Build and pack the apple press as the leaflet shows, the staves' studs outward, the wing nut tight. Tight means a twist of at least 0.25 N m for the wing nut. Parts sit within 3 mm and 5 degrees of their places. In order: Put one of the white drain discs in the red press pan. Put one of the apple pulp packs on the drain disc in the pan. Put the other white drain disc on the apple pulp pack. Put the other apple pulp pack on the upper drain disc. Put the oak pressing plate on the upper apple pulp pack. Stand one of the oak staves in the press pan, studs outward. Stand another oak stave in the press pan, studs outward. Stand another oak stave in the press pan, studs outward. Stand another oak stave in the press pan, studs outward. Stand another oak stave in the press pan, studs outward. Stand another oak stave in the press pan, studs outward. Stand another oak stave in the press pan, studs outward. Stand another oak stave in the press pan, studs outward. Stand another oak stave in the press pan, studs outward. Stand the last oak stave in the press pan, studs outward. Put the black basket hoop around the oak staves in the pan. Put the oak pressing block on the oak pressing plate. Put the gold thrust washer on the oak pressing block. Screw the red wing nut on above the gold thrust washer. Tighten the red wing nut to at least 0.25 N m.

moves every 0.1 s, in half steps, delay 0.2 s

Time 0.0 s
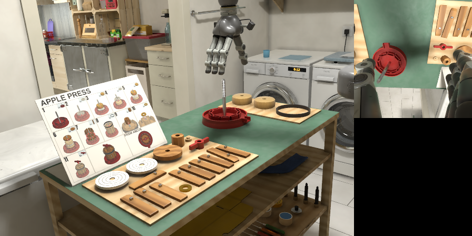C519 R547558576498600497430496429152t500408676i530590678m500590678r470590678e624446538

hold
B499500496
B497500487
B494500474
R504500502 B491500460
B489501449
B487501440
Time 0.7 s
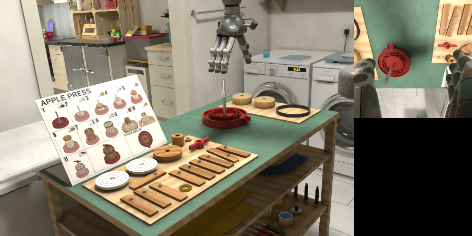C519 R553558581498600497426496433152t500408676i530590678m500590678r470590678e626446539

R501500502 B485501434
B484501429
R501498501 B484501426
B484501425
B484501428
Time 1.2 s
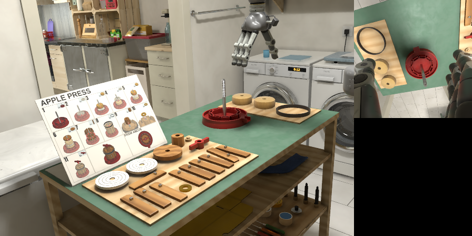C519 R581558601497600497412496453152t500408676i530590678m500590678r470590678e641446542

B485501434
R499500497 B487501441
B489501450
B491501461
R498500499 B494500474
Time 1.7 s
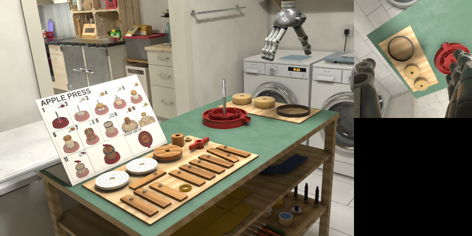C519 R615558614496600498403496477152t500408676i530590678m500590678r470590678e658446542

B497500487
R496500500 B500500498
B500500506
B500500513
B500500519
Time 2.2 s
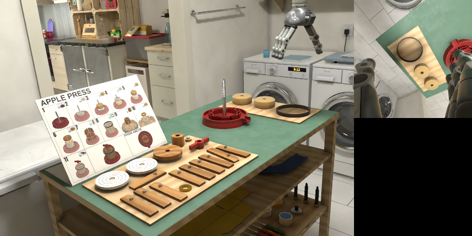C519 R622558616496600498402496483152t500408676i530590678m500590678r470590678e662446541

B500500525
R498500499 B500500531
B500500537
B500500542
B500500548
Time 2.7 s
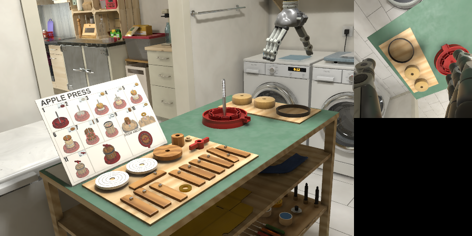C519 R611558610496600498403496475152t500408676i530590678m500590678r470590678e658446539

B500500553
R498500499 B500500557
B500500561
B500500565
B500500569
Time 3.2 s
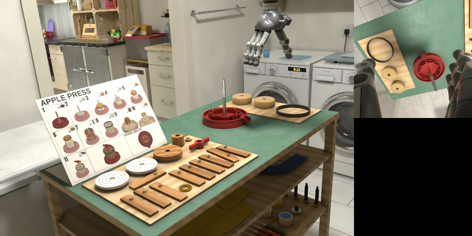C519 R587558594497600497410496456152t500408676i530590678m500590678r470590678e648446534

B500500572
B500500575
B500500578
B500500581
R501500497 B500500581
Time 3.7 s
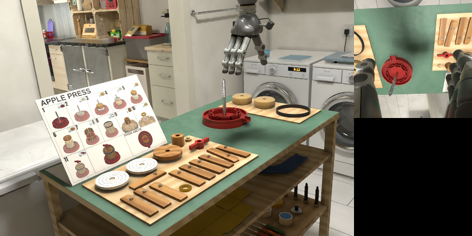C519 R560558565498600497426496433152t500408676i530590678m500590678r470590678e636446525

B500500583
B500500584
B500500584
B500500583
B500500583
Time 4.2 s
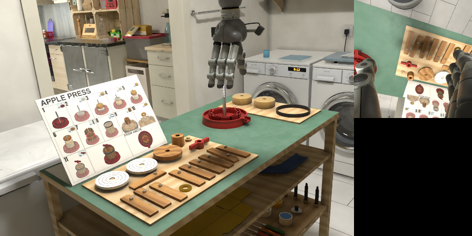C519 R541558523499600496451496413152t500408676i530590678m500590678r470590678e625446509

B500500582
B500500580
B500500578
B500500576
B500500573
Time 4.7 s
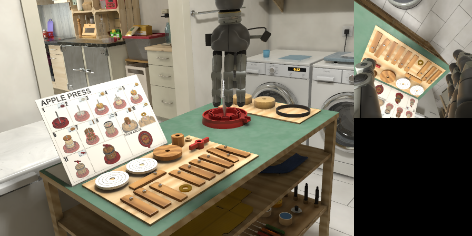C519 R536558479500600496480496402152t500408676i530590678m500590678r470590678e620446491

B500500570
R500500502 B500500566
B500500561
B500500557
B500500553
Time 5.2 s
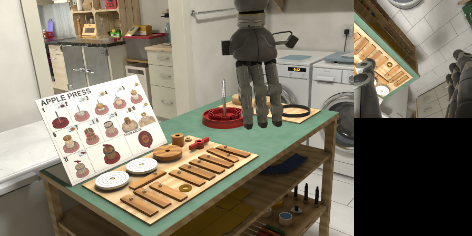C519 R542558441501600496507496400152t500408676i530590678m500590678r470590678e621446475

B500500548
B500500543
R499500502 B500500537
B500500531
B500500526
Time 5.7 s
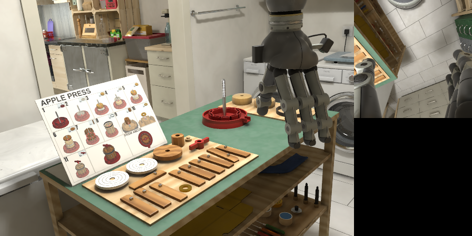C519 R553558416502600497526496403152t500408676i530590678m500590678r470590678e623446464

R499498502 B500500520
B500500514
R498500503 B500500507
B501500500
B503500490
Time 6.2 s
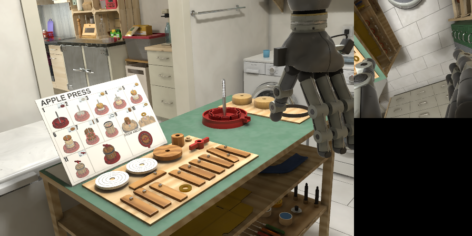C519 R559558407502600497533496406152t500408676i530590678m500590678r470590678e626446459

B506500478
B510500466
B514500455
R496500503 B517499446
B520499438
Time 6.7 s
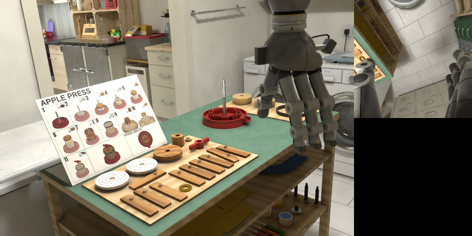C519 R548558417502600497524496403152t500408676i530590678m500590678r470590678e619446463

B522499433
B523499427
R499500502 B524499424
B525498423
B524498423
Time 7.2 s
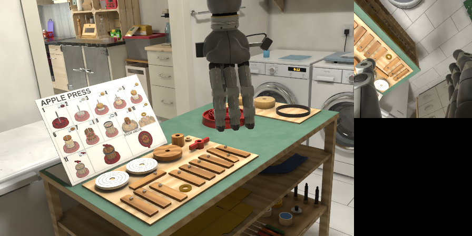C519 R525558447501600496501496400152t500408676i530590678m500590678r470590678e607446473

B523498427
B522499433
B520499438
B517499445
R502500500 B514499455
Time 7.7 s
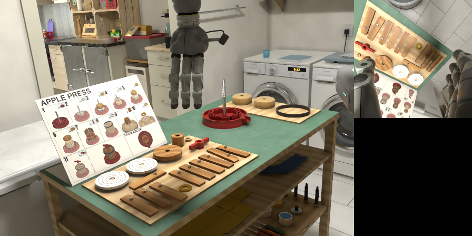C519 R508558489500600496474496404152t500408676i530590678m500590678r470590678e594446491

B511499466
R501498496 B508500478
B504500490
R501500496
hold
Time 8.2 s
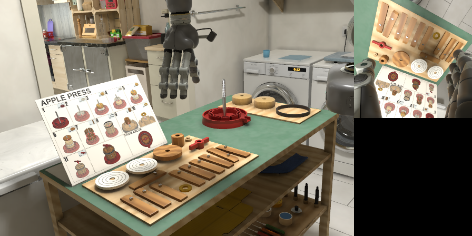C519 R504558510499600496461496408152t500408676i530590678m500590678r470590678e589446503

hold
hold
E496501
E477503
E446507
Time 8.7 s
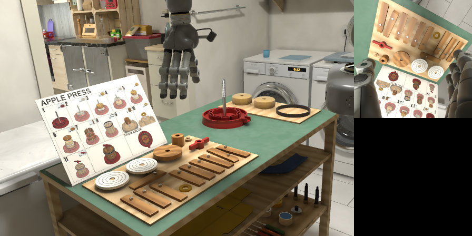C519 R504558510499600496461496408152t500408676i530590678m500590678r470590678e589446503

E413511
E392514
E389515
E406513
E438509
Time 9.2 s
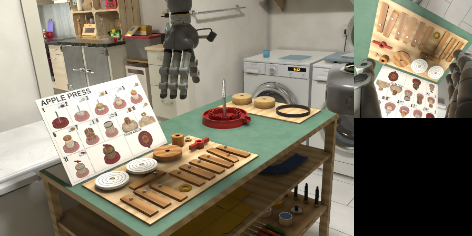C519 R504558510499600496461496408152t500408676i530590678m500590678r470590678e589446503

hold
hold
hold
hold
hold
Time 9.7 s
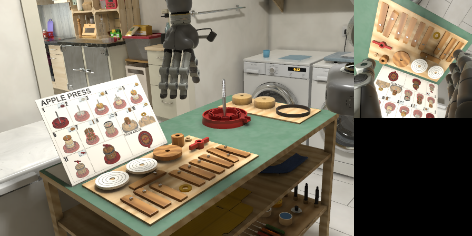C519 R504558510499600496461496408152t500408676i530590678m500590678r470590678e589446503

hold
hold
Ri500504498r500504498
Ri500515493r500515493
Ri500524487r500524487
Ri500528483r500528483
Ri500522484r500522484
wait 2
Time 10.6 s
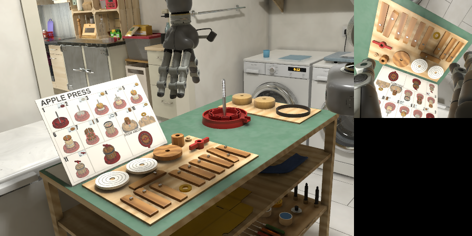C519 R504558510499600496461496408152t500407676i530616664m500590678r470616664e589446503

Ri500505496r500505496
Rt500503500i500504496m500498500r500504496
R494508500500498503500t500511500m500489500
R489518501502496507500t500512500m500488500
R479534500504496511500t500511499m500489499
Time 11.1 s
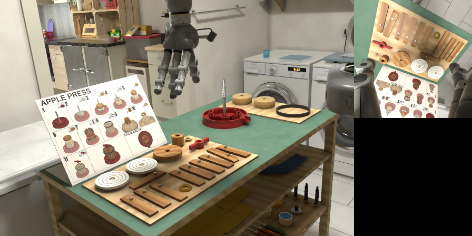C519 R504559510499600496461496408152t500411676i530624658m500587679r470624658e589446503

R470546501504494517500t500509499m500492499
R463560503506490521500m500496500
R459572502507488525500t500498501m500497501
R451578502508486531500t500507502i500496503m500481502r500496503
R446582501509486532500t500501500i500501500m500499500r500501500
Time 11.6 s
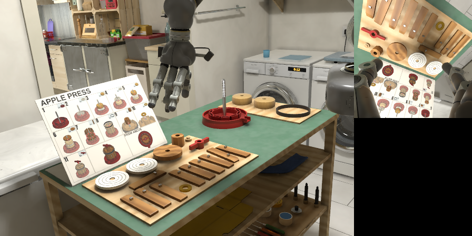C519 R497571510486599500468495406126t500424676i530624657m500574678r470624657e585448504

R451580502508488531500t500508501i500499501m500490501r500499501
R456576499508488528500t500500499i500502499m500509499r500502499
R466566500507488525500t500499499m500506499
R472554499506490521500i500501499
R479540500504494517500
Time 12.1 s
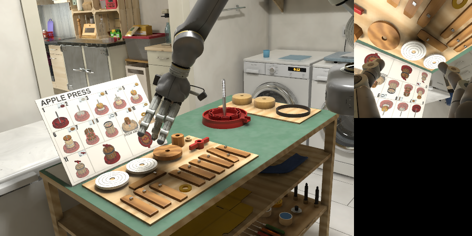C519 R483595511459591504481496402120t500426677i530625657m500569679r470625657e569458501

R485526503502496513500
R492512501502496507500i500503497
R497504500
R500500500502500501500
hold
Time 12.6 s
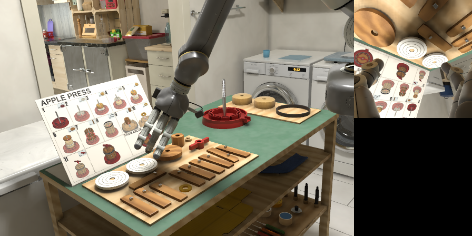C519 R480602511452587504485496401123t500426676i530622660m500572678r470625657e564463497

hold
hold
hold
R495508503
R488518505
R482528506
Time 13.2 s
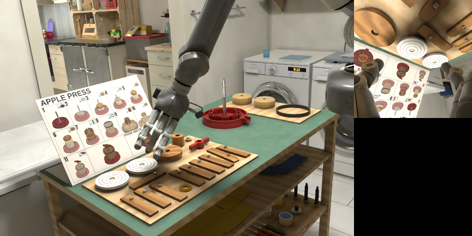C519 R480602511451587504485497401123t500426676i530622659m500572678r470625657e564463495

R476536506497500500500
R471546509
R470550514499498502500
R474548509
R479544506
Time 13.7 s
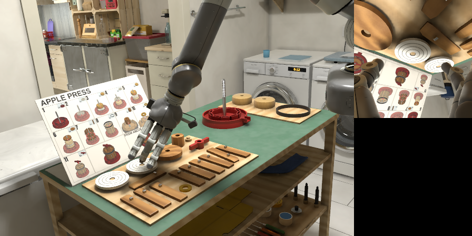C519 R472614514451587503486495401123t500426676i530622659m500572678r470625657e555473499

R483536501
R489530498
R491524498
R496520499
R497510500
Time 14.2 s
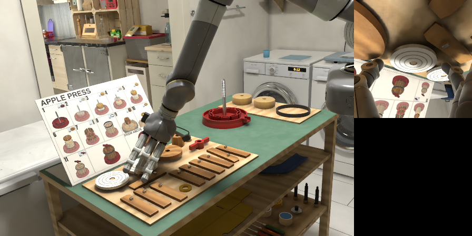C519 R468623514451587503486495401123t500425676i530622659m500572678r470625657e549481500

hold
hold
hold
R500500503
Rt500508500i500502498m500492500
Rt500512500m500489500
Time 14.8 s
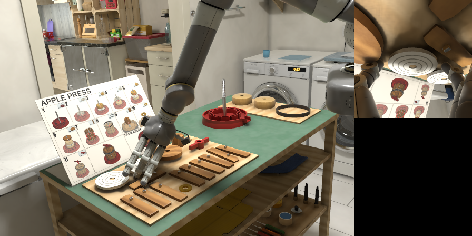C519 R468625514451587503486495401123t500426676i530622659m500572678r470625657e548483499

Rm500489500
Rt500508500m500489500
Rt500505500m500496500
Rt500502500m500501500
Rt500499500i500502498m500492500r500499501
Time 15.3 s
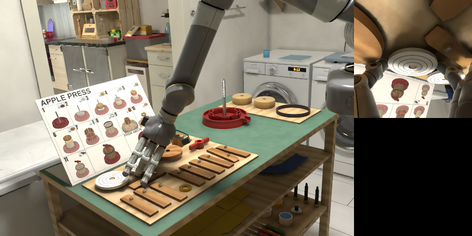C519 R468625514451587503486495401101t500436676i530621660m500560678r470625657e548483499

Rt500504501i500498501m500482500r500495504
Rt500510501i500494505m500474498r500491507
Ri500493506m500478499r500492507
Rt500517499i500494504m500475497r500492506
Ri500495503r500492506
R500494503i500496503m500475497r500492506
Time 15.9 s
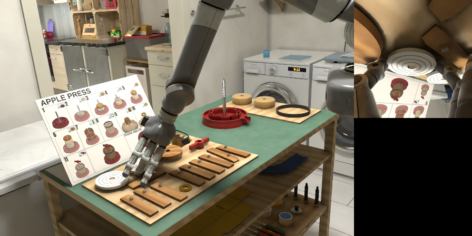C519 R468625514451587503486495401097t500436676i530614666m500557678r470617664e548483499

R500484503t500516500i500493505m500474497r500492505
R500478503i500493504
R500476503i500498501r500498501
R498474499r500496502
R498468496i500498501r500495503
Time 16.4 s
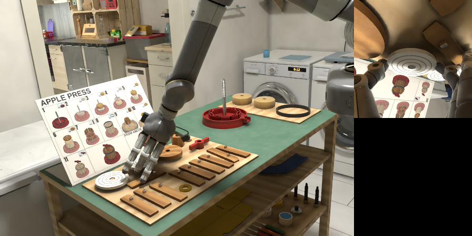C519 R468621515451587503486495401097t500437676i530604673m500557678r470605672e549481500

R500472497
R502480501
R502490501
Ri500498501r500499500
hold
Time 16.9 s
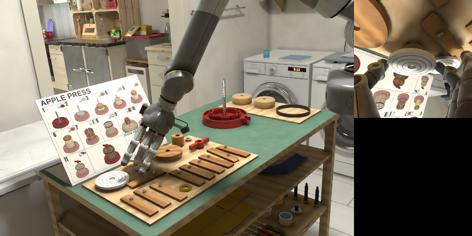C519 R468615514451587503486495401097t500437676i530602673m500557678r470600674e552476501

hold
R504488501i500498501r500497501
R509472505
R515456510
R518446516i500498501r500497501
R520432520
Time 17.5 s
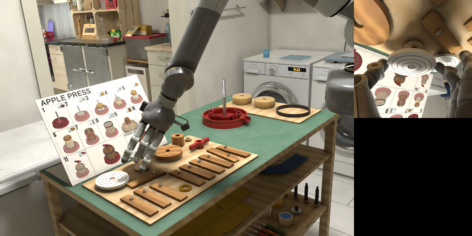C519 R468612515451587503486495401097t500436676i530600674m500557678r470597675e554474502

R524420524498500499500
R533414532
R544414538
R549424548
R551436554
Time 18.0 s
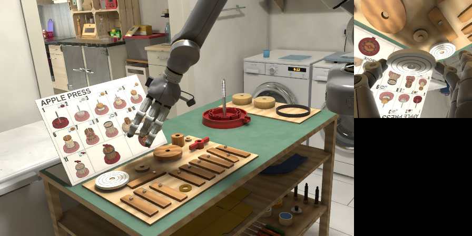C519 R475592521451587503486495401097t500436676i530599675m500556678r470595676e569460510

R550454564e569474546
R549468572
R554482576
R556492583
R556498585
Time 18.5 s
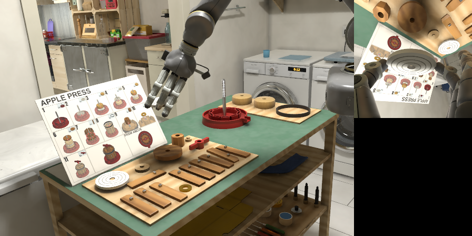C519 R489577536451587503486495401097t500436676i530598675m500556678r470594676e589450522

R553498586
R551496584
R553496583
R553494583
R553490583
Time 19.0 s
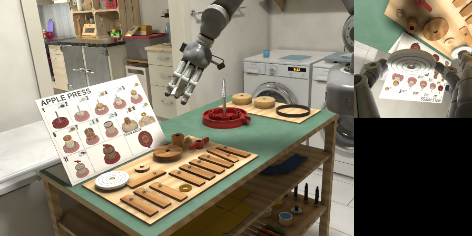C519 R504575559451587503486495401097t500436676i530598675m500556678r470594676e605451538

R556492583
R557496584
R557498584
R557496584
R557496584
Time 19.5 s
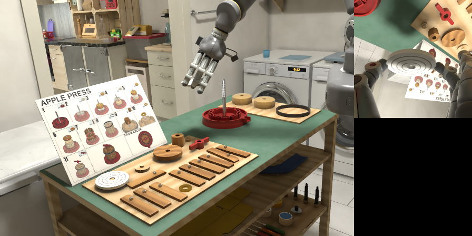C519 R520573582451587502486495401097t500436676i530598675m500556678r470594676e623455550

R554496584
R550496583
R550496583
R550500580
R548506573
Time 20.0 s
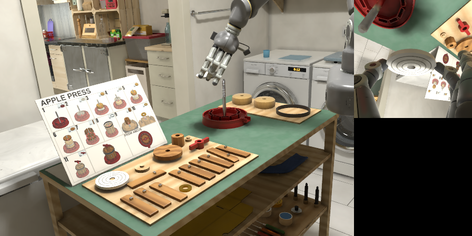C519 R536572608451587502486495401097t500436676i530598675m500556678r470594676e640464560

R541514557
R537520540
R530520523
R522516517
R512510508
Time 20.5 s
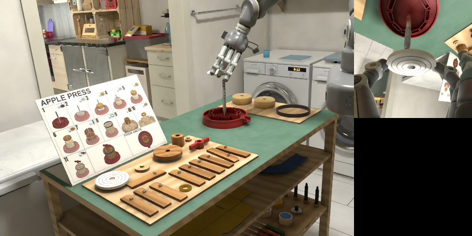C519 R547575623451587502486494401097t500436676i530598675m500556678r470594676e646471565

R505504504
hold
hold
R501508493
R501516490
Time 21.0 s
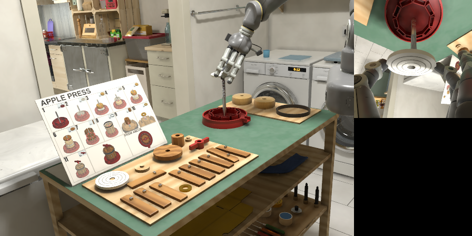C519 R551577625451587502486495401097t500436676i530598675m500556678r470594676e648473566

R501520493
R500518497
R501518498
R501518498
R500518500
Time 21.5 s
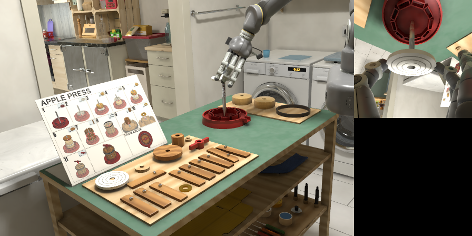C519 R551582624451587502486495401097t500436676i530598675m500556678r470594676e648474567

R500516500
R500514500
R500514500
R498508499
hold
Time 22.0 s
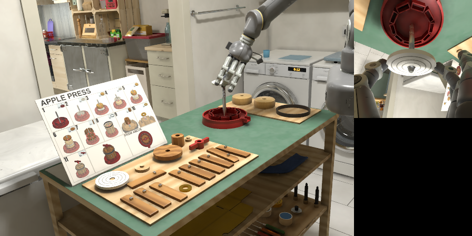C519 R551586624451587502486495401097t500436676i530598675m500556678r470594676e648476569

hold
hold
R502512501
R500528503
R499542504
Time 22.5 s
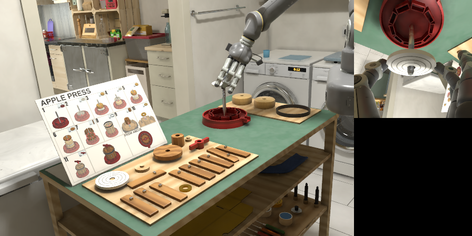C519 R551587624451587502486495401097t500436676i530598675m500556678r470594676e647477569

R500548506
R500550503
R502550501
R502550501
R500550500
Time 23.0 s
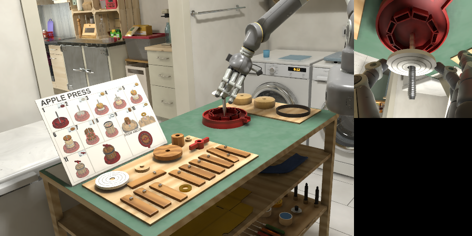C519 R551601625451587502486495401097t500436676i530598675m500556678r470594676e646485575

R501550498
R500546497
R501536498
R501524498
R498512499
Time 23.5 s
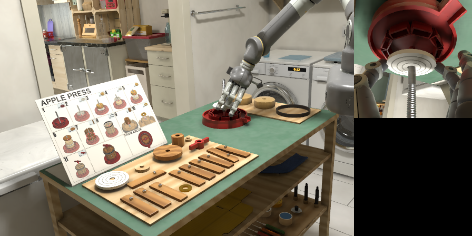C519 R551613624451587502486495401097t500436676i530598675m500556678r470594676e644491579

R498504499
hold
hold
hold
hold
Rt500508500m500487500
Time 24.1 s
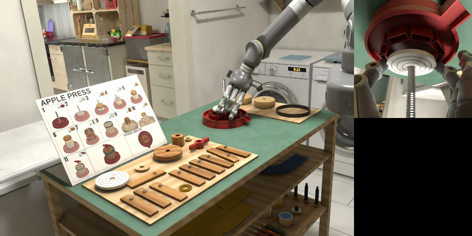C519 R551616624451587502486495401097t500436676i530598675m500557678r470594676e643493580

Rt500499500m500499500
Rt500498500m500501500
Rt500497501m500503500
Rt500497501m500504500
Rt500492501i500507496m500510500r500509496
Rt500491500i500515491m500513500r500517491
Rt500493499i500520487m500510500r500517491
Rt500498499i500518487r500516490
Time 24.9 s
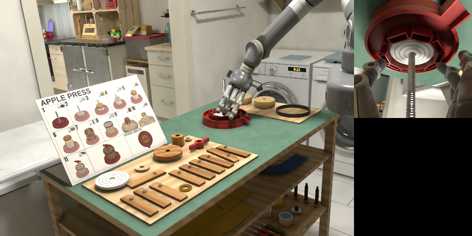C519 R551616624451587502486495401111t500429677i530601674m500564678r470598675e643493580

Rt500501499i500512491r500515489
Ri500507494r500512491
Ri500504496
Rr500503497
Ri500502498r500502498
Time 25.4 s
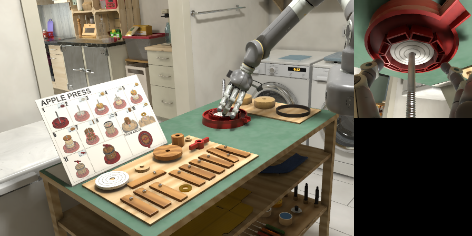C519 R551616624451587502486495401122t500426676i530622659m500571678r470623659e643493580

Rr500503497
Rr500505496
hold
Rr500503497
hold
hold
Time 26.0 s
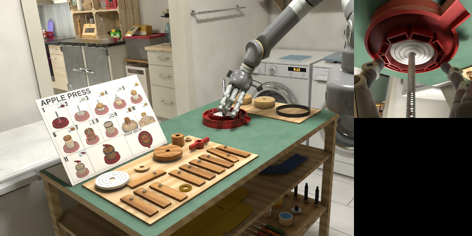C519 R551616624451587502486495401121t500427676i530625657m500571678r470624658e643493580

R506488500
R514474499e510478488
R522460496
R531450492
R538436496
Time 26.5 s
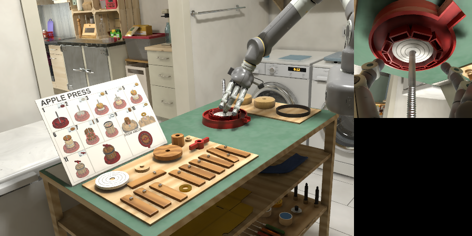C519 R554611624451587503486495401121t500427676i530625657m500571678r470625656e646489577

R544428498
R550424504500502500500
R553426512499504502500
R553438533499510502500
R554456557498516499500
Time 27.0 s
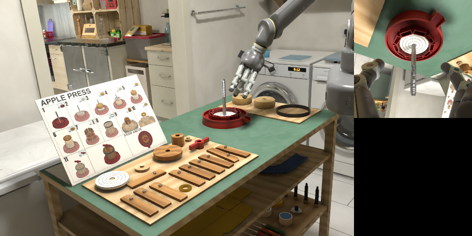C519 R565593624451587504485496401121t500427676i530625657m500571678r470625656e655479569

R545480576498518499500
R538498588499520502500
R534508593500522500500
R531508593500524500500
R531510593501524498500
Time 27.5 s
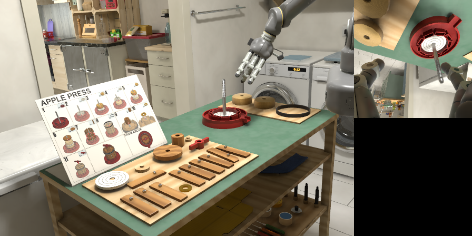C519 R578586642452587511469494405121t500427676i530625657m500571678r470625656e661478566

R532512594503522500500
R529520589503520500500
R524530579501518498500
R513544561503514500500
R504554541503508500500
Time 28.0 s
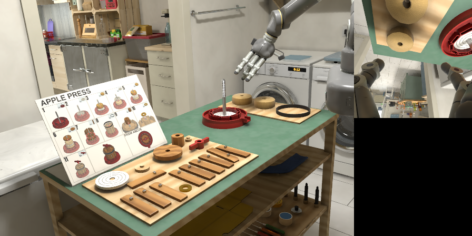C519 R587591669456587520449494414121t500427676i530625657m500571678r470625656e655490576

R499554526
R494548516
R492538509
R496526507
R499512504
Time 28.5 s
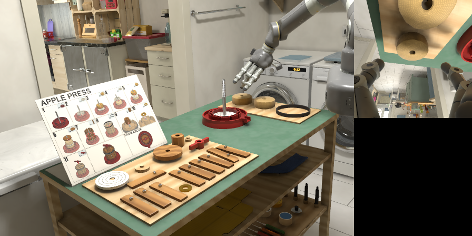C519 R586604676456587522446495416121t500427676i530625657m500571678r470625656e652502581

hold
R498500499
hold
hold
R496508502
R492518503
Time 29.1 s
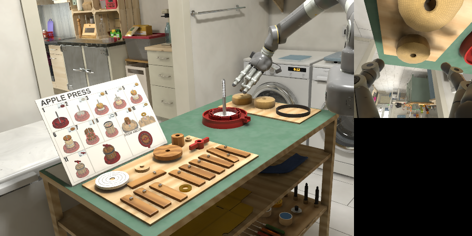C519 R586606677456587523446495416121t500427676i530625657m500571678r470625656e652503582

R488528508
R485532511
R484534510
R481536510
R481536510
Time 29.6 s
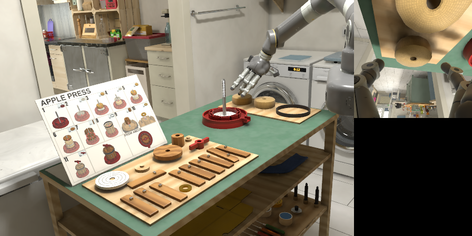C519 R584612678456587523446495416121t500427676i530625657m500571678r470625656e649508584

R485534511
R488526508
R492518503
R496508502
hold
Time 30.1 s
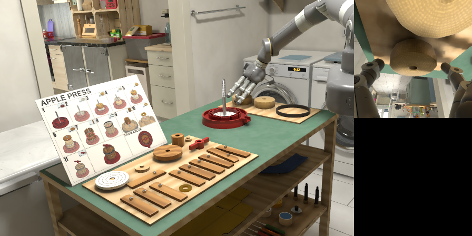C519 R579621681456587522446495416121t500427676i530625657m500571678r470625656e644517587

hold
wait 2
Rt500504500m500496500
Rt500512500m500488500
hold
Rm500488500
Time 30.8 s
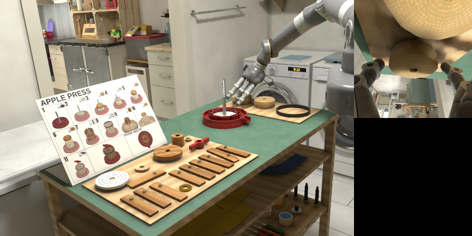C519 R579622681456587523446495416114t500430676i530625657m500567678r470625656e643518587

Rt500505500m500495500
Rt500504500m500501500
R502500501500502500500t500496500m500495500r500499501
Rt500504501i500495504m500482500r500494505
Rt500512501i500493506m500470498r500493506
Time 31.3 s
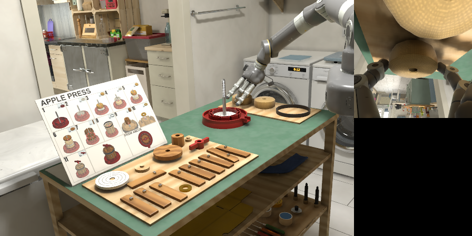C519 R579622681457587523445495416099t500438676i530625657m500560678r470625657e643518587

Rt500517500i500493506m500468496r500493506
Rt500521500i500492506m500467495r500492506
R500498500t500524499i500492506r500492506
R501490498i500492506r500492506
R501482498i500492505r500492505
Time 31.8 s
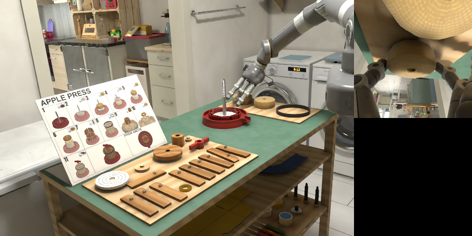C519 R579622681457587523445495416094t500436676i530616664m500554678r470616664e643518587

R501474498i500492505r500492505
R498470499t500522499i500492505r500492505
R498464499i500492505r500492505
R500464497i500492504r500493504
R501468498
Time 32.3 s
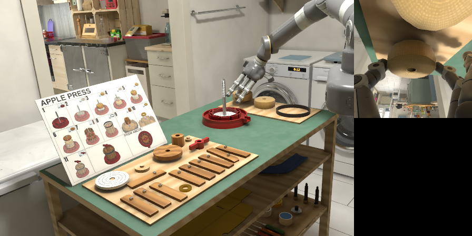C519 R579617681457587523445495416094t500437676i530604672m500554678r470604672e644514586

R500476500i500495502
hold
R500494500i500497501r500498501
hold
hold
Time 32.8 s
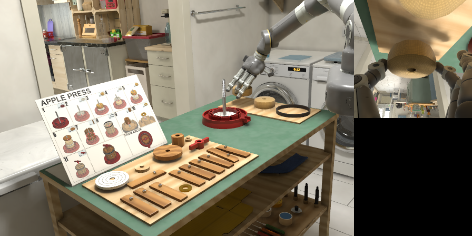C519 R579611681457587523445495416093t500437676i530596676m500554678r470598675e644510585

hold
Rt500523499
hold
R501498498
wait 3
R500484497500498500500
R500468494500496500500
R498454490500494500500
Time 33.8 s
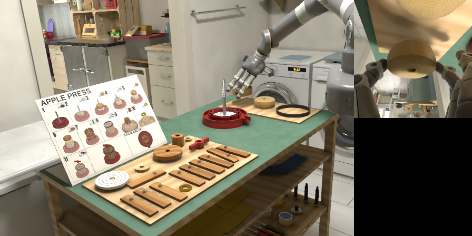C519 R579610681457587523445495416094t500437676i530594676m500554678r470597676e645509585

R496444486500494500500
R495428485500492500500
R496416480498490499500
R491412471498488499500
R483412462500488500500
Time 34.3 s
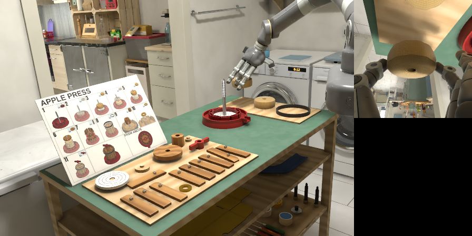C519 R578595678455587521451495413094t500437676i530594676m500554678r470597676e647498581

R473422445497486500500
R468436433497486500500
R463456423498486499500
R460470415498488499500
R457480412497488500500
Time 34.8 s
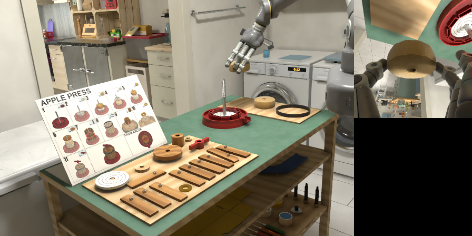C519 R573576666454587515460495408094t500437676i530594676m500554678r470597676e649485574

R457484412499488502500
R460484415500488500500
R461484416498488499500
R463490423497488500500
R465498433497490500500
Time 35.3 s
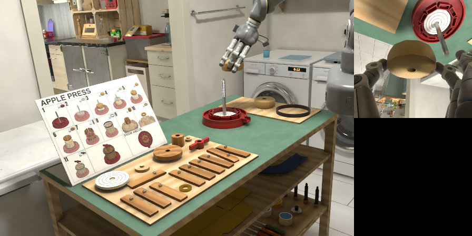C519 R560570641453588510472496404094t500437676i530594676m500554678r470597676e648470564

R471506448
R476512458
R481516470
R484512478500498500500
R491506489
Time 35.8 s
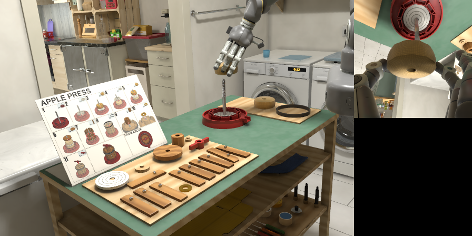C519 R552571626453588506477494403094t500437676i530594676m500554678r470597676e646467561

hold
hold
hold
R500508500
R498516499
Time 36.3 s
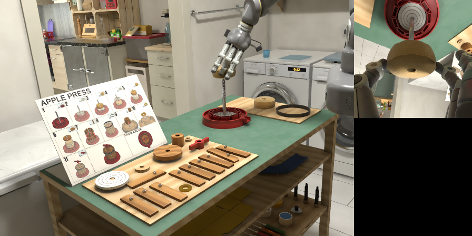C519 R550573624453588506478494403094t500437676i530594676m500554678r470597676e645466561

R497520500
R499520502
R500520500
R501522498
R503524497
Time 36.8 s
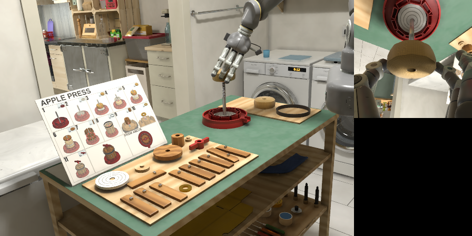C519 R550577624453588506478494403094t500437676i530594676m500554678r470597676e644469564

R503528497
R503538500
R503546500
R503550500
R503550500
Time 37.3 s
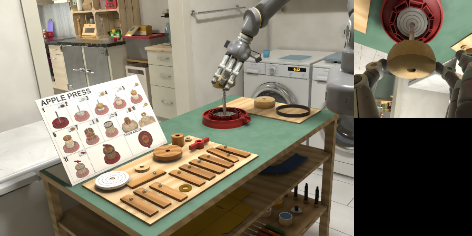C519 R550587624453588506478494403094t500437676i530594676m500554678r470597676e643474568

R503550500
R503552500
R503552500
R502550501
R502550501
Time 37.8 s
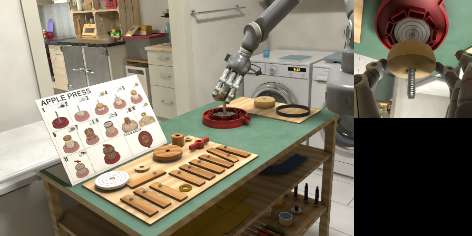C519 R550600624452588506478494403094t500437676i530594676m500554678r470597676e641480573

R500548500
R500538500
R500526497
R500512497
hold
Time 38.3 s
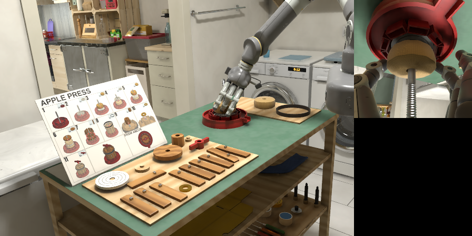C519 R550614624453588506478494403094t500437676i530594676m500554678r470597676e638489578

R500498500
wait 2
Rt500512500m500483499
Rt500501500m500499500
Rt500498500m500501500
Rt500497500m500502500
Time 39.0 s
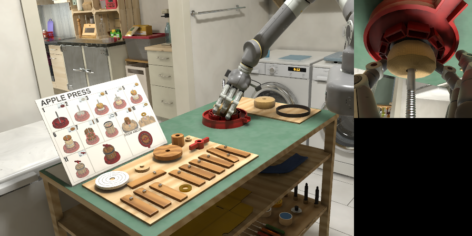C519 R550615624453588506478494403094t500437676i530594676m500554678r470597676e638489578

Rt500496501m500503500
Rt500490501i500509496m500512500r500508496
Rt500487500i500516491m500517499r500516491
R500502500t500490499i500522488m500513499r500521487
Rt500496499i500519487r500517488
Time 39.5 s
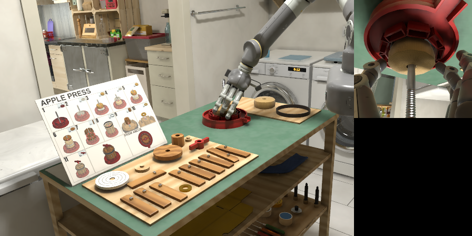C519 R550615624453588506478495403110t500429677i530598675m500563679r470601674e638489578

Rt500501499i500515489m500502500r500511491
Rr500508493
Ri500505496r500505496
Ri500505496r500505496
Rt500501500i500505496r500505496
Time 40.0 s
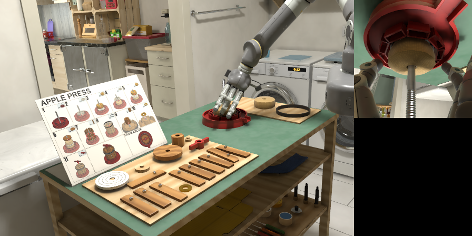C519 R550615624453588506478494403125t500424676i530618662m500573678r470620661e638489578

Ri500504496r500502498
R504494498
R511482499
R520468499
R525456495
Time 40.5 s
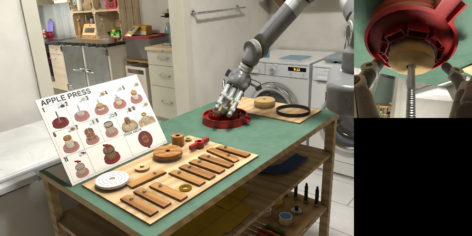C519 R550614624453588506478494403124t500425676i530624658m500573678r470624657e638489578

R533442492
R542430491
R543422490
R539420489
R522424474
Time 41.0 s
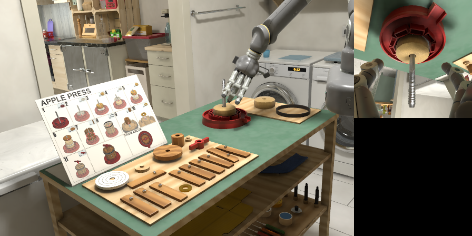C519 R559599622453588506477495403124t500425676i530624657m500573678r470624657e647479571

R502432449
R478450428
R453474417500498500500
R440494419
R436502424499498502500
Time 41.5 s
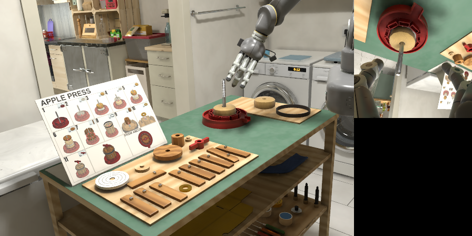C519 R560581609453588507478495403124t500425676i530624657m500573678r470624657e653465557

R436504424499496502500
R436502421
R436500418
R441502422500498500500
R441504422
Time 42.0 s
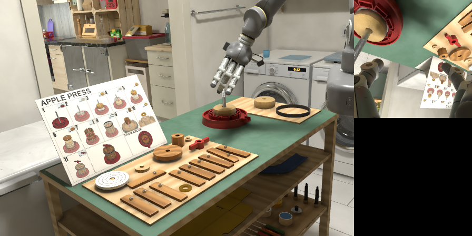C519 R542581588452588505480495402124t500425676i530624657m500573678r470624657e638457552

R439504424500498500500
R439502424
R441500422500498500500
R444500425500496500500
R445504429
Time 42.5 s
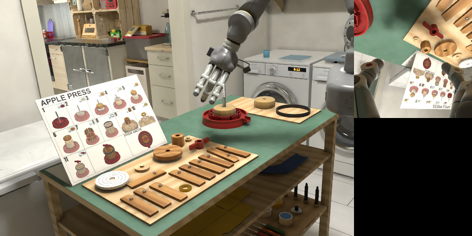C519 R526582566452588505481495402124t500425676i530624657m500573678r470624657e619451542

R447508430
R447506430502498501500
R447504433
R447504433500498500500
R445504432e452504458
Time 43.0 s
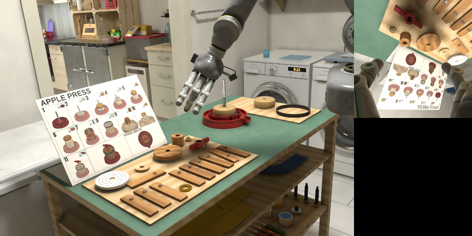C519 R509584545452587504483495402124t500425676i530624657m500573678r470624657e597449527

R444504430500498500500e453506454
R439504421e446508443
R438506419502498501500e449510440
R441506425e452512442
R442510429e451516444
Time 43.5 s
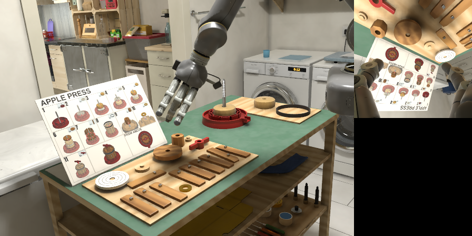C519 R495585527452587503484495401124t500425676i530624657m500573678r470624657e586450517

R440514432e451522447
R439522436500498500500e450528451
R439530442e447534454
R443536453e447540460
R445540460e451544465
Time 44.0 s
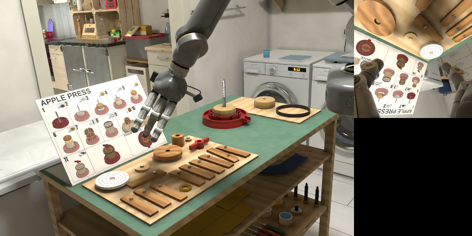C519 R478590508452587503486495401124t500425676i530624657m500573678r470624657e572456503

R448542465e452544469
R451544468e454546474
R450548472e454552476
R447552475e455556479
R452548477e459554483
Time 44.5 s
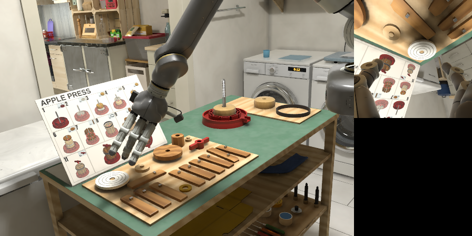C519 R463602498452588503486495401124t500425676i530624657m500573678r470624657e558468494

R459538480e469546487
R471528485e478534492
R478520492e484524494
R487512497e491514495
Re498504499
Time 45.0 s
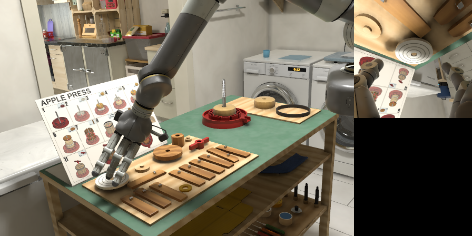C519 R451613493452588503486495401124t500425676i530624657m500573678r470624657e548482491

hold
hold
R501500498
hold
R500498500
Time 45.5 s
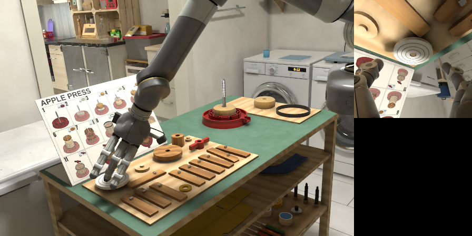C519 R450614492451587503486495401124t500425676i530624657m500573678r470624657e547484490

R497504500
R494514500
R492524501
R492530501
R492530501
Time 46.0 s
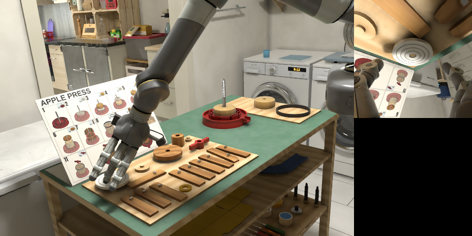C519 R449616492451587503486495401124t500425676i530624657m500573678r470624657e546485490

R489528501
R492524501
R494520500
R497510500
hold
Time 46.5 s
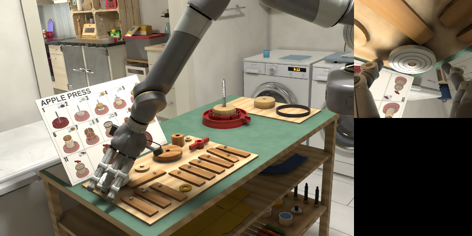C519 R447623492451587503486495401124t500425676i530624657m500573678r470624657e543492490

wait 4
R499500502
hold
hold
hold
Rt500506500m500494500
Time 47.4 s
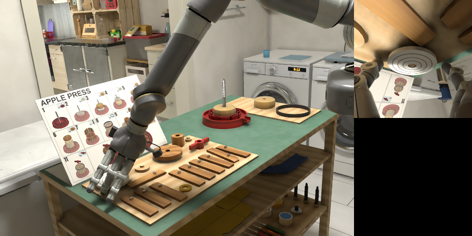C519 R446624492451587503486495401124t500425676i530624657m500573678r470624657e542493490

Rt500512500m500488500
Rm500488500
Rt500508500m500489500
Rt500505500m500495500
Rt500505500m500499500
Rt500497500i500499501m500493500r500499501
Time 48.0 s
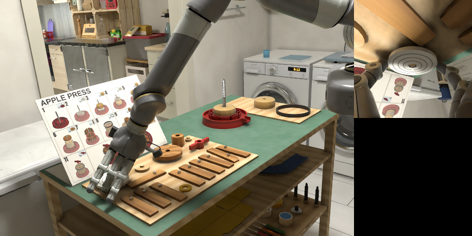C519 R446624492451587503486495401101t500436676i530624657m500560678r470624657e542493490

Rt500503501i500494505m500484500r500494505
Rt500509501i500493506m500474498r500493506
Rt500512501i500492506m500479499r500493506
R499502504t500519500i500492506m500475498r500492506
Ri500492506m500477498r500492506
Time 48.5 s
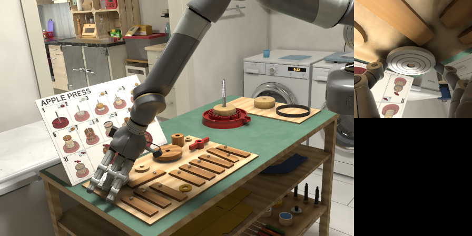C519 R446624492451587503486495401098t500434676i530619661m500555678r470619662e542493489

Rt500518500i500492505r500492506
R500500503t500515500i500492505m500477498r500492505
Rt500513500i500492505m500479498r500492505
R500498503t500512500i500492505m500481499r500495503
R500492503t500511500i500492505m500482499r500494503
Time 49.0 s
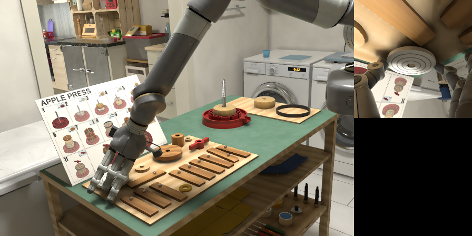C519 R446624492451587503486495401097t500436676i530608669m500556678r470608670e542493490

R500484503i500491504
R500478503t500512500m500481499
R500476503i500495502r500496502
R497472500r500496502
R498472499m500480498r500496502
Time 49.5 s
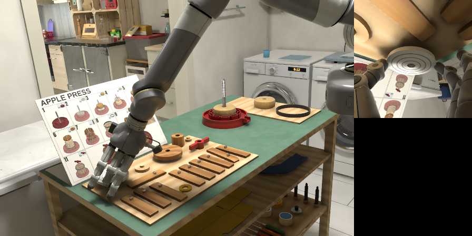C519 R446621493451587503486495401097t500436676i530596675m500556678r470600674e543491491

R498476499t500517500m500474497
R498482499m500473497r500498501
Rt500518500
R500498500r500498500
hold
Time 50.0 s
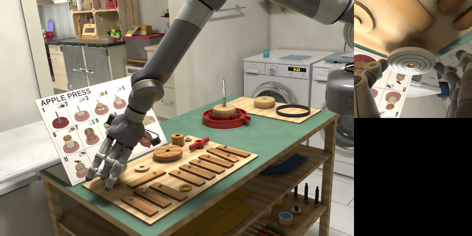C519 R446615493451587503486495401097t500435676i530595676m500556678r470596676e545487492

hold
R505488504
R510474506
R516456512
R522444514
R525432517
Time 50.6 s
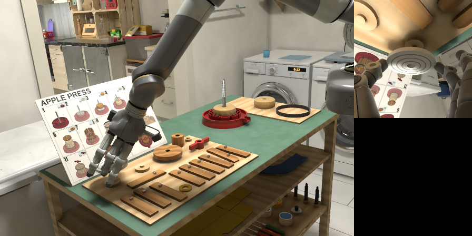C519 R448609494451587503486495401097t500435676i530595676m500556678r470594676e548482494

R527424521
R530418529500500500500
R535420536
R544426544
R552436550
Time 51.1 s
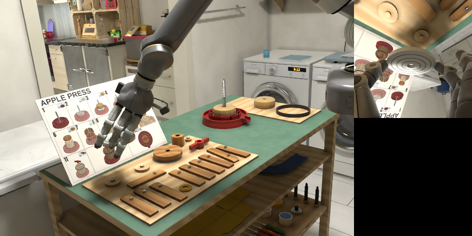C519 R455591500450587503486495401097t500435676i530595676m500556678r470594676e557469499

R555454558
R557470565
R556482575
R557488584
R559492585
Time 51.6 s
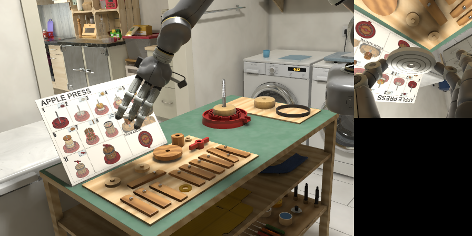C519 R470577515450587503486495401097t500435676i530595676m500556678r470594676e573456510

R561494582
R561496579
R560498584
R557498584
R557498581
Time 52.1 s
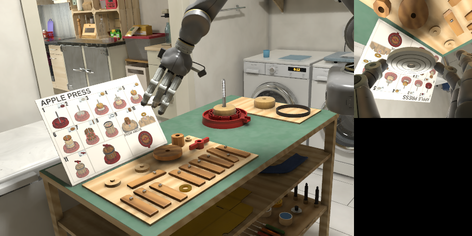C519 R486575538451587503486495401097t500435676i530595676m500556678r470594676e588452524

R558498579
R555496580
R558498579
R562498578
R559498578
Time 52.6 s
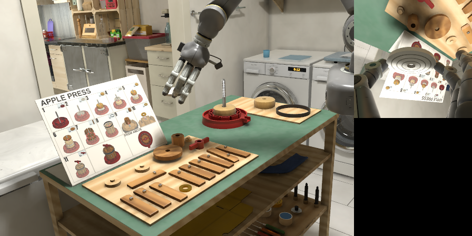C519 R502575561451587503486495401097t500435676i530594676m500556678r470594676e604452539

R554498581
R554502581
R555502580
R555500580
R555498580
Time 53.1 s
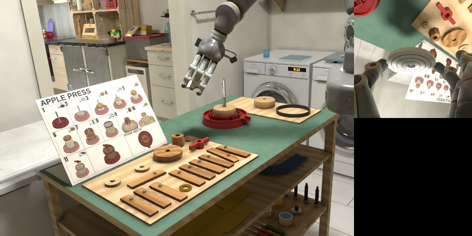C519 R519575583451587502486495401097t500435676i530594676m500556678r470594676e621457551

R555496580
R557494578
R557494578
R557498578
R553504573
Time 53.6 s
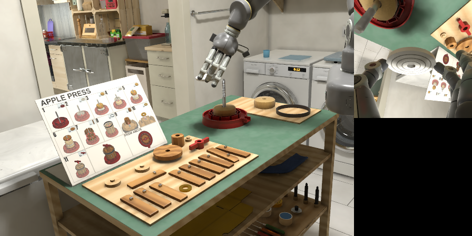C519 R534573605451587502486495401097t500435676i530594676m500556678r470594676e637464560

R550512562
R540518545
R531520535
R523518525
R517514517
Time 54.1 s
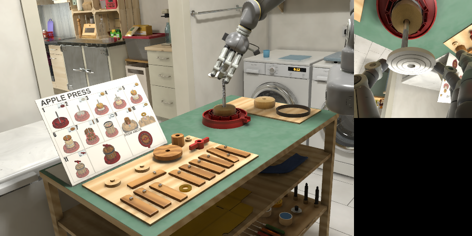C519 R549577622451587502486495401097t500435676i530594676m500556678r470594676e649473567

R509506508
hold
hold
hold
R500500500
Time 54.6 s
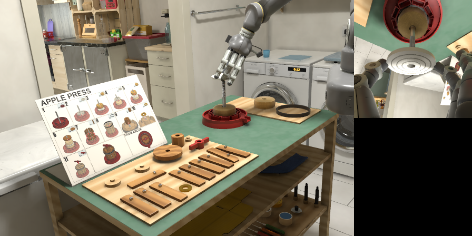C519 R551579624451587503486495401097t500435676i530594676m500556678r470594676e651475568

R500504500
R498512499
R498518499
R499520502
R499522502
R500524500
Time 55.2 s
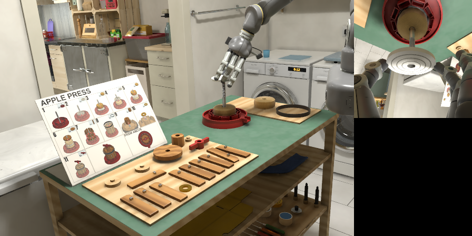C519 R551581624451587502486495401097t500435676i530594676m500556678r470594676e650476568

R502532501
R500544500
R498554499
R497558497
R500558500
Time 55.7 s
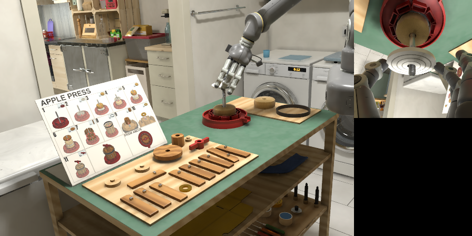C519 R551590625451587502486495401097t500436676i530594676m500556678r470594676e649480572

R500556500
R498552499
R500542500
R500532500
R501524498
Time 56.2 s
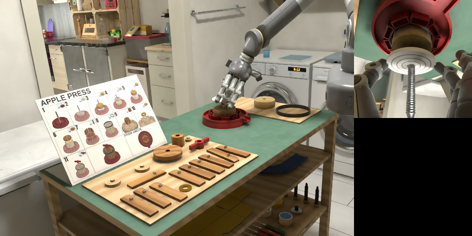C519 R550606624451587502486495401097t500436676i530594676m500556678r470594676e646489577

R501516498
hold
hold
hold
hold
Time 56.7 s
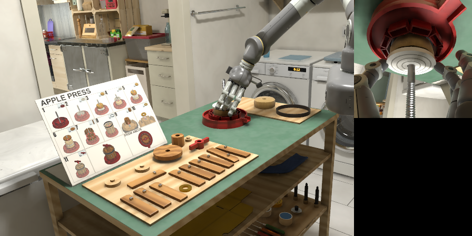C519 R551612624451587503486495401097t500436676i530594676m500556678r470594676e646492579

R502500501t500509500m500487499
Rt500501500m500499500
Rt500498500m500501500
Rt500497500m500502500
Rt500496501m500503500
Rt500491501i500509496m500510500r500509496
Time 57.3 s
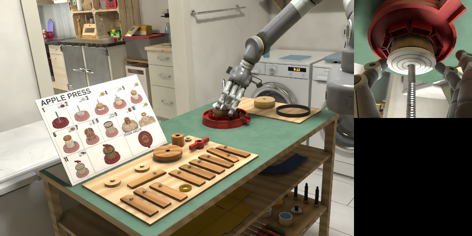C519 R551612624451587503486495401100t500434676i530594676m500558678r470594676e646492579

R498500499t500490500i500517491m500513500r500516492
Ri500517491r500522488
Rt500497499i500516490r500519488
Rt500501500i500515489r500514490
Rt500503500i500512491
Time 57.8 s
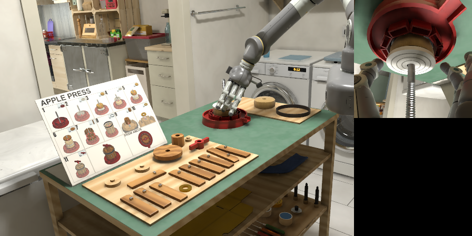C519 R550612624451587503486495401123t500424676i530612667m500571678r470616665e645492579

Rt500502500r500505496
Ri500503497r500504496
Ri500502498
Ri500503497
Ri500504496
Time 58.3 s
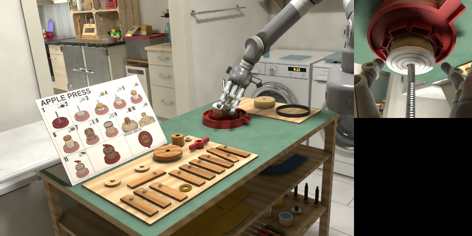C519 R551612624451587503486495401121t500426676i530622660m500571678r470623659e645492579

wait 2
R506488500i500505496
R513474498
R522460496i500503497
R529450494
R537436497
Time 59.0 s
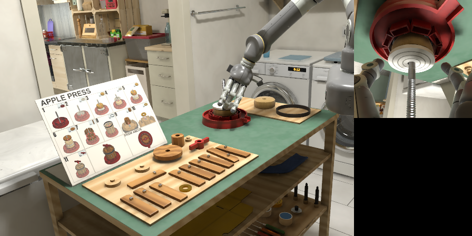C519 R552609624451587503486495401121t500427676i530624657m500571678r470624657e647490578

R544426498
R552422500
R559426506499502502500
R569442518499506502500
R576464531498508499500
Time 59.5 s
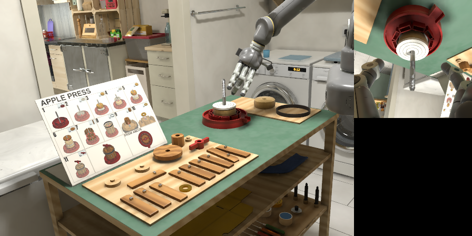C519 R565589624451587503485496401121t500427676i530625657m500571678r470624657e662478566

R580490545498510499500
R579510552499512502500
R579522555499514502500
R581524557500514500500
R578522557500514500500
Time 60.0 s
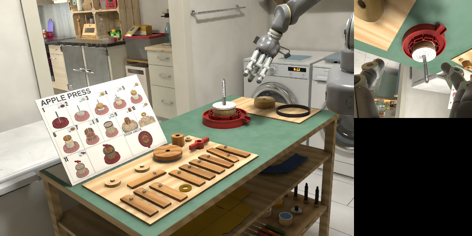C519 R584583632451587507477495403121t500427676i530625657m500571678r470624657e671478561

R576522558500514500500
R569530555501512498500
R557542550501512498500
R536554541501510498500
R518566534
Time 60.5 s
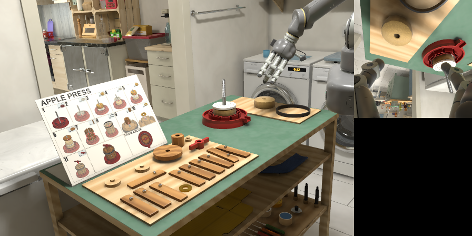C519 R605590648452587512465494406121t500426676i530625657m500571678r470624657e679487563

R502570528
R493568523
R486558517
R480550514
R478544513
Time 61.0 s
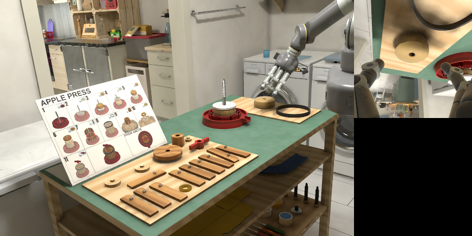C519 R609608657453587514462494408121t500426676i530625657m500571678r470624657e678501571

R479542509
R482532508
R486524504
R493512502
hold
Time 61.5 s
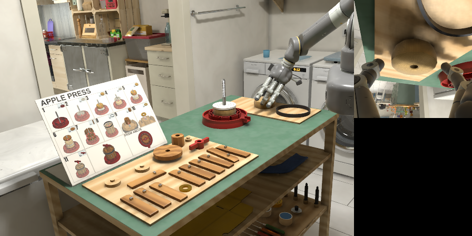C519 R604620660453587515461495408121t500426676i530625657m500571678r470624657e673510576

hold
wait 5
Rt500508500m500491500
Rt500512500m500488500
Rm500488500
Rt500508500m500488500
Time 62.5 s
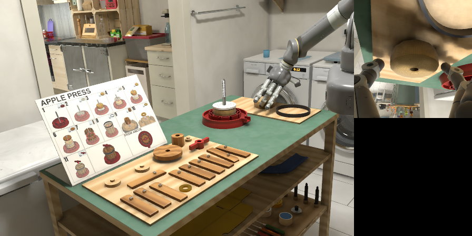C519 R603622660453587515461495408120t500427676i530625657m500570678r470624657e672511577

Rm500499500
R503500500t500504500
Rt500496500m500499500
Rt500503500i500497503m500485499r500497503
Rt500512500i500493506m500472498r500493506
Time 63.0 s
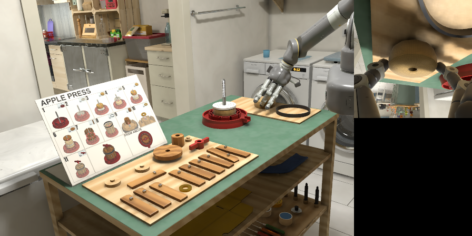C519 R603622660453587515461495408098t500438676i530625657m500559678r470624657e673511577

Rt500519499i500493506m500465495r500493506
Rt500520499i500492506m500469496r500492506
Rt500523499i500492506m500467495r500492506
Ri500492506r500492506
Ri500492505r500492505
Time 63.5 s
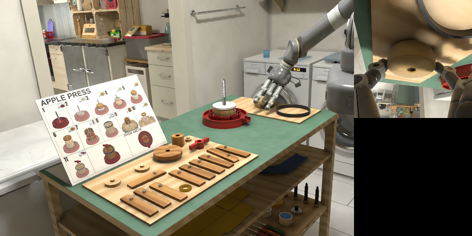C519 R603622660453587515461495408092t500438676i530617663m500554678r470616664e673511577

Ri500492505r500492505
Ri500492505r500492505
R498498499i500492505r500492505
R498494499i500492505r500492505
R501484498
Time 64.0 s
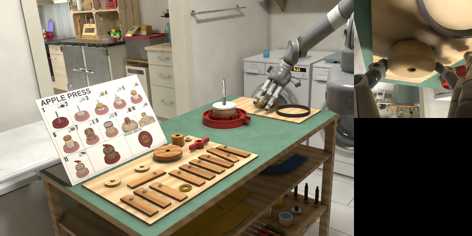C519 R603622660453587515461495408092t500438676i530605671m500554678r470605672e673511577

R501472498
R500464500
R496454499500498500500r500500499
R495442496500496500500
R495428496500496500500
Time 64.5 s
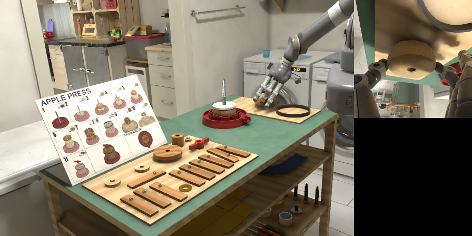C519 R603616660453587515461495408092t500438676i530598675m500554678r470598676e673505575

R495416496499496502500r500497501
R491408495499494502500
R487404494500494500500
R478406489500494500500
R468416482500494500500
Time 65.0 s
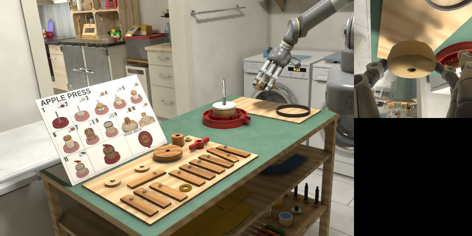C519 R602597659452587513465495407092t500438676i530598675m500553678r470596676e673496571

R454430474500492500500
R439448460499492502500
R428462451499492502500
R425474446500492500500
R425482446500494500500
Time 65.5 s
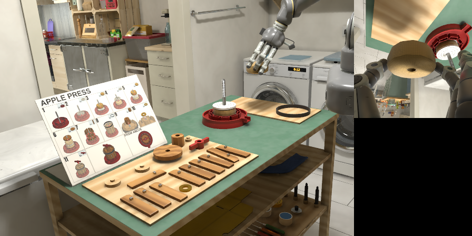C519 R589575652451587510471495404092t500438676i530598675m500553678r470595676e668481565

R425486446500494500500
R424488444500492500500
R424488444500492500500
R428490448499494502500
R434494454499496502500
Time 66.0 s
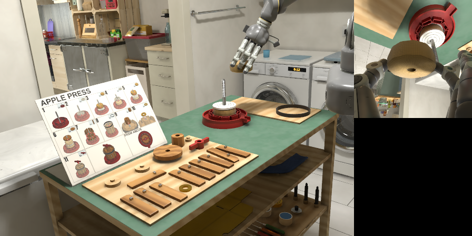C519 R568571637451587507478495403092t500438676i530598675m500553678r470595676e658473564

R449502461500496500500
R459508467
R471512475
R480512483
R488508490
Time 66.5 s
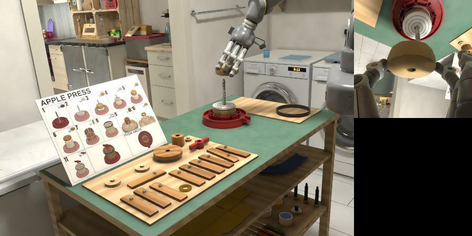C519 R554571627451587505481495402092t500438676i530598675m500553678r470595676e652471564

hold
R500498497
hold
hold
hold
R500506500
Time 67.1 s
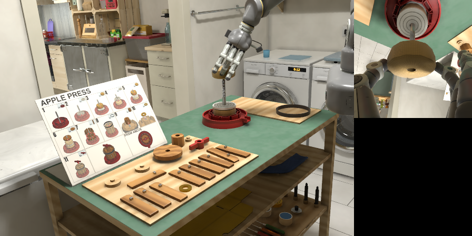C519 R550573624451587505481495402092t500438676i530598675m500553678r470595676e650471564

R498516499
R498520499
R498518499
R500518500
R500518500
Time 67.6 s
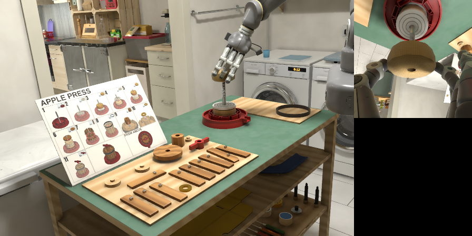C519 R550577624451587505481495402092t500438676i530598675m500553678r470595676e649472566

R500518500
R500520500
R500530500
R500540500
R499548502
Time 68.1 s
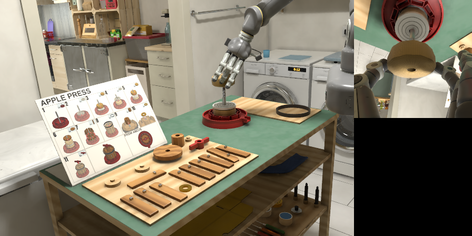C519 R550583624451587505481495402092t500438676i530598675m500553678r470595676e648475568

R500554503
R500556503
R500554503
R502544501
R502534501
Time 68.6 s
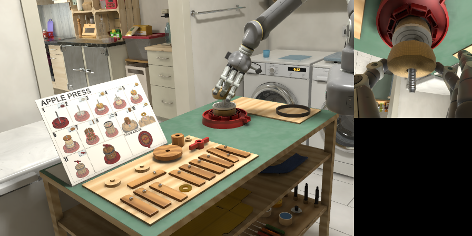C519 R550597625451587505481495402092t500439676i530598675m500554678r470595676e646482573

R502524501
R500516500
R500508500
hold
hold
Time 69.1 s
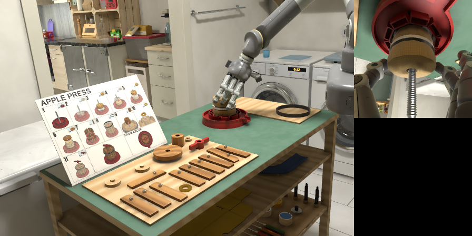C519 R550605625451587505481495402092t500439676i530598675m500554678r470595676e645487576

R500504500t500511500m500482499
Rt500499500m500499500
Rt500498500m500501500
Rt500497500m500502500
Rt500497501m500503501
Rt500489501i500507496m500511500r500509496
Rt500486500i500515491m500518500r500517491
Ri500515490m500514500r500517491
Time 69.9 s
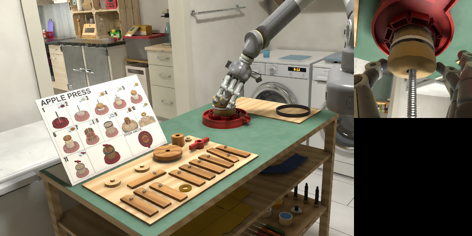C519 R550605625451587505481495402098t500435676i530598675m500557678r470595676e645487576

Rt500494499i500514490m500507500r500516489
Rt500500499i500512491r500514490
Rt500502499i500511491r500512491
hold
Ri500504496r500503497
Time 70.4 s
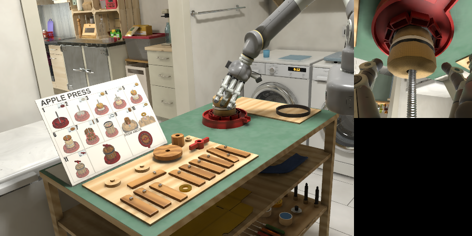C519 R550605625451587505481495402126t500423676i530617663m500573678r470616664e645487576

Rr500502498
Rr500503497
hold
Rr500504496
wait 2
R507488498r500503497
R515474497
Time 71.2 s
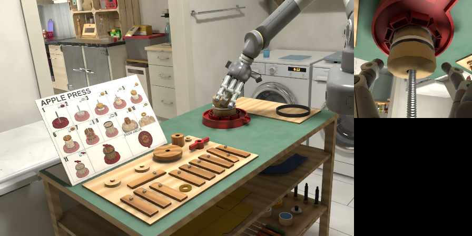C519 R550605625451587505481495402124t500425676i530624657m500573678r470622660e645487576

R524460494r500503497
R531450492
R538436493
R543424493r500503497
R545412491
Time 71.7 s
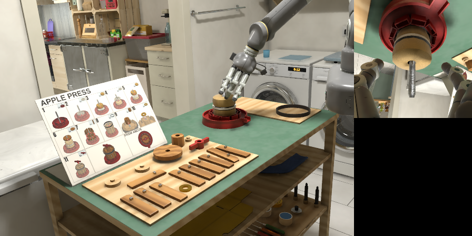C519 R557593623451587505481495402124t500425676i530624657m500573678r470621660e653479570

R538410483498496499500
R514424462500488494500r500503497
R483444440501482490500
R454470431503476487500r500503497
R435492428503474484500r500503497
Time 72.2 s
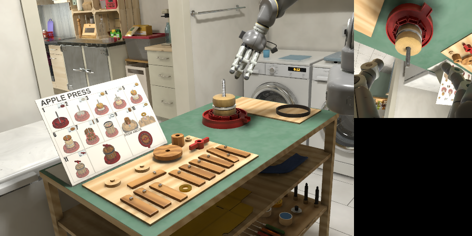C519 R563572615454589503488497401124t500425676i530624657m500573678r470619662e659466557

R430506428502474486500r500503497
R428512430503474487500r500503497
R432510428505474485500r500503497
R434508427503476484500
R431508427502476486500r500505496
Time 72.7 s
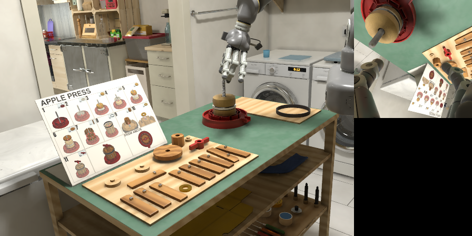C519 R544573596467594496513501401124t500425676i530624657m500573678r470616664e641461557

R428510427503474487500r500506495
R428512424505474485500
R428512424505474485500r500505496
R428510427503476487500r500505496
R431508433503476487500
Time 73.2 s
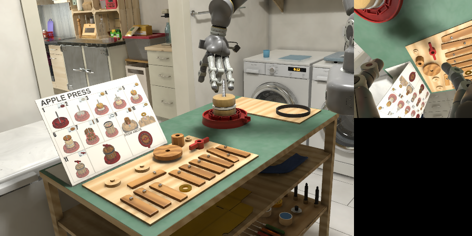C519 R524576576482598493537500407124t500425676i530624657m500573678r470619662e619462557

R434516435503476487500r500504497
R436526437505478488500
R439534439504482490500
R443540443504484493500
R452546448502486494500
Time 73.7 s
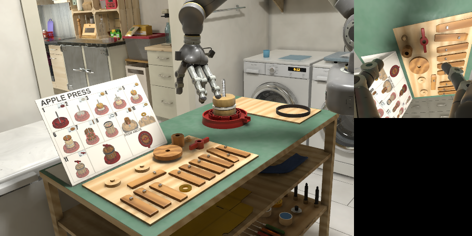C519 R507580560494600493554498416124t500425676i530624657m500573678r470624658e600466556

R458550453502490494500
R462552459501492496500
R465554461503492497500
R468556464503492497500
R465554464503492497500e451548492
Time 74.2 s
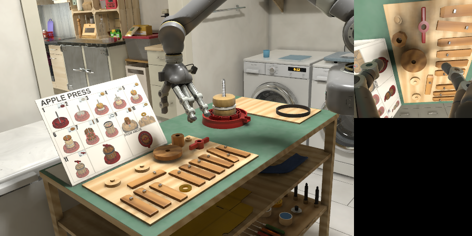C519 R494594547501600495563495422124t500425676i530624657m500573678r470625657e581477554

R468548467501494498500e457546492
R474544472501494498500e462536489
R483532483
R491524487500498500500
R495512496500498500500
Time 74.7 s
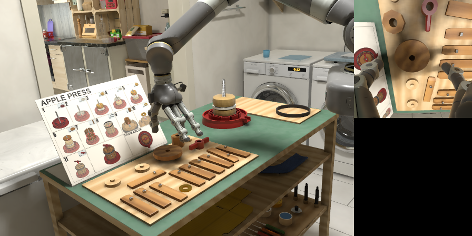C519 R486607538505600496568494427124t500425676i530624657m500573678r470625657e567489551

R498504499
hold
R501498498
hold
hold
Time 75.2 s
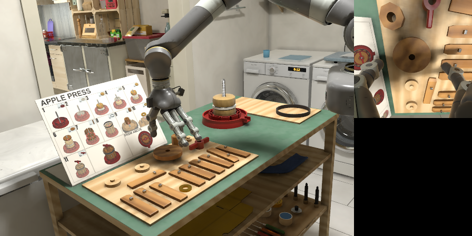C519 R485610537505600497568494427124t500425676i530624657m500573678r470625657e565491550

R500510500
R500522500
R499532502
R499534504
R499536504
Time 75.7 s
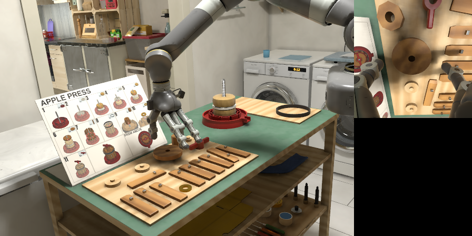C519 R485613537505600497568494427124t500425676i530624657m500573678r470625657e564493550

R497534500
R498528496
R500520497
R500510500
hold
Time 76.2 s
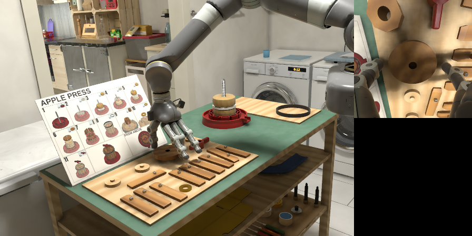C519 R484622537505600497568494427124t500425676i530624657m500573678r470625657e561499550

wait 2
Rt500508500m500492500
Rt500512500m500488500
Rm500488500
Rt500508500m500490500
Rt500505500m500495500
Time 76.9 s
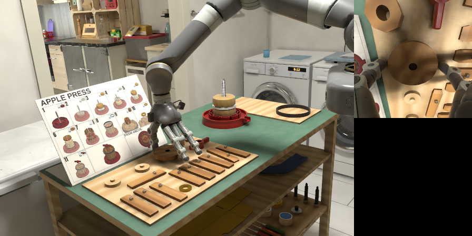C519 R484623537505600497568494427105t500434676i530624657m500563678r470625657e561499550

Rt500505500m500496500
Rt500495500i500500501m500497500
Rt500501501i500496503m500487500r500495504
Rt500509501i500493506m500476498r500493506
Rt500515501i500493506m500472497r500493506
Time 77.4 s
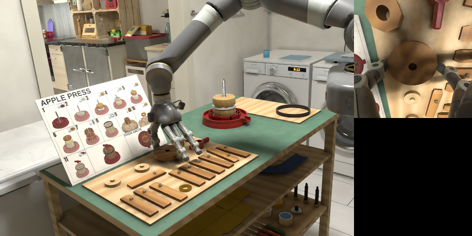C519 R484623537505600497568494427098t500436676i530625657m500558678r470625657e561499550

R500500503t500512500i500492506m500477497r500492506
Rt500515499i500492506r500492506
Rt500511500i500492506m500483499r500492506
Rt500508500i500492505m500487499r500492505
Rt500505500i500492505m500489500r500492505
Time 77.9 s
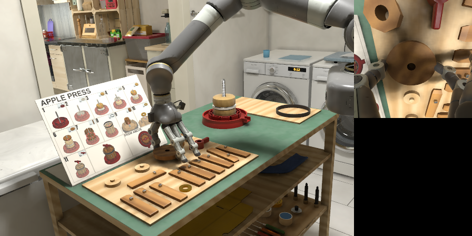C519 R485623537505600497568494427093t500437676i530613666m500554678r470613666e561499550

R499494502t500503500i500492505m500492500r500493504
R499486502t500502500i500497502m500493500r500497502
R500476503t500502500i500503499m500494500r500503498
R500468503i500506496m500493500r500506496
R502458504500502500500t500504500
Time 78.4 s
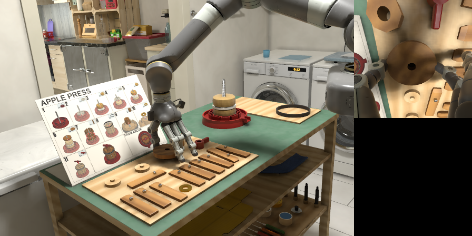C519 R484621537505600497568494427095t500437676i530604672m500555678r470604672e561499550

R505446504500504500500
R506432505500504500500
R511422509500504500500m500493499
R512416513498504499500m500492499r500499501e534454503
R514410515498506499500i500499501e538454501
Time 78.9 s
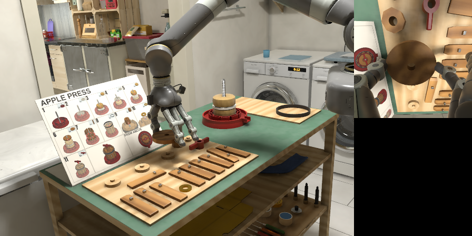C519 R486604539504600497566495425095t500436676i530610668m500554678r470610668e568487549

R521412521498506499500t500504500m500494500
R529414531500506500500t500503500i500501500m500495500r500501500
R536422544501510498500i500503498m500496500r500503498
R538436557500510497500i500505497m500496500r500505497
R542454565498510499500t500502500i500505496r500505496
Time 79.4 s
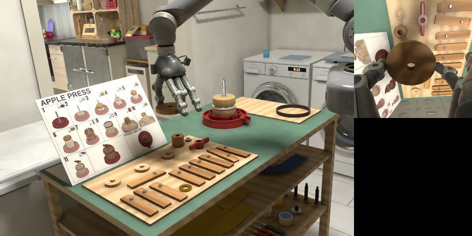C519 R493580547504600497561495421095t500436676i530611668m500554678r470611668e581473549

R546472575498512499500i500505496m500497500r500505496
R549486577498512499500i500504496r500504496
R550494580500510500500i500504497r500504497e540496524
R550498580501510498500i500503498e540500524
R551498579501510498500t500503500m500496500
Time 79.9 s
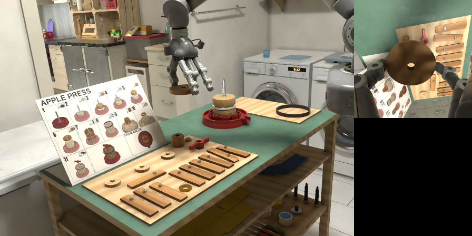C519 R504573564504600495553494416096t500435676i530617663m500554678r470617663e591468552

R553496580500512500500i500499501r500499501
R554494581500512500500m500495500r500498501
R556494583501512498500i500498502r500498502
R557496581501510498500i500498502r500498501
R555498580500510500500i500498501
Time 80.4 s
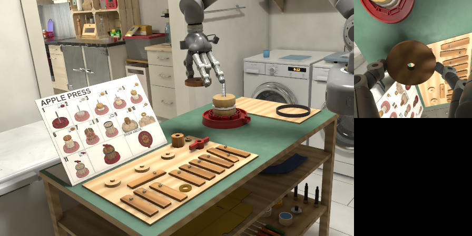C519 R521572589504600495543494410095t500436676i530618662m500554678r470618663e604467558

R556498583500512500500i500502498m500496500r500499500
R553498583500510500500
R551498579500510500500e527516524
R546504569501510498500
R540512558501506498500
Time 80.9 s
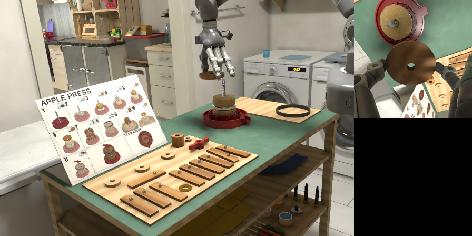C519 R536571611503600494534494406095t500436676i530615665m500554678r470616663e612470563

R532516546
R527514536
R522512527
R516512522
R511510515502502501500
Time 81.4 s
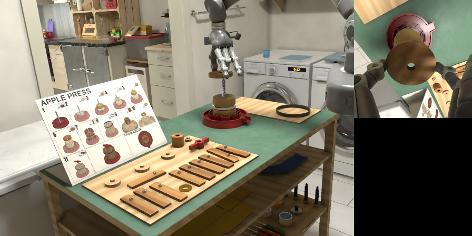C519 R544575623503600494532494405095t500436676i530616665m500554678r470617663e615473567

hold
hold
R498498499
hold
hold
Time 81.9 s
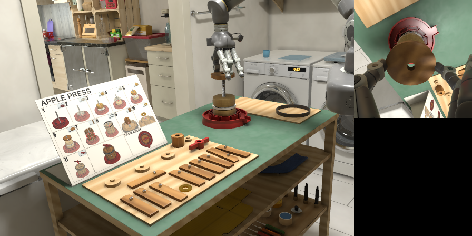C519 R546576625503600495531494405095t500436676i530616665m500554678r470617663e616475568

hold
R503506497
R505514497
R506520500
R502520501
R502520501
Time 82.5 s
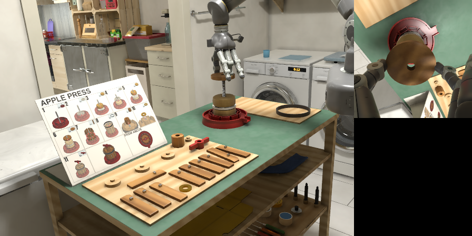C519 R547578625503600495531494405095t500436676i530616665m500554678r470617663e616475569

R502520501
R500522500
R498528499
R500540497
R500548497
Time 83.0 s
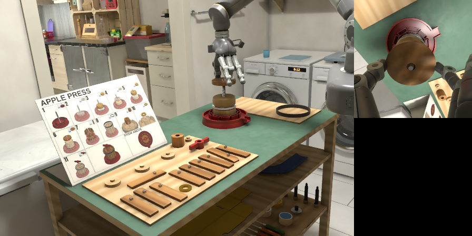C519 R547584625503600495531494405095t500436676i530616665m500554678r470617663e616478570

R500544497
R500534497
R500524500
R500518500r500501500
R500510500i500505496m500497500r500501499
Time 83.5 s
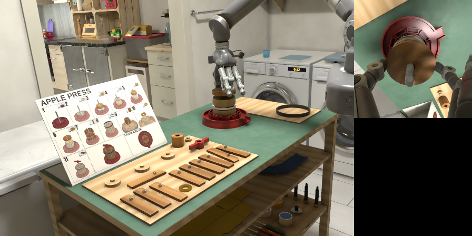C519 R547596625503600495531494405095t500435676i530616665m500554678r470617663e614483574

Rr500502499
Ri500505495
hold
Rt500502501i500502499
Rt500501500i500502499m500499500
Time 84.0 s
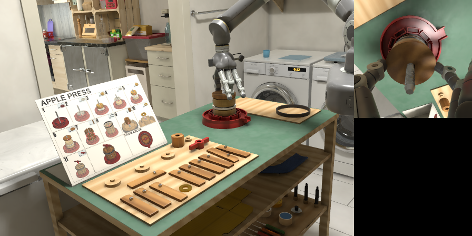C519 R547598625503600495531494405095t500435676i530619662m500554678r470619662e614484574

Rt500499500m500501500
Rt500498500m500502500
Rt500496500m500504500
Rt500495500m500505500
Rt500490500i500504497m500514500r500502498
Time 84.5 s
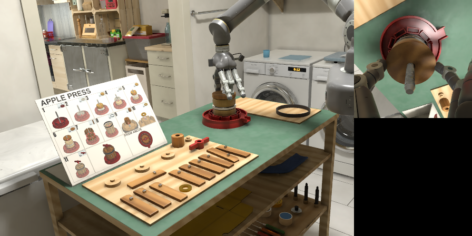C519 R547598625503600495531494405098t500434676i530619662m500555678r470619662e614484574

R502500501t500494500i500505495m500513500r500504497
Rt500497500i500506495r500505496
hold
R498500499r500502498
Ri500501499
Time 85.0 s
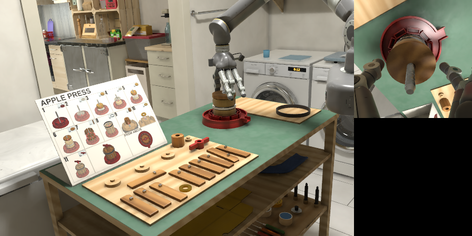C519 R547598625503600495531494405119t500427676i530623659m500570678r470624658e614484574

hold
Rr500503497
hold
hold
R500486500e507498501
R500472500
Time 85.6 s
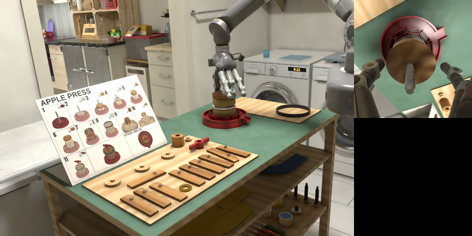C519 R547598625503600495531494405119t500427676i530625657m500570678r470622660e614484574

R501456498
R501442496
R500426497
R497420495498500499500
R487428473497506495500
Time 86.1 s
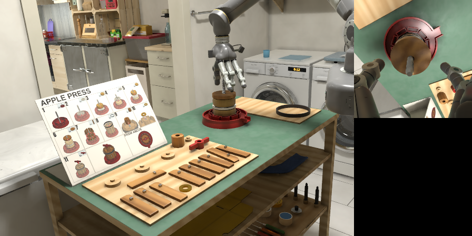C519 R547584625503600495531495405120t500427676i530625657m500570678r470622660e616477570

R480446453497512492500
R486470464
hold
hold
hold
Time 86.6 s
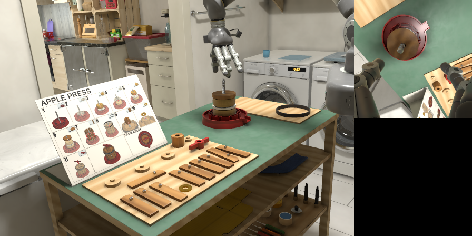C519 R544572617506600494526493404120t500427676i530625657m500570678r470622660e614470564

hold
hold
R485504463500510494500t500509500m500492500r500503497
R468508424496520489500t500512500m500489500
R453506404496522486500m500489500e457492479
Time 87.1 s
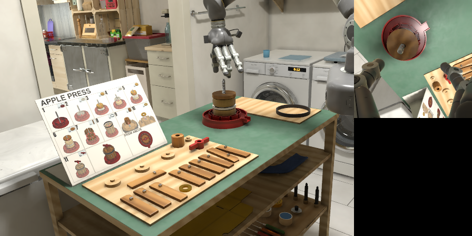C519 R544572617506600493524492403119t500427676i530625657m500570678r470622660e614471565

R455504405498522487500t500508500m500489500r500503497e457494479
R462504409498522487500m500489500e457496479
R464504408496522486500t500504500m500489500
R459504407496522486500t500506500m500488500
R458506408495520488500t500508500m500488500
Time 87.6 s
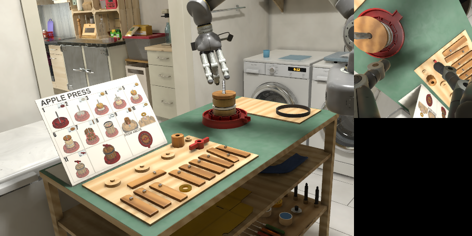C519 R532574592516598488502488401091t500439676i530625657m500553678r470621660e603468559

R462508406495520488500t500509500m500488500
R465508406495522488500t500509500m500488500
R462506406496522486500t500511500m500488500
R459502407496522486500t500512500m500487500
R462502409495520488500t500512500m500487500e459516486
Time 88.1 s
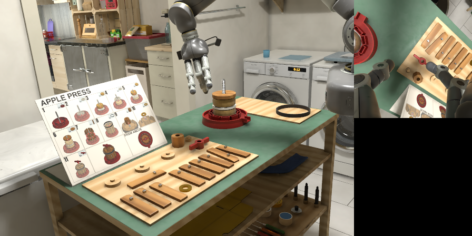C519 R520575563526594480477486404061t500451676i530625657m500535678r470621661e587470552

R465506409496520489500t500512500m500494500e462520489
R464514413496522489500t500512500m500494500e456524486
R460522418495520488500t500512500
R462528425496518489500t500512500
R466534426495520490500t500504499i500498501m500492498r500503497
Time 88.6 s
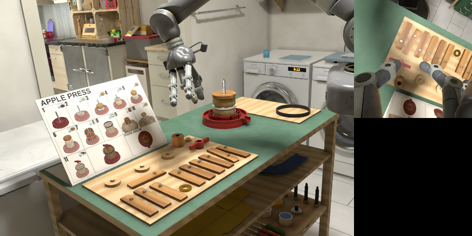C519 R510578541532591472458486410034t500466676i530625657m500523678r470621661e578474548

R471538430497518492500t500503500i500500499m500500499r500504496
R473544437497516492500t500504499i500499500m500495498r500504497
R475554444498516493500t500504500i500502499m500503501r500505496
R477560451498514493500t500503500i500501500
R480560453497512495500
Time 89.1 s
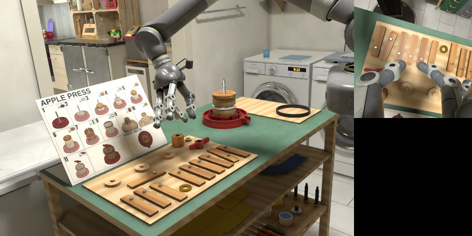C519 R500590520535586463441490420020t500475676i530624657m500518677r470623659e562487543

R481560455497512495500
R481560455497512495500m500501500
R481558455498512496500
R483554459498512496500r500502498
R485546468498510496500
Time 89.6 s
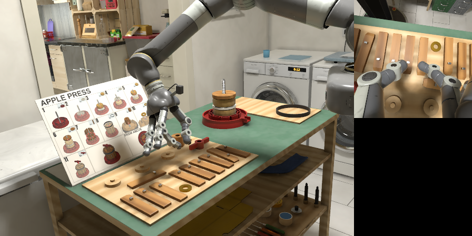C519 R495605508537583457432492427021t500476676i530625657m500521678r470623658e554499540

R488534477500508497500
R490522484
R494510492499502502500
R498502496
hold
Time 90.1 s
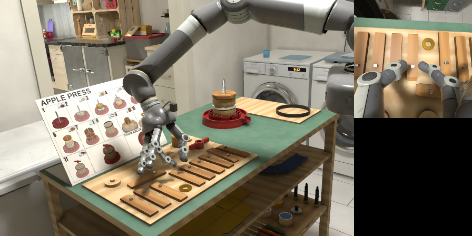C519 R491615501536581454427494432022t500476676i530625657m500521678r470623659e548509537

hold
hold
R502510501501500498500
R503520500501498498500e496518502
R501526498501498498500
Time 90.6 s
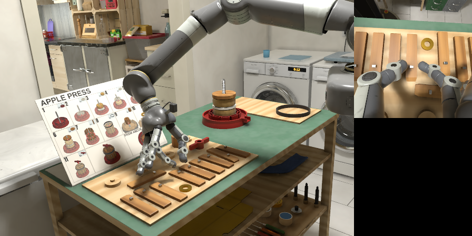C519 R491616501536581454427494432022t500476676i530625657m500521678r470623659e548510537

R502526501501498498500
R502524501
R502520501
R502512501503500500500
R500502500
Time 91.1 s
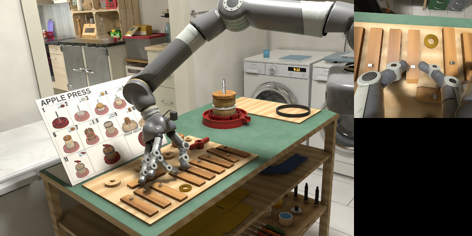C519 R492622501538581455428495431022t500476676i530625657m500521678r470623659e547515536

hold
hold
hold
Rt500505500m500495500r500502498
hold
Rm500495500
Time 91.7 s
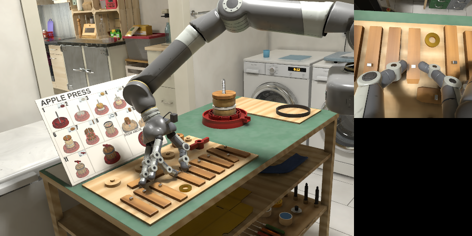C519 R492623501538581456428496431022t500476676i530625657m500521678r470623659e546515536

Rt500505500m500495500
Rt500505500m500495500
Rm500495500
Rt500501500m500498499
Rt500505498i500497502m500490496r500501499
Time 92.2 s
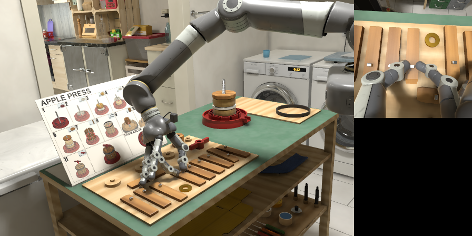C519 R492623501538581456428496431009t500483676i530625657m500515679r470622659e546515536

Rt500510495i500494506m500482491r500497502
Rt500514494i500493506m500477489r500493505
Rt500513494i500492506r500492506
Ri500492506m500476489r500494504
Rt500513495i500492506r500498502
Ri500492505
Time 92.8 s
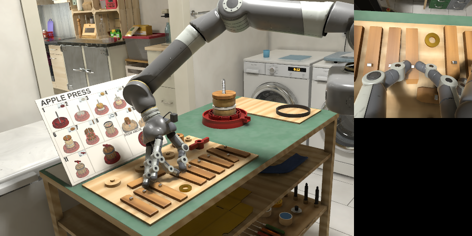C519 R492623501538581456428496431007t500485675i530618663m500515679r470612668e546515536

Ri500492505r500501500
R501498498i500492505
R501490498i500492505r500499501
R500484500t500510496i500492505m500479490
R499482502t500506498i500494503m500486494
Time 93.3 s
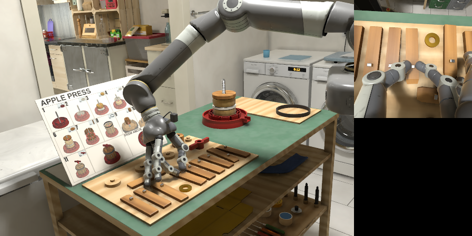C519 R492623501538581456428496431007t500485675i530606671m500515679r470609669e546515536

R499488502t500504499m500488495
R500494500
Ri500498500
Rt500505498i500498501
hold
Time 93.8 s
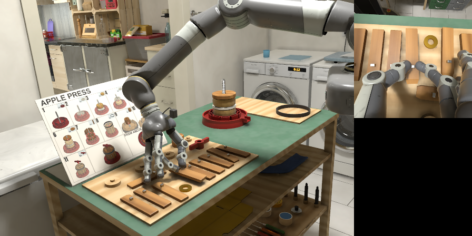C519 R492619501538581456428496431007t500484675i530597675m500515679r470608670e547513536

hold
R502486504
R502472507
R504456511
R508444515
R507432522503502500500t500506498i500499500m500487495
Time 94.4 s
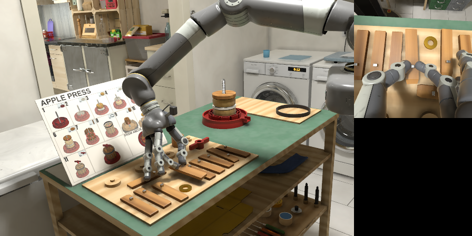C519 R492616502538581456428496431007t500484675i530596676m500515679r470608670e548510536

R506428529506504500500
R511438542514510502500t500507497m500486494
R517454554523516501500t500508497m500484493
R518466558527518502500t500509496m500483492
R518478558529520504500t500510496m500481491
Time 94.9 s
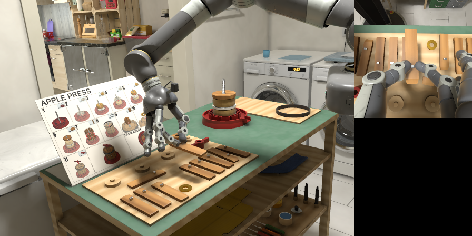C519 R494599509535584459425499434007t500484675i530594676m500514679r470608670e554495538

R520486557530520502500t500512495m500479490e531452495
R521488555530518502500t500513494m500477488
R518488555529518504500
R515488556529520504500
R517490557530520502500
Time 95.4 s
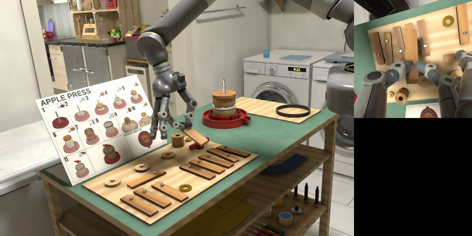C519 R500593524527594478414513451006t500484675i530594676m500514679r470608670e563480537

R517490557530520502500
R517488554529520504500
R516486551529518504500
R516488551530518502500
R515490550531518503500
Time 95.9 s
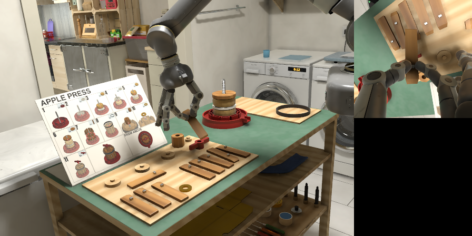C519 R504591539521598500406521474006t500485675i530594676m500514679r470608670e568471531

R515492550531520503500
R514490551529520504500
R513492556529518504500
R513492556530518502500
R514492554531520503500
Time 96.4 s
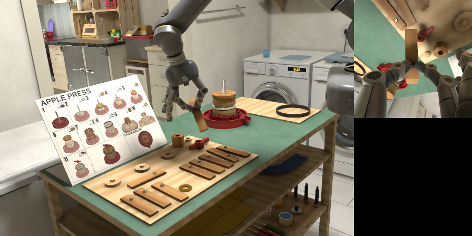C519 R508588554520595525402521501006t500485675i530594676m500514679r470608670e568466524

R515492553531520503500
R516492551530518502500e488506487
R516494551530518502500
R518496553530520502500
R518496553530520502500
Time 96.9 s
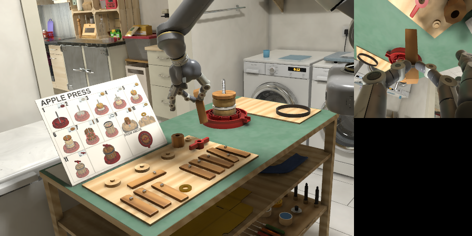C519 R512586568524586545404515522006t500485675i530594676m500514679r470608670e566466520

R518500558530520502500
R522506564529518504500
R526512568529518504500
R529514570527516502500
R532520564523514501500
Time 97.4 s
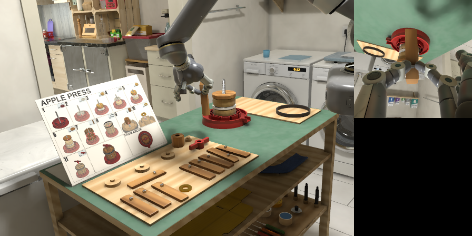C519 R517587584532572561410503543006t500485675i530594676m500514679r470608670e560472518

R532526557519512503500
R529526546511506502500e490526521
R524520534507502501500
R519516524t500511495m500480490
R514514515t500506498i500499500m500486494r500499500
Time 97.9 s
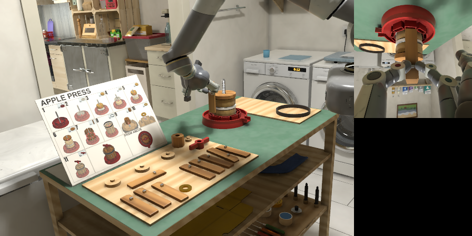C519 R525593600539561569416492554006t500485675i530594676m500514679r470608670e554481521

R509508508500500500500t500505498m500489495
Rr500499501
R502500501i500501500r500495503
hold
Rr500498501
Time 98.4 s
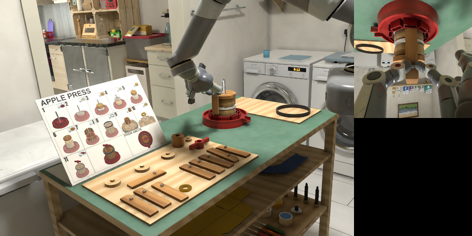C519 R528596604539560570417491554007t500484675i530593676m500514679r470607671e554483523

Rr500499500
hold
Rr500498501
Rr500496502
R500504500
R501508498501500498500
R503510500
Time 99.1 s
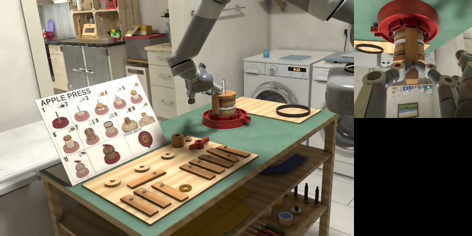C519 R528596604539560570417491554007t500484675i530595676m500514679r470600674e554482523

R503508503501498498500r500498501
R503504503
hold
hold
hold
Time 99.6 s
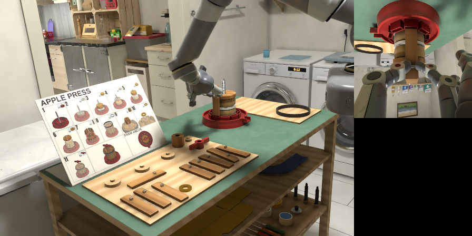C519 R529598605539558571416492554007t500484675i530595676m500514679r470597676e553484523

hold
R500504500
R499506502500502500500
R500508503
R502508501
R500510500t500506498m500488495r500499500
R500510500t500507497m500485494
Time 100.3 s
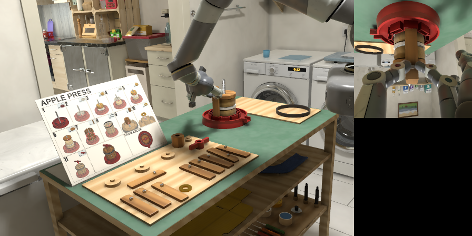C519 R529599605540558571417492554007t500484675i530595676m500514679r470597676e552485523

Rt500508497m500487495r500499500
R502500501t500508497m500488495r500498500
R502500501t500500502i500530480m500502503r500529481
Rt500501502m500500503
Rt500502501m500500502
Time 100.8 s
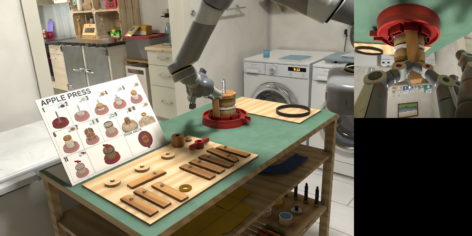C519 R529601605540559571416492554000t500488674i530595676m500506676r470595676e552486524

Rt500502500m500499500
Rt500503498i500502498m500495497r500502498
R497498495t500497499i500501500m500502498
R492498491t500486500m500516500
R491500489t500478500m500525500
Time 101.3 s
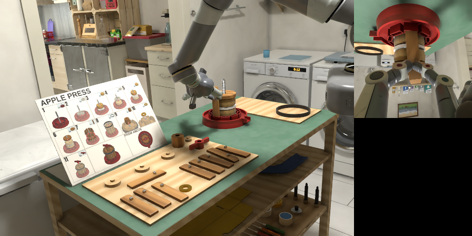C519 R529601605540559571416492554000t500487676i530624657m500507678r470624657e552486524

R492502491t500480500m500523501
hold
hold
Rt500497500i500501499
hold
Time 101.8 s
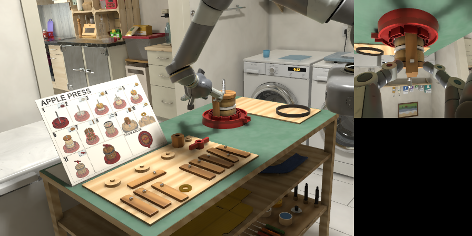C519 R527601603540559571416492554042t500466676i530624658m500532678r470625657e551487523

hold
hold
hold
R500498500497500503500
R502498501493500505500
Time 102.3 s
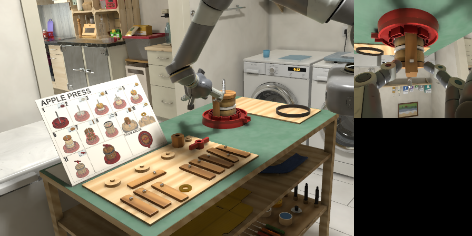C519 R527601603540559571416492554045t500465676i530623658m500533678r470625657e551487523

R502496504490500505500
R503496505488502508500
R505496507484502512500
R509494508478502516500
R509492508476502516500
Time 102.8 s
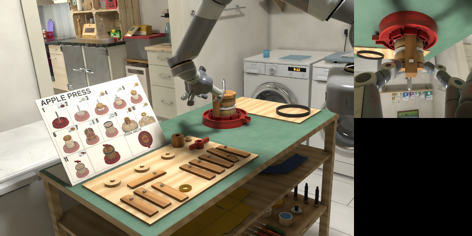C519 R528600604536568564417491556045t500465676i530623658m500533678r470625657e556481527

R508492509474502517500
R508492509475502520500
R509492511473502522500
R511492509472502520500
R509494511473502519500
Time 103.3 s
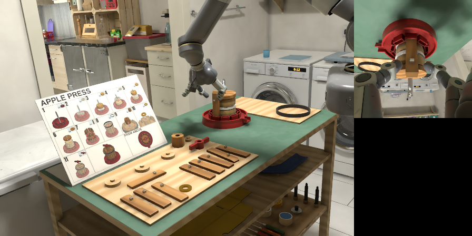C519 R530597607523586546420491559045t500465676i530623658m500533678r470625657e571472538

R509498513474502517500
R509502513478502516500
R509506513483502514500
R508506509485500511500
R506504508489500506500
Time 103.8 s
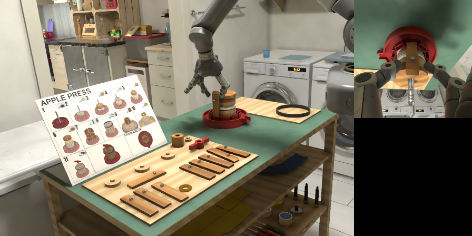C519 R533596610510596526422491562045t500465676i530623658m500533678r470625657e584470549

R503502505493502505500
hold
R500500500499500502500
R500500500
hold
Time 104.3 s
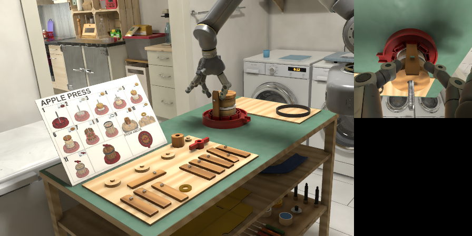C519 R534597612507598521423492563045t500465676i530623658m500533678r470625657e587471552

hold
R498500499
hold
hold
Rt500508500m500491500
Rt500512500m500488500
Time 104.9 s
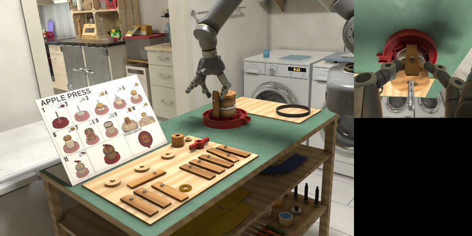C519 R533597612506598521423492563045t500465676i530623658m500533678r470625657e587471552

Rt500512500m500488500
Rt500501500m500498500
Rt500505498i500499500m500490496r500498502
Rt500512496i500497503m500479492r500493506
Rt500519492i500493506m500471487
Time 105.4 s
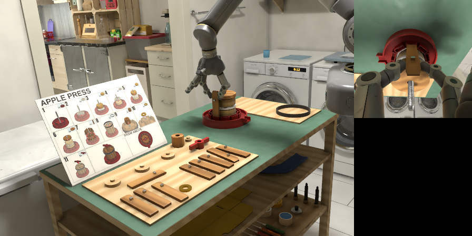C519 R533597612506598521423492563028t500473676i530623658m500524679r470625657e587471552

Rt500519493i500492506m500473489r500493506
Rt500519493i500492506r500492506
Ri500493505r500492506
Ri500493505m500473488r500492506
Ri500493504r500492505
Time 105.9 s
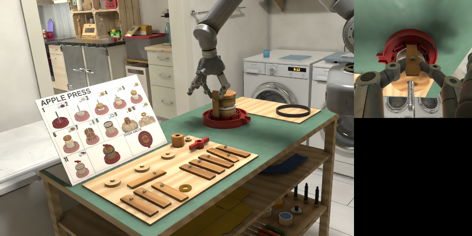C519 R533597612506598521423492563024t500474675i530613667m500521677r470615665e587471552

hold
R500494500r500497502
R500484500i500495502r500496502
R501476498i500494503r500496502e511490499
R501474498i500493503r500497501
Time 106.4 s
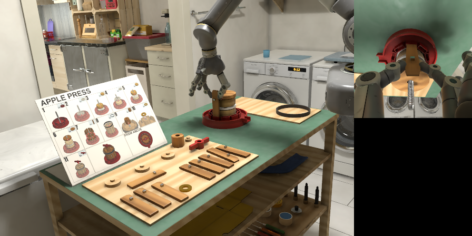C519 R533595612506598521422492563023t500475675i530604672m500521677r470606671e588470552

R500476500500502500500i500493503r500497501
R497476500500504500500r500496502
R493480502500510500500r500495503
R490490505498516499500r500495502
R488496508498522499500
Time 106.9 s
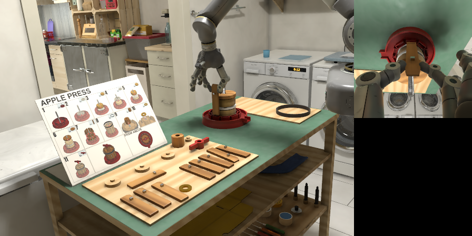C519 R533589612507598521424491564023t500475675i530595676m500521677r470600674e590468551

R485496511500528500500
R487494512500532500500r500499500
R487494515500534500500
R487496518500534500500
R489500519500534500500
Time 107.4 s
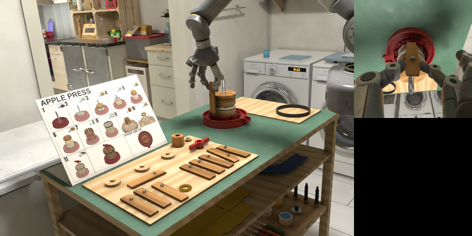C519 R529587615512598518443492582023t500475675i530595676m500521677r470595676e585471551

R490500521502534501500
R493500520502534501500
R496500520500534500500
R497502521500534500500
R497502521500534500500
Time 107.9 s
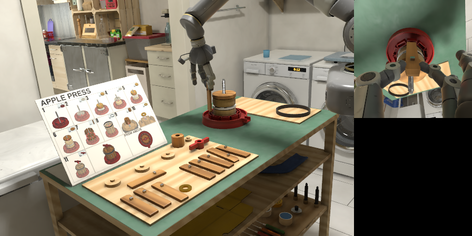C519 R526587621517598513473492596023t500475675i530595676m500521677r470595676e580478554

R499500520500534500500
R499500520500534500500
R500500521501534498500
R501502520500534500500
R504502520500534500500
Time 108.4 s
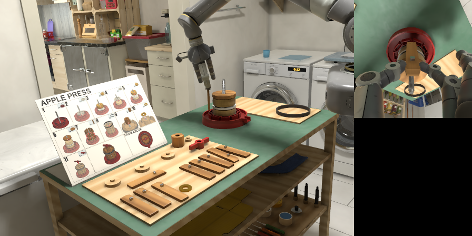C519 R526587627520598507506492599023t500475675i530595676m500521677r470595676e576487557

R507498522500534500500
R507498522500536500500
R507498522500536500500
R509498521502534501500
R513498519502534501500
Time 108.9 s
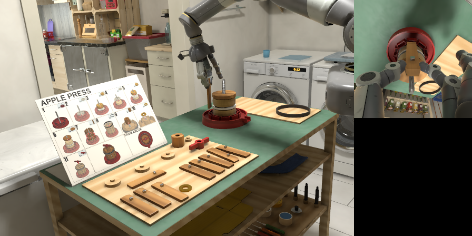C519 R527587634522598499539492592023t500475675i530595676m500521677r470595676e574496562

R514500517500534500500
R514500517500534500500
R514502517500534500500
R515500516500534500500
R517500514500534500500
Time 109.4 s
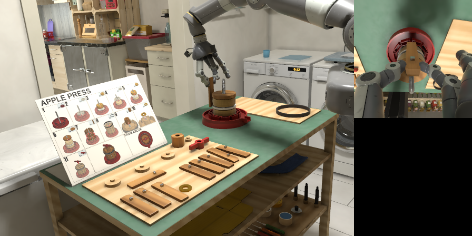C519 R531587640520598492569492571023t500475675i530595676m500521677r470595676e576504566

R519500511500536500500
R518500510500536500500
R518498510500534500500
R521500510500534500500e522498514
R523500507500534500500
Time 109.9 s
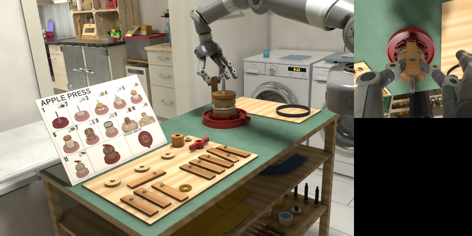C519 R537587643516598486589492544023t500475675i530595676m500521677r470595676e579507570

R523498504500534500500
R520498501500534500500
R518500500500532500500
R520500499498530499500
R517498499498526499500
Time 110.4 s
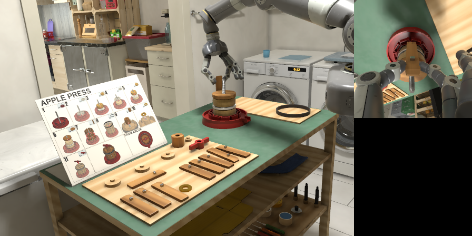C519 R543587645511598481599491513023t500475675i530595676m500521677r470595676e584503571

R511500499500520500500
R508504499500514500500
R506506500500508500500
R503510500501504498500
R500508500
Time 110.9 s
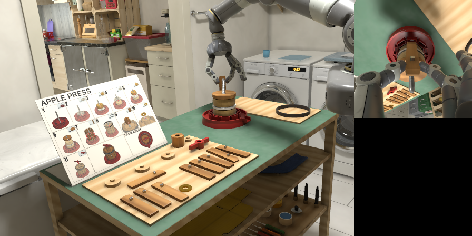C519 R546588645508597479599491496023t500475675i530595676m500521677r470595676e586500572

R498504499500500500500
hold
hold
hold
hold
R500504500
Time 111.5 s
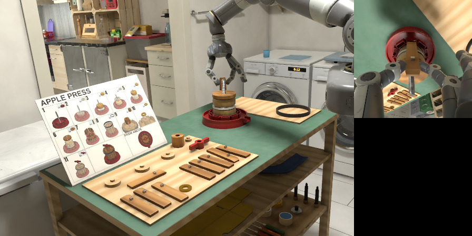C519 R546589645508598479599491494023t500475675i530595676m500521677r470595676e586500572

R500508500
R500510500
R501508498
hold
hold
hold
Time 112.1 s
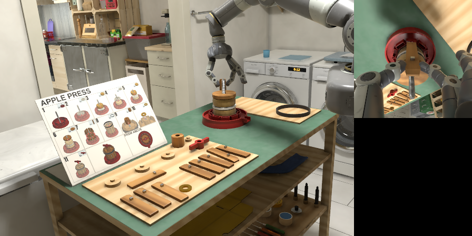C519 R547591644508598479599491494023t500475675i530595676m500521677r470595676e586501572

hold
R500500500
R500502500
R500504500
R500506500t500519493m500473489
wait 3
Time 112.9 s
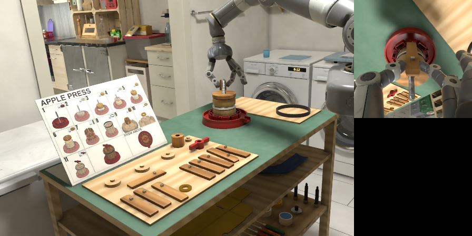C519 R547592644508598479599491494023t500475675i530595676m500521677r470595676e586502572

R500506500
R500512500
R501516498
R503514500
R500512500
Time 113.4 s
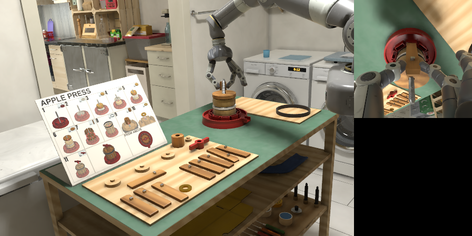C519 R547594645508598479599491494023t500475675i530595676m500522677r470595676e586502572

R500510500
R500506500
R500502500
hold
hold
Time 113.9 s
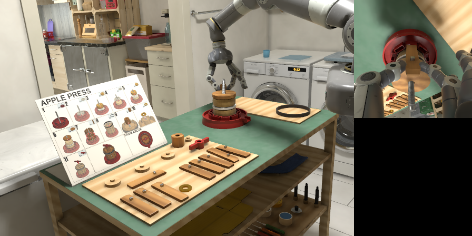C519 R547597644508598479599491495023t500475675i530595676m500522677r470595676e586504573

Rt500510497m500486495
Rt500501500m500499500
Rt500498500m500501500
Rt500497500m500502500
Rt500496500m500503500
Rt500492500i500509496m500508500r500509496
Ri500519490m500508500r500519490
Rt500495500i500520489r500520489
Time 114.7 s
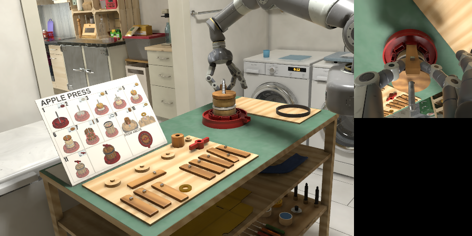C519 R547597645508598479599491494031t500471676i530595676m500525678r470595676e586504573

Ri500516489r500517488
Ri500512491r500512490
Ri500509492r500509492
Ri500507494r500507495
Rr500504497
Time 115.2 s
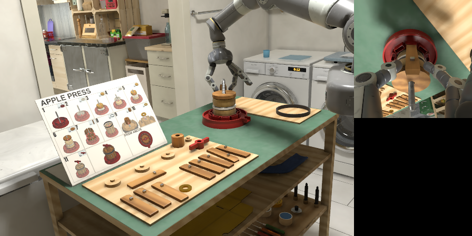C519 R547597645508598479599491494044t500465676i530620661m500532678r470619661e586504573

Ri500505496
hold
R500492500i500504496
R501480498i500501499
R503464497
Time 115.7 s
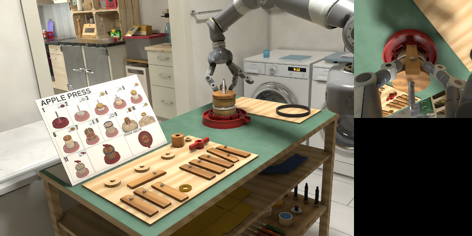C519 R547597644508598479599491494044t500465676i530624657m500533678r470624657e586504573

R503448497
R501436496
R498424493500498500500
R497438492
R497470495
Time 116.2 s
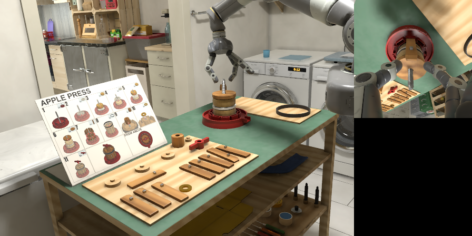C519 R547584644508598480599491495044t500465676i530625657m500533678r470624657e587497570

R498496499499500502500
hold
hold
R490478478503490505500t500508500m500492500
R479458458506478511500t500511500m500488500
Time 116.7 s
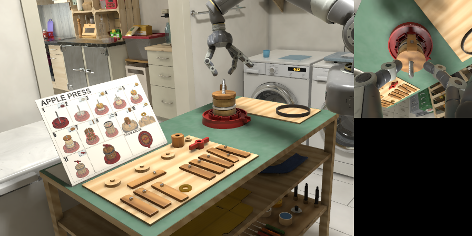C519 R547578643507598480600492495044t500465676i530625657m500533678r470624657e587493569

R475460444507472514500t500508500m500493500
R474482441507472514500t500505499i500498502m500493498r500498502e523430462
R473500445507470517500t500502500i500499500m500497500r500501500e524440466
R475502447507470517500t500503499i500499501m500494498r500499501e522448466
R474500441507472517500t500510497i500497503m500485495r500496503e520454467
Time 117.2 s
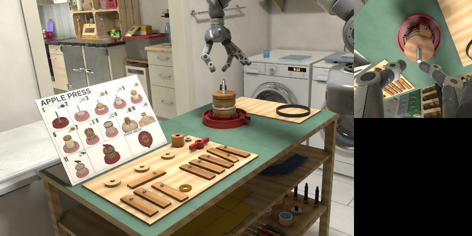C519 R540571630500599486598503517025t500474675i530624657m500522677r470624658e590477560

R470498440507472517500t500501500i500503497m500498500r500499500e522458469
R472498441507470517500t500507498i500500499m500491497r500500499
R476498442508470515500t500498502i500503497m500508504r500506494
R477498441508470515500r500505496
R479496439505470515500t500497502m500508503
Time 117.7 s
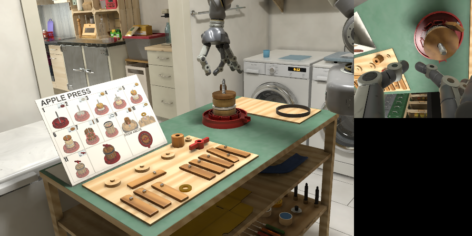C519 R533571614487599492588515545010t500480674i530622659m500513675r470618663e596464551

R474498441505472515500r500505496
R470500443507472517500r500504496
R470500440507470517500
R473502440507470517500r500503497
R472504441507470517500r500505496
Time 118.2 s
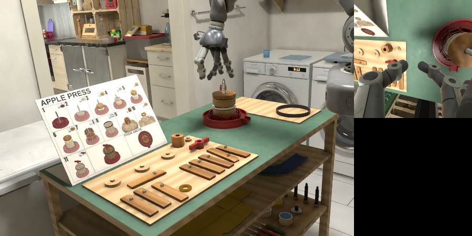C519 R524571596474596493566523572020t500478676i530625657m500521678r470621660e602455543

R472506444505472515500e521494503
R470506443505472515500r500503497e520498507
R470510440507470517500e516498506
R470514437506470518500
R470516434506470518500
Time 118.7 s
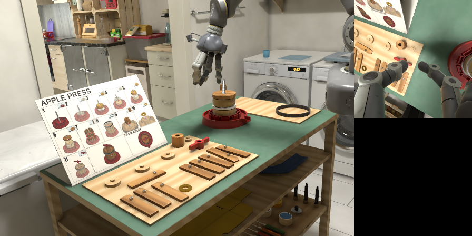C519 R517572581463592491542525587020t500478676i530625657m500521678r470625657e606454543

R470518434507470517500
R468520430507470517500
R464524426507472517500
R464528426507472517500
R467532429505472515500
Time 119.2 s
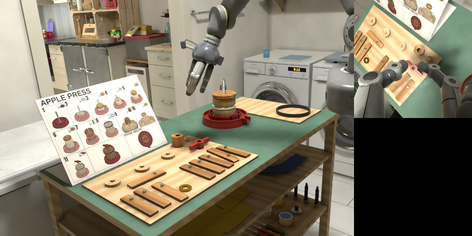C519 R508577562452587485511523597020t500478676i530625657m500521678r470625657e608456546

R468532433505474515500
R467532431505474515500
R465532430505474515500
R464536429505474515500
R464538429505476512500
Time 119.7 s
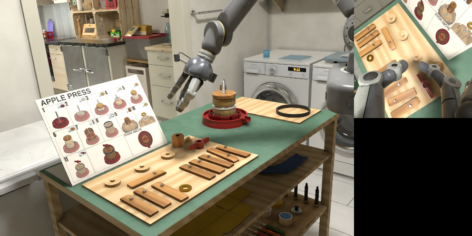C519 R498587540445580476479515597020t500478676i530625657m500521678r470625657e604467558

R464540429505476512500
R464540432505476515500
R467536434505474515500
R467532437507474514500
R467534434507476514500
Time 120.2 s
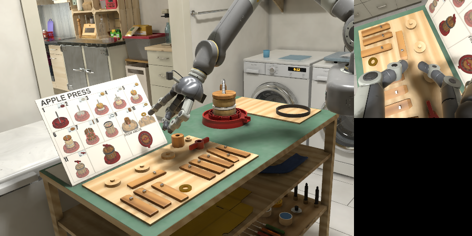C519 R489597523442575467457506590020t500478676i530625657m500521678r470625657e595479564

R466538436507478514500
R471542448504484511500
R476546463502490507500
R484544478
R491540487502498501500
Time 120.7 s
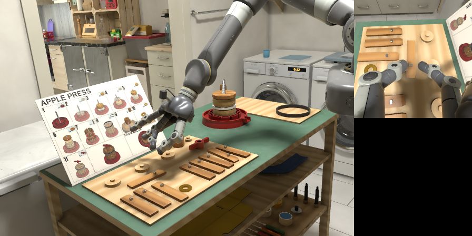C519 R480607506442570459439496579020t500478676i530625657m500521678r470625657e583494567

R494534492
R494528495
R496516499
R500506500
hold
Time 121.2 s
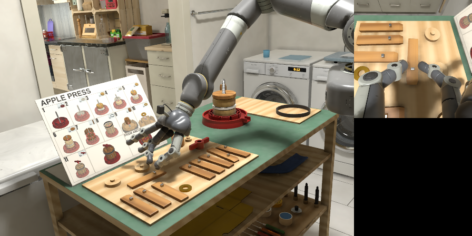C519 R477617503442570458438495578020t500478676i530625657m500521678r470625657e577504567

hold
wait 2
R500506500
R499514502
R499518502
R499518502
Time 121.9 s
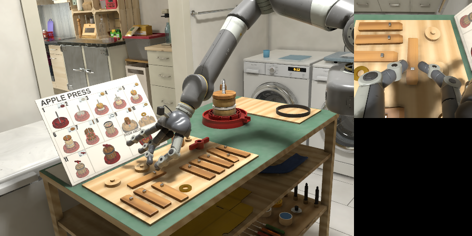C519 R477618503442570459438495578020t500478676i530625657m500521678r470625657e576506567

R500516500
R500514500
R501508498
hold
hold
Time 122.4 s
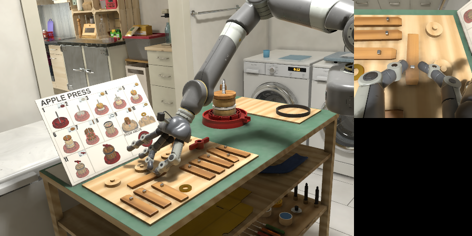C519 R477623504442570459438495578020t500478676i530625657m500521678r470625657e575509568

R500500500
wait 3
R500502500
hold
R498502499
hold
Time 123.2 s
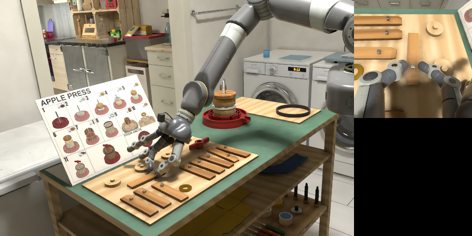C519 R477623503442570459438495578020t500478676i530625657m500521678r470625657e575510568

hold
hold
Rt500507499m500495499
hold
Rt500507499m500495499
Rt500507499m500495499
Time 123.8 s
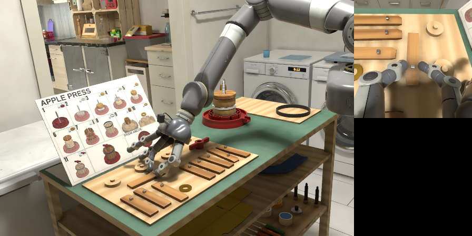C519 R477623503442570459438495578018t500478676i530625657m500520678r470625657e575510568

Rt500507499m500495499
hold
Rt500506500m500495499
Rt500506500
Rt500506500
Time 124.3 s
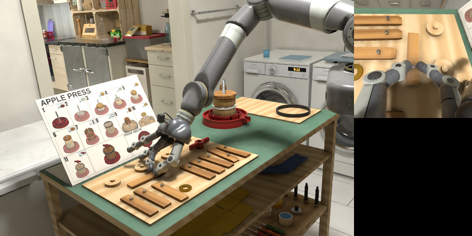C519 R477623503442570459438495578008t500486675i530625657m500517678r470625657e575510568

Rt500508498
Rt500511496
hold
R500502503498502499500t500502498m500494498
R500502503500500497500t500499500m500497499
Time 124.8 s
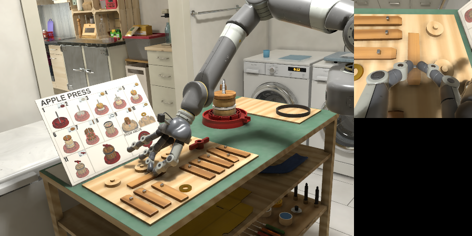C519 R477623503442570459438495578006t500490676i530625657m500520679r470625657e575510568

R499502502504500495500t500497501m500499500
R499502502509500492500t500496501m500501500
R499500502511500491500t500496501m500503500
R499500502511498491500t500494500m500505499
R499498502511498491500t500482500m500511499
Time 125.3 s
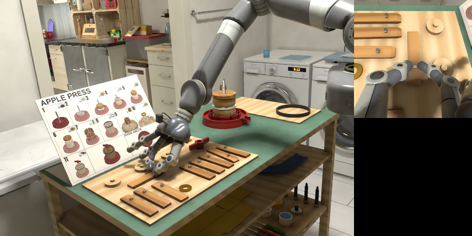C519 R477623504445574462438494578009t500488676i530625657m500520679r470625657e572506564

R497498500508500491500t500478499
R496498499505500494500t500478498m500504499
R497498497t500492499
Rt500501500
hold
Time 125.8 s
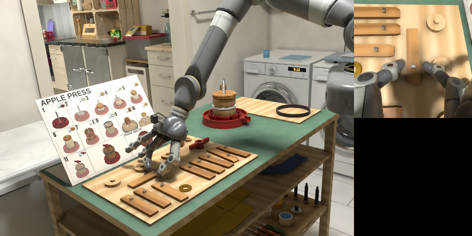C519 R476623504450580466437493578040t500466675i530625657m500530678r470625657e566496554

Rm500499500
hold
hold
R500502503500496500500
R499504504500494500500
R499506504500494500500
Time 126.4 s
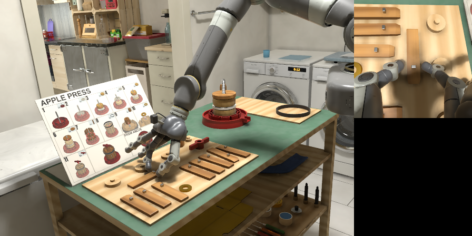C519 R476623503450580466437493577035t500470676i530625657m500528678r470625657e565496553

R500506503500496500500
R502508501500498500500
R500508500
hold
R500508503
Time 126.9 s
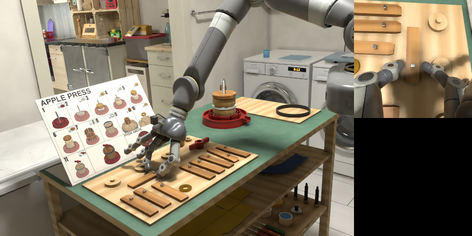C519 R476624504452580464434493575035t500470676i530625657m500528678r470625657e565498554

hold
Rt500499501
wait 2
R503506500
R504504498
R505504497t500498501
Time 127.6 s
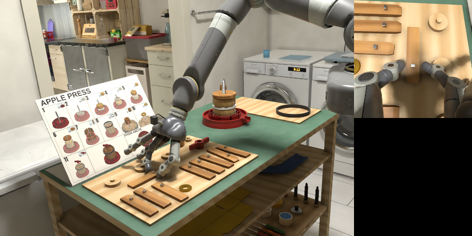C519 R476624504452580464434494575034t500471676i530625657m500528678r470625657e565498555

R505506497
R507508495
R507508492t500496501
hold
Rt500493502
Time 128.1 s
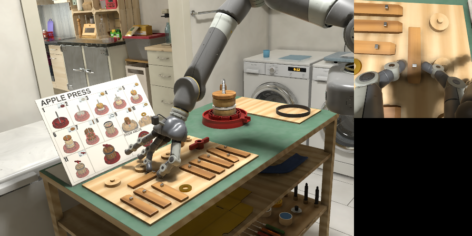C519 R477624503451580464434494575032t500473675i530625657m500528678r470625657e566498555

R504508498t500492502
hold
Rt500491502
Rt500490502
Rt500490503
R501508498500500497500t500490503
R499506502498500496500t500490503
R499506502497498497500
R499506502497498497500
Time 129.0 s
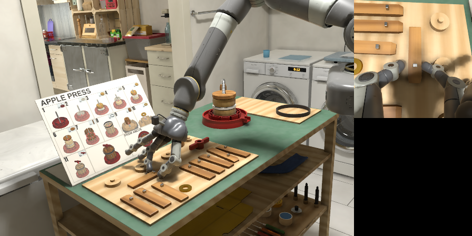C519 R477624504452580464434495575034t500470676i530625657m500528678r470625657e565498554

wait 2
Rt500496500
Rt500497500
R501506498t500498500
hold
Rt500501499m500496501
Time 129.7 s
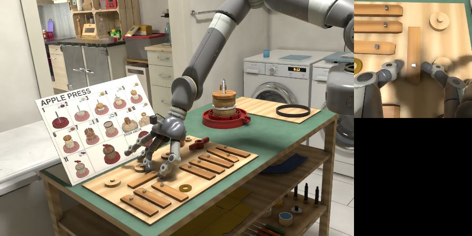C519 R476624504454580461433498575038t500466676i530625657m500528678r470625657e566499555

Rt500507501
Rt500505502
Rm500496501
Rm500496501
Rm500496501
Rm500495500
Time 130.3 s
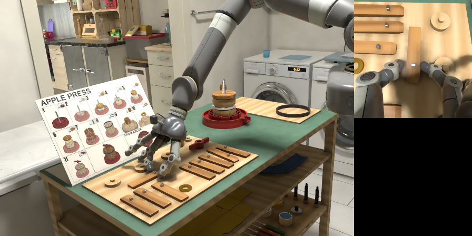C519 R477624504454580461433498574031t500470678i530625657m500524679r470625657e566499555

Rm500494499
Rm500494499
Rm500494499
Rm500494499
Rm500494499
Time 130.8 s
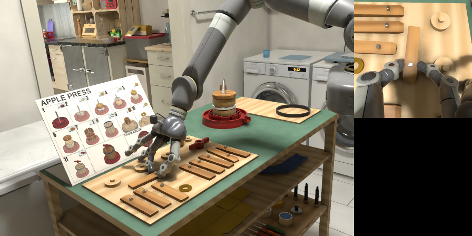C519 R477624504455580461433498574025t500469678i530625657m500518679r470625657e566499555

Rm500494499
Rm500494499
Rm500493498
R498506499m500492497
Rm500491497
R498504499m500491497
R500502500m500491497
R500498500m500491497
R501494498t500504500
R503492500t500504501m500493497
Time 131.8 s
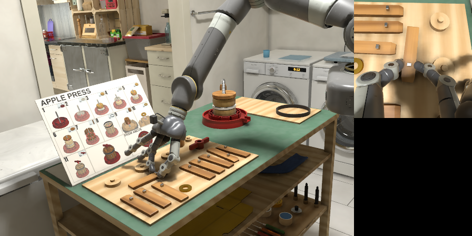C519 R476624504454580461433498574020t500468679i530625657m500512679r470625657e566499555

R500490500m500497498
R499490502t500503501m500502499
Rm500505502
R502498501m500505502
hold
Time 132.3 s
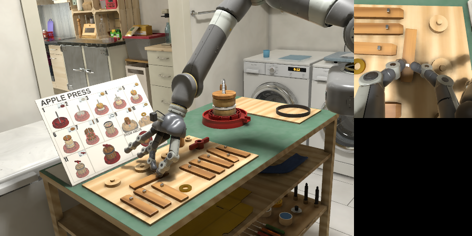C519 R476621504454580462433497575010t500472680i530625657m500505676r470625657e566496554

Rt500501500m500502501
hold
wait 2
R500490500t500508496m500506500
R498480499501500498500t500500496m500514500
R500480497507498495500t500497496m500515500
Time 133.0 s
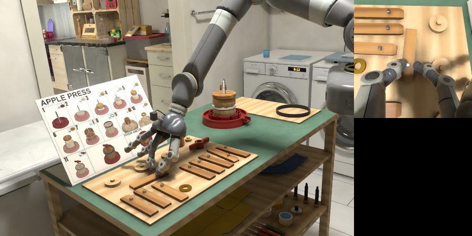C519 R477621504454580462433497575013t500474680i530625657m500510678r470625657e567496554

R500486494509494492500m500512500
R498490493515492489500
R500494494517490486500
R498494493522488484500t500499500
R498494493523486483500e467472410
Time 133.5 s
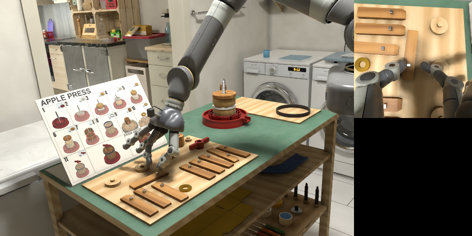C519 R476617503460585466431496572030t500472676i530625657m500526678r470625657e563488545

R497494492524486481500e468478412
R499496492524486481500e468484409
R499496492524486481500e471492411
R499496492526486483500e476500418
R497496495523488486500e479504429
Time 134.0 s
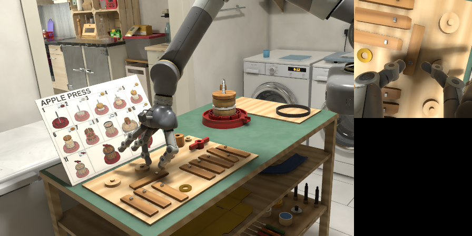C519 R476616501478595480421494561032t500472676i530625657m500527678r470625657e554481522

R498496496520490486500
R498498496516490488500
R498500496511492491500
R500500497508496494500
R501500498507496495500
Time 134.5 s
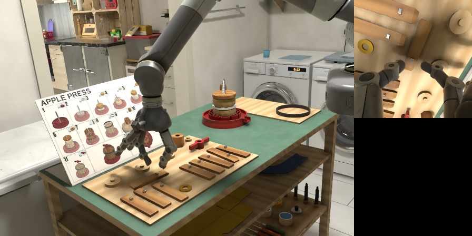C519 R475615499493600497414495552032t500472676i530625657m500527678r470625657e549482505

R501500498504486498500
R502500501500474500500
R502498501500456500500
R502500501500440500500
R500500497500426500500
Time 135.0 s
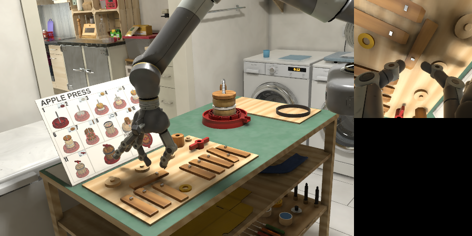C519 R475615498496600500409496540032t500472676i530625657m500527678r470625657e548483503

R500500500500416500500
R499500502500412500500
R500500503500412500500
R500500503500412500500
R502500501500412500500
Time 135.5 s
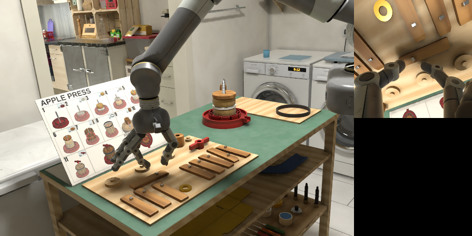C519 R476615498496600498405496469032t500472676i530625657m500527678r470625657e549485510

R500500500500412500500
R500500500500412500500
R498500499500412500500
R498500499500412500500
R498500499500412500500
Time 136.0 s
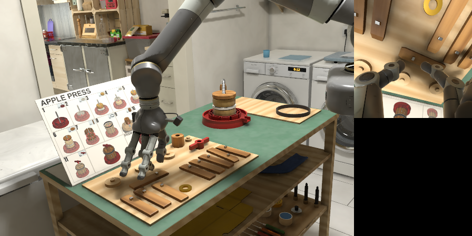C519 R477615499500600496470496405032t500472676i530625657m500527678r470625657e549487519

R501500498500414500500
R503500500500422500500
R501500498500432500500
R500500500500450500500
R499500502500468500500
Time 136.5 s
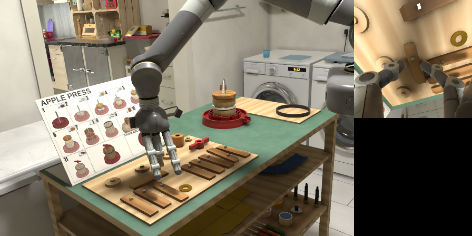C519 R477615500503600497542496409032t500472676i530625657m500527678r470625657e550490523

R500500500500486500500e501506508
hold
R502500501
R502500501500500500500
hold
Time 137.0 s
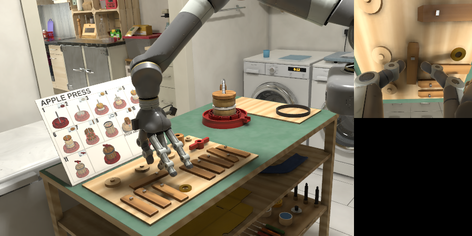C519 R476615500503600498565496424032t500472676i530625657m500527678r470625657e550491526

hold
Rt500490504m500509503
Rt500470507m500530506
Rt500449504m500545503
Rt500444497m500554497
Rt500460494m500539494
hold
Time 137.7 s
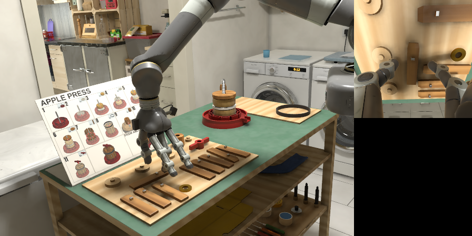C519 R477615500503600498565496424079t500449682i530625657m500551684r470625657e550491526

Rt500489497
hold
Rt500501499m500496500
R500508500t500512499m500488500
R500514500m500488500
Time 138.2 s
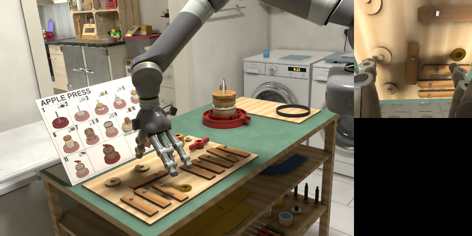C519 R477615500503600498565496424152t500407676i530625657m500590678r470625657e550491526

R500518500t500509499m500489500
R500518500t500508499m500489500
R500516500t500507500m500489500
R500514500t500507500m500489500
Rt500507500m500489500
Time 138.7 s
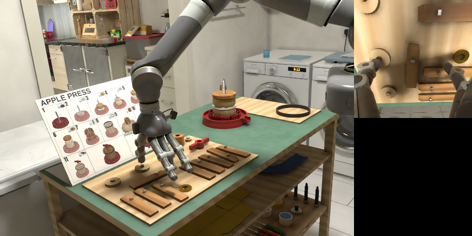C519 R477619500504600498565496424130t500421676i530625657m500574678r470625657e549493526

Rt500507500m500489500
Rt500508500m500489500
Rt500509500m500489500
Rt500510500m500488499
Rt500510500m500488494
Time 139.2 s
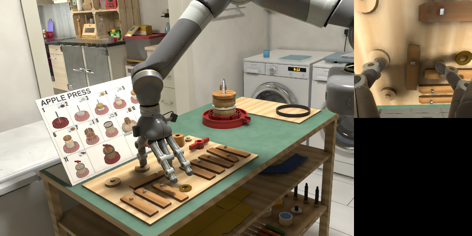C519 R477620500503600498565496424102t500431676i530625657m500556678r470625657e548494525

Rt500510500m500488489
Rt500509499m500487483
Rt500509500m500489487
Rt500509499m500490492
Rt500512493m500490498
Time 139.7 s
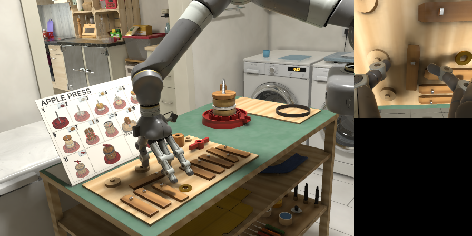C519 R477620500503600498565496424069t500444676i530625657m500536665r470625657e548494526

Rt500512488m500494499
Rt500512484m500495500
Rt500512487m500496500
Rt500510492
Rt500508497
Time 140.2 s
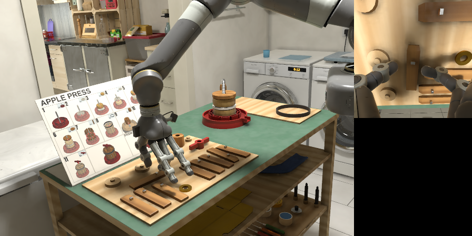C519 R477620500503600498565496424043t500460666i530625657m500526660r470625657e548494526

Rt500506500
Rt500505501
Rt500503500
R500504500t500504499i500497503m500496498r500497503
R499508502t500505500i500500501m500495500r500500501
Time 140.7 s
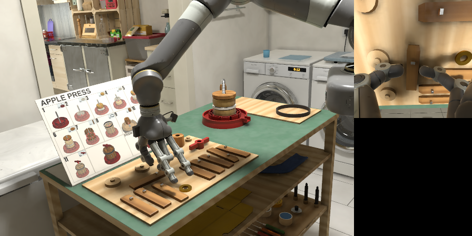C519 R477620500503600498565496424028t500471658i530625657m500522660r470625657e548494526

R499510502
R499510502t500504500i500501499m500497501r500501499
R497508500t500504500
hold
Rt500501500
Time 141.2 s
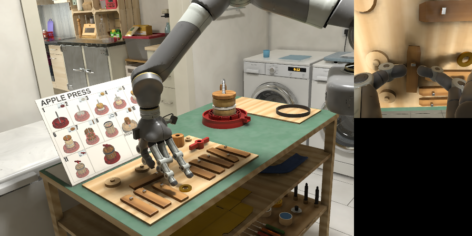C519 R476623500504600498565496424018t500477658i530624658m500518660r470624658e548496526

Rt500501499i500501499m500496499r500501499
Rt500502500i500502498m500499500r500502498
Rt500501499i500502498m500497499r500501499
Rt500502500i500503497m500501500r500503497
Ri500504496
hold
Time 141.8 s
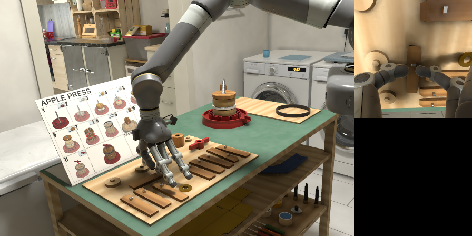C519 R476623500503600498565496424011t500481658i530622660m500515660r470622659e547496525

R503502500
R504506498
R504508498
R503508497
R503508497
R504506498
R503506500
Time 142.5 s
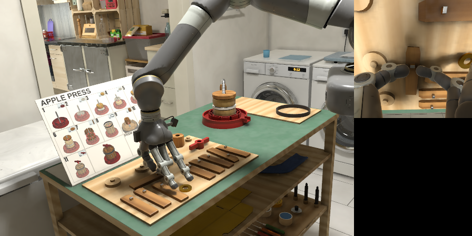C519 R477625500503600498565496424011t500481658i530622660m500516660r470622659e547497525

R502506501
R500504500
R500502500
hold
hold
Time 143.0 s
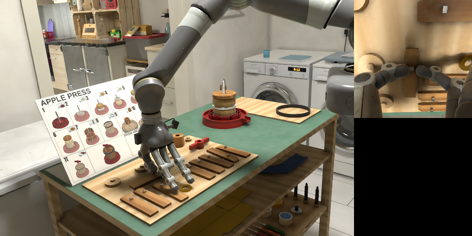C519 R477626500503600498565496424011t500481658i530622660m500516660r470622659e547498525

hold
Ri500503497r500502498
Rt500505500m500496500
hold
R500502500m500496500r500503497
Rt500504500m500495500
Rt500500499i500503497m500498499
R500500500t500501499i500501499m500496498r500501499
R500500500t500501498i500499501m500496497r500499501
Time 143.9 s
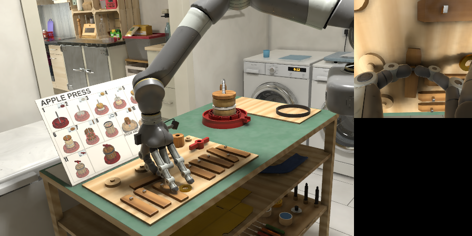C519 R477626500503600498565496424004t500485658i530621660m500513660r470621660e547498525

R497496500t500503499i500498502m500495498r500498502
R499492502t500503499i500498501r500498501
R500490500i500498501r500498501
R500486500t500504499i500498501m500495498r500498501
R500482500t500504498i500493505m500494497r500493505
R502482501t500505498i500492505m500493497r500492505
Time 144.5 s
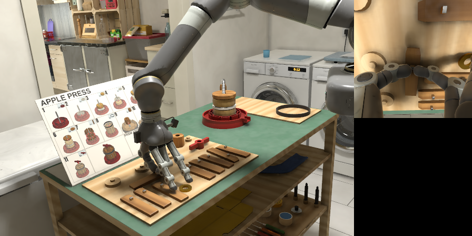C519 R477625500503600498565496424003t500485658i530617663m500511660r470617663e547497525

R500484500t500505497i500492505m500492496r500492505
R501490498t500506497i500492505r500492505
Ri500492505m500490495r500492505
Ri500492505r500492505
Ri500492504r500492504
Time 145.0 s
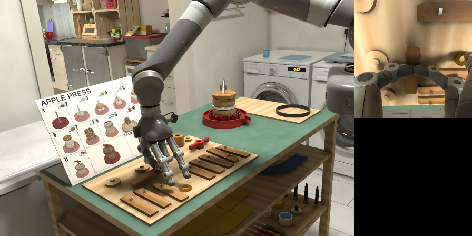C519 R477621500503600498565496424002t500485658i530607670m500511660r470607670e548494525

hold
Rt500507496i500495502r500495502
R500498500
R500494503503500497500
R502486504507500492500i500498501r500498501
R505480507512498489500
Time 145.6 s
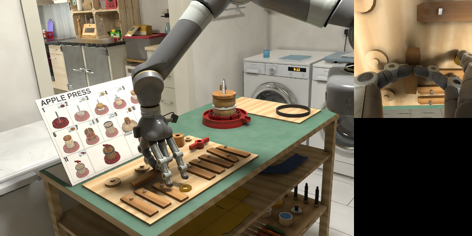C519 R477621500504600498565496424002t500485658i530596675m500511660r470596675e548494525

R505476510515498486500
R505470512517498483500
R504462517523498480500
R504456517525496477500
R507452519527496475500
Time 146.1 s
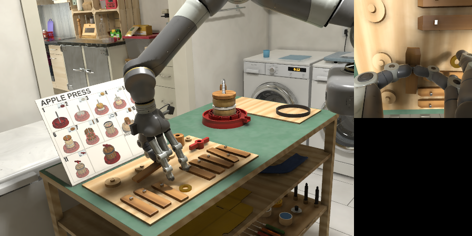C519 R478615502514599508566497425002t500486658i530595676m500511660r470595676e546493518

R512454529527498475500
R515458537528498474500
R519464551528496474500
R523472562528496474500
R525474569528498474500
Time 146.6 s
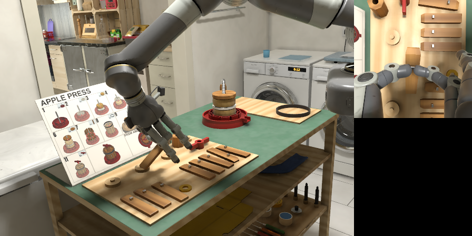C519 R480602509537587533568499427002t500486658i530595676m500511660r470595676e541496502

R525472569527498475500
R526470568527496475500
R528470569528496474500
R527472573528496474500
R527476573528496474500e489534491
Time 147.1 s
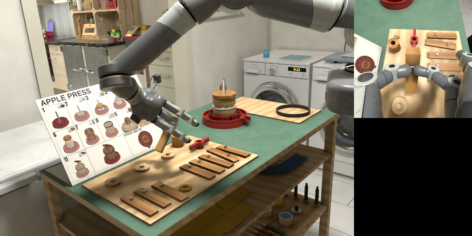C519 R486595525552569551570500429002t500486658i530595676m500511660r470595676e539501497

R528478575527498475500
R530484576525498477500
R529486573523496480500
R530488569519498482500
R533492566515498486500
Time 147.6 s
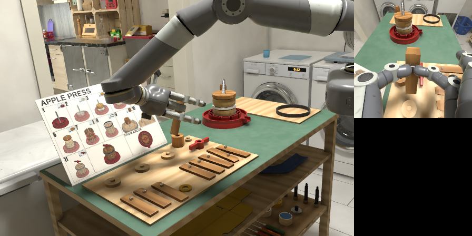C519 R493588545563542566572501431002t500486658i530595676m500511660r470595676e537508495

R533496563512498489500
R536500563511498491500
R536502563508498494500
R534506564505500494500e504496535
R533508560505500494500e503502537
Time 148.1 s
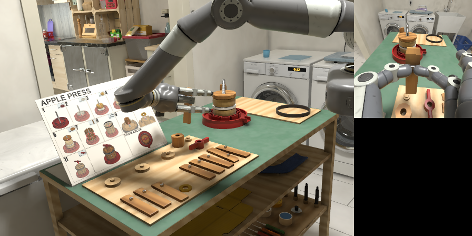C519 R502587563566524572574500432002t500486658i530595676m500511660r470595676e537510498

R534512559505498494500
R534510556505498497500
R537504556505500497500
R537504558504500495500
R535506557505498494500
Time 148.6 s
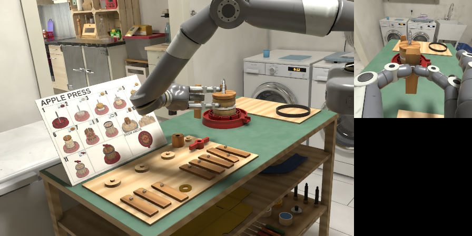C519 R511590579566517573574500433002t500486658i530595676m500511660r470595676e538510507

R534506556505498494500
R532506554504500495500
R531508556504500495500e507510535
R529510555505498497500
R526512549504498498500
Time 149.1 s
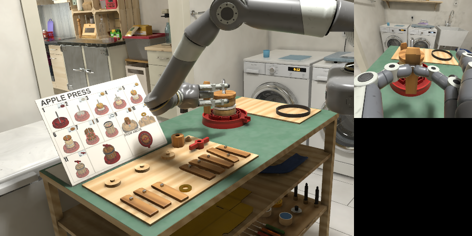C519 R521591595566510574574500433002t500486658i530595676m500511660r470595676e539512514

R521516534
R517518520
R515518516
R512516513
R509510508
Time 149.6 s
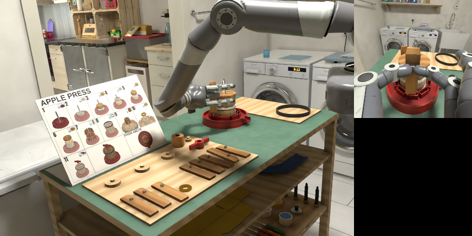C519 R528596606566507575575500434002t500486658i530595676m500511660r470595676e540516521

R503502503
hold
hold
hold
R501502498501500498500
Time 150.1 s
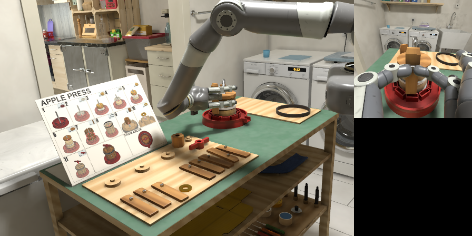C519 R530598608566507575575500434002t500486658i530595676m500511660r470595676e540517522

R505506497501502498500
R505508497
R504508498501502498500
R501506498
R501504498
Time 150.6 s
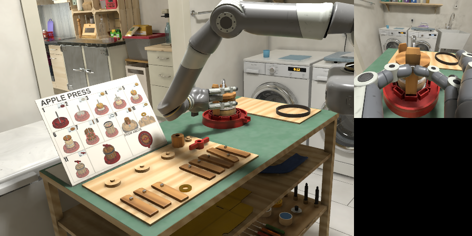C519 R531599607567506574574500433002t500486658i530595676m500511660r470595676e540519522

R500502500
hold
R500500500
hold
hold
R500500500
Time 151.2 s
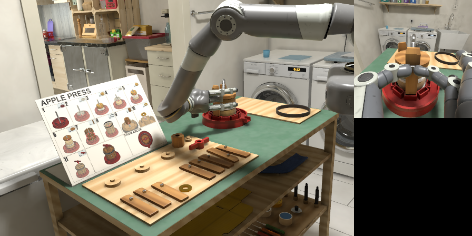C519 R531600607567505574574500433002t500486658i530595676m500511660r470595676e540520522

R498502499
R498504499
R500504500
R500504500
R500504500
R500506500
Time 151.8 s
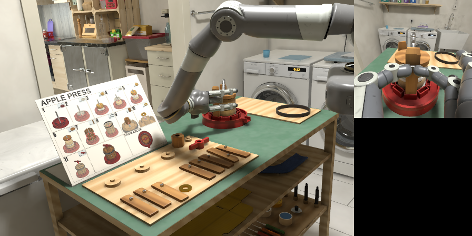C519 R530601607567505574574500433002t500486658i530595676m500511660r470595676e539521522

R501506498
hold
hold
hold
R502504501
R502508501
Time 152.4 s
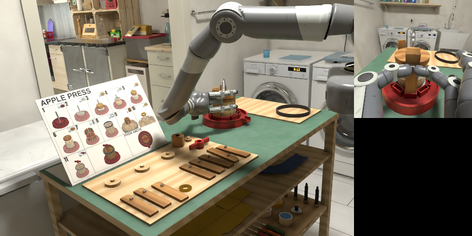C519 R530602607567505574574500433002t500486658i530595676m500511660r470595676e539522522

R502512501
R500512500
R500512500
R500510500
R500506500
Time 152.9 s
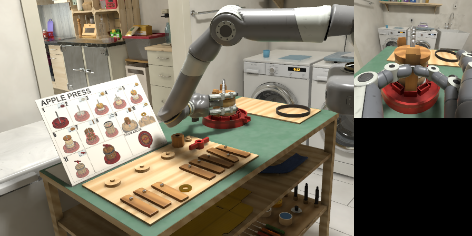C519 R531604607567505574574500433002t500486658i530595676m500511660r470595676e539524522

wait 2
Rt500505497m500492495
Rt500502499m500497499
Rt500499500m500501500
Rt500498500m500502500
Rt500496500m500504500
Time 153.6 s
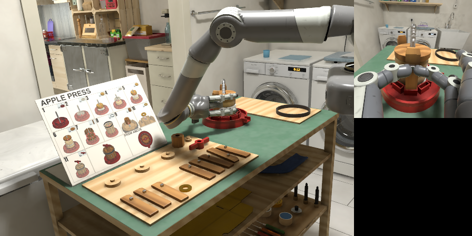C519 R531606607567505574574500433002t500486658i530595676m500511661r470595676e539525522

Rt500493500i500505497m500507500r500505497
Rt500486500i500516491m500514500r500516491
Rt500484500i500517491m500517500r500517491
Ri500521487r500521487
Ri500516489r500516489
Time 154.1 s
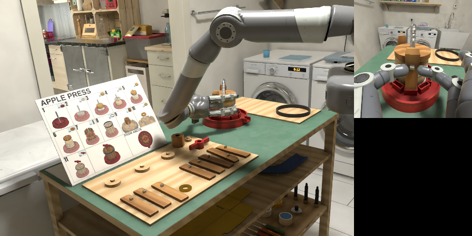C519 R531606607567505574574500433020t500477658i530603672m500521660r470603672e539525522

Ri500512491r500512491
hold
Rt500499500
Ri500501499r500501499
R500498497r500501499
R494498492
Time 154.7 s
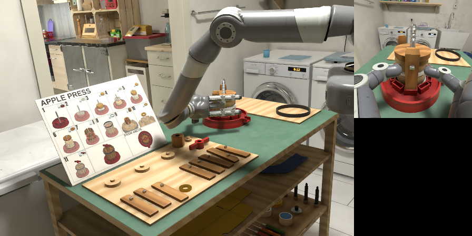C519 R531606607567505574574500433042t500466658i530624658m500531661r470624658e539525522

R491498487499500502500i500502498
R489496485498504506500r500502498
R489492488495506512500
R492490493494508519500e510468519
R495488496493512523500e515462526
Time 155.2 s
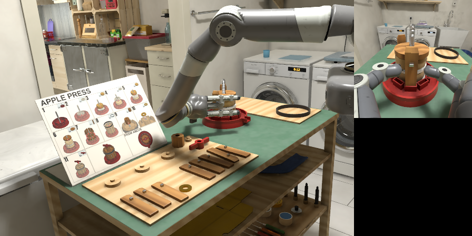C519 R528605604568508572573501431042t500466658i530623659m500531661r470623659e539524521

R497486497492514525500e518456529
R495482496491516529500r500503497
R497484497489516531500
R497484500491516529500
R496484499491516529500
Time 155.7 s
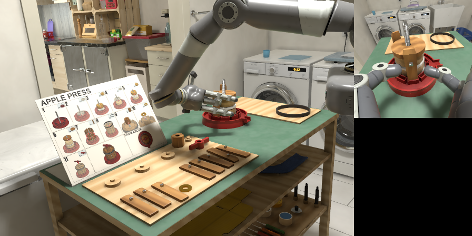C519 R527600603572530563562512423042t500466658i530623659m500531661r470623659e543513527

R497484497489516531500
R500484497489516531500
R498486499489514531500
R498486499489516531500
R500486500489516531500
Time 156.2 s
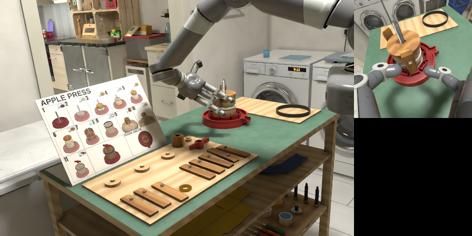C519 R527596603567557547543521412042t500466658i530623659m500531661r470622659e553497537

R502486501491516532500
R502488501489516531500
R502488504489514531500
R503488505489514531500
R505488507489516531500
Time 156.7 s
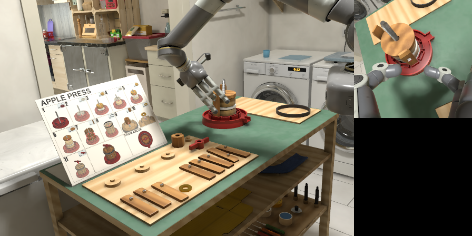C519 R527592603555577533525523406042t500466658i530623659m500531661r470622659e562487543

R505490510489516531500
R505492510489516531500
R503492508489516531500
R505490507491514532500
R506492505491514529500e564474524
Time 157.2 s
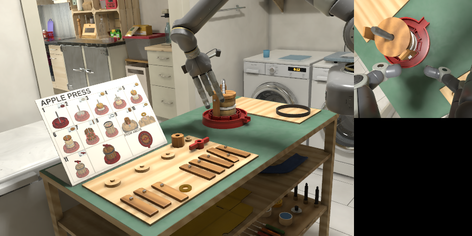C519 R529590606534592519504519402042t500466658i530623659m500531661r470622659e577477550

R506492505492514528500
R505492504492512525500
R504496501495506515500
hold
R497500500499500502500
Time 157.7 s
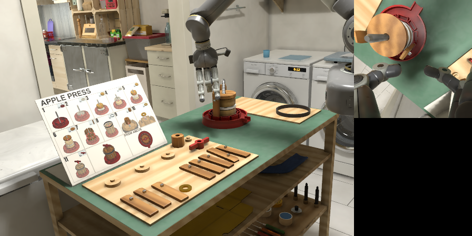C519 R531588607512599510488511401042t500466658i530623659m500531661r470622659e593470555

R499500502
hold
R503500500498504506500
R502498501496506510500
R503496503496504510500
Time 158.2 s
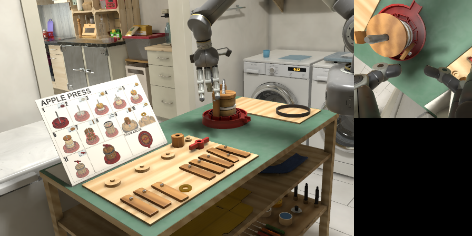C519 R531588607511599509487510401042t500466658i530623659m500531661r470622659e593470556

R502498501498506509500
R498500499499522507500
R498500499500544506500
R500500500502564507500
R500500500503580508500
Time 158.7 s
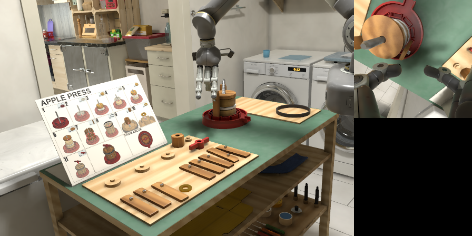C519 R531587607503600506472507404042t500466658i530623659m500531661r470622659e597469556

R500498500503586508500
R497498500503588508500
R500500500503588508500
R500502500504588511500
R501500498504588511500
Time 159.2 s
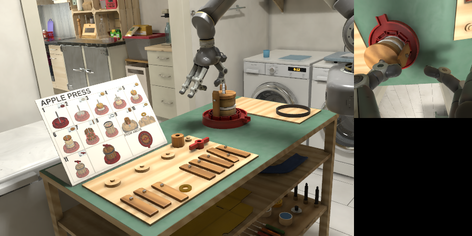C519 R530587607501600508412504453042t500466658i530623659m500531661r470622659e592467552

R501498498503586508500
R500500500503586508500
R500500500502584510500e488498487
R500500500503570508500e492498491
R502500501503552505500e491500492
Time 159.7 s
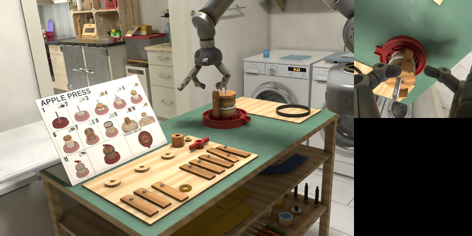C519 R529588606500599511407496535042t500466658i530623659m500531661r470622659e587466547

R506506508500528503500e494504500
R510510516
R516514522500500500500
R516514522
R512516516
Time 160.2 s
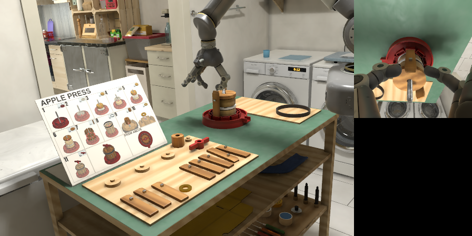C519 R531589609500599512423492563042t500466658i530623659m500531661r470622659e585467546

R511518512
R508518507
R505518504
R502520501
R500518500
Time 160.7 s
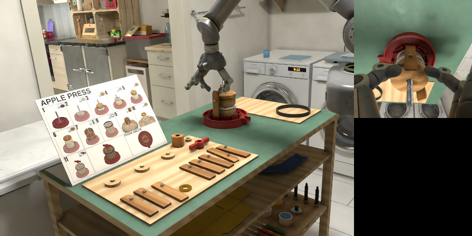C519 R534595613500599512423492563042t500466658i530623659m500531661r470622659e586470550

R500512500
hold
hold
hold
R500502497
R501506496
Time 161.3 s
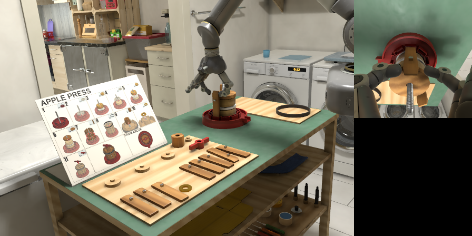C519 R534597613500599512423492563042t500466658i530623659m500531661r470622659e585471551

R501510496499498502500
R501510496
R503506497
R501502498
hold
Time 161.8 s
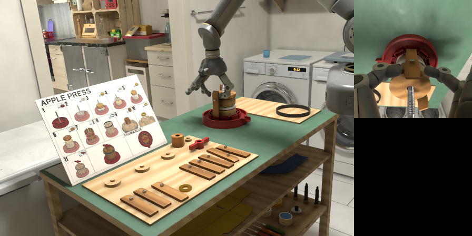C519 R534599612499599512422492563042t500466658i530623659m500531661r470622659e585471551

hold
Rt500509500i500502498m500491500r500502498
Rt500502500m500498499
Rt500505498i500499500m500493497r500500499
Rt500503500i500502498m500494500r500503497
Rm500496500
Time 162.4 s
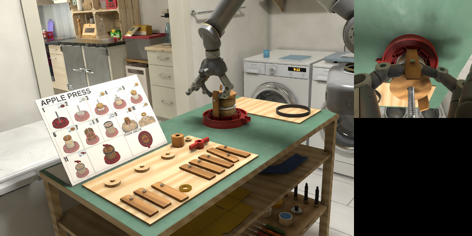C519 R534599612499599512422492563033t500470658i530622659m500527660r470621660e585471551

Rm500497501
Rt500500499m500498499
Rt500503498i500501499m500493497r500501499
Rt500506497i500497503m500488494r500497502
Rt500507497i500493506m500487494r500494505
Rt500509496i500492506m500486494r500493505
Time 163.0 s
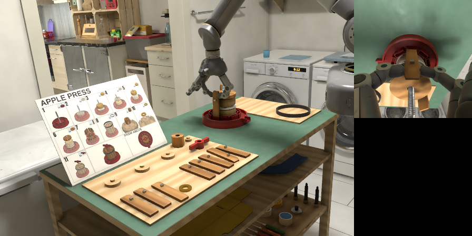C519 R534599612499599512423492563026t500472657i530621661m500522659r470620661e585471551

Rt500509497i500492506m500487495r500495504
Ri500494505r500496503
Ri500494504r500494504
Ri500496502r500497502
R500494500
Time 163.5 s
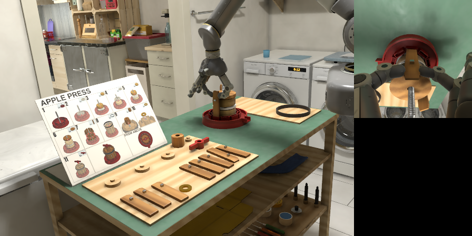C519 R534599612499599512423492563024t500473657i530610669m500521659r470610669e585471551

R499482502m500486494r500499501
R500472500
R501470498
R500476500498502499500r500500499
R496482505498508499500
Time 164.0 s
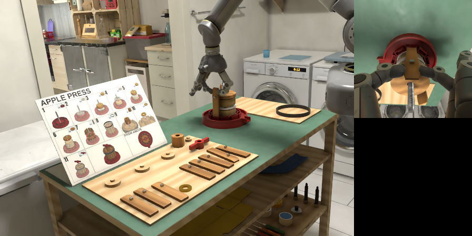C519 R534595612499599512423492563024t500473657i530602674m500521660r470607671e586470550

R492488506501516498500r500500499
R488494508501522498500r500494503
R482496511500528497500r500492505
R483498514500534497500r500492504
R483498514501534498500
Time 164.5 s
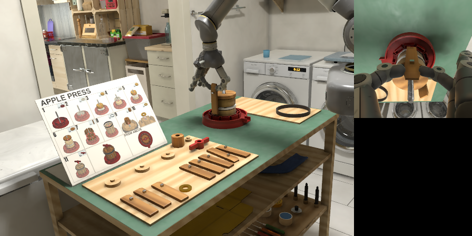C519 R531591614503599512434493575024t500473657i530602674m500521660r470602673e583471549

R486496517501534498500
R487496518501536498500r500497501
R490498521501536498500
R493500518501534498500
R494500519501534498500
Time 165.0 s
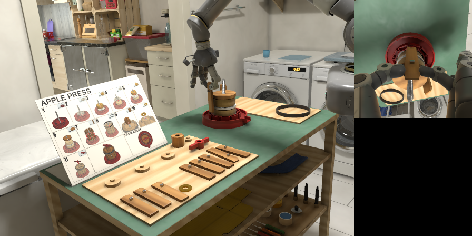C519 R527591619508599511460493592024t500473657i530602674m500521660r470596675e578476549

R497500521500536500500
R497500524500536500500
R500498524501534498500
R497500521500534497500
R497500521500536500500
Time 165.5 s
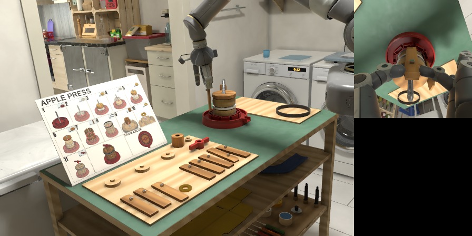C519 R526590626512599507497493600024t500473657i530601674m500521660r470595676e573484552

R502502523500536500500
R507500522500534497500
R506500521498534499500
R506502521500536500500
R507502522500536500500
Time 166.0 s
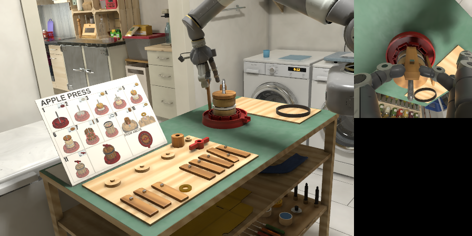C519 R526591632515599502527493596024t500473657i530601674m500521660r470595676e571492556

R510500522500534500500
R513500522498536499500
R513498519498536499500
R514500517500534500500
R515502516500534500500
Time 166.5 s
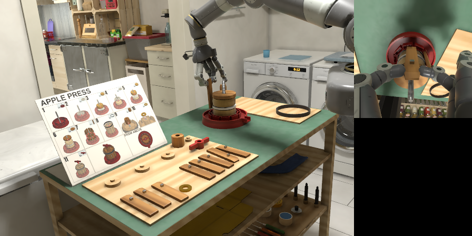C519 R529591638516599496559494581024t500473657i530601674m500521660r470595676e571500561

R515504513498532499500
R511504512498528499500
R511504509500522500500
R509502508500516500500
R509500505500510500500
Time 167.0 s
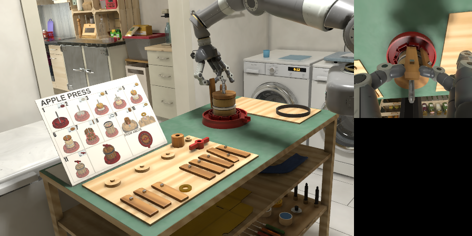C519 R533592643514598490581494558024t500473657i530601674m500521660r470595676e574506565

R505500504500506500500
R502500501
hold
hold
hold
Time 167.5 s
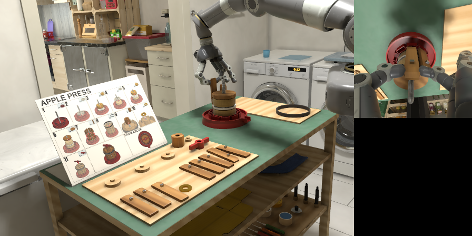C519 R535592644514598490584494553024t500473657i530601674m500521660r470595676e574507566

hold
R501504498501500498500
R503508497
R501508496501500498500
R501506496
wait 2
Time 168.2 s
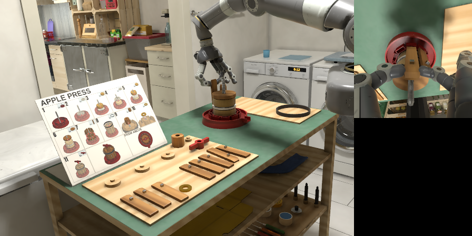C519 R535593643515598490584493553024t500473657i530602674m500521660r470595676e574507566

hold
R502502501
R502504501
R501506498
R501508498
R500508500
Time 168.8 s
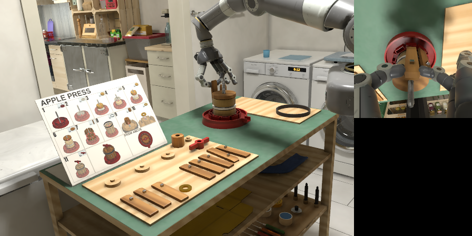C519 R535594643515598491584492553024t500473657i530601674m500521660r470595676e574507566

R500508503
R499506502
R500506500
hold
hold
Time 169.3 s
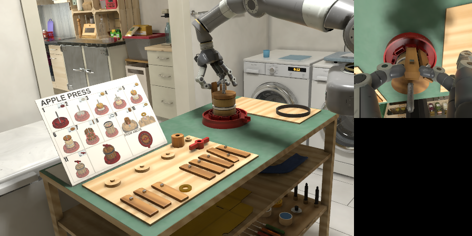C519 R535596643515598490584492553024t500473657i530602674m500521660r470595676e574508566

hold
Rt500504498i500503498m500493497
Rt500500501i500501500m500499500
Rt500498500m500501500
Rt500497500m500502500
Rt500496499m500503499
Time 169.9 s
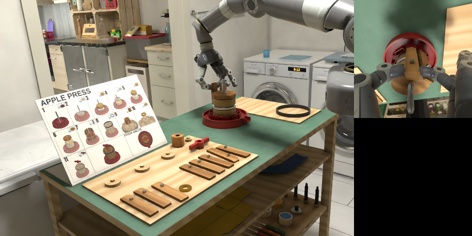C519 R535597643515598491584492553026t500473658i530601675m500522660r470595676e574508566

Rt500494500i500507496m500507499r500508496
Rt500496500i500513491m500506500r500517491
Rt500499500i500511492r500517491
Ri500510493r500516490
Ri500512491r500514489
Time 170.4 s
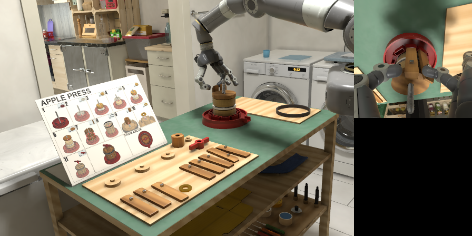C519 R535597643515598491584492553038t500467658i530609669m500528660r470605671e574508566

Ri500511491r500512491
Rr500508493
hold
Ri500504496r500502498
R500492500i500504496
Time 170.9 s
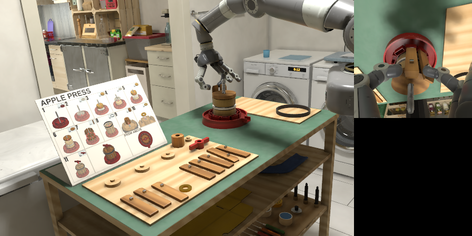C519 R535597643515598491584492553038t500468657i530621660m500529660r470623658e574508566

R498482499i500504496
R497474500i500503497
R499472502
R500472503
R500474503i500503497
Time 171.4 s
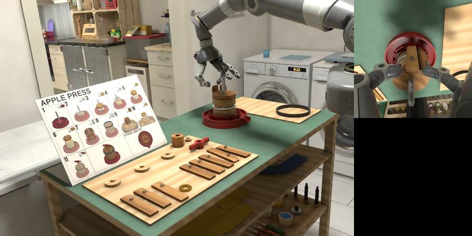C519 R535592643515598491584492553038t500468657i530621661m500529660r470625657e574506566

R499482502
R499492502
Ri500503497
hold
Ri500503497
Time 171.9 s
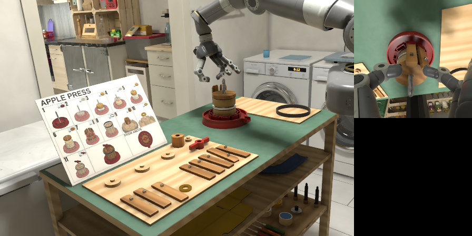C519 R535588644515598491584492553038t500468657i530619662m500529660r470625657e574505566

R498492496t500509500i500506495m500492500
R497482492t500501500m500499500
R495466485t500503499i500505496m500496498r500497502
R491454477t500504500i500503497m500495500r500501500
R489454461500498500500t500509500m500495500r500501500
R491466440502496501500e501418453
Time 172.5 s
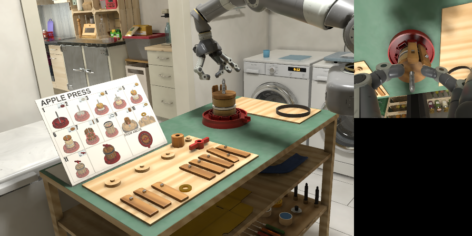C519 R534584642515598491584492553031t500471657i530623658m500526660r470624657e574502564

R493478423503494503500t500503500m500496500e503406442
R494490413502492504500t500502500m500496500
R493500404503492505500t500501500
R494504397505490504500t500500499m500498499r500501499
R497506394505490504500t500499500m500500501
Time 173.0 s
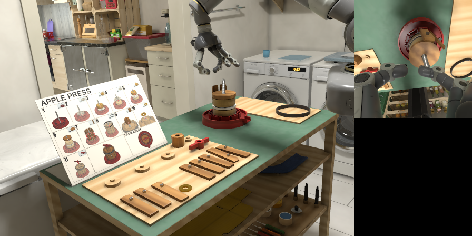C519 R532576625513599493582494557017t500478658i530624657m500519660r470623658e574480550

R502514396502492504500t500500499m500498500
R506526405502494504500t500503499i500496504m500495498r500499501
R507540413503494503500t500501500i500501500m500499500r500502498
R507548416503494503500t500501501m500501501
R507554413502494501500
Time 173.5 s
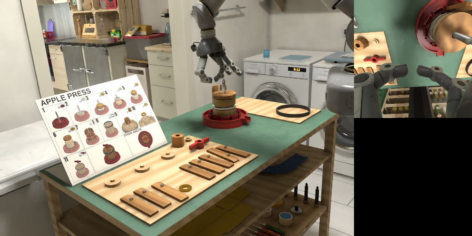C519 R531581594508600498577495563012t500480657i530623658m500515659r470622659e578461530

R509556413502494501500r500503497
R509556413502494504500m500501500
R508554414502496504500
R505554415503496503500r500504496
R502552415503494503500
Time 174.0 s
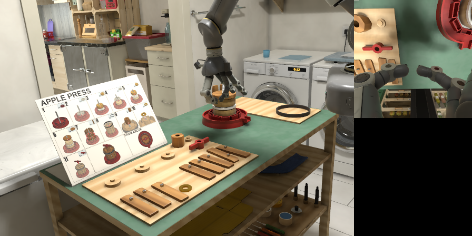C519 R533595572506600501574495568014t500480658i530624658m500517660r470622660e577458523

R503550418502494504500
R503548426502496504500
R503548442502496501500r500503497
R501546459
R500544476r500504496
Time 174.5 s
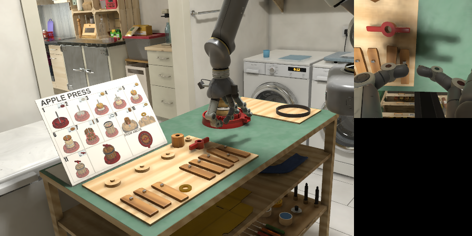C519 R534609550502600503571496571014t500480658i530624658m500517660r470622659e572459516

R503540487
R504534493
R502524494
R500512497
R500502500
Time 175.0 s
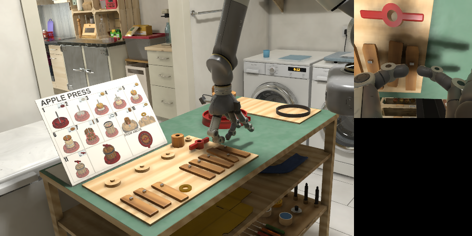C519 R535621543503600504570495571014t500480658i530624658m500517660r470621660e565466517

hold
hold
hold
R498506499
R500512497
R500514500
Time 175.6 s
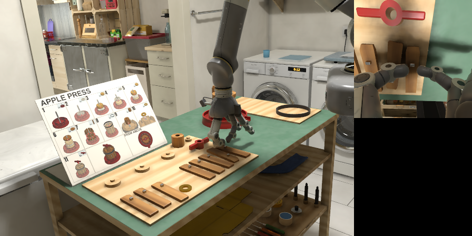C519 R535622543502600504570496571014t500480658i530624658m500517660r470621660e565467518

R499512502
R499510502
R500508500
R500504500
hold
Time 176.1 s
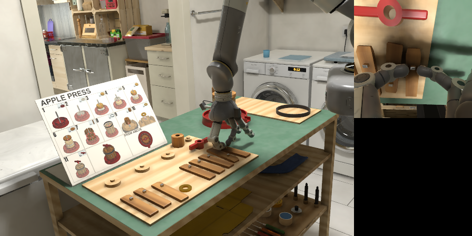C519 R534626542503600504570496571014t500480658i530624658m500517660r470621660e563469519

hold
Rt500505500m500495500r500503497
R503500500
Rt500505500m500495500
Rt500504500m500495500
Rt500499500m500498500
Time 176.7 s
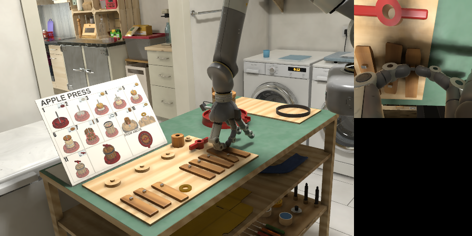C519 R535626542502600504570496571006t500484658i530624658m500513660r470621661e563469519

R503500500t500501499i500500499m500496498r500503497
Rt500501498i500497502m500495497r500501499
R500500500t500504498i500496503m500495497r500499501
R500498500i500497502r500499501
R500494500r500499501
R500492500i500502498
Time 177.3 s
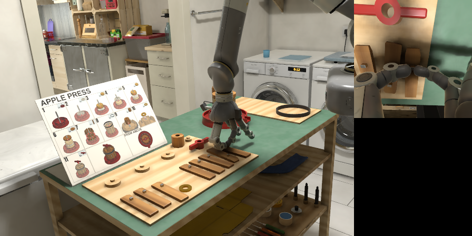C519 R535626542502600504570496571003t500484658i530616664m500511660r470618663e563469519

R499490502i500503498m500495498r500498502
R500486500t500504498i500502498m500494497r500497502e512488505
R501484498i500501499m500493497r500496503e513486503
R503484500t500505497i500499501m500492496r500496503e510488495
R500486500i500494504m500491496r500493505e508490494
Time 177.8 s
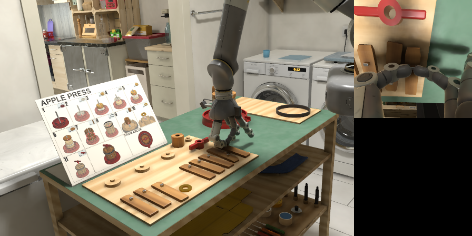C519 R535623542502600504570496571003t500485658i530614666m500511660r470615665e565467519

R500490500t500506497i500493505m500490495e505494497
R500496500e501498498
Ri500495503r500496502e498500499
hold
Ri500498501r500496502
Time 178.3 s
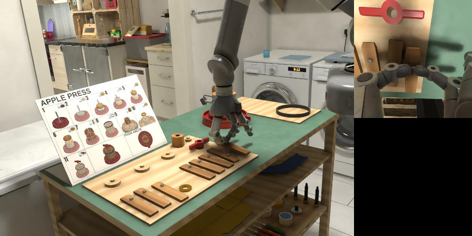C519 R535621542502600504570496571002t500485658i530608670m500511660r470609670e566465518

Ri500498501r500494503
Ri500497501r500494503
Rr500494503e495502490
Ri500497501r500495502e490502478
Ri500495502r500495502e487504473
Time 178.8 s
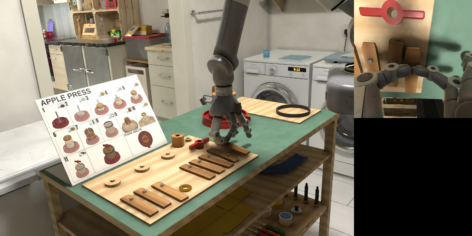C519 R535621542502600504570496571002t500485658i530602673m500511660r470601674e566465518

Re487504473
Ri500495502e486506470
Re485506468
R500500500e485508468
R500498500502500501500e488506468
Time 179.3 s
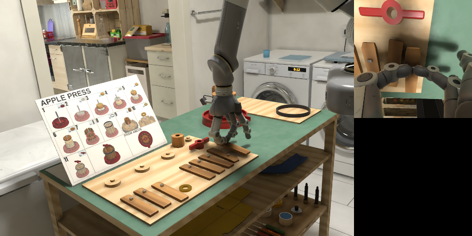C519 R535621542502600504570496571002t500485658i530596675m500511660r470595676e563466511

R502492501506502502500e498498472
R503484503509504502500e507488474
R503476505512506505500e513482469
R503470505518508507500
R502466507522510508500
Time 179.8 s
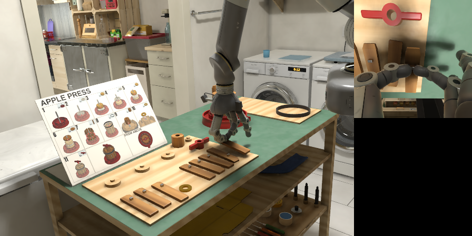C519 R535617543500600509572494569002t500485658i530595676m500511660r470595676e562465502

R502460507526512509500
R504456514529514509500
R506456521529516509500
R508462528531516511500
R507468535531514511500
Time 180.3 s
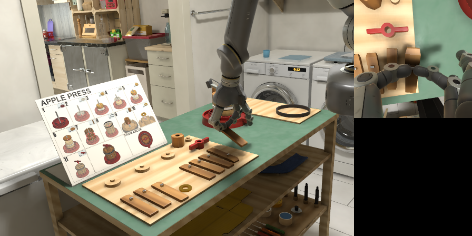C519 R537606546494594533581485557002t500485658i530595676m500510660r470595676e568459483

R505472544531514511500
R505476552532516512500
R505480555532516512500
R508484558532514512500
R509484560532514512500
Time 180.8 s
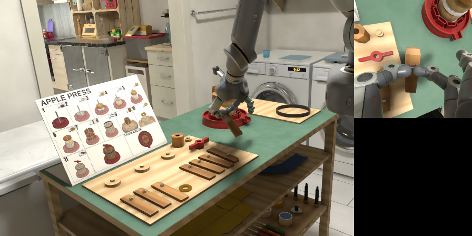C519 R539598558491580559590481540002t500485658i530595676m500510660r470595676e566465468

R510484562531516511500
R511484560531516511500
R513486559533514510500
R511486560533514510500
R509484560532514512500
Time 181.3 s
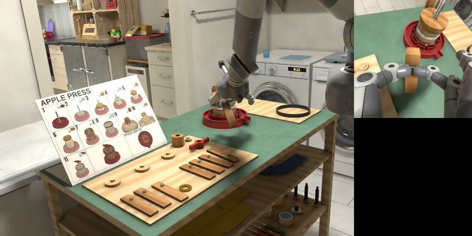C519 R541594572493562578596482523002t500485658i530595676m500510660r470595676e559474463

R506486558531516511500
R505490555531516511500
R501494548532514512500
R499500547532514512500
R499506541528514511500e479616484
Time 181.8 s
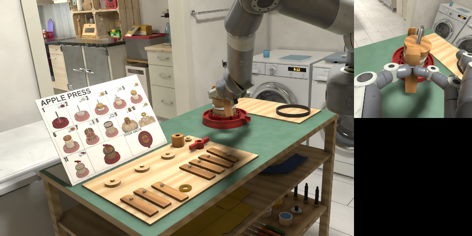C519 R543591587500536593599488505002t500485658i530595676m500510660r470595676e548498455

R500510534525512508500
R501512533523510507500
R502516531516508506500
R502518525510506504500
R504516522
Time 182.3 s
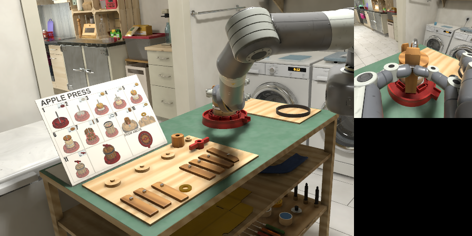C519 R543593597509513599600497491002t500485658i530595676m500510660r470595676e542525453

R504516520502500501500
R503514515
R501508508
hold
hold
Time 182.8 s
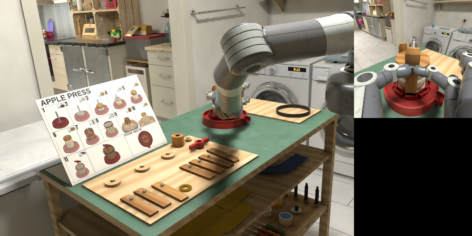C519 R544598602511510599599499489002t500485658i530595676m500510660r470595676e540534458

hold
hold
R503502500500498500500
R503506500
R503506500501498498500
R503506500
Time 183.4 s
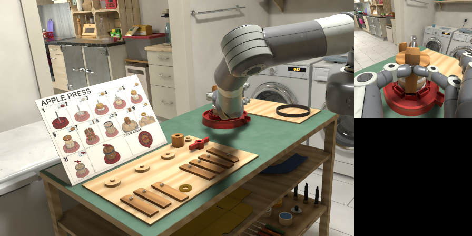C519 R544598602510510599600499490002t500485658i530595676m500510660r470595676e540534458

R503506500500498500500
R502504501
R502502501
hold
hold
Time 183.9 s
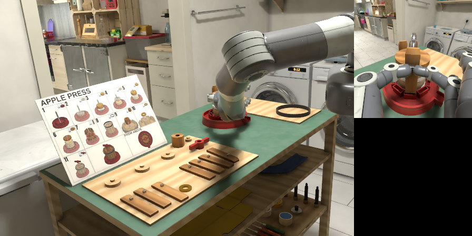C519 R545600602508510599600499492002t500485658i530595676m500510660r470595676e540538457

hold
R498502499
R498504499
R497504500
R499504502
R500506500
R501506498
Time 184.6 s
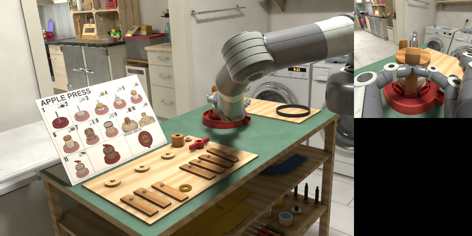C519 R544601602509510599600499491002t500485658i530595676m500510660r470595676e540538457

R501504498
hold
hold
hold
R500504500
R499510502
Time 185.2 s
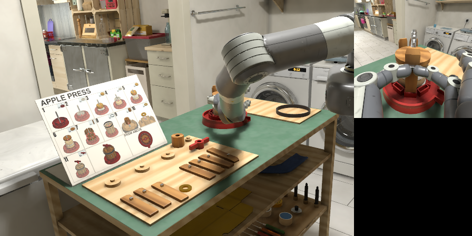C519 R544602602509510599600499492002t500485658i530595676m500510660r470595676e540539457

R499512502
R500512500
R501512498
R503510500
hold
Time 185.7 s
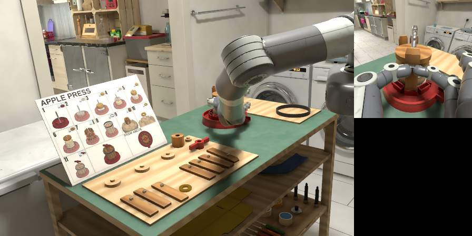C519 R544605602509510599600499492002t500485658i530595676m500510660r470595676e540541458

R500502500
hold
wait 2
Rt500504498m500495498
Rt500500501m500499500
Rt500498500m500502500
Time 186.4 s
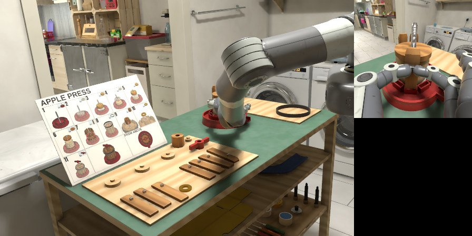C519 R544605602509510599600499492002t500485658i530595676m500510660r470595676e540541458

Rt500497500m500503500
Rt500495500m500505500
Rt500489500i500513493m500512500r500513493
Rt500483500i500520489m500519500r500517491
Ri500520488r500517490
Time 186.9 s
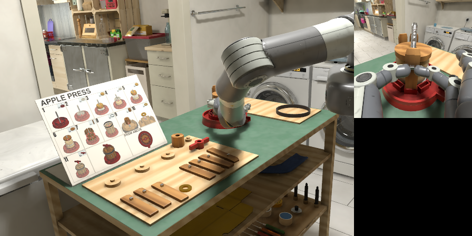C519 R544605602509510599600499492007t500483659i530595676m500513660r470595676e540541458

Ri500518488r500516489
Rt500496499i500512491r500513490
Rr500511492
Ri500503497
R500500494
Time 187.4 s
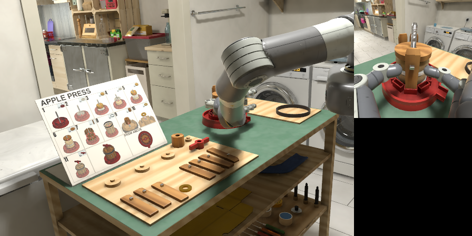C519 R544605602509510599600499492041t500467658i530621660m500531660r470618662e540541458

R499498483r500501499
R498496477497498497500i500504496
R500492482493496496500
R499488489485494495500i500505496
R501484493481490491500i500505496
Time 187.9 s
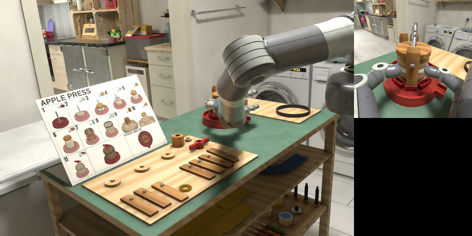C519 R544605599508511599600498492042t500466657i530621660m500532660r470624657e541540456

R502480494479490490500i500503497
R502480494478490492500i500500499e493410523
R501482496477488490500e490376552
R501480496474486488500i500503497e499366562
R501478496471486488500i500503497e510360567
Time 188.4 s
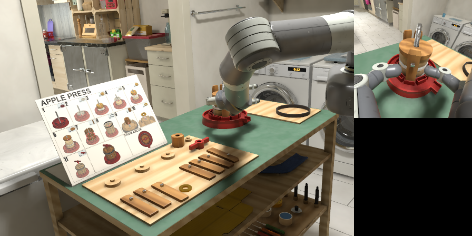C519 R544600597501527596600490502042t500466658i530623658m500532660r470625657e542526454

R500476494471486488500i500503497e524358576
R498476496472484489500i500503497e536362581
R498476496471484488500i500503497e549370584
R500478497471486488500i500503497
R500478500471486488500
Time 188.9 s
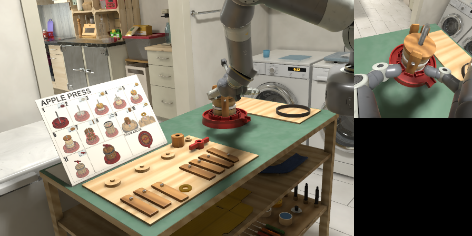C519 R544594596493551586597482519042t500466658i530619662m500532660r470625657e546490472

R499480504468484488500i500503497
R499480507468484488500i500503497
R502480507471486488500i500503497
R500482506471486488500
R499484507469484487500i500505496
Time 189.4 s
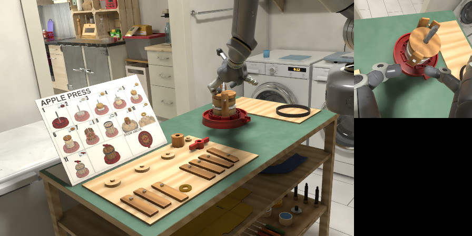C519 R544588597489573567590478538042t500466658i530617664m500532660r470625657e564462494

R498484511468484488500i500506495
R497482513468486488500e562478575
R496482510471486488500i500505496
R492484506469484489500i500505496
R496486507471486491500i500505496
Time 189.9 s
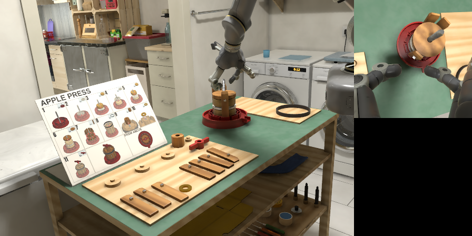C519 R544583600492589544581481555042t500466658i530618663m500532660r470625657e582452514

R498490509474488491500i500504496
R498494506478490492500
R497496503484492494500i500502498
R500498503490496496500
R500500500
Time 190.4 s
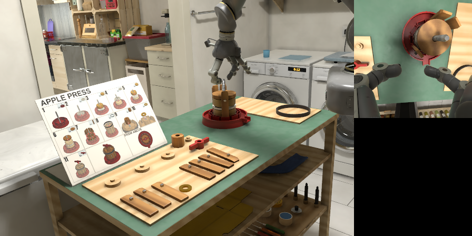C519 R543580603497598521572488569042t500466658i530624658m500532660r470625657e587453526

hold
hold
R499498502498498499500
R499498504497494497500
R499498502498476496500
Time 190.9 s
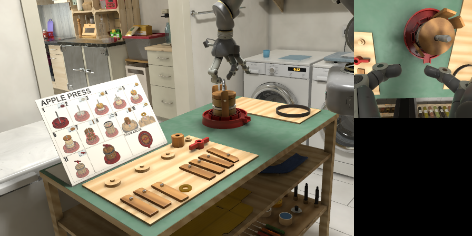C519 R543579603498599516570490570042t500466658i530625657m500532660r470625657e587454528

R501500498500454494500
R501500498501430493500
R502500501502414491500
R500500500504406490500
R498500499504404490500
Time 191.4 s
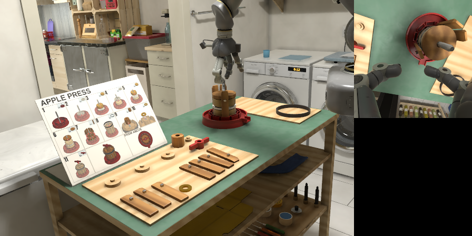C519 R542579603497599515541488590042t500466658i530625657m500532660r470625657e589454531

R500498500504406490500
R500498500504406490500
R500500500504406490500
R500500500502404489500
R500500500502406489500
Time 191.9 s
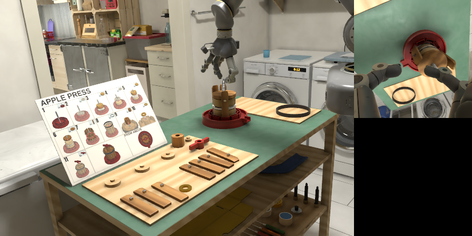C519 R542579602494599514453485587042t500466658i530625657m500532660r470625657e595454535

R500500500502410491500
R500500500501424493500
R502502501502444494500
R500510506501470496500
R501520508
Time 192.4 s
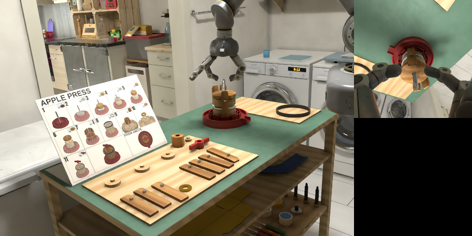C519 R543579601493599510402491519042t500466658i530625657m500532660r470625657e600454540

R501528517500500500500e499516526
R502534523e496520529
R502536523
R501538520
R503532515
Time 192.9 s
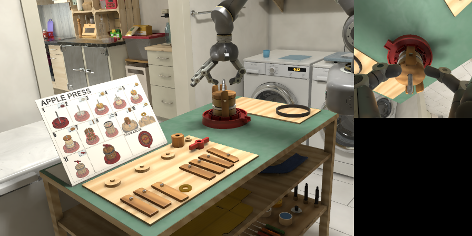C519 R544586605493599509400493506042t500466658i530625657m500532660r470625657e599459547

R504528511
R502524507
R499520502
R500518500
R503516500
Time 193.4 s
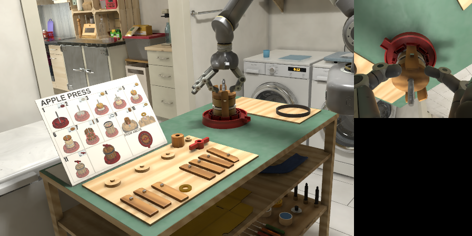C519 R544594608493599509400492506042t500466658i530625657m500532660r470625657e597463551

hold
R498502499
R498500499
hold
hold
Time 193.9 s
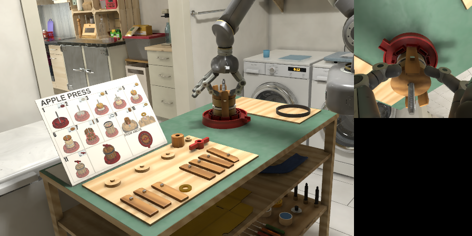C519 R544597608493599510400492506042t500466658i530625657m500532660r470625657e596465552

R501504498
R501508498
R500510497
R500508497
hold
hold
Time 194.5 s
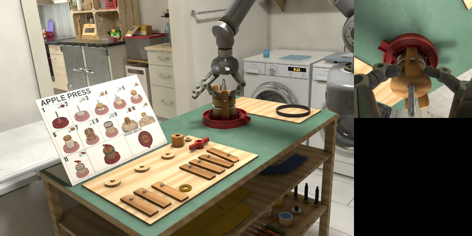C519 R544599608493599510400492506042t500466658i530625657m500532660r470625657e596465552

hold
Rt500509500m500491499
Rt500502500m500498499
Rt500504499i500496503m500494497r500496503
Rt500503500i500499500m500495500r500501500
Rt500507501m500496501r500501499
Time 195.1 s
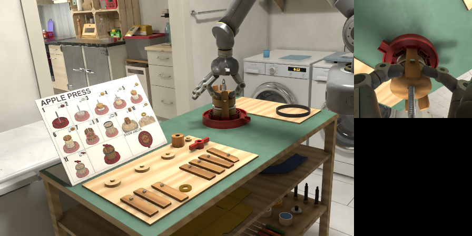C519 R544599608493599510400492506034t500470658i530625657m500527660r470625657e596465552

Rt500503501i500503498m500497502
Rt500499500i500502499m500499500
Rt500500498i500499502m500494497r500498502
Rt500504497i500493506m500489495r500493506
Rt500508496i500493506m500486493
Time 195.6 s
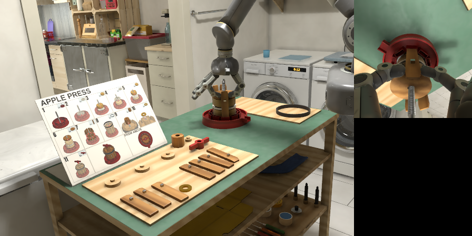C519 R544599608493599510400492506027t500473658i530625656m500524660r470625657e596465552

Ri500490508m500489495r500492506
Rt500509497i500492506m500488495r500492506
Ri500494504r500492506
Rt500509497r500492505
Rm500487495r500492505
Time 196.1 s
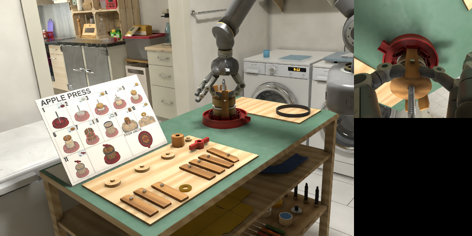C519 R544599608493599510400492506023t500474657i530610669m500521659r470614665e596465552

R498496499i500502498r500492505
R498486499r500492505
R498476499r500492505
R501472498r500493504
R498476499500504500500
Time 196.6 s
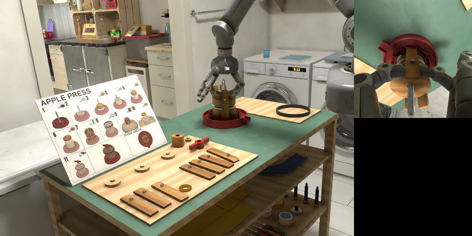C519 R544597608493599510400492506023t500474657i530602674m500521659r470603673e596465552

R493482502500508500500
R489486504501516498500
R486490504500522497500
R483492504501528498500
R482494503501532498500
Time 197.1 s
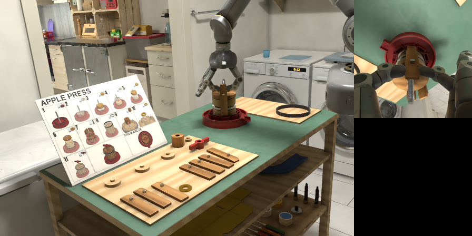C519 R542591608495599511402493517023t500474657i530602674m500521659r470597676e595463549

R480496504501534498500
R479498506501534498500
R479498509503534497500
R481498510501536498500
R481498510501536498500
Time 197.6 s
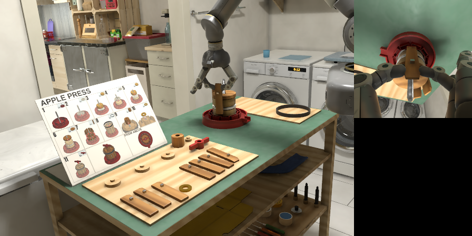C519 R536590610500599513412494548023t500474657i530602674m500521659r470597676e587465546

R484498513501534498500
R484500515501534498500
R484500515503534500500
R484500515503534500500
R484502515500536500500
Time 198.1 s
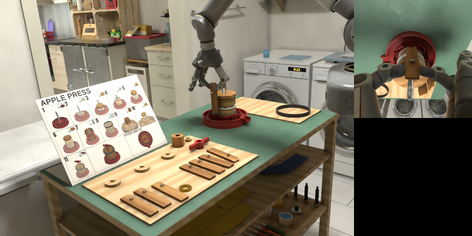C519 R531590613506599513431494573023t500474657i530602674m500521659r470597676e581470546

R486500517500536500500
R487500518501534498500
R490500518501534498500
R491500519501534498500
R493500520500536500500
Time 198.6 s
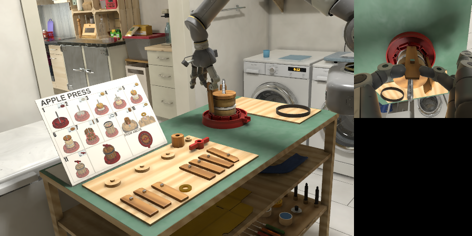C519 R527590619511599511463494593023t500474657i530602674m500521660r470597676e574478548

R494498522500536500500
R497500521501534498500
R497502521501534498500
R499502523500536500500
R502504525500536500500
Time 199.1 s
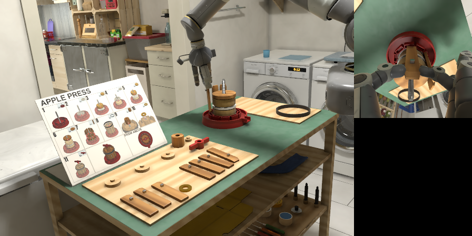C519 R525591625515599507493494600023t500474657i530602674m500521660r470597676e570485551

R506504524500534500500
R506502521500530497500
R506500518501526498500
R507502514500522500500
R506500511500516500500
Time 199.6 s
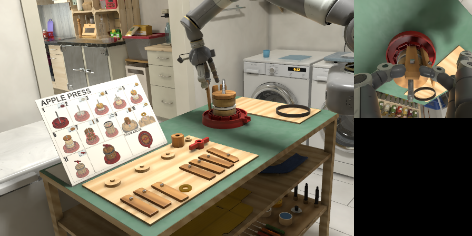C519 R526591631518598502525494597023t500474657i530602674m500521660r470597676e569494555

R503502508500510500500
R502500507500506500500
hold
hold
R500500497500500500500
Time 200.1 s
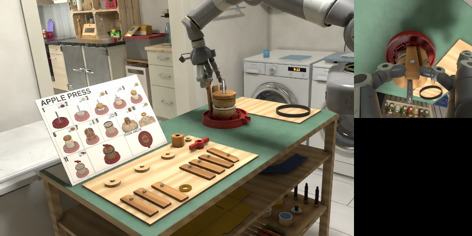C519 R527592634518598499537494593023t500474657i530602674m500521660r470597676e569498558

hold
R498498499
hold
hold
hold
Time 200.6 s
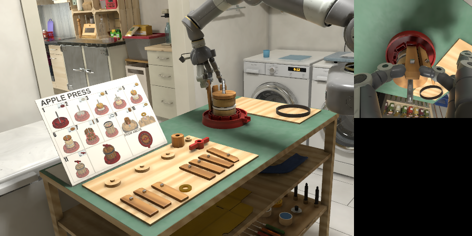C519 R527591634518598499537494593023t500474657i530602674m500521660r470597676e569498558

R498504499
R498506499501500498500
R498508499
R498508499
R501506498
R500504500502498501500
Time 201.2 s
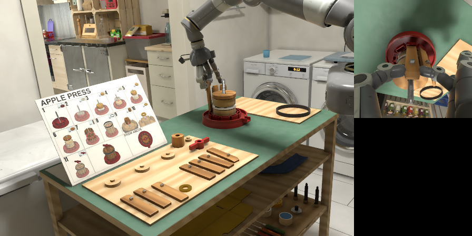C519 R527593634518598500536493593023t500474657i530602674m500521660r470597676e568498558

hold
hold
hold
R504500498
hold
hold
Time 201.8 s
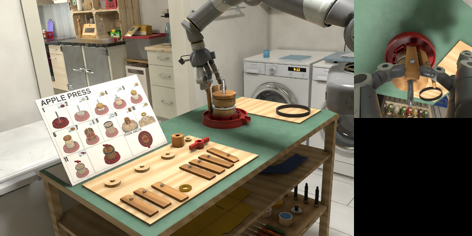C519 R527594634518598501536493593023t500474657i530602674m500521660r470597676e568498557

hold
hold
R501502498
R501504498
R500506500
R500506500
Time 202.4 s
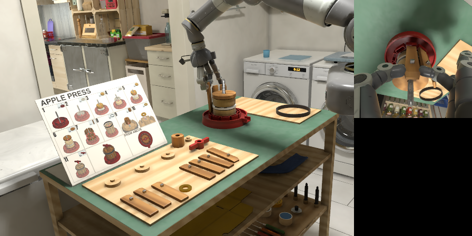C519 R527594633518598501536493593023t500474657i530602674m500521660r470597676e568497557

R500506500
R500506500
R502506501
R502506501
hold
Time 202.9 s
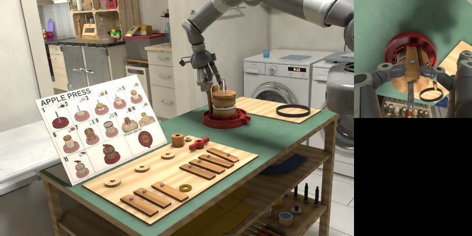C519 R527596633518598501536493593023t500474657i530602674m500521660r470597676e568498557

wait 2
Rt500504499i500503498m500493497
Rt500501500i500501500m500499500
Rt500498500m500501500
Rt500497500m500502500
Rt500496499m500503499
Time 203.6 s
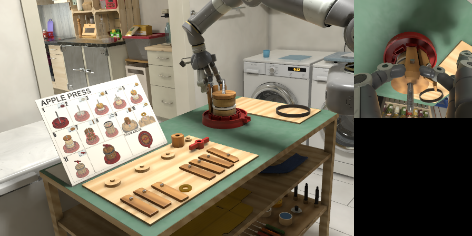C519 R527596634518598501536493593024t500474658i530601675m500522660r470597676e568499558

Rt500494500i500507496m500507499r500508496
Ri500513491m500506500r500516491
Rt500498500i500511492r500520487
Ri500510493r500516488
Ri500511491r500510492
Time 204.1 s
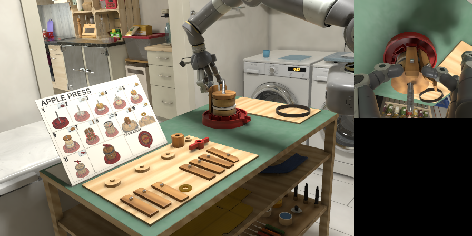C519 R527596634518598501536493593036t500468658i530607671m500528660r470604672e568499558

Ri500510492r500508493
R498498499
Ri500505496r500509492
Ri500503497r500509492
R500494500i500502498
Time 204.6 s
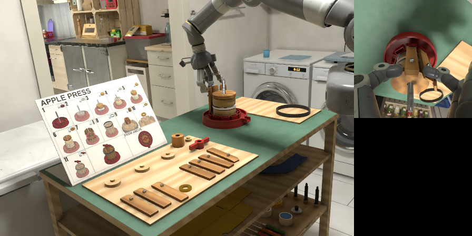C519 R527596633518598501536493593038t500468657i530621660m500529660r470617663e568499557

R500484500r500505496
R497474500
R497470500r500501499
R499470502
R499476502
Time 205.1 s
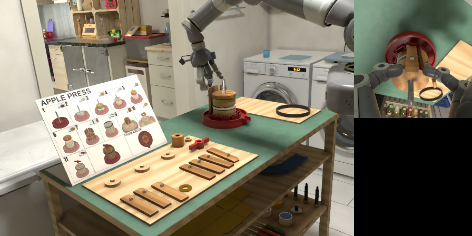C519 R527592633518598501536493593038t500468657i530624657m500529660r470625657e568496557

R499484502
hold
hold
hold
hold
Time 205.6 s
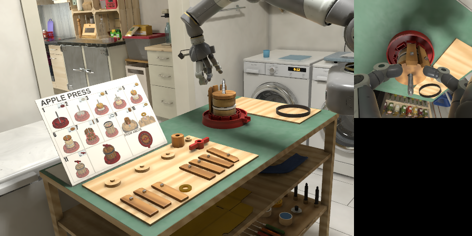C519 R526588634518598501536493593038t500468657i530624657m500529660r470625656e569495556

R500490494t500504500m500496500
R497478485t500512500m500488500
R494464476t500502500i500499501m500497499r500499501
R493454468500502500500t500501500i500500499m500498500
R494458449500504500500t500501500m500495500
R495470429502508501500i500501499m500496500e511434454
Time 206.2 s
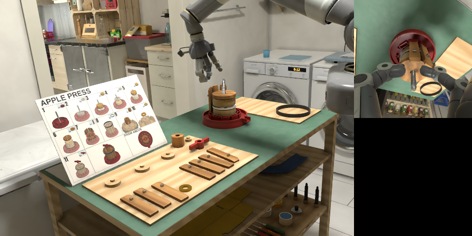C519 R526583631518598501536493593024t500475658i530624657m500522660r470625657e569491554

R494486413502512504500t500504500m500495500e512430447
R492496406500514506500t500505500m500497500
R489506403500516506500r500500499
R489510400502516507500t500504500
R490512401503514505500t500500499i500499501m500497499r500499500
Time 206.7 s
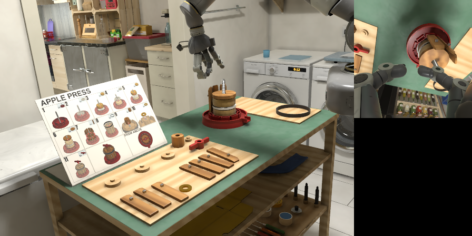C519 R524577611514599501544493589019t500476658i530625656m500519660r470624657e571473540

R492514403502512504500t500503498i500494505m500494497r500496504
R493526407499510504500t500500499i500500501m500499499r500501500
R494536413499510504500t500501501i500501499m500502501
R491546413502508504500r500502498
R489550411502508504500
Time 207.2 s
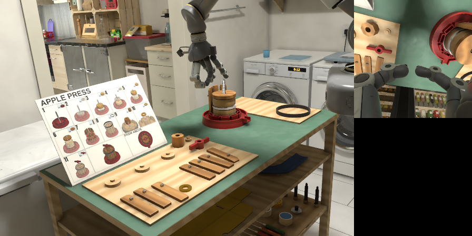C519 R521582582509600502557494582011t500480657i530622659m500514658r470623658e573461523

R491550413500508503500
R495544417500508503500
R497542415502508504500
R494542410502506504500
R494544410502506504500
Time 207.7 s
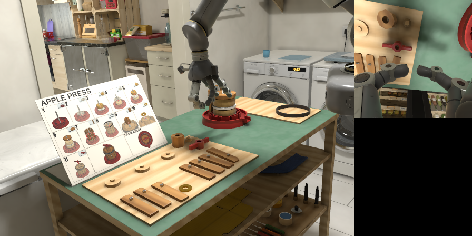C519 R519594561506600502563494578014t500480658i530624657m500517660r470624657e571460515

R498544414502508504500
R501544419500508503500
R500544426500506503500
R497546445500504503500
R496548462e476524497
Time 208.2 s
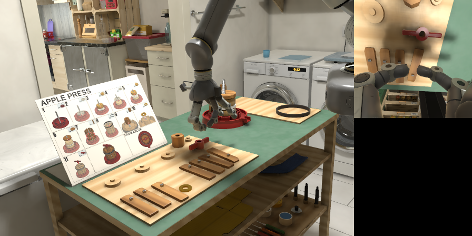C519 R518608534503600503569495573014t500480658i530624657m500517660r470624657e565462503

R496546478e476526506
R499538489
R501530493
R501524496502502501500
hold
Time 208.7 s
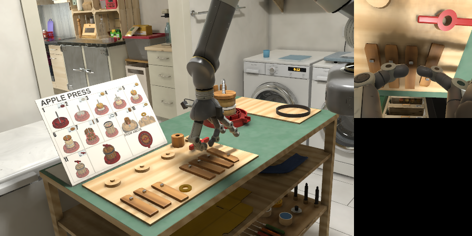C519 R518619527502600503570496572014t500480658i530624657m500517660r470624657e560468503

R500504500
hold
hold
hold
hold
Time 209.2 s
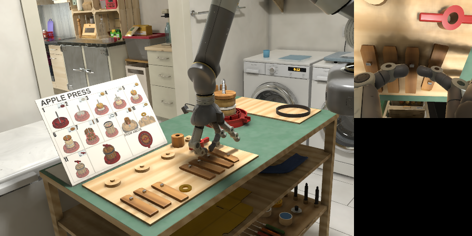C519 R518622526502600504570496571014t500480658i530624657m500517660r470624657e558470503

R501504498
R503508497
R501512496
R500512497
R500510497
R500506500
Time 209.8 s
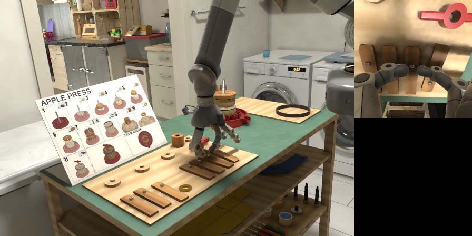C519 R518624525502600504570496571014t500480658i530624657m500517660r470624657e557471503

R500504500
hold
hold
hold
Rt500506500m500495500
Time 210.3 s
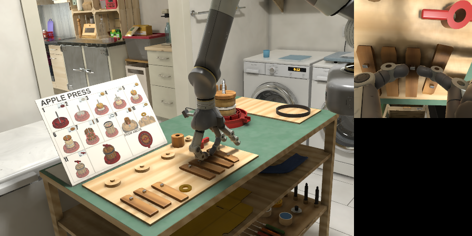C519 R518626525502600504570496571014t500480658i530624657m500517660r470624657e556472503

R500502500
Rm500495500
Rt500504500m500495500
Rt500499500m500499500
Rt500501498i500498502m500497498r500499501
Rt500502498i500494505m500496497r500494505
Rt500503498i500493506m500495497r500493506
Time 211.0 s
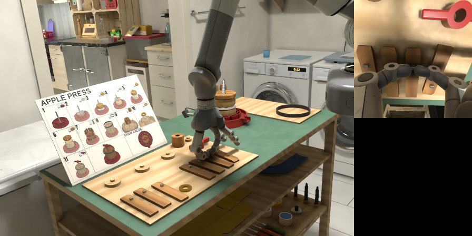C519 R518626525502600504570496571004t500485658i530624657m500512661r470624657e556472503

Ri500492506r500492506
Ri500493506m500496499r500492506
Rt500503499i500492505m500495498r500492506
R503502500i500492505r500493505
Rt500504498i500495503m500494497r500492505
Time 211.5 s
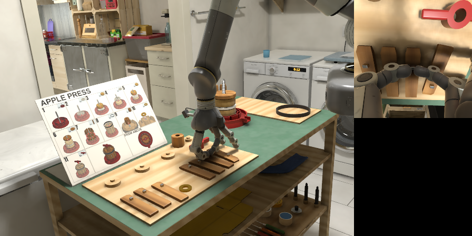C519 R518626525502600504570496571003t500485657i530615665m500512659r470615665e556472503

Ri500493504m500493497r500493504
R500500500t500505497i500493504m500492496r500493504
R503498500i500492505r500492504
R503496500t500506497i500493504m500491496r500492504
R500492500i500493504r500493504
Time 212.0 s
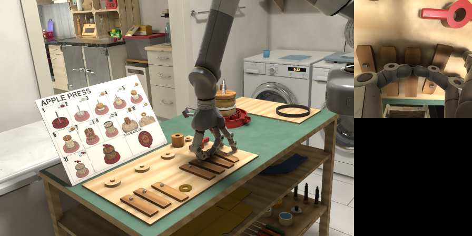C519 R518626525502600504570496571003t500485658i530603672m500511659r470603672e556472503

R500488500
R500484500
R498482499i500497501m500491495r500498501
R500484500
R499490502
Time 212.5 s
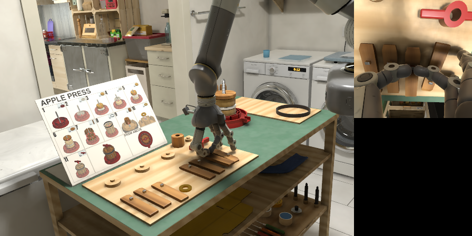C519 R518623525502600504570496571003t500485658i530597676m500511660r470596676e557470502

hold
R500498503
hold
hold
hold
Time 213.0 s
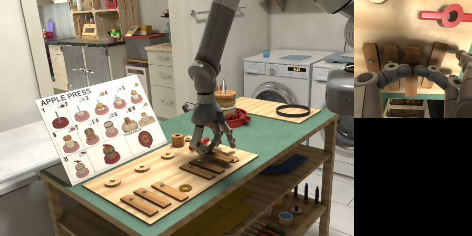C519 R518621525502600504570496571002t500485658i530595676m500511660r470595676e559469502

hold
Re497502492
Re493504475
Re490506465
Re490508462
Re490510460
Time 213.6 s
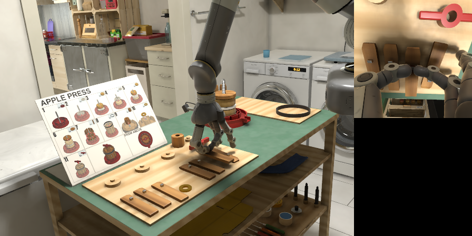C519 R518621525502600504570496571002t500485658i530595676m500511660r470595676e558469499

R500500500e491512458
Re490514457
Re490516454
Re490518454
Re491522452
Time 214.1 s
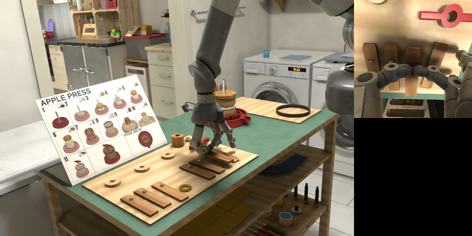C519 R518621525502600504570496571002t500485658i530595676m500511660r470595676e555472488

Re491524450
R500494500504500501500
R503486503507502504500e509496471
R505478507512506505500
R503472508516508506500
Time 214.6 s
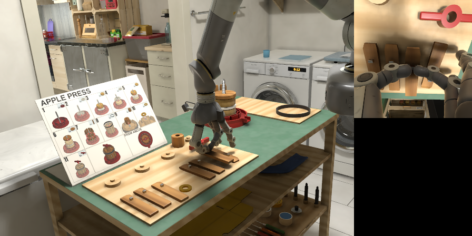C519 R518620525501600506570495571002t500485658i530595676m500511660r470595676e553476476

R503466508522510508500
R504460511526512509500
R507456517529512509500
R510458522531514511500
R514464530531514511500
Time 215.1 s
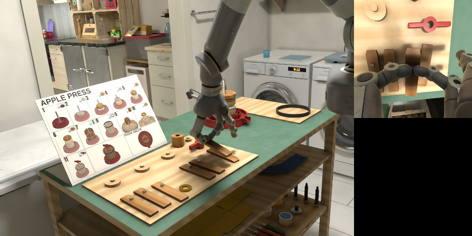C519 R519611528495597524577488562002t500485658i530595676m500511660r470595676e560472463

R517468538531514511500
R521472550532514512500
R526476562531514511500
R528482569531514511500
R528488572531512511500
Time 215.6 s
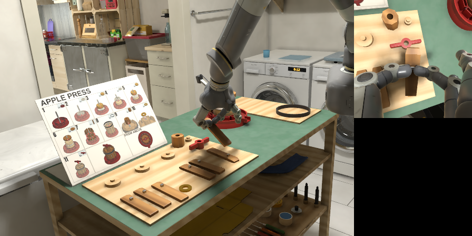C519 R524601538490585551586481547002t500485658i530595676m500511660r470595676e567476445

R529488570529512509500
R529486567529514509500
R528484572531514511500
R527484573531512511500
R527484573529512509500
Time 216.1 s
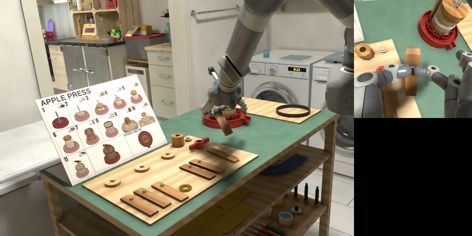C519 R532597556491567573593479530002t500485658i530595676m500511660r470595676e563486440

R526484570529514509500
R525484569529514512500
R525484572529512512500e466584502
R522488572531512511500e469602497
R517488565531514511500e473612498
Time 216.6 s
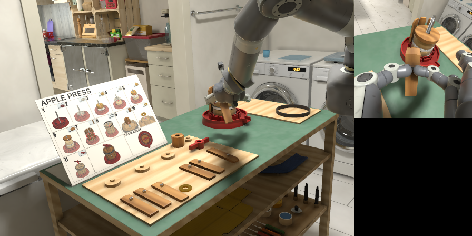C519 R540592578496542591598484511002t500485658i530595676m500511660r470595676e553505441

R511494557532514512500e476608503
R508500552532514512500
R506506545529514509500
R504510535526512509500
R502514531523510510500
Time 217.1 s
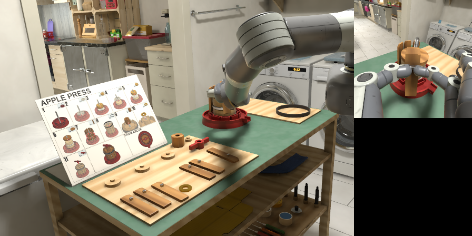C519 R543591593506514599600493495002t500485658i530595676m500511660r470595676e546530445

R502516528519508506500
R501516527513506503500
R500518524506502502500
R501518520502500501500
R503514515
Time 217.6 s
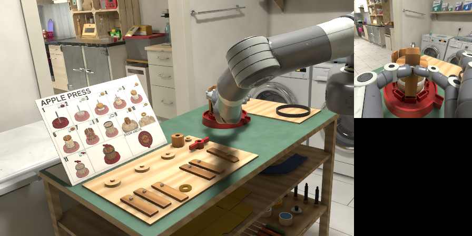C519 R544595600513500599599500487002t500485658i530595676m500511660r470595676e542540453

R502510510
hold
hold
hold
hold
R501502498
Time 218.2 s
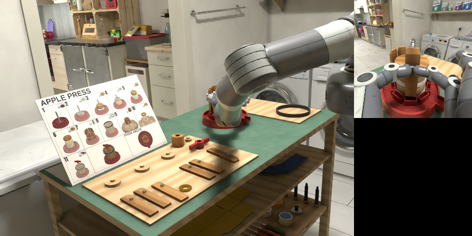C519 R544598603512500599599500488002t500485658i530595676m500511660r470595676e542545456

R501506498
R500508500
R500506500498500499500
R500504500
R500504497
hold
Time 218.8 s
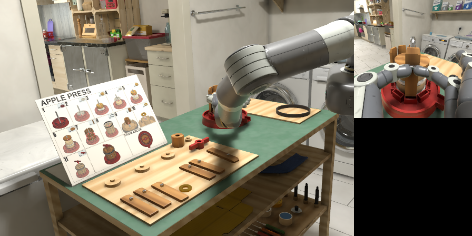C519 R544600602512500599599500488002t500485658i530595676m500511660r470595676e542545456

hold
hold
R500502503
R500504503
R500506500
R500506500
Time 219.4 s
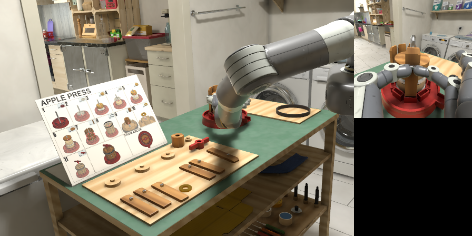C519 R544601602512500599599499488002t500485658i530595676m500511660r470595676e541546456

R500506500
R500506500
R500504500
hold
hold
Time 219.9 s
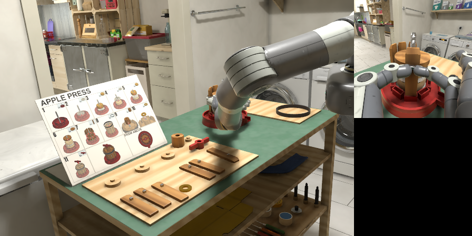C519 R544602602512500599599499488002t500485658i530595676m500511660r470595676e541547457

R502506501
R504512501
R502512501
R500510500
R500512500
R499510502
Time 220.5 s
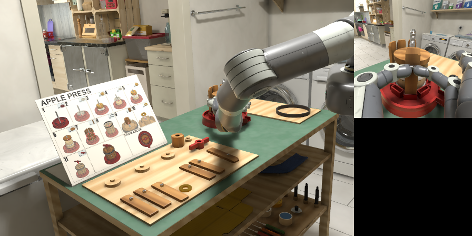C519 R544604602512500599599500488002t500485658i530595676m500511660r470595676e542548457

R499506502
hold
hold
Rt500504498m500493496r500499500
Rt500501500m500497499
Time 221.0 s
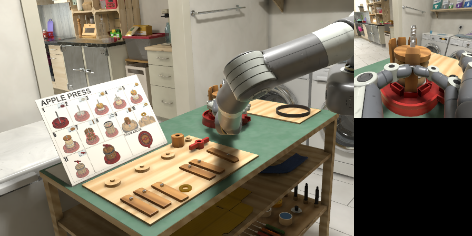C519 R544606603512500599599499488002t500485658i530595676m500511660r470595676e541549458

R502500501t500499500m500501500r500501500
Rt500498500m500502500r500501500
Rt500496500m500504500
Rt500495500m500505500
R498500499t500488500i500514493m500513500r500514492
Rt500484500i500520489m500518500r500520488
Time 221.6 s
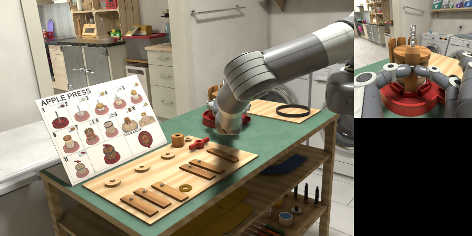C519 R544606603512500599599499488007t500483658i530595676m500513660r470596676e542549458

Ri500522487m500515500r500521487
Ri500516489r500516489
Ri500511491r500511492
Ri500507494r500507494
hold
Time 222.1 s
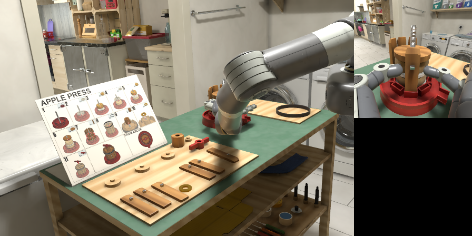C519 R544606603512500599599499488040t500468658i530618662m500531660r470619662e541549458

Ri500503498r500503497
R500498497
R499498486
R498498477498498499500r500504496
R499494480494496498500i500502498
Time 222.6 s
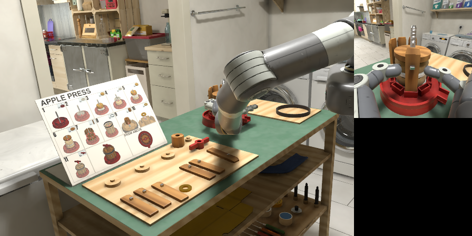C519 R544606602512500599599499488042t500466658i530624658m500531660r470622660e542549458

R500490484487494497500i500502498
R501484490481492494500
R502482494478490492500
R501486496481490491500
R500488494485492493500i500503497
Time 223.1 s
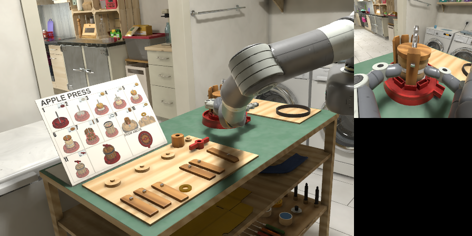C519 R544603598507511599600495494042t500466658i530623659m500531660r470622659e544544451

R500488494487494494500
R501488498487494494500
R501488498484494494500e479418527
R500488497482492493500
R501484496481490491500e481372555
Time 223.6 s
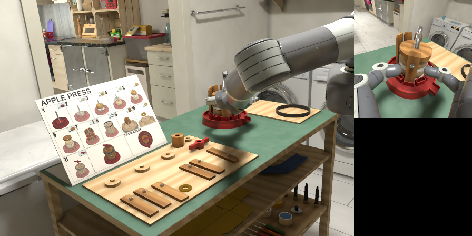C519 R544599597501526596599487503042t500466658i530622659m500531660r470622659e545536447

R500482497480490493500
R500484497478490492500
R500482497477488490500
R501480496474488491500
R501480496472488489500
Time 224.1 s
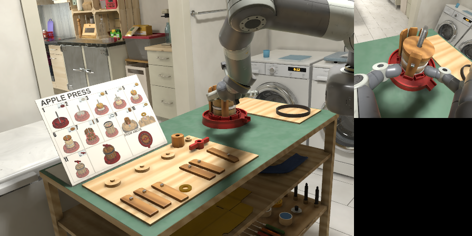C519 R544595596495543590597481514042t500466658i530622659m500531660r470622659e542508460

R503480497471486488500
R500480500469486489500
R499480504468486488500
R500480506468484488500
R500482506468484488500
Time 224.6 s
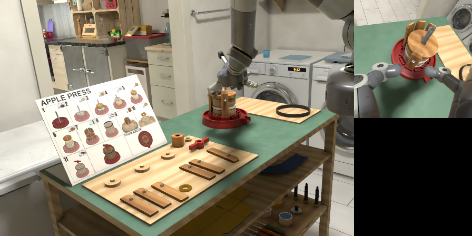C519 R544589596490565575592477531042t500466658i530622659m500531660r470622659e554474482

R501482511468486488500
R499482513471486488500
R498484511471486488500
R499484507471486488500e561476574
R498484509468486488500e549486566
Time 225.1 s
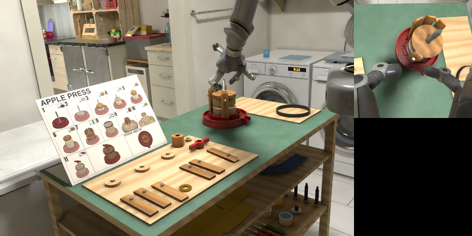C519 R544584599490584553584478550042t500466658i530622659m500531660r470622659e575454506

R496486507468486488500e538498562
R498488509469488489500e525506556
R498490509471488491500
R498492506475490492500
R496496505482492493500
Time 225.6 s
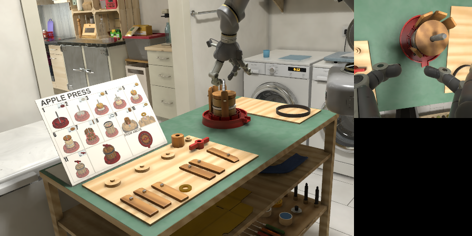C519 R544580602495596528574485565042t500466658i530622659m500531660r470622659e587451522

R496498502490496496500
hold
hold
R500500500497498500500
R499498502496494499500
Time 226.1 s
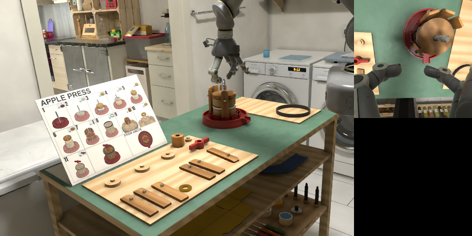C519 R543579603498599517570490570042t500466658i530622659m500531660r470622659e587454528

R499498502498476496500
R500500500500454494500
R500500500502430491500
R500498500504414490500
R500498500504406490500
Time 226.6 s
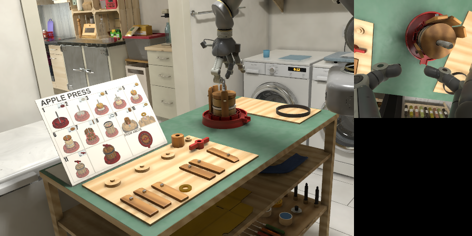C519 R543579603498599515549488586042t500466658i530622659m500531660r470622659e589454530

R500500500502404491500
R500502500502406491500
R500500500504406490500
R500500500504404490500
R500500500502406489500
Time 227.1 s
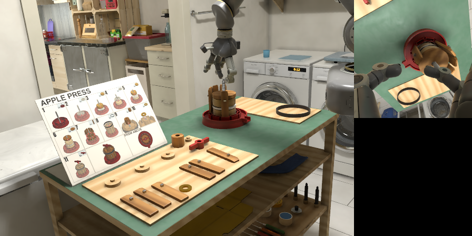C519 R542579602493599514452485587042t500466658i530622659m500531660r470622659e595454536

R502500501502406489500
R502500501504408490500
R502500501504424493500
R500502500502444494500
R499510504500470497500
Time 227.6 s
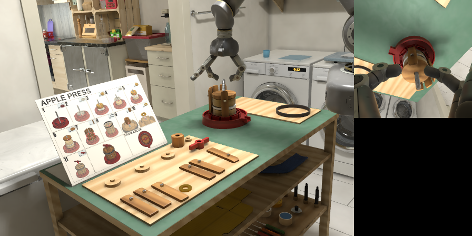C519 R543579601493599511404490525042t500466658i530622659m500531660r470622659e600454539

R501518511
R501528517500500500500
R501534520
R500538521
R500538521
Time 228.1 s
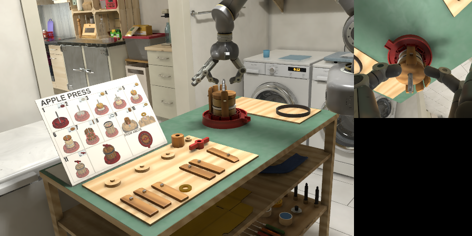C519 R544584604493599510400492506042t500466658i530622659m500531660r470622659e600456544

R501534517
R502528510
R500522503
R500518500
R500518500
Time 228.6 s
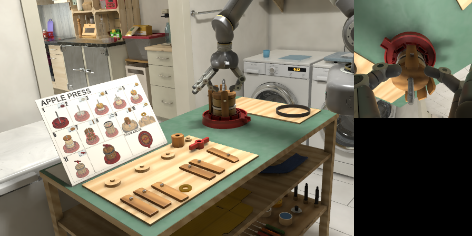C519 R544593609493599510400492506042t500466658i530622659m500531660r470622659e597462550

R502516501
R502510501
hold
hold
hold
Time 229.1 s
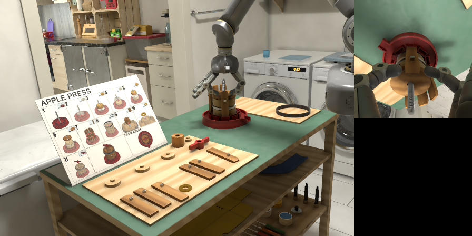C519 R544597609493599510401492506042t500466658i530622659m500531660r470622659e596465552

R498504499e503504505
R497510497
R498512499
R500510497
R500506497
hold
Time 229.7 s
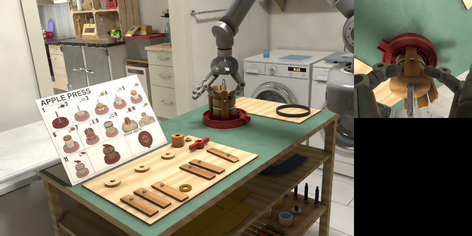C519 R544599608493599510400492506042t500466658i530622659m500531660r470622659e596466553

hold
Rt500505500i500502498m500496500r500503497
Rt500512500m500488500
Rt500503499m500496499r500502498
Rt500502500i500503497m500498500r500503497
Rt500498499m500498499
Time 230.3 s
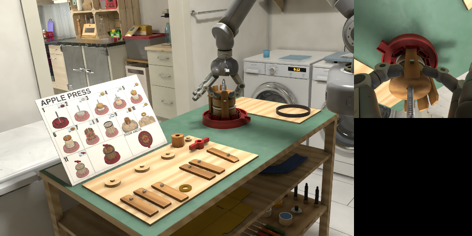C519 R544600608493599510401492506028t500473658i530621660m500524660r470621660e596466553

Rt500502499i500501499m500492498r500501499
Rt500506497i500497502m500487495r500498502
Rt500501500i500504496m500500501r500504496
Rt500504499i500504496m500497499r500504497
Rt500507498i500503498m500492497r500499500
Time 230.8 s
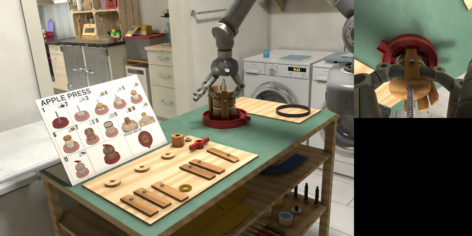C519 R544600608493599510401492506025t500472657i530617663m500521659r470619662e596466553

Rt500509496i500497502m500487493r500492506
Ri500494504r500492506
Rt500509497i500493505m500486494r500492506
Rt500509497i500492505r500492505
Ri500492505r500492505
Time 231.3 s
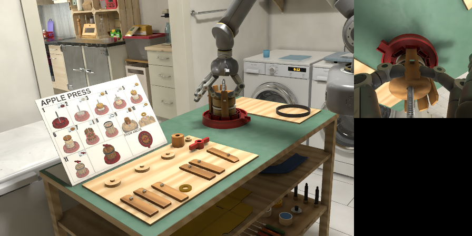C519 R544600608493599510401492506024t500474657i530614666m500521659r470615664e596466553

R500498500i500492505r500492505
R500490500i500492505r500492505
R500480500i500492504r500492505
R501474498i500495503r500491504
R500474500
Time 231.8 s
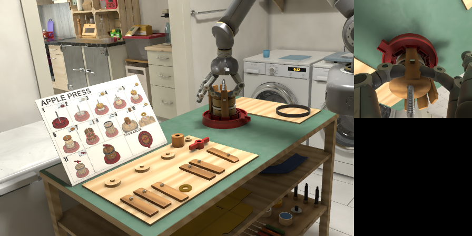C519 R544598608493599510401492506024t500474657i530603673m500522659r470604672e596465552

R497478500500506500500i500497501r500495502
R494482500500512500500i500498500
R489488501501516498500
R485492503501522498500i500498501r500499501
R482494503503528500500
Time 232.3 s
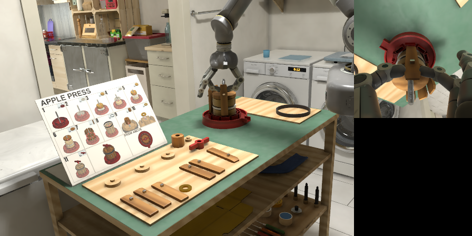C519 R543592608493599511401492512024t500474657i530597675m500522659r470595676e597462550

R482496503503532500500
R480496501503532500500
R479498503503532500500
R481498507503534500500
R482498508503534500500
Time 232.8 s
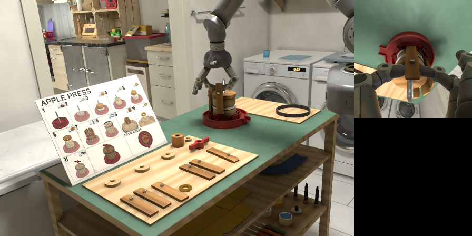C519 R537591609497599514408492539024t500474657i530595676m500522659r470595676e590464547

R481500510501534498500
R481500510501534498500
R481500513501534498500
R484498515501534498500
R486498517503532497500
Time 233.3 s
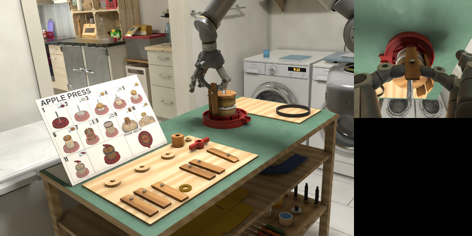C519 R531591612503599516426491567024t500474657i530595676m500522659r470595676e582468545

R489498519504532498500
R489502519503534500500
R491504519501534498500
R493504518501530498500
R494504516501526498500
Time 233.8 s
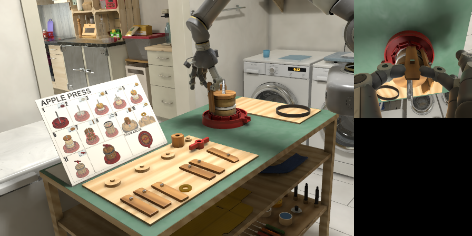C519 R528591617510598515452491587024t500474657i530595676m500522659r470595676e575474546

R494502513500522500500
R496502510500518500500
R498502509500512500500
R499502504500508500500
hold
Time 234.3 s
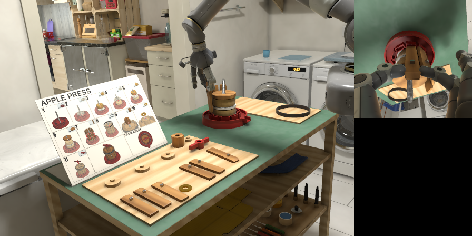C519 R526592621514598513472492596024t500474657i530595676m500522659r470595676e571480548

hold
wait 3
R501502498
R503506497
R503508497
R500508497500502500500
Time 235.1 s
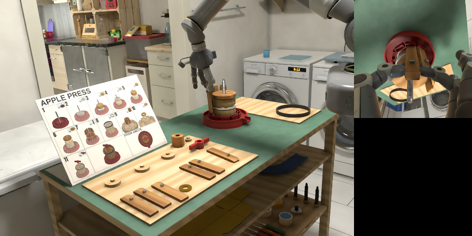C519 R526592622514598512475492596024t500474657i530595676m500522659r470595676e571481548

R498506499
R500504500
hold
hold
hold
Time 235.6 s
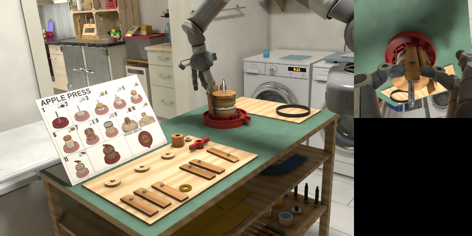C519 R526594621514598512476492597024t500474657i530595676m500522659r470595676e570482548

R502502501
R502504501
R502506501
R500508500
R501510498
R501512498
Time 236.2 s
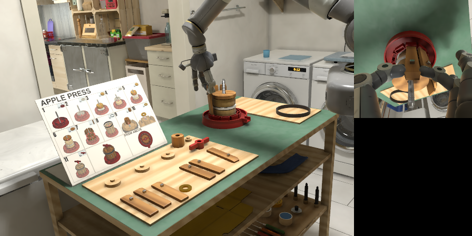C519 R527595621514598512475491597024t500474657i530595676m500522659r470595676e570482548

R503514500
R502518501
hold
hold
hold
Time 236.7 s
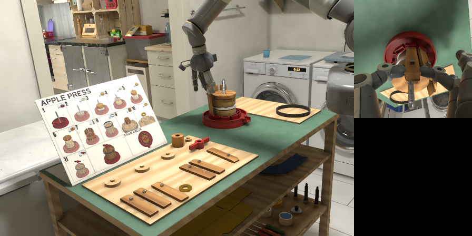C519 R526595621514598513475491597024t500474656i530595676m500521658r470595676e570483549

R504510501
R504504501
R504500501
R502498501
R500498500
R497498497
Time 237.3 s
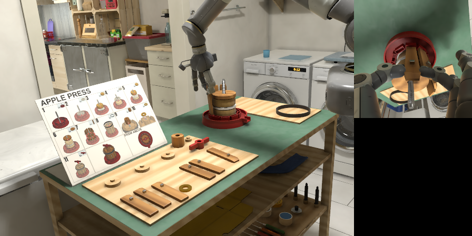C519 R526595621514598512475491597024t500474657i530595676m500521659r470595676e570482548

hold
hold
hold
R498500499
hold
R497502500
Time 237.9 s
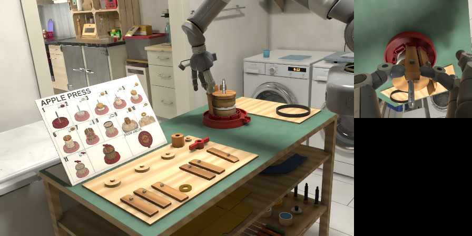C519 R526594621514598512476492597024t500474657i530595676m500522659r470595676e570482548

R499504502
R500504500
R501504498
hold
hold
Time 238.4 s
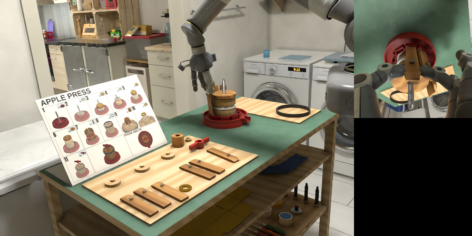C519 R526595621514598512476492597024t500474657i530595676m500522659r470595676e570483548

hold
R500502500
R503508503
R503510503
R500508500
hold
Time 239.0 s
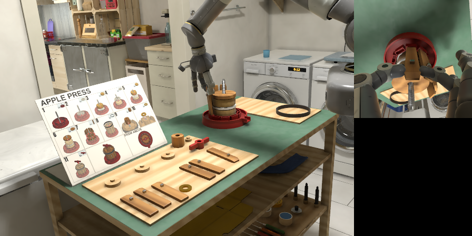C519 R526596621514598512475492597024t500474657i530595676m500522659r470595676e570483549

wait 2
R500500500t500506497m500489495
Rt500502499m500496498
Rt500499500m500501500
Rt500498500m500502500
Rt500497500m500503500
Rt500495500m500504500
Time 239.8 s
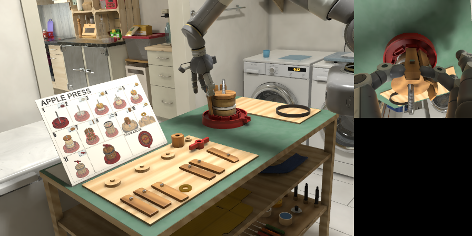C519 R526597621514598512476492597027t500473658i530595676m500523660r470595676e569484549

Rt500494501i500515492m500506500r500515492
Rt500497500i500517491m500504500r500517491
Ri500517490r500521487
Ri500515490r500516489
Ri500512491r500513490
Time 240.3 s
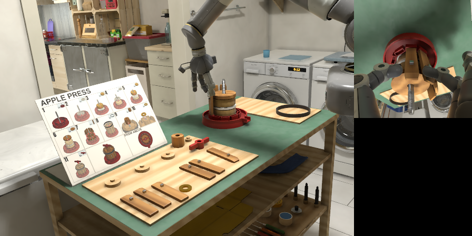C519 R526597621514598512476492597038t500468658i530608670m500529660r470608670e569484549

Ri500511491r500509493
hold
hold
R502498501i500503497
R500488500r500501499
R498478499i500504496
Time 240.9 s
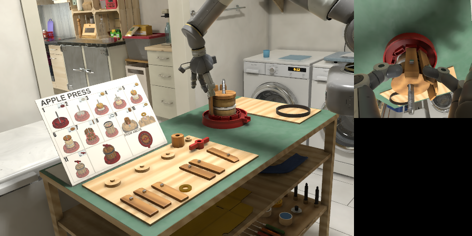C519 R526597621514598512475492597038t500468657i530622660m500529660r470624658e569484549

R496472499
R496470499r500502498
R497474497
R498480499
R500488500
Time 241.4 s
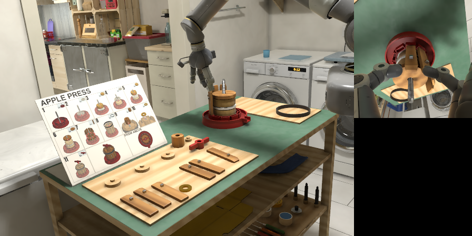C519 R525590621514598512476491597038t500468657i530622659m500529660r470623659e571481547

hold
hold
hold
hold
R500492494500494500500t500509500i500503497m500492500r500502498
R498482487500490500500t500501500m500499500
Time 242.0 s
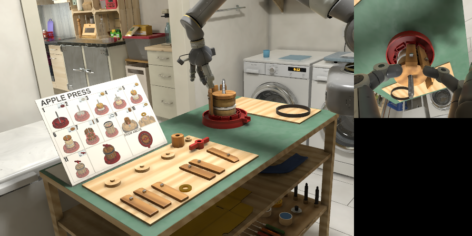C519 R525589621514598512476492597038t500468657i530622659m500529660r470623659e571480547

R498472477498486499500t500503500i500501499m500496499r500500499
R498466472497480500500t500505500i500503497m500495500r500502498
R497464463497476500500t500509500m500496500r500503497
R498464456497472500500m500496501
R499476452496468499500t500503500m500496500
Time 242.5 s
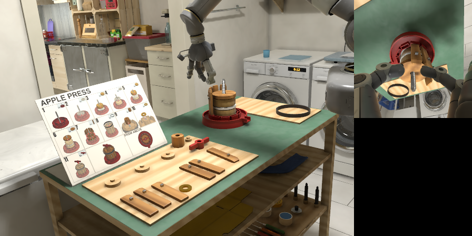C519 R525582615512598513462493592027t500473658i530620661m500523659r470620661e573474544

R501490453496466499500t500502500m500496500
R501502453496466499500t500502500
R501508453494468500500t500500499m500497499r500504497e521478491
R501512450494468500500t500501500m500499501r500504496
R502512452496466499500t500501499i500504497m500497499r500503497
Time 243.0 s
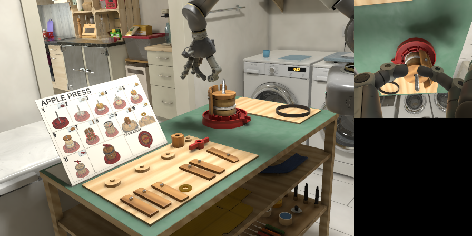C519 R525579602508599513435495576015t500479658i530620661m500518660r470620661e578465537

R502512452496466499500t500501500i500504496m500500501r500502498
R501510453496466502500i500505496
R502510452496466502500i500502498
R505508449496468499500m500501500
R503510447496468499500
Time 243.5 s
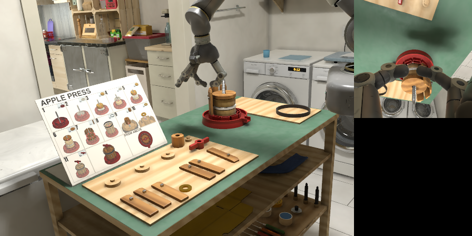C519 R526582588504599511414497551013t500480658i530624657m500517660r470624657e583459534

R501510450494466500500
R501514450494466500500
R504516450494468500500
R507520446497466500500
R510524440497466500500
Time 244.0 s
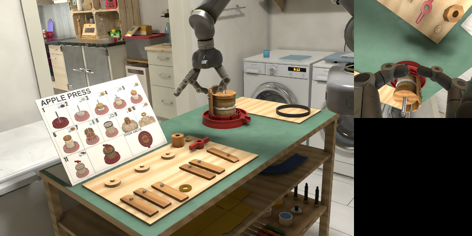C519 R527585574501600508402499521014t500480658i530624657m500517660r470625657e586456531

R512528437494468500500
R511534435494466500500
R511538435496466499500
R511538433496466499500
R511538433496466502500
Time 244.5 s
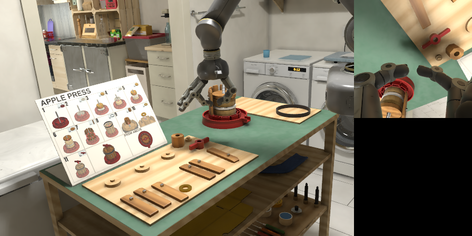C519 R530593557498600504401499488014t500480658i530624657m500518660r470625657e588454528

R512540437496466502500
R514540435494468500500
R514540432494468500500
R512540434497468500500
R511540438497470500500
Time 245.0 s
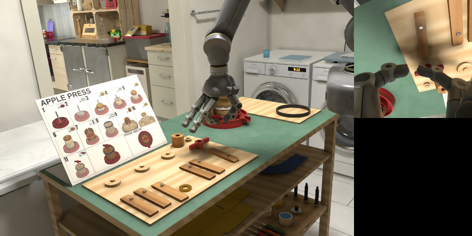C519 R533604539498600500410498457014t500480658i530624657m500518660r470625657e584455528

R509544450497478500500
R509548463497486500500
R507544477
R505538485499498502500
R502530491
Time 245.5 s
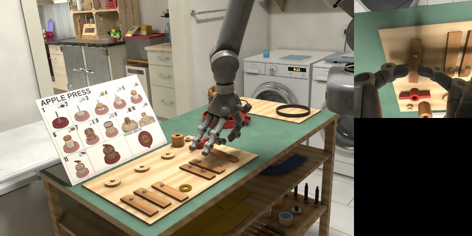C519 R536616525498600497421496438014t500480658i530624657m500518660r470625657e575461526

R501522496500500500500
R500510497
hold
R500500500
hold
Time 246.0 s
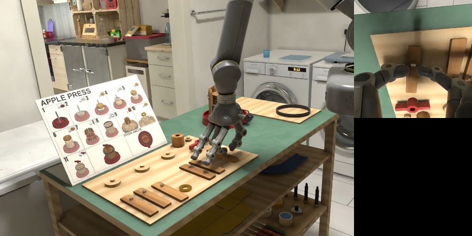C519 R536623523498600497422496438014t500480658i530624657m500518660r470625657e569465525

R500500500
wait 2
R500506500
R498510499500502500500
R497512497
R498510499
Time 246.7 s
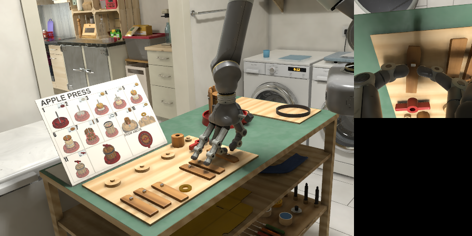C519 R537623523498600497421496438014t500480658i530624657m500518660r470625657e568466525

R500508500
R501508498
hold
hold
hold
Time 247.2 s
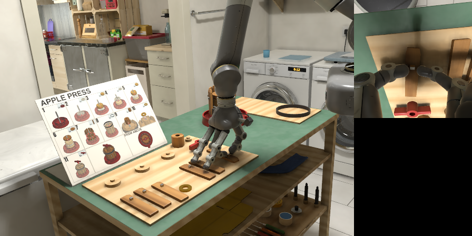C519 R536626523498600497421496439014t500480658i530624657m500518660r470625657e567468524

R499500502t500505500m500495500
R497500503
R499498502m500495500
Rt500504500m500495500
R500498500t500503500m500495500
Rt500504500m500495500
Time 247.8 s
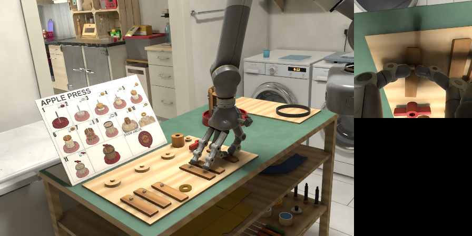C519 R536626523498600497421496439005t500484658i530624657m500513660r470625657e567468525

Rt500501499i500499501m500497498r500499501
R498502499t500502498i500494505m500495497r500494505
R498502499i500493506m500495496r500493506
R499498502t500504498i500492506m500494497r500493506
R500494503t500505498i500492506r500492506
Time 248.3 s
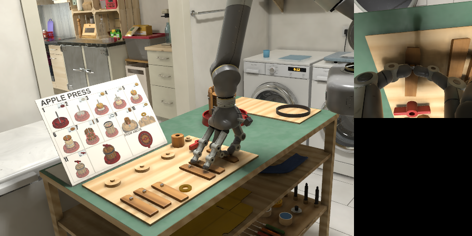C519 R536626523498600497421496439003t500485658i530622659m500511660r470622659e567468525

R502490501i500492506m500493497r500493505
R501486498t500506497i500492505m500492496r500493505
R500484497i500492505m500491496r500492505
R498482499t500506496i500492505m500490495r500492505
R499484502t500507496i500492505m500490494r500492505
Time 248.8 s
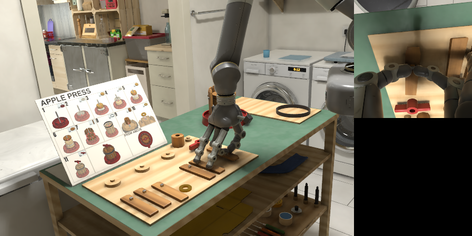C519 R536623523498600497421496439002t500485658i530610668m500511660r470611667e568466525

R502492501i500492505r500492504
hold
Ri500496502r500495503
Rr500495502
hold
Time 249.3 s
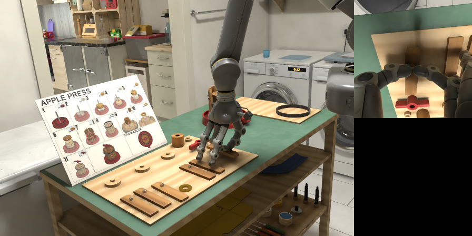C519 R536621523498600497421496439002t500485659i530599675m500511661r470600674e571464525

Ri500498501
hold
R500494503500498497500
R499486507501494493500
R498476509500490487500
R499470510499488483500
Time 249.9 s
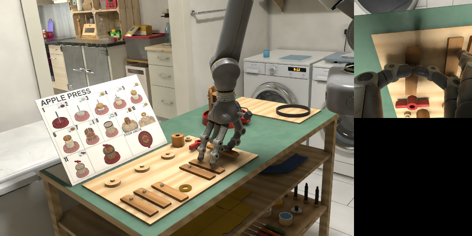C519 R536620523499600497421497438002t500485659i530596676m500511661r470595676e571464525

R497464513499484480500
R497460516500482476500
R494456519499480473500
R493456520501478472500
R491464526499478470500
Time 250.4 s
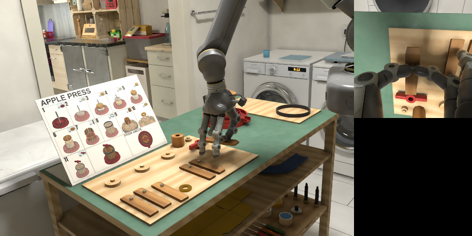C519 R535611527515599497431509428002t500485659i530596676m500511661r470595676e574463527

R487472531499478470500
R483476538501478472500
R485480542502478470500
R486482544501478469500
R486484546502476470500
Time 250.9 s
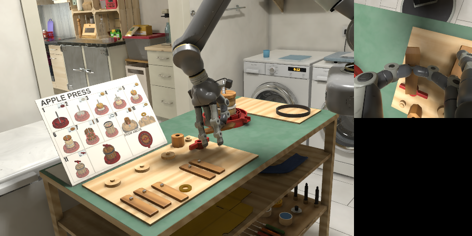C519 R531601536543590503454524415002t500485659i530596676m500511661r470595676e566470528

R485484545501476472500
R486480544501478472500
R486480544502478470500
R486482544502476470500
R488482545502476470500
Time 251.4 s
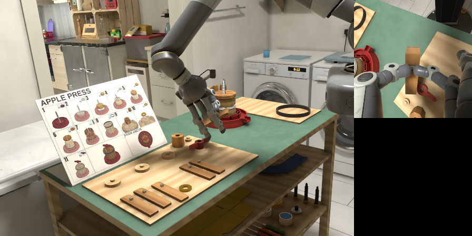C519 R527596547562578512478532408002t500485659i530596676m500511661r470595676e558479526

R488484545502476470500
R489486546501476472500
R489486546501476472500
R491488547502476470500
R492490549502476470500
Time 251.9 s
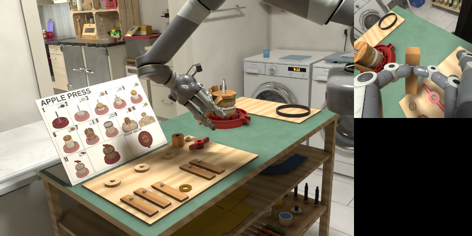C519 R523591559576559527508533406002t500485659i530596676m500511661r470595676e548491521

R495494554502476470500
R501498559502476473500
R506504561502476473500e487538499
R509506560502478473500
R510508559501478474500
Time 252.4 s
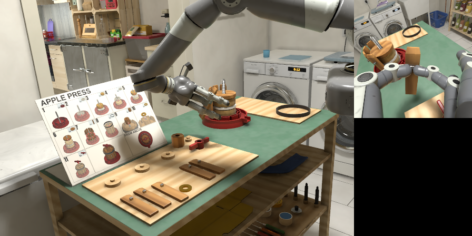C519 R522589573581538544536527411002t500485659i530596676m500511661r470595676e542503516

R510506556501478474500
R510508556501478474500
R508510558500478476500
R508508558500480476500
R513508556500480476500
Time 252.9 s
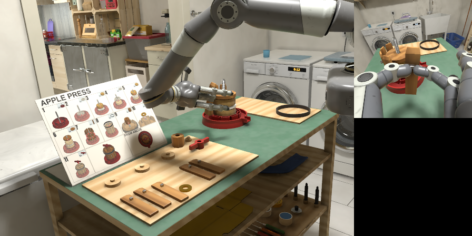C519 R524592591577516562561513422002t500485659i530596676m500511661r470595676e539514517

R514510551499482480500
R514514542499486486500e503514518
R514516530501492493500
R513518522501496496500
R511516515
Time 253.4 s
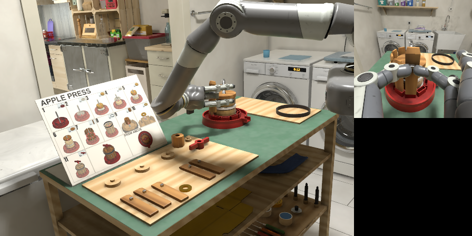C519 R527594603569503573573501431002t500485659i530596676m500511661r470595676e539518519

R512514510
R508508507
R503502503
hold
hold
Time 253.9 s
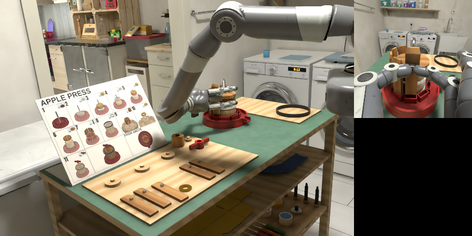C519 R530598607567502574574500433002t500485659i530596676m500511661r470595676e539521522

hold
R502504501499498502500
R503508500499496502500
R503508500
R502508501
hold
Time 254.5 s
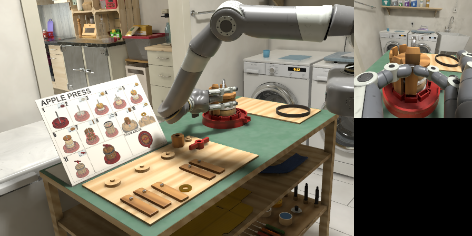C519 R530599607566503575575500434002t500485659i530596676m500511661r470595676e540521522

hold
hold
R500498497
R498500496
hold
hold
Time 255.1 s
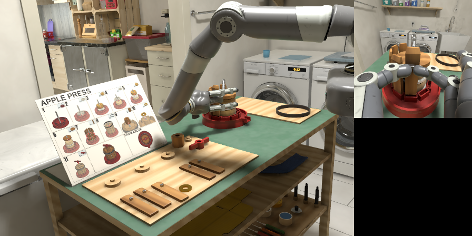C519 R531600607566503575575500434002t500485659i530596676m500511661r470595676e540521522

hold
Rt500508495i500499500m500491495r500499501
R501502498
R501506498
R501506498
R501506498
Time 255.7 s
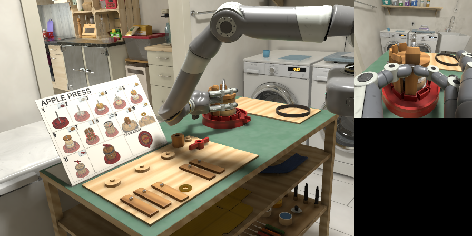C519 R531601607566503575575500434002t500485659i530595676m500511661r470595676e539521522

R501506498
hold
hold
hold
R500506500
R499512502
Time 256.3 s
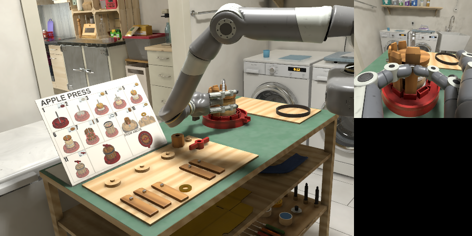C519 R531602607566503575575500434002t500485658i530595676m500511661r470594677e539523522

R499514502
R499512502
hold
hold
hold
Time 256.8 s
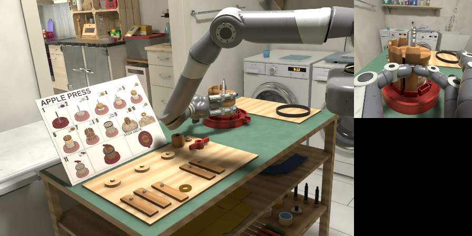C519 R530605607566502575575500434002t500485658i530595676m500511661r470594677e539526522

Rt500504498m500495498
Rt500500499m500499500
Rt500498500m500502500
Rt500497500m500503500
Rt500495500m500505500
Rt500495500i500513493m500507500r500514493
Ri500517491r500519489
Ri500520488m500504499r500523486
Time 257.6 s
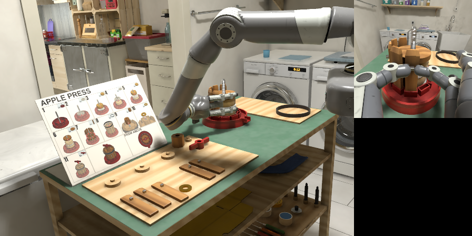C519 R530605607566503575575500434007t500483659i530595676m500513661r470594677e539526522

Ri500516489r500516489
Ri500513490r500512491
Ri500509492r500506494
Ri500506495r500505496
R495500496
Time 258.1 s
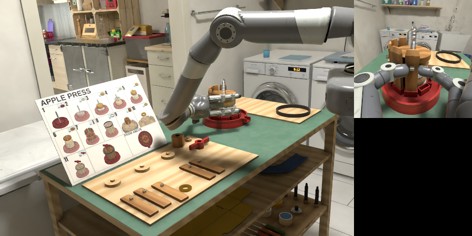C519 R530605607566503575575500434016t500479658i530619662m500519660r470620661e539526522

R489500488r500505496
R484500481499500502500
R483498477498504506500r500502498
R484494478497508513500
R492490482494510519500
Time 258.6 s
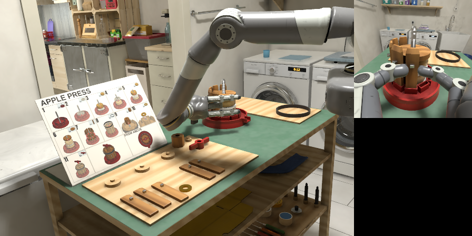C519 R528605605566503575575500434016t500479658i530625657m500519660r470624658e539526521

R496486483490512523500
R499484480488514526500e516444527
R497484479489516528500e519444530
R497484479489516528500
R497486479488516529500
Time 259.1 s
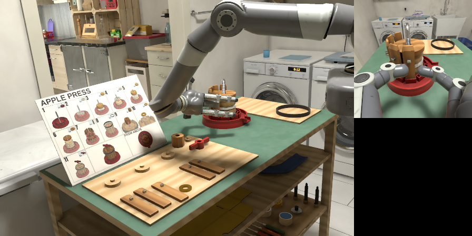C519 R526601599572523566566510425016t500479658i530625657m500519660r470624657e542513525

R496488478488516529500
R494488479488516529500
R494492479488518529500
R496494478488518529500
R495496475486516528500
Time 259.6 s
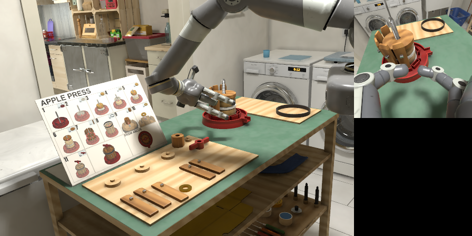C519 R525598593571547553552517416016t500479658i530625657m500519660r470624657e547501530

R495496472488516526500
R495498469489516528500
R493498468488516529500
R494496471487516531500
R494496471488516529500
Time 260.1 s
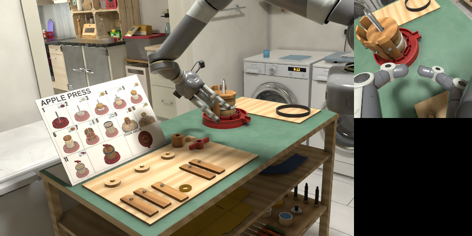C519 R524597586562569537533520408016t500479658i530625657m500519660r470624657e556489536

R494498471488516529500
R495500469488516529500
R495500469488516529500e550468528
R493498468488516529500
R492498469485516529500
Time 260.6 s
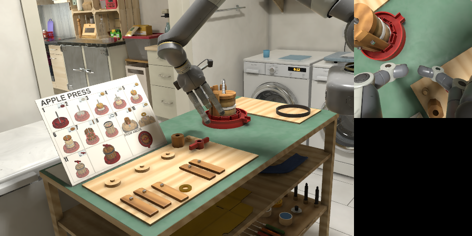C519 R523596578545587520513516402016t500479658i530625657m500519660r470624657e568478542

R493500468485516529500
R496502470488516529500
R498502477492512522500
R499500489495506512500
hold
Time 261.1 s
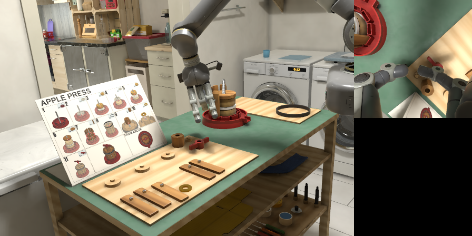C519 R521596569521598505494507400016t500479658i530625657m500519660r470624657e581470547

R500502503
hold
hold
R496500489495504509500t500501499
R494500479493510518500t500503499i500498502m500497499r500498501
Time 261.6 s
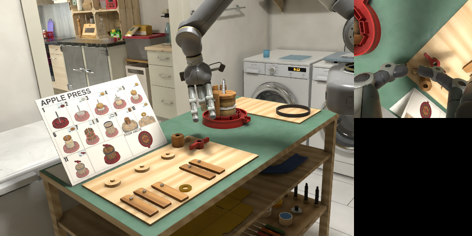C519 R521596568516599503491504400016t500479658i530625657m500519660r470624657e584469548

R496500480494510519500t500500499i500499500m500499500r500500499
R496500483494508516500t500502499i500499501m500497499r500499501
R496500489494506510500t500500501i500501499m500500501r500502499
R498500493496506507500t500500501i500504496
R500502497499522504500i500503497
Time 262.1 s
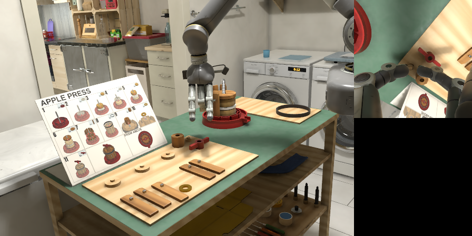C519 R520596564504600498484498401014t500480657i530622660m500518660r470623657e589466549

R500500497499542502500
R498500499500562500500i500503497
R499500502500578500500
R500500500500584500500
R502500501500586500500
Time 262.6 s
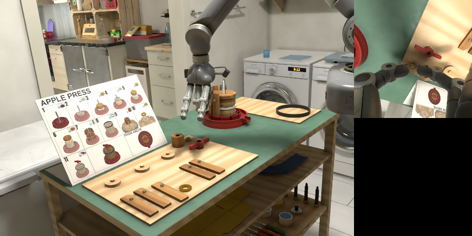C519 R520597563499600496448496415014t500480658i530622659m500518660r470625657e588464546

R500500500500586500500
R498498499500586500500
R500498500500586500500
R500500500500584500500
R501500498500586500500
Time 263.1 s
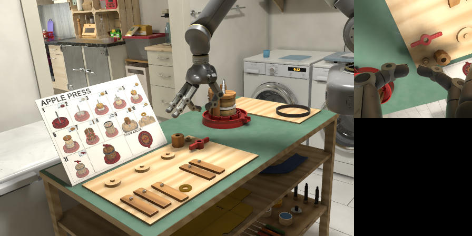C519 R519597562496600498402496482014t500480658i530622659m500518660r470625657e584462539

R501498498500586500500e489496480
R500498500500584500500
R502500501500586500500
R500502500500586500500
R501502498500582500500
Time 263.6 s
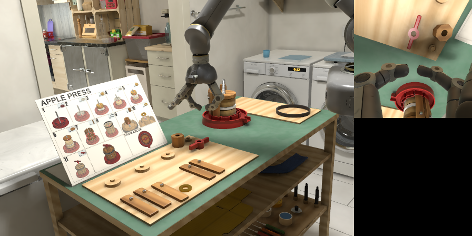C519 R518597562496600501416496554014t500480658i530622659m500518660r470625657e581461534

R501500498500568500500
R501500498500550500500
R498502496500530500500
R496504489500516500500
R496506480500514500500
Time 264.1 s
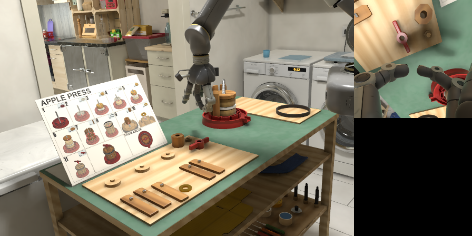C519 R518597563498600503473496596014t500480658i530622659m500518660r470625657e576461527

R495510472500516500500
R495512464500522500500
R493514459500528500500
R493514457501530498500
R494516452501532498500
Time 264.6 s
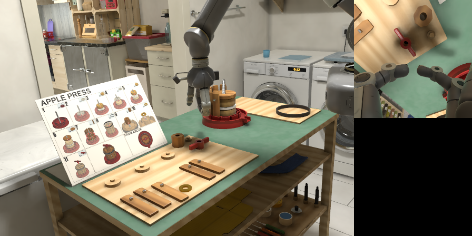C519 R516599556498600503491497600014t500480658i530622659m500518660r470625657e573461522

R491516450500534500500
R489516448500534500500
R489516445500532500500
R489514445502532501500
R492514448502532501500
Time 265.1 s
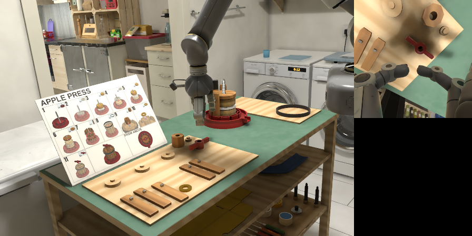C519 R514604543500600504523496597014t500480658i530622659m500518660r470625657e568462513

R494516449500532500500
R492518451500534500500
R491518452500534500500
R491518452500530500500
R493520457500528500500e487510475
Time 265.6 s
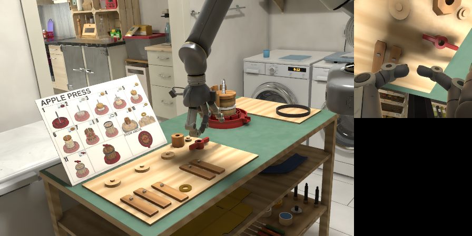C519 R511608530501600504550496586014t500480658i530622659m500518660r470625657e564463504

R495528464499522502500
R496536470499514502500
R499538480500508500500
R499536489
R500532494
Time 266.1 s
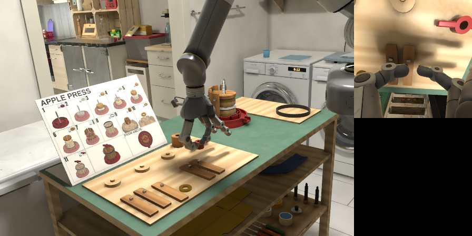C519 R510616519502600503570496572014t500480658i530622659m500518660r470625657e558469497

R500526497
R500514497
hold
hold
hold
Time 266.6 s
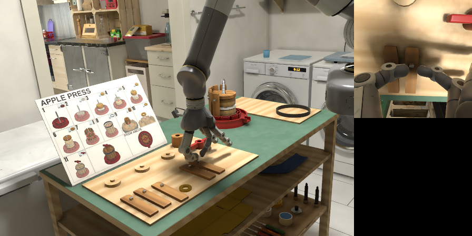C519 R509623517502600503570496571014t500480658i530622659m500518660r470625657e555472497

hold
hold
R501504498
R500508497
R500510497
R500510497
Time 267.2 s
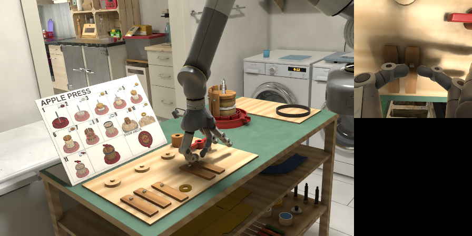C519 R510623517502600503570496571014t500480658i530622659m500518660r470625657e555472497

R501508498
R500506500
hold
hold
hold
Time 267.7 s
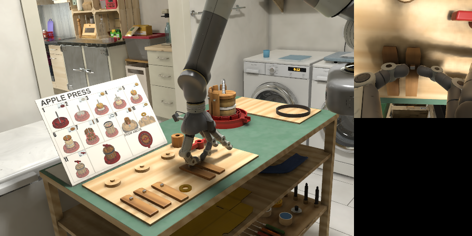C519 R509626517502600503570496571014t500480658i530622659m500518660r470625657e554474497

R500502500t500505500i500503497m500495500
hold
R500502500t500505500m500494500
Rt500505499i500503497m500494499
Rm500494500
R500504503t500500499i500503497m500498499
Rt500502498i500501499m500495497r500497502
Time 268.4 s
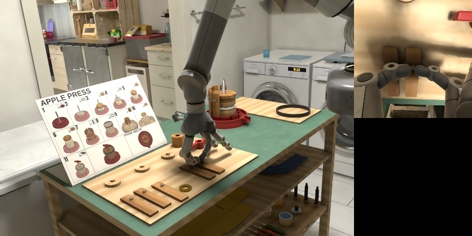C519 R509626517502600503570496571004t500485658i530621660m500512661r470625657e553474498

Ri500499501r500495504
R500500500i500498502r500495504
R500498500i500498501m500496498r500492506
R499494502
R499490502t500503499i500499501m500495498r500492506
R500484497t500504498i500494504r500493505
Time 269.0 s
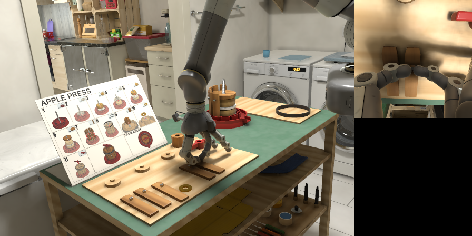C519 R509626517502600503570496571003t500485658i530617663m500511660r470616664e554474497

R501482496i500492506m500494497r500492505
R500482500t500505497i500494504m500493496r500493504
R500484500t500506497i500493504m500492495r500493504
R500490500i500494504m500491495r500493504
Ri500492505r500492504
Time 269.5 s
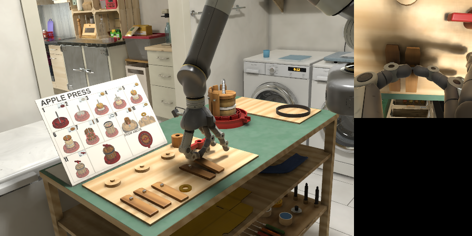C519 R509621517502600503570496571002t500485658i530611668m500511660r470606670e555472497

Ri500492505m500490495r500493504
R500500500
Rr500496502
hold
R502498501
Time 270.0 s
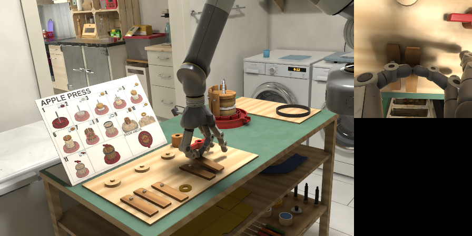C519 R509621517502600503570496571002t500485658i530600674m500511660r470596676e556471496

R503488505502498504500
R508476512505498507500
R511466518506498508500
R514460520506498508500
R514458520506498511500
R514456520506496511500
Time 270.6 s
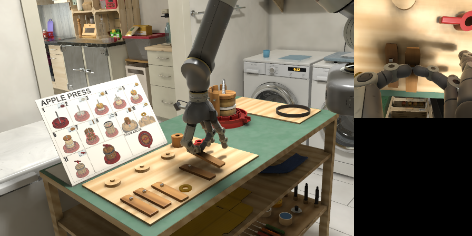C519 R511615519497600507569497572002t500485658i530600675m500511660r470595676e562464496

R519456527506496511500
R525460535508498512500
R536466547509498513500
R544472556511496515500
R545478561511496515500
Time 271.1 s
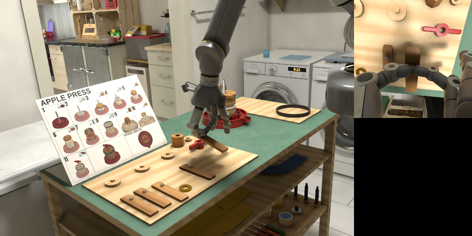C519 R516604526486598513567500574002t500485658i530600675m500511660r470595676e572456497

R546484563509496513500
R544488562509496513500
R545488561508498515500
R545486558508498515500e549488553
R544484559509496513500e547490543
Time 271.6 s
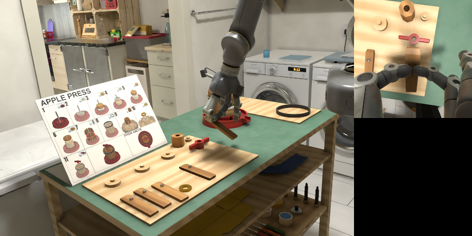C519 R529598542472594521564501577002t500485658i530600675m500511660r470595676e585449509

R544484559509496513500e548492542
R547486565508496515500e549496545
R546486566508496515500
R546484566508498515500
R544484562510498516500
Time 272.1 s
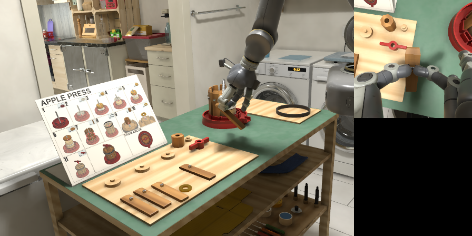C519 R542594558459587528561503579002t500485658i530600675m500510660r470595676e599446522

R543484561510496516500
R543484564508496515500
R545484568510496516500
R543488566511496518500
R539492565514496520500
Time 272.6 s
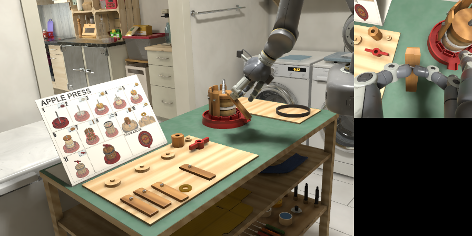C519 R554590576446577533558505582002t500485658i530600675m500510660r470595676e612447533

R533498563516494524500
R527504560518494529500e531550580
R521508558519494530500e533562587
R518512555519494530500e540572588
R515510553518492531500
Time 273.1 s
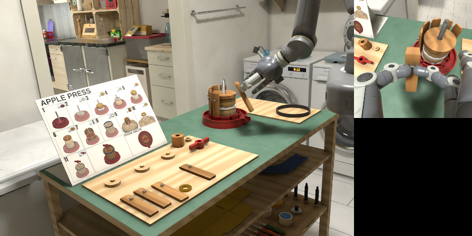C519 R565588593430559539552505585002t500485658i530600675m500510660r470595676e622455549

R515510553518492531500
R515510553519494530500
R515510550518494529500
R509510542516496524500
R502512534513496519500
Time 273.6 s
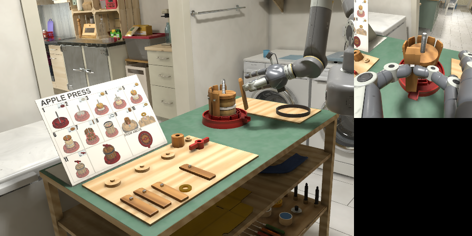C519 R570591608414530542544503590002t500485658i530600675m500510660r470595676e635475570

R493516526509498513500
R486520517503500508500
R482518511
R481514507500500500500
R487508502
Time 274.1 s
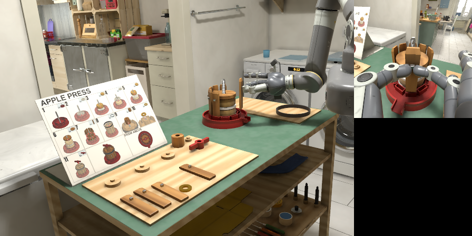C519 R570596616409512541541501591002t500485658i530600675m500510660r470595676e643492579

R496502502
hold
hold
R500500500
hold
hold
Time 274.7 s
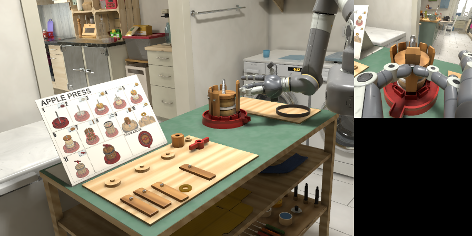C519 R567598618409512540541501591002t500485658i530600675m500510660r470595676e642494580

R501502498501498498500
R501506498
R500506500501498498500
R500506500
hold
hold
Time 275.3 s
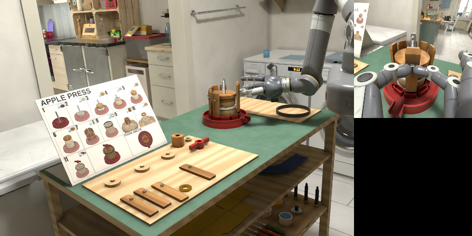C519 R568599618409512539540499592002t500485658i530600675m500510660r470595676e641495581

hold
R500500497
R501502496
hold
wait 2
R500504500
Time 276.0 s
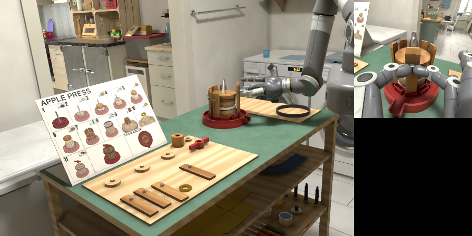C519 R568600617409512539540499592002t500485658i530600675m500510660r470595676e641495581

R502506501
R500508500
R500508497
hold
R500500500
hold
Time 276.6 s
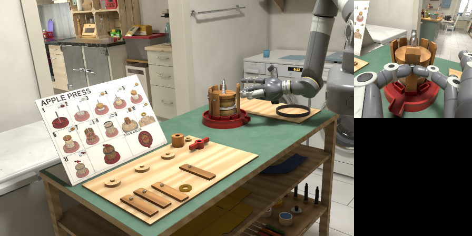C519 R568601617409512539539499592002t500485658i530600675m500510660r470595676e642497581

hold
R500504500e490500502
R500510500e492506503
R500512500
R502512501
R502512501
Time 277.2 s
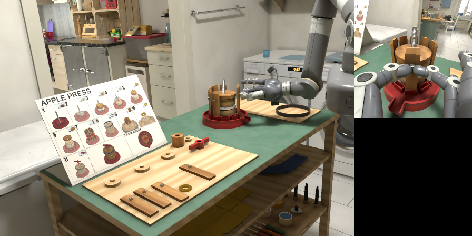C519 R568603617409512539539499592002t500485658i530600675m500510660r470595676e640498582

R500512500
hold
hold
hold
R500500500e511500499
Re534504498
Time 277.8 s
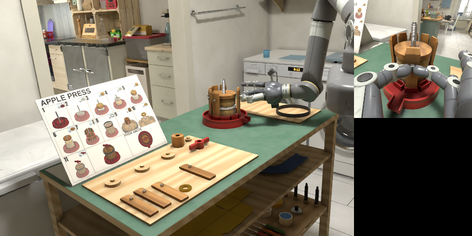C519 R568605617409512539540499592002t500485658i530600675m500510660r470595676e641501583

Re552508495
Re558510494
Re558512492
Re556514490
Re557516489
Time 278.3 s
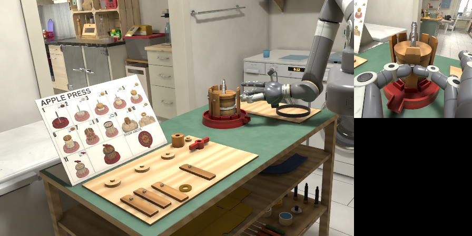C519 R568605617409512540540499592002t500485658i530600675m500510660r470595676e650503582

Re557518489
Re556522487
R502500501e556524485
Ri500499500m500491495e555526482
Rt500503499m500496498e540520487
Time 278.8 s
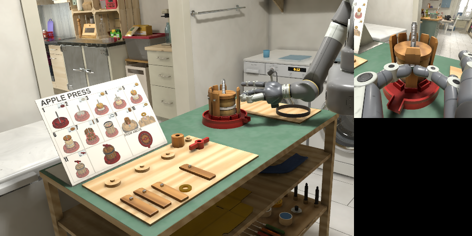C519 R568605617409512539540499592002t500485658i530600675m500510660r470595676e666508579

Rt500499500i500501500m500501500
Rt500498500i500501500m500502500
Rt500497500m500503500
R501500498t500495500i500502498m500506500r500504498
Rt500487501i500512492m500514500r500516491
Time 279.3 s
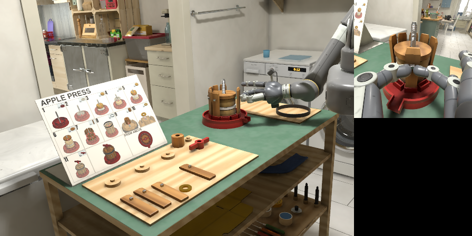C519 R568605617409512539540499592004t500484658i530600675m500511660r470595676e674512576

R498500499t500483501i500515491m500519500r500517491
Ri500516489r500516490
Rt500491500i500514489m500509500r500515490
Ri500509492r500513490
Ri500511491
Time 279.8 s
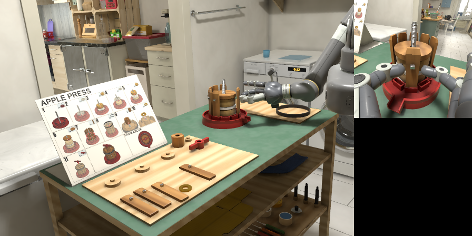C519 R568605617409512539540499592035t500470659i530615665m500528660r470611668e674512577

Rt500500499r500504496
R507498498i500505496r500503497
R515496495498500499500i500504497r500504496
R519496493495502496500i500502498
R515494492492504493500i500501499
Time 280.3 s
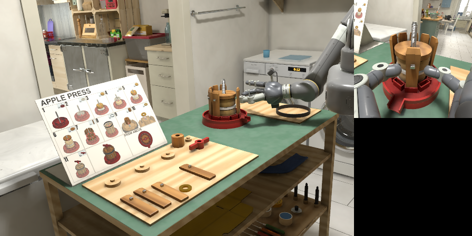C519 R568605617409512539540499592042t500466658i530623658m500531660r470621660e674512576

R510490495488506490500
R505488497485510487500i500502498
R505484497480512483500
R507482495477512480500
R507482495476514479500
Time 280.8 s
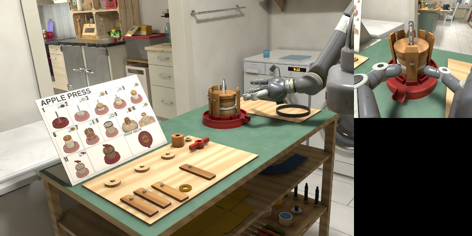C519 R572603616412523543545505589042t500466658i530623658m500531660r470621660e674502573

R505482497477514478500
R505482497477514478500
R504482495476514479500
R504484495476514479500
R503484497476514479500
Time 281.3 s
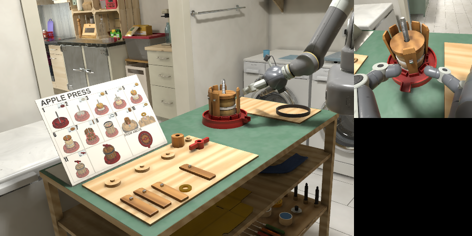C519 R573598615425549545558514580042t500466658i530623659m500532660r470621660e664480566

R501484498476514479500
R498484499477514478500
R496486502477514478500
R493488502476514479500
R493490505476514479500
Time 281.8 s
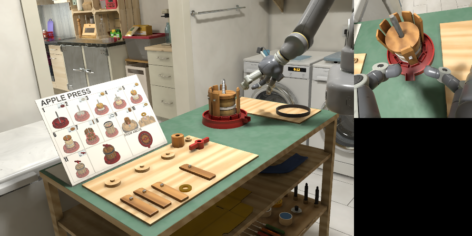C519 R574593614443572540571519567042t500466658i530623659m500532660r470621660e653464557

R492492506477514478500
R489492504477514478500
R487490502476514479500
R490492505476514479500
R490492505476514479500
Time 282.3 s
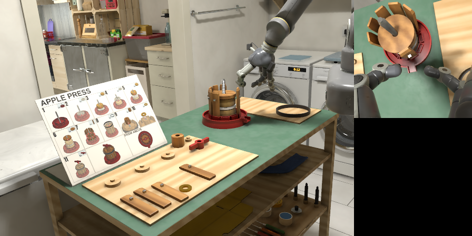C519 R571590616466590527585517550042t500466658i530623659m500532660r470621660e646461556

R490494505476514479500
R490494505479512482500e470520522
R493494505482510484500
R497496503485508487500
R496496502489504491500
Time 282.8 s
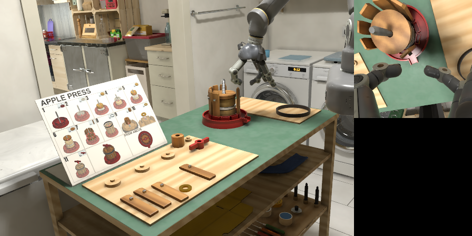C519 R568588618485598509593510535042t500466658i530623659m500532660r470621660e638465561

R496498502494504495500
R499498502495516496500
R500500500494536498500
R500500500493560499500
R500498500492582501500e481488489
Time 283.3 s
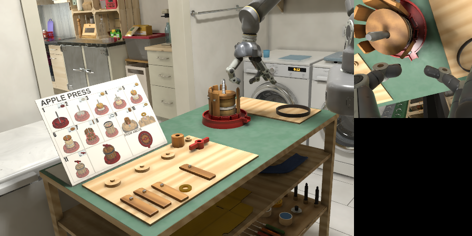C519 R567588618492600502596507527042t500466658i530623659m500532660r470621660e634466563

R500498500492592501500e479486487
R502500501490594499500e474486488
R502500501490596499500e460484482
R500500500490596499500e447480473
R500498497492580501500e454484476
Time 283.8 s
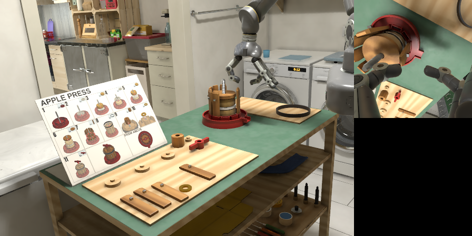C519 R568588618493600499588506452042t500466658i530623659m500532660r470621660e628463560

R501498498493558499500e452488477
R503502500494544500500e436488471
R497500500496542499500e425490464
R498498499496542499500e421496463
R498500499496540499500e419502462
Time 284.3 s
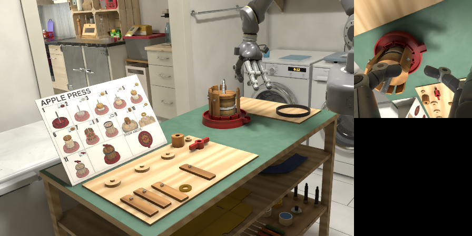C519 R569588618491599496536500407042t500466658i530623659m500532660r470621660e613459553

R500500500496540499500e418508463
R502500501496542499500e416514462
R502500501496542499500e415522464
R502500501496542499500e409532461
R502502501496544499500e402544460
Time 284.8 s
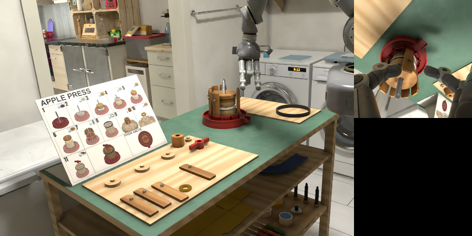C519 R569588617489599496496495400042t500466658i530623659m500532660r470621660e591460543

R495502503497538500500e411550465
R485508508e441542483
R478516513501504498500e466534500
R475524513e476532506
R477528509e478532507
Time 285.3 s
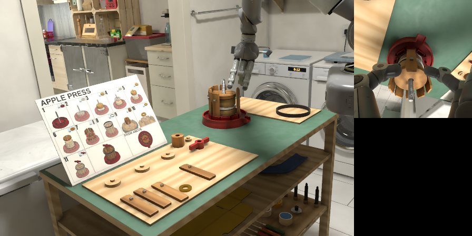C519 R566589618488599496463492407042t500466658i530623659m500532660r470621660e567473535

R486526504e480526504
R494522500e483522501
R500522500e483522501
R500518500e487518502
R500510500e493510502
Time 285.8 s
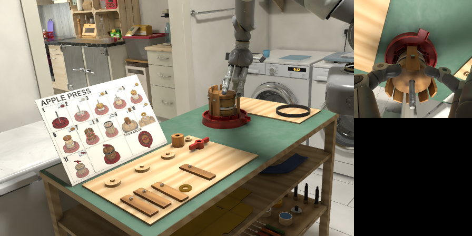C519 R562595619489599496463492407042t500466658i530623659m500532660r470621660e563479536

hold
hold
hold
hold
R500504500
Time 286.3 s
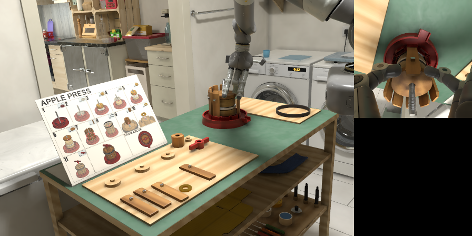C519 R562598619488599497463492407042t500466658i530623659m500532660r470621660e561482536

R500508500e489514498
R500510497e483520496
R497508497e487516494
Re494510498
hold
hold
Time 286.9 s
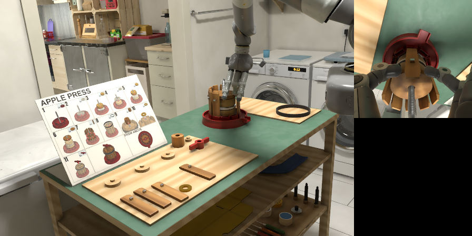C519 R562599619488599496463492407042t500466658i530623659m500532660r470621660e558485535

hold
Rt500509500i500502498m500491500r500503497
Rt500502500m500498499
Rt500504499i500499500m500494498r500501499
Rt500503500i500502498m500495500r500504496
Rm500496500r500504496
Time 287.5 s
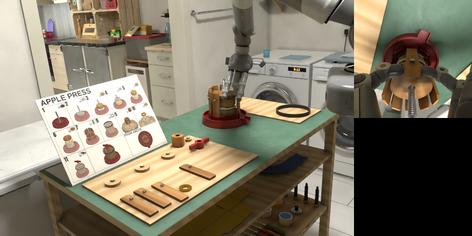C519 R562599619488599497463492407033t500470658i530622659m500527660r470621661e558485535

Rm500496501
Rt500501500m500500501
Rt500502499i500502498m500495498r500503497
Rt500505497i500498501m500489495r500499500
Rt500507496i500494505m500485492r500496503
Ri500493506r500494505
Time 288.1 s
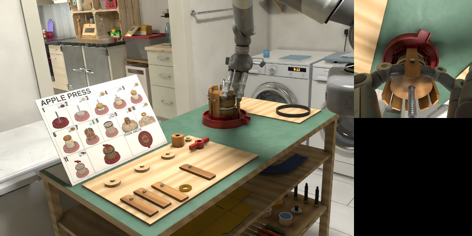C519 R562599619488599497463492407027t500473658i530621660m500524660r470620661e558485535

R501500498t500509497i500494504m500486494r500495503
Ri500495503r500497502
Ri500496503r500497502
Ri500493504r500493504
R500494500i500493504r500494503
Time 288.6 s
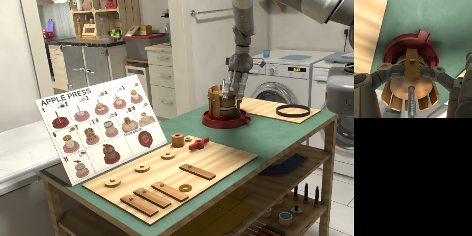C519 R562600619488599497463493407024t500474657i530610669m500521659r470610669e558485535

R499484502i500497502e494502495
R499476502t500508496i500496502r500495502e491502489
R498476499i500496502r500494503e494500489
R502476501500498500500i500498501r500493504e498498493
R506480505500492500500i500498501r500494503
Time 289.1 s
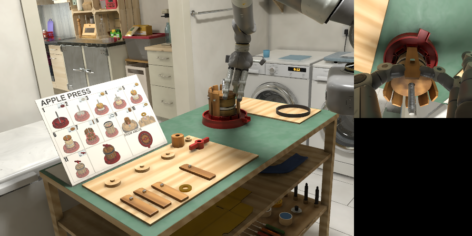C519 R562596619488599497463493407024t500474657i530603673m500521659r470602673e557485532

R506486508499486502500i500497501
R506492511500482503500i500498501
R508496512502476501500i500498501r500499500
R508496515503470503500i500497501
R507494519503468503500
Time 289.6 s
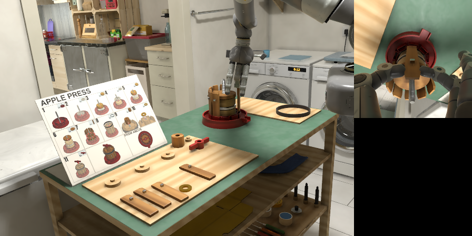C519 R563592621488599496473492404024t500474657i530599675m500521659r470595676e559483534

R507496519500468503500
R503498518500466503500
R500498521500466503500
R500498521500466503500
R500500521500468503500
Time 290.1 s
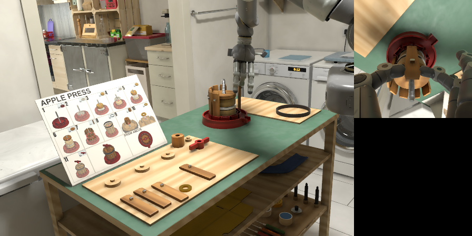C519 R565591626487599493503494400024t500474657i530595676m500521659r470595676e564482541

R497502521500468503500e528500532
R497502521500466503500
R496498523500466503500
R493498520499468504500
R491500519497468503500
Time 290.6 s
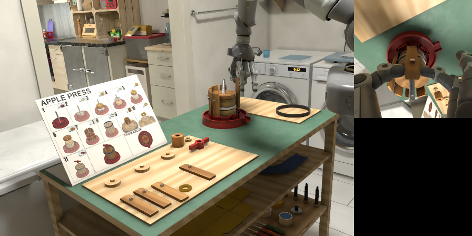C519 R564591633488599489536494407024t500474657i530595676m500521659r470595676e571483549

R491502519499466502500
R488502516500468503500
R488504514500472503500
R490502512499476502500
R491500508499480502500
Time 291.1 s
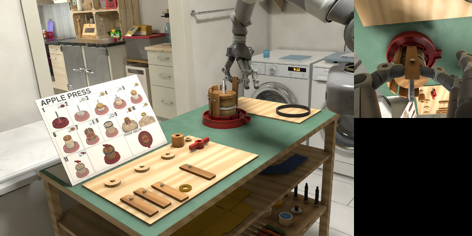C519 R561592639490598484565494425024t500474657i530595676m500521659r470595676e575488558

R492500506499484502500
R495498503500490500500
R497498503500494500500
hold
hold
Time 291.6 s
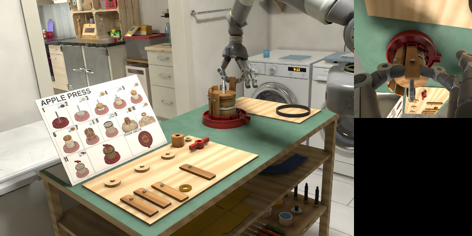C519 R559592641493598482576494435024t500474657i530595676m500521659r470595676e576491560

hold
hold
hold
R498504499
R500508497
R498510496501500498500
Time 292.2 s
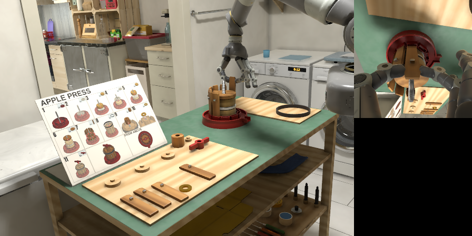C519 R559592642492598481577494436024t500474657i530595676m500521659r470595676e577491561

R500508497
R500506500
R502504501
hold
hold
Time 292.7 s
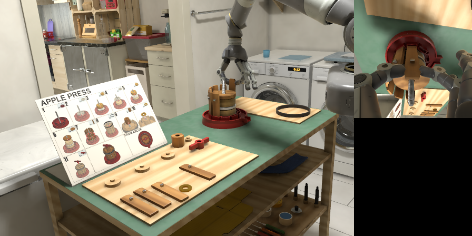C519 R559594641493598482577494436024t500474657i530595676m500521659r470595676e576492560

hold
hold
R501500498498500499500
R500502497
R500504500
R499504502
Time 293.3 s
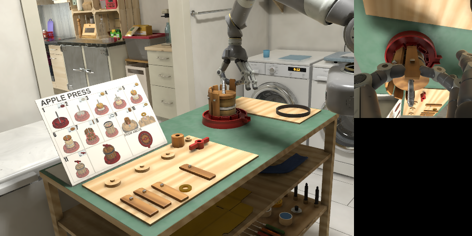C519 R559594641494598481577493436024t500474657i530595676m500521659r470595676e576492560

R500504500
R500502500
hold
hold
R500502500
R499504502
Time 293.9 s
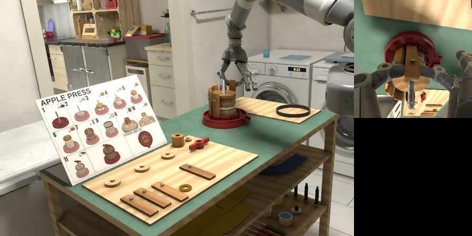C519 R559595641494598481577493436024t500474657i530595676m500521659r470595676e576493561

R497506500
R498506499
R500504497
hold
hold
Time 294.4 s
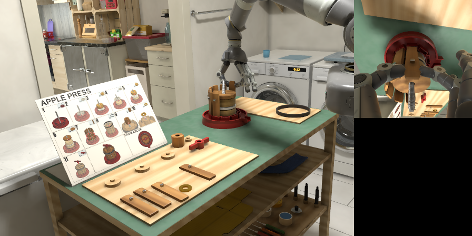C519 R558597641494598481577493436024t500474657i530595676m500521659r470595676e575494561

Rt500506498i500499500m500489495
Rt500502499m500496498
Rt500499500i500501500m500501500
Rt500498500i500501500m500502500
Rt500497500m500503500
Rt500495500m500504500
Rt500494500i500514492m500506500r500514493
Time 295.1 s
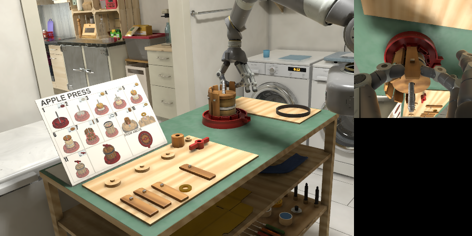C519 R558597641494598481577493436027t500473658i530596676m500523660r470595676e575494561

Rt500497500i500518489r500520489
Ri500523485m500503500r500522487
Ri500517488r500516489
Ri500512491r500511491
Rr500507494
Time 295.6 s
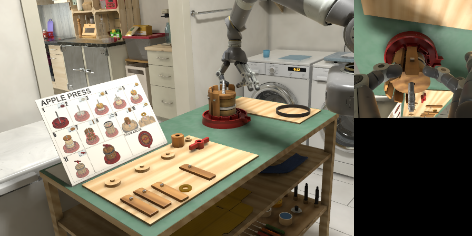C519 R558597641494598481577493436038t500468657i530612667m500529660r470612667e575494561

Ri500503497r500505496
R502500501
R502498501i500501499
R502490501
R501480498
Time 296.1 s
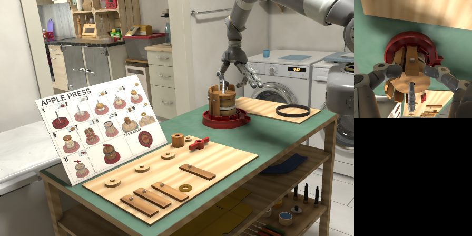C519 R559597641494598481577493436038t500468657i530623658m500530660r470625657e575494561

R503474500
R502472501
R502474501
R502478501
R502486501
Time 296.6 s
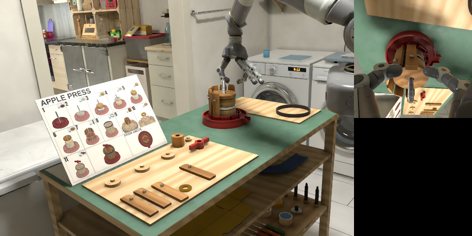C519 R559591641494598481577493436038t500468657i530624657m500530660r470625657e576490560

hold
hold
R498488496500496500500t500505500m500496500
R499474492502492501500t500512500m500488500
R500460484502490501500t500501500m500499499
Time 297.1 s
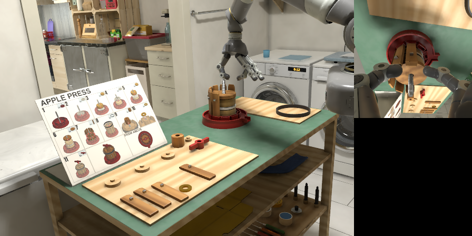C519 R559588642494598481577493436038t500468657i530624657m500530660r470625657e577490560

R500454479503486500500t500502499i500497503m500496498r500498501
R496454465503478500500t500501500i500501500m500495500r500500499
R489462445503474500500t500507501m500496501r500501499
R483480427503470500500t500503500i500501499m500496501
R480494416503466500500t500504500m500497500
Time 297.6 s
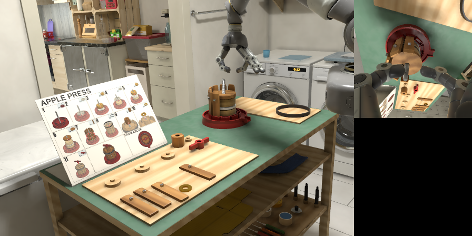C519 R558577635495598483586495449024t500474657i530625657m500521659r470623658e577477550

R480502414504466501500t500503500
R477502414506466500500t500503500
R477502414504466498500t500501499i500502498m500497499r500498502
R477504417503466500500t500502500i500503497m500500501r500499500
R476508418503466500500t500501499i500503498m500497499r500499501
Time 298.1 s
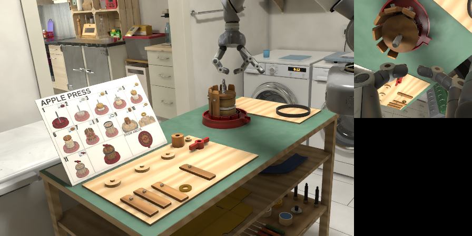C519 R553576614499599487597498475016t500479658i530622660m500518660r470625657e576466536

R476512418503468500500t500501500i500505496m500501500r500501499
R471516417504468501500i500504497m500501500
R468520414504470501500
R464524413503474500500
R460530415503478500500
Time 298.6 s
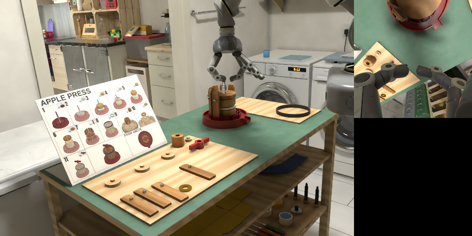C519 R545579591502600492600499507013t500480658i530625657m500517659r470625657e578457522

R457532421503480500500
R456532422503480500500
R457534421503480500500
R459536419502480501500
R457534421502480501500
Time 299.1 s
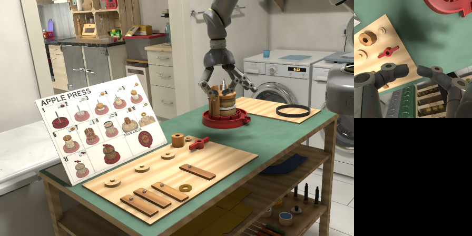C519 R534587568503600495596498529014t500480658i530625657m500517660r470625657e575455511

R456532422502482501500
R456534422503482500500
R456536422504480501500
R456536425503480503500e477516475
R458536426502480501500e477518475
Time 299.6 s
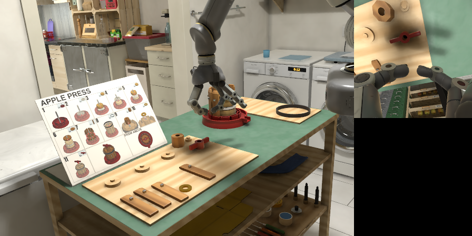C519 R521596546504600498588497547014t500480658i530625657m500517660r470625657e569458502

R458534426502480501500e475522468
R459534422503480503500e476522463
R462534422503482503500e476524463
R464536429502484501500e475526465
R472538447502488501500e475528473
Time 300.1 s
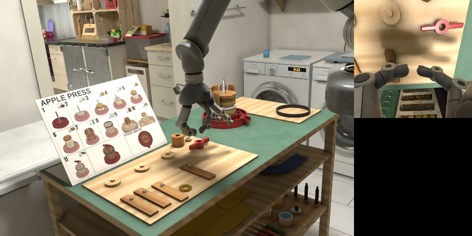C519 R509606525503600502578497563014t500480658i530625657m500517660r470625657e562464493

R482540460502492501500e478526483
R491540474
R495540485
R495532490
R495522493
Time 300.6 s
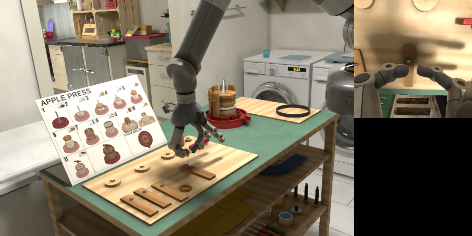C519 R502617511502600504571496570014t500480658i530625657m500517660r470625657e555472486

R498512499
hold
hold
hold
hold
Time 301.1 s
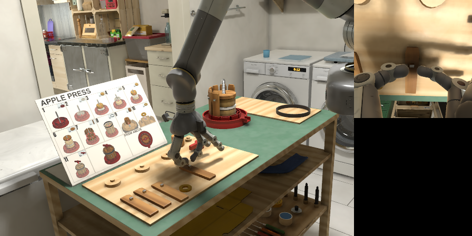C519 R501623509502600503571496570014t500480658i530625657m500517660r470625657e552476486

R503506497
R504512495
R503512497
R500510500
R500510500
R501508498
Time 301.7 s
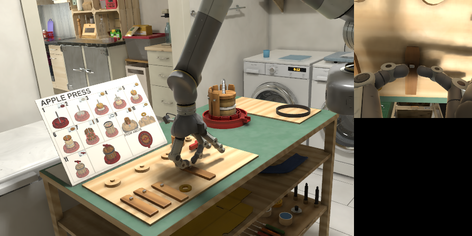C519 R502624509502600503571496570014t500480658i530625657m500517660r470625657e552477486

R500504497
hold
hold
R500500500
hold
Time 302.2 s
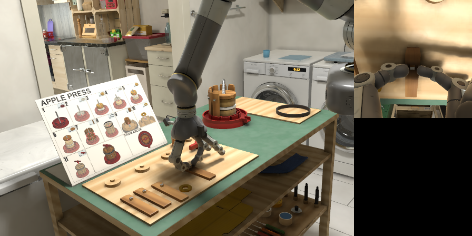C519 R502626508502600503571496570014t500480658i530625657m500517660r470625657e551478486

hold
Rt500505500m500495500
R499498502
hold
Rt500504500m500495500
Rt500503500m500495500
Rt500499500m500499500
Rt500501499i500498502m500497498r500498502
Rt500501498i500493506m500496497r500494505
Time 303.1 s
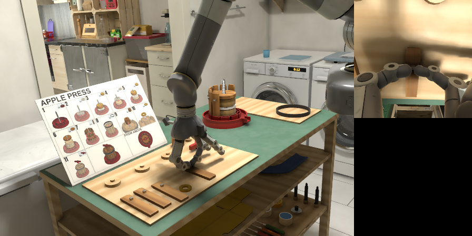C519 R501626508502600503571496570004t500485658i530625657m500512661r470625657e551478486

R501500498t500503498m500495497r500493506
R501496498i500492506r500494505
R498494499i500493505r500493505
R499490502t500503499i500492506m500495498r500493505
R499486502t500504498i500493505m500494497r500493505
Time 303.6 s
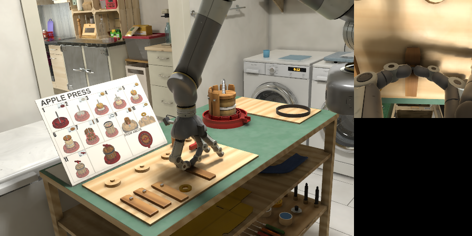C519 R501625508502600503571496570003t500485657i530616664m500511659r470617663e551477486

R500482500i500492505m500493497r500492505
R500484500t500505497i500493505r500492505
R500486500t500506497i500492505m500492496r500492505
R500490500i500492504m500491495r500492505
R502496501i500495502r500492504
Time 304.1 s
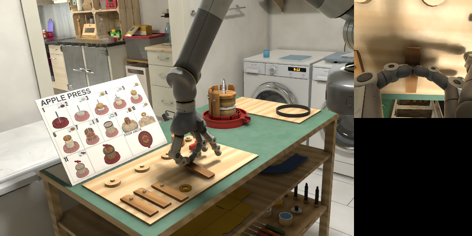C519 R501622508502600503571496570002t500485658i530607670m500511660r470607670e553475486

Ri500496502r500494503
Ri500495502r500496502
Rr500496502
hold
R500498500
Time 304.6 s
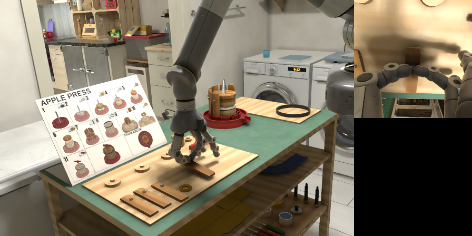C519 R501621508502600503571496570002t500485658i530598675m500511660r470598675e553474485

R503488505500498503500
R508476512502496504500
R514466517502496507500
R514460520502494510500
R513458522502494510500
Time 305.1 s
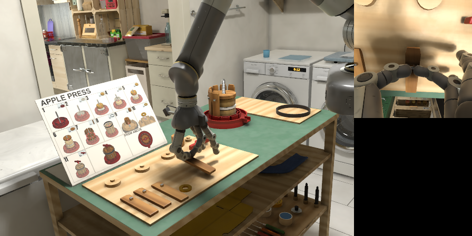C519 R503617510499600504570497572002t500485658i530595676m500511660r470595676e555472486

R516458524502494510500
R519456527504494511500
R523458531504494511500
R533466542504492511500
R539474555504492514500
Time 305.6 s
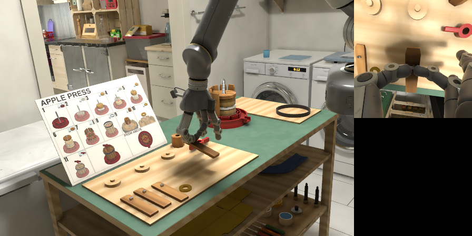C519 R508604518487599507565503576002t500485658i530595676m500511660r470595676e568458492

R542482558504492514500
R545488555502492513500
R539494547501494511500
R530496542502496510500e538490557
R527496536502496507500e535494551
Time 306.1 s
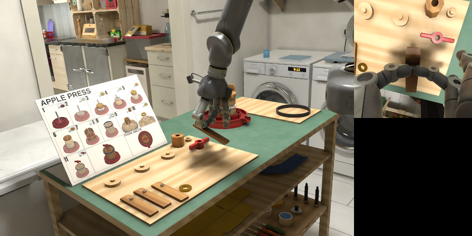C519 R519600531476597509559508581002t500485658i530595676m500511660r470595676e579452506

R525496532501496508500e538496557
R525496535501496508500e543498561
R525496535502496507500
R523496531502496507500
R523496528501496508500
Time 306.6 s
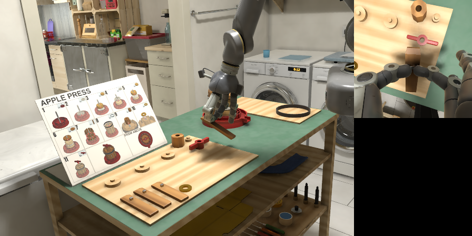C519 R526599541468594509555511583002t500485658i530595676m500511660r470595676e590450522

R526494531501496508500
R525492535502494510500
R527494534501494508500
R527494534501496508500
R528494538502496510500
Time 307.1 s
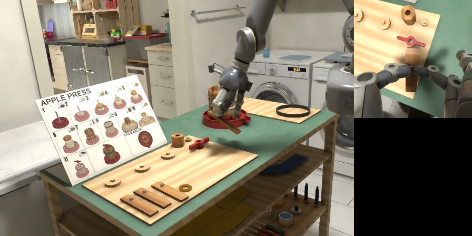C519 R534597550460591509549513586002t500485658i530595676m500511660r470595676e608451540

R531494540502494510500
R536494541502494510500
R537492546502494513500
R538492551502494513500
R541492557504492514500
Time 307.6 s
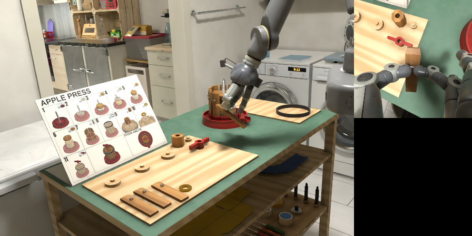C519 R542595560452587510544514589002t500485658i530595676m500511660r470595676e623455549

R543492561503492515500
R547488562503492515500
R551486563504492517500
R553488561504492517500
R552492559503492515500
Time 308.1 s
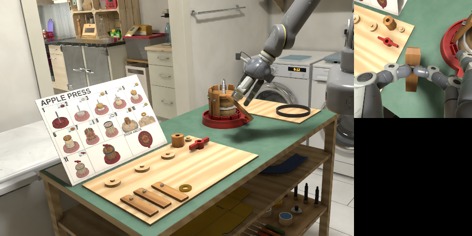C519 R555592576440580508535516592002t500485658i530595676m500511660r470595676e653464557

R548490560503490515500
R548490560503490515500
R545490555504492514500e559542490
R536492547502494513500e523514491
R528492540502496510500e505500497
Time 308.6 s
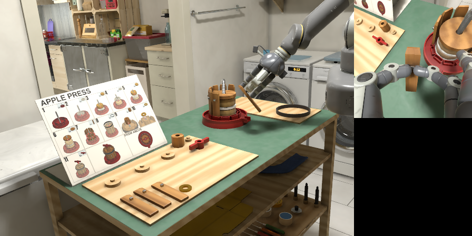C519 R569589593429570505524517595002t500485658i530595676m500511660r470595676e681480556

R528492548504494514500e507510504
R531494559504490520500e515532513
R525500566506486524500e517556523
R510504564508484528500e510570535
R496508557508482531500e502578544
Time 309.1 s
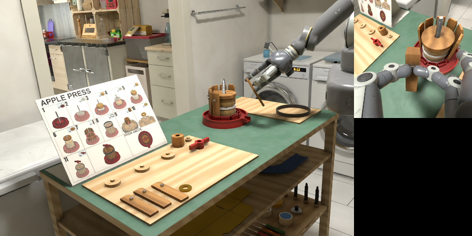C519 R578587607419559502514517598002t500485658i530595676m500511660r470595676e686485556

R487510552508482531500e495582546
R483512547508484531500e488586545
R483512544508484531500e483590541
R483512544509484529500
R480510544508486528500
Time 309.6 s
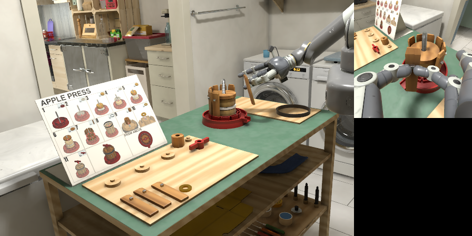C519 R577590622406534490493510599002t500485658i530595676m500511660r470595676e685506568

R480510538506488524500
R482512530504490520500
R481514518504494514500
R481518507501496508500
R480518499
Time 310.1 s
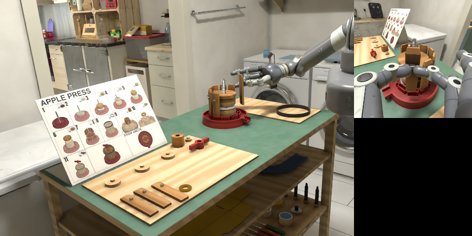C519 R573594632403513479479501598002t500485658i530595676m500511660r470595676e677530577

R481520494502502501500
R487512497
R496504499
hold
hold
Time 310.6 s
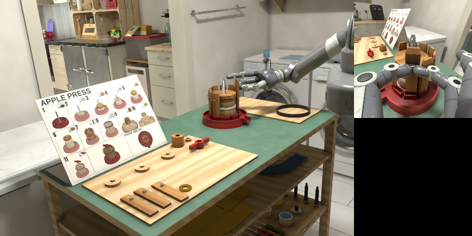C519 R568598632403511478478499598002t500485658i530595676m500511660r470595676e673537579

hold
R500502497500496497500
R500506497501494496500
R500508500
R502506501
hold
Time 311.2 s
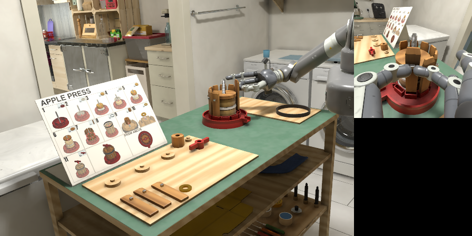C519 R568599632404513476476500597002t500485658i530595676m500511660r470595676e672536580

R498500499
hold
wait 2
R500502500
R502504501t500507496i500499501m500492496
R501506498
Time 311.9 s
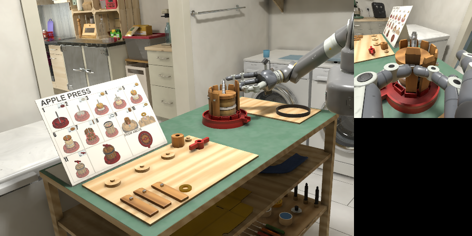C519 R568600632404513476476500597002t500485658i530595676m500511660r470595676e672537580

R501504498
R500504500
R500506500
hold
hold
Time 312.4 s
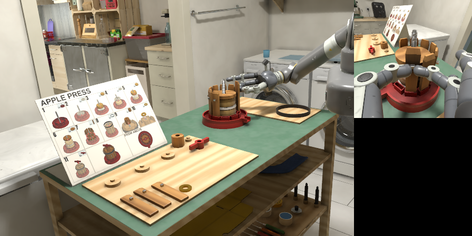C519 R568601632404513476476500597002t500485658i530594677m500511660r470595676e672538580

hold
R500504500
R498508499
R498512499
R500512500
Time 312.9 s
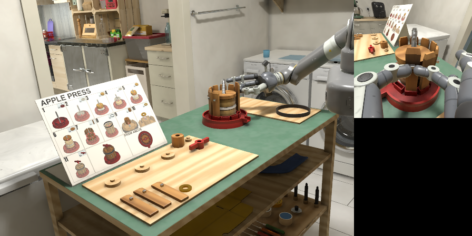C519 R568602632404513476476500597002t500485658i530594677m500511660r470595676e671538580

R502510501
R500510500
hold
hold
hold
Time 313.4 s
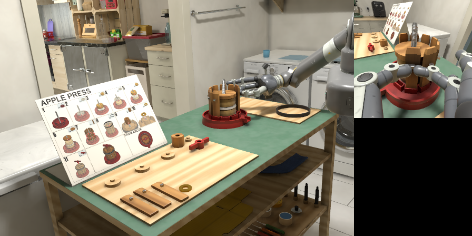C519 R568605632404512476476500597002t500485658i530594677m500511660r470595676e671540580

Rt500503498m500495498
Rt500499500m500499500
Rt500498500m500502500
Rt500497500m500503500
Rt500496500m500505500
Rt500496500i500514493m500505500r500513493
Ri500517491m500504500r500517491
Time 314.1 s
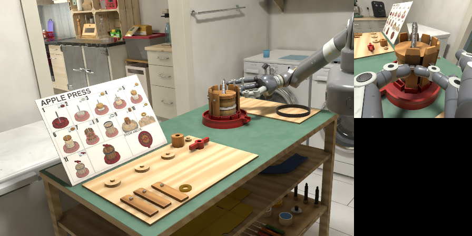C519 R568605632404513476476500597006t500484658i530594677m500513660r470595676e671541580

Ri500521487r500517490
Ri500518487r500516489
Ri500514490r500512490
Ri500509493r500511491
R501500498i500504496
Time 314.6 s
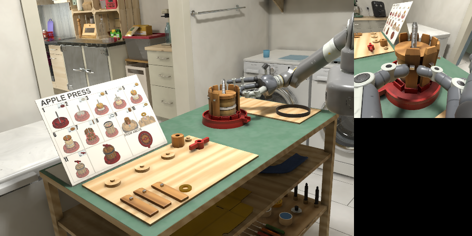C519 R568605632404513476476500597013t500480658i530620661m500517660r470618663e671541580

R507500501
R519500506i500501498
R526498507500500497500i500505496r500501499
R530492505498502496500i500505496
R526488494497504492500
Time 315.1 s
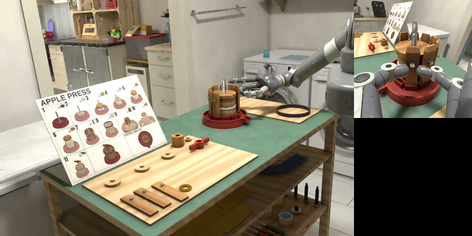C519 R571605633404513476476500597014t500480658i530620661m500517660r470624657e671541580

R520488480496508486500i500503497
R512488468496512480500
R510482461495516475500
R508482457492516472500
R508482454491516471500
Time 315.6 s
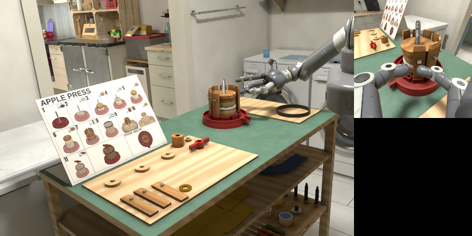C519 R576602628404524483484506599014t500480658i530624657m500517660r470625657e679529576

R508484454494516471500e496386470
R510482455494518471500e477378472
R508482454492518469500e460376470
R505482454492516469500e451386468
R501484450492516472500e449398464
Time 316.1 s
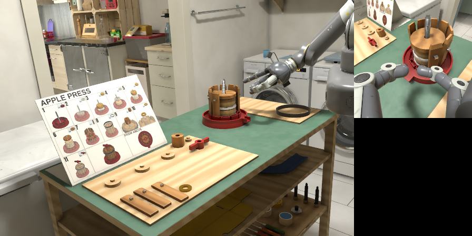C519 R578597615413549497505515599014t500480658i530625657m500517660r470625657e681499568

R496486446492516472500e445408463
R487490441492516469500e439414463
R474496432492516469500e431424464
R459502425494514474500e431440472
R451506423496510480500e441460483
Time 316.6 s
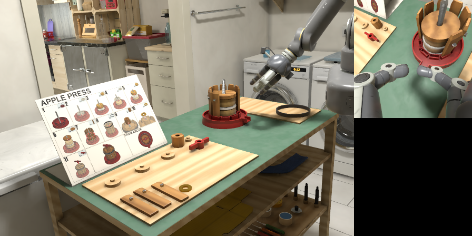C519 R576593600430571505526519595014t500480658i530625657m500517660r470625657e667471558

R446508424496508483500e450476494
R442510426496508486500e452486501
R437510427496508486500e451492508
R438510425496508486500
R439510424498508487500e441496510
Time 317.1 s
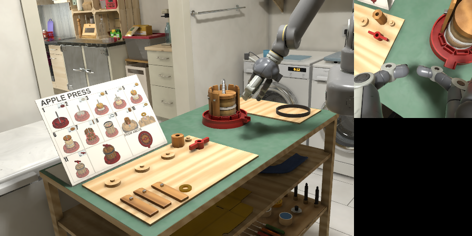C519 R561595580444583508539517590014t500480658i530625657m500517660r470625657e652461554

R439512421498506487500e431500512
R440512419496506486500e421500508
R441512422496508486500
R439512424496508486500
R439510426496508486500
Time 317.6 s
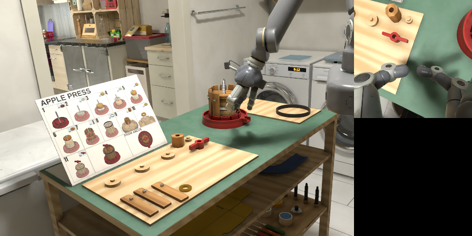C519 R544598558456589509548515587014t500480658i530625657m500517660r470625657e634461558

R439508424496508486500e400498475
R443510422498508487500e409508480
R442512423498508487500e411514481
R438514422496506486500e414524483
R436514424496506486500e415530485
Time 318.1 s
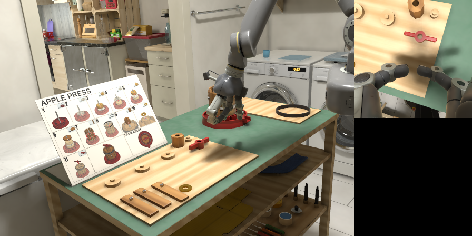C519 R526602536470595509558511581014t500480658i530625657m500517660r470625657e602462552

R438514425496508486500e418534485
R438512425496508486500e419538483
R436514424498508487500e420542479
R436516424496508489500
R438514422495508488500
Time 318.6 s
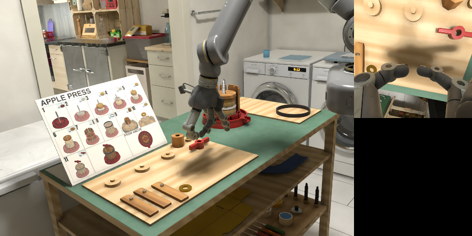C519 R507606515483598508565505576014t500480658i530625657m500517660r470625657e579472547

R438512422496508486500e425552467
R439514421498508487500e427560468
R439514424496508489500e434558464
R440512432496506489500e440554456
R449518446497506492500e450550460
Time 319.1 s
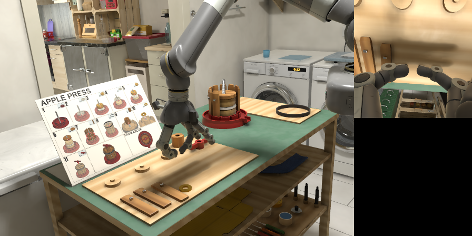C519 R492610495496600505570499571014t500480658i530625657m500517660r470625657e562484541

R464530459498504496500e461546469
R477536472498502499500
R486536483
R492532491
R495528493
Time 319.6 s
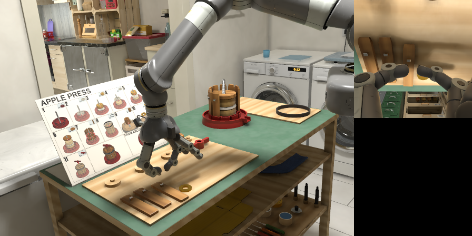C519 R481617483503600503573496568014t500480658i530625657m500517660r470625657e549498531

R495520496
hold
hold
hold
hold
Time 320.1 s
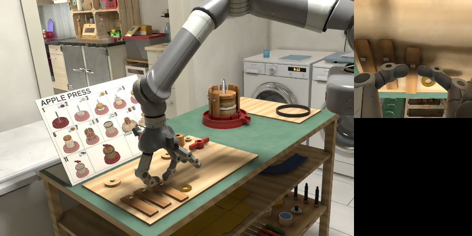C519 R479623482502600503573496568014t500480658i530625657m500517660r470625657e547503529

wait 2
R501506498
R503510497500498500500
R503512497
R501510498
R500508500
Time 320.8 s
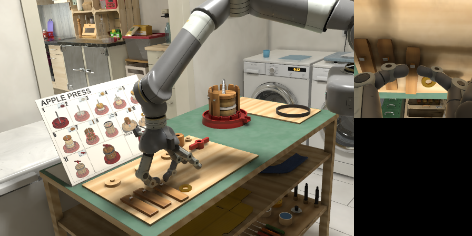C519 R480624481502600503572497569014t500480658i530625657m500517660r470625657e546503529

R502506501
R500504500
hold
hold
hold
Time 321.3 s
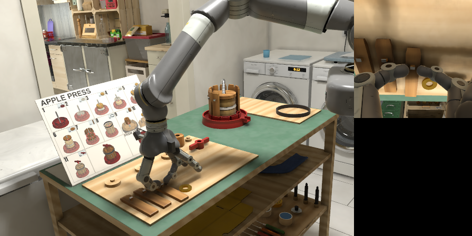C519 R480626481502600503572497569014t500480658i530625657m500517660r470625657e546505529

R503500500t500505500m500495500
R503502500
Rt500505500m500495500
Rt500504500m500495500
Rt500499500m500498500
Rt500500499i500498502m500496498r500499501
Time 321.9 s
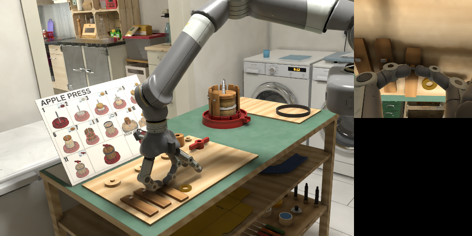C519 R480626481502600503572497569006t500484658i530625657m500513660r470625657e546505529

Rt500501498i500494505m500495497r500495505
Rt500503498i500493506m500494497r500493506
Ri500492506m500496498r500493506
R500502500t500503499i500492506
Ri500493505m500496498r500494504
Rt500504499i500493505m500495498r500494505
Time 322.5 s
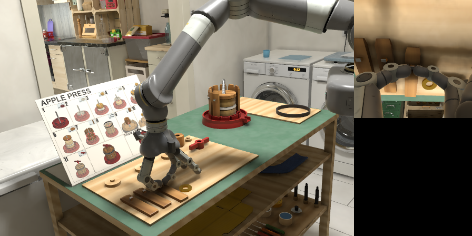C519 R480626481502600503572497569003t500484657i530619662m500511660r470619662e546504529

Rt500504498i500492505m500494497r500493505
Rt500505498i500492505m500493497r500493505
R500502500i500492505m500492496r500497502
R500500500t500506497i500492504r500496503
R500496500i500493504m500491495r500495503
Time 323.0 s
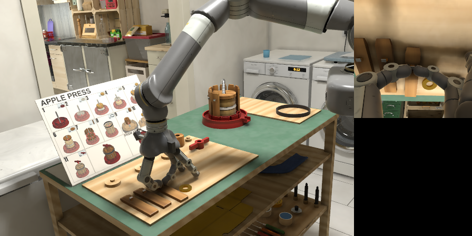C519 R480626481502600503572497569003t500485657i530607670m500511660r470610669e546504529

R500492500i500493503r500496503
R500486500i500494503r500499501
R500482500r500499500
R500480500r500502499
R500482500
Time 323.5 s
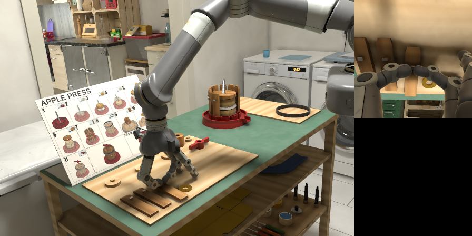C519 R480624481502600503572497569002t500485658i530597675m500511660r470606672e546503529

R500488500
hold
hold
hold
R505488504504500501500
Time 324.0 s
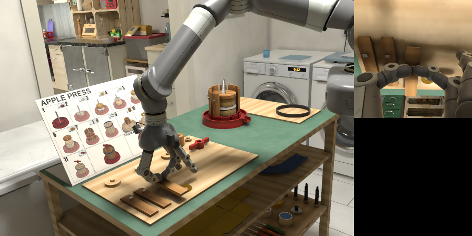C519 R480621481502600503572497569002t500485658i530595676m500511660r470606672e547501529

R509476511509502502500
R511466518513506503500
R510460522515506505500
R510458522516506506500
R512460523516508506500
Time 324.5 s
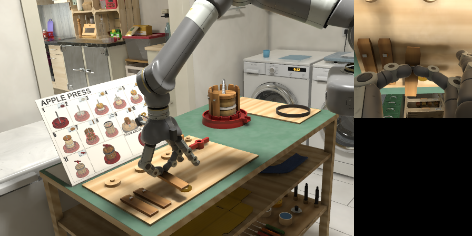C519 R482615484500599510574493567002t500485658i530595676m500511660r470606672e549495527

R513460527517508504500
R515460534517506504500
R523468544519508506500
R529478552520508507500e520462489
R531484559520508507500
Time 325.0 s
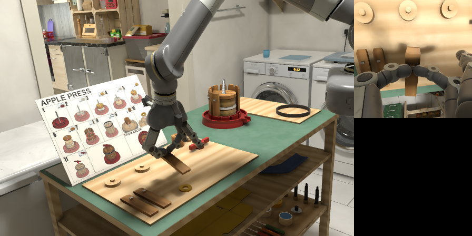C519 R486604491495596526579488560002t500485658i530595676m500511660r470606672e554482521

R533486566520510507500
R537486567519508506500
R542486565519508506500
R540488567522510506500
R539490565522508506500e515482489
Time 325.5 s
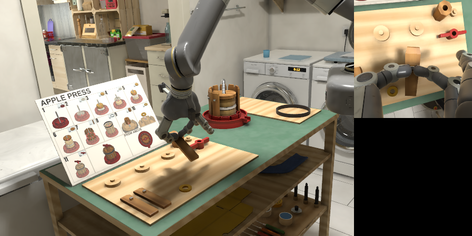C519 R496600508491590543585484551002t500485658i530595676m500511660r470606672e561471519

R537490561520508507500e514484493
R537486564520510507500
R539486565520510507500
R539486565520508507500
R536488565520508504500
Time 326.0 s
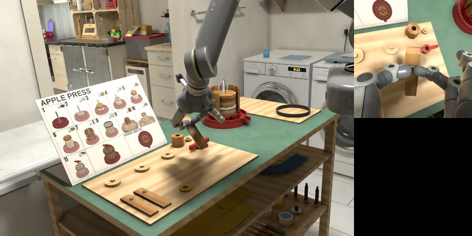C519 R507596526490579560590481540002t500485658i530595676m500511660r470606672e565465516

R535488567520510504500e501498498
R536488565520510507500e502500501
R540486567520508507500e502498501
R540486567520508507500e499502502
R539490568520508507500e495506503
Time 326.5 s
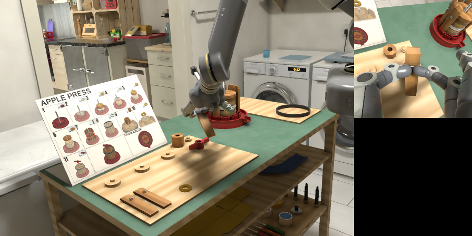C519 R517593544491566575594480529002t500485658i530595676m500511660r470606671e567463515

R538492570520508507500e490510505
R539490568520510507500e491512508
R539490568520510507500
R536492568520508507500
R535494567523508507500
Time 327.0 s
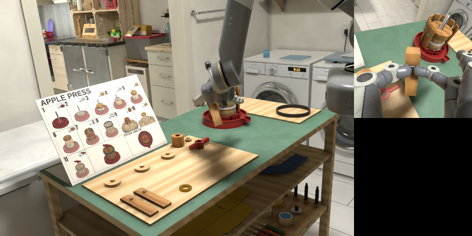C519 R528590562493551586597483518002t500485658i530595676m500511660r470606671e567464516

R532494564523510507500
R529498562525510508500e468540512
R527502560526512509500e460552513
R526508559528512511500e452562506
R520512557528512511500e451570502
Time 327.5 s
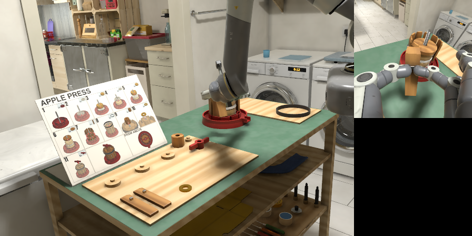C519 R537589580498531595599487506002t500485658i530595676m500511660r470606671e561471519

R519514551528512508500e455574500
R518514547526510509500e457574500
R516516543522508508500e466568502
R513518540516508506500e475558507
R508518533510506504500e485542511
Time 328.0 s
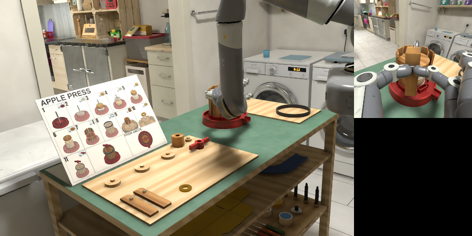C519 R542593594507506600600497493002t500485658i530595676m500511660r470606671e549489521

R505516525
R503516518
R503514515
hold
R500502503
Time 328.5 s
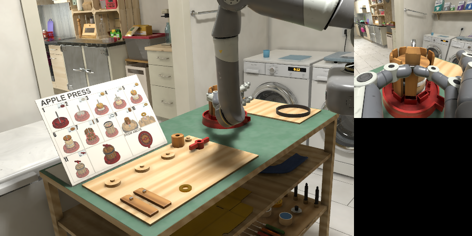C519 R544598602510500599599500490002t500485658i530595676m500511660r470606671e545501524

hold
hold
hold
R500504497
R500510497
R500510497
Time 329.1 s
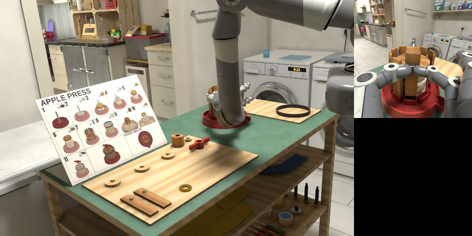C519 R544599603510500599599499490002t500485658i530595676m500511660r470606671e545501524

R500508500498500499500
hold
hold
hold
R500502500
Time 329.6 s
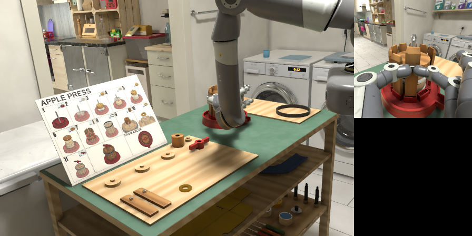C519 R544601602510501599599499490002t500485658i530595676m500511660r470606671e544503524

R500506500
R498508499
R498506499
hold
hold
hold
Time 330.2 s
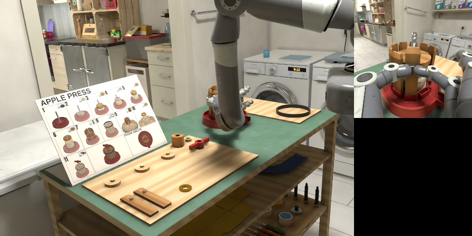C519 R544602602510501599599499490002t500485658i530595676m500511660r470606671e544504524

R503506500
R503510500
R502512501
R500512500
R500512500
R502512501
Re502506507
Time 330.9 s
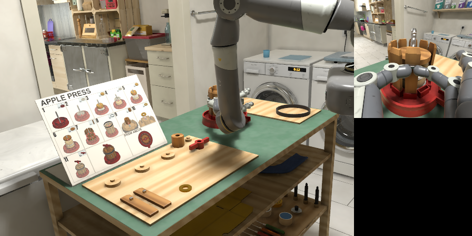C519 R544605602510501599599499490002t500485658i530595676m500511660r470606671e543507524

hold
hold
hold
hold
Rt500503498m500495498r500501499
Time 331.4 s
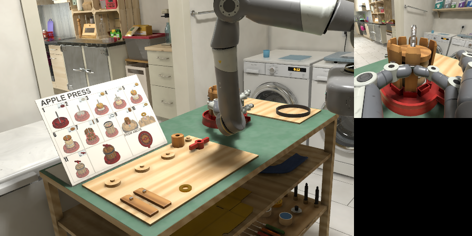C519 R544606603510501599599499490002t500485658i530595676m500511660r470606671e543508525

Rt500499500m500499500r500501500
Rt500498500m500502500
R500502497t500497500m500503500r500501499
Rt500496500m500505500
Ri500513493m500505500r500509494
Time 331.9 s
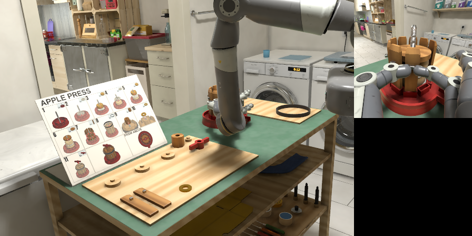C519 R544606602510501599599499490004t500484658i530595676m500511660r470606672e543508525

Ri500520489m500504500r500514490
Ri500522486
Ri500517488r500510491
Ri500511491r500505495
Ri500507494r500505496
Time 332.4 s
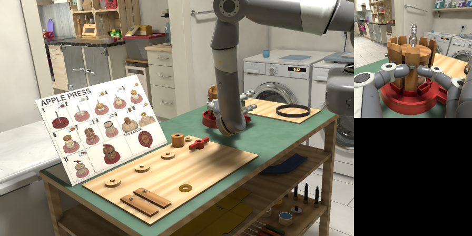C519 R544606602510501599599499490013t500481657i530615665m500517660r470618663e543508525

Ri500504497r500508493
R500498494i500502498
R497498485r500505496
R498496475
R496494468498498499500i500504496
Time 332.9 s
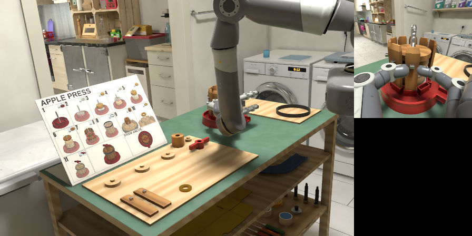C519 R544606601510501599599499490013t500480657i530624657m500517660r470625657e543508524

R492494461494496498500i500505496e502476486
R487492457487494497500e510460495
R483490456480492493500i500504496e518444500
R478492455475490489500i500501499e527434505
R474490451472488489500e536428507
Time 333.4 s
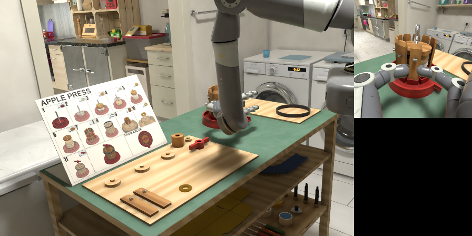C519 R542604591506508599600496494013t500480658i530624658m500517660r470625657e543503520

R472488447469486489500e543424508
R473488445469486489500e546426508
R473488445469488489500e547430509
R472488447469488489500e552434510
R471486448469486489500e555438510
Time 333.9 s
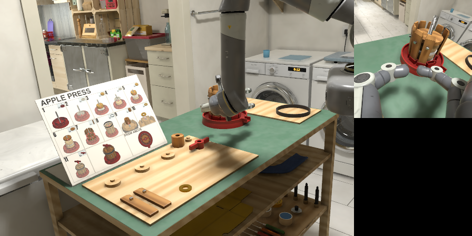C519 R535601577497534594599486509013t500480658i530624657m500517660r470625657e553483522

R474488448468486488500e553442509
R476490448468486488500e552448508
R472492447468486488500e547456507
R466494444468486488500e542466507
R460498439469488489500e533476505
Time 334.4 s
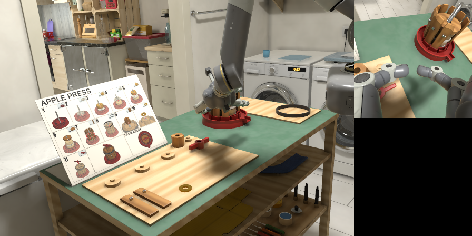C519 R527597563491560579594480526013t500480658i530624657m500517660r470625657e566467523

R457502431469488489500e520486504
R454508425472488489500e506496505
R449512421475490492500e492508503
R449518421478492492500e483518504
R448516423480492493500e479522506
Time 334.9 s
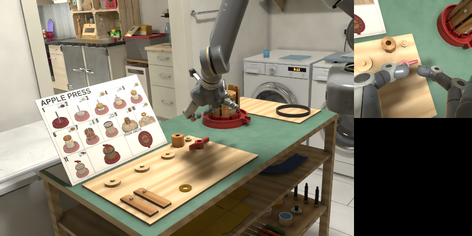C519 R515598544490579560588480542013t500480658i530624657m500517660r470625657e573462524

R446514424480490493500
R446512424480490493500
R448512423480492493500
R449514421480492493500
R449514421480490493500e470542514
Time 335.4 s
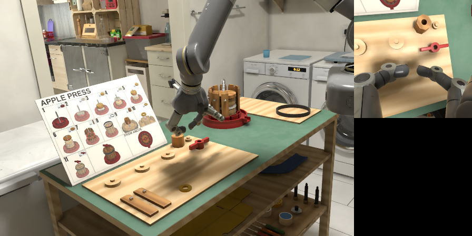C519 R500602523492590543583482553013t500480658i530624657m500517660r470625657e567468525

R449514421478490494500
R448514423478492494500
R445516420480492493500
R444518417480492493500
R447518417480490493500
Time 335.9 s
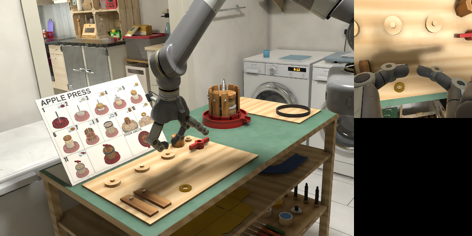C519 R485606502496597525577488562013t500480658i530624657m500517660r470625657e558479526

R452516421481490494500
R455516427483492496500
R461524438484494497500
R472536452489496498500
R482540471494498500500
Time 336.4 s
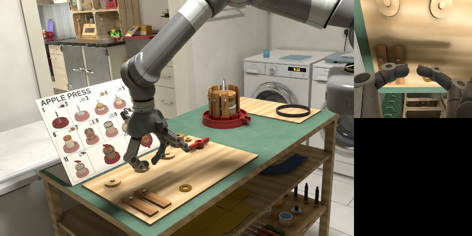C519 R471611481501600508571494570013t500480658i530624657m500517660r470625657e547496523

R489536485
R494532492499500502500
R497528492
R498518493
hold
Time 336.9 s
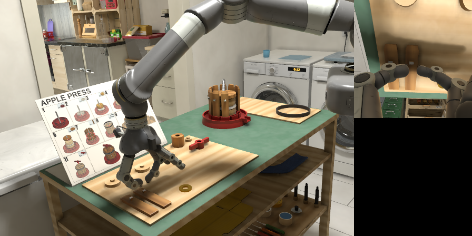C519 R467621474502600504570496572013t500480658i530624657m500517660r470625657e541508518

hold
hold
hold
hold
hold
hold
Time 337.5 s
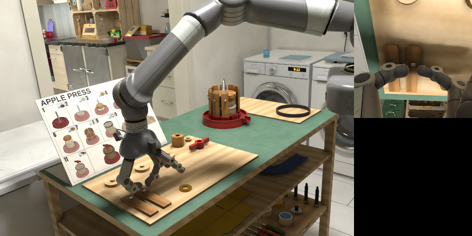C519 R467622474502600503570496571013t500480658i530624657m500517660r470625657e541508518

R499500502
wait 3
R500506503
R500512503
R500514503
R500512503
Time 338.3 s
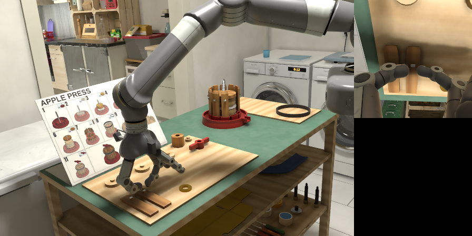C519 R467624474502600503570496571013t500480658i530624657m500517660r470625657e541509518

R499510502
R500508500
hold
hold
hold
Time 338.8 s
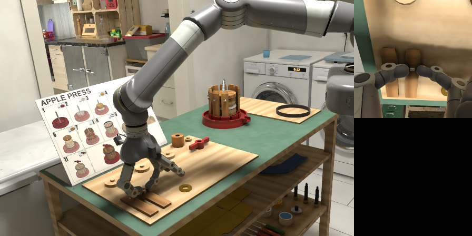C519 R467626474502600503570496571013t500480658i530624657m500517660r470625657e540511518

R501502498t500504500m500496500
R504500498t500505500m500495500
R504500498m500495500
Rt500504500m500495500
Rt500500501m500495500
Rt500500499m500498498r500499501
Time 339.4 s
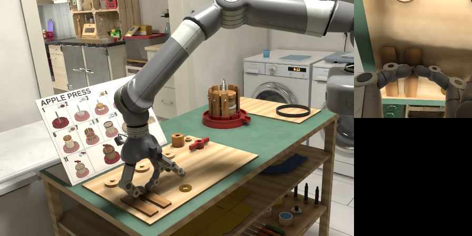C519 R467626474502600503570496571005t500485658i530624657m500513660r470625657e540510518

R502502501t500501499i500496503m500496497r500496504
Rt500502498i500494505r500494505
R500500500t500504498i500493506m500495498
R502498501i500492506r500496503
R502494501t500503499i500493505
R502488501t500503499r500502499
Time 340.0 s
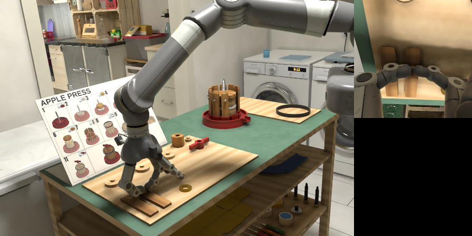C519 R468626474502600503570496571003t500485657i530619662m500511659r470616664e540510518

R500484500t500504498i500494504m500494497r500501499
R500482500i500493505
R500480500t500505498i500492505m500493497r500498501
R500482500t500505497i500493504m500492496r500494504
R500490500t500506497i500494503m500491495r500492505
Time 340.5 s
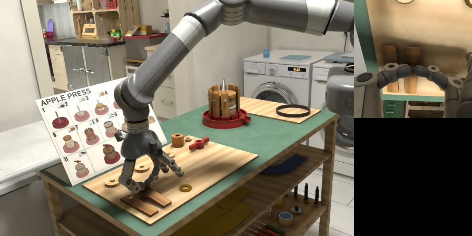C519 R468622474502600503570496571002t500485657i530609669m500511660r470614665e541508519

Ri500493504m500490495r500492505
Ri500493504r500492505
Ri500494503r500492504
hold
Ri500497501r500495502
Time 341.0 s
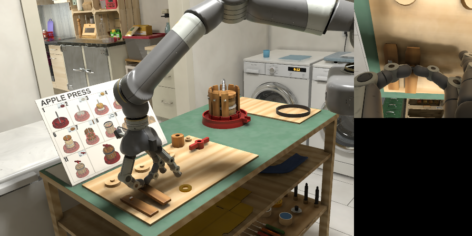C519 R468621474502600503570496571002t500485658i530599675m500511660r470604672e541507519

R500498500r500495502
R503488505503500503500e505490504
R508476512508502507500e510472504
R512468516511502509500
R516464519515502510500
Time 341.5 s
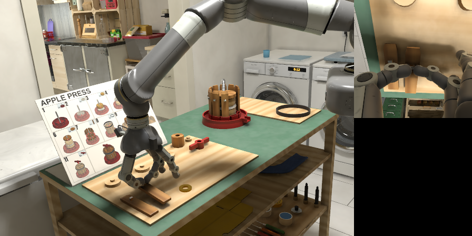C519 R468619475500600505570496571002t500485658i530595676m500511660r470596675e542506519

R517462523515502510500
R520460525516502512500
R522458527516502512500
R523460531518504513500
R524470542519504514500
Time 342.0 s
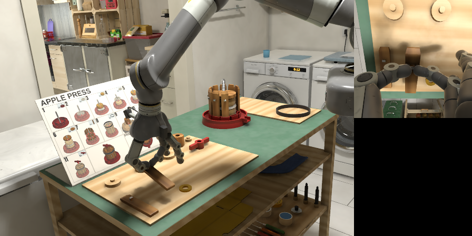C519 R473609481490598519572494569002t500485658i530595676m500511660r470596676e547491518

R528478553521504516500
R533482560522504517500
R536486565524504518500e525456480
R537488564522504517500
R539488565522504517500
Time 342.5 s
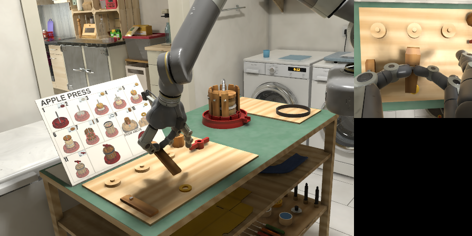C519 R482601494476590537576493565002t500485658i530595676m500511660r470596676e556475512

R540490564524504518500
R543492564524504518500
R542490565524504518500e506490487
R542486568524504518500e502494491
R543484566524504518500e499498489
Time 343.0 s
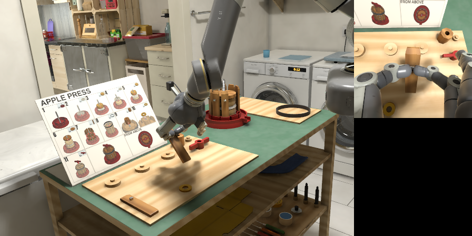C519 R493599511463574556579493561002t500485658i530595676m500511660r470596676e561467506

R542486565524506518500e494504489
R539488565524506518500e487514491
R536490568525506517500
R536490568524504518500
R536488568524504518500
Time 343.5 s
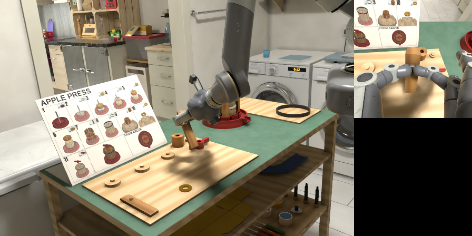C519 R505595529455553572582494556002t500485658i530595676m500511660r470596676e561467505

R536486571524506518500
R535486573524506518500e471538506
R535488567522504517500
R537492564521504516500
R540494561519504514500
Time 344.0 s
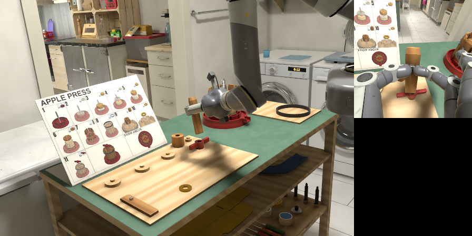C519 R515592548451529582585496552002t500485658i530595676m500510660r470596676e554474505

R544496559515504510500
R546498553509502508500e484532521
R549502550506502505500
R545504549
R537504546
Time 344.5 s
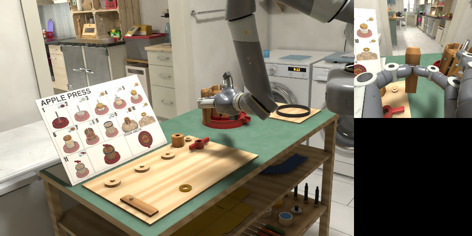C519 R527591564450513586586499550002t500485658i530595676m500510660r470596676e548485508

R539502547502502501500
R540504548
R541504551502500501500
R542502552e505520544
R542504547e505520544
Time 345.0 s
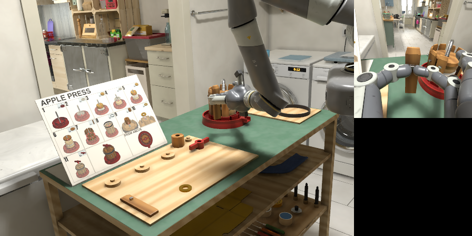C519 R538592577451511586587499549002t500485658i530595676m500510660r470596676e547490515

R540506545502500501500e504522538
R541506544e505522536
R541502544e507518538
R540500545502502501500e508516539
R540504548
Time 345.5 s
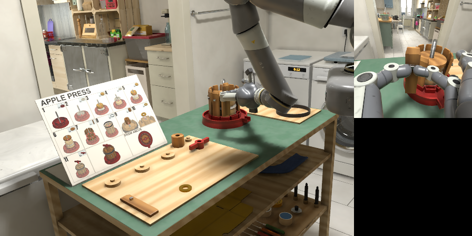C519 R551593591450510586587499550002t500485658i530595676m500510660r470596676e549496528

R536506547
R531508543
R515514534
R499516526
R493516518
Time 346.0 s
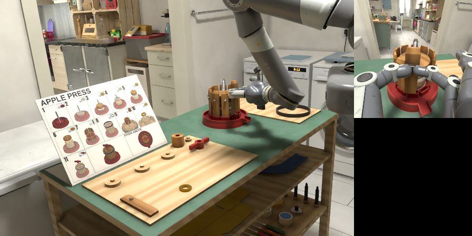C519 R559596603451509587587499549002t500485658i530595676m500510660r470596676e552501538

R494514513
R498508509
hold
hold
hold
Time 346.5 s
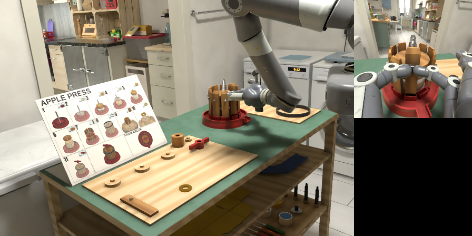C519 R558599607451509587587499549002t500485658i530595676m500510660r470596676e551504540

hold
hold
hold
R501500498
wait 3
R501502498503500500500
R501504498504498501500
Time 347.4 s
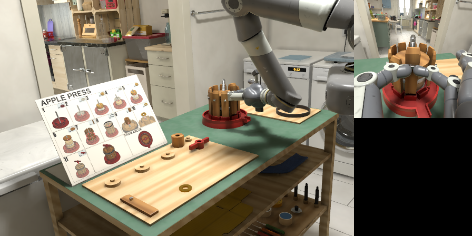C519 R558599606451509587587499549002t500485658i530595676m500510660r470596676e551504540

R498506499
R500504500
hold
hold
hold
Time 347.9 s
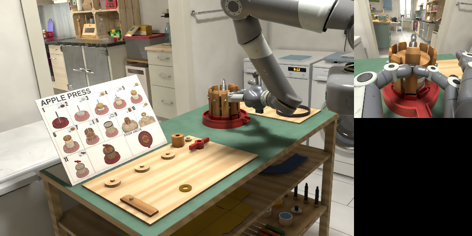C519 R558600606450507587587499550002t500485658i530595676m500510660r470596676e551506541

R501502498
hold
R501500498
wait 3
R500502500
R500504500
R500504500
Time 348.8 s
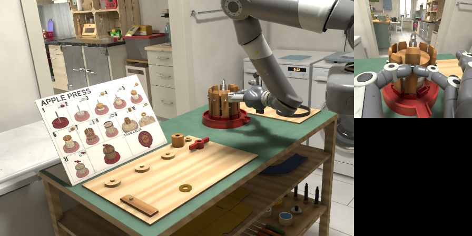C519 R559600606450507587587499550002t500485658i530595676m500510660r470596676e551507541

R500504500
R499504502
R499504502
hold
hold
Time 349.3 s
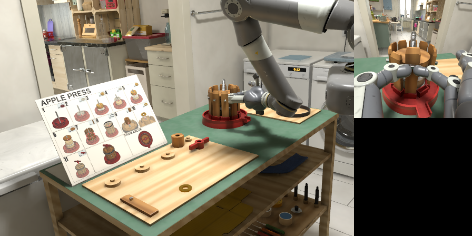C519 R558601606450507587587499550002t500485658i530595676m500510660r470596676e551508541

R500500500
hold
Rt500507496m500492496r500499501
hold
R500500500
R500506500
R500510500
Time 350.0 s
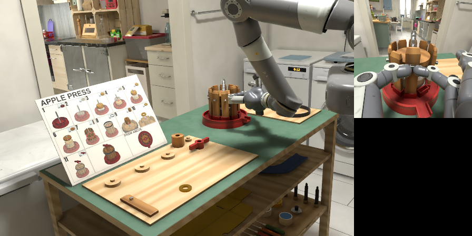C519 R558601606450507587587499550002t500485658i530595676m500511661r470595676e551508541

R500512500
R500514500
R501512498
R500510500
R500506500
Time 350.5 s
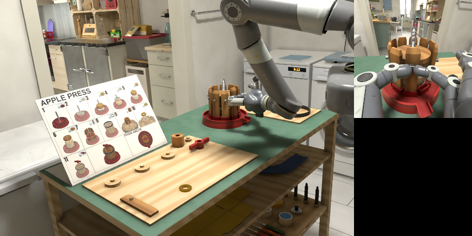C519 R558604606450507587587499550002t500485658i530595676m500511661r470595676e551511542

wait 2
Rt500503498m500495498
Rt500500499m500499500
Rt500498500m500502500
Rt500497500m500503500
Rt500495500m500505500
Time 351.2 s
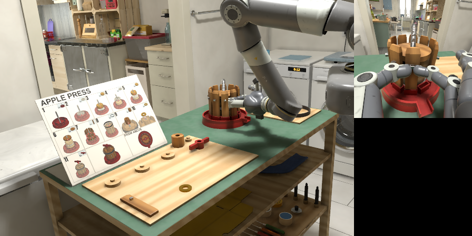C519 R558605606450507587587499550002t500485658i530595676m500511661r470595676e551512543

Ri500512494m500506500r500512493
Ri500517491r500519490
Rt500499500i500517490r500520488
Ri500516489r500517488
Ri500514489r500511491
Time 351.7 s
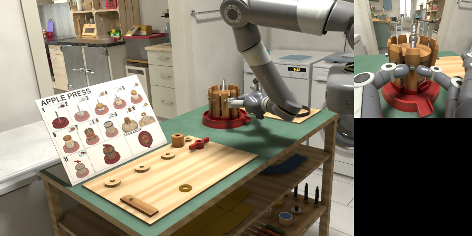C519 R558605606450507587587499550013t500480658i530607670m500517661r470609669e551512543

Ri500511491r500512490
R500500497i500507494m500500499
R504498493r500505496e494502492
R509498484e494504492
R512496476
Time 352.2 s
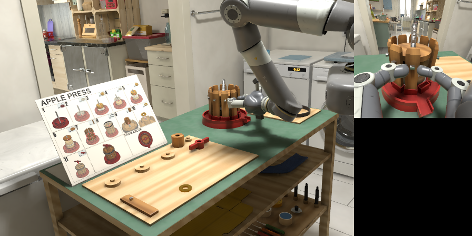C519 R558605605450507587587499550014t500480658i530623658m500517660r470624658e551512543

R513496469
R502496462500500500500
R481496455498500499500
R461496448497500497500
R452496442497500497500
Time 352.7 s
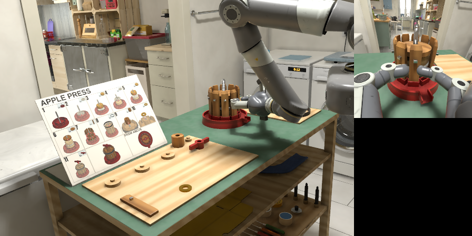C519 R560604597450508586587499550014t500480658i530624657m500517660r470624657e549512540

R446496437497500497500
R441494433495500496500
R437494429495498496500
R437494429495498496500e495462454
R437494429495500496500e501462459
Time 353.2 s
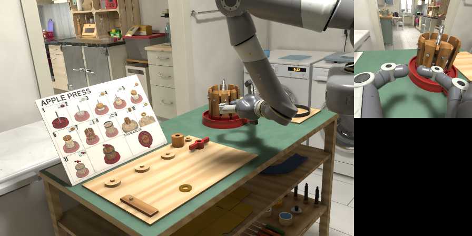C519 R545603580451513586587498550014t500480658i530624657m500517660r470624657e545504528

R438492431495500496500e504460461
R441492430491498495500
R445494429488496492500
R448500426485496487500
R448504423480496483500e528446490
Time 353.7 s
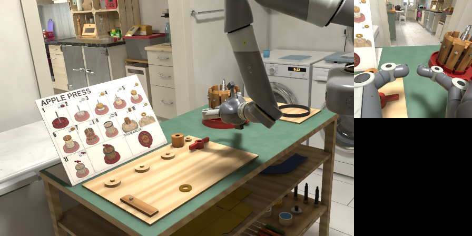C519 R528601560451520585586497551014t500480658i530624657m500517660r470624657e546493516

R447506420476496482500e534444500
R451506423475496481500e536446505
R449506424473496479500
R445506423471494478500
R443508422471494478500
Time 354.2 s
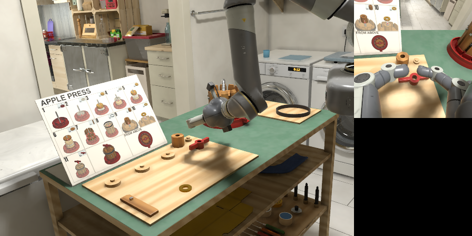C519 R514602539454544577584493554014t500480658i530624657m500517660r470624657e552479512

R443510422470496479500e519478511
R445512423470494479500e512490516
R446512424471494478500e507496514
R449512424471496478500e500506516
R448514423471496478500e493516518
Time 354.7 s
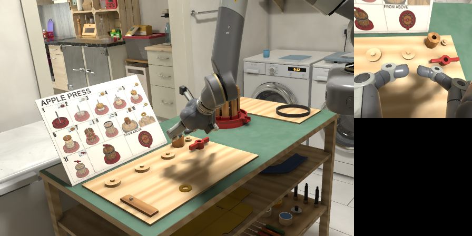C519 R496605516463573558579492560014t500480658i530624657m500517660r470624657e558472513

R446512424471494478500e486526519
R444508425471494478500e482536524
R444506425473496479500e476546524
R446510422473496479500
R448512423471496478500
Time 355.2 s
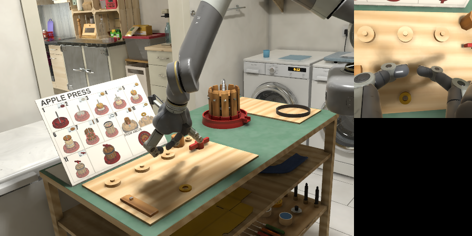C519 R482607497477589538575492565014t500480658i530624657m500517660r470624657e555478516

R446514424470496479500
R445516426472496481500
R447516427475496481500
R454522437479496484500
R468532454487496491500
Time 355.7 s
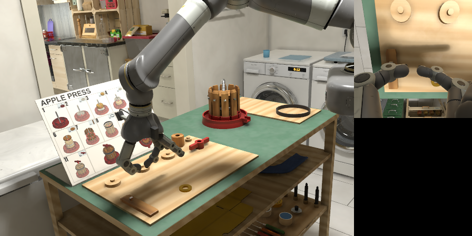C519 R466611476495599513572494569014t500480658i530624657m500517660r470624657e545497518

R482536471493498496500
R489538482496500499500
R492534491
R495530493
R498518496
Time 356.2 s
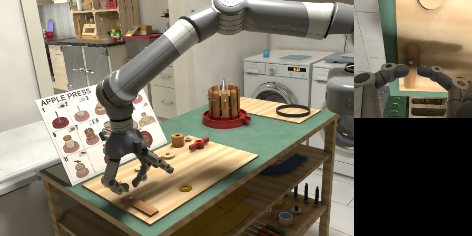C519 R459620466503600503570496571014t500480658i530624657m500517660r470624657e538514511

hold
hold
hold
R500500500
hold
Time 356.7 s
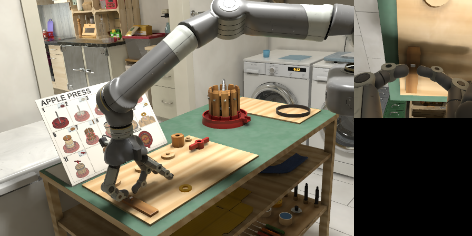C519 R459623466502600503570496571014t500480658i530624657m500517660r470624657e537517510

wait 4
R499500502
hold
R500500503
hold
R500498500
R501500498
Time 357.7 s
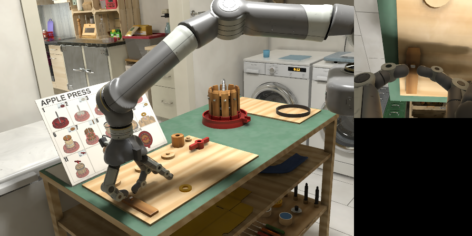C519 R458623466502600503570496571014t500480658i530624657m500517660r470624657e537517510

R501504498
R503508500500498500500
R502510501
R502510501
R500508500
R500506497
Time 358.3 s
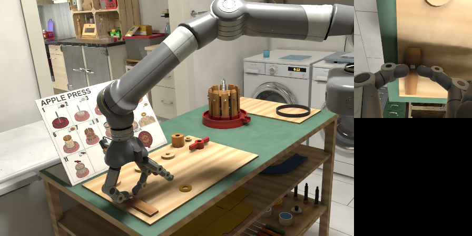C519 R459624466502600503569496572014t500480658i530624657m500517660r470624657e537518510

hold
R500502500
hold
hold
hold
Rt500505500m500495500
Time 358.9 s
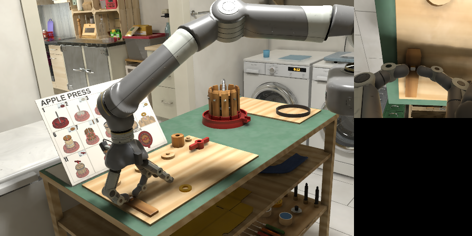C519 R459626466502600503569496572014t500480658i530624657m500517660r470624657e537519510

R503500500
hold
Rt500504500m500495500
Rt500503500m500495500
Rt500499500m500499500
Rt500501498i500498502m500496497r500498501
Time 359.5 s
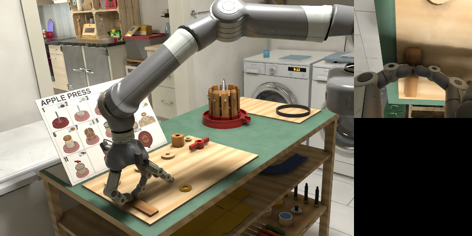C519 R459626465502600503569496572004t500485658i530624657m500512660r470624657e537519510

Ri500496504r500496504
Rt500503498i500495505m500495497r500493506
Ri500493506r500492506
Rt500504499i500492506m500495498r500493505
Ri500494504m500494498r500494505
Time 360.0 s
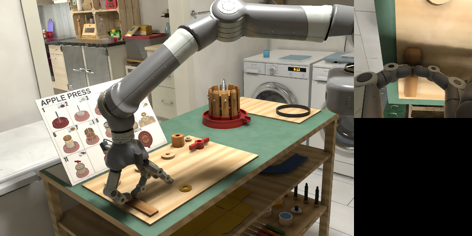C519 R459626466502600503569496572003t500485657i530621660m500511659r470620661e537519510

Rt500505498i500493505m500493497r500492505
Ri500492505m500492496r500492505
Rt500506497i500492505m500491496r500495503
R502498501i500492505m500491495r500493504
R502496501i500492505r500492505
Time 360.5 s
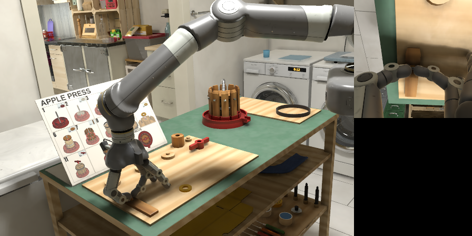C519 R459626466502600503569496572003t500485658i530609669m500511660r470607670e537519510

R502492501i500492504
R500486500i500494503r500494503
R500482500
R500482500i500496502
R500482500500498500500r500497501
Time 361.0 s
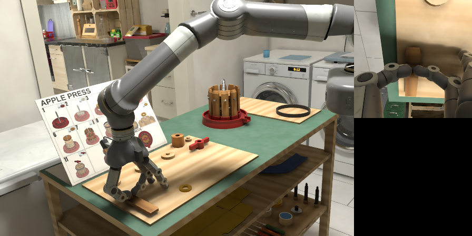C519 R459624466502600503569496572002t500485658i530598675m500511660r470599675e537517510

R500486500
hold
R500498500
R500498500
hold
hold
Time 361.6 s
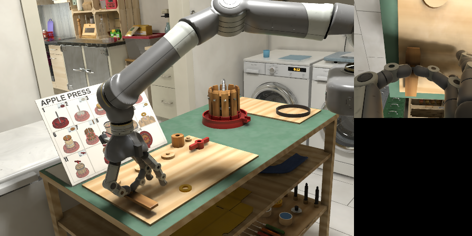C519 R459620466502600503569496572002t500485658i530595676m500511660r470595676e537515511

hold
R506490508502500501500
R512478516
R516468522502500504500
R519464524502500504500
R520464525503498503500
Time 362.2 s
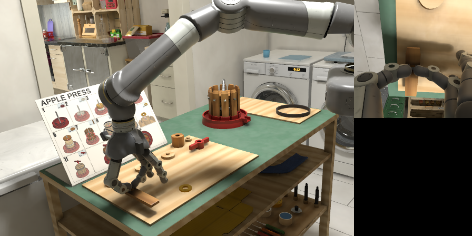C519 R460618467501600504569496572002t500485658i530595676m500511660r470595676e538512513

R519466527503498503500e519466530
R518466529502500504500
R521464531502500504500
R525466538503498503500
R531470543505498504500
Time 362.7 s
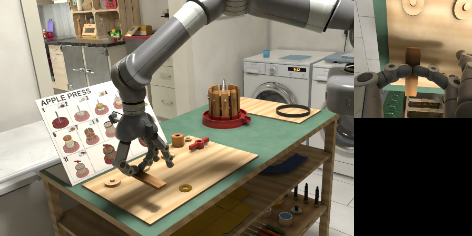C519 R466608474496600506569498573002t500485658i530595676m500511660r470595676e544501521

R538476554503498505500
R545484561503500505500
R550490562503500505500
R551492560506498505500
R550492562506498505500e546464535
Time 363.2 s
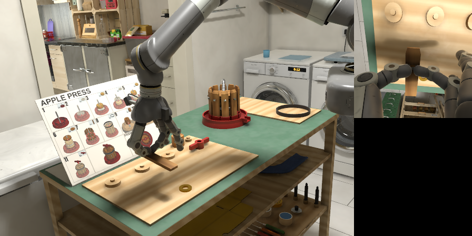C519 R475601487491599510568499574002t500485658i530595676m500511660r470595676e554488530

R550494562503498505500
R550494562503498505500
R548494560503498505500
R547490559506500505500
R545488558506500505500
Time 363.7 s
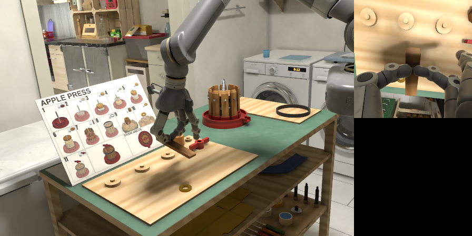C519 R489599504484598514566500575002t500485658i530595676m500511660r470595676e568477540

R544488559503498505500
R546492563503498505500e554474523
R548494563505500507500e552474519
R547496559505500507500e550474512
R548492558505498507500e553474506
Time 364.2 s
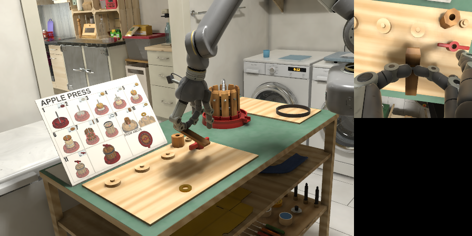C519 R504596523477596518565501576002t500485658i530595676m500511660r470595676e586466545

R550490559506498505500e557472504
R550488562505498507500
R551490563503498505500
R553490564503500505500
R551490563505500507500e558478500
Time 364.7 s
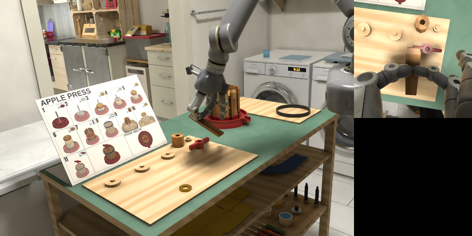C519 R518594539471593522564502577002t500485658i530595676m500511660r470595676e601458546

R548490563505498507500e557484504
R546492563505498507500e554488505
R544492562505500507500e554492505
R542490558503500505500e553494503
R528494535503500503500e533496502
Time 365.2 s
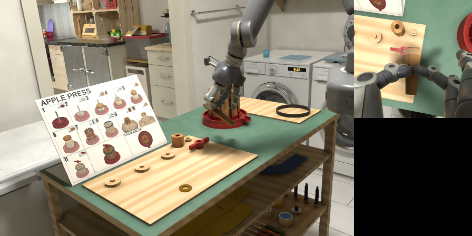C519 R530591555465590524562503578002t500485658i530595676m500511660r470595676e614454547

R509498511502500501500e510498501
hold
R500500500
R505500507
R520496528502500504500
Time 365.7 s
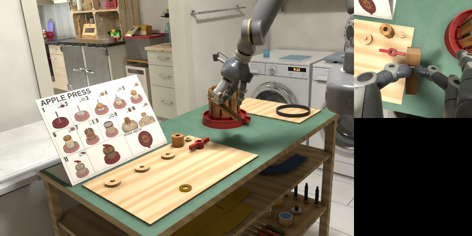C519 R536590562462589526562503578002t500485658i530595676m500511660r470595676e621454547

R539494550505498507500
R551494563505498507500
R551494563503498508500
R547492562505498507500e570512513
R547492565505498507500
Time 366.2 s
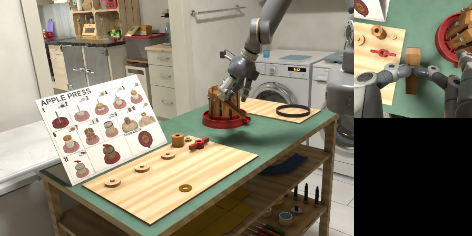C519 R544589572459587528561503579002t500485658i530595676m500511660r470595676e630454549

R549492566505500507500
R547494565503500508500
R540496558507498514500
R536498553511496518500e620570533
R532500546514496523500e633592530
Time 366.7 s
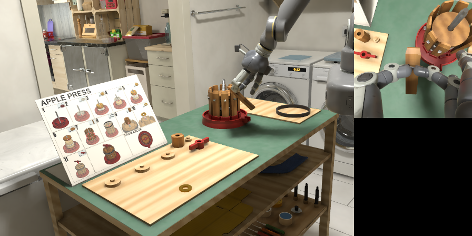C519 R557587589453583531560505580002t500485658i530595676m500511660r470595676e648457551

R524502537517494526500e637610526
R515502526514496523500e609600515
R507502517510498516500e569572506
R502502510508498512500e546550502
R504502511508498512500e528532501
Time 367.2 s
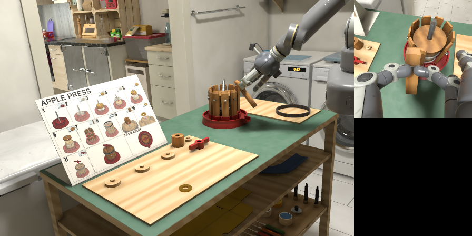C519 R566587601437568537555505583002t500485658i530595676m500511660r470595676e680480557

R508502512508500512500e514516499
R506502511506498511500e507510501
R504504511508496512500e505510504
R502504510509496513500e505514507
R501504508508496515500e508522507
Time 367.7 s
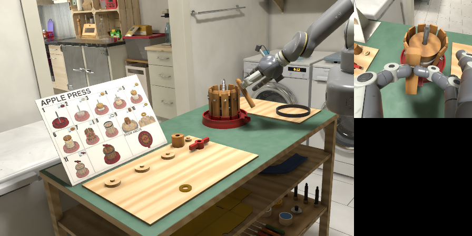C519 R567588604429558541553505585002t500485658i530595676m500511660r470595676e686487557

R502504510508496515500e512528508
R504504517511496520500e518542510
R507506522516496527500e522556514
R507508522518494529500e524570515
R507508522519492530500e522576514
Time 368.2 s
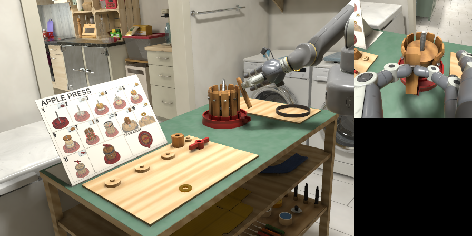C519 R569590608419539543548504587002t500485658i530595676m500511660r470595676e690497560

R507508522518492529500e512572516
R506508524516494527500e501564520
R502512523514496523500e489554525
R497516519513496519500e479544527
R490516515508498512500e471528528
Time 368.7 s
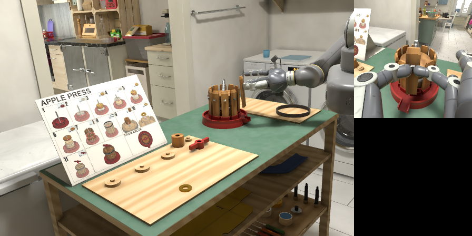C519 R571592613410512542542502591002t500485658i530595676m500511660r470595676e693512564

R483518514505500507500e465516528
R482516511e469510523
R487514509e474506517
R492508506e482502511
R496502502
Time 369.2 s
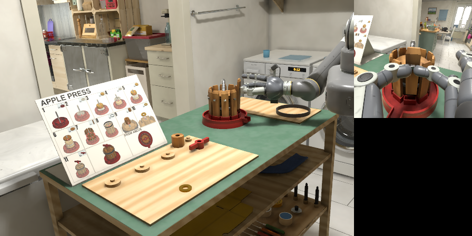C519 R568597618408500540540500592002t500485658i530595676m500511660r470595676e685520572

hold
hold
hold
R500502497498498499500
R502504494497498497500e488482505
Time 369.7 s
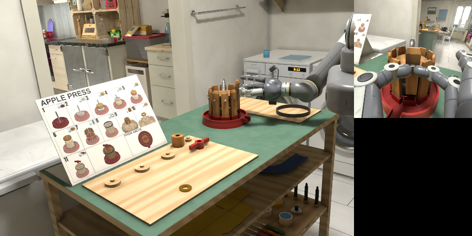C519 R567598618409500540540500591002t500485658i530595676m500511660r470595676e683520573

R504506495498500496500e481476507
R503506497498500496500e481480507
R500504497
R500504497
hold
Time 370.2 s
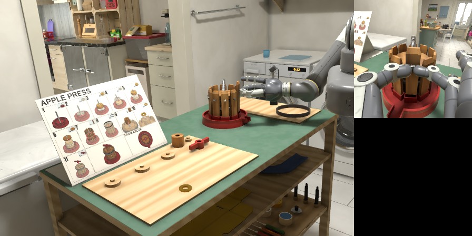C519 R568599617408503540540500592002t500485658i530595676m500511660r470595676e679516574

hold
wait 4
Rt500506496m500492496
hold
hold
R502500501500498497500
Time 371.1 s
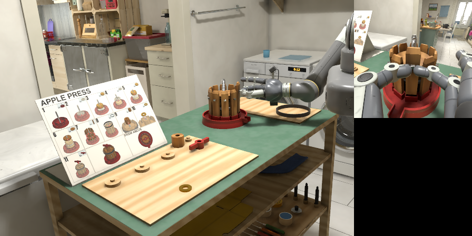C519 R568600617408503540540500592002t500486658i530595676m500511660r470595676e679516574

R502500501500496497500
R500500500500496497500
hold
hold
hold
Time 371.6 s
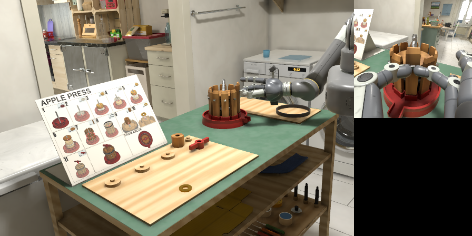C519 R568600617407505537537500593002t500486658i530595676m500511660r470595676e678514575

hold
R500502500
R500504500
R500506500
R500508500
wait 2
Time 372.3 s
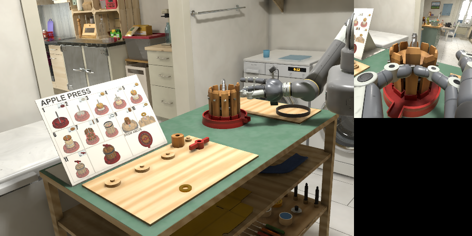C519 R568601617407505537537499593002t500486658i530595676m500511660r470595676e678515575

hold
hold
R498508499
R498514499
R498518499
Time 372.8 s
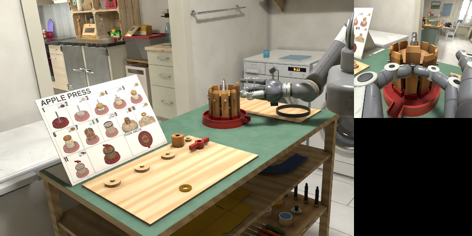C519 R568601617407505537537500593002t500486657i530595676m500511660r470595676e678515575

R500518500m500490495
R500516500
R500512500t500504499m500493497
hold
R500502500
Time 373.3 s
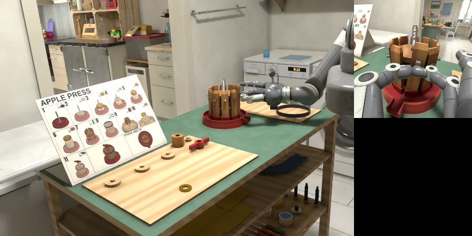C519 R568605617407505537537500593000t500488656i530595676m500507658r470595676e677519576

R500500500m500493496
R502500501t500504498
hold
hold
R500500497
R497500495
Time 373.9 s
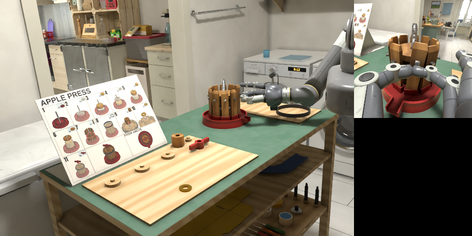C519 R568606617407505537537500593000t500489656i530595676m500507659r470595676e677520576

R498500493
R497500492
R497502495
R498504496
R500506497
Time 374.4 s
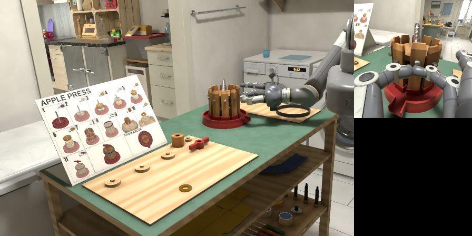C519 R567606616407505537537500593000t500489656i530595676m500507659r470595676e677520576

R500506497
R501508498
R501508498
R501506498
R501506498
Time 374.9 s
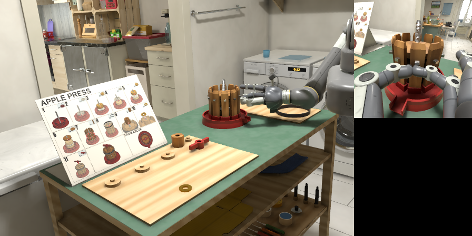C519 R567608615407505537538500593000t500489656i530595676m500507659r470595676e677521576

hold
hold
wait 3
R510498495t500507497m500489494
R522496490m500488493
R529492488500500497500e502468494
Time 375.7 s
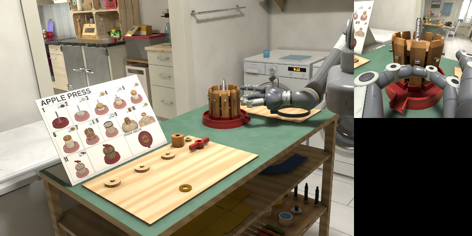C519 R567609615407505537537500593000t500489656i530595676m500507659r470595676e678522576

R532484488497500495500m500488493e489444498
R525472490492502488500t500507496
R522460490489504482500
R521454491487506478500
R518452492486506477500
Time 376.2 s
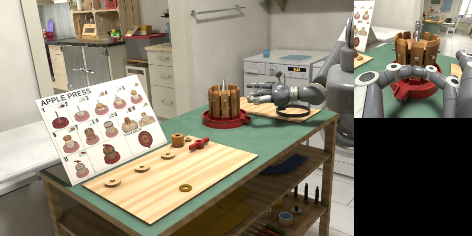C519 R574605612408511538538501592000t500489656i530595676m500507659r470595676e677511574

R513458491487506478500e454390465
R511464494489504482500e442404469
R508474497492502488500e458434475
R506484500497502492500
R504492501498502496500
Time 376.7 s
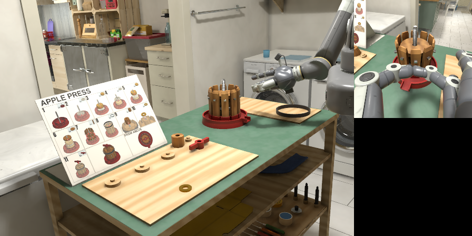C519 R579593610415533540544504590000t500489656i530595676m500507659r470595676e668481565

hold
R498500499
hold
hold
R502502501
R503504505500500497500
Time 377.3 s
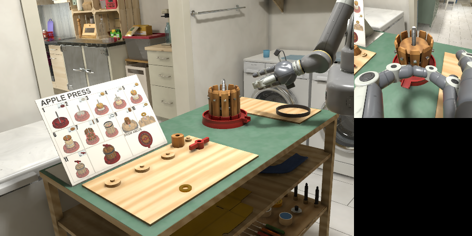C519 R580591610417538541545504589000t500489656i530595676m500507659r470595676e665476563

R508510512501502493500
R510514519501504490500e496496499
R515518526499506486500e496496499
R521520531499508483500e493494499
R524524534500508482500e490492499
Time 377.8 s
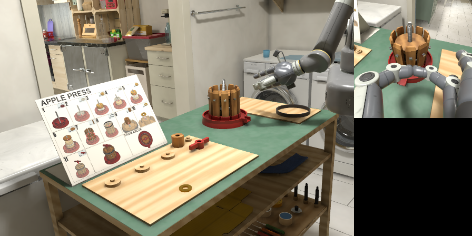C519 R582594614421544543548501588000t500489656i530595676m500507659r470595676e664476563

R530526536498510477500e486492498
R534526540498510475500e484488497
R538526541497510473500e484488497
R541526541495512472500e483488498
R547524541494512471500e481488497
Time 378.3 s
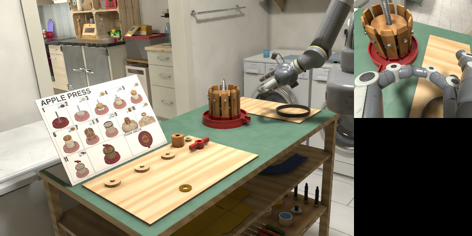C519 R589600623434558548554493584000t500489656i530595676m500507659r470595676e662474563

R549520538492512469500e479486497
R548516533492512469500e477486496
R550512530489512470500e474486496
R553510525488512471500e474486496
R553504522488512471500e474486496
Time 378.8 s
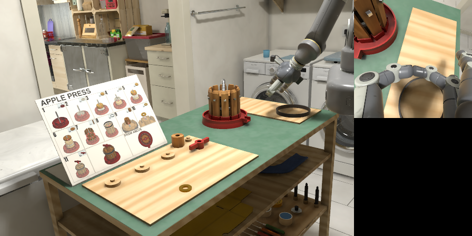C519 R601606634457576549559483579000t500489656i530595676m500507659r470595676e658472563

R551502518485512471500e473488498
R548496512483510474500e474488499
R549492511481512476500e476488497
R540488503480510480500e477490499
R532486496480508483500e479492497
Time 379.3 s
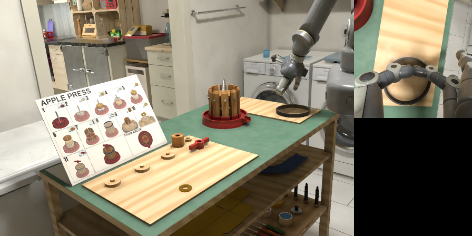C519 R616606639484591538563479575000t500489656i530595676m500507659r470595676e653468562

R523482491482508484500
R520482489481508486500
R516480490479508490500
R512480489481506494500e487496500
R508480488484504494500
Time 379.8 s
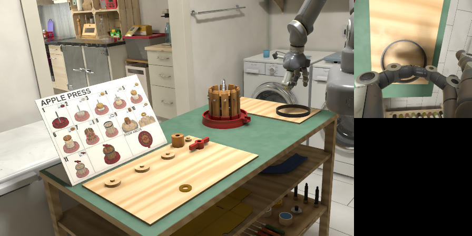C519 R622602638498597524566484573000t500489656i530595676m500507659r470595676e649467561

R503478487485504495500
R499480489486504498500
R501482490487504500500
R499486492490502499500e489498501
R498488493493502499500
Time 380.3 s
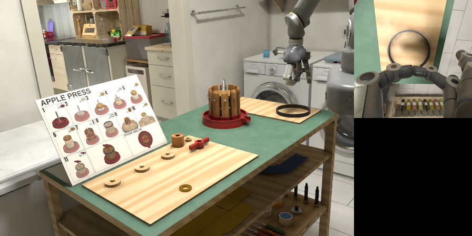C519 R623597635502600509569492572000t500489656i530595676m500507659r470595676e647466561

R497492495493502499500
R500496497
R500498500
hold
hold
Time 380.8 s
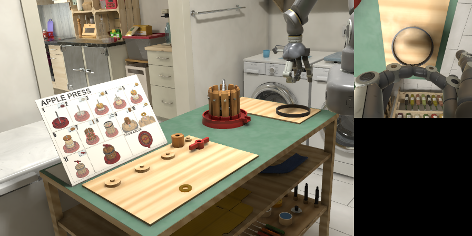C519 R623595634502600504570496571000t500489656i530595676m500507659r470595676e645466561

hold
Rt500507497m500492495
Rt500501503i500499500m500495500r500499500
Rt500479519i500498501m500519518r500498501
Rt500446525i500497501m500552524r500497501
Rt500427517i500497501m500578515r500497501
Rt500437505i500497501m500565503r500497501
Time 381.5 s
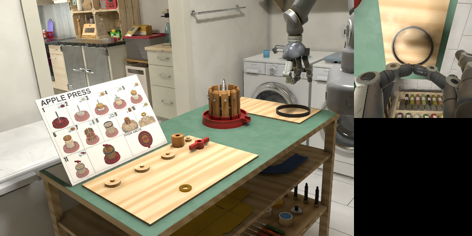C519 R623594634502600504570496571009t500482666i530594677m500514669r470594677e645466561

Rm500537496
Rm500514497
Rt500491496m500506498
hold
R500508500t500495498
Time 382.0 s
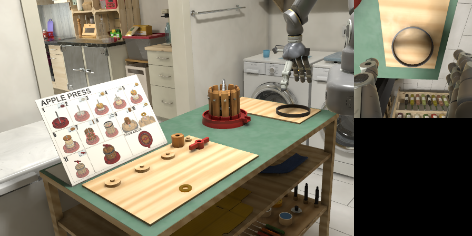C519 R623594634502600504570496571152t500413678i530591678m500589679r470591678e645466561

R498520499
R498538499
R498552499
R498562499
R497566500
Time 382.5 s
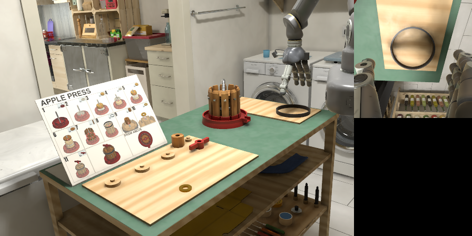C519 R623601633502600503570496571152t500407676i530591678m500591678r470591678e645468563

R497558500
R500546500
R503536500
R501528498
R498522499e506514508
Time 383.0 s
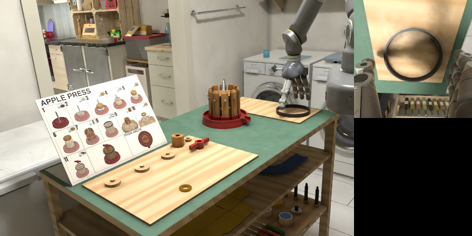C519 R623616633502600503570496571152t500407676i530591678m500591678r470591678e643477570

R501520498
R501520498
R500518500
R498512499
hold
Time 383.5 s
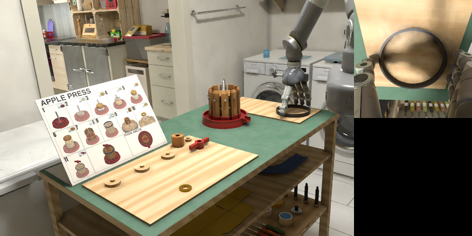C519 R623622633502600503570496571152t500407676i530591678m500591678r470591678e644481573

hold
hold
R503500500t500503500i500497500m500497500r500496500
R506500500t500511500i500489500m500489500r500488500
Rt500512500i500488500m500488500r500487500
Rt500511500i500489500m500488500r500488500
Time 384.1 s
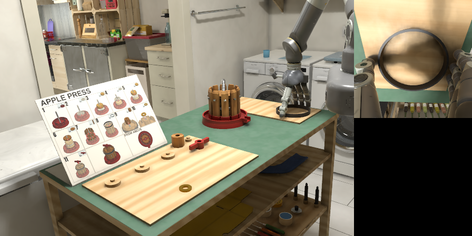C519 R623623633502600504570496571152t500407676i530590678m500590678r470590678e644482574

Rt500496500i500489500m500501500r500495500
Rt500503503i500500501m500496502r500499501
Rt500511505i500500502m500494503r500498502
Rt500520505i500499502m500490503r500495502
Rt500517504i500495502m500492502
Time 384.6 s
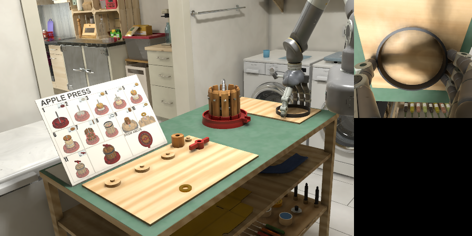C519 R624624633502600503570496571147t500412676i530577678m500582678r470576678e644482574

Rt500515503i500493501m500489502r500492501
hold
hold
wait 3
R500492500
R501484498
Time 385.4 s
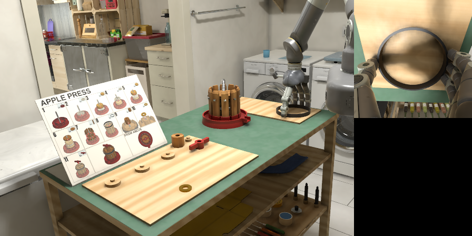C519 R624623633502600503570496571144t500415677i530577679m500582678r470576679e644482574

R501480498
R500478500
R502476501
R500478500
R500486500
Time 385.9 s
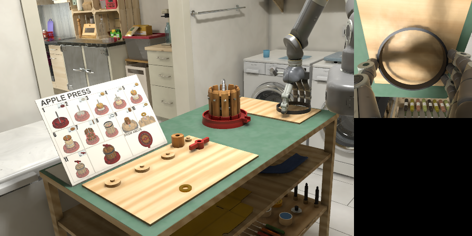C519 R624618633502600504570496571144t500415677i530577679m500582678r470576679e644479571

R500494500
hold
hold
R496486499
R491472498
R486456498500498500500
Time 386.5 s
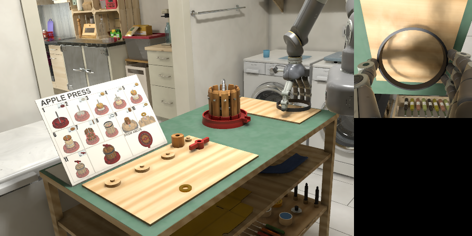C519 R624617633502600504570496571144t500415677i530577679m500582678r470576679e644477571

R479444497
R471434496500496500500
R469428497e494464471
R467420498499496502500
R469418499
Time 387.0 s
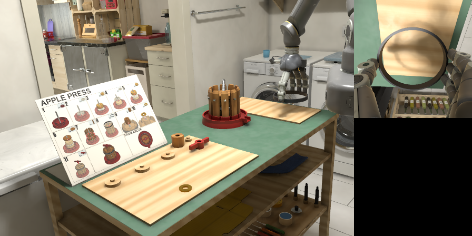C519 R619604632502600504569496572144t500415677i530577679m500582678r470576679e642470565

R464420498498496499500
R457426495498496499500
R448434492500496500500
R443440493500496500500
R439448494497496500500e481490489
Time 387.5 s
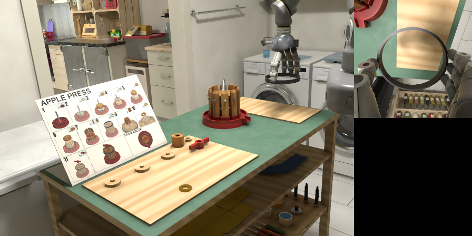C519 R609583632502600504566496575144t500415677i530577679m500582678r470576679e638460556

R437458496497496500500e483496496
R436470498500496500500e477498499
R435478496500496500500
R430486492500496500500
R431492494500496500500
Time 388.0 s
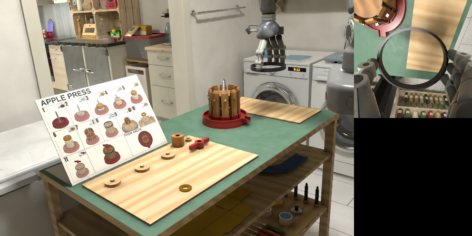C519 R590569630502600504563496577144t500415677i530577679m500582678r470576679e630457553

R436496495
R437498496502496501500
R436500495
R434500493500496500500
R434500493e474516515
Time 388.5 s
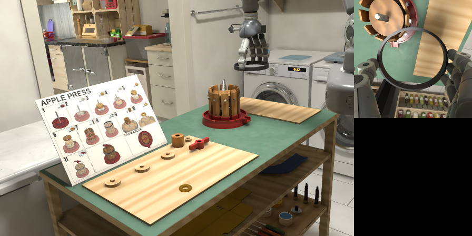C519 R572568629502600504560496580144t500415677i530577679m500582678r470576679e622459555

R436502492500496503500e475518513
R439504494e471518512
R439506497500498500500e467520514
R446512498500498500500e470520514
R459520496502496501500e477520512
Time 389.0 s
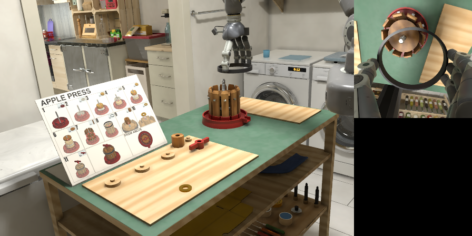C519 R554568627501600504558496581144t500415677i530577679m500582678r470576679e613465559

R474526496e484516510
R487530497e488514511
R493534499e492514512
R496532499500500500500e495514512
R498530499
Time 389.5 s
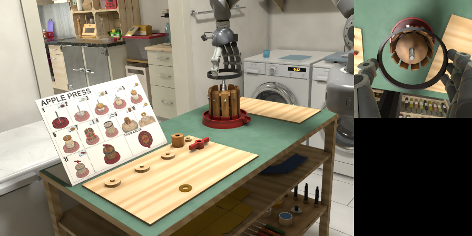C519 R546574627501600504557496582144t500415677i530577679m500582678r470576679e609469561

R500528500
R501526498t500514503m500488503
R500524500
R500514500
hold
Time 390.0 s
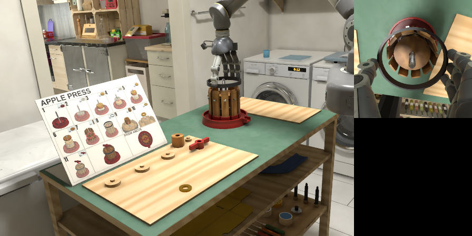C519 R545583627501600504557496582144t500415677i530577679m500582678r470576679e608472564

hold
hold
hold
R500504500
R498510499
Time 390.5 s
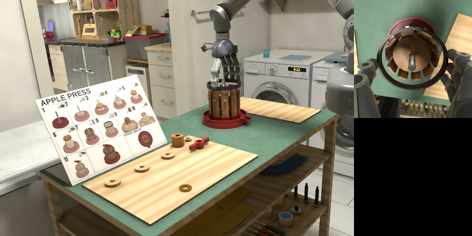C519 R545585627501600504557496582144t500415676i530577679m500582678r470576679e607473565

R498514499
R500512497
R501512498
R500512500
R500512500
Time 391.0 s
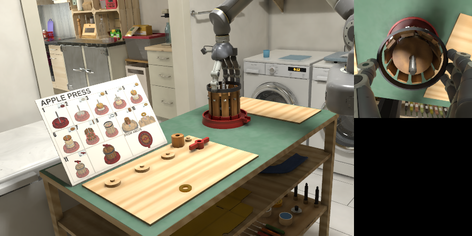C519 R545588626501600504557496582144t500415676i530577679m500582678r470576679e607474565

R498512499
R498512499
R500512500
R500510500
R500510497
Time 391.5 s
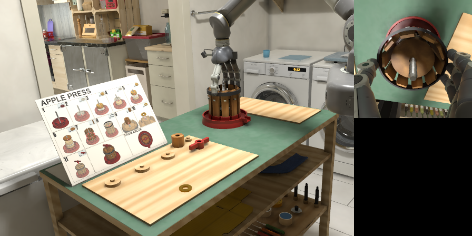C519 R545592626501600504557496582144t500415676i530577679m500582678r470576679e606476567

R498512499
R497512500
R499506502
hold
hold
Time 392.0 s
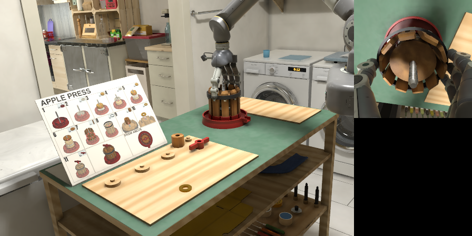C519 R544595626501600504557496582144t500415676i530577679m500582678r470576679e605477567

hold
hold
R500500500
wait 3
R500500500t500507502i500497501m500494502r500497501
Rt500499500i500500501m500500501r500500501
Rt500498500i500502500m500502500r500502500
Rt500497500i500503500m500502500r500503500
Rt500497500i500504500m500503500r500504500
Rt500494500i500509500m500507500r500509501
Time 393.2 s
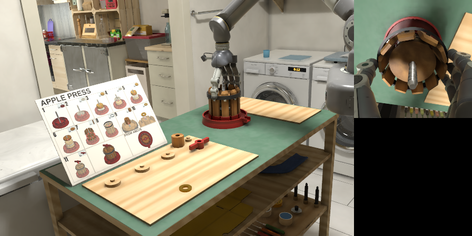C519 R545595627501600504557496582148t500413676i530578680m500584678r470577679e605478567

Ri500509499r500508500
Rt500497500i500507499m500503500r500508499
hold
Rt500501500i500502499
hold
Rr500501500
hold
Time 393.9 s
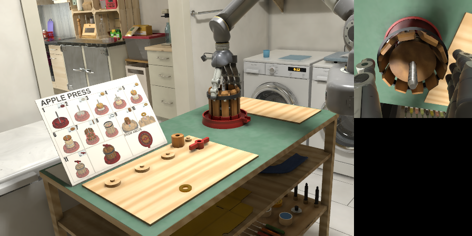C519 R545595626501600504557496582152t500407676i530590678m500590678r470591678e605478568

hold
R501496498
R501490498
R501480498
R500472500
R500468500
R500466500e510488495
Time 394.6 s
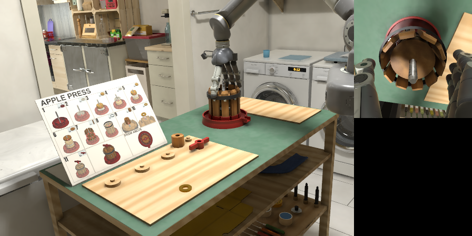C519 R545591626501600504557496582152t500407676i530590678m500590678r470591678e606475566

R500470500
R500478500
R498486499
hold
hold
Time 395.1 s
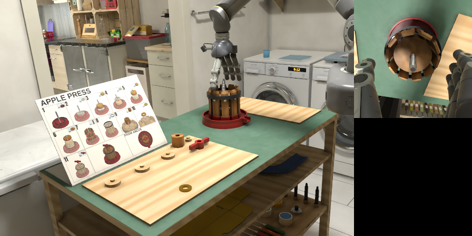C519 R545585626501600504557496582152t500407676i530590678m500590678r470591678e607473565

hold
R500488500t500508500i500491500m500492500r500491500
R500472500t500512500i500488500m500488500r500488500
R500456497500498500500t500511500i500488500m500489500r500489500
R497448492t500509499i500489499m500489499r500490499
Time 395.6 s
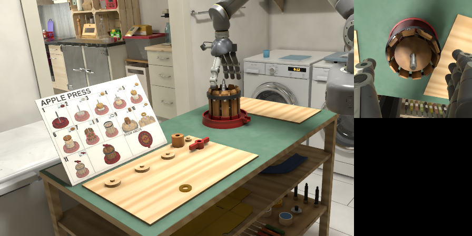C519 R544582626501600504557496582151t500411677i530585678m500586679r470586679e607472564

R487446481500496500500t500508500i500489500m500489500r500489500
R476452463500494500500t500507500i500488500m500489500r500489500
R463476444498494499500t500507500i500487500m500488500r500488500
R452504430498494499500t500507499i500488500m500488500r500489500e483490483
R444522425500492500500t500507499i500488500m500488500r500489500e478496486
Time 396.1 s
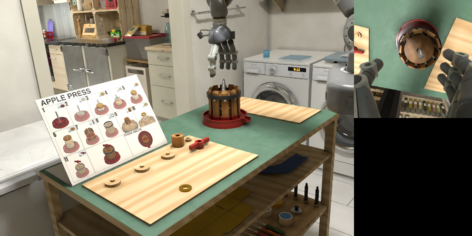C519 R541569620501600504554496584120t500425677i530567678m500568678r470568678e608465558

R442524426500492500500t500508499i500488500m500488500r500488500e472498486
R441522425500494500500t500509500i500488500m500488500r500488500e468500485
R442520423500494500500t500510500i500495500m500489500r500488500e468500485
R444520425500492500500t500511500i500495500m500495500r500495500
R445522426500492500500t500511500i500496500m500496500r500495500
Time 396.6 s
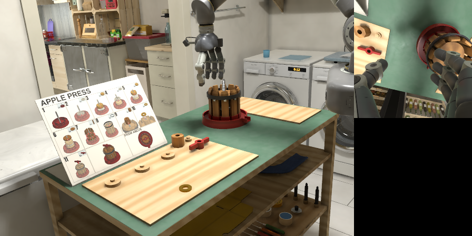C519 R525575599501600504548496588092t500435676i530549678m500550678r470551678e601464553

R444522427500492500500t500511500
R442520426499494502500t500511500
R444520427499494502500t500503500i500497500m500497500r500497500e465512488
R445522429500494500500t500502500i500499500m500499500r500499500e464516490
R450530438500494500500t500503500i500498500m500498500r500498500
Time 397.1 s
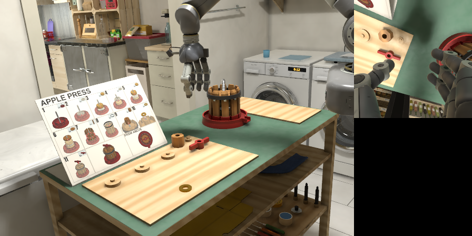C519 R508581577501600504541496591071t500451676i530545678m500545678r470545678e588466548

R456538446500494500500t500509499i500496499m500496499r500496499
R463544460t500502500i500499500m500499500r500499500
R471550469500498503500t500501500i500502500m500501500r500501500
R479552479r500503500
R486550485
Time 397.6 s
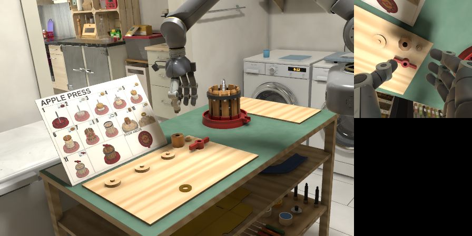C519 R497591564501600504538496593064t500455676i530542678m500542678r470542678e579471546

R488550490
R488550492
R490550494e481534510
R493548496
R496538499
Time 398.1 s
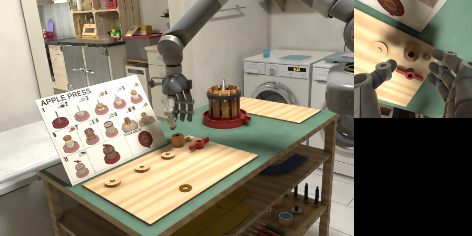C519 R492605561501600504537496593066t500454676i530544678m500544678r470545678e572479547

R496530499
R500528497
R501526498
R503524500
R503522500
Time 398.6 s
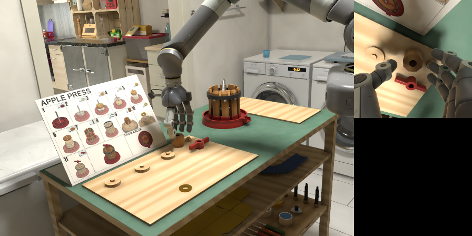C519 R492616560500600504537496593066t500454676i530544678m500544678r470545678e567487549

R500512500
hold
R500500500
hold
hold
hold
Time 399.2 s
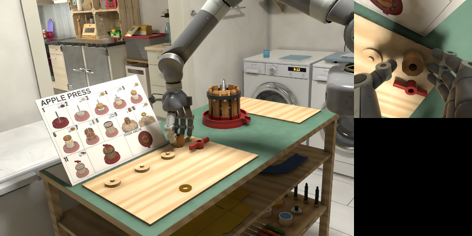C519 R492619560500600504537496593066t500454676i530544678m500544678r470545678e566489549

Rt500508500i500492500m500492500r500492500
Rt500512500i500488500m500488500r500488500
Rt500512500i500488500m500488500r500488500
Rt500512500i500488500m500488500r500488500
Rt500504500i500498500m500498500r500498500
Rt500504499i500498500m500498500r500498500
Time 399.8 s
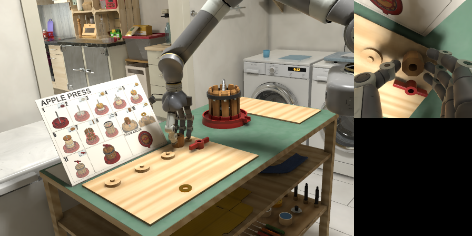C519 R492619560500600504537496593046t500464676i530534678m500533678r470534678e566489549

Rt500508497i500498499m500496498r500498499
Rt500513496i500494499m500492498r500494499
hold
Ri500495499m500489498r500495499
Rt500510498i500496499m500487497r500496499
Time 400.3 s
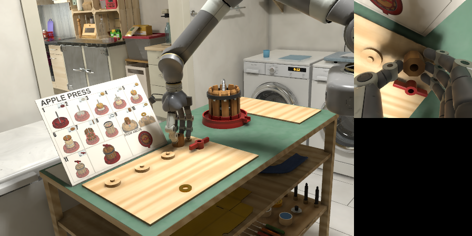C519 R492619560500600504537496593039t500470675i530528677m500533678r470528677e566489549

Rm500486497
Rm500485497
Rt500510498i500498500r500498500
hold
hold
Rt500511497i500499500m500484496r500499500
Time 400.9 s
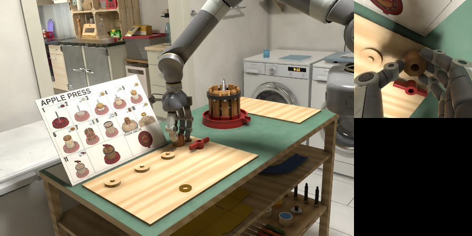C519 R492619560500600504537496593039t500471675i530522676m500534679r470522676e566489549

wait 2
R500486500
R499470502
R502452501
R504440501500498500500e521466497
R504428501e525460495
R506420502e528458490
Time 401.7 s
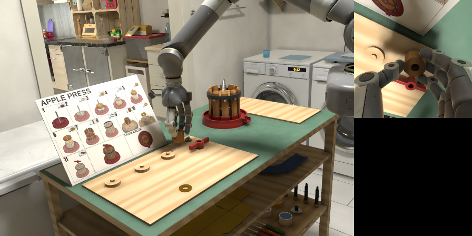C519 R492611560500600504537496593039t500471675i530522676m500534679r470522676e570483548

R509420505500498497500e529458488
R513422509e529460488
R519424521e535460490
R526426531501498498500e539464494
R536434544
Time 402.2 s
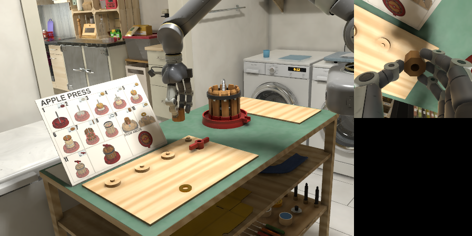C519 R495590562500600505536495593039t500471675i530521676m500534679r470522676e579471545

R545446558
R550462564500498500500
R552470569501498498500
R552478571501498498500
R553482573501498498500i500499500m500483496r500499500e535494520
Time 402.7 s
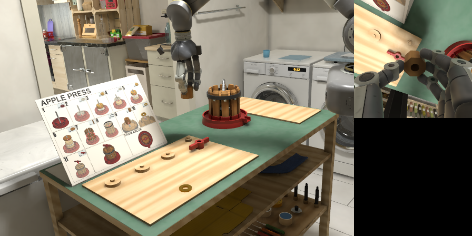C519 R505575575500600506534495594039t500471675i530521676m500534679r470522676e589464545

R556484573e537496521
R555482571501498498500
R555482568
R554484566501498498500
R554484566501498498500
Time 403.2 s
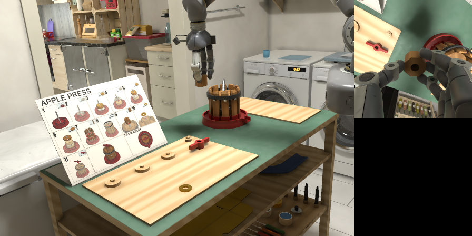C519 R520570595501600507532493594039t500471675i530521676m500534679r470521676e598462550

R551484563501498498500
R547488559e527506518
R544494556
R537500548501498498500
R531506537
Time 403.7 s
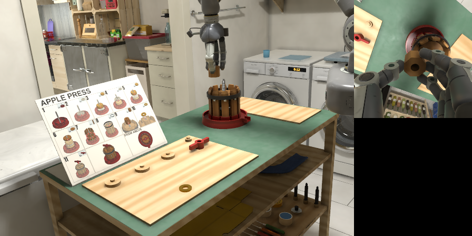C519 R535565614502600508531492595039t500471675i530521676m500534679r470521676e607462554

R522508530
R520510525
R517512523
R514516517
R506516508502500501500
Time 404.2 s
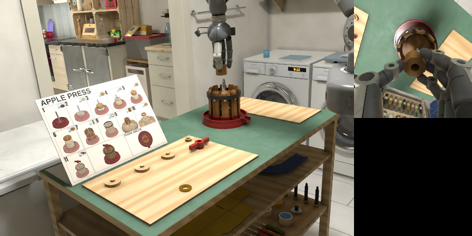C519 R542567622502600508530492595039t500471675i530521676m500534679r470521676e609464557

R499514502
hold
R498502499
hold
hold
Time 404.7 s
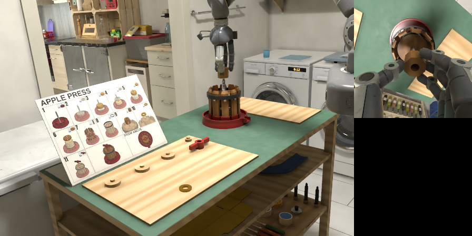C519 R544571625502600508530491595039t500471675i530521676m500534679r470521676e609466559

hold
R500502500
R500504500
R500508500
R500510500
R500512500
R499512502
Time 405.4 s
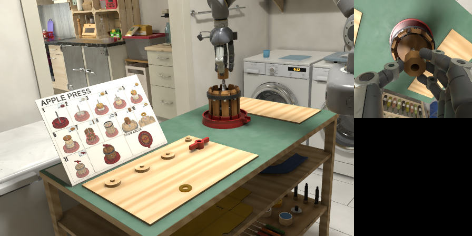C519 R544572625502600509530491595039t500471675i530521676m500534679r470521676e609466559

R500512503t500510498m500482495
R502512501
R501510498
R501510498
R500510500
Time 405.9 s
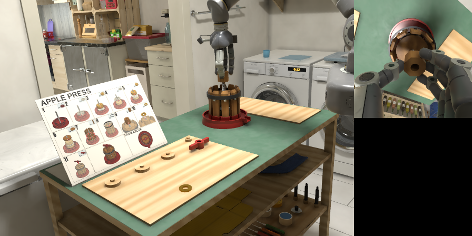C519 R544575625502600509530491595039t500471676i530521676m500533679r470521676e608468560

R500512500
R500510500
R501510498
hold
hold
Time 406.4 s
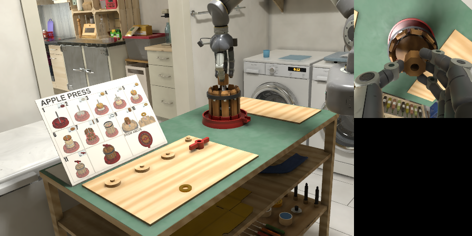C519 R544578625502600509530491595039t500471676i530521676m500533679r470521676e608469561

hold
R500506500
R500512500e505510510
R500514500e504510511
R500514500e499508507
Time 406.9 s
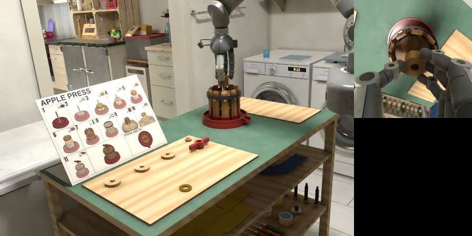C519 R544580625502600509530491595039t500471676i530521676m500533679r470521676e608469561

R497514500e496506505
R498514499
R500512500
R501514498
R503514500
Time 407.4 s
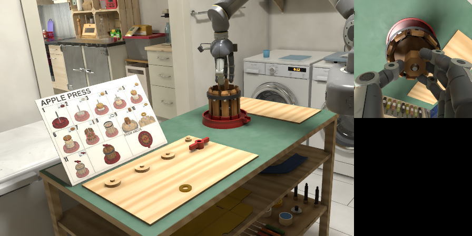C519 R544584625502600509530491595039t500471676i530521676m500533679r470521676e608471563

R502512501
R502512501
R500512500
hold
hold
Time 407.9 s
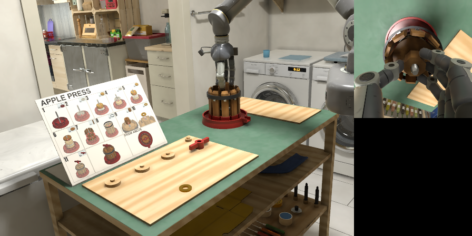C519 R544588625502600508530491595039t500471676i530521676m500533679r470521676e607473565

hold
R500502500
R500504500
hold
hold
Rt500505499m500491498
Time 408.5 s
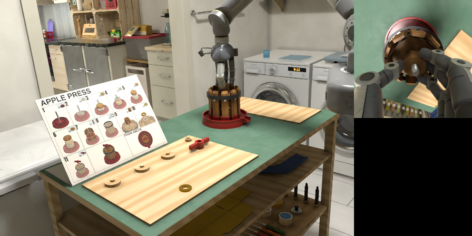C519 R544588625501600509530491595039t500471676i530521676m500533679r470521676e607473565

Rt500499500m500499500
Rt500498500i500502500m500501500r500502500
Rt500497500i500503500m500502500r500503500
Rt500496500i500505500m500503500r500505500
Rt500492500i500511501m500507500r500511501
Rt500491500i500513501m500508499r500513501
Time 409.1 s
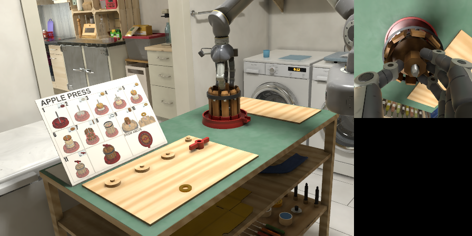C519 R544589625502600509530491595043t500469676i530522676m500536679r470523676e607473565

Ri500512501m500504499r500511501
Rm500499500r500507501
R502500501i500504501m500496500r500504501
Rm500496500
hold
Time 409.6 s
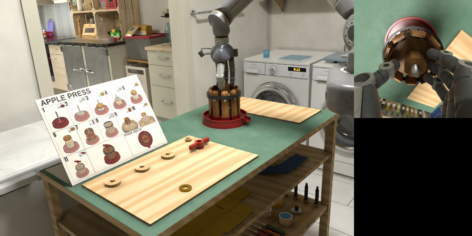C519 R544589625502600509530491595058t500460676i530537677m500541678r470536678e607473565

hold
R501498498
R501492498
R498484499
R498476499
R498470499
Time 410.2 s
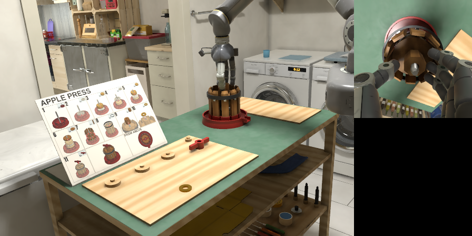C519 R545588625502600509530491595055t500460676i530538678m500538678r470537678e607473565

R500466500497498500500
R500460500497496500500
R500456500496494502500
R498456496494490500500
R498462496494490500500
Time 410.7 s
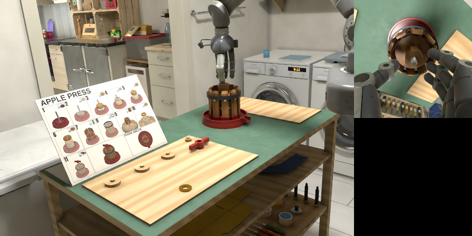C519 R544578625501600508528492596055t500460676i530538678m500538678r470538678e609469562

R498472499497494500500
R501482498497496500500
hold
hold
hold
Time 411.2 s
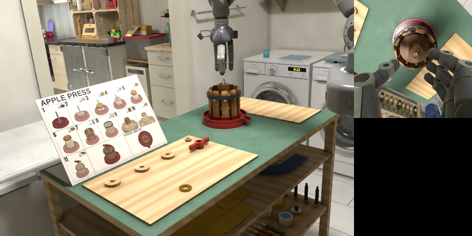C519 R544570624500600504521496598055t500460676i530538678m500538678r470538678e610467560

hold
Ri500501500r500501500
Rt500492502i500512502m500507502r500512502
Rt500475505i500537502m500524504r500537502
Rt500458503i500562493m500536503r500565493
Rt500455498i500571479m500544498r500574477
Ri500545483m500532496r500552478
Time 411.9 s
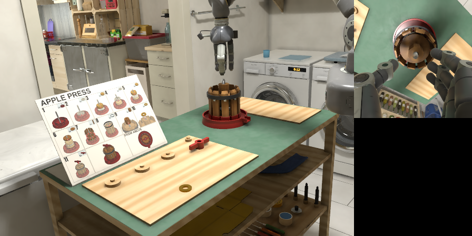C519 R544571624500600504521496598069t500453678i530550681m500546680r470549681e610467560

Ri500523487
Rt500491497i500510493r500510492
Rt500496498i500508494
R500500497t500502499i500508494m500497499
R495500488500498500500t500511500m500489500
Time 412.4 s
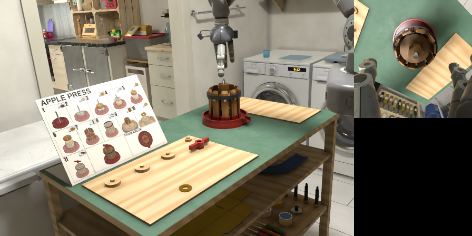C519 R544570624500600504521496598152t500409676i530619661m500590679r470623658e610467560

R490502475500496500500t500511500i500502498m500489500e505492494
R484504460500492500500t500511500m500489500e504490490
R482506447500490500500t500508499m500490499e499486483
R475508434500488500500t500507499m500490499e494482479
R470508424500486500500t500506499m500489499e493480478
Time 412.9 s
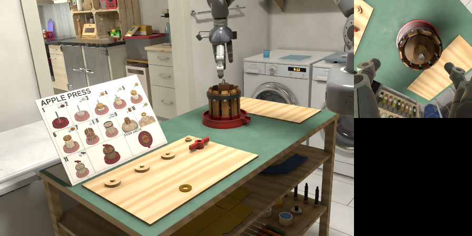C519 R542571618500600504517496598132t500421676i530624657m500576679r470625657e610465558

R468508414500484500500t500506500m500488500e491478474
R469508407500482500500t500507500m500487500e491478471
R469508404500482500500t500508500m500487500
R466506405498484499500t500509500m500487500
R465508409498482499500t500509500m500488497
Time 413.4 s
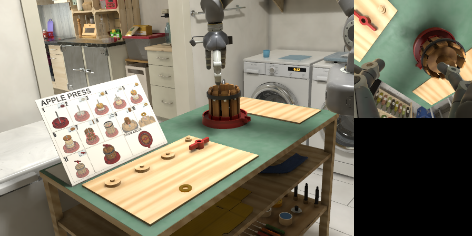C519 R534573597499600504504496600109t500429676i530624657m500561678r470625657e609460552

R467514413499482502500t500509500m500488492
R471518414499484502500t500509500m500487486e485496487
R472520413500484500500t500510500m500489485e481498489
R471524411500482500500t500510500m500496493
R470524413500482500500t500510498m500498495
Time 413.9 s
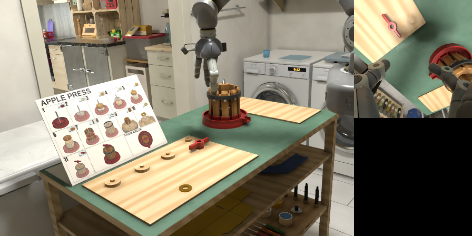C519 R525577572498600504487496599077t500440676i530625657m500541670r470625657e603456545

R471528411497484500500t500511491
R472532410499484502500t500512487
R475532410500484500500t500512484e464510487
R475528410500484500500t500508496i500499501m500496499r500499501e462514489
R475530412499484502500t500499500i500501500m500499500r500501500
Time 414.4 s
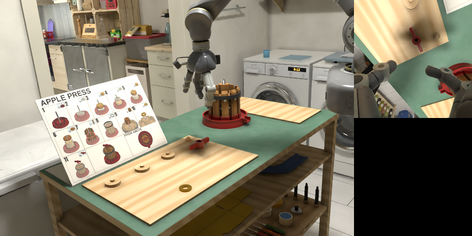C519 R516585544498600504470496595053t500458667i530625657m500534660r470625657e592458540

R475534412499482502500t500500498m500500501
R474534411500482500500t500501496m500501500
R470532413500484500500t500502499i500496503m500495498r500497502
R469530417499484502500t500499501i500499501m500501500r500500499e450524481
R470530418499484502500t500500499e450528481
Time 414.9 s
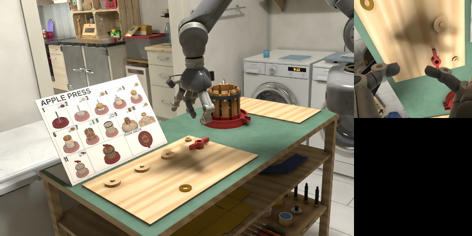C519 R510593522498600503456496590047t500463660i530625656m500533660r470625657e582462536

R473528415500484500500r500503497e451528474
R472528413500484500500r500503497e451528468
R475532415499484502500e452528467
R477536422500486503500t500500499r500503497e454530465
R483540435500488503500r500503497
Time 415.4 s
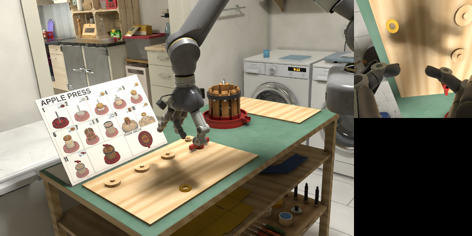C519 R502602498498600503443497582047t500464659i530625657m500534660r470619662e567469529

R487542451500492500500r500503497
R492540467r500503497
R494538479499498502500
R499534486r500505496
R499530489r500506495
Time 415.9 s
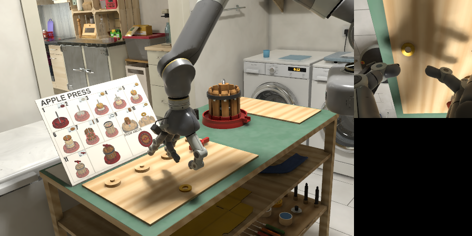C519 R497613482498600503435496576047t500464658i530625657m500534660r470616664e556478521

R500530487
R500532487r500505496
R499530492r500505496
R498524493r500505496
R498512496r500503497
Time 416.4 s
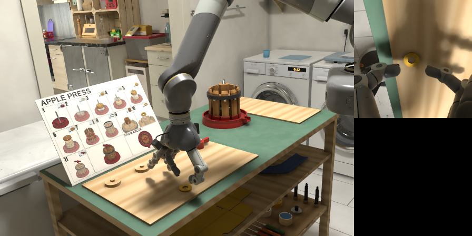C519 R497623478497600502435496576047t500464658i530625657m500534660r470620661e550485517

R500504500
R502500501r500502498
hold
hold
R502504501
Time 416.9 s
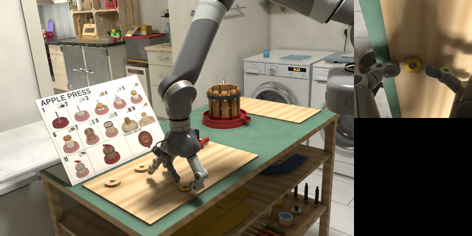C519 R496626477497600502435496576047t500464658i530625657m500534660r470624657e549486517

R502510501
R503512503
R503508500e499508504
R503506500e499506504
R500504500e497504500
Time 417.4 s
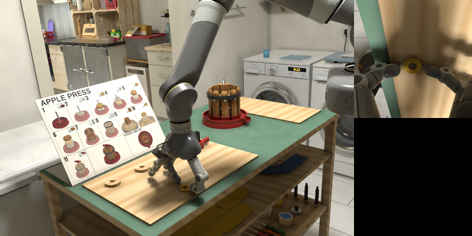C519 R497628478497600502435496576047t500464658i530625657m500534660r470625657e549487517

R499502502e497502500
hold
hold
hold
R500502500
hold
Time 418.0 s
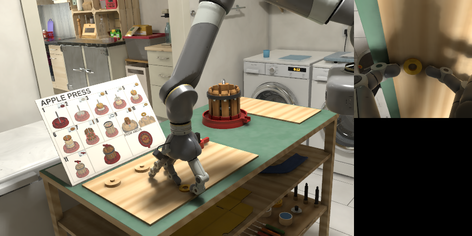C519 R497628478497600502435496576047t500464658i530625657m500534660r470625657e548488517

R500502500
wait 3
Rt500504500m500495500
hold
Rm500495500
Rt500506500m500495500
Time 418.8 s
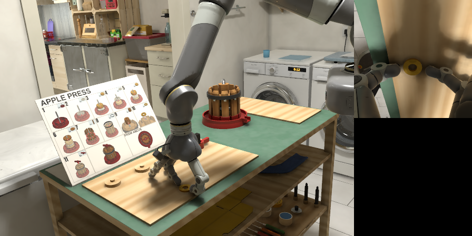C519 R497629478497600502435496576046t500464658i530625657m500533660r470625657e548489517

Rm500495500
Rt500505500m500495500
Rm500495500
Rt500503500m500495500
Rt500499499m500498499
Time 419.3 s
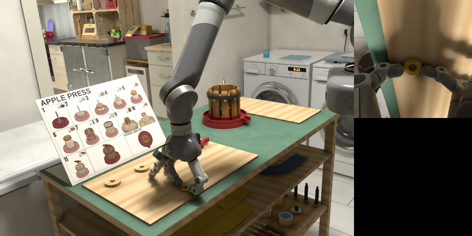C519 R497629478497600502435496576031t500471658i530625657m500525660r470625657e548489517

Rt500501498i500497502m500496497r500496504
Rt500502498i500493506m500495497r500493506
Ri500493506
Rt500504499i500492506m500495499r500492506
Ri500492506r500492506
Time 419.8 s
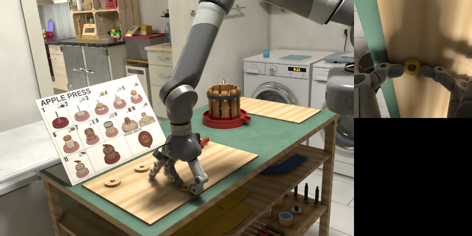C519 R497629478497600502435496576029t500471658i530621661m500523659r470620661e548489517

R501498498t500504499i500492506r500492506
R503496497t500504498i500492506m500495498r500492506
R501492498t500504498i500492505m500494498r500492505
R500488500i500492505r500492505
R499484502i500492505r500492505
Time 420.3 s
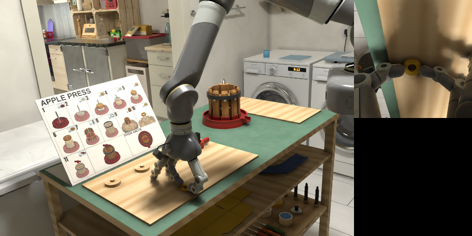C519 R497628478496600503435495576027t500472658i530614666m500522660r470614666e549488517

R500480500i500492505r500492505
R500480500i500492504r500492504
R499482502
R499486502
R499492502i500496502r500496502
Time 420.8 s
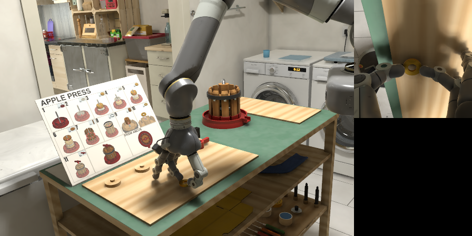C519 R497624478497600502435496576027t500472658i530602673m500522660r470602673e550485518

hold
hold
hold
R503488508
R507474517500498500500
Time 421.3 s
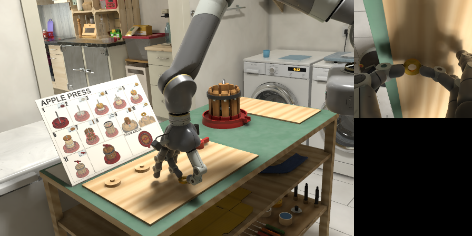C519 R497622478497600502435496576027t500472658i530595676m500522660r470596676e551484518

R509462526500494500500
R511454533500492500500
R516444540500490500500e542462531
R517434544500490500500e551456533
R518430550500490500500e553456530
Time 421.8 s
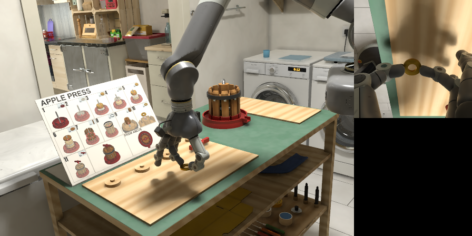C519 R499611485496600502431496572027t500472658i530595676m500522660r470595676e559475523

R516432551501490498500e555458529
R517438557501490498500
R517442563500488500500
R519446570500488500500
R524452573500488497500
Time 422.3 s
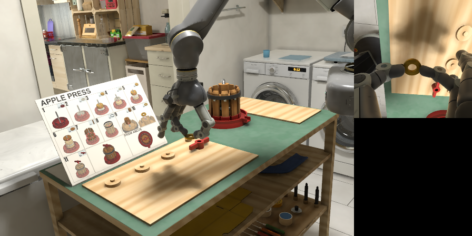C519 R504594499495600502424495565027t500472658i530595676m500522660r470595676e572466530

R524462576501486498500
R524470576500486500500e549486529
R526478580500488500500e546492532
R525484585501488498500e542494528
R525488588501486498500e539498528
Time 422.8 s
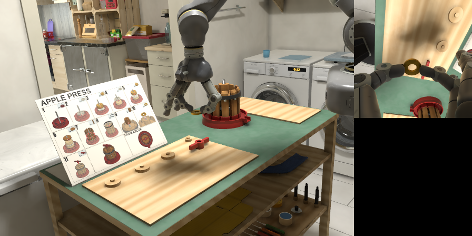C519 R511583519494600502417494555027t500472658i530595676m500522660r470595676e587458537

R523490589500486500500
R526492592500488500500
R529492591500488500500
R531492590500486500500
R532492591503486500500e537506527
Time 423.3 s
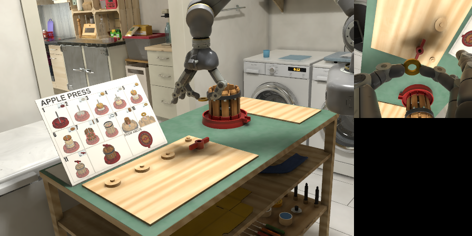C519 R518580544494600501410494544027t500472658i530595676m500522660r470595676e599457544

R532492591503488500500
R531490590500488500500
R528486590500488500500
R526484589502486501500
R526488589502486501500e527516526
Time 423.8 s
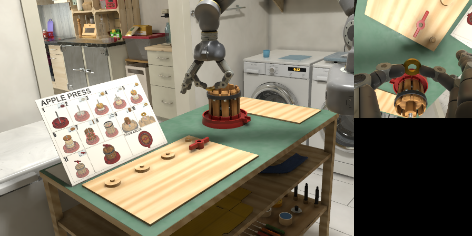C519 R528577572493600500405493530027t500472658i530595676m500522660r470595676e611460553

R529494589501488498500e526522531
R530494587501488498500
R529488586502486501500
R527488582502486501500
R524492579500488500500
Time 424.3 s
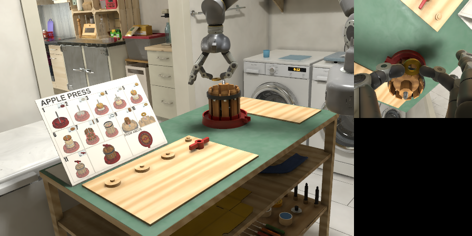C519 R535574594493600500402493519027t500472658i530595676m500522660r470595676e617464559

R521498574501492498500
R519504567503494500500e509526523
R517508554502494501500
R516512548
R513514540
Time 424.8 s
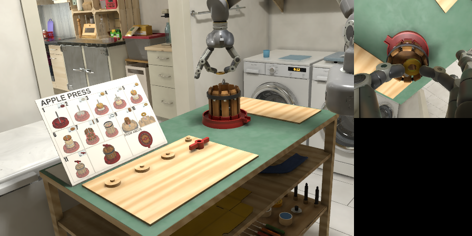C519 R542574614492600500401492509027t500472658i530595676m500522660r470595676e621470565

R511514530
R507514525
R507516522
R503516515
R499514507
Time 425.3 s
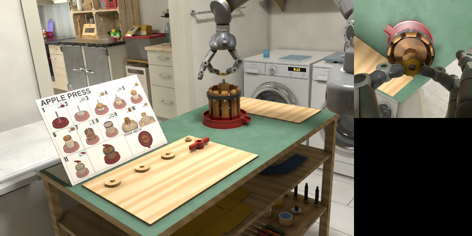C519 R545578623492600499401492508027t500472658i530595676m500522660r470595676e621476570

R500508500
hold
hold
hold
R500504500
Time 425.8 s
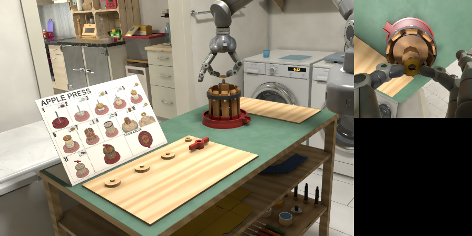C519 R545580625492600500401492508027t500472658i530595676m500522660r470595676e621478571

R503506500
R504508501
R504506501
R501506498t500504499i500499500m500493496r500499500
R501506498
R501506498
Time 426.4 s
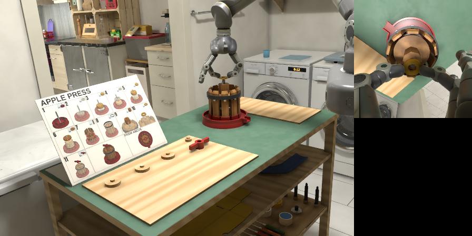C519 R546582625492600500401492508027t500472658i530595676m500522660r470595676e621478571

R500506500
hold
hold
hold
R500504503
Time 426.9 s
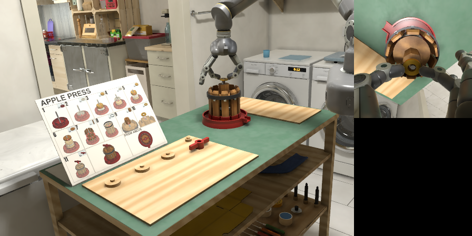C519 R546583625492600500401492508027t500472658i530594676m500522659r470594676e621479572

R500506503
R500510503
R500510503
R502510501
R502512501
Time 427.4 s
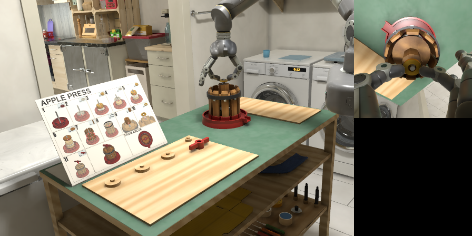C519 R545585625492600500401492508027t500472658i530594676m500522659r470594676e620479572

R500512500
R500510500
R500506500
Rm500494498
hold
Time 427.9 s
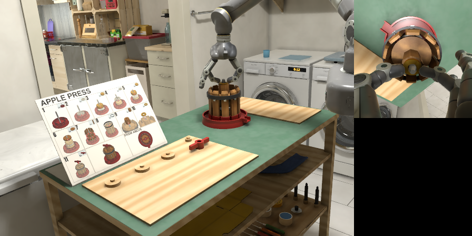C519 R546587625492600500401492508027t500472658i530594676m500522659r470594676e620481573

hold
Rt500502500m500497499
Rt500499500m500500499
Rt500498500m500501500
Rt500496500m500503500
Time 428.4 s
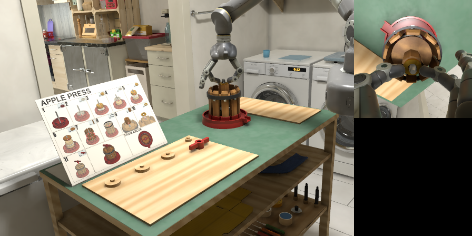C519 R546587625492600500401492508027t500473658i530594676m500523660r470594676e620481573

R498500499t500495500m500504500
Rt500492500i500509496m500509500r500509496
Ri500517491m500509500r500517491
Ri500517491r500517491
Rt500498500i500516490r500516490
Ri500515489r500515489
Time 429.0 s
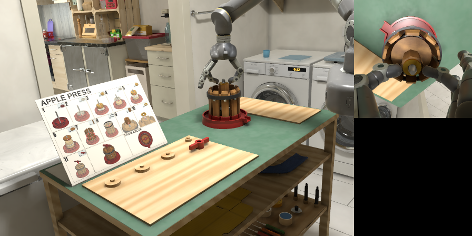C519 R545588625492600500401492508041t500466658i530601673m500530660r470601673e620481573

Ri500512490r500512490
Ri500508493r500508493
R500494500i500504496
R499484502r500502498
R499476502500498500500i500501499
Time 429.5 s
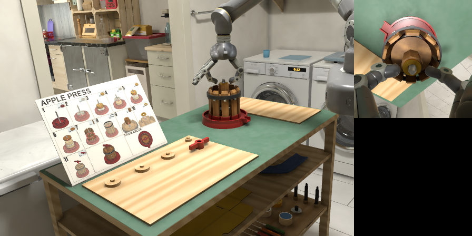C519 R545588625492600500401492508047t500463658i530623658m500534660r470623658e620480573

R497472500e503494497
R500470500500496497500e501492496
R501466498500490494500e494488492
R498468496500490494500e492488491
R498476496498492496500
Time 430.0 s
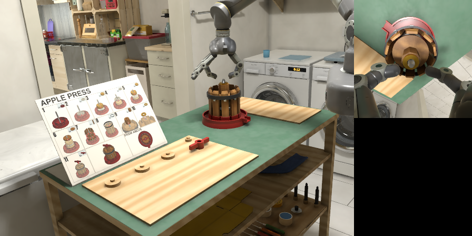C519 R545580625493600500400493505047t500463658i530624657m500534660r470624657e620478571

R500486497500494497500
hold
hold
R498500499
hold
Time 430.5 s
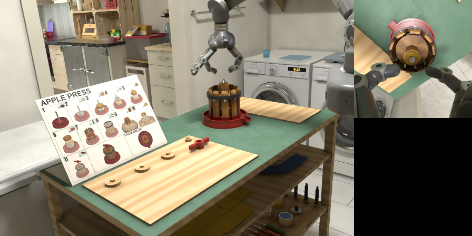C519 R545576624496600499400496499047t500463658i530624657m500534660r470624657e619476570

R498498493500498500500t500497507m500509513
R493494483500496500500t500487517m500515518
R484490470500492500500t500479517m500523516
R474486456500488500500t500473511m500526507
R468486443500484500500t500473505m500524502
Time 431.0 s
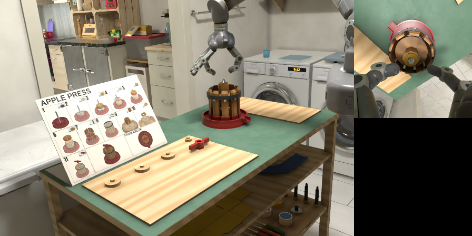C519 R544575623496600499400496498059t500460664i530624657m500542671r470624657e619476569

R464488432500482500500t500481501m500516500
R462496422500478500500t500489499e489486485
R464510416498474499500t500496499e491492489
R467524416498474499500e487494491
R468530414500472500500e484496494
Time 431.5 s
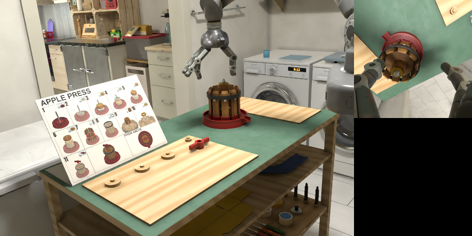C519 R534573604496600499402496479122t500426676i530624657m500572678r470624657e615470564

R468534414499470502500
R468534414499470502500
R468536414500472500500
R467536413500472500500
R467540416500472500500e465516501
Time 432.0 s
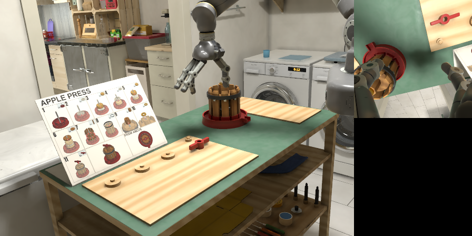C519 R527581583497600497411496455123t500426676i530624657m500572678r470624657e611470563

R469542420499474502500
R472542428499476502500
R477542441500480500500
R481546455500486500500
R486550467499492502500
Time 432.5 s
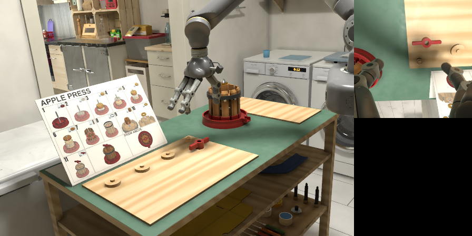C519 R518592561498600497425496434123t500425676i530624657m500572678r470624657e600474562

R491550477499496502500
R493550483e477532512
R494548489
R495546493
R497542495
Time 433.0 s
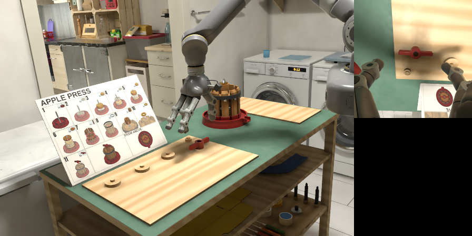C519 R514607551498600496430496429123t500425676i530624657m500572678r470624657e590483564

R498536496
R500530500
R500526503
R500524500
R500524500
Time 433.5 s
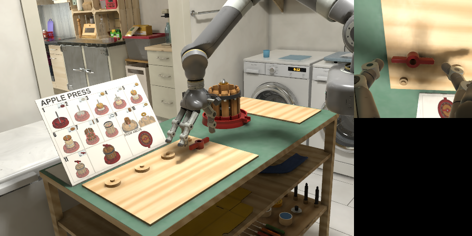C519 R514617551498600496430496429123t500425676i530624657m500572678r470624657e586488565

R500518500
R500508500
R502500501
hold
R500500500
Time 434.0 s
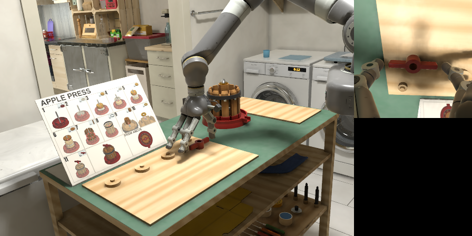C519 R513622551498600496430496429123t500425676i530624657m500572678r470624657e584491566

R498500499
hold
hold
R500504497t500506500m500496500
R500508497m500495500
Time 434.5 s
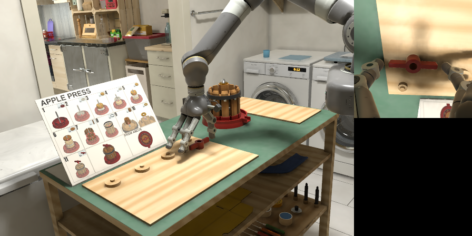C519 R513622551498600496430496429123t500425676i530624657m500572678r470624657e584491566

R498506499
Rt500502500i500500501r500500501e502506504
Rt500506501i500496504m500490501r500496504
Rt500498500i500500501m500498500r500500501
Rt500504501i500497502m500490501r500497502
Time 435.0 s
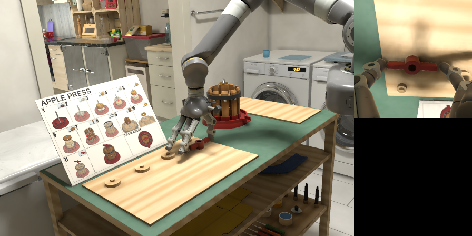C519 R513623550498600496430496429112t500431676i530624657m500566678r470624657e584492566

Rt500499499i500502498m500504499r500502498
Rt500503500m500497500
Rt500510499m500497499
Rt500511500m500496500
Rt500505500m500496500
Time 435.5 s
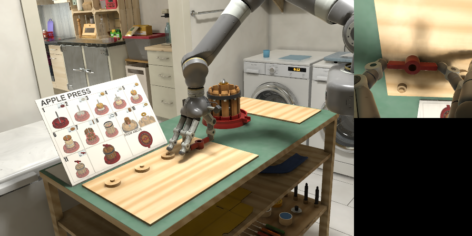C519 R513623550498600496430496429103t500434676i530621660m500561678r470621660e584492566

Rt500500501i500503497m500494500r500503497
Rt500504501i500499500m500484500r500499500
Rt500511500i500496504m500476499r500496504
Rt500514500i500493505m500477499r500493505
Rt500517499i500493505m500476498r500493505
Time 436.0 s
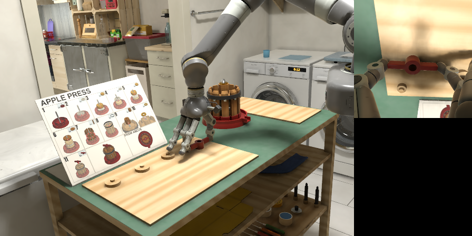C519 R513623550498600496430496429099t500436676i530619662m500559678r470619662e584492566

Ri500492505r500492505
Ri500492505r500492505
R502496501t500515500i500492505r500492505
R502492501i500492505r500492505
R501484498i500492505r500492505
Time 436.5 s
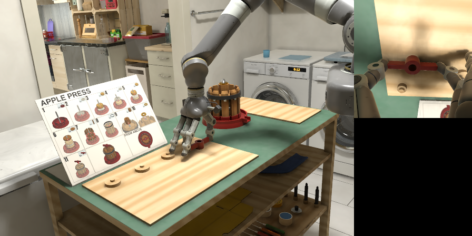C519 R513623551498600496430496429098t500437676i530607670m500558678r470607670e584492566

R500480494
R498478496
R500476497
R500478500
R500482500
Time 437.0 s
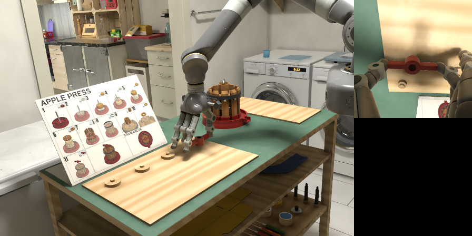C519 R513618550498600496430496429098t500437676i530599675m500558678r470599675e585488565

R498490499
hold
R500498500
hold
R500496500500498500500
R500486503500496500500
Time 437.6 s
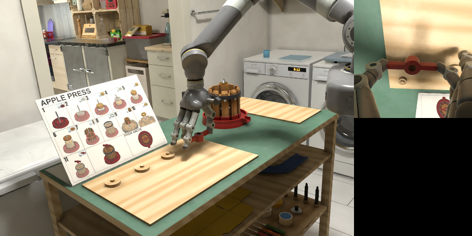C519 R513616550498600496430496429098t500437676i530599675m500558678r470599675e586487565

R503472505500494500500
R505456507500490500500
R505444507500486500500e528474498
R504432511500484500500
R505424515498482499500
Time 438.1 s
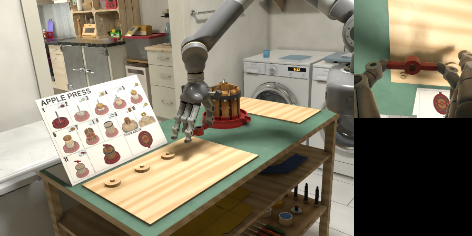C519 R514608551498600496435496424098t500437676i530599675m500558678r470599675e589483564

R505420515498478499500
R507422517500476500500
R515426529500476500500e541472496
R521432542498474499500
R524444558498470499500
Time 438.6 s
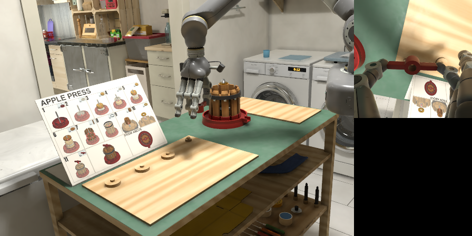C519 R516585557499600496454495411098t500437676i530599675m500558678r470599675e601472561

R523454565500468500500
R528464569500468500500
R534470574500470500500
R537478580500470500500e538508517
R536482584500470500500e535514520
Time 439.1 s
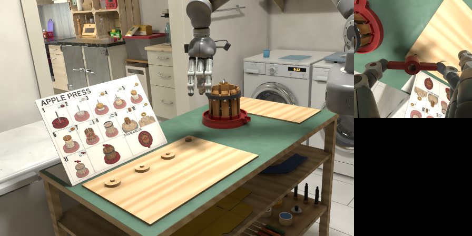C519 R524573575500600495482495402098t500437676i530599675m500558678r470599675e613469563

R537488582498470499500
R538490578500470500500
R538492578501470498500
R538490581501470498500
R535490575500474500500e521518516
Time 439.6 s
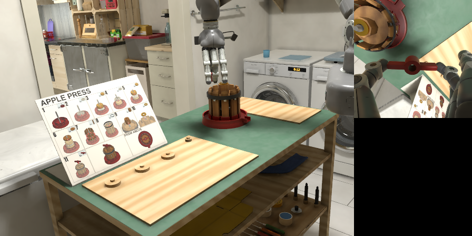C519 R534570596501600494509494401098t500437676i530599675m500558678r470599675e620472567

R530492569500476500500e518520516
R524496561502480501500
R519502551502484501500
R517508541501488498500
R515510534501492498500
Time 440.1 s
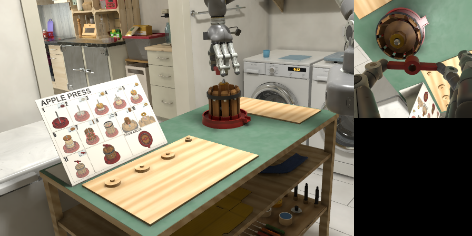C519 R543569616502600494534494406098t500437676i530599675m500558678r470599675e625478572

R512512529500494500500
R512512529500494500500
R510512525
R507514517503498500500
R503514508
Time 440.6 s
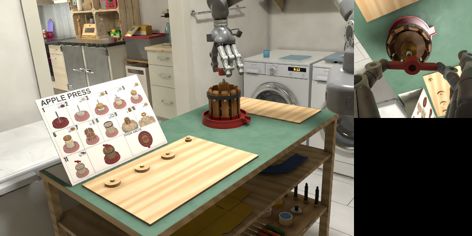C519 R546573625503600494539493408098t500437676i530599675m500558678r470599675e625482574

R503510503
R502506501
hold
hold
hold
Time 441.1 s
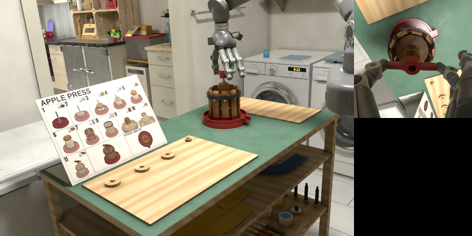C519 R547575626503600495540494408098t500437676i530599675m500558678r470599675e625483575

R498500499
R500502500
R500504500
R501506498
R501506498
R500504500
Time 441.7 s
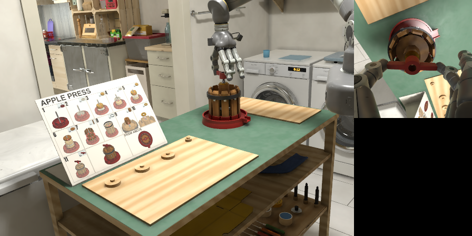C519 R547577626503600495540494408098t500437676i530599675m500558678r470599675e625483575

R498504499
R498506499
hold
hold
hold
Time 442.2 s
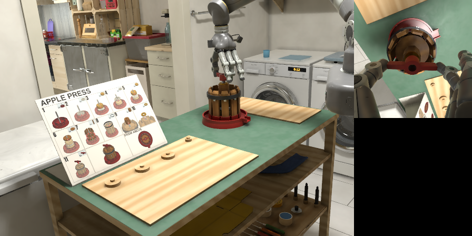C519 R547578626503600495540494408098t500437676i530599675m500558678r470599675e625484575

R498500499
R500502497
hold
R500504500
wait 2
R500504500500508500500e506506505
R500504497500516500500
R500504497500526500500
R498504499502534501500
R498504499503536500500
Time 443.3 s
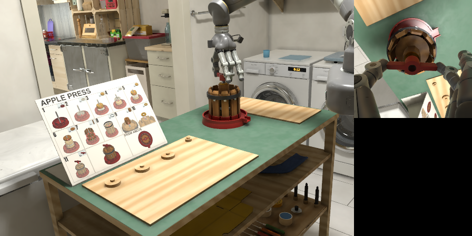C519 R547578626502600495534495406098t500436676i530599675m500558678r470599675e625484576

R498504499501538498500
R498504499500552500500
R497504500500566500500e497498497
R497504500501570498500e494498498
R497504500501570498500
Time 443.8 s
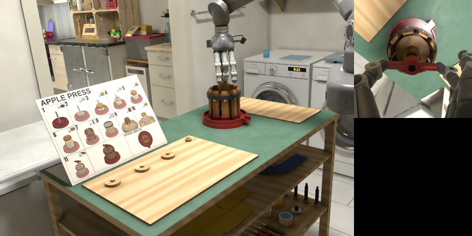C519 R547578625500600495490495401098t500436676i530599675m500557678r470599675e624483575

R497504500500572500500
R498504499502572501500
R498504499503572500500
R498504499500572500500e493496496
R498502499500570500500e494498498
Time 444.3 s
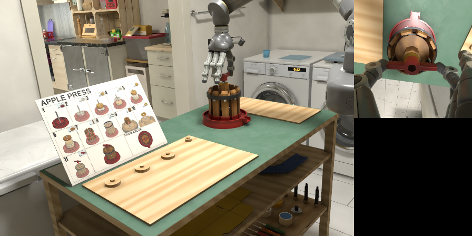C519 R546578625498600496430496429098t500436676i530599675m500557678r470599675e622480573

R500502500500570500500e491496495
R498502499500572500500e490494494
R500502497500572500500e488492495
R500502497500572500500e488492495
R501504498498570499500
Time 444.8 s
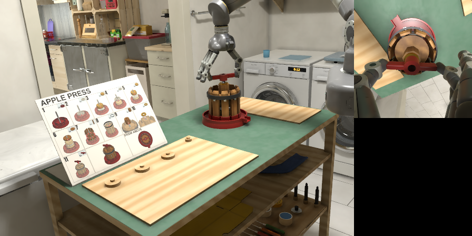C519 R545578624496600498402496483098t500436676i530599675m500557678r470599675e620479572

R501504498498570499500
R501504498500570500500
R501504498500566500500
R500504497498558499500e491498498
R498504499498546499500
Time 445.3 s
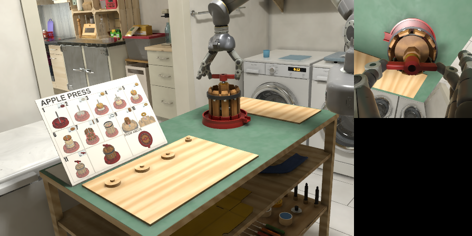C519 R545579625495600501413495549098t500436676i530599675m500557678r470599675e618476570

R500502500500534500500
R498502499500520500500
hold
hold
R498504499500514500500
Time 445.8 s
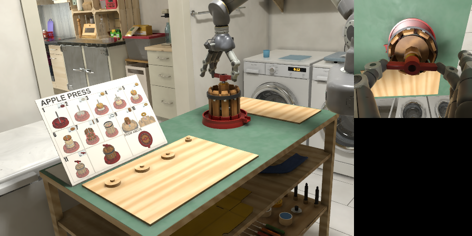C519 R544579625496600503438495578098t500436676i530599675m500558678r470599675e616475569

R498504499500530500500
R498504499498546499500
R498504499498558499500
R500502497500568500500e491496495
R500502497500574500500e491496495
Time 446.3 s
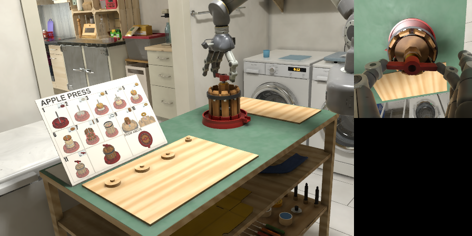C519 R544579626497600503461496592098t500436676i530599675m500558678r470599675e614474567

R500504497500576500500e485494493
R498504496500578500500e484494491
R498502496499578502500
R498502496499576502500
R498504496498576499500
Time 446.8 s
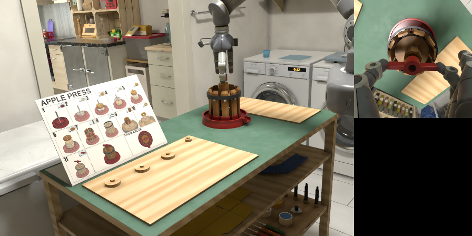C519 R544579626500600505524495597098t500437676i530599675m500558678r470599675e612472565

R498504496498576499500
R498502496500578500500e488494492
R500502497500578500500
R500504497499576502500
R500502497499576502500
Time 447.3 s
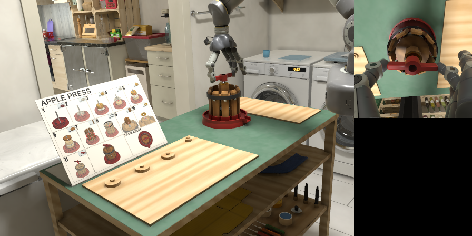C519 R545579627503600504583495555098t500437676i530599675m500559678r470599675e607470562

R500502497500576500500
R501502498500576500500
R503502497500578500500e489496491
R501502498500578500500e491496492
R500502497500576500500
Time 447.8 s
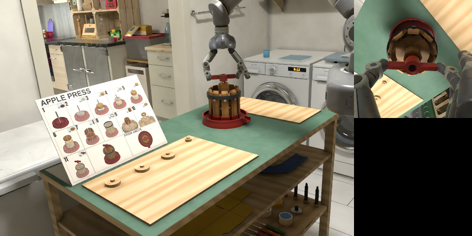C519 R546579627504600500599496485098t500437676i530599675m500558678r470599675e602469559

R500502497500576500500
R501502498500570500500
R501502498500562500500
R501502498500550500500
R500502497500538500500e473498482
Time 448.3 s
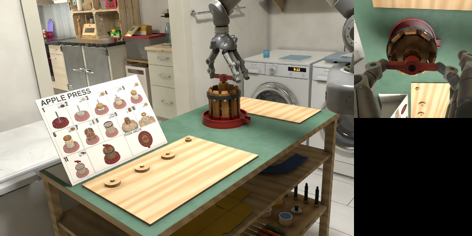C519 R547579626504600497564496424098t500436676i530599675m500558678r470599675e598468556

R500502497500520500500e475498483
hold
hold
Rt500512500m500483500
Rt500504500m500494500
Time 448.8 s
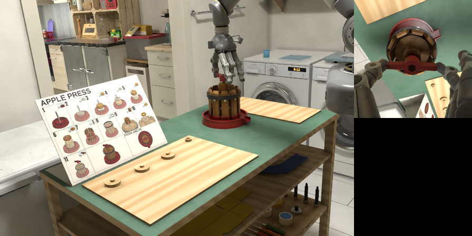C519 R547579626503600496540496408098t500436676i530599675m500558678r470599675e593467553

Rt500499500m500501500
Rt500498500m500502500
R498502499t500497501m500504500
Rt500497501m500504500
Rt500497501
Rt500497500i500505497m500505500r500505497
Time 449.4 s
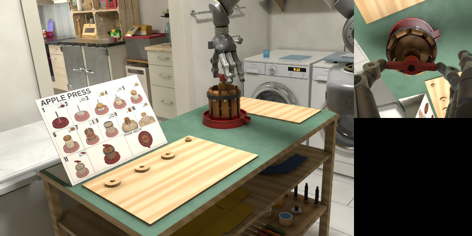C519 R547579625503600496540496408104t500432676i530599675m500560678r470599675e593467553

R502500501t500496500i500514491m500509500r500514491
R502500501500486500500i500515491r500515491e495500496
R502498501500468500500t500498499i500515490r500515490e494500495
R497498500502446501500t500500499i500513490m500502500r500513490
R500498500502428501500t500500499i500507494r500507494
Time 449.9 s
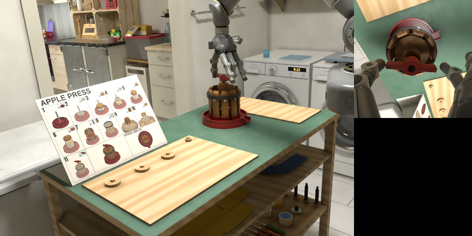C519 R547579626503600497547496412118t500428677i530612667m500570678r470612667e593467553

R503498500500414500500
R500500500500404500500i500505496r500505496
R498500499500402500500r500508493
R500500500500402500500r500505496e527504518
R500500500500400500500i500505496r500504496e528506519
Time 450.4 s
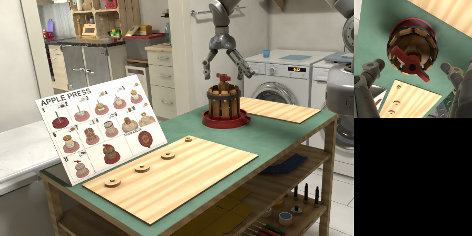C519 R546579626504600500596496471119t500428676i530619662m500571678r470619662e596467554

R500500500500400500500e525506517
R498500499500402500500e522504517
R500498500500402500500e522506517
R500498500500402500500e521506516
R501500498500402500500e521508516
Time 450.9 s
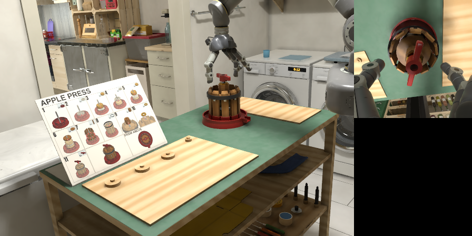C519 R544579626503600504578496562119t500428676i530624657m500571678r470624657e603468559

R500500500500400500500
R500500500498402499500
R500500500498402499500
R500500500500402500500
R500498500499402502500e525510517
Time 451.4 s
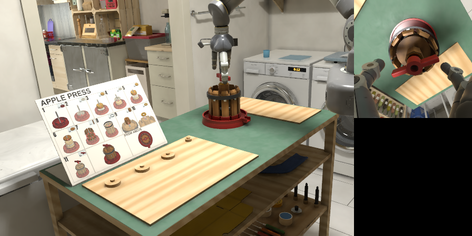C519 R544579625499600504494496600119t500428676i530625657m500571678r470624657e608470563

R500498497500402500500e524514518
R500502500500402500500
R500502500500402500500
R500500500500400500500
R500500500498400499500
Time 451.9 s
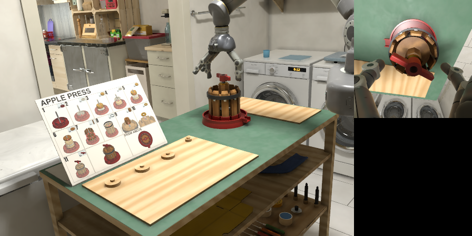C519 R545579624496600501410496543119t500428676i530625657m500571678r470624657e615474567

R499500502500402500500e515516516
R499502502500402500500e518514516
R503502500500402500500e515514513
R502500501500402500500e513512509
R500500500500400500500e511512509
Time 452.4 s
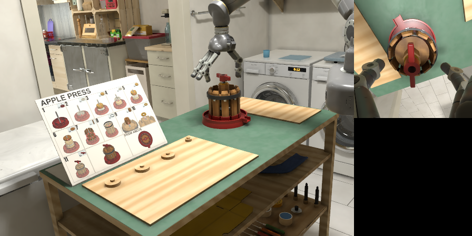C519 R546579624497600497413496451119t500428676i530625657m500571678r470624657e619477571

R498498499500402500500e511510509
R500498500500402500500e511512509
R500500500501402498500e515518513
R500500500500410500500e515518513
R502500501500420500500e511512509
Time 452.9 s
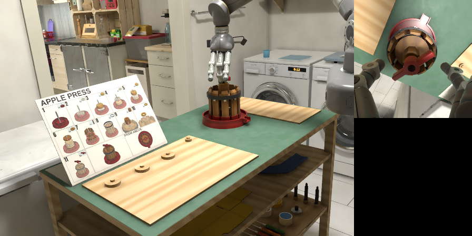C519 R547579625500600496481496402119t500428676i530625657m500571678r470624657e622480573

R500500500500440500500
R498500499500460500500
R500500500500480500500
R501500498
hold
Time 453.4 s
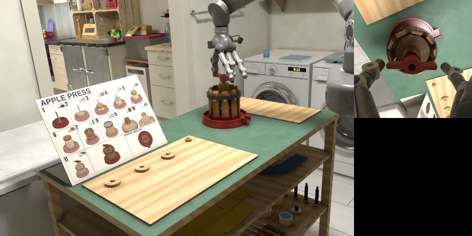C519 R547579626503600497540496408119t500428676i530625657m500571678r470624657e625483575

hold
hold
Rt500508500m500491500
Rt500512500m500487500
Rm500487500
Rt500505500m500494500
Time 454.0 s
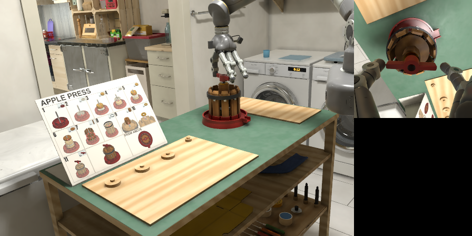C519 R547579625503600497540496408108t500433676i530625657m500564678r470624657e625483575

Rt500494500m500495500
Rt500500501i500498502m500491500r500498502
Rt500507501i500494505m500484500r500494505
Rt500514501i500493506m500478499r500493506
Ri500492506r500492506
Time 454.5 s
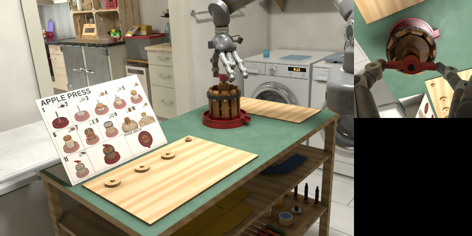C519 R547579625503600496540496408101t500432676i530624658m500557678r470624658e625483575

Rt500516500i500492506m500474497r500492506
R499498502500508500500i500492506r500492506
R500498503500522500500i500492505r500492505
R500498503500540500500i500492505r500492505
R500498503500558500500i500492505r500492505
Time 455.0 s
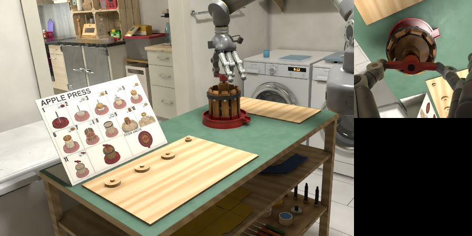C519 R547579625502600496533496406098t500435676i530611668m500556678r470611667e624483575

R500500503500572500500i500492505r500492505e495496496
R500500503501586498500i500492505r500492505e495496496
R500500503500594500500i500494503r500492504
R502500501500596500500
R502498501500596500500
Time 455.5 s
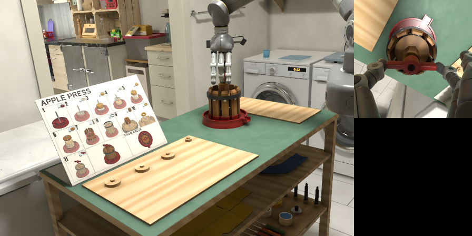C519 R546579625500600496471496404098t500435676i530601674m500556678r470601674e623482574

R503500500500596500500i500498501r500497501e491490492
R503498500500596500500e491490492
R504498498500594500500i500497501m500475498e489488491
R504498498501594498500e488488490
R503498497500596497500
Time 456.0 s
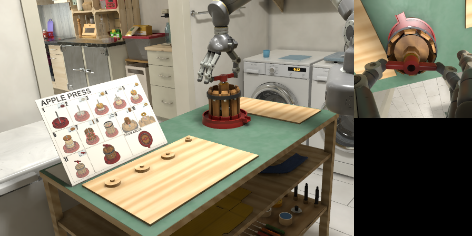C519 R545579625496600497407495465098t500435676i530597676m500556678r470595676e620479572

R503498497498596499500
R505498497498596499500
R504498495500594497500e485488490
R504498495500594497500
R503498497498596499500
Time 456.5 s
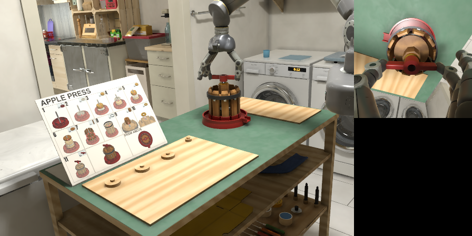C519 R545579625495600501415495552098t500435676i530595676m500557678r470594676e616475569

R501498496498594499500
R502498494498594499500
R501500493498594499500e485492490
R500498494497596500500
R500498494497596500500
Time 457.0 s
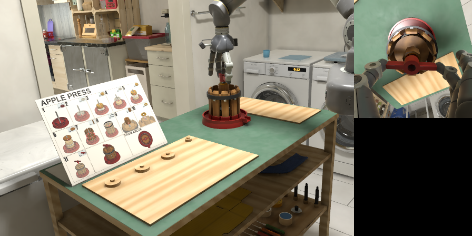C519 R545579626499600505498495600098t500435676i530595676m500557678r470594676e611472565

R500498494497594500500
R498498493499594502500
R497498495499594502500e484494488
R497498495497594500500e485498490
R497498495499594502500e482496487
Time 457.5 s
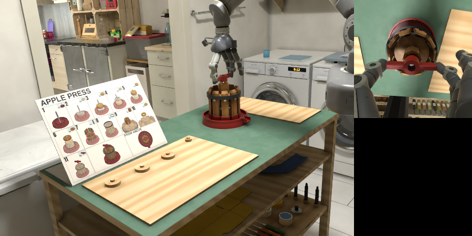C519 R545580627502600505572495569098t500435676i530595676m500557678r470594676e606469561

R495500496499594502500e481494486
R495498496499594502500e479496487
R496498499499596502500e479494487
R496498499500594503500e481494486
R496498499502594501500e479496484
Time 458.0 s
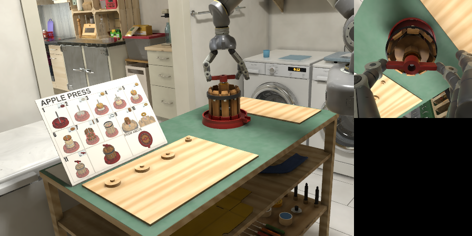C519 R546580627505600500599495485098t500435676i530595676m500557678r470594676e601468558

R497498500502588501500e481498486
R497500500502580501500e481496486
R499498502502564501500e473496482
R499498502502546501500e470498479
R500498500502528501500e479498484
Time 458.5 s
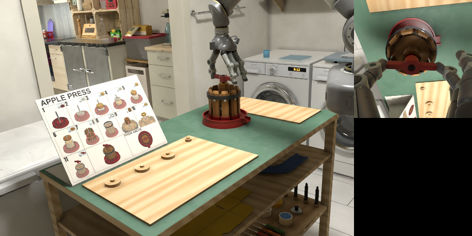C519 R547580626504600497555495417098t500435676i530595676m500556678r470594676e595468554

hold
hold
hold
Rt500507500m500487499
Rt500501500m500500501
Rt500498500m500501500
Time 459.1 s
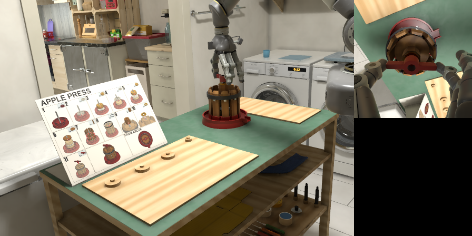C519 R547580626503600496540495408099t500435676i530595676m500557678r470594676e590468551

Rt500497500m500503500
Rt500496501m500503500
R500500500t500492501i500508496m500508500r500509496
Rt500492500i500519490m500511500r500517491
R498500499i500520488r500517491
R498500499500492500500t500499499i500517489r500516490
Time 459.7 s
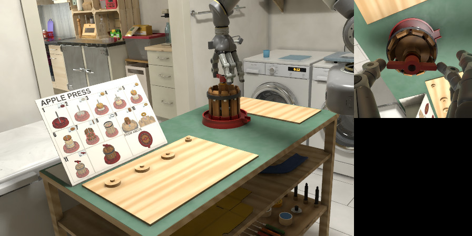C519 R547579626502600497540496408111t500428677i530598675m500563678r470598675e590467551

R500500497500478500500t500502499i500511491r500515489e494500495
R501500498500458500500i500510492r500512491e495500496
R500500500500436500500r500508493
R500500503500420500500
R500500503500408500500r500502498
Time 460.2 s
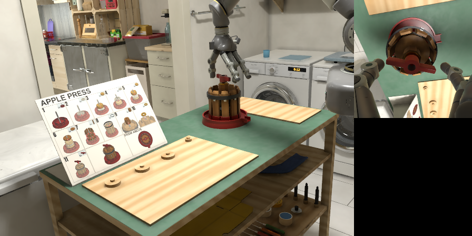C519 R546580626503600498561496421120t500427676i530622659m500570678r470623659e590467551

R498500499500402500500i500501499r500504496
R500500497500402500500e527500518
R500500500500402500500e530502521
R502500501500402500500r500505496
R500500500499402502500
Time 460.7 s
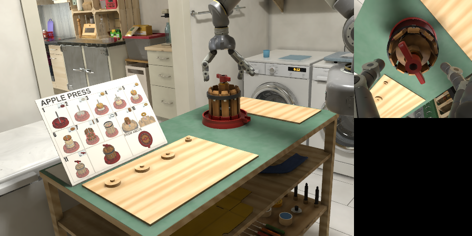C519 R545580626504600501600496499119t500428676i530625657m500570678r470622660e595467554

R500498500499402502500r500503497
R502498501500400500500
R500500500500400500500e524508518
R500500500500402500500e527510518
R500500500500402500500e524508515
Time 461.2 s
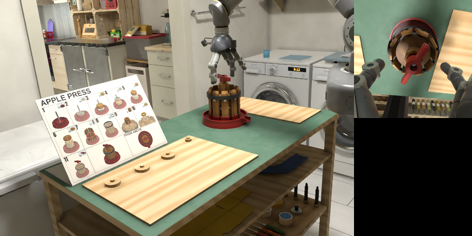C519 R545579626501600504557496582119t500428676i530625657m500570678r470625657e602468559

R501500498500402500500e521508516
R501500498500402500500e521508516
R500498500500402500500
R500498500500402500500
R500500500498402499500
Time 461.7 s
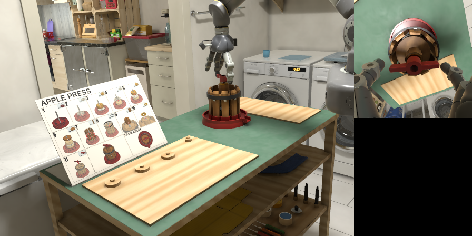C519 R544579625498600504465496594119t500428676i530625657m500570678r470625656e609471563

R498500499498400499500
R500500500500402500500e521512516
R500500500500402500500e522514517
R500500500500402500500e518514516
R499500502500402500500
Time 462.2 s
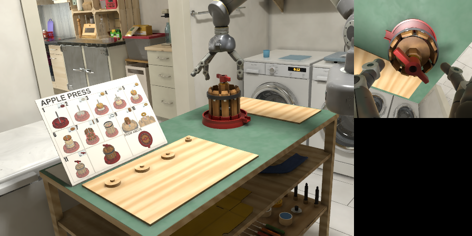C519 R545579624496600500403496525119t500428676i530625657m500570678r470625656e613473567

R499500502500402500500
R500500500500402500500
R500500500500400500500
R500502500500402500500e515516513
R500502500500402500500e515518513
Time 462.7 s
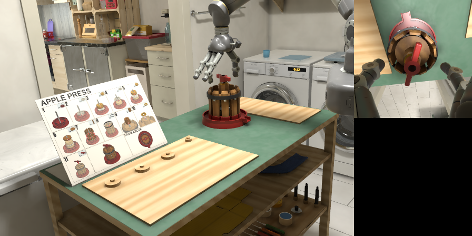C519 R546579624497600497424496435119t500428676i530625657m500570678r470625656e618476570

R502500501500400500500e512516513
R500498503500406500500e517518514
R500500500500414500500e512516513
R500502500500430500500e508510507
R498500499500450500500e505506504
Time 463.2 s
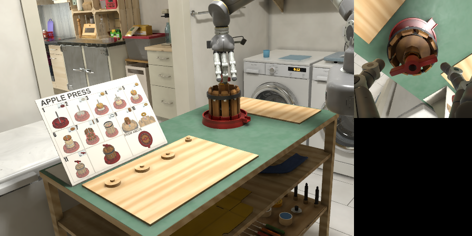C519 R547579626501600496507496400119t500428676i530625657m500570678r470625656e622481573

R498500499500470500500e502504504
Re500502500
hold
hold
hold
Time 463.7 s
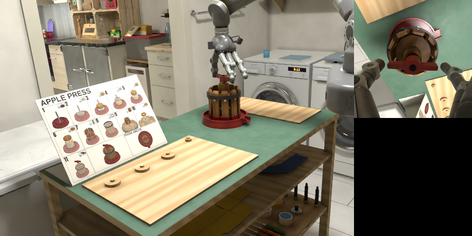C519 R547580626502600496540496409119t500428676i530625657m500570678r470625656e624483575

hold
Rt500504500m500496500
Rt500512500m500488500
hold
Rm500488500
Rt500503500m500495500
Rt500498501i500498502m500493500r500498502
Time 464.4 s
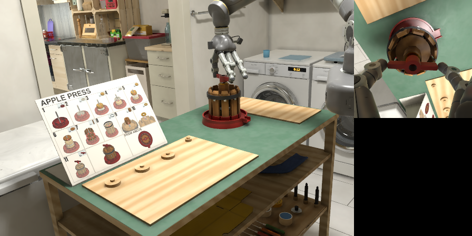C519 R546580626502600496540496408101t500436676i530625657m500561678r470625656e624483574

Rt500504501i500493506m500484500r500493506
Rt500510501m500477499
Ri500493506m500479499r500492506
Rt500515500i500492506m500476498r500492506
R499500502500502500500t500515500i500492506m500476498r500492506
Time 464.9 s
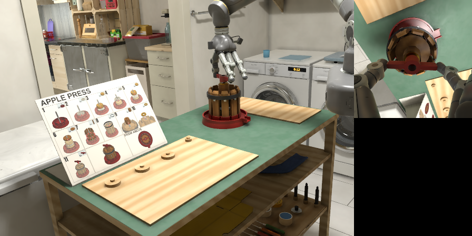C519 R547580626502600496540496408099t500436676i530619662m500558678r470619661e624483574

R500500503500514500500i500492506r500492505
R500500503500530500500i500492505m500475498r500492505
R499500502500548500500i500493505r500492505
R499500502500566500500i500496503r500492505e494494498
R500500503500580500500i500496502r500492505e493494496
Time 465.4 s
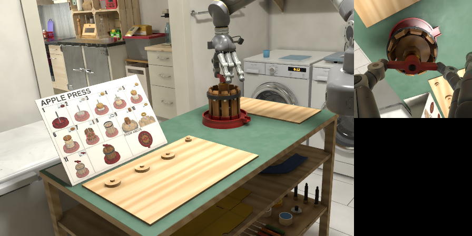C519 R547580626502600496529496404098t500437676i530610669m500558678r470609669e623482574

R500500503500590500500i500501499r500492504e490492494
R500500503500594500500e490490494
R502500501500594500500e490490494
R502500501500594500500r500497501e488490492
R502500501500594500500e487490491
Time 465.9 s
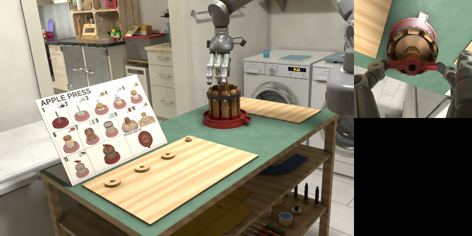C519 R546580625499600496454496411098t500437676i530602674m500558678r470597675e621480573

R502500501500594500500e487490491
R501500498500594500500e485488490
R503500497501594498500e484486488
R503498497500594497500e484488488
R503498497498594499500
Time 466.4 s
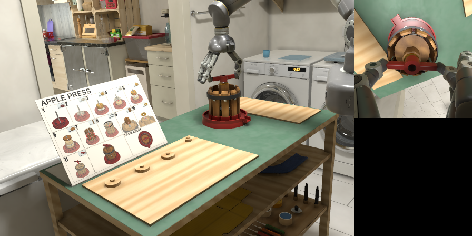C519 R545580625495600499400495492098t500436676i530602674m500558678r470594676e617476570

R501498496498594499500
R501498493498594499500
R500498494500594500500
R498498493498594499500e482490487
R498498493498594499500e482494490
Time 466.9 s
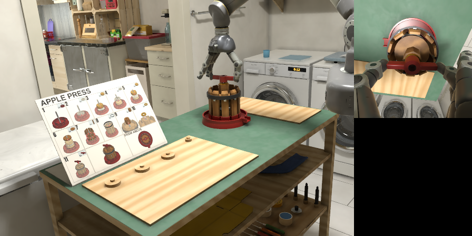C519 R545580625496600503433495574098t500437676i530602674m500558678r470594676e612473566

R498496493498594499500e482492487
R498496493498592499500
R497498495498592499500
R497496495499594502500
R495496496499594502500
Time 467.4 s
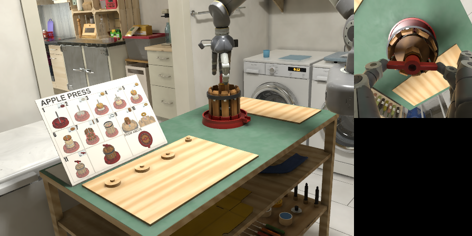C519 R545580626499600505508495600098t500437676i530602674m500558678r470594676e608471563

R494498495499594502500e481496489
R494498495500594500500e482496490
R494498495499594502500
R493498496499592502500
R493498496499592502500
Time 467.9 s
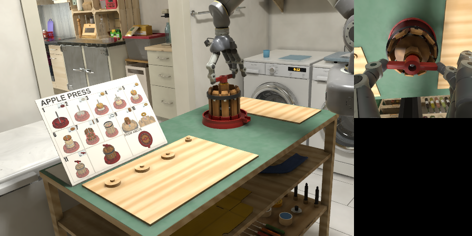C519 R545580627503600504584495554098t500437676i530602674m500558678r470594676e603469559

R494498498500594500500
R494498498500594500500e481496486
R494498498502594501500e484496488
R496498499502590501500
R496498502502582501500
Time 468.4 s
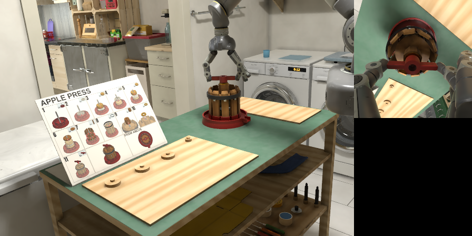C519 R546580627505600499594495467098t500437677i530602674m500558678r470594676e596468555

R496498502502572501500
R497498500502556501500
R499498502500536500500e479502487
R499498502500518500500e484502488
hold
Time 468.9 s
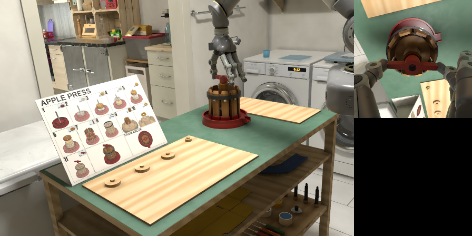C519 R546580626503600497547496412098t500437677i530602674m500558678r470594676e590468552

R499498502502500501500
hold
Rt500510500i500504497m500481499
Rt500503500i500502499m500493500
Rt500499500i500501500m500501500
Rt500498500m500502500
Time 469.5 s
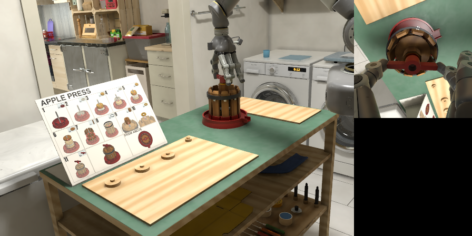C519 R546580626503600496539495408098t500437677i530602674m500558678r470594676e588468551

Rt500496500m500502500
Rt500496501i500499500m500502500
R498500499t500496500i500504498m500504500r500506497
Rt500499500i500503499m500504500
R498500499500496500500i500507496m500506500r500511495
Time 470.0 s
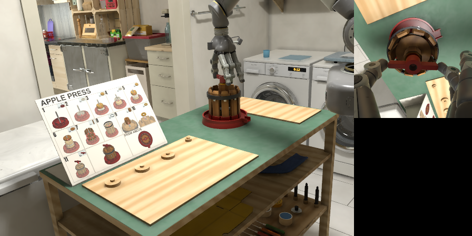C519 R546580626503600497540496408105t500434677i530602674m500562678r470594676e588468551

R501500498500484500500t500499499i500512492m500506500r500515492
R503502500500470500500t500497499i500512491r500516490
R503500500500448500500t500496499i500509494r500515489
R500500500500426500500t500496500i500505496r500513490
R500498500500412500500i500505496
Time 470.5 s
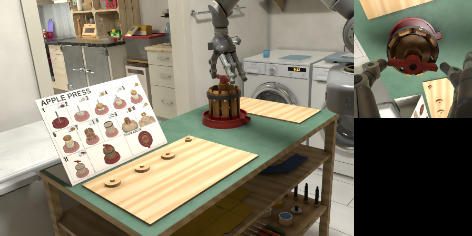C519 R546580626503600497555496417116t500431676i530613666m500570678r470613666e590468551

R501498498500406500500t500499500i500509493r500505496
R501498498500402500500r500502498e531500519
R500500500500400500500i500505495
R502502501499402502500
R500502500497402500500i500503497
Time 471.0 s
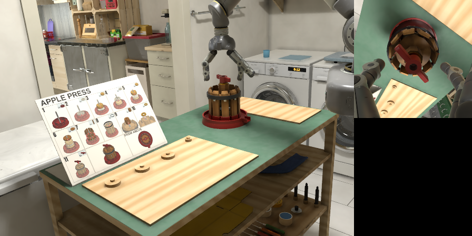C519 R545580627504600501599496490119t500428676i530622659m500570678r470624658e597468555

R500500500500402500500i500503497
R500498500500400500500i500503497e525504517
R501498498500400500500i500503497e527506518
R500500500500402500500i500503497e525506517
R500500500500402500500i500503497
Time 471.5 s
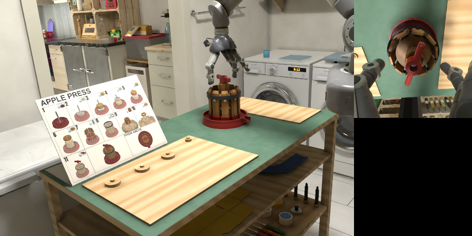C519 R544580626502600504572496570119t500428676i530620661m500570678r470625657e602469559

R500500500500402500500
R501500498500402500500i500503497
R501500498500402500500i500507494
R500500500498400499500e522512517
R498500499498402499500e521514518
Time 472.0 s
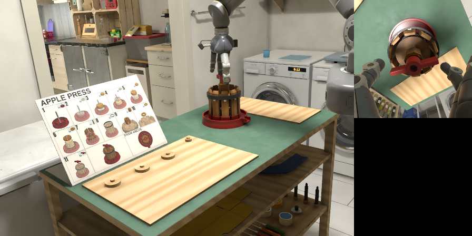C519 R544580625498600504484495599119t500428676i530618663m500570678r470625657e608471563

R500500500500402500500e521512516
R501500498500400500500
R501500498498402499500
R500500500498402499500
R497500500500402500500
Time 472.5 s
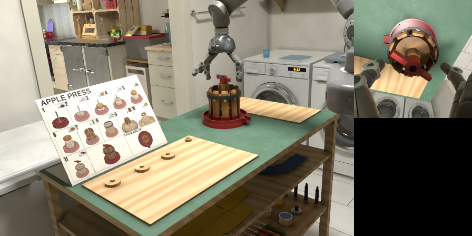C519 R545580624496600501406496534119t500428676i530625657m500570678r470625657e614474567

R500500500500402500500e519514514
R500500500500402500500
R500502503500402500500
R500502500500400500500
R500500500500400500500
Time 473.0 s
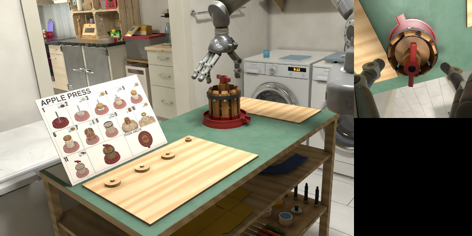C519 R546580624497600497413496451119t500428676i530625657m500570678r470625657e618477570

R500500500500402500500e514516512
R499500502500404500500e514518512
R500500500500410500500e511514509
R498498499500420500500e508508507
R500500500500440500500e505506507
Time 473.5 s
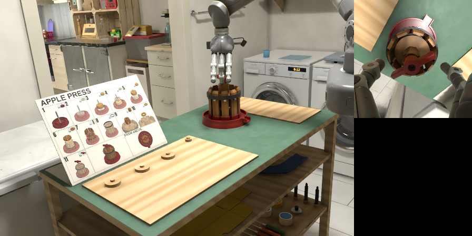C519 R547580626501600496499496400119t500428676i530625657m500570678r470625657e622481573

R500500500500462500500e503504503
R500500500500480500500e502502501
hold
hold
hold
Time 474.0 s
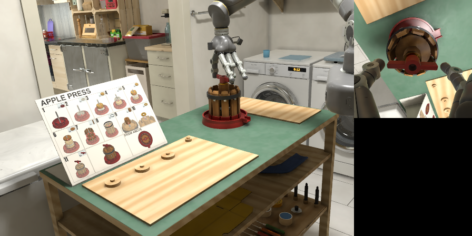C519 R546580626502600497540496409119t500428676i530625657m500570678r470625657e623482574

R503500500500502500500t500508500m500492500
Rt500512500m500488500
R503500500500502500500m500488500
Rt500508500m500495500
Rt500493500
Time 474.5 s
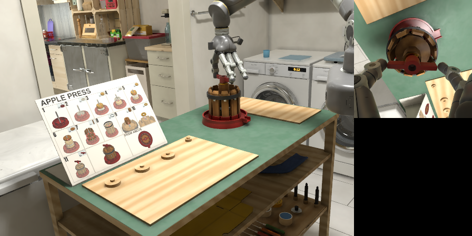C519 R547580626502600497540496408104t500435676i530625657m500562678r470625657e623482574

Rt500498500i500499501m500493500r500498502
Rt500504501i500495504m500485500r500493506
Rt500513500i500491508m500478499
Rr500492506
Rt500513500i500492506m500478498r500492506
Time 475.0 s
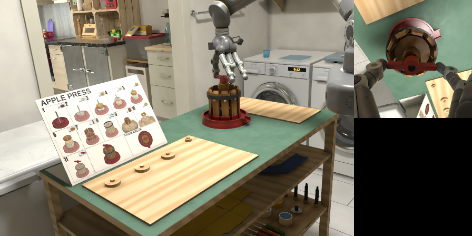C519 R547580626502600497539496408100t500434676i530622660m500557678r470621660e623482574

R500498503500502500500i500492506r500492506
R500498500500514500500i500492506r500492505
R500500500500530500500i500492505r500492505
R497500500501548498500i500495503r500492505
R497500500501564498500i500498501r500492505
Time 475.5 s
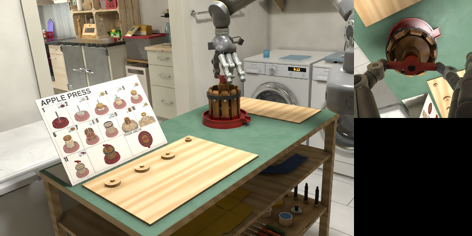C519 R547580626502600496532496405098t500435676i530610669m500557678r470609669e623482574

R497500500500578500500i500496502r500492505e494494495
R496500499500586500500e494494495
R496500499500590500500e490492494
R497500500500592500500i500495502e489490491
R497500500502592501500e489490491
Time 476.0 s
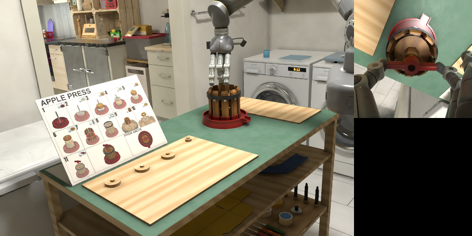C519 R546580625500600496463496407098t500435676i530603673m500557678r470599675e620480573

R499502502500592500500i500496502
R499500502500592500500i500495502
R500500503500592500500
R502498501500592500500
R502498501501592498500e487490491
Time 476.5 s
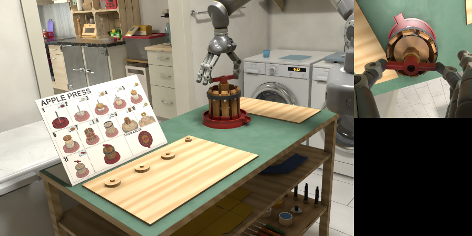C519 R545581624496600498404496471098t500434676i530597675m500556678r470598675e617477570

R500498500501592498500
R503498500500592500500
R503498500498592499500
R503498500498590499500
R501498498498592499500e485492490
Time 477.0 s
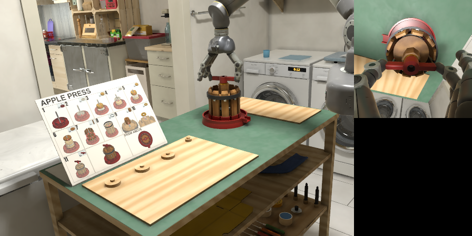C519 R544581625495600502417495556098t500434676i530595676m500556678r470598675e613474567

R503498497498592499500e485494490
R501498496498592499500e482492487
R501498496498590499500e481492486
R501498496498590499500e479492487
R501498496498592499500e481492486
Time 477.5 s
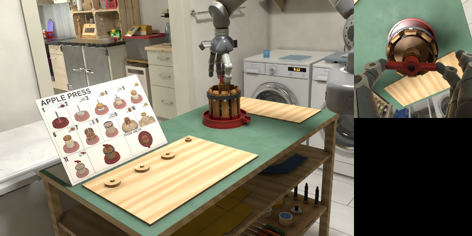C519 R544581626498600504492496600098t500435676i530595676m500556678r470598675e608472564

R500498494500592500500e481492486
R500498494499590502500e483494486
R500498494499582502500e484494488
R500498494500570500500e485496490
R500500494499552502500e488498492
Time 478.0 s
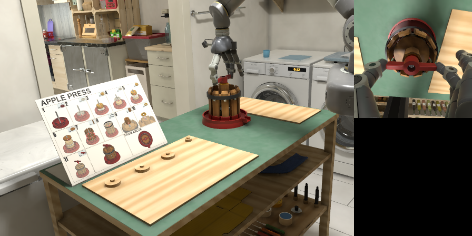C519 R545581627502600504571496570098t500435676i530595676m500556678r470598675e603470560

R500500497499536502500e493500496
R500500497497518500500
hold
R500500497500500500500
hold
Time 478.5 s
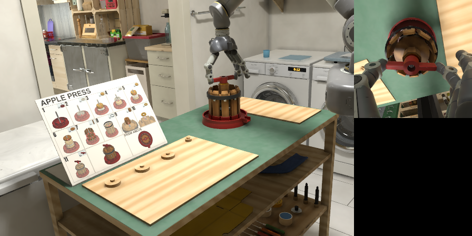C519 R546581627504600502592496539098t500435676i530595676m500556678r470598675e600469558

hold
R498500499499518502500
R498498499499534502500
R498498499499524502500
hold
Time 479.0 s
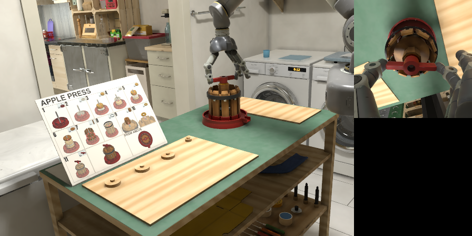C519 R546581627504600502595496530098t500435676i530595676m500556678r470598675e599469558

hold
R498498499502520501500
R498500499502536501500
R497500497500526500500
hold
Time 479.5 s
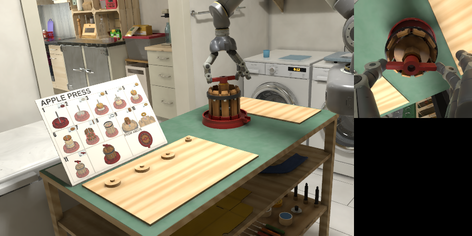C519 R546581627504600502599495513098t500435676i530595676m500556678r470598675e598469557

hold
R498498499500518503500
R498500496500534503500
R498500496500526500500
hold
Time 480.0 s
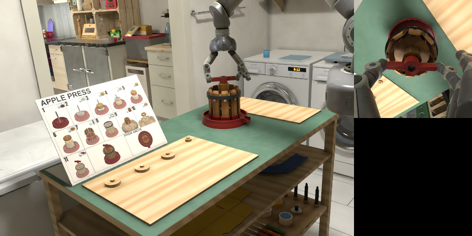C519 R546581627504600501600496492098t500435676i530595676m500557678r470598675e596468555

hold
R497498497499518502500
R497498497499534502500
R497498497502526501500
hold
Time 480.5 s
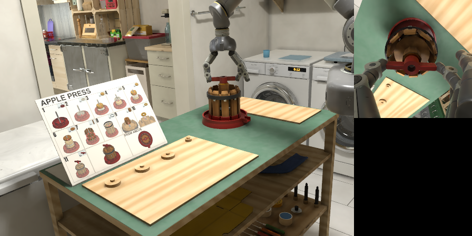C519 R546581627505600500598495478098t500435676i530595676m500557678r470598675e595468555

hold
R497498497499508502500e505500504
R497498497499516502500e503500503
R497498497499512502500e500498500
R497498497502504501500e501498498
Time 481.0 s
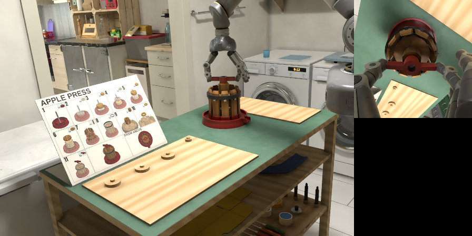C519 R547581627505600499594495467098t500435676i530595676m500557678r470598675e595468554

hold
hold
R497500497499510502500
R497498497499518502500
R497498497500512500500
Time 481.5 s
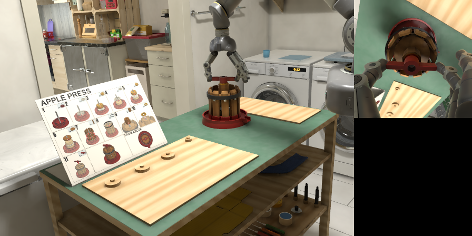C519 R547581627505600500592496462098t500435676i530595676m500557678r470598675e594468554

R497498497502504501500
hold
hold
R498498499500508500500
R498498499500516500500
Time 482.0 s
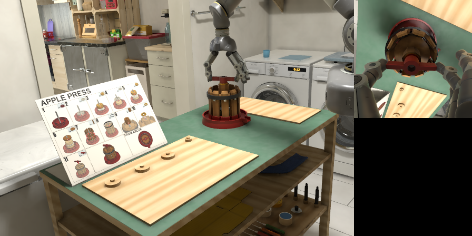C519 R547581626504600499589496455098t500435676i530595676m500557678r470598675e594468554

R498498499499512502500
hold
R498498499502502501500
hold
hold
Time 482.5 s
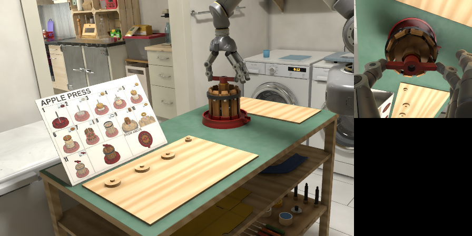C519 R547581626504600498585495447098t500435676i530595676m500557678r470598675e593468554

R498498499500508500500
R498498499500516500500
R498498499500512503500
hold
R498498499500500500500
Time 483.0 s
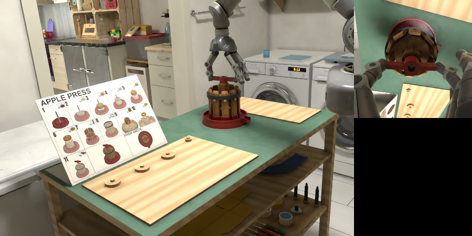C519 R547581626504600498580495441098t500435676i530595676m500557678r470598675e592468553

hold
hold
R498498499502510501500
R497498497502518501500
R497498497500514500500
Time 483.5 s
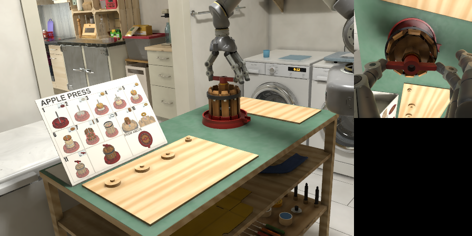C519 R547581626504600498579496439098t500435676i530595676m500556678r470598675e592468553

hold
hold
R498498499502508501500
R497500497502516501500
R497500497500512500500
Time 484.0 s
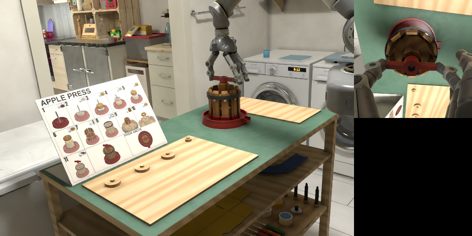C519 R547581626504600498574495432098t500435676i530595676m500556678r470598675e591468552

hold
hold
R497498497500510503500
R497500497500518503500
R497500497500514500500
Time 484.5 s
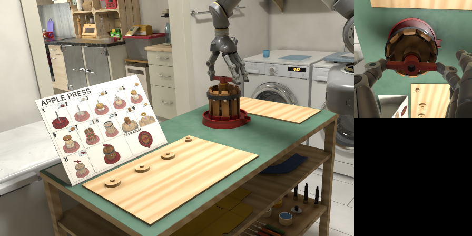C519 R547581626504600498568496427098t500435676i530595676m500556678r470598675e591468552

hold
hold
R498500499502508501500
R498500499502516501500
R498500499500512500500
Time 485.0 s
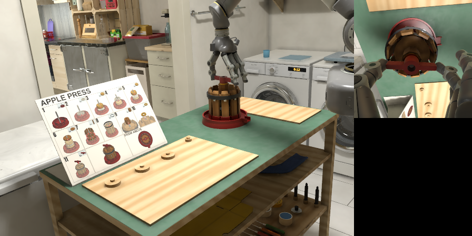C519 R547581626504600497561496421098t500435676i530595676m500556678r470598675e590468551

hold
hold
R498500499502510501500
R500500497502520501500
R500500497500514500500
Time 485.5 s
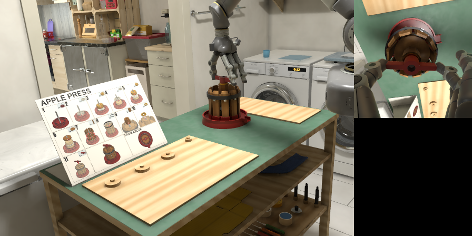C519 R547581626503600497552496415098t500435676i530595676m500556678r470598675e589468551

hold
hold
R500500500500510500500
R500500500500518500500e488500492
R500498500502512501500e488498490
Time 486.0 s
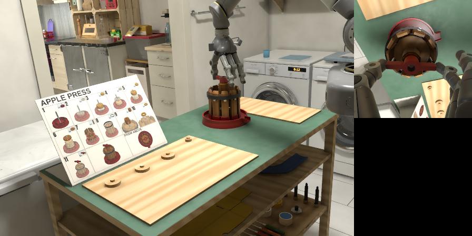C519 R547581626503600497546496411098t500435676i530595676m500556678r470598675e589468550

Re494498495
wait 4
R498498499
hold
hold
R498498499500510500500
R496498499500518500500e482502487
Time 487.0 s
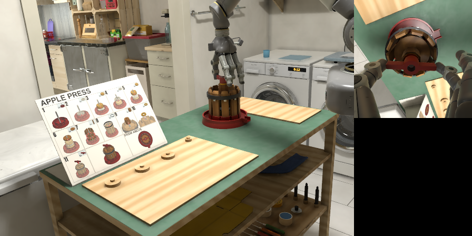C519 R547581625503600497539496408098t500435676i530595676m500556678r470598675e586468549

R496498499500512500500e481502486
R498498499502504501500
hold
hold
R497498500500510500500e488502492
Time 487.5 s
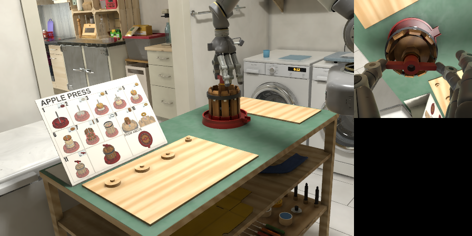C519 R547581625502600496531496405098t500435676i530595676m500556678r470598675e584469548

R497498497500518500500e479504484
R497498497501512498500
hold
hold
R498498499502510501500e487502491
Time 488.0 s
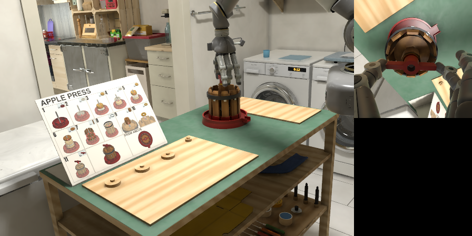C519 R547581625502600496523496403098t500434676i530595676m500556678r470598675e581469546

R496496499502518501500e472508481
R496496499500514500500e476508485
hold
hold
hold
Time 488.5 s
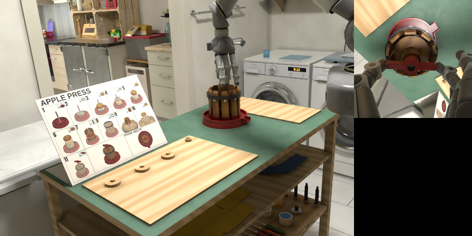C519 R547581625502600496514495401098t500434676i530595676m500556678r470598675e577471543

R498498499502510501500e482506487
R498496499502518501500e466512476
Re475510483
R498496499500504500500
hold
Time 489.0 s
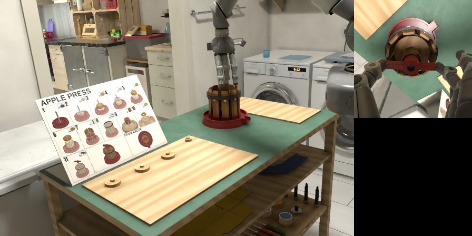C519 R547581625501600496507496400098t500434676i530595676m500556678r470598675e573472541

hold
R498498499501510498500e481510489
R498498499501518498500e465520480
R496498499500512500500e475514483
R500498500
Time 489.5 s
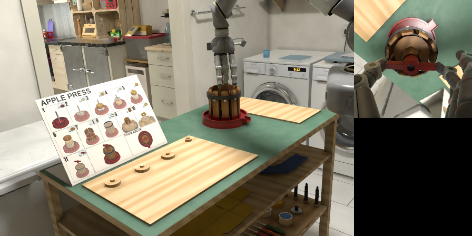C519 R547581625501600496503496400098t500434676i530595676m500556678r470598675e570474539

R500498500502502501500
R498498499
hold
Rt500510500m500485500
Rt500503500m500495500
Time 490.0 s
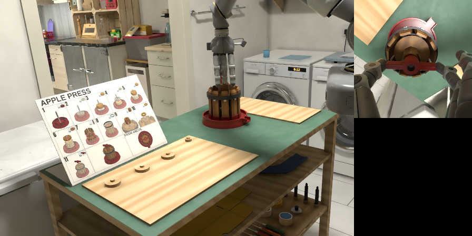C519 R547581625501600496497496400098t500434676i530595676m500556678r470598675e567476537

Rt500499500m500501500
Rt500498500m500502500
Rt500497501m500503500
Rt500496501m500504500
R502500501t500491500i500514493m500512500r500513492
Ri500520489m500512500r500519488
Rt500495499i500522486m500509500r500520487
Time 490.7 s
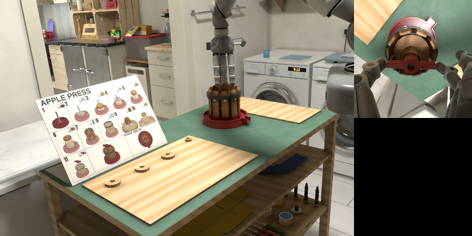C519 R546581625501600496497496400105t500430677i530595676m500559678r470598675e567476537

Rt500499499i500516489r500514490
Rt500502499i500512491r500509493
Rt500504500r500505495
Ri500504497r500504497
Rt500502500r500504496
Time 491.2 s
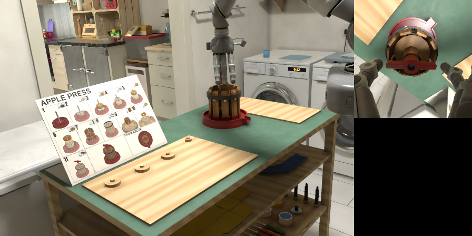C519 R546581625501600496497496400122t500425676i530622659m500570678r470621660e567476537

R501500498500498500500
R500498500500486500500i500502498r500502498e496504499
R499498502500468500500i500502498e494506498
R497500500500446500500e505498504
R500500500500428500500
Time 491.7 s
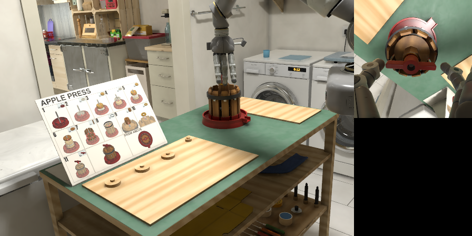C519 R547581625501600496501496400120t500427676i530623659m500570678r470625657e567476537

R503498503500416500500i500503497
R502500501500406500500
R500500500500404500500
R500500500500404500500
R500498503500402500500
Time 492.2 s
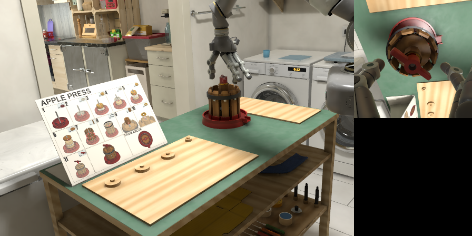C519 R546581626503600498566496425119t500427676i530623659m500570678r470625657e571473540

R500500503500402500500
R500500500500404500500
R500500500500404500500
R500500500500402500500
R500500500499402502500e533494523
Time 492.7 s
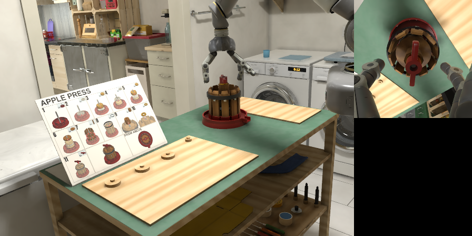C519 R545581627504600502599496510120t500427676i530623659m500570678r470625657e579470545

R499500502499404502500e533496523
R500498503500406500500e528498519
R500498500500412500500
R500500500500422500500
R501500498500440500500
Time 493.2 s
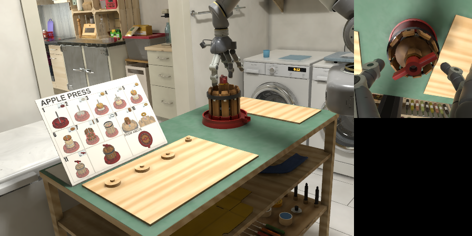C519 R544581626501600504550496587120t500427676i530622659m500570678r470625657e587469550

R500500497500460500500
R500500500500482500500
hold
hold
R498500499
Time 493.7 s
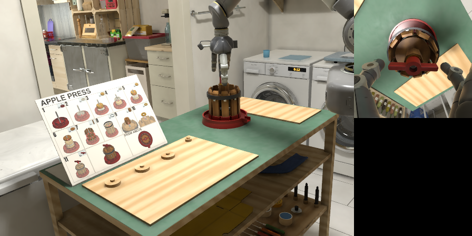C519 R544581626499600505502495600120t500427676i530622659m500570678r470625657e591468552

hold
hold
hold
hold
R503500500
hold
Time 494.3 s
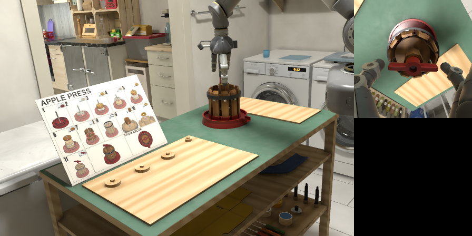C519 R544581626499600504503496600120t500427676i530622659m500570678r470625657e591468552

hold
hold
R502500501500498500500t500508500i500502498m500492500
R503500503500496500500t500512500m500488500
Rm500488500
Rt500508500m500495500
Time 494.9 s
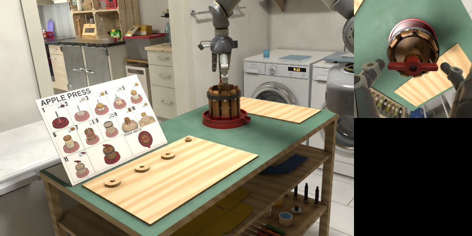C519 R544581626499600504502496600114t500430676i530622659m500567678r470625657e591468552

Rt500493500
Rt500500501i500502498m500489500r500498502
Rt500508501i500498501m500478499r500493506
Rt500517500i500494505m500470497r500493506
Rt500516500i500493506r500492506
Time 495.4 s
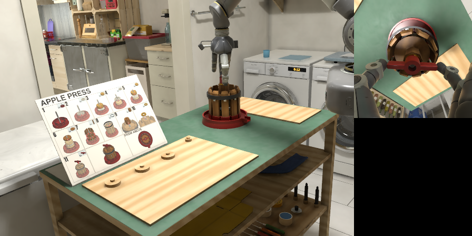C519 R544581626499600504501496600102t500433676i530621660m500559678r470624658e591468552

Rt500520499i500494504m500468496r500492506
R500500497500502500500i500495504r500492506
R500500497500510500500i500495503r500492505
R501498498500516500500i500494504r500492505
R501498498498512499500r500492505
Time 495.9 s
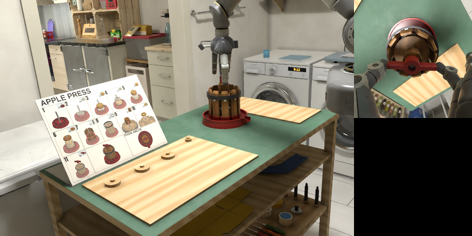C519 R544581626499600505502495600097t500436676i530611668m500557678r470612667e591468552

Ri500495503r500492505
R501498498500502500500r500492505
hold
Ri500498501
R503498500499504502500
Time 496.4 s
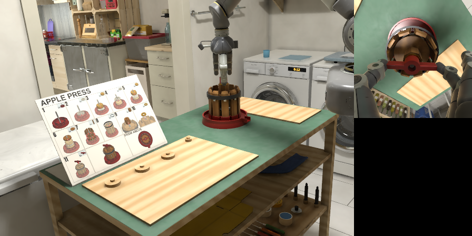C519 R545581626500600505509495599097t500436676i530603673m500557678r470600675e590468552

R503498500499512502500
R504498498500518500500i500498501
hold
R503498500498506499500
hold
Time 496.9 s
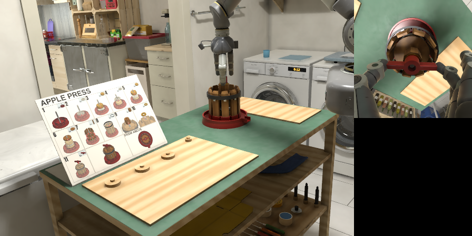C519 R545581626500600505517495598097t500436676i530601674m500557678r470598675e590468551

Ri500498501
hold
R503496497497510500500
R503498497497518500500
R503498497499514502500
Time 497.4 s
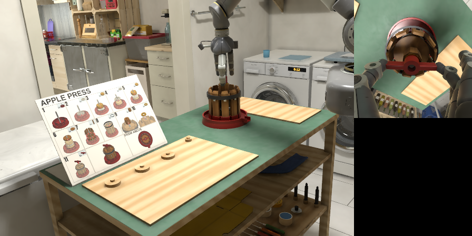C519 R545581627500600505519495598097t500436676i530600675m500556678r470598675e589468551

hold
hold
R501498498497512500500
R503498497497520500500
R503498497497514500500
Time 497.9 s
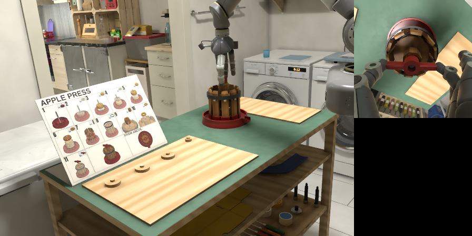C519 R545581627500600505527495596097t500436676i530599675m500557678r470598675e589468551

hold
R501498498497504500500
hold
R503498497499504502500
R503496497499512502500
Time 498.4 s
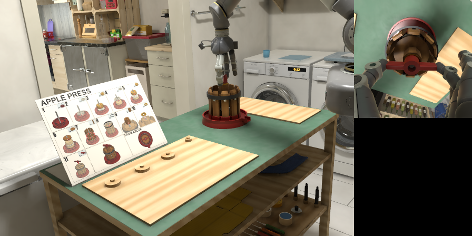C519 R545581627501600505534495594097t500436676i530599675m500557678r470598675e588468550

R503496497497520500500
R503496497497516500500
hold
hold
Rt500514500i500499500m500476498
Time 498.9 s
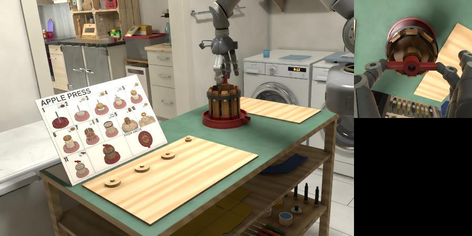C519 R545581627501600505542495591097t500436676i530599675m500557678r470598675e587468550

Rt500505500m500492500
Rt500499500i500501500m500501500
Rt500498500i500501500m500502500
R501498498t500497500m500503500
Rt500495501m500503500
Rt500483501i500512493m500520500r500513492
Ri500514491m500519500r500519488
Rt500488500i500513491m500514500r500519487
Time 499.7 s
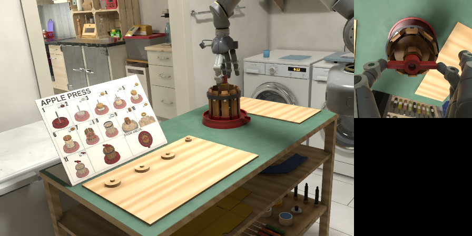C519 R545581626501600504543496590107t500431676i530600675m500561678r470598675e588468550

Rt500497499i500514489r500514490
Rt500502499i500512491r500509492
Ri500510492r500507494
R500496500
R500486500r500503497
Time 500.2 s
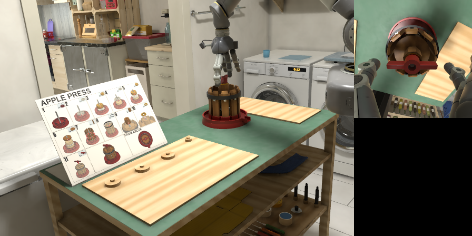C519 R545581626501600504543496590137t500418677i530619662m500578678r470621660e588468550

R500474500r500505496
R500464500500498500500i500501499
R502458501
R502454501r500501499
R506454500500498500500
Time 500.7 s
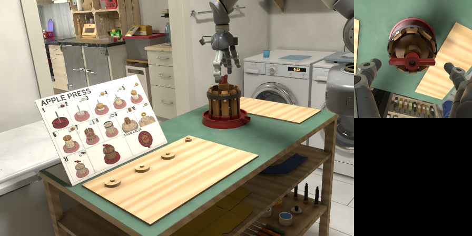C519 R545576626501600504543496590135t500420676i530624658m500578678r470623658e589466549

R520454501500496500500
R537456506498496499500
R556468512498494499500
R569482518500492500500
R578490520499490502500
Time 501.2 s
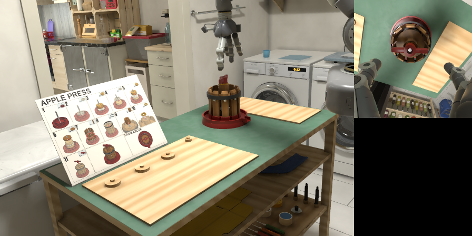C519 R551562627501600504540496592135t500420676i530625657m500578678r470625657e595460545

R581492520499492502500
R580492521500492500500
R578492523500492497500
R575494523498492499500
R573494523500492500500e535496512
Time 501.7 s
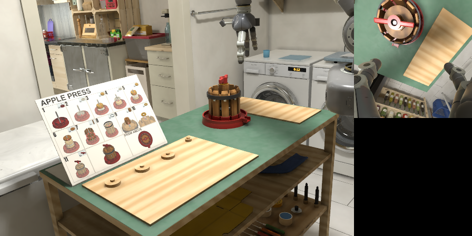C519 R570560632500600504533496594135t500420676i530625657m500578678r470625657e603457546

R564494518500494500500e532496509
R552496513500496500500
R537498509501496498500
R524498505
R511498502
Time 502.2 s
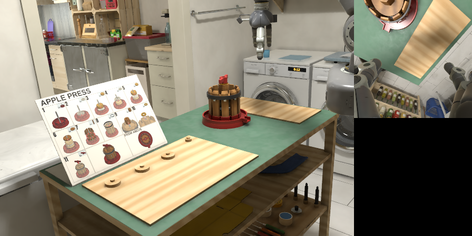C519 R589558637499600504526496596135t500420676i530625657m500578678r470625657e611456548

R504500501
R500500500
hold
hold
hold
R498500499
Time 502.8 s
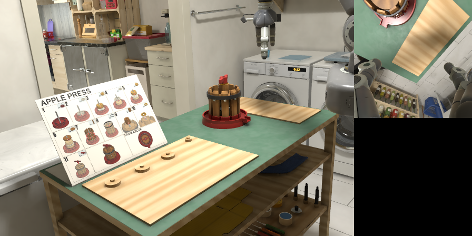C519 R592558638500600504525496597135t500420676i530625657m500578678r470625657e612456548

R496500499
hold
hold
hold
hold
hold
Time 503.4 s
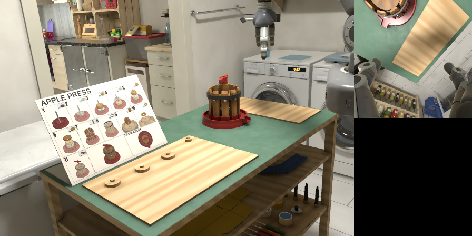C519 R592558638500600504525496597135t500420676i530625657m500578678r470625657e612456548

hold
hold
hold
hold
hold
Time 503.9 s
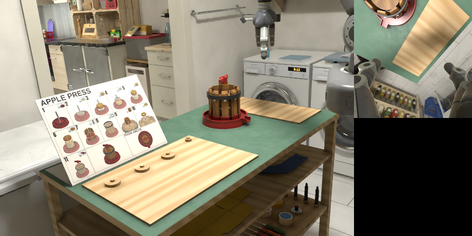C519 R592558638500600504525496597135t500420676i530625657m500578678r470625657e612456548

done
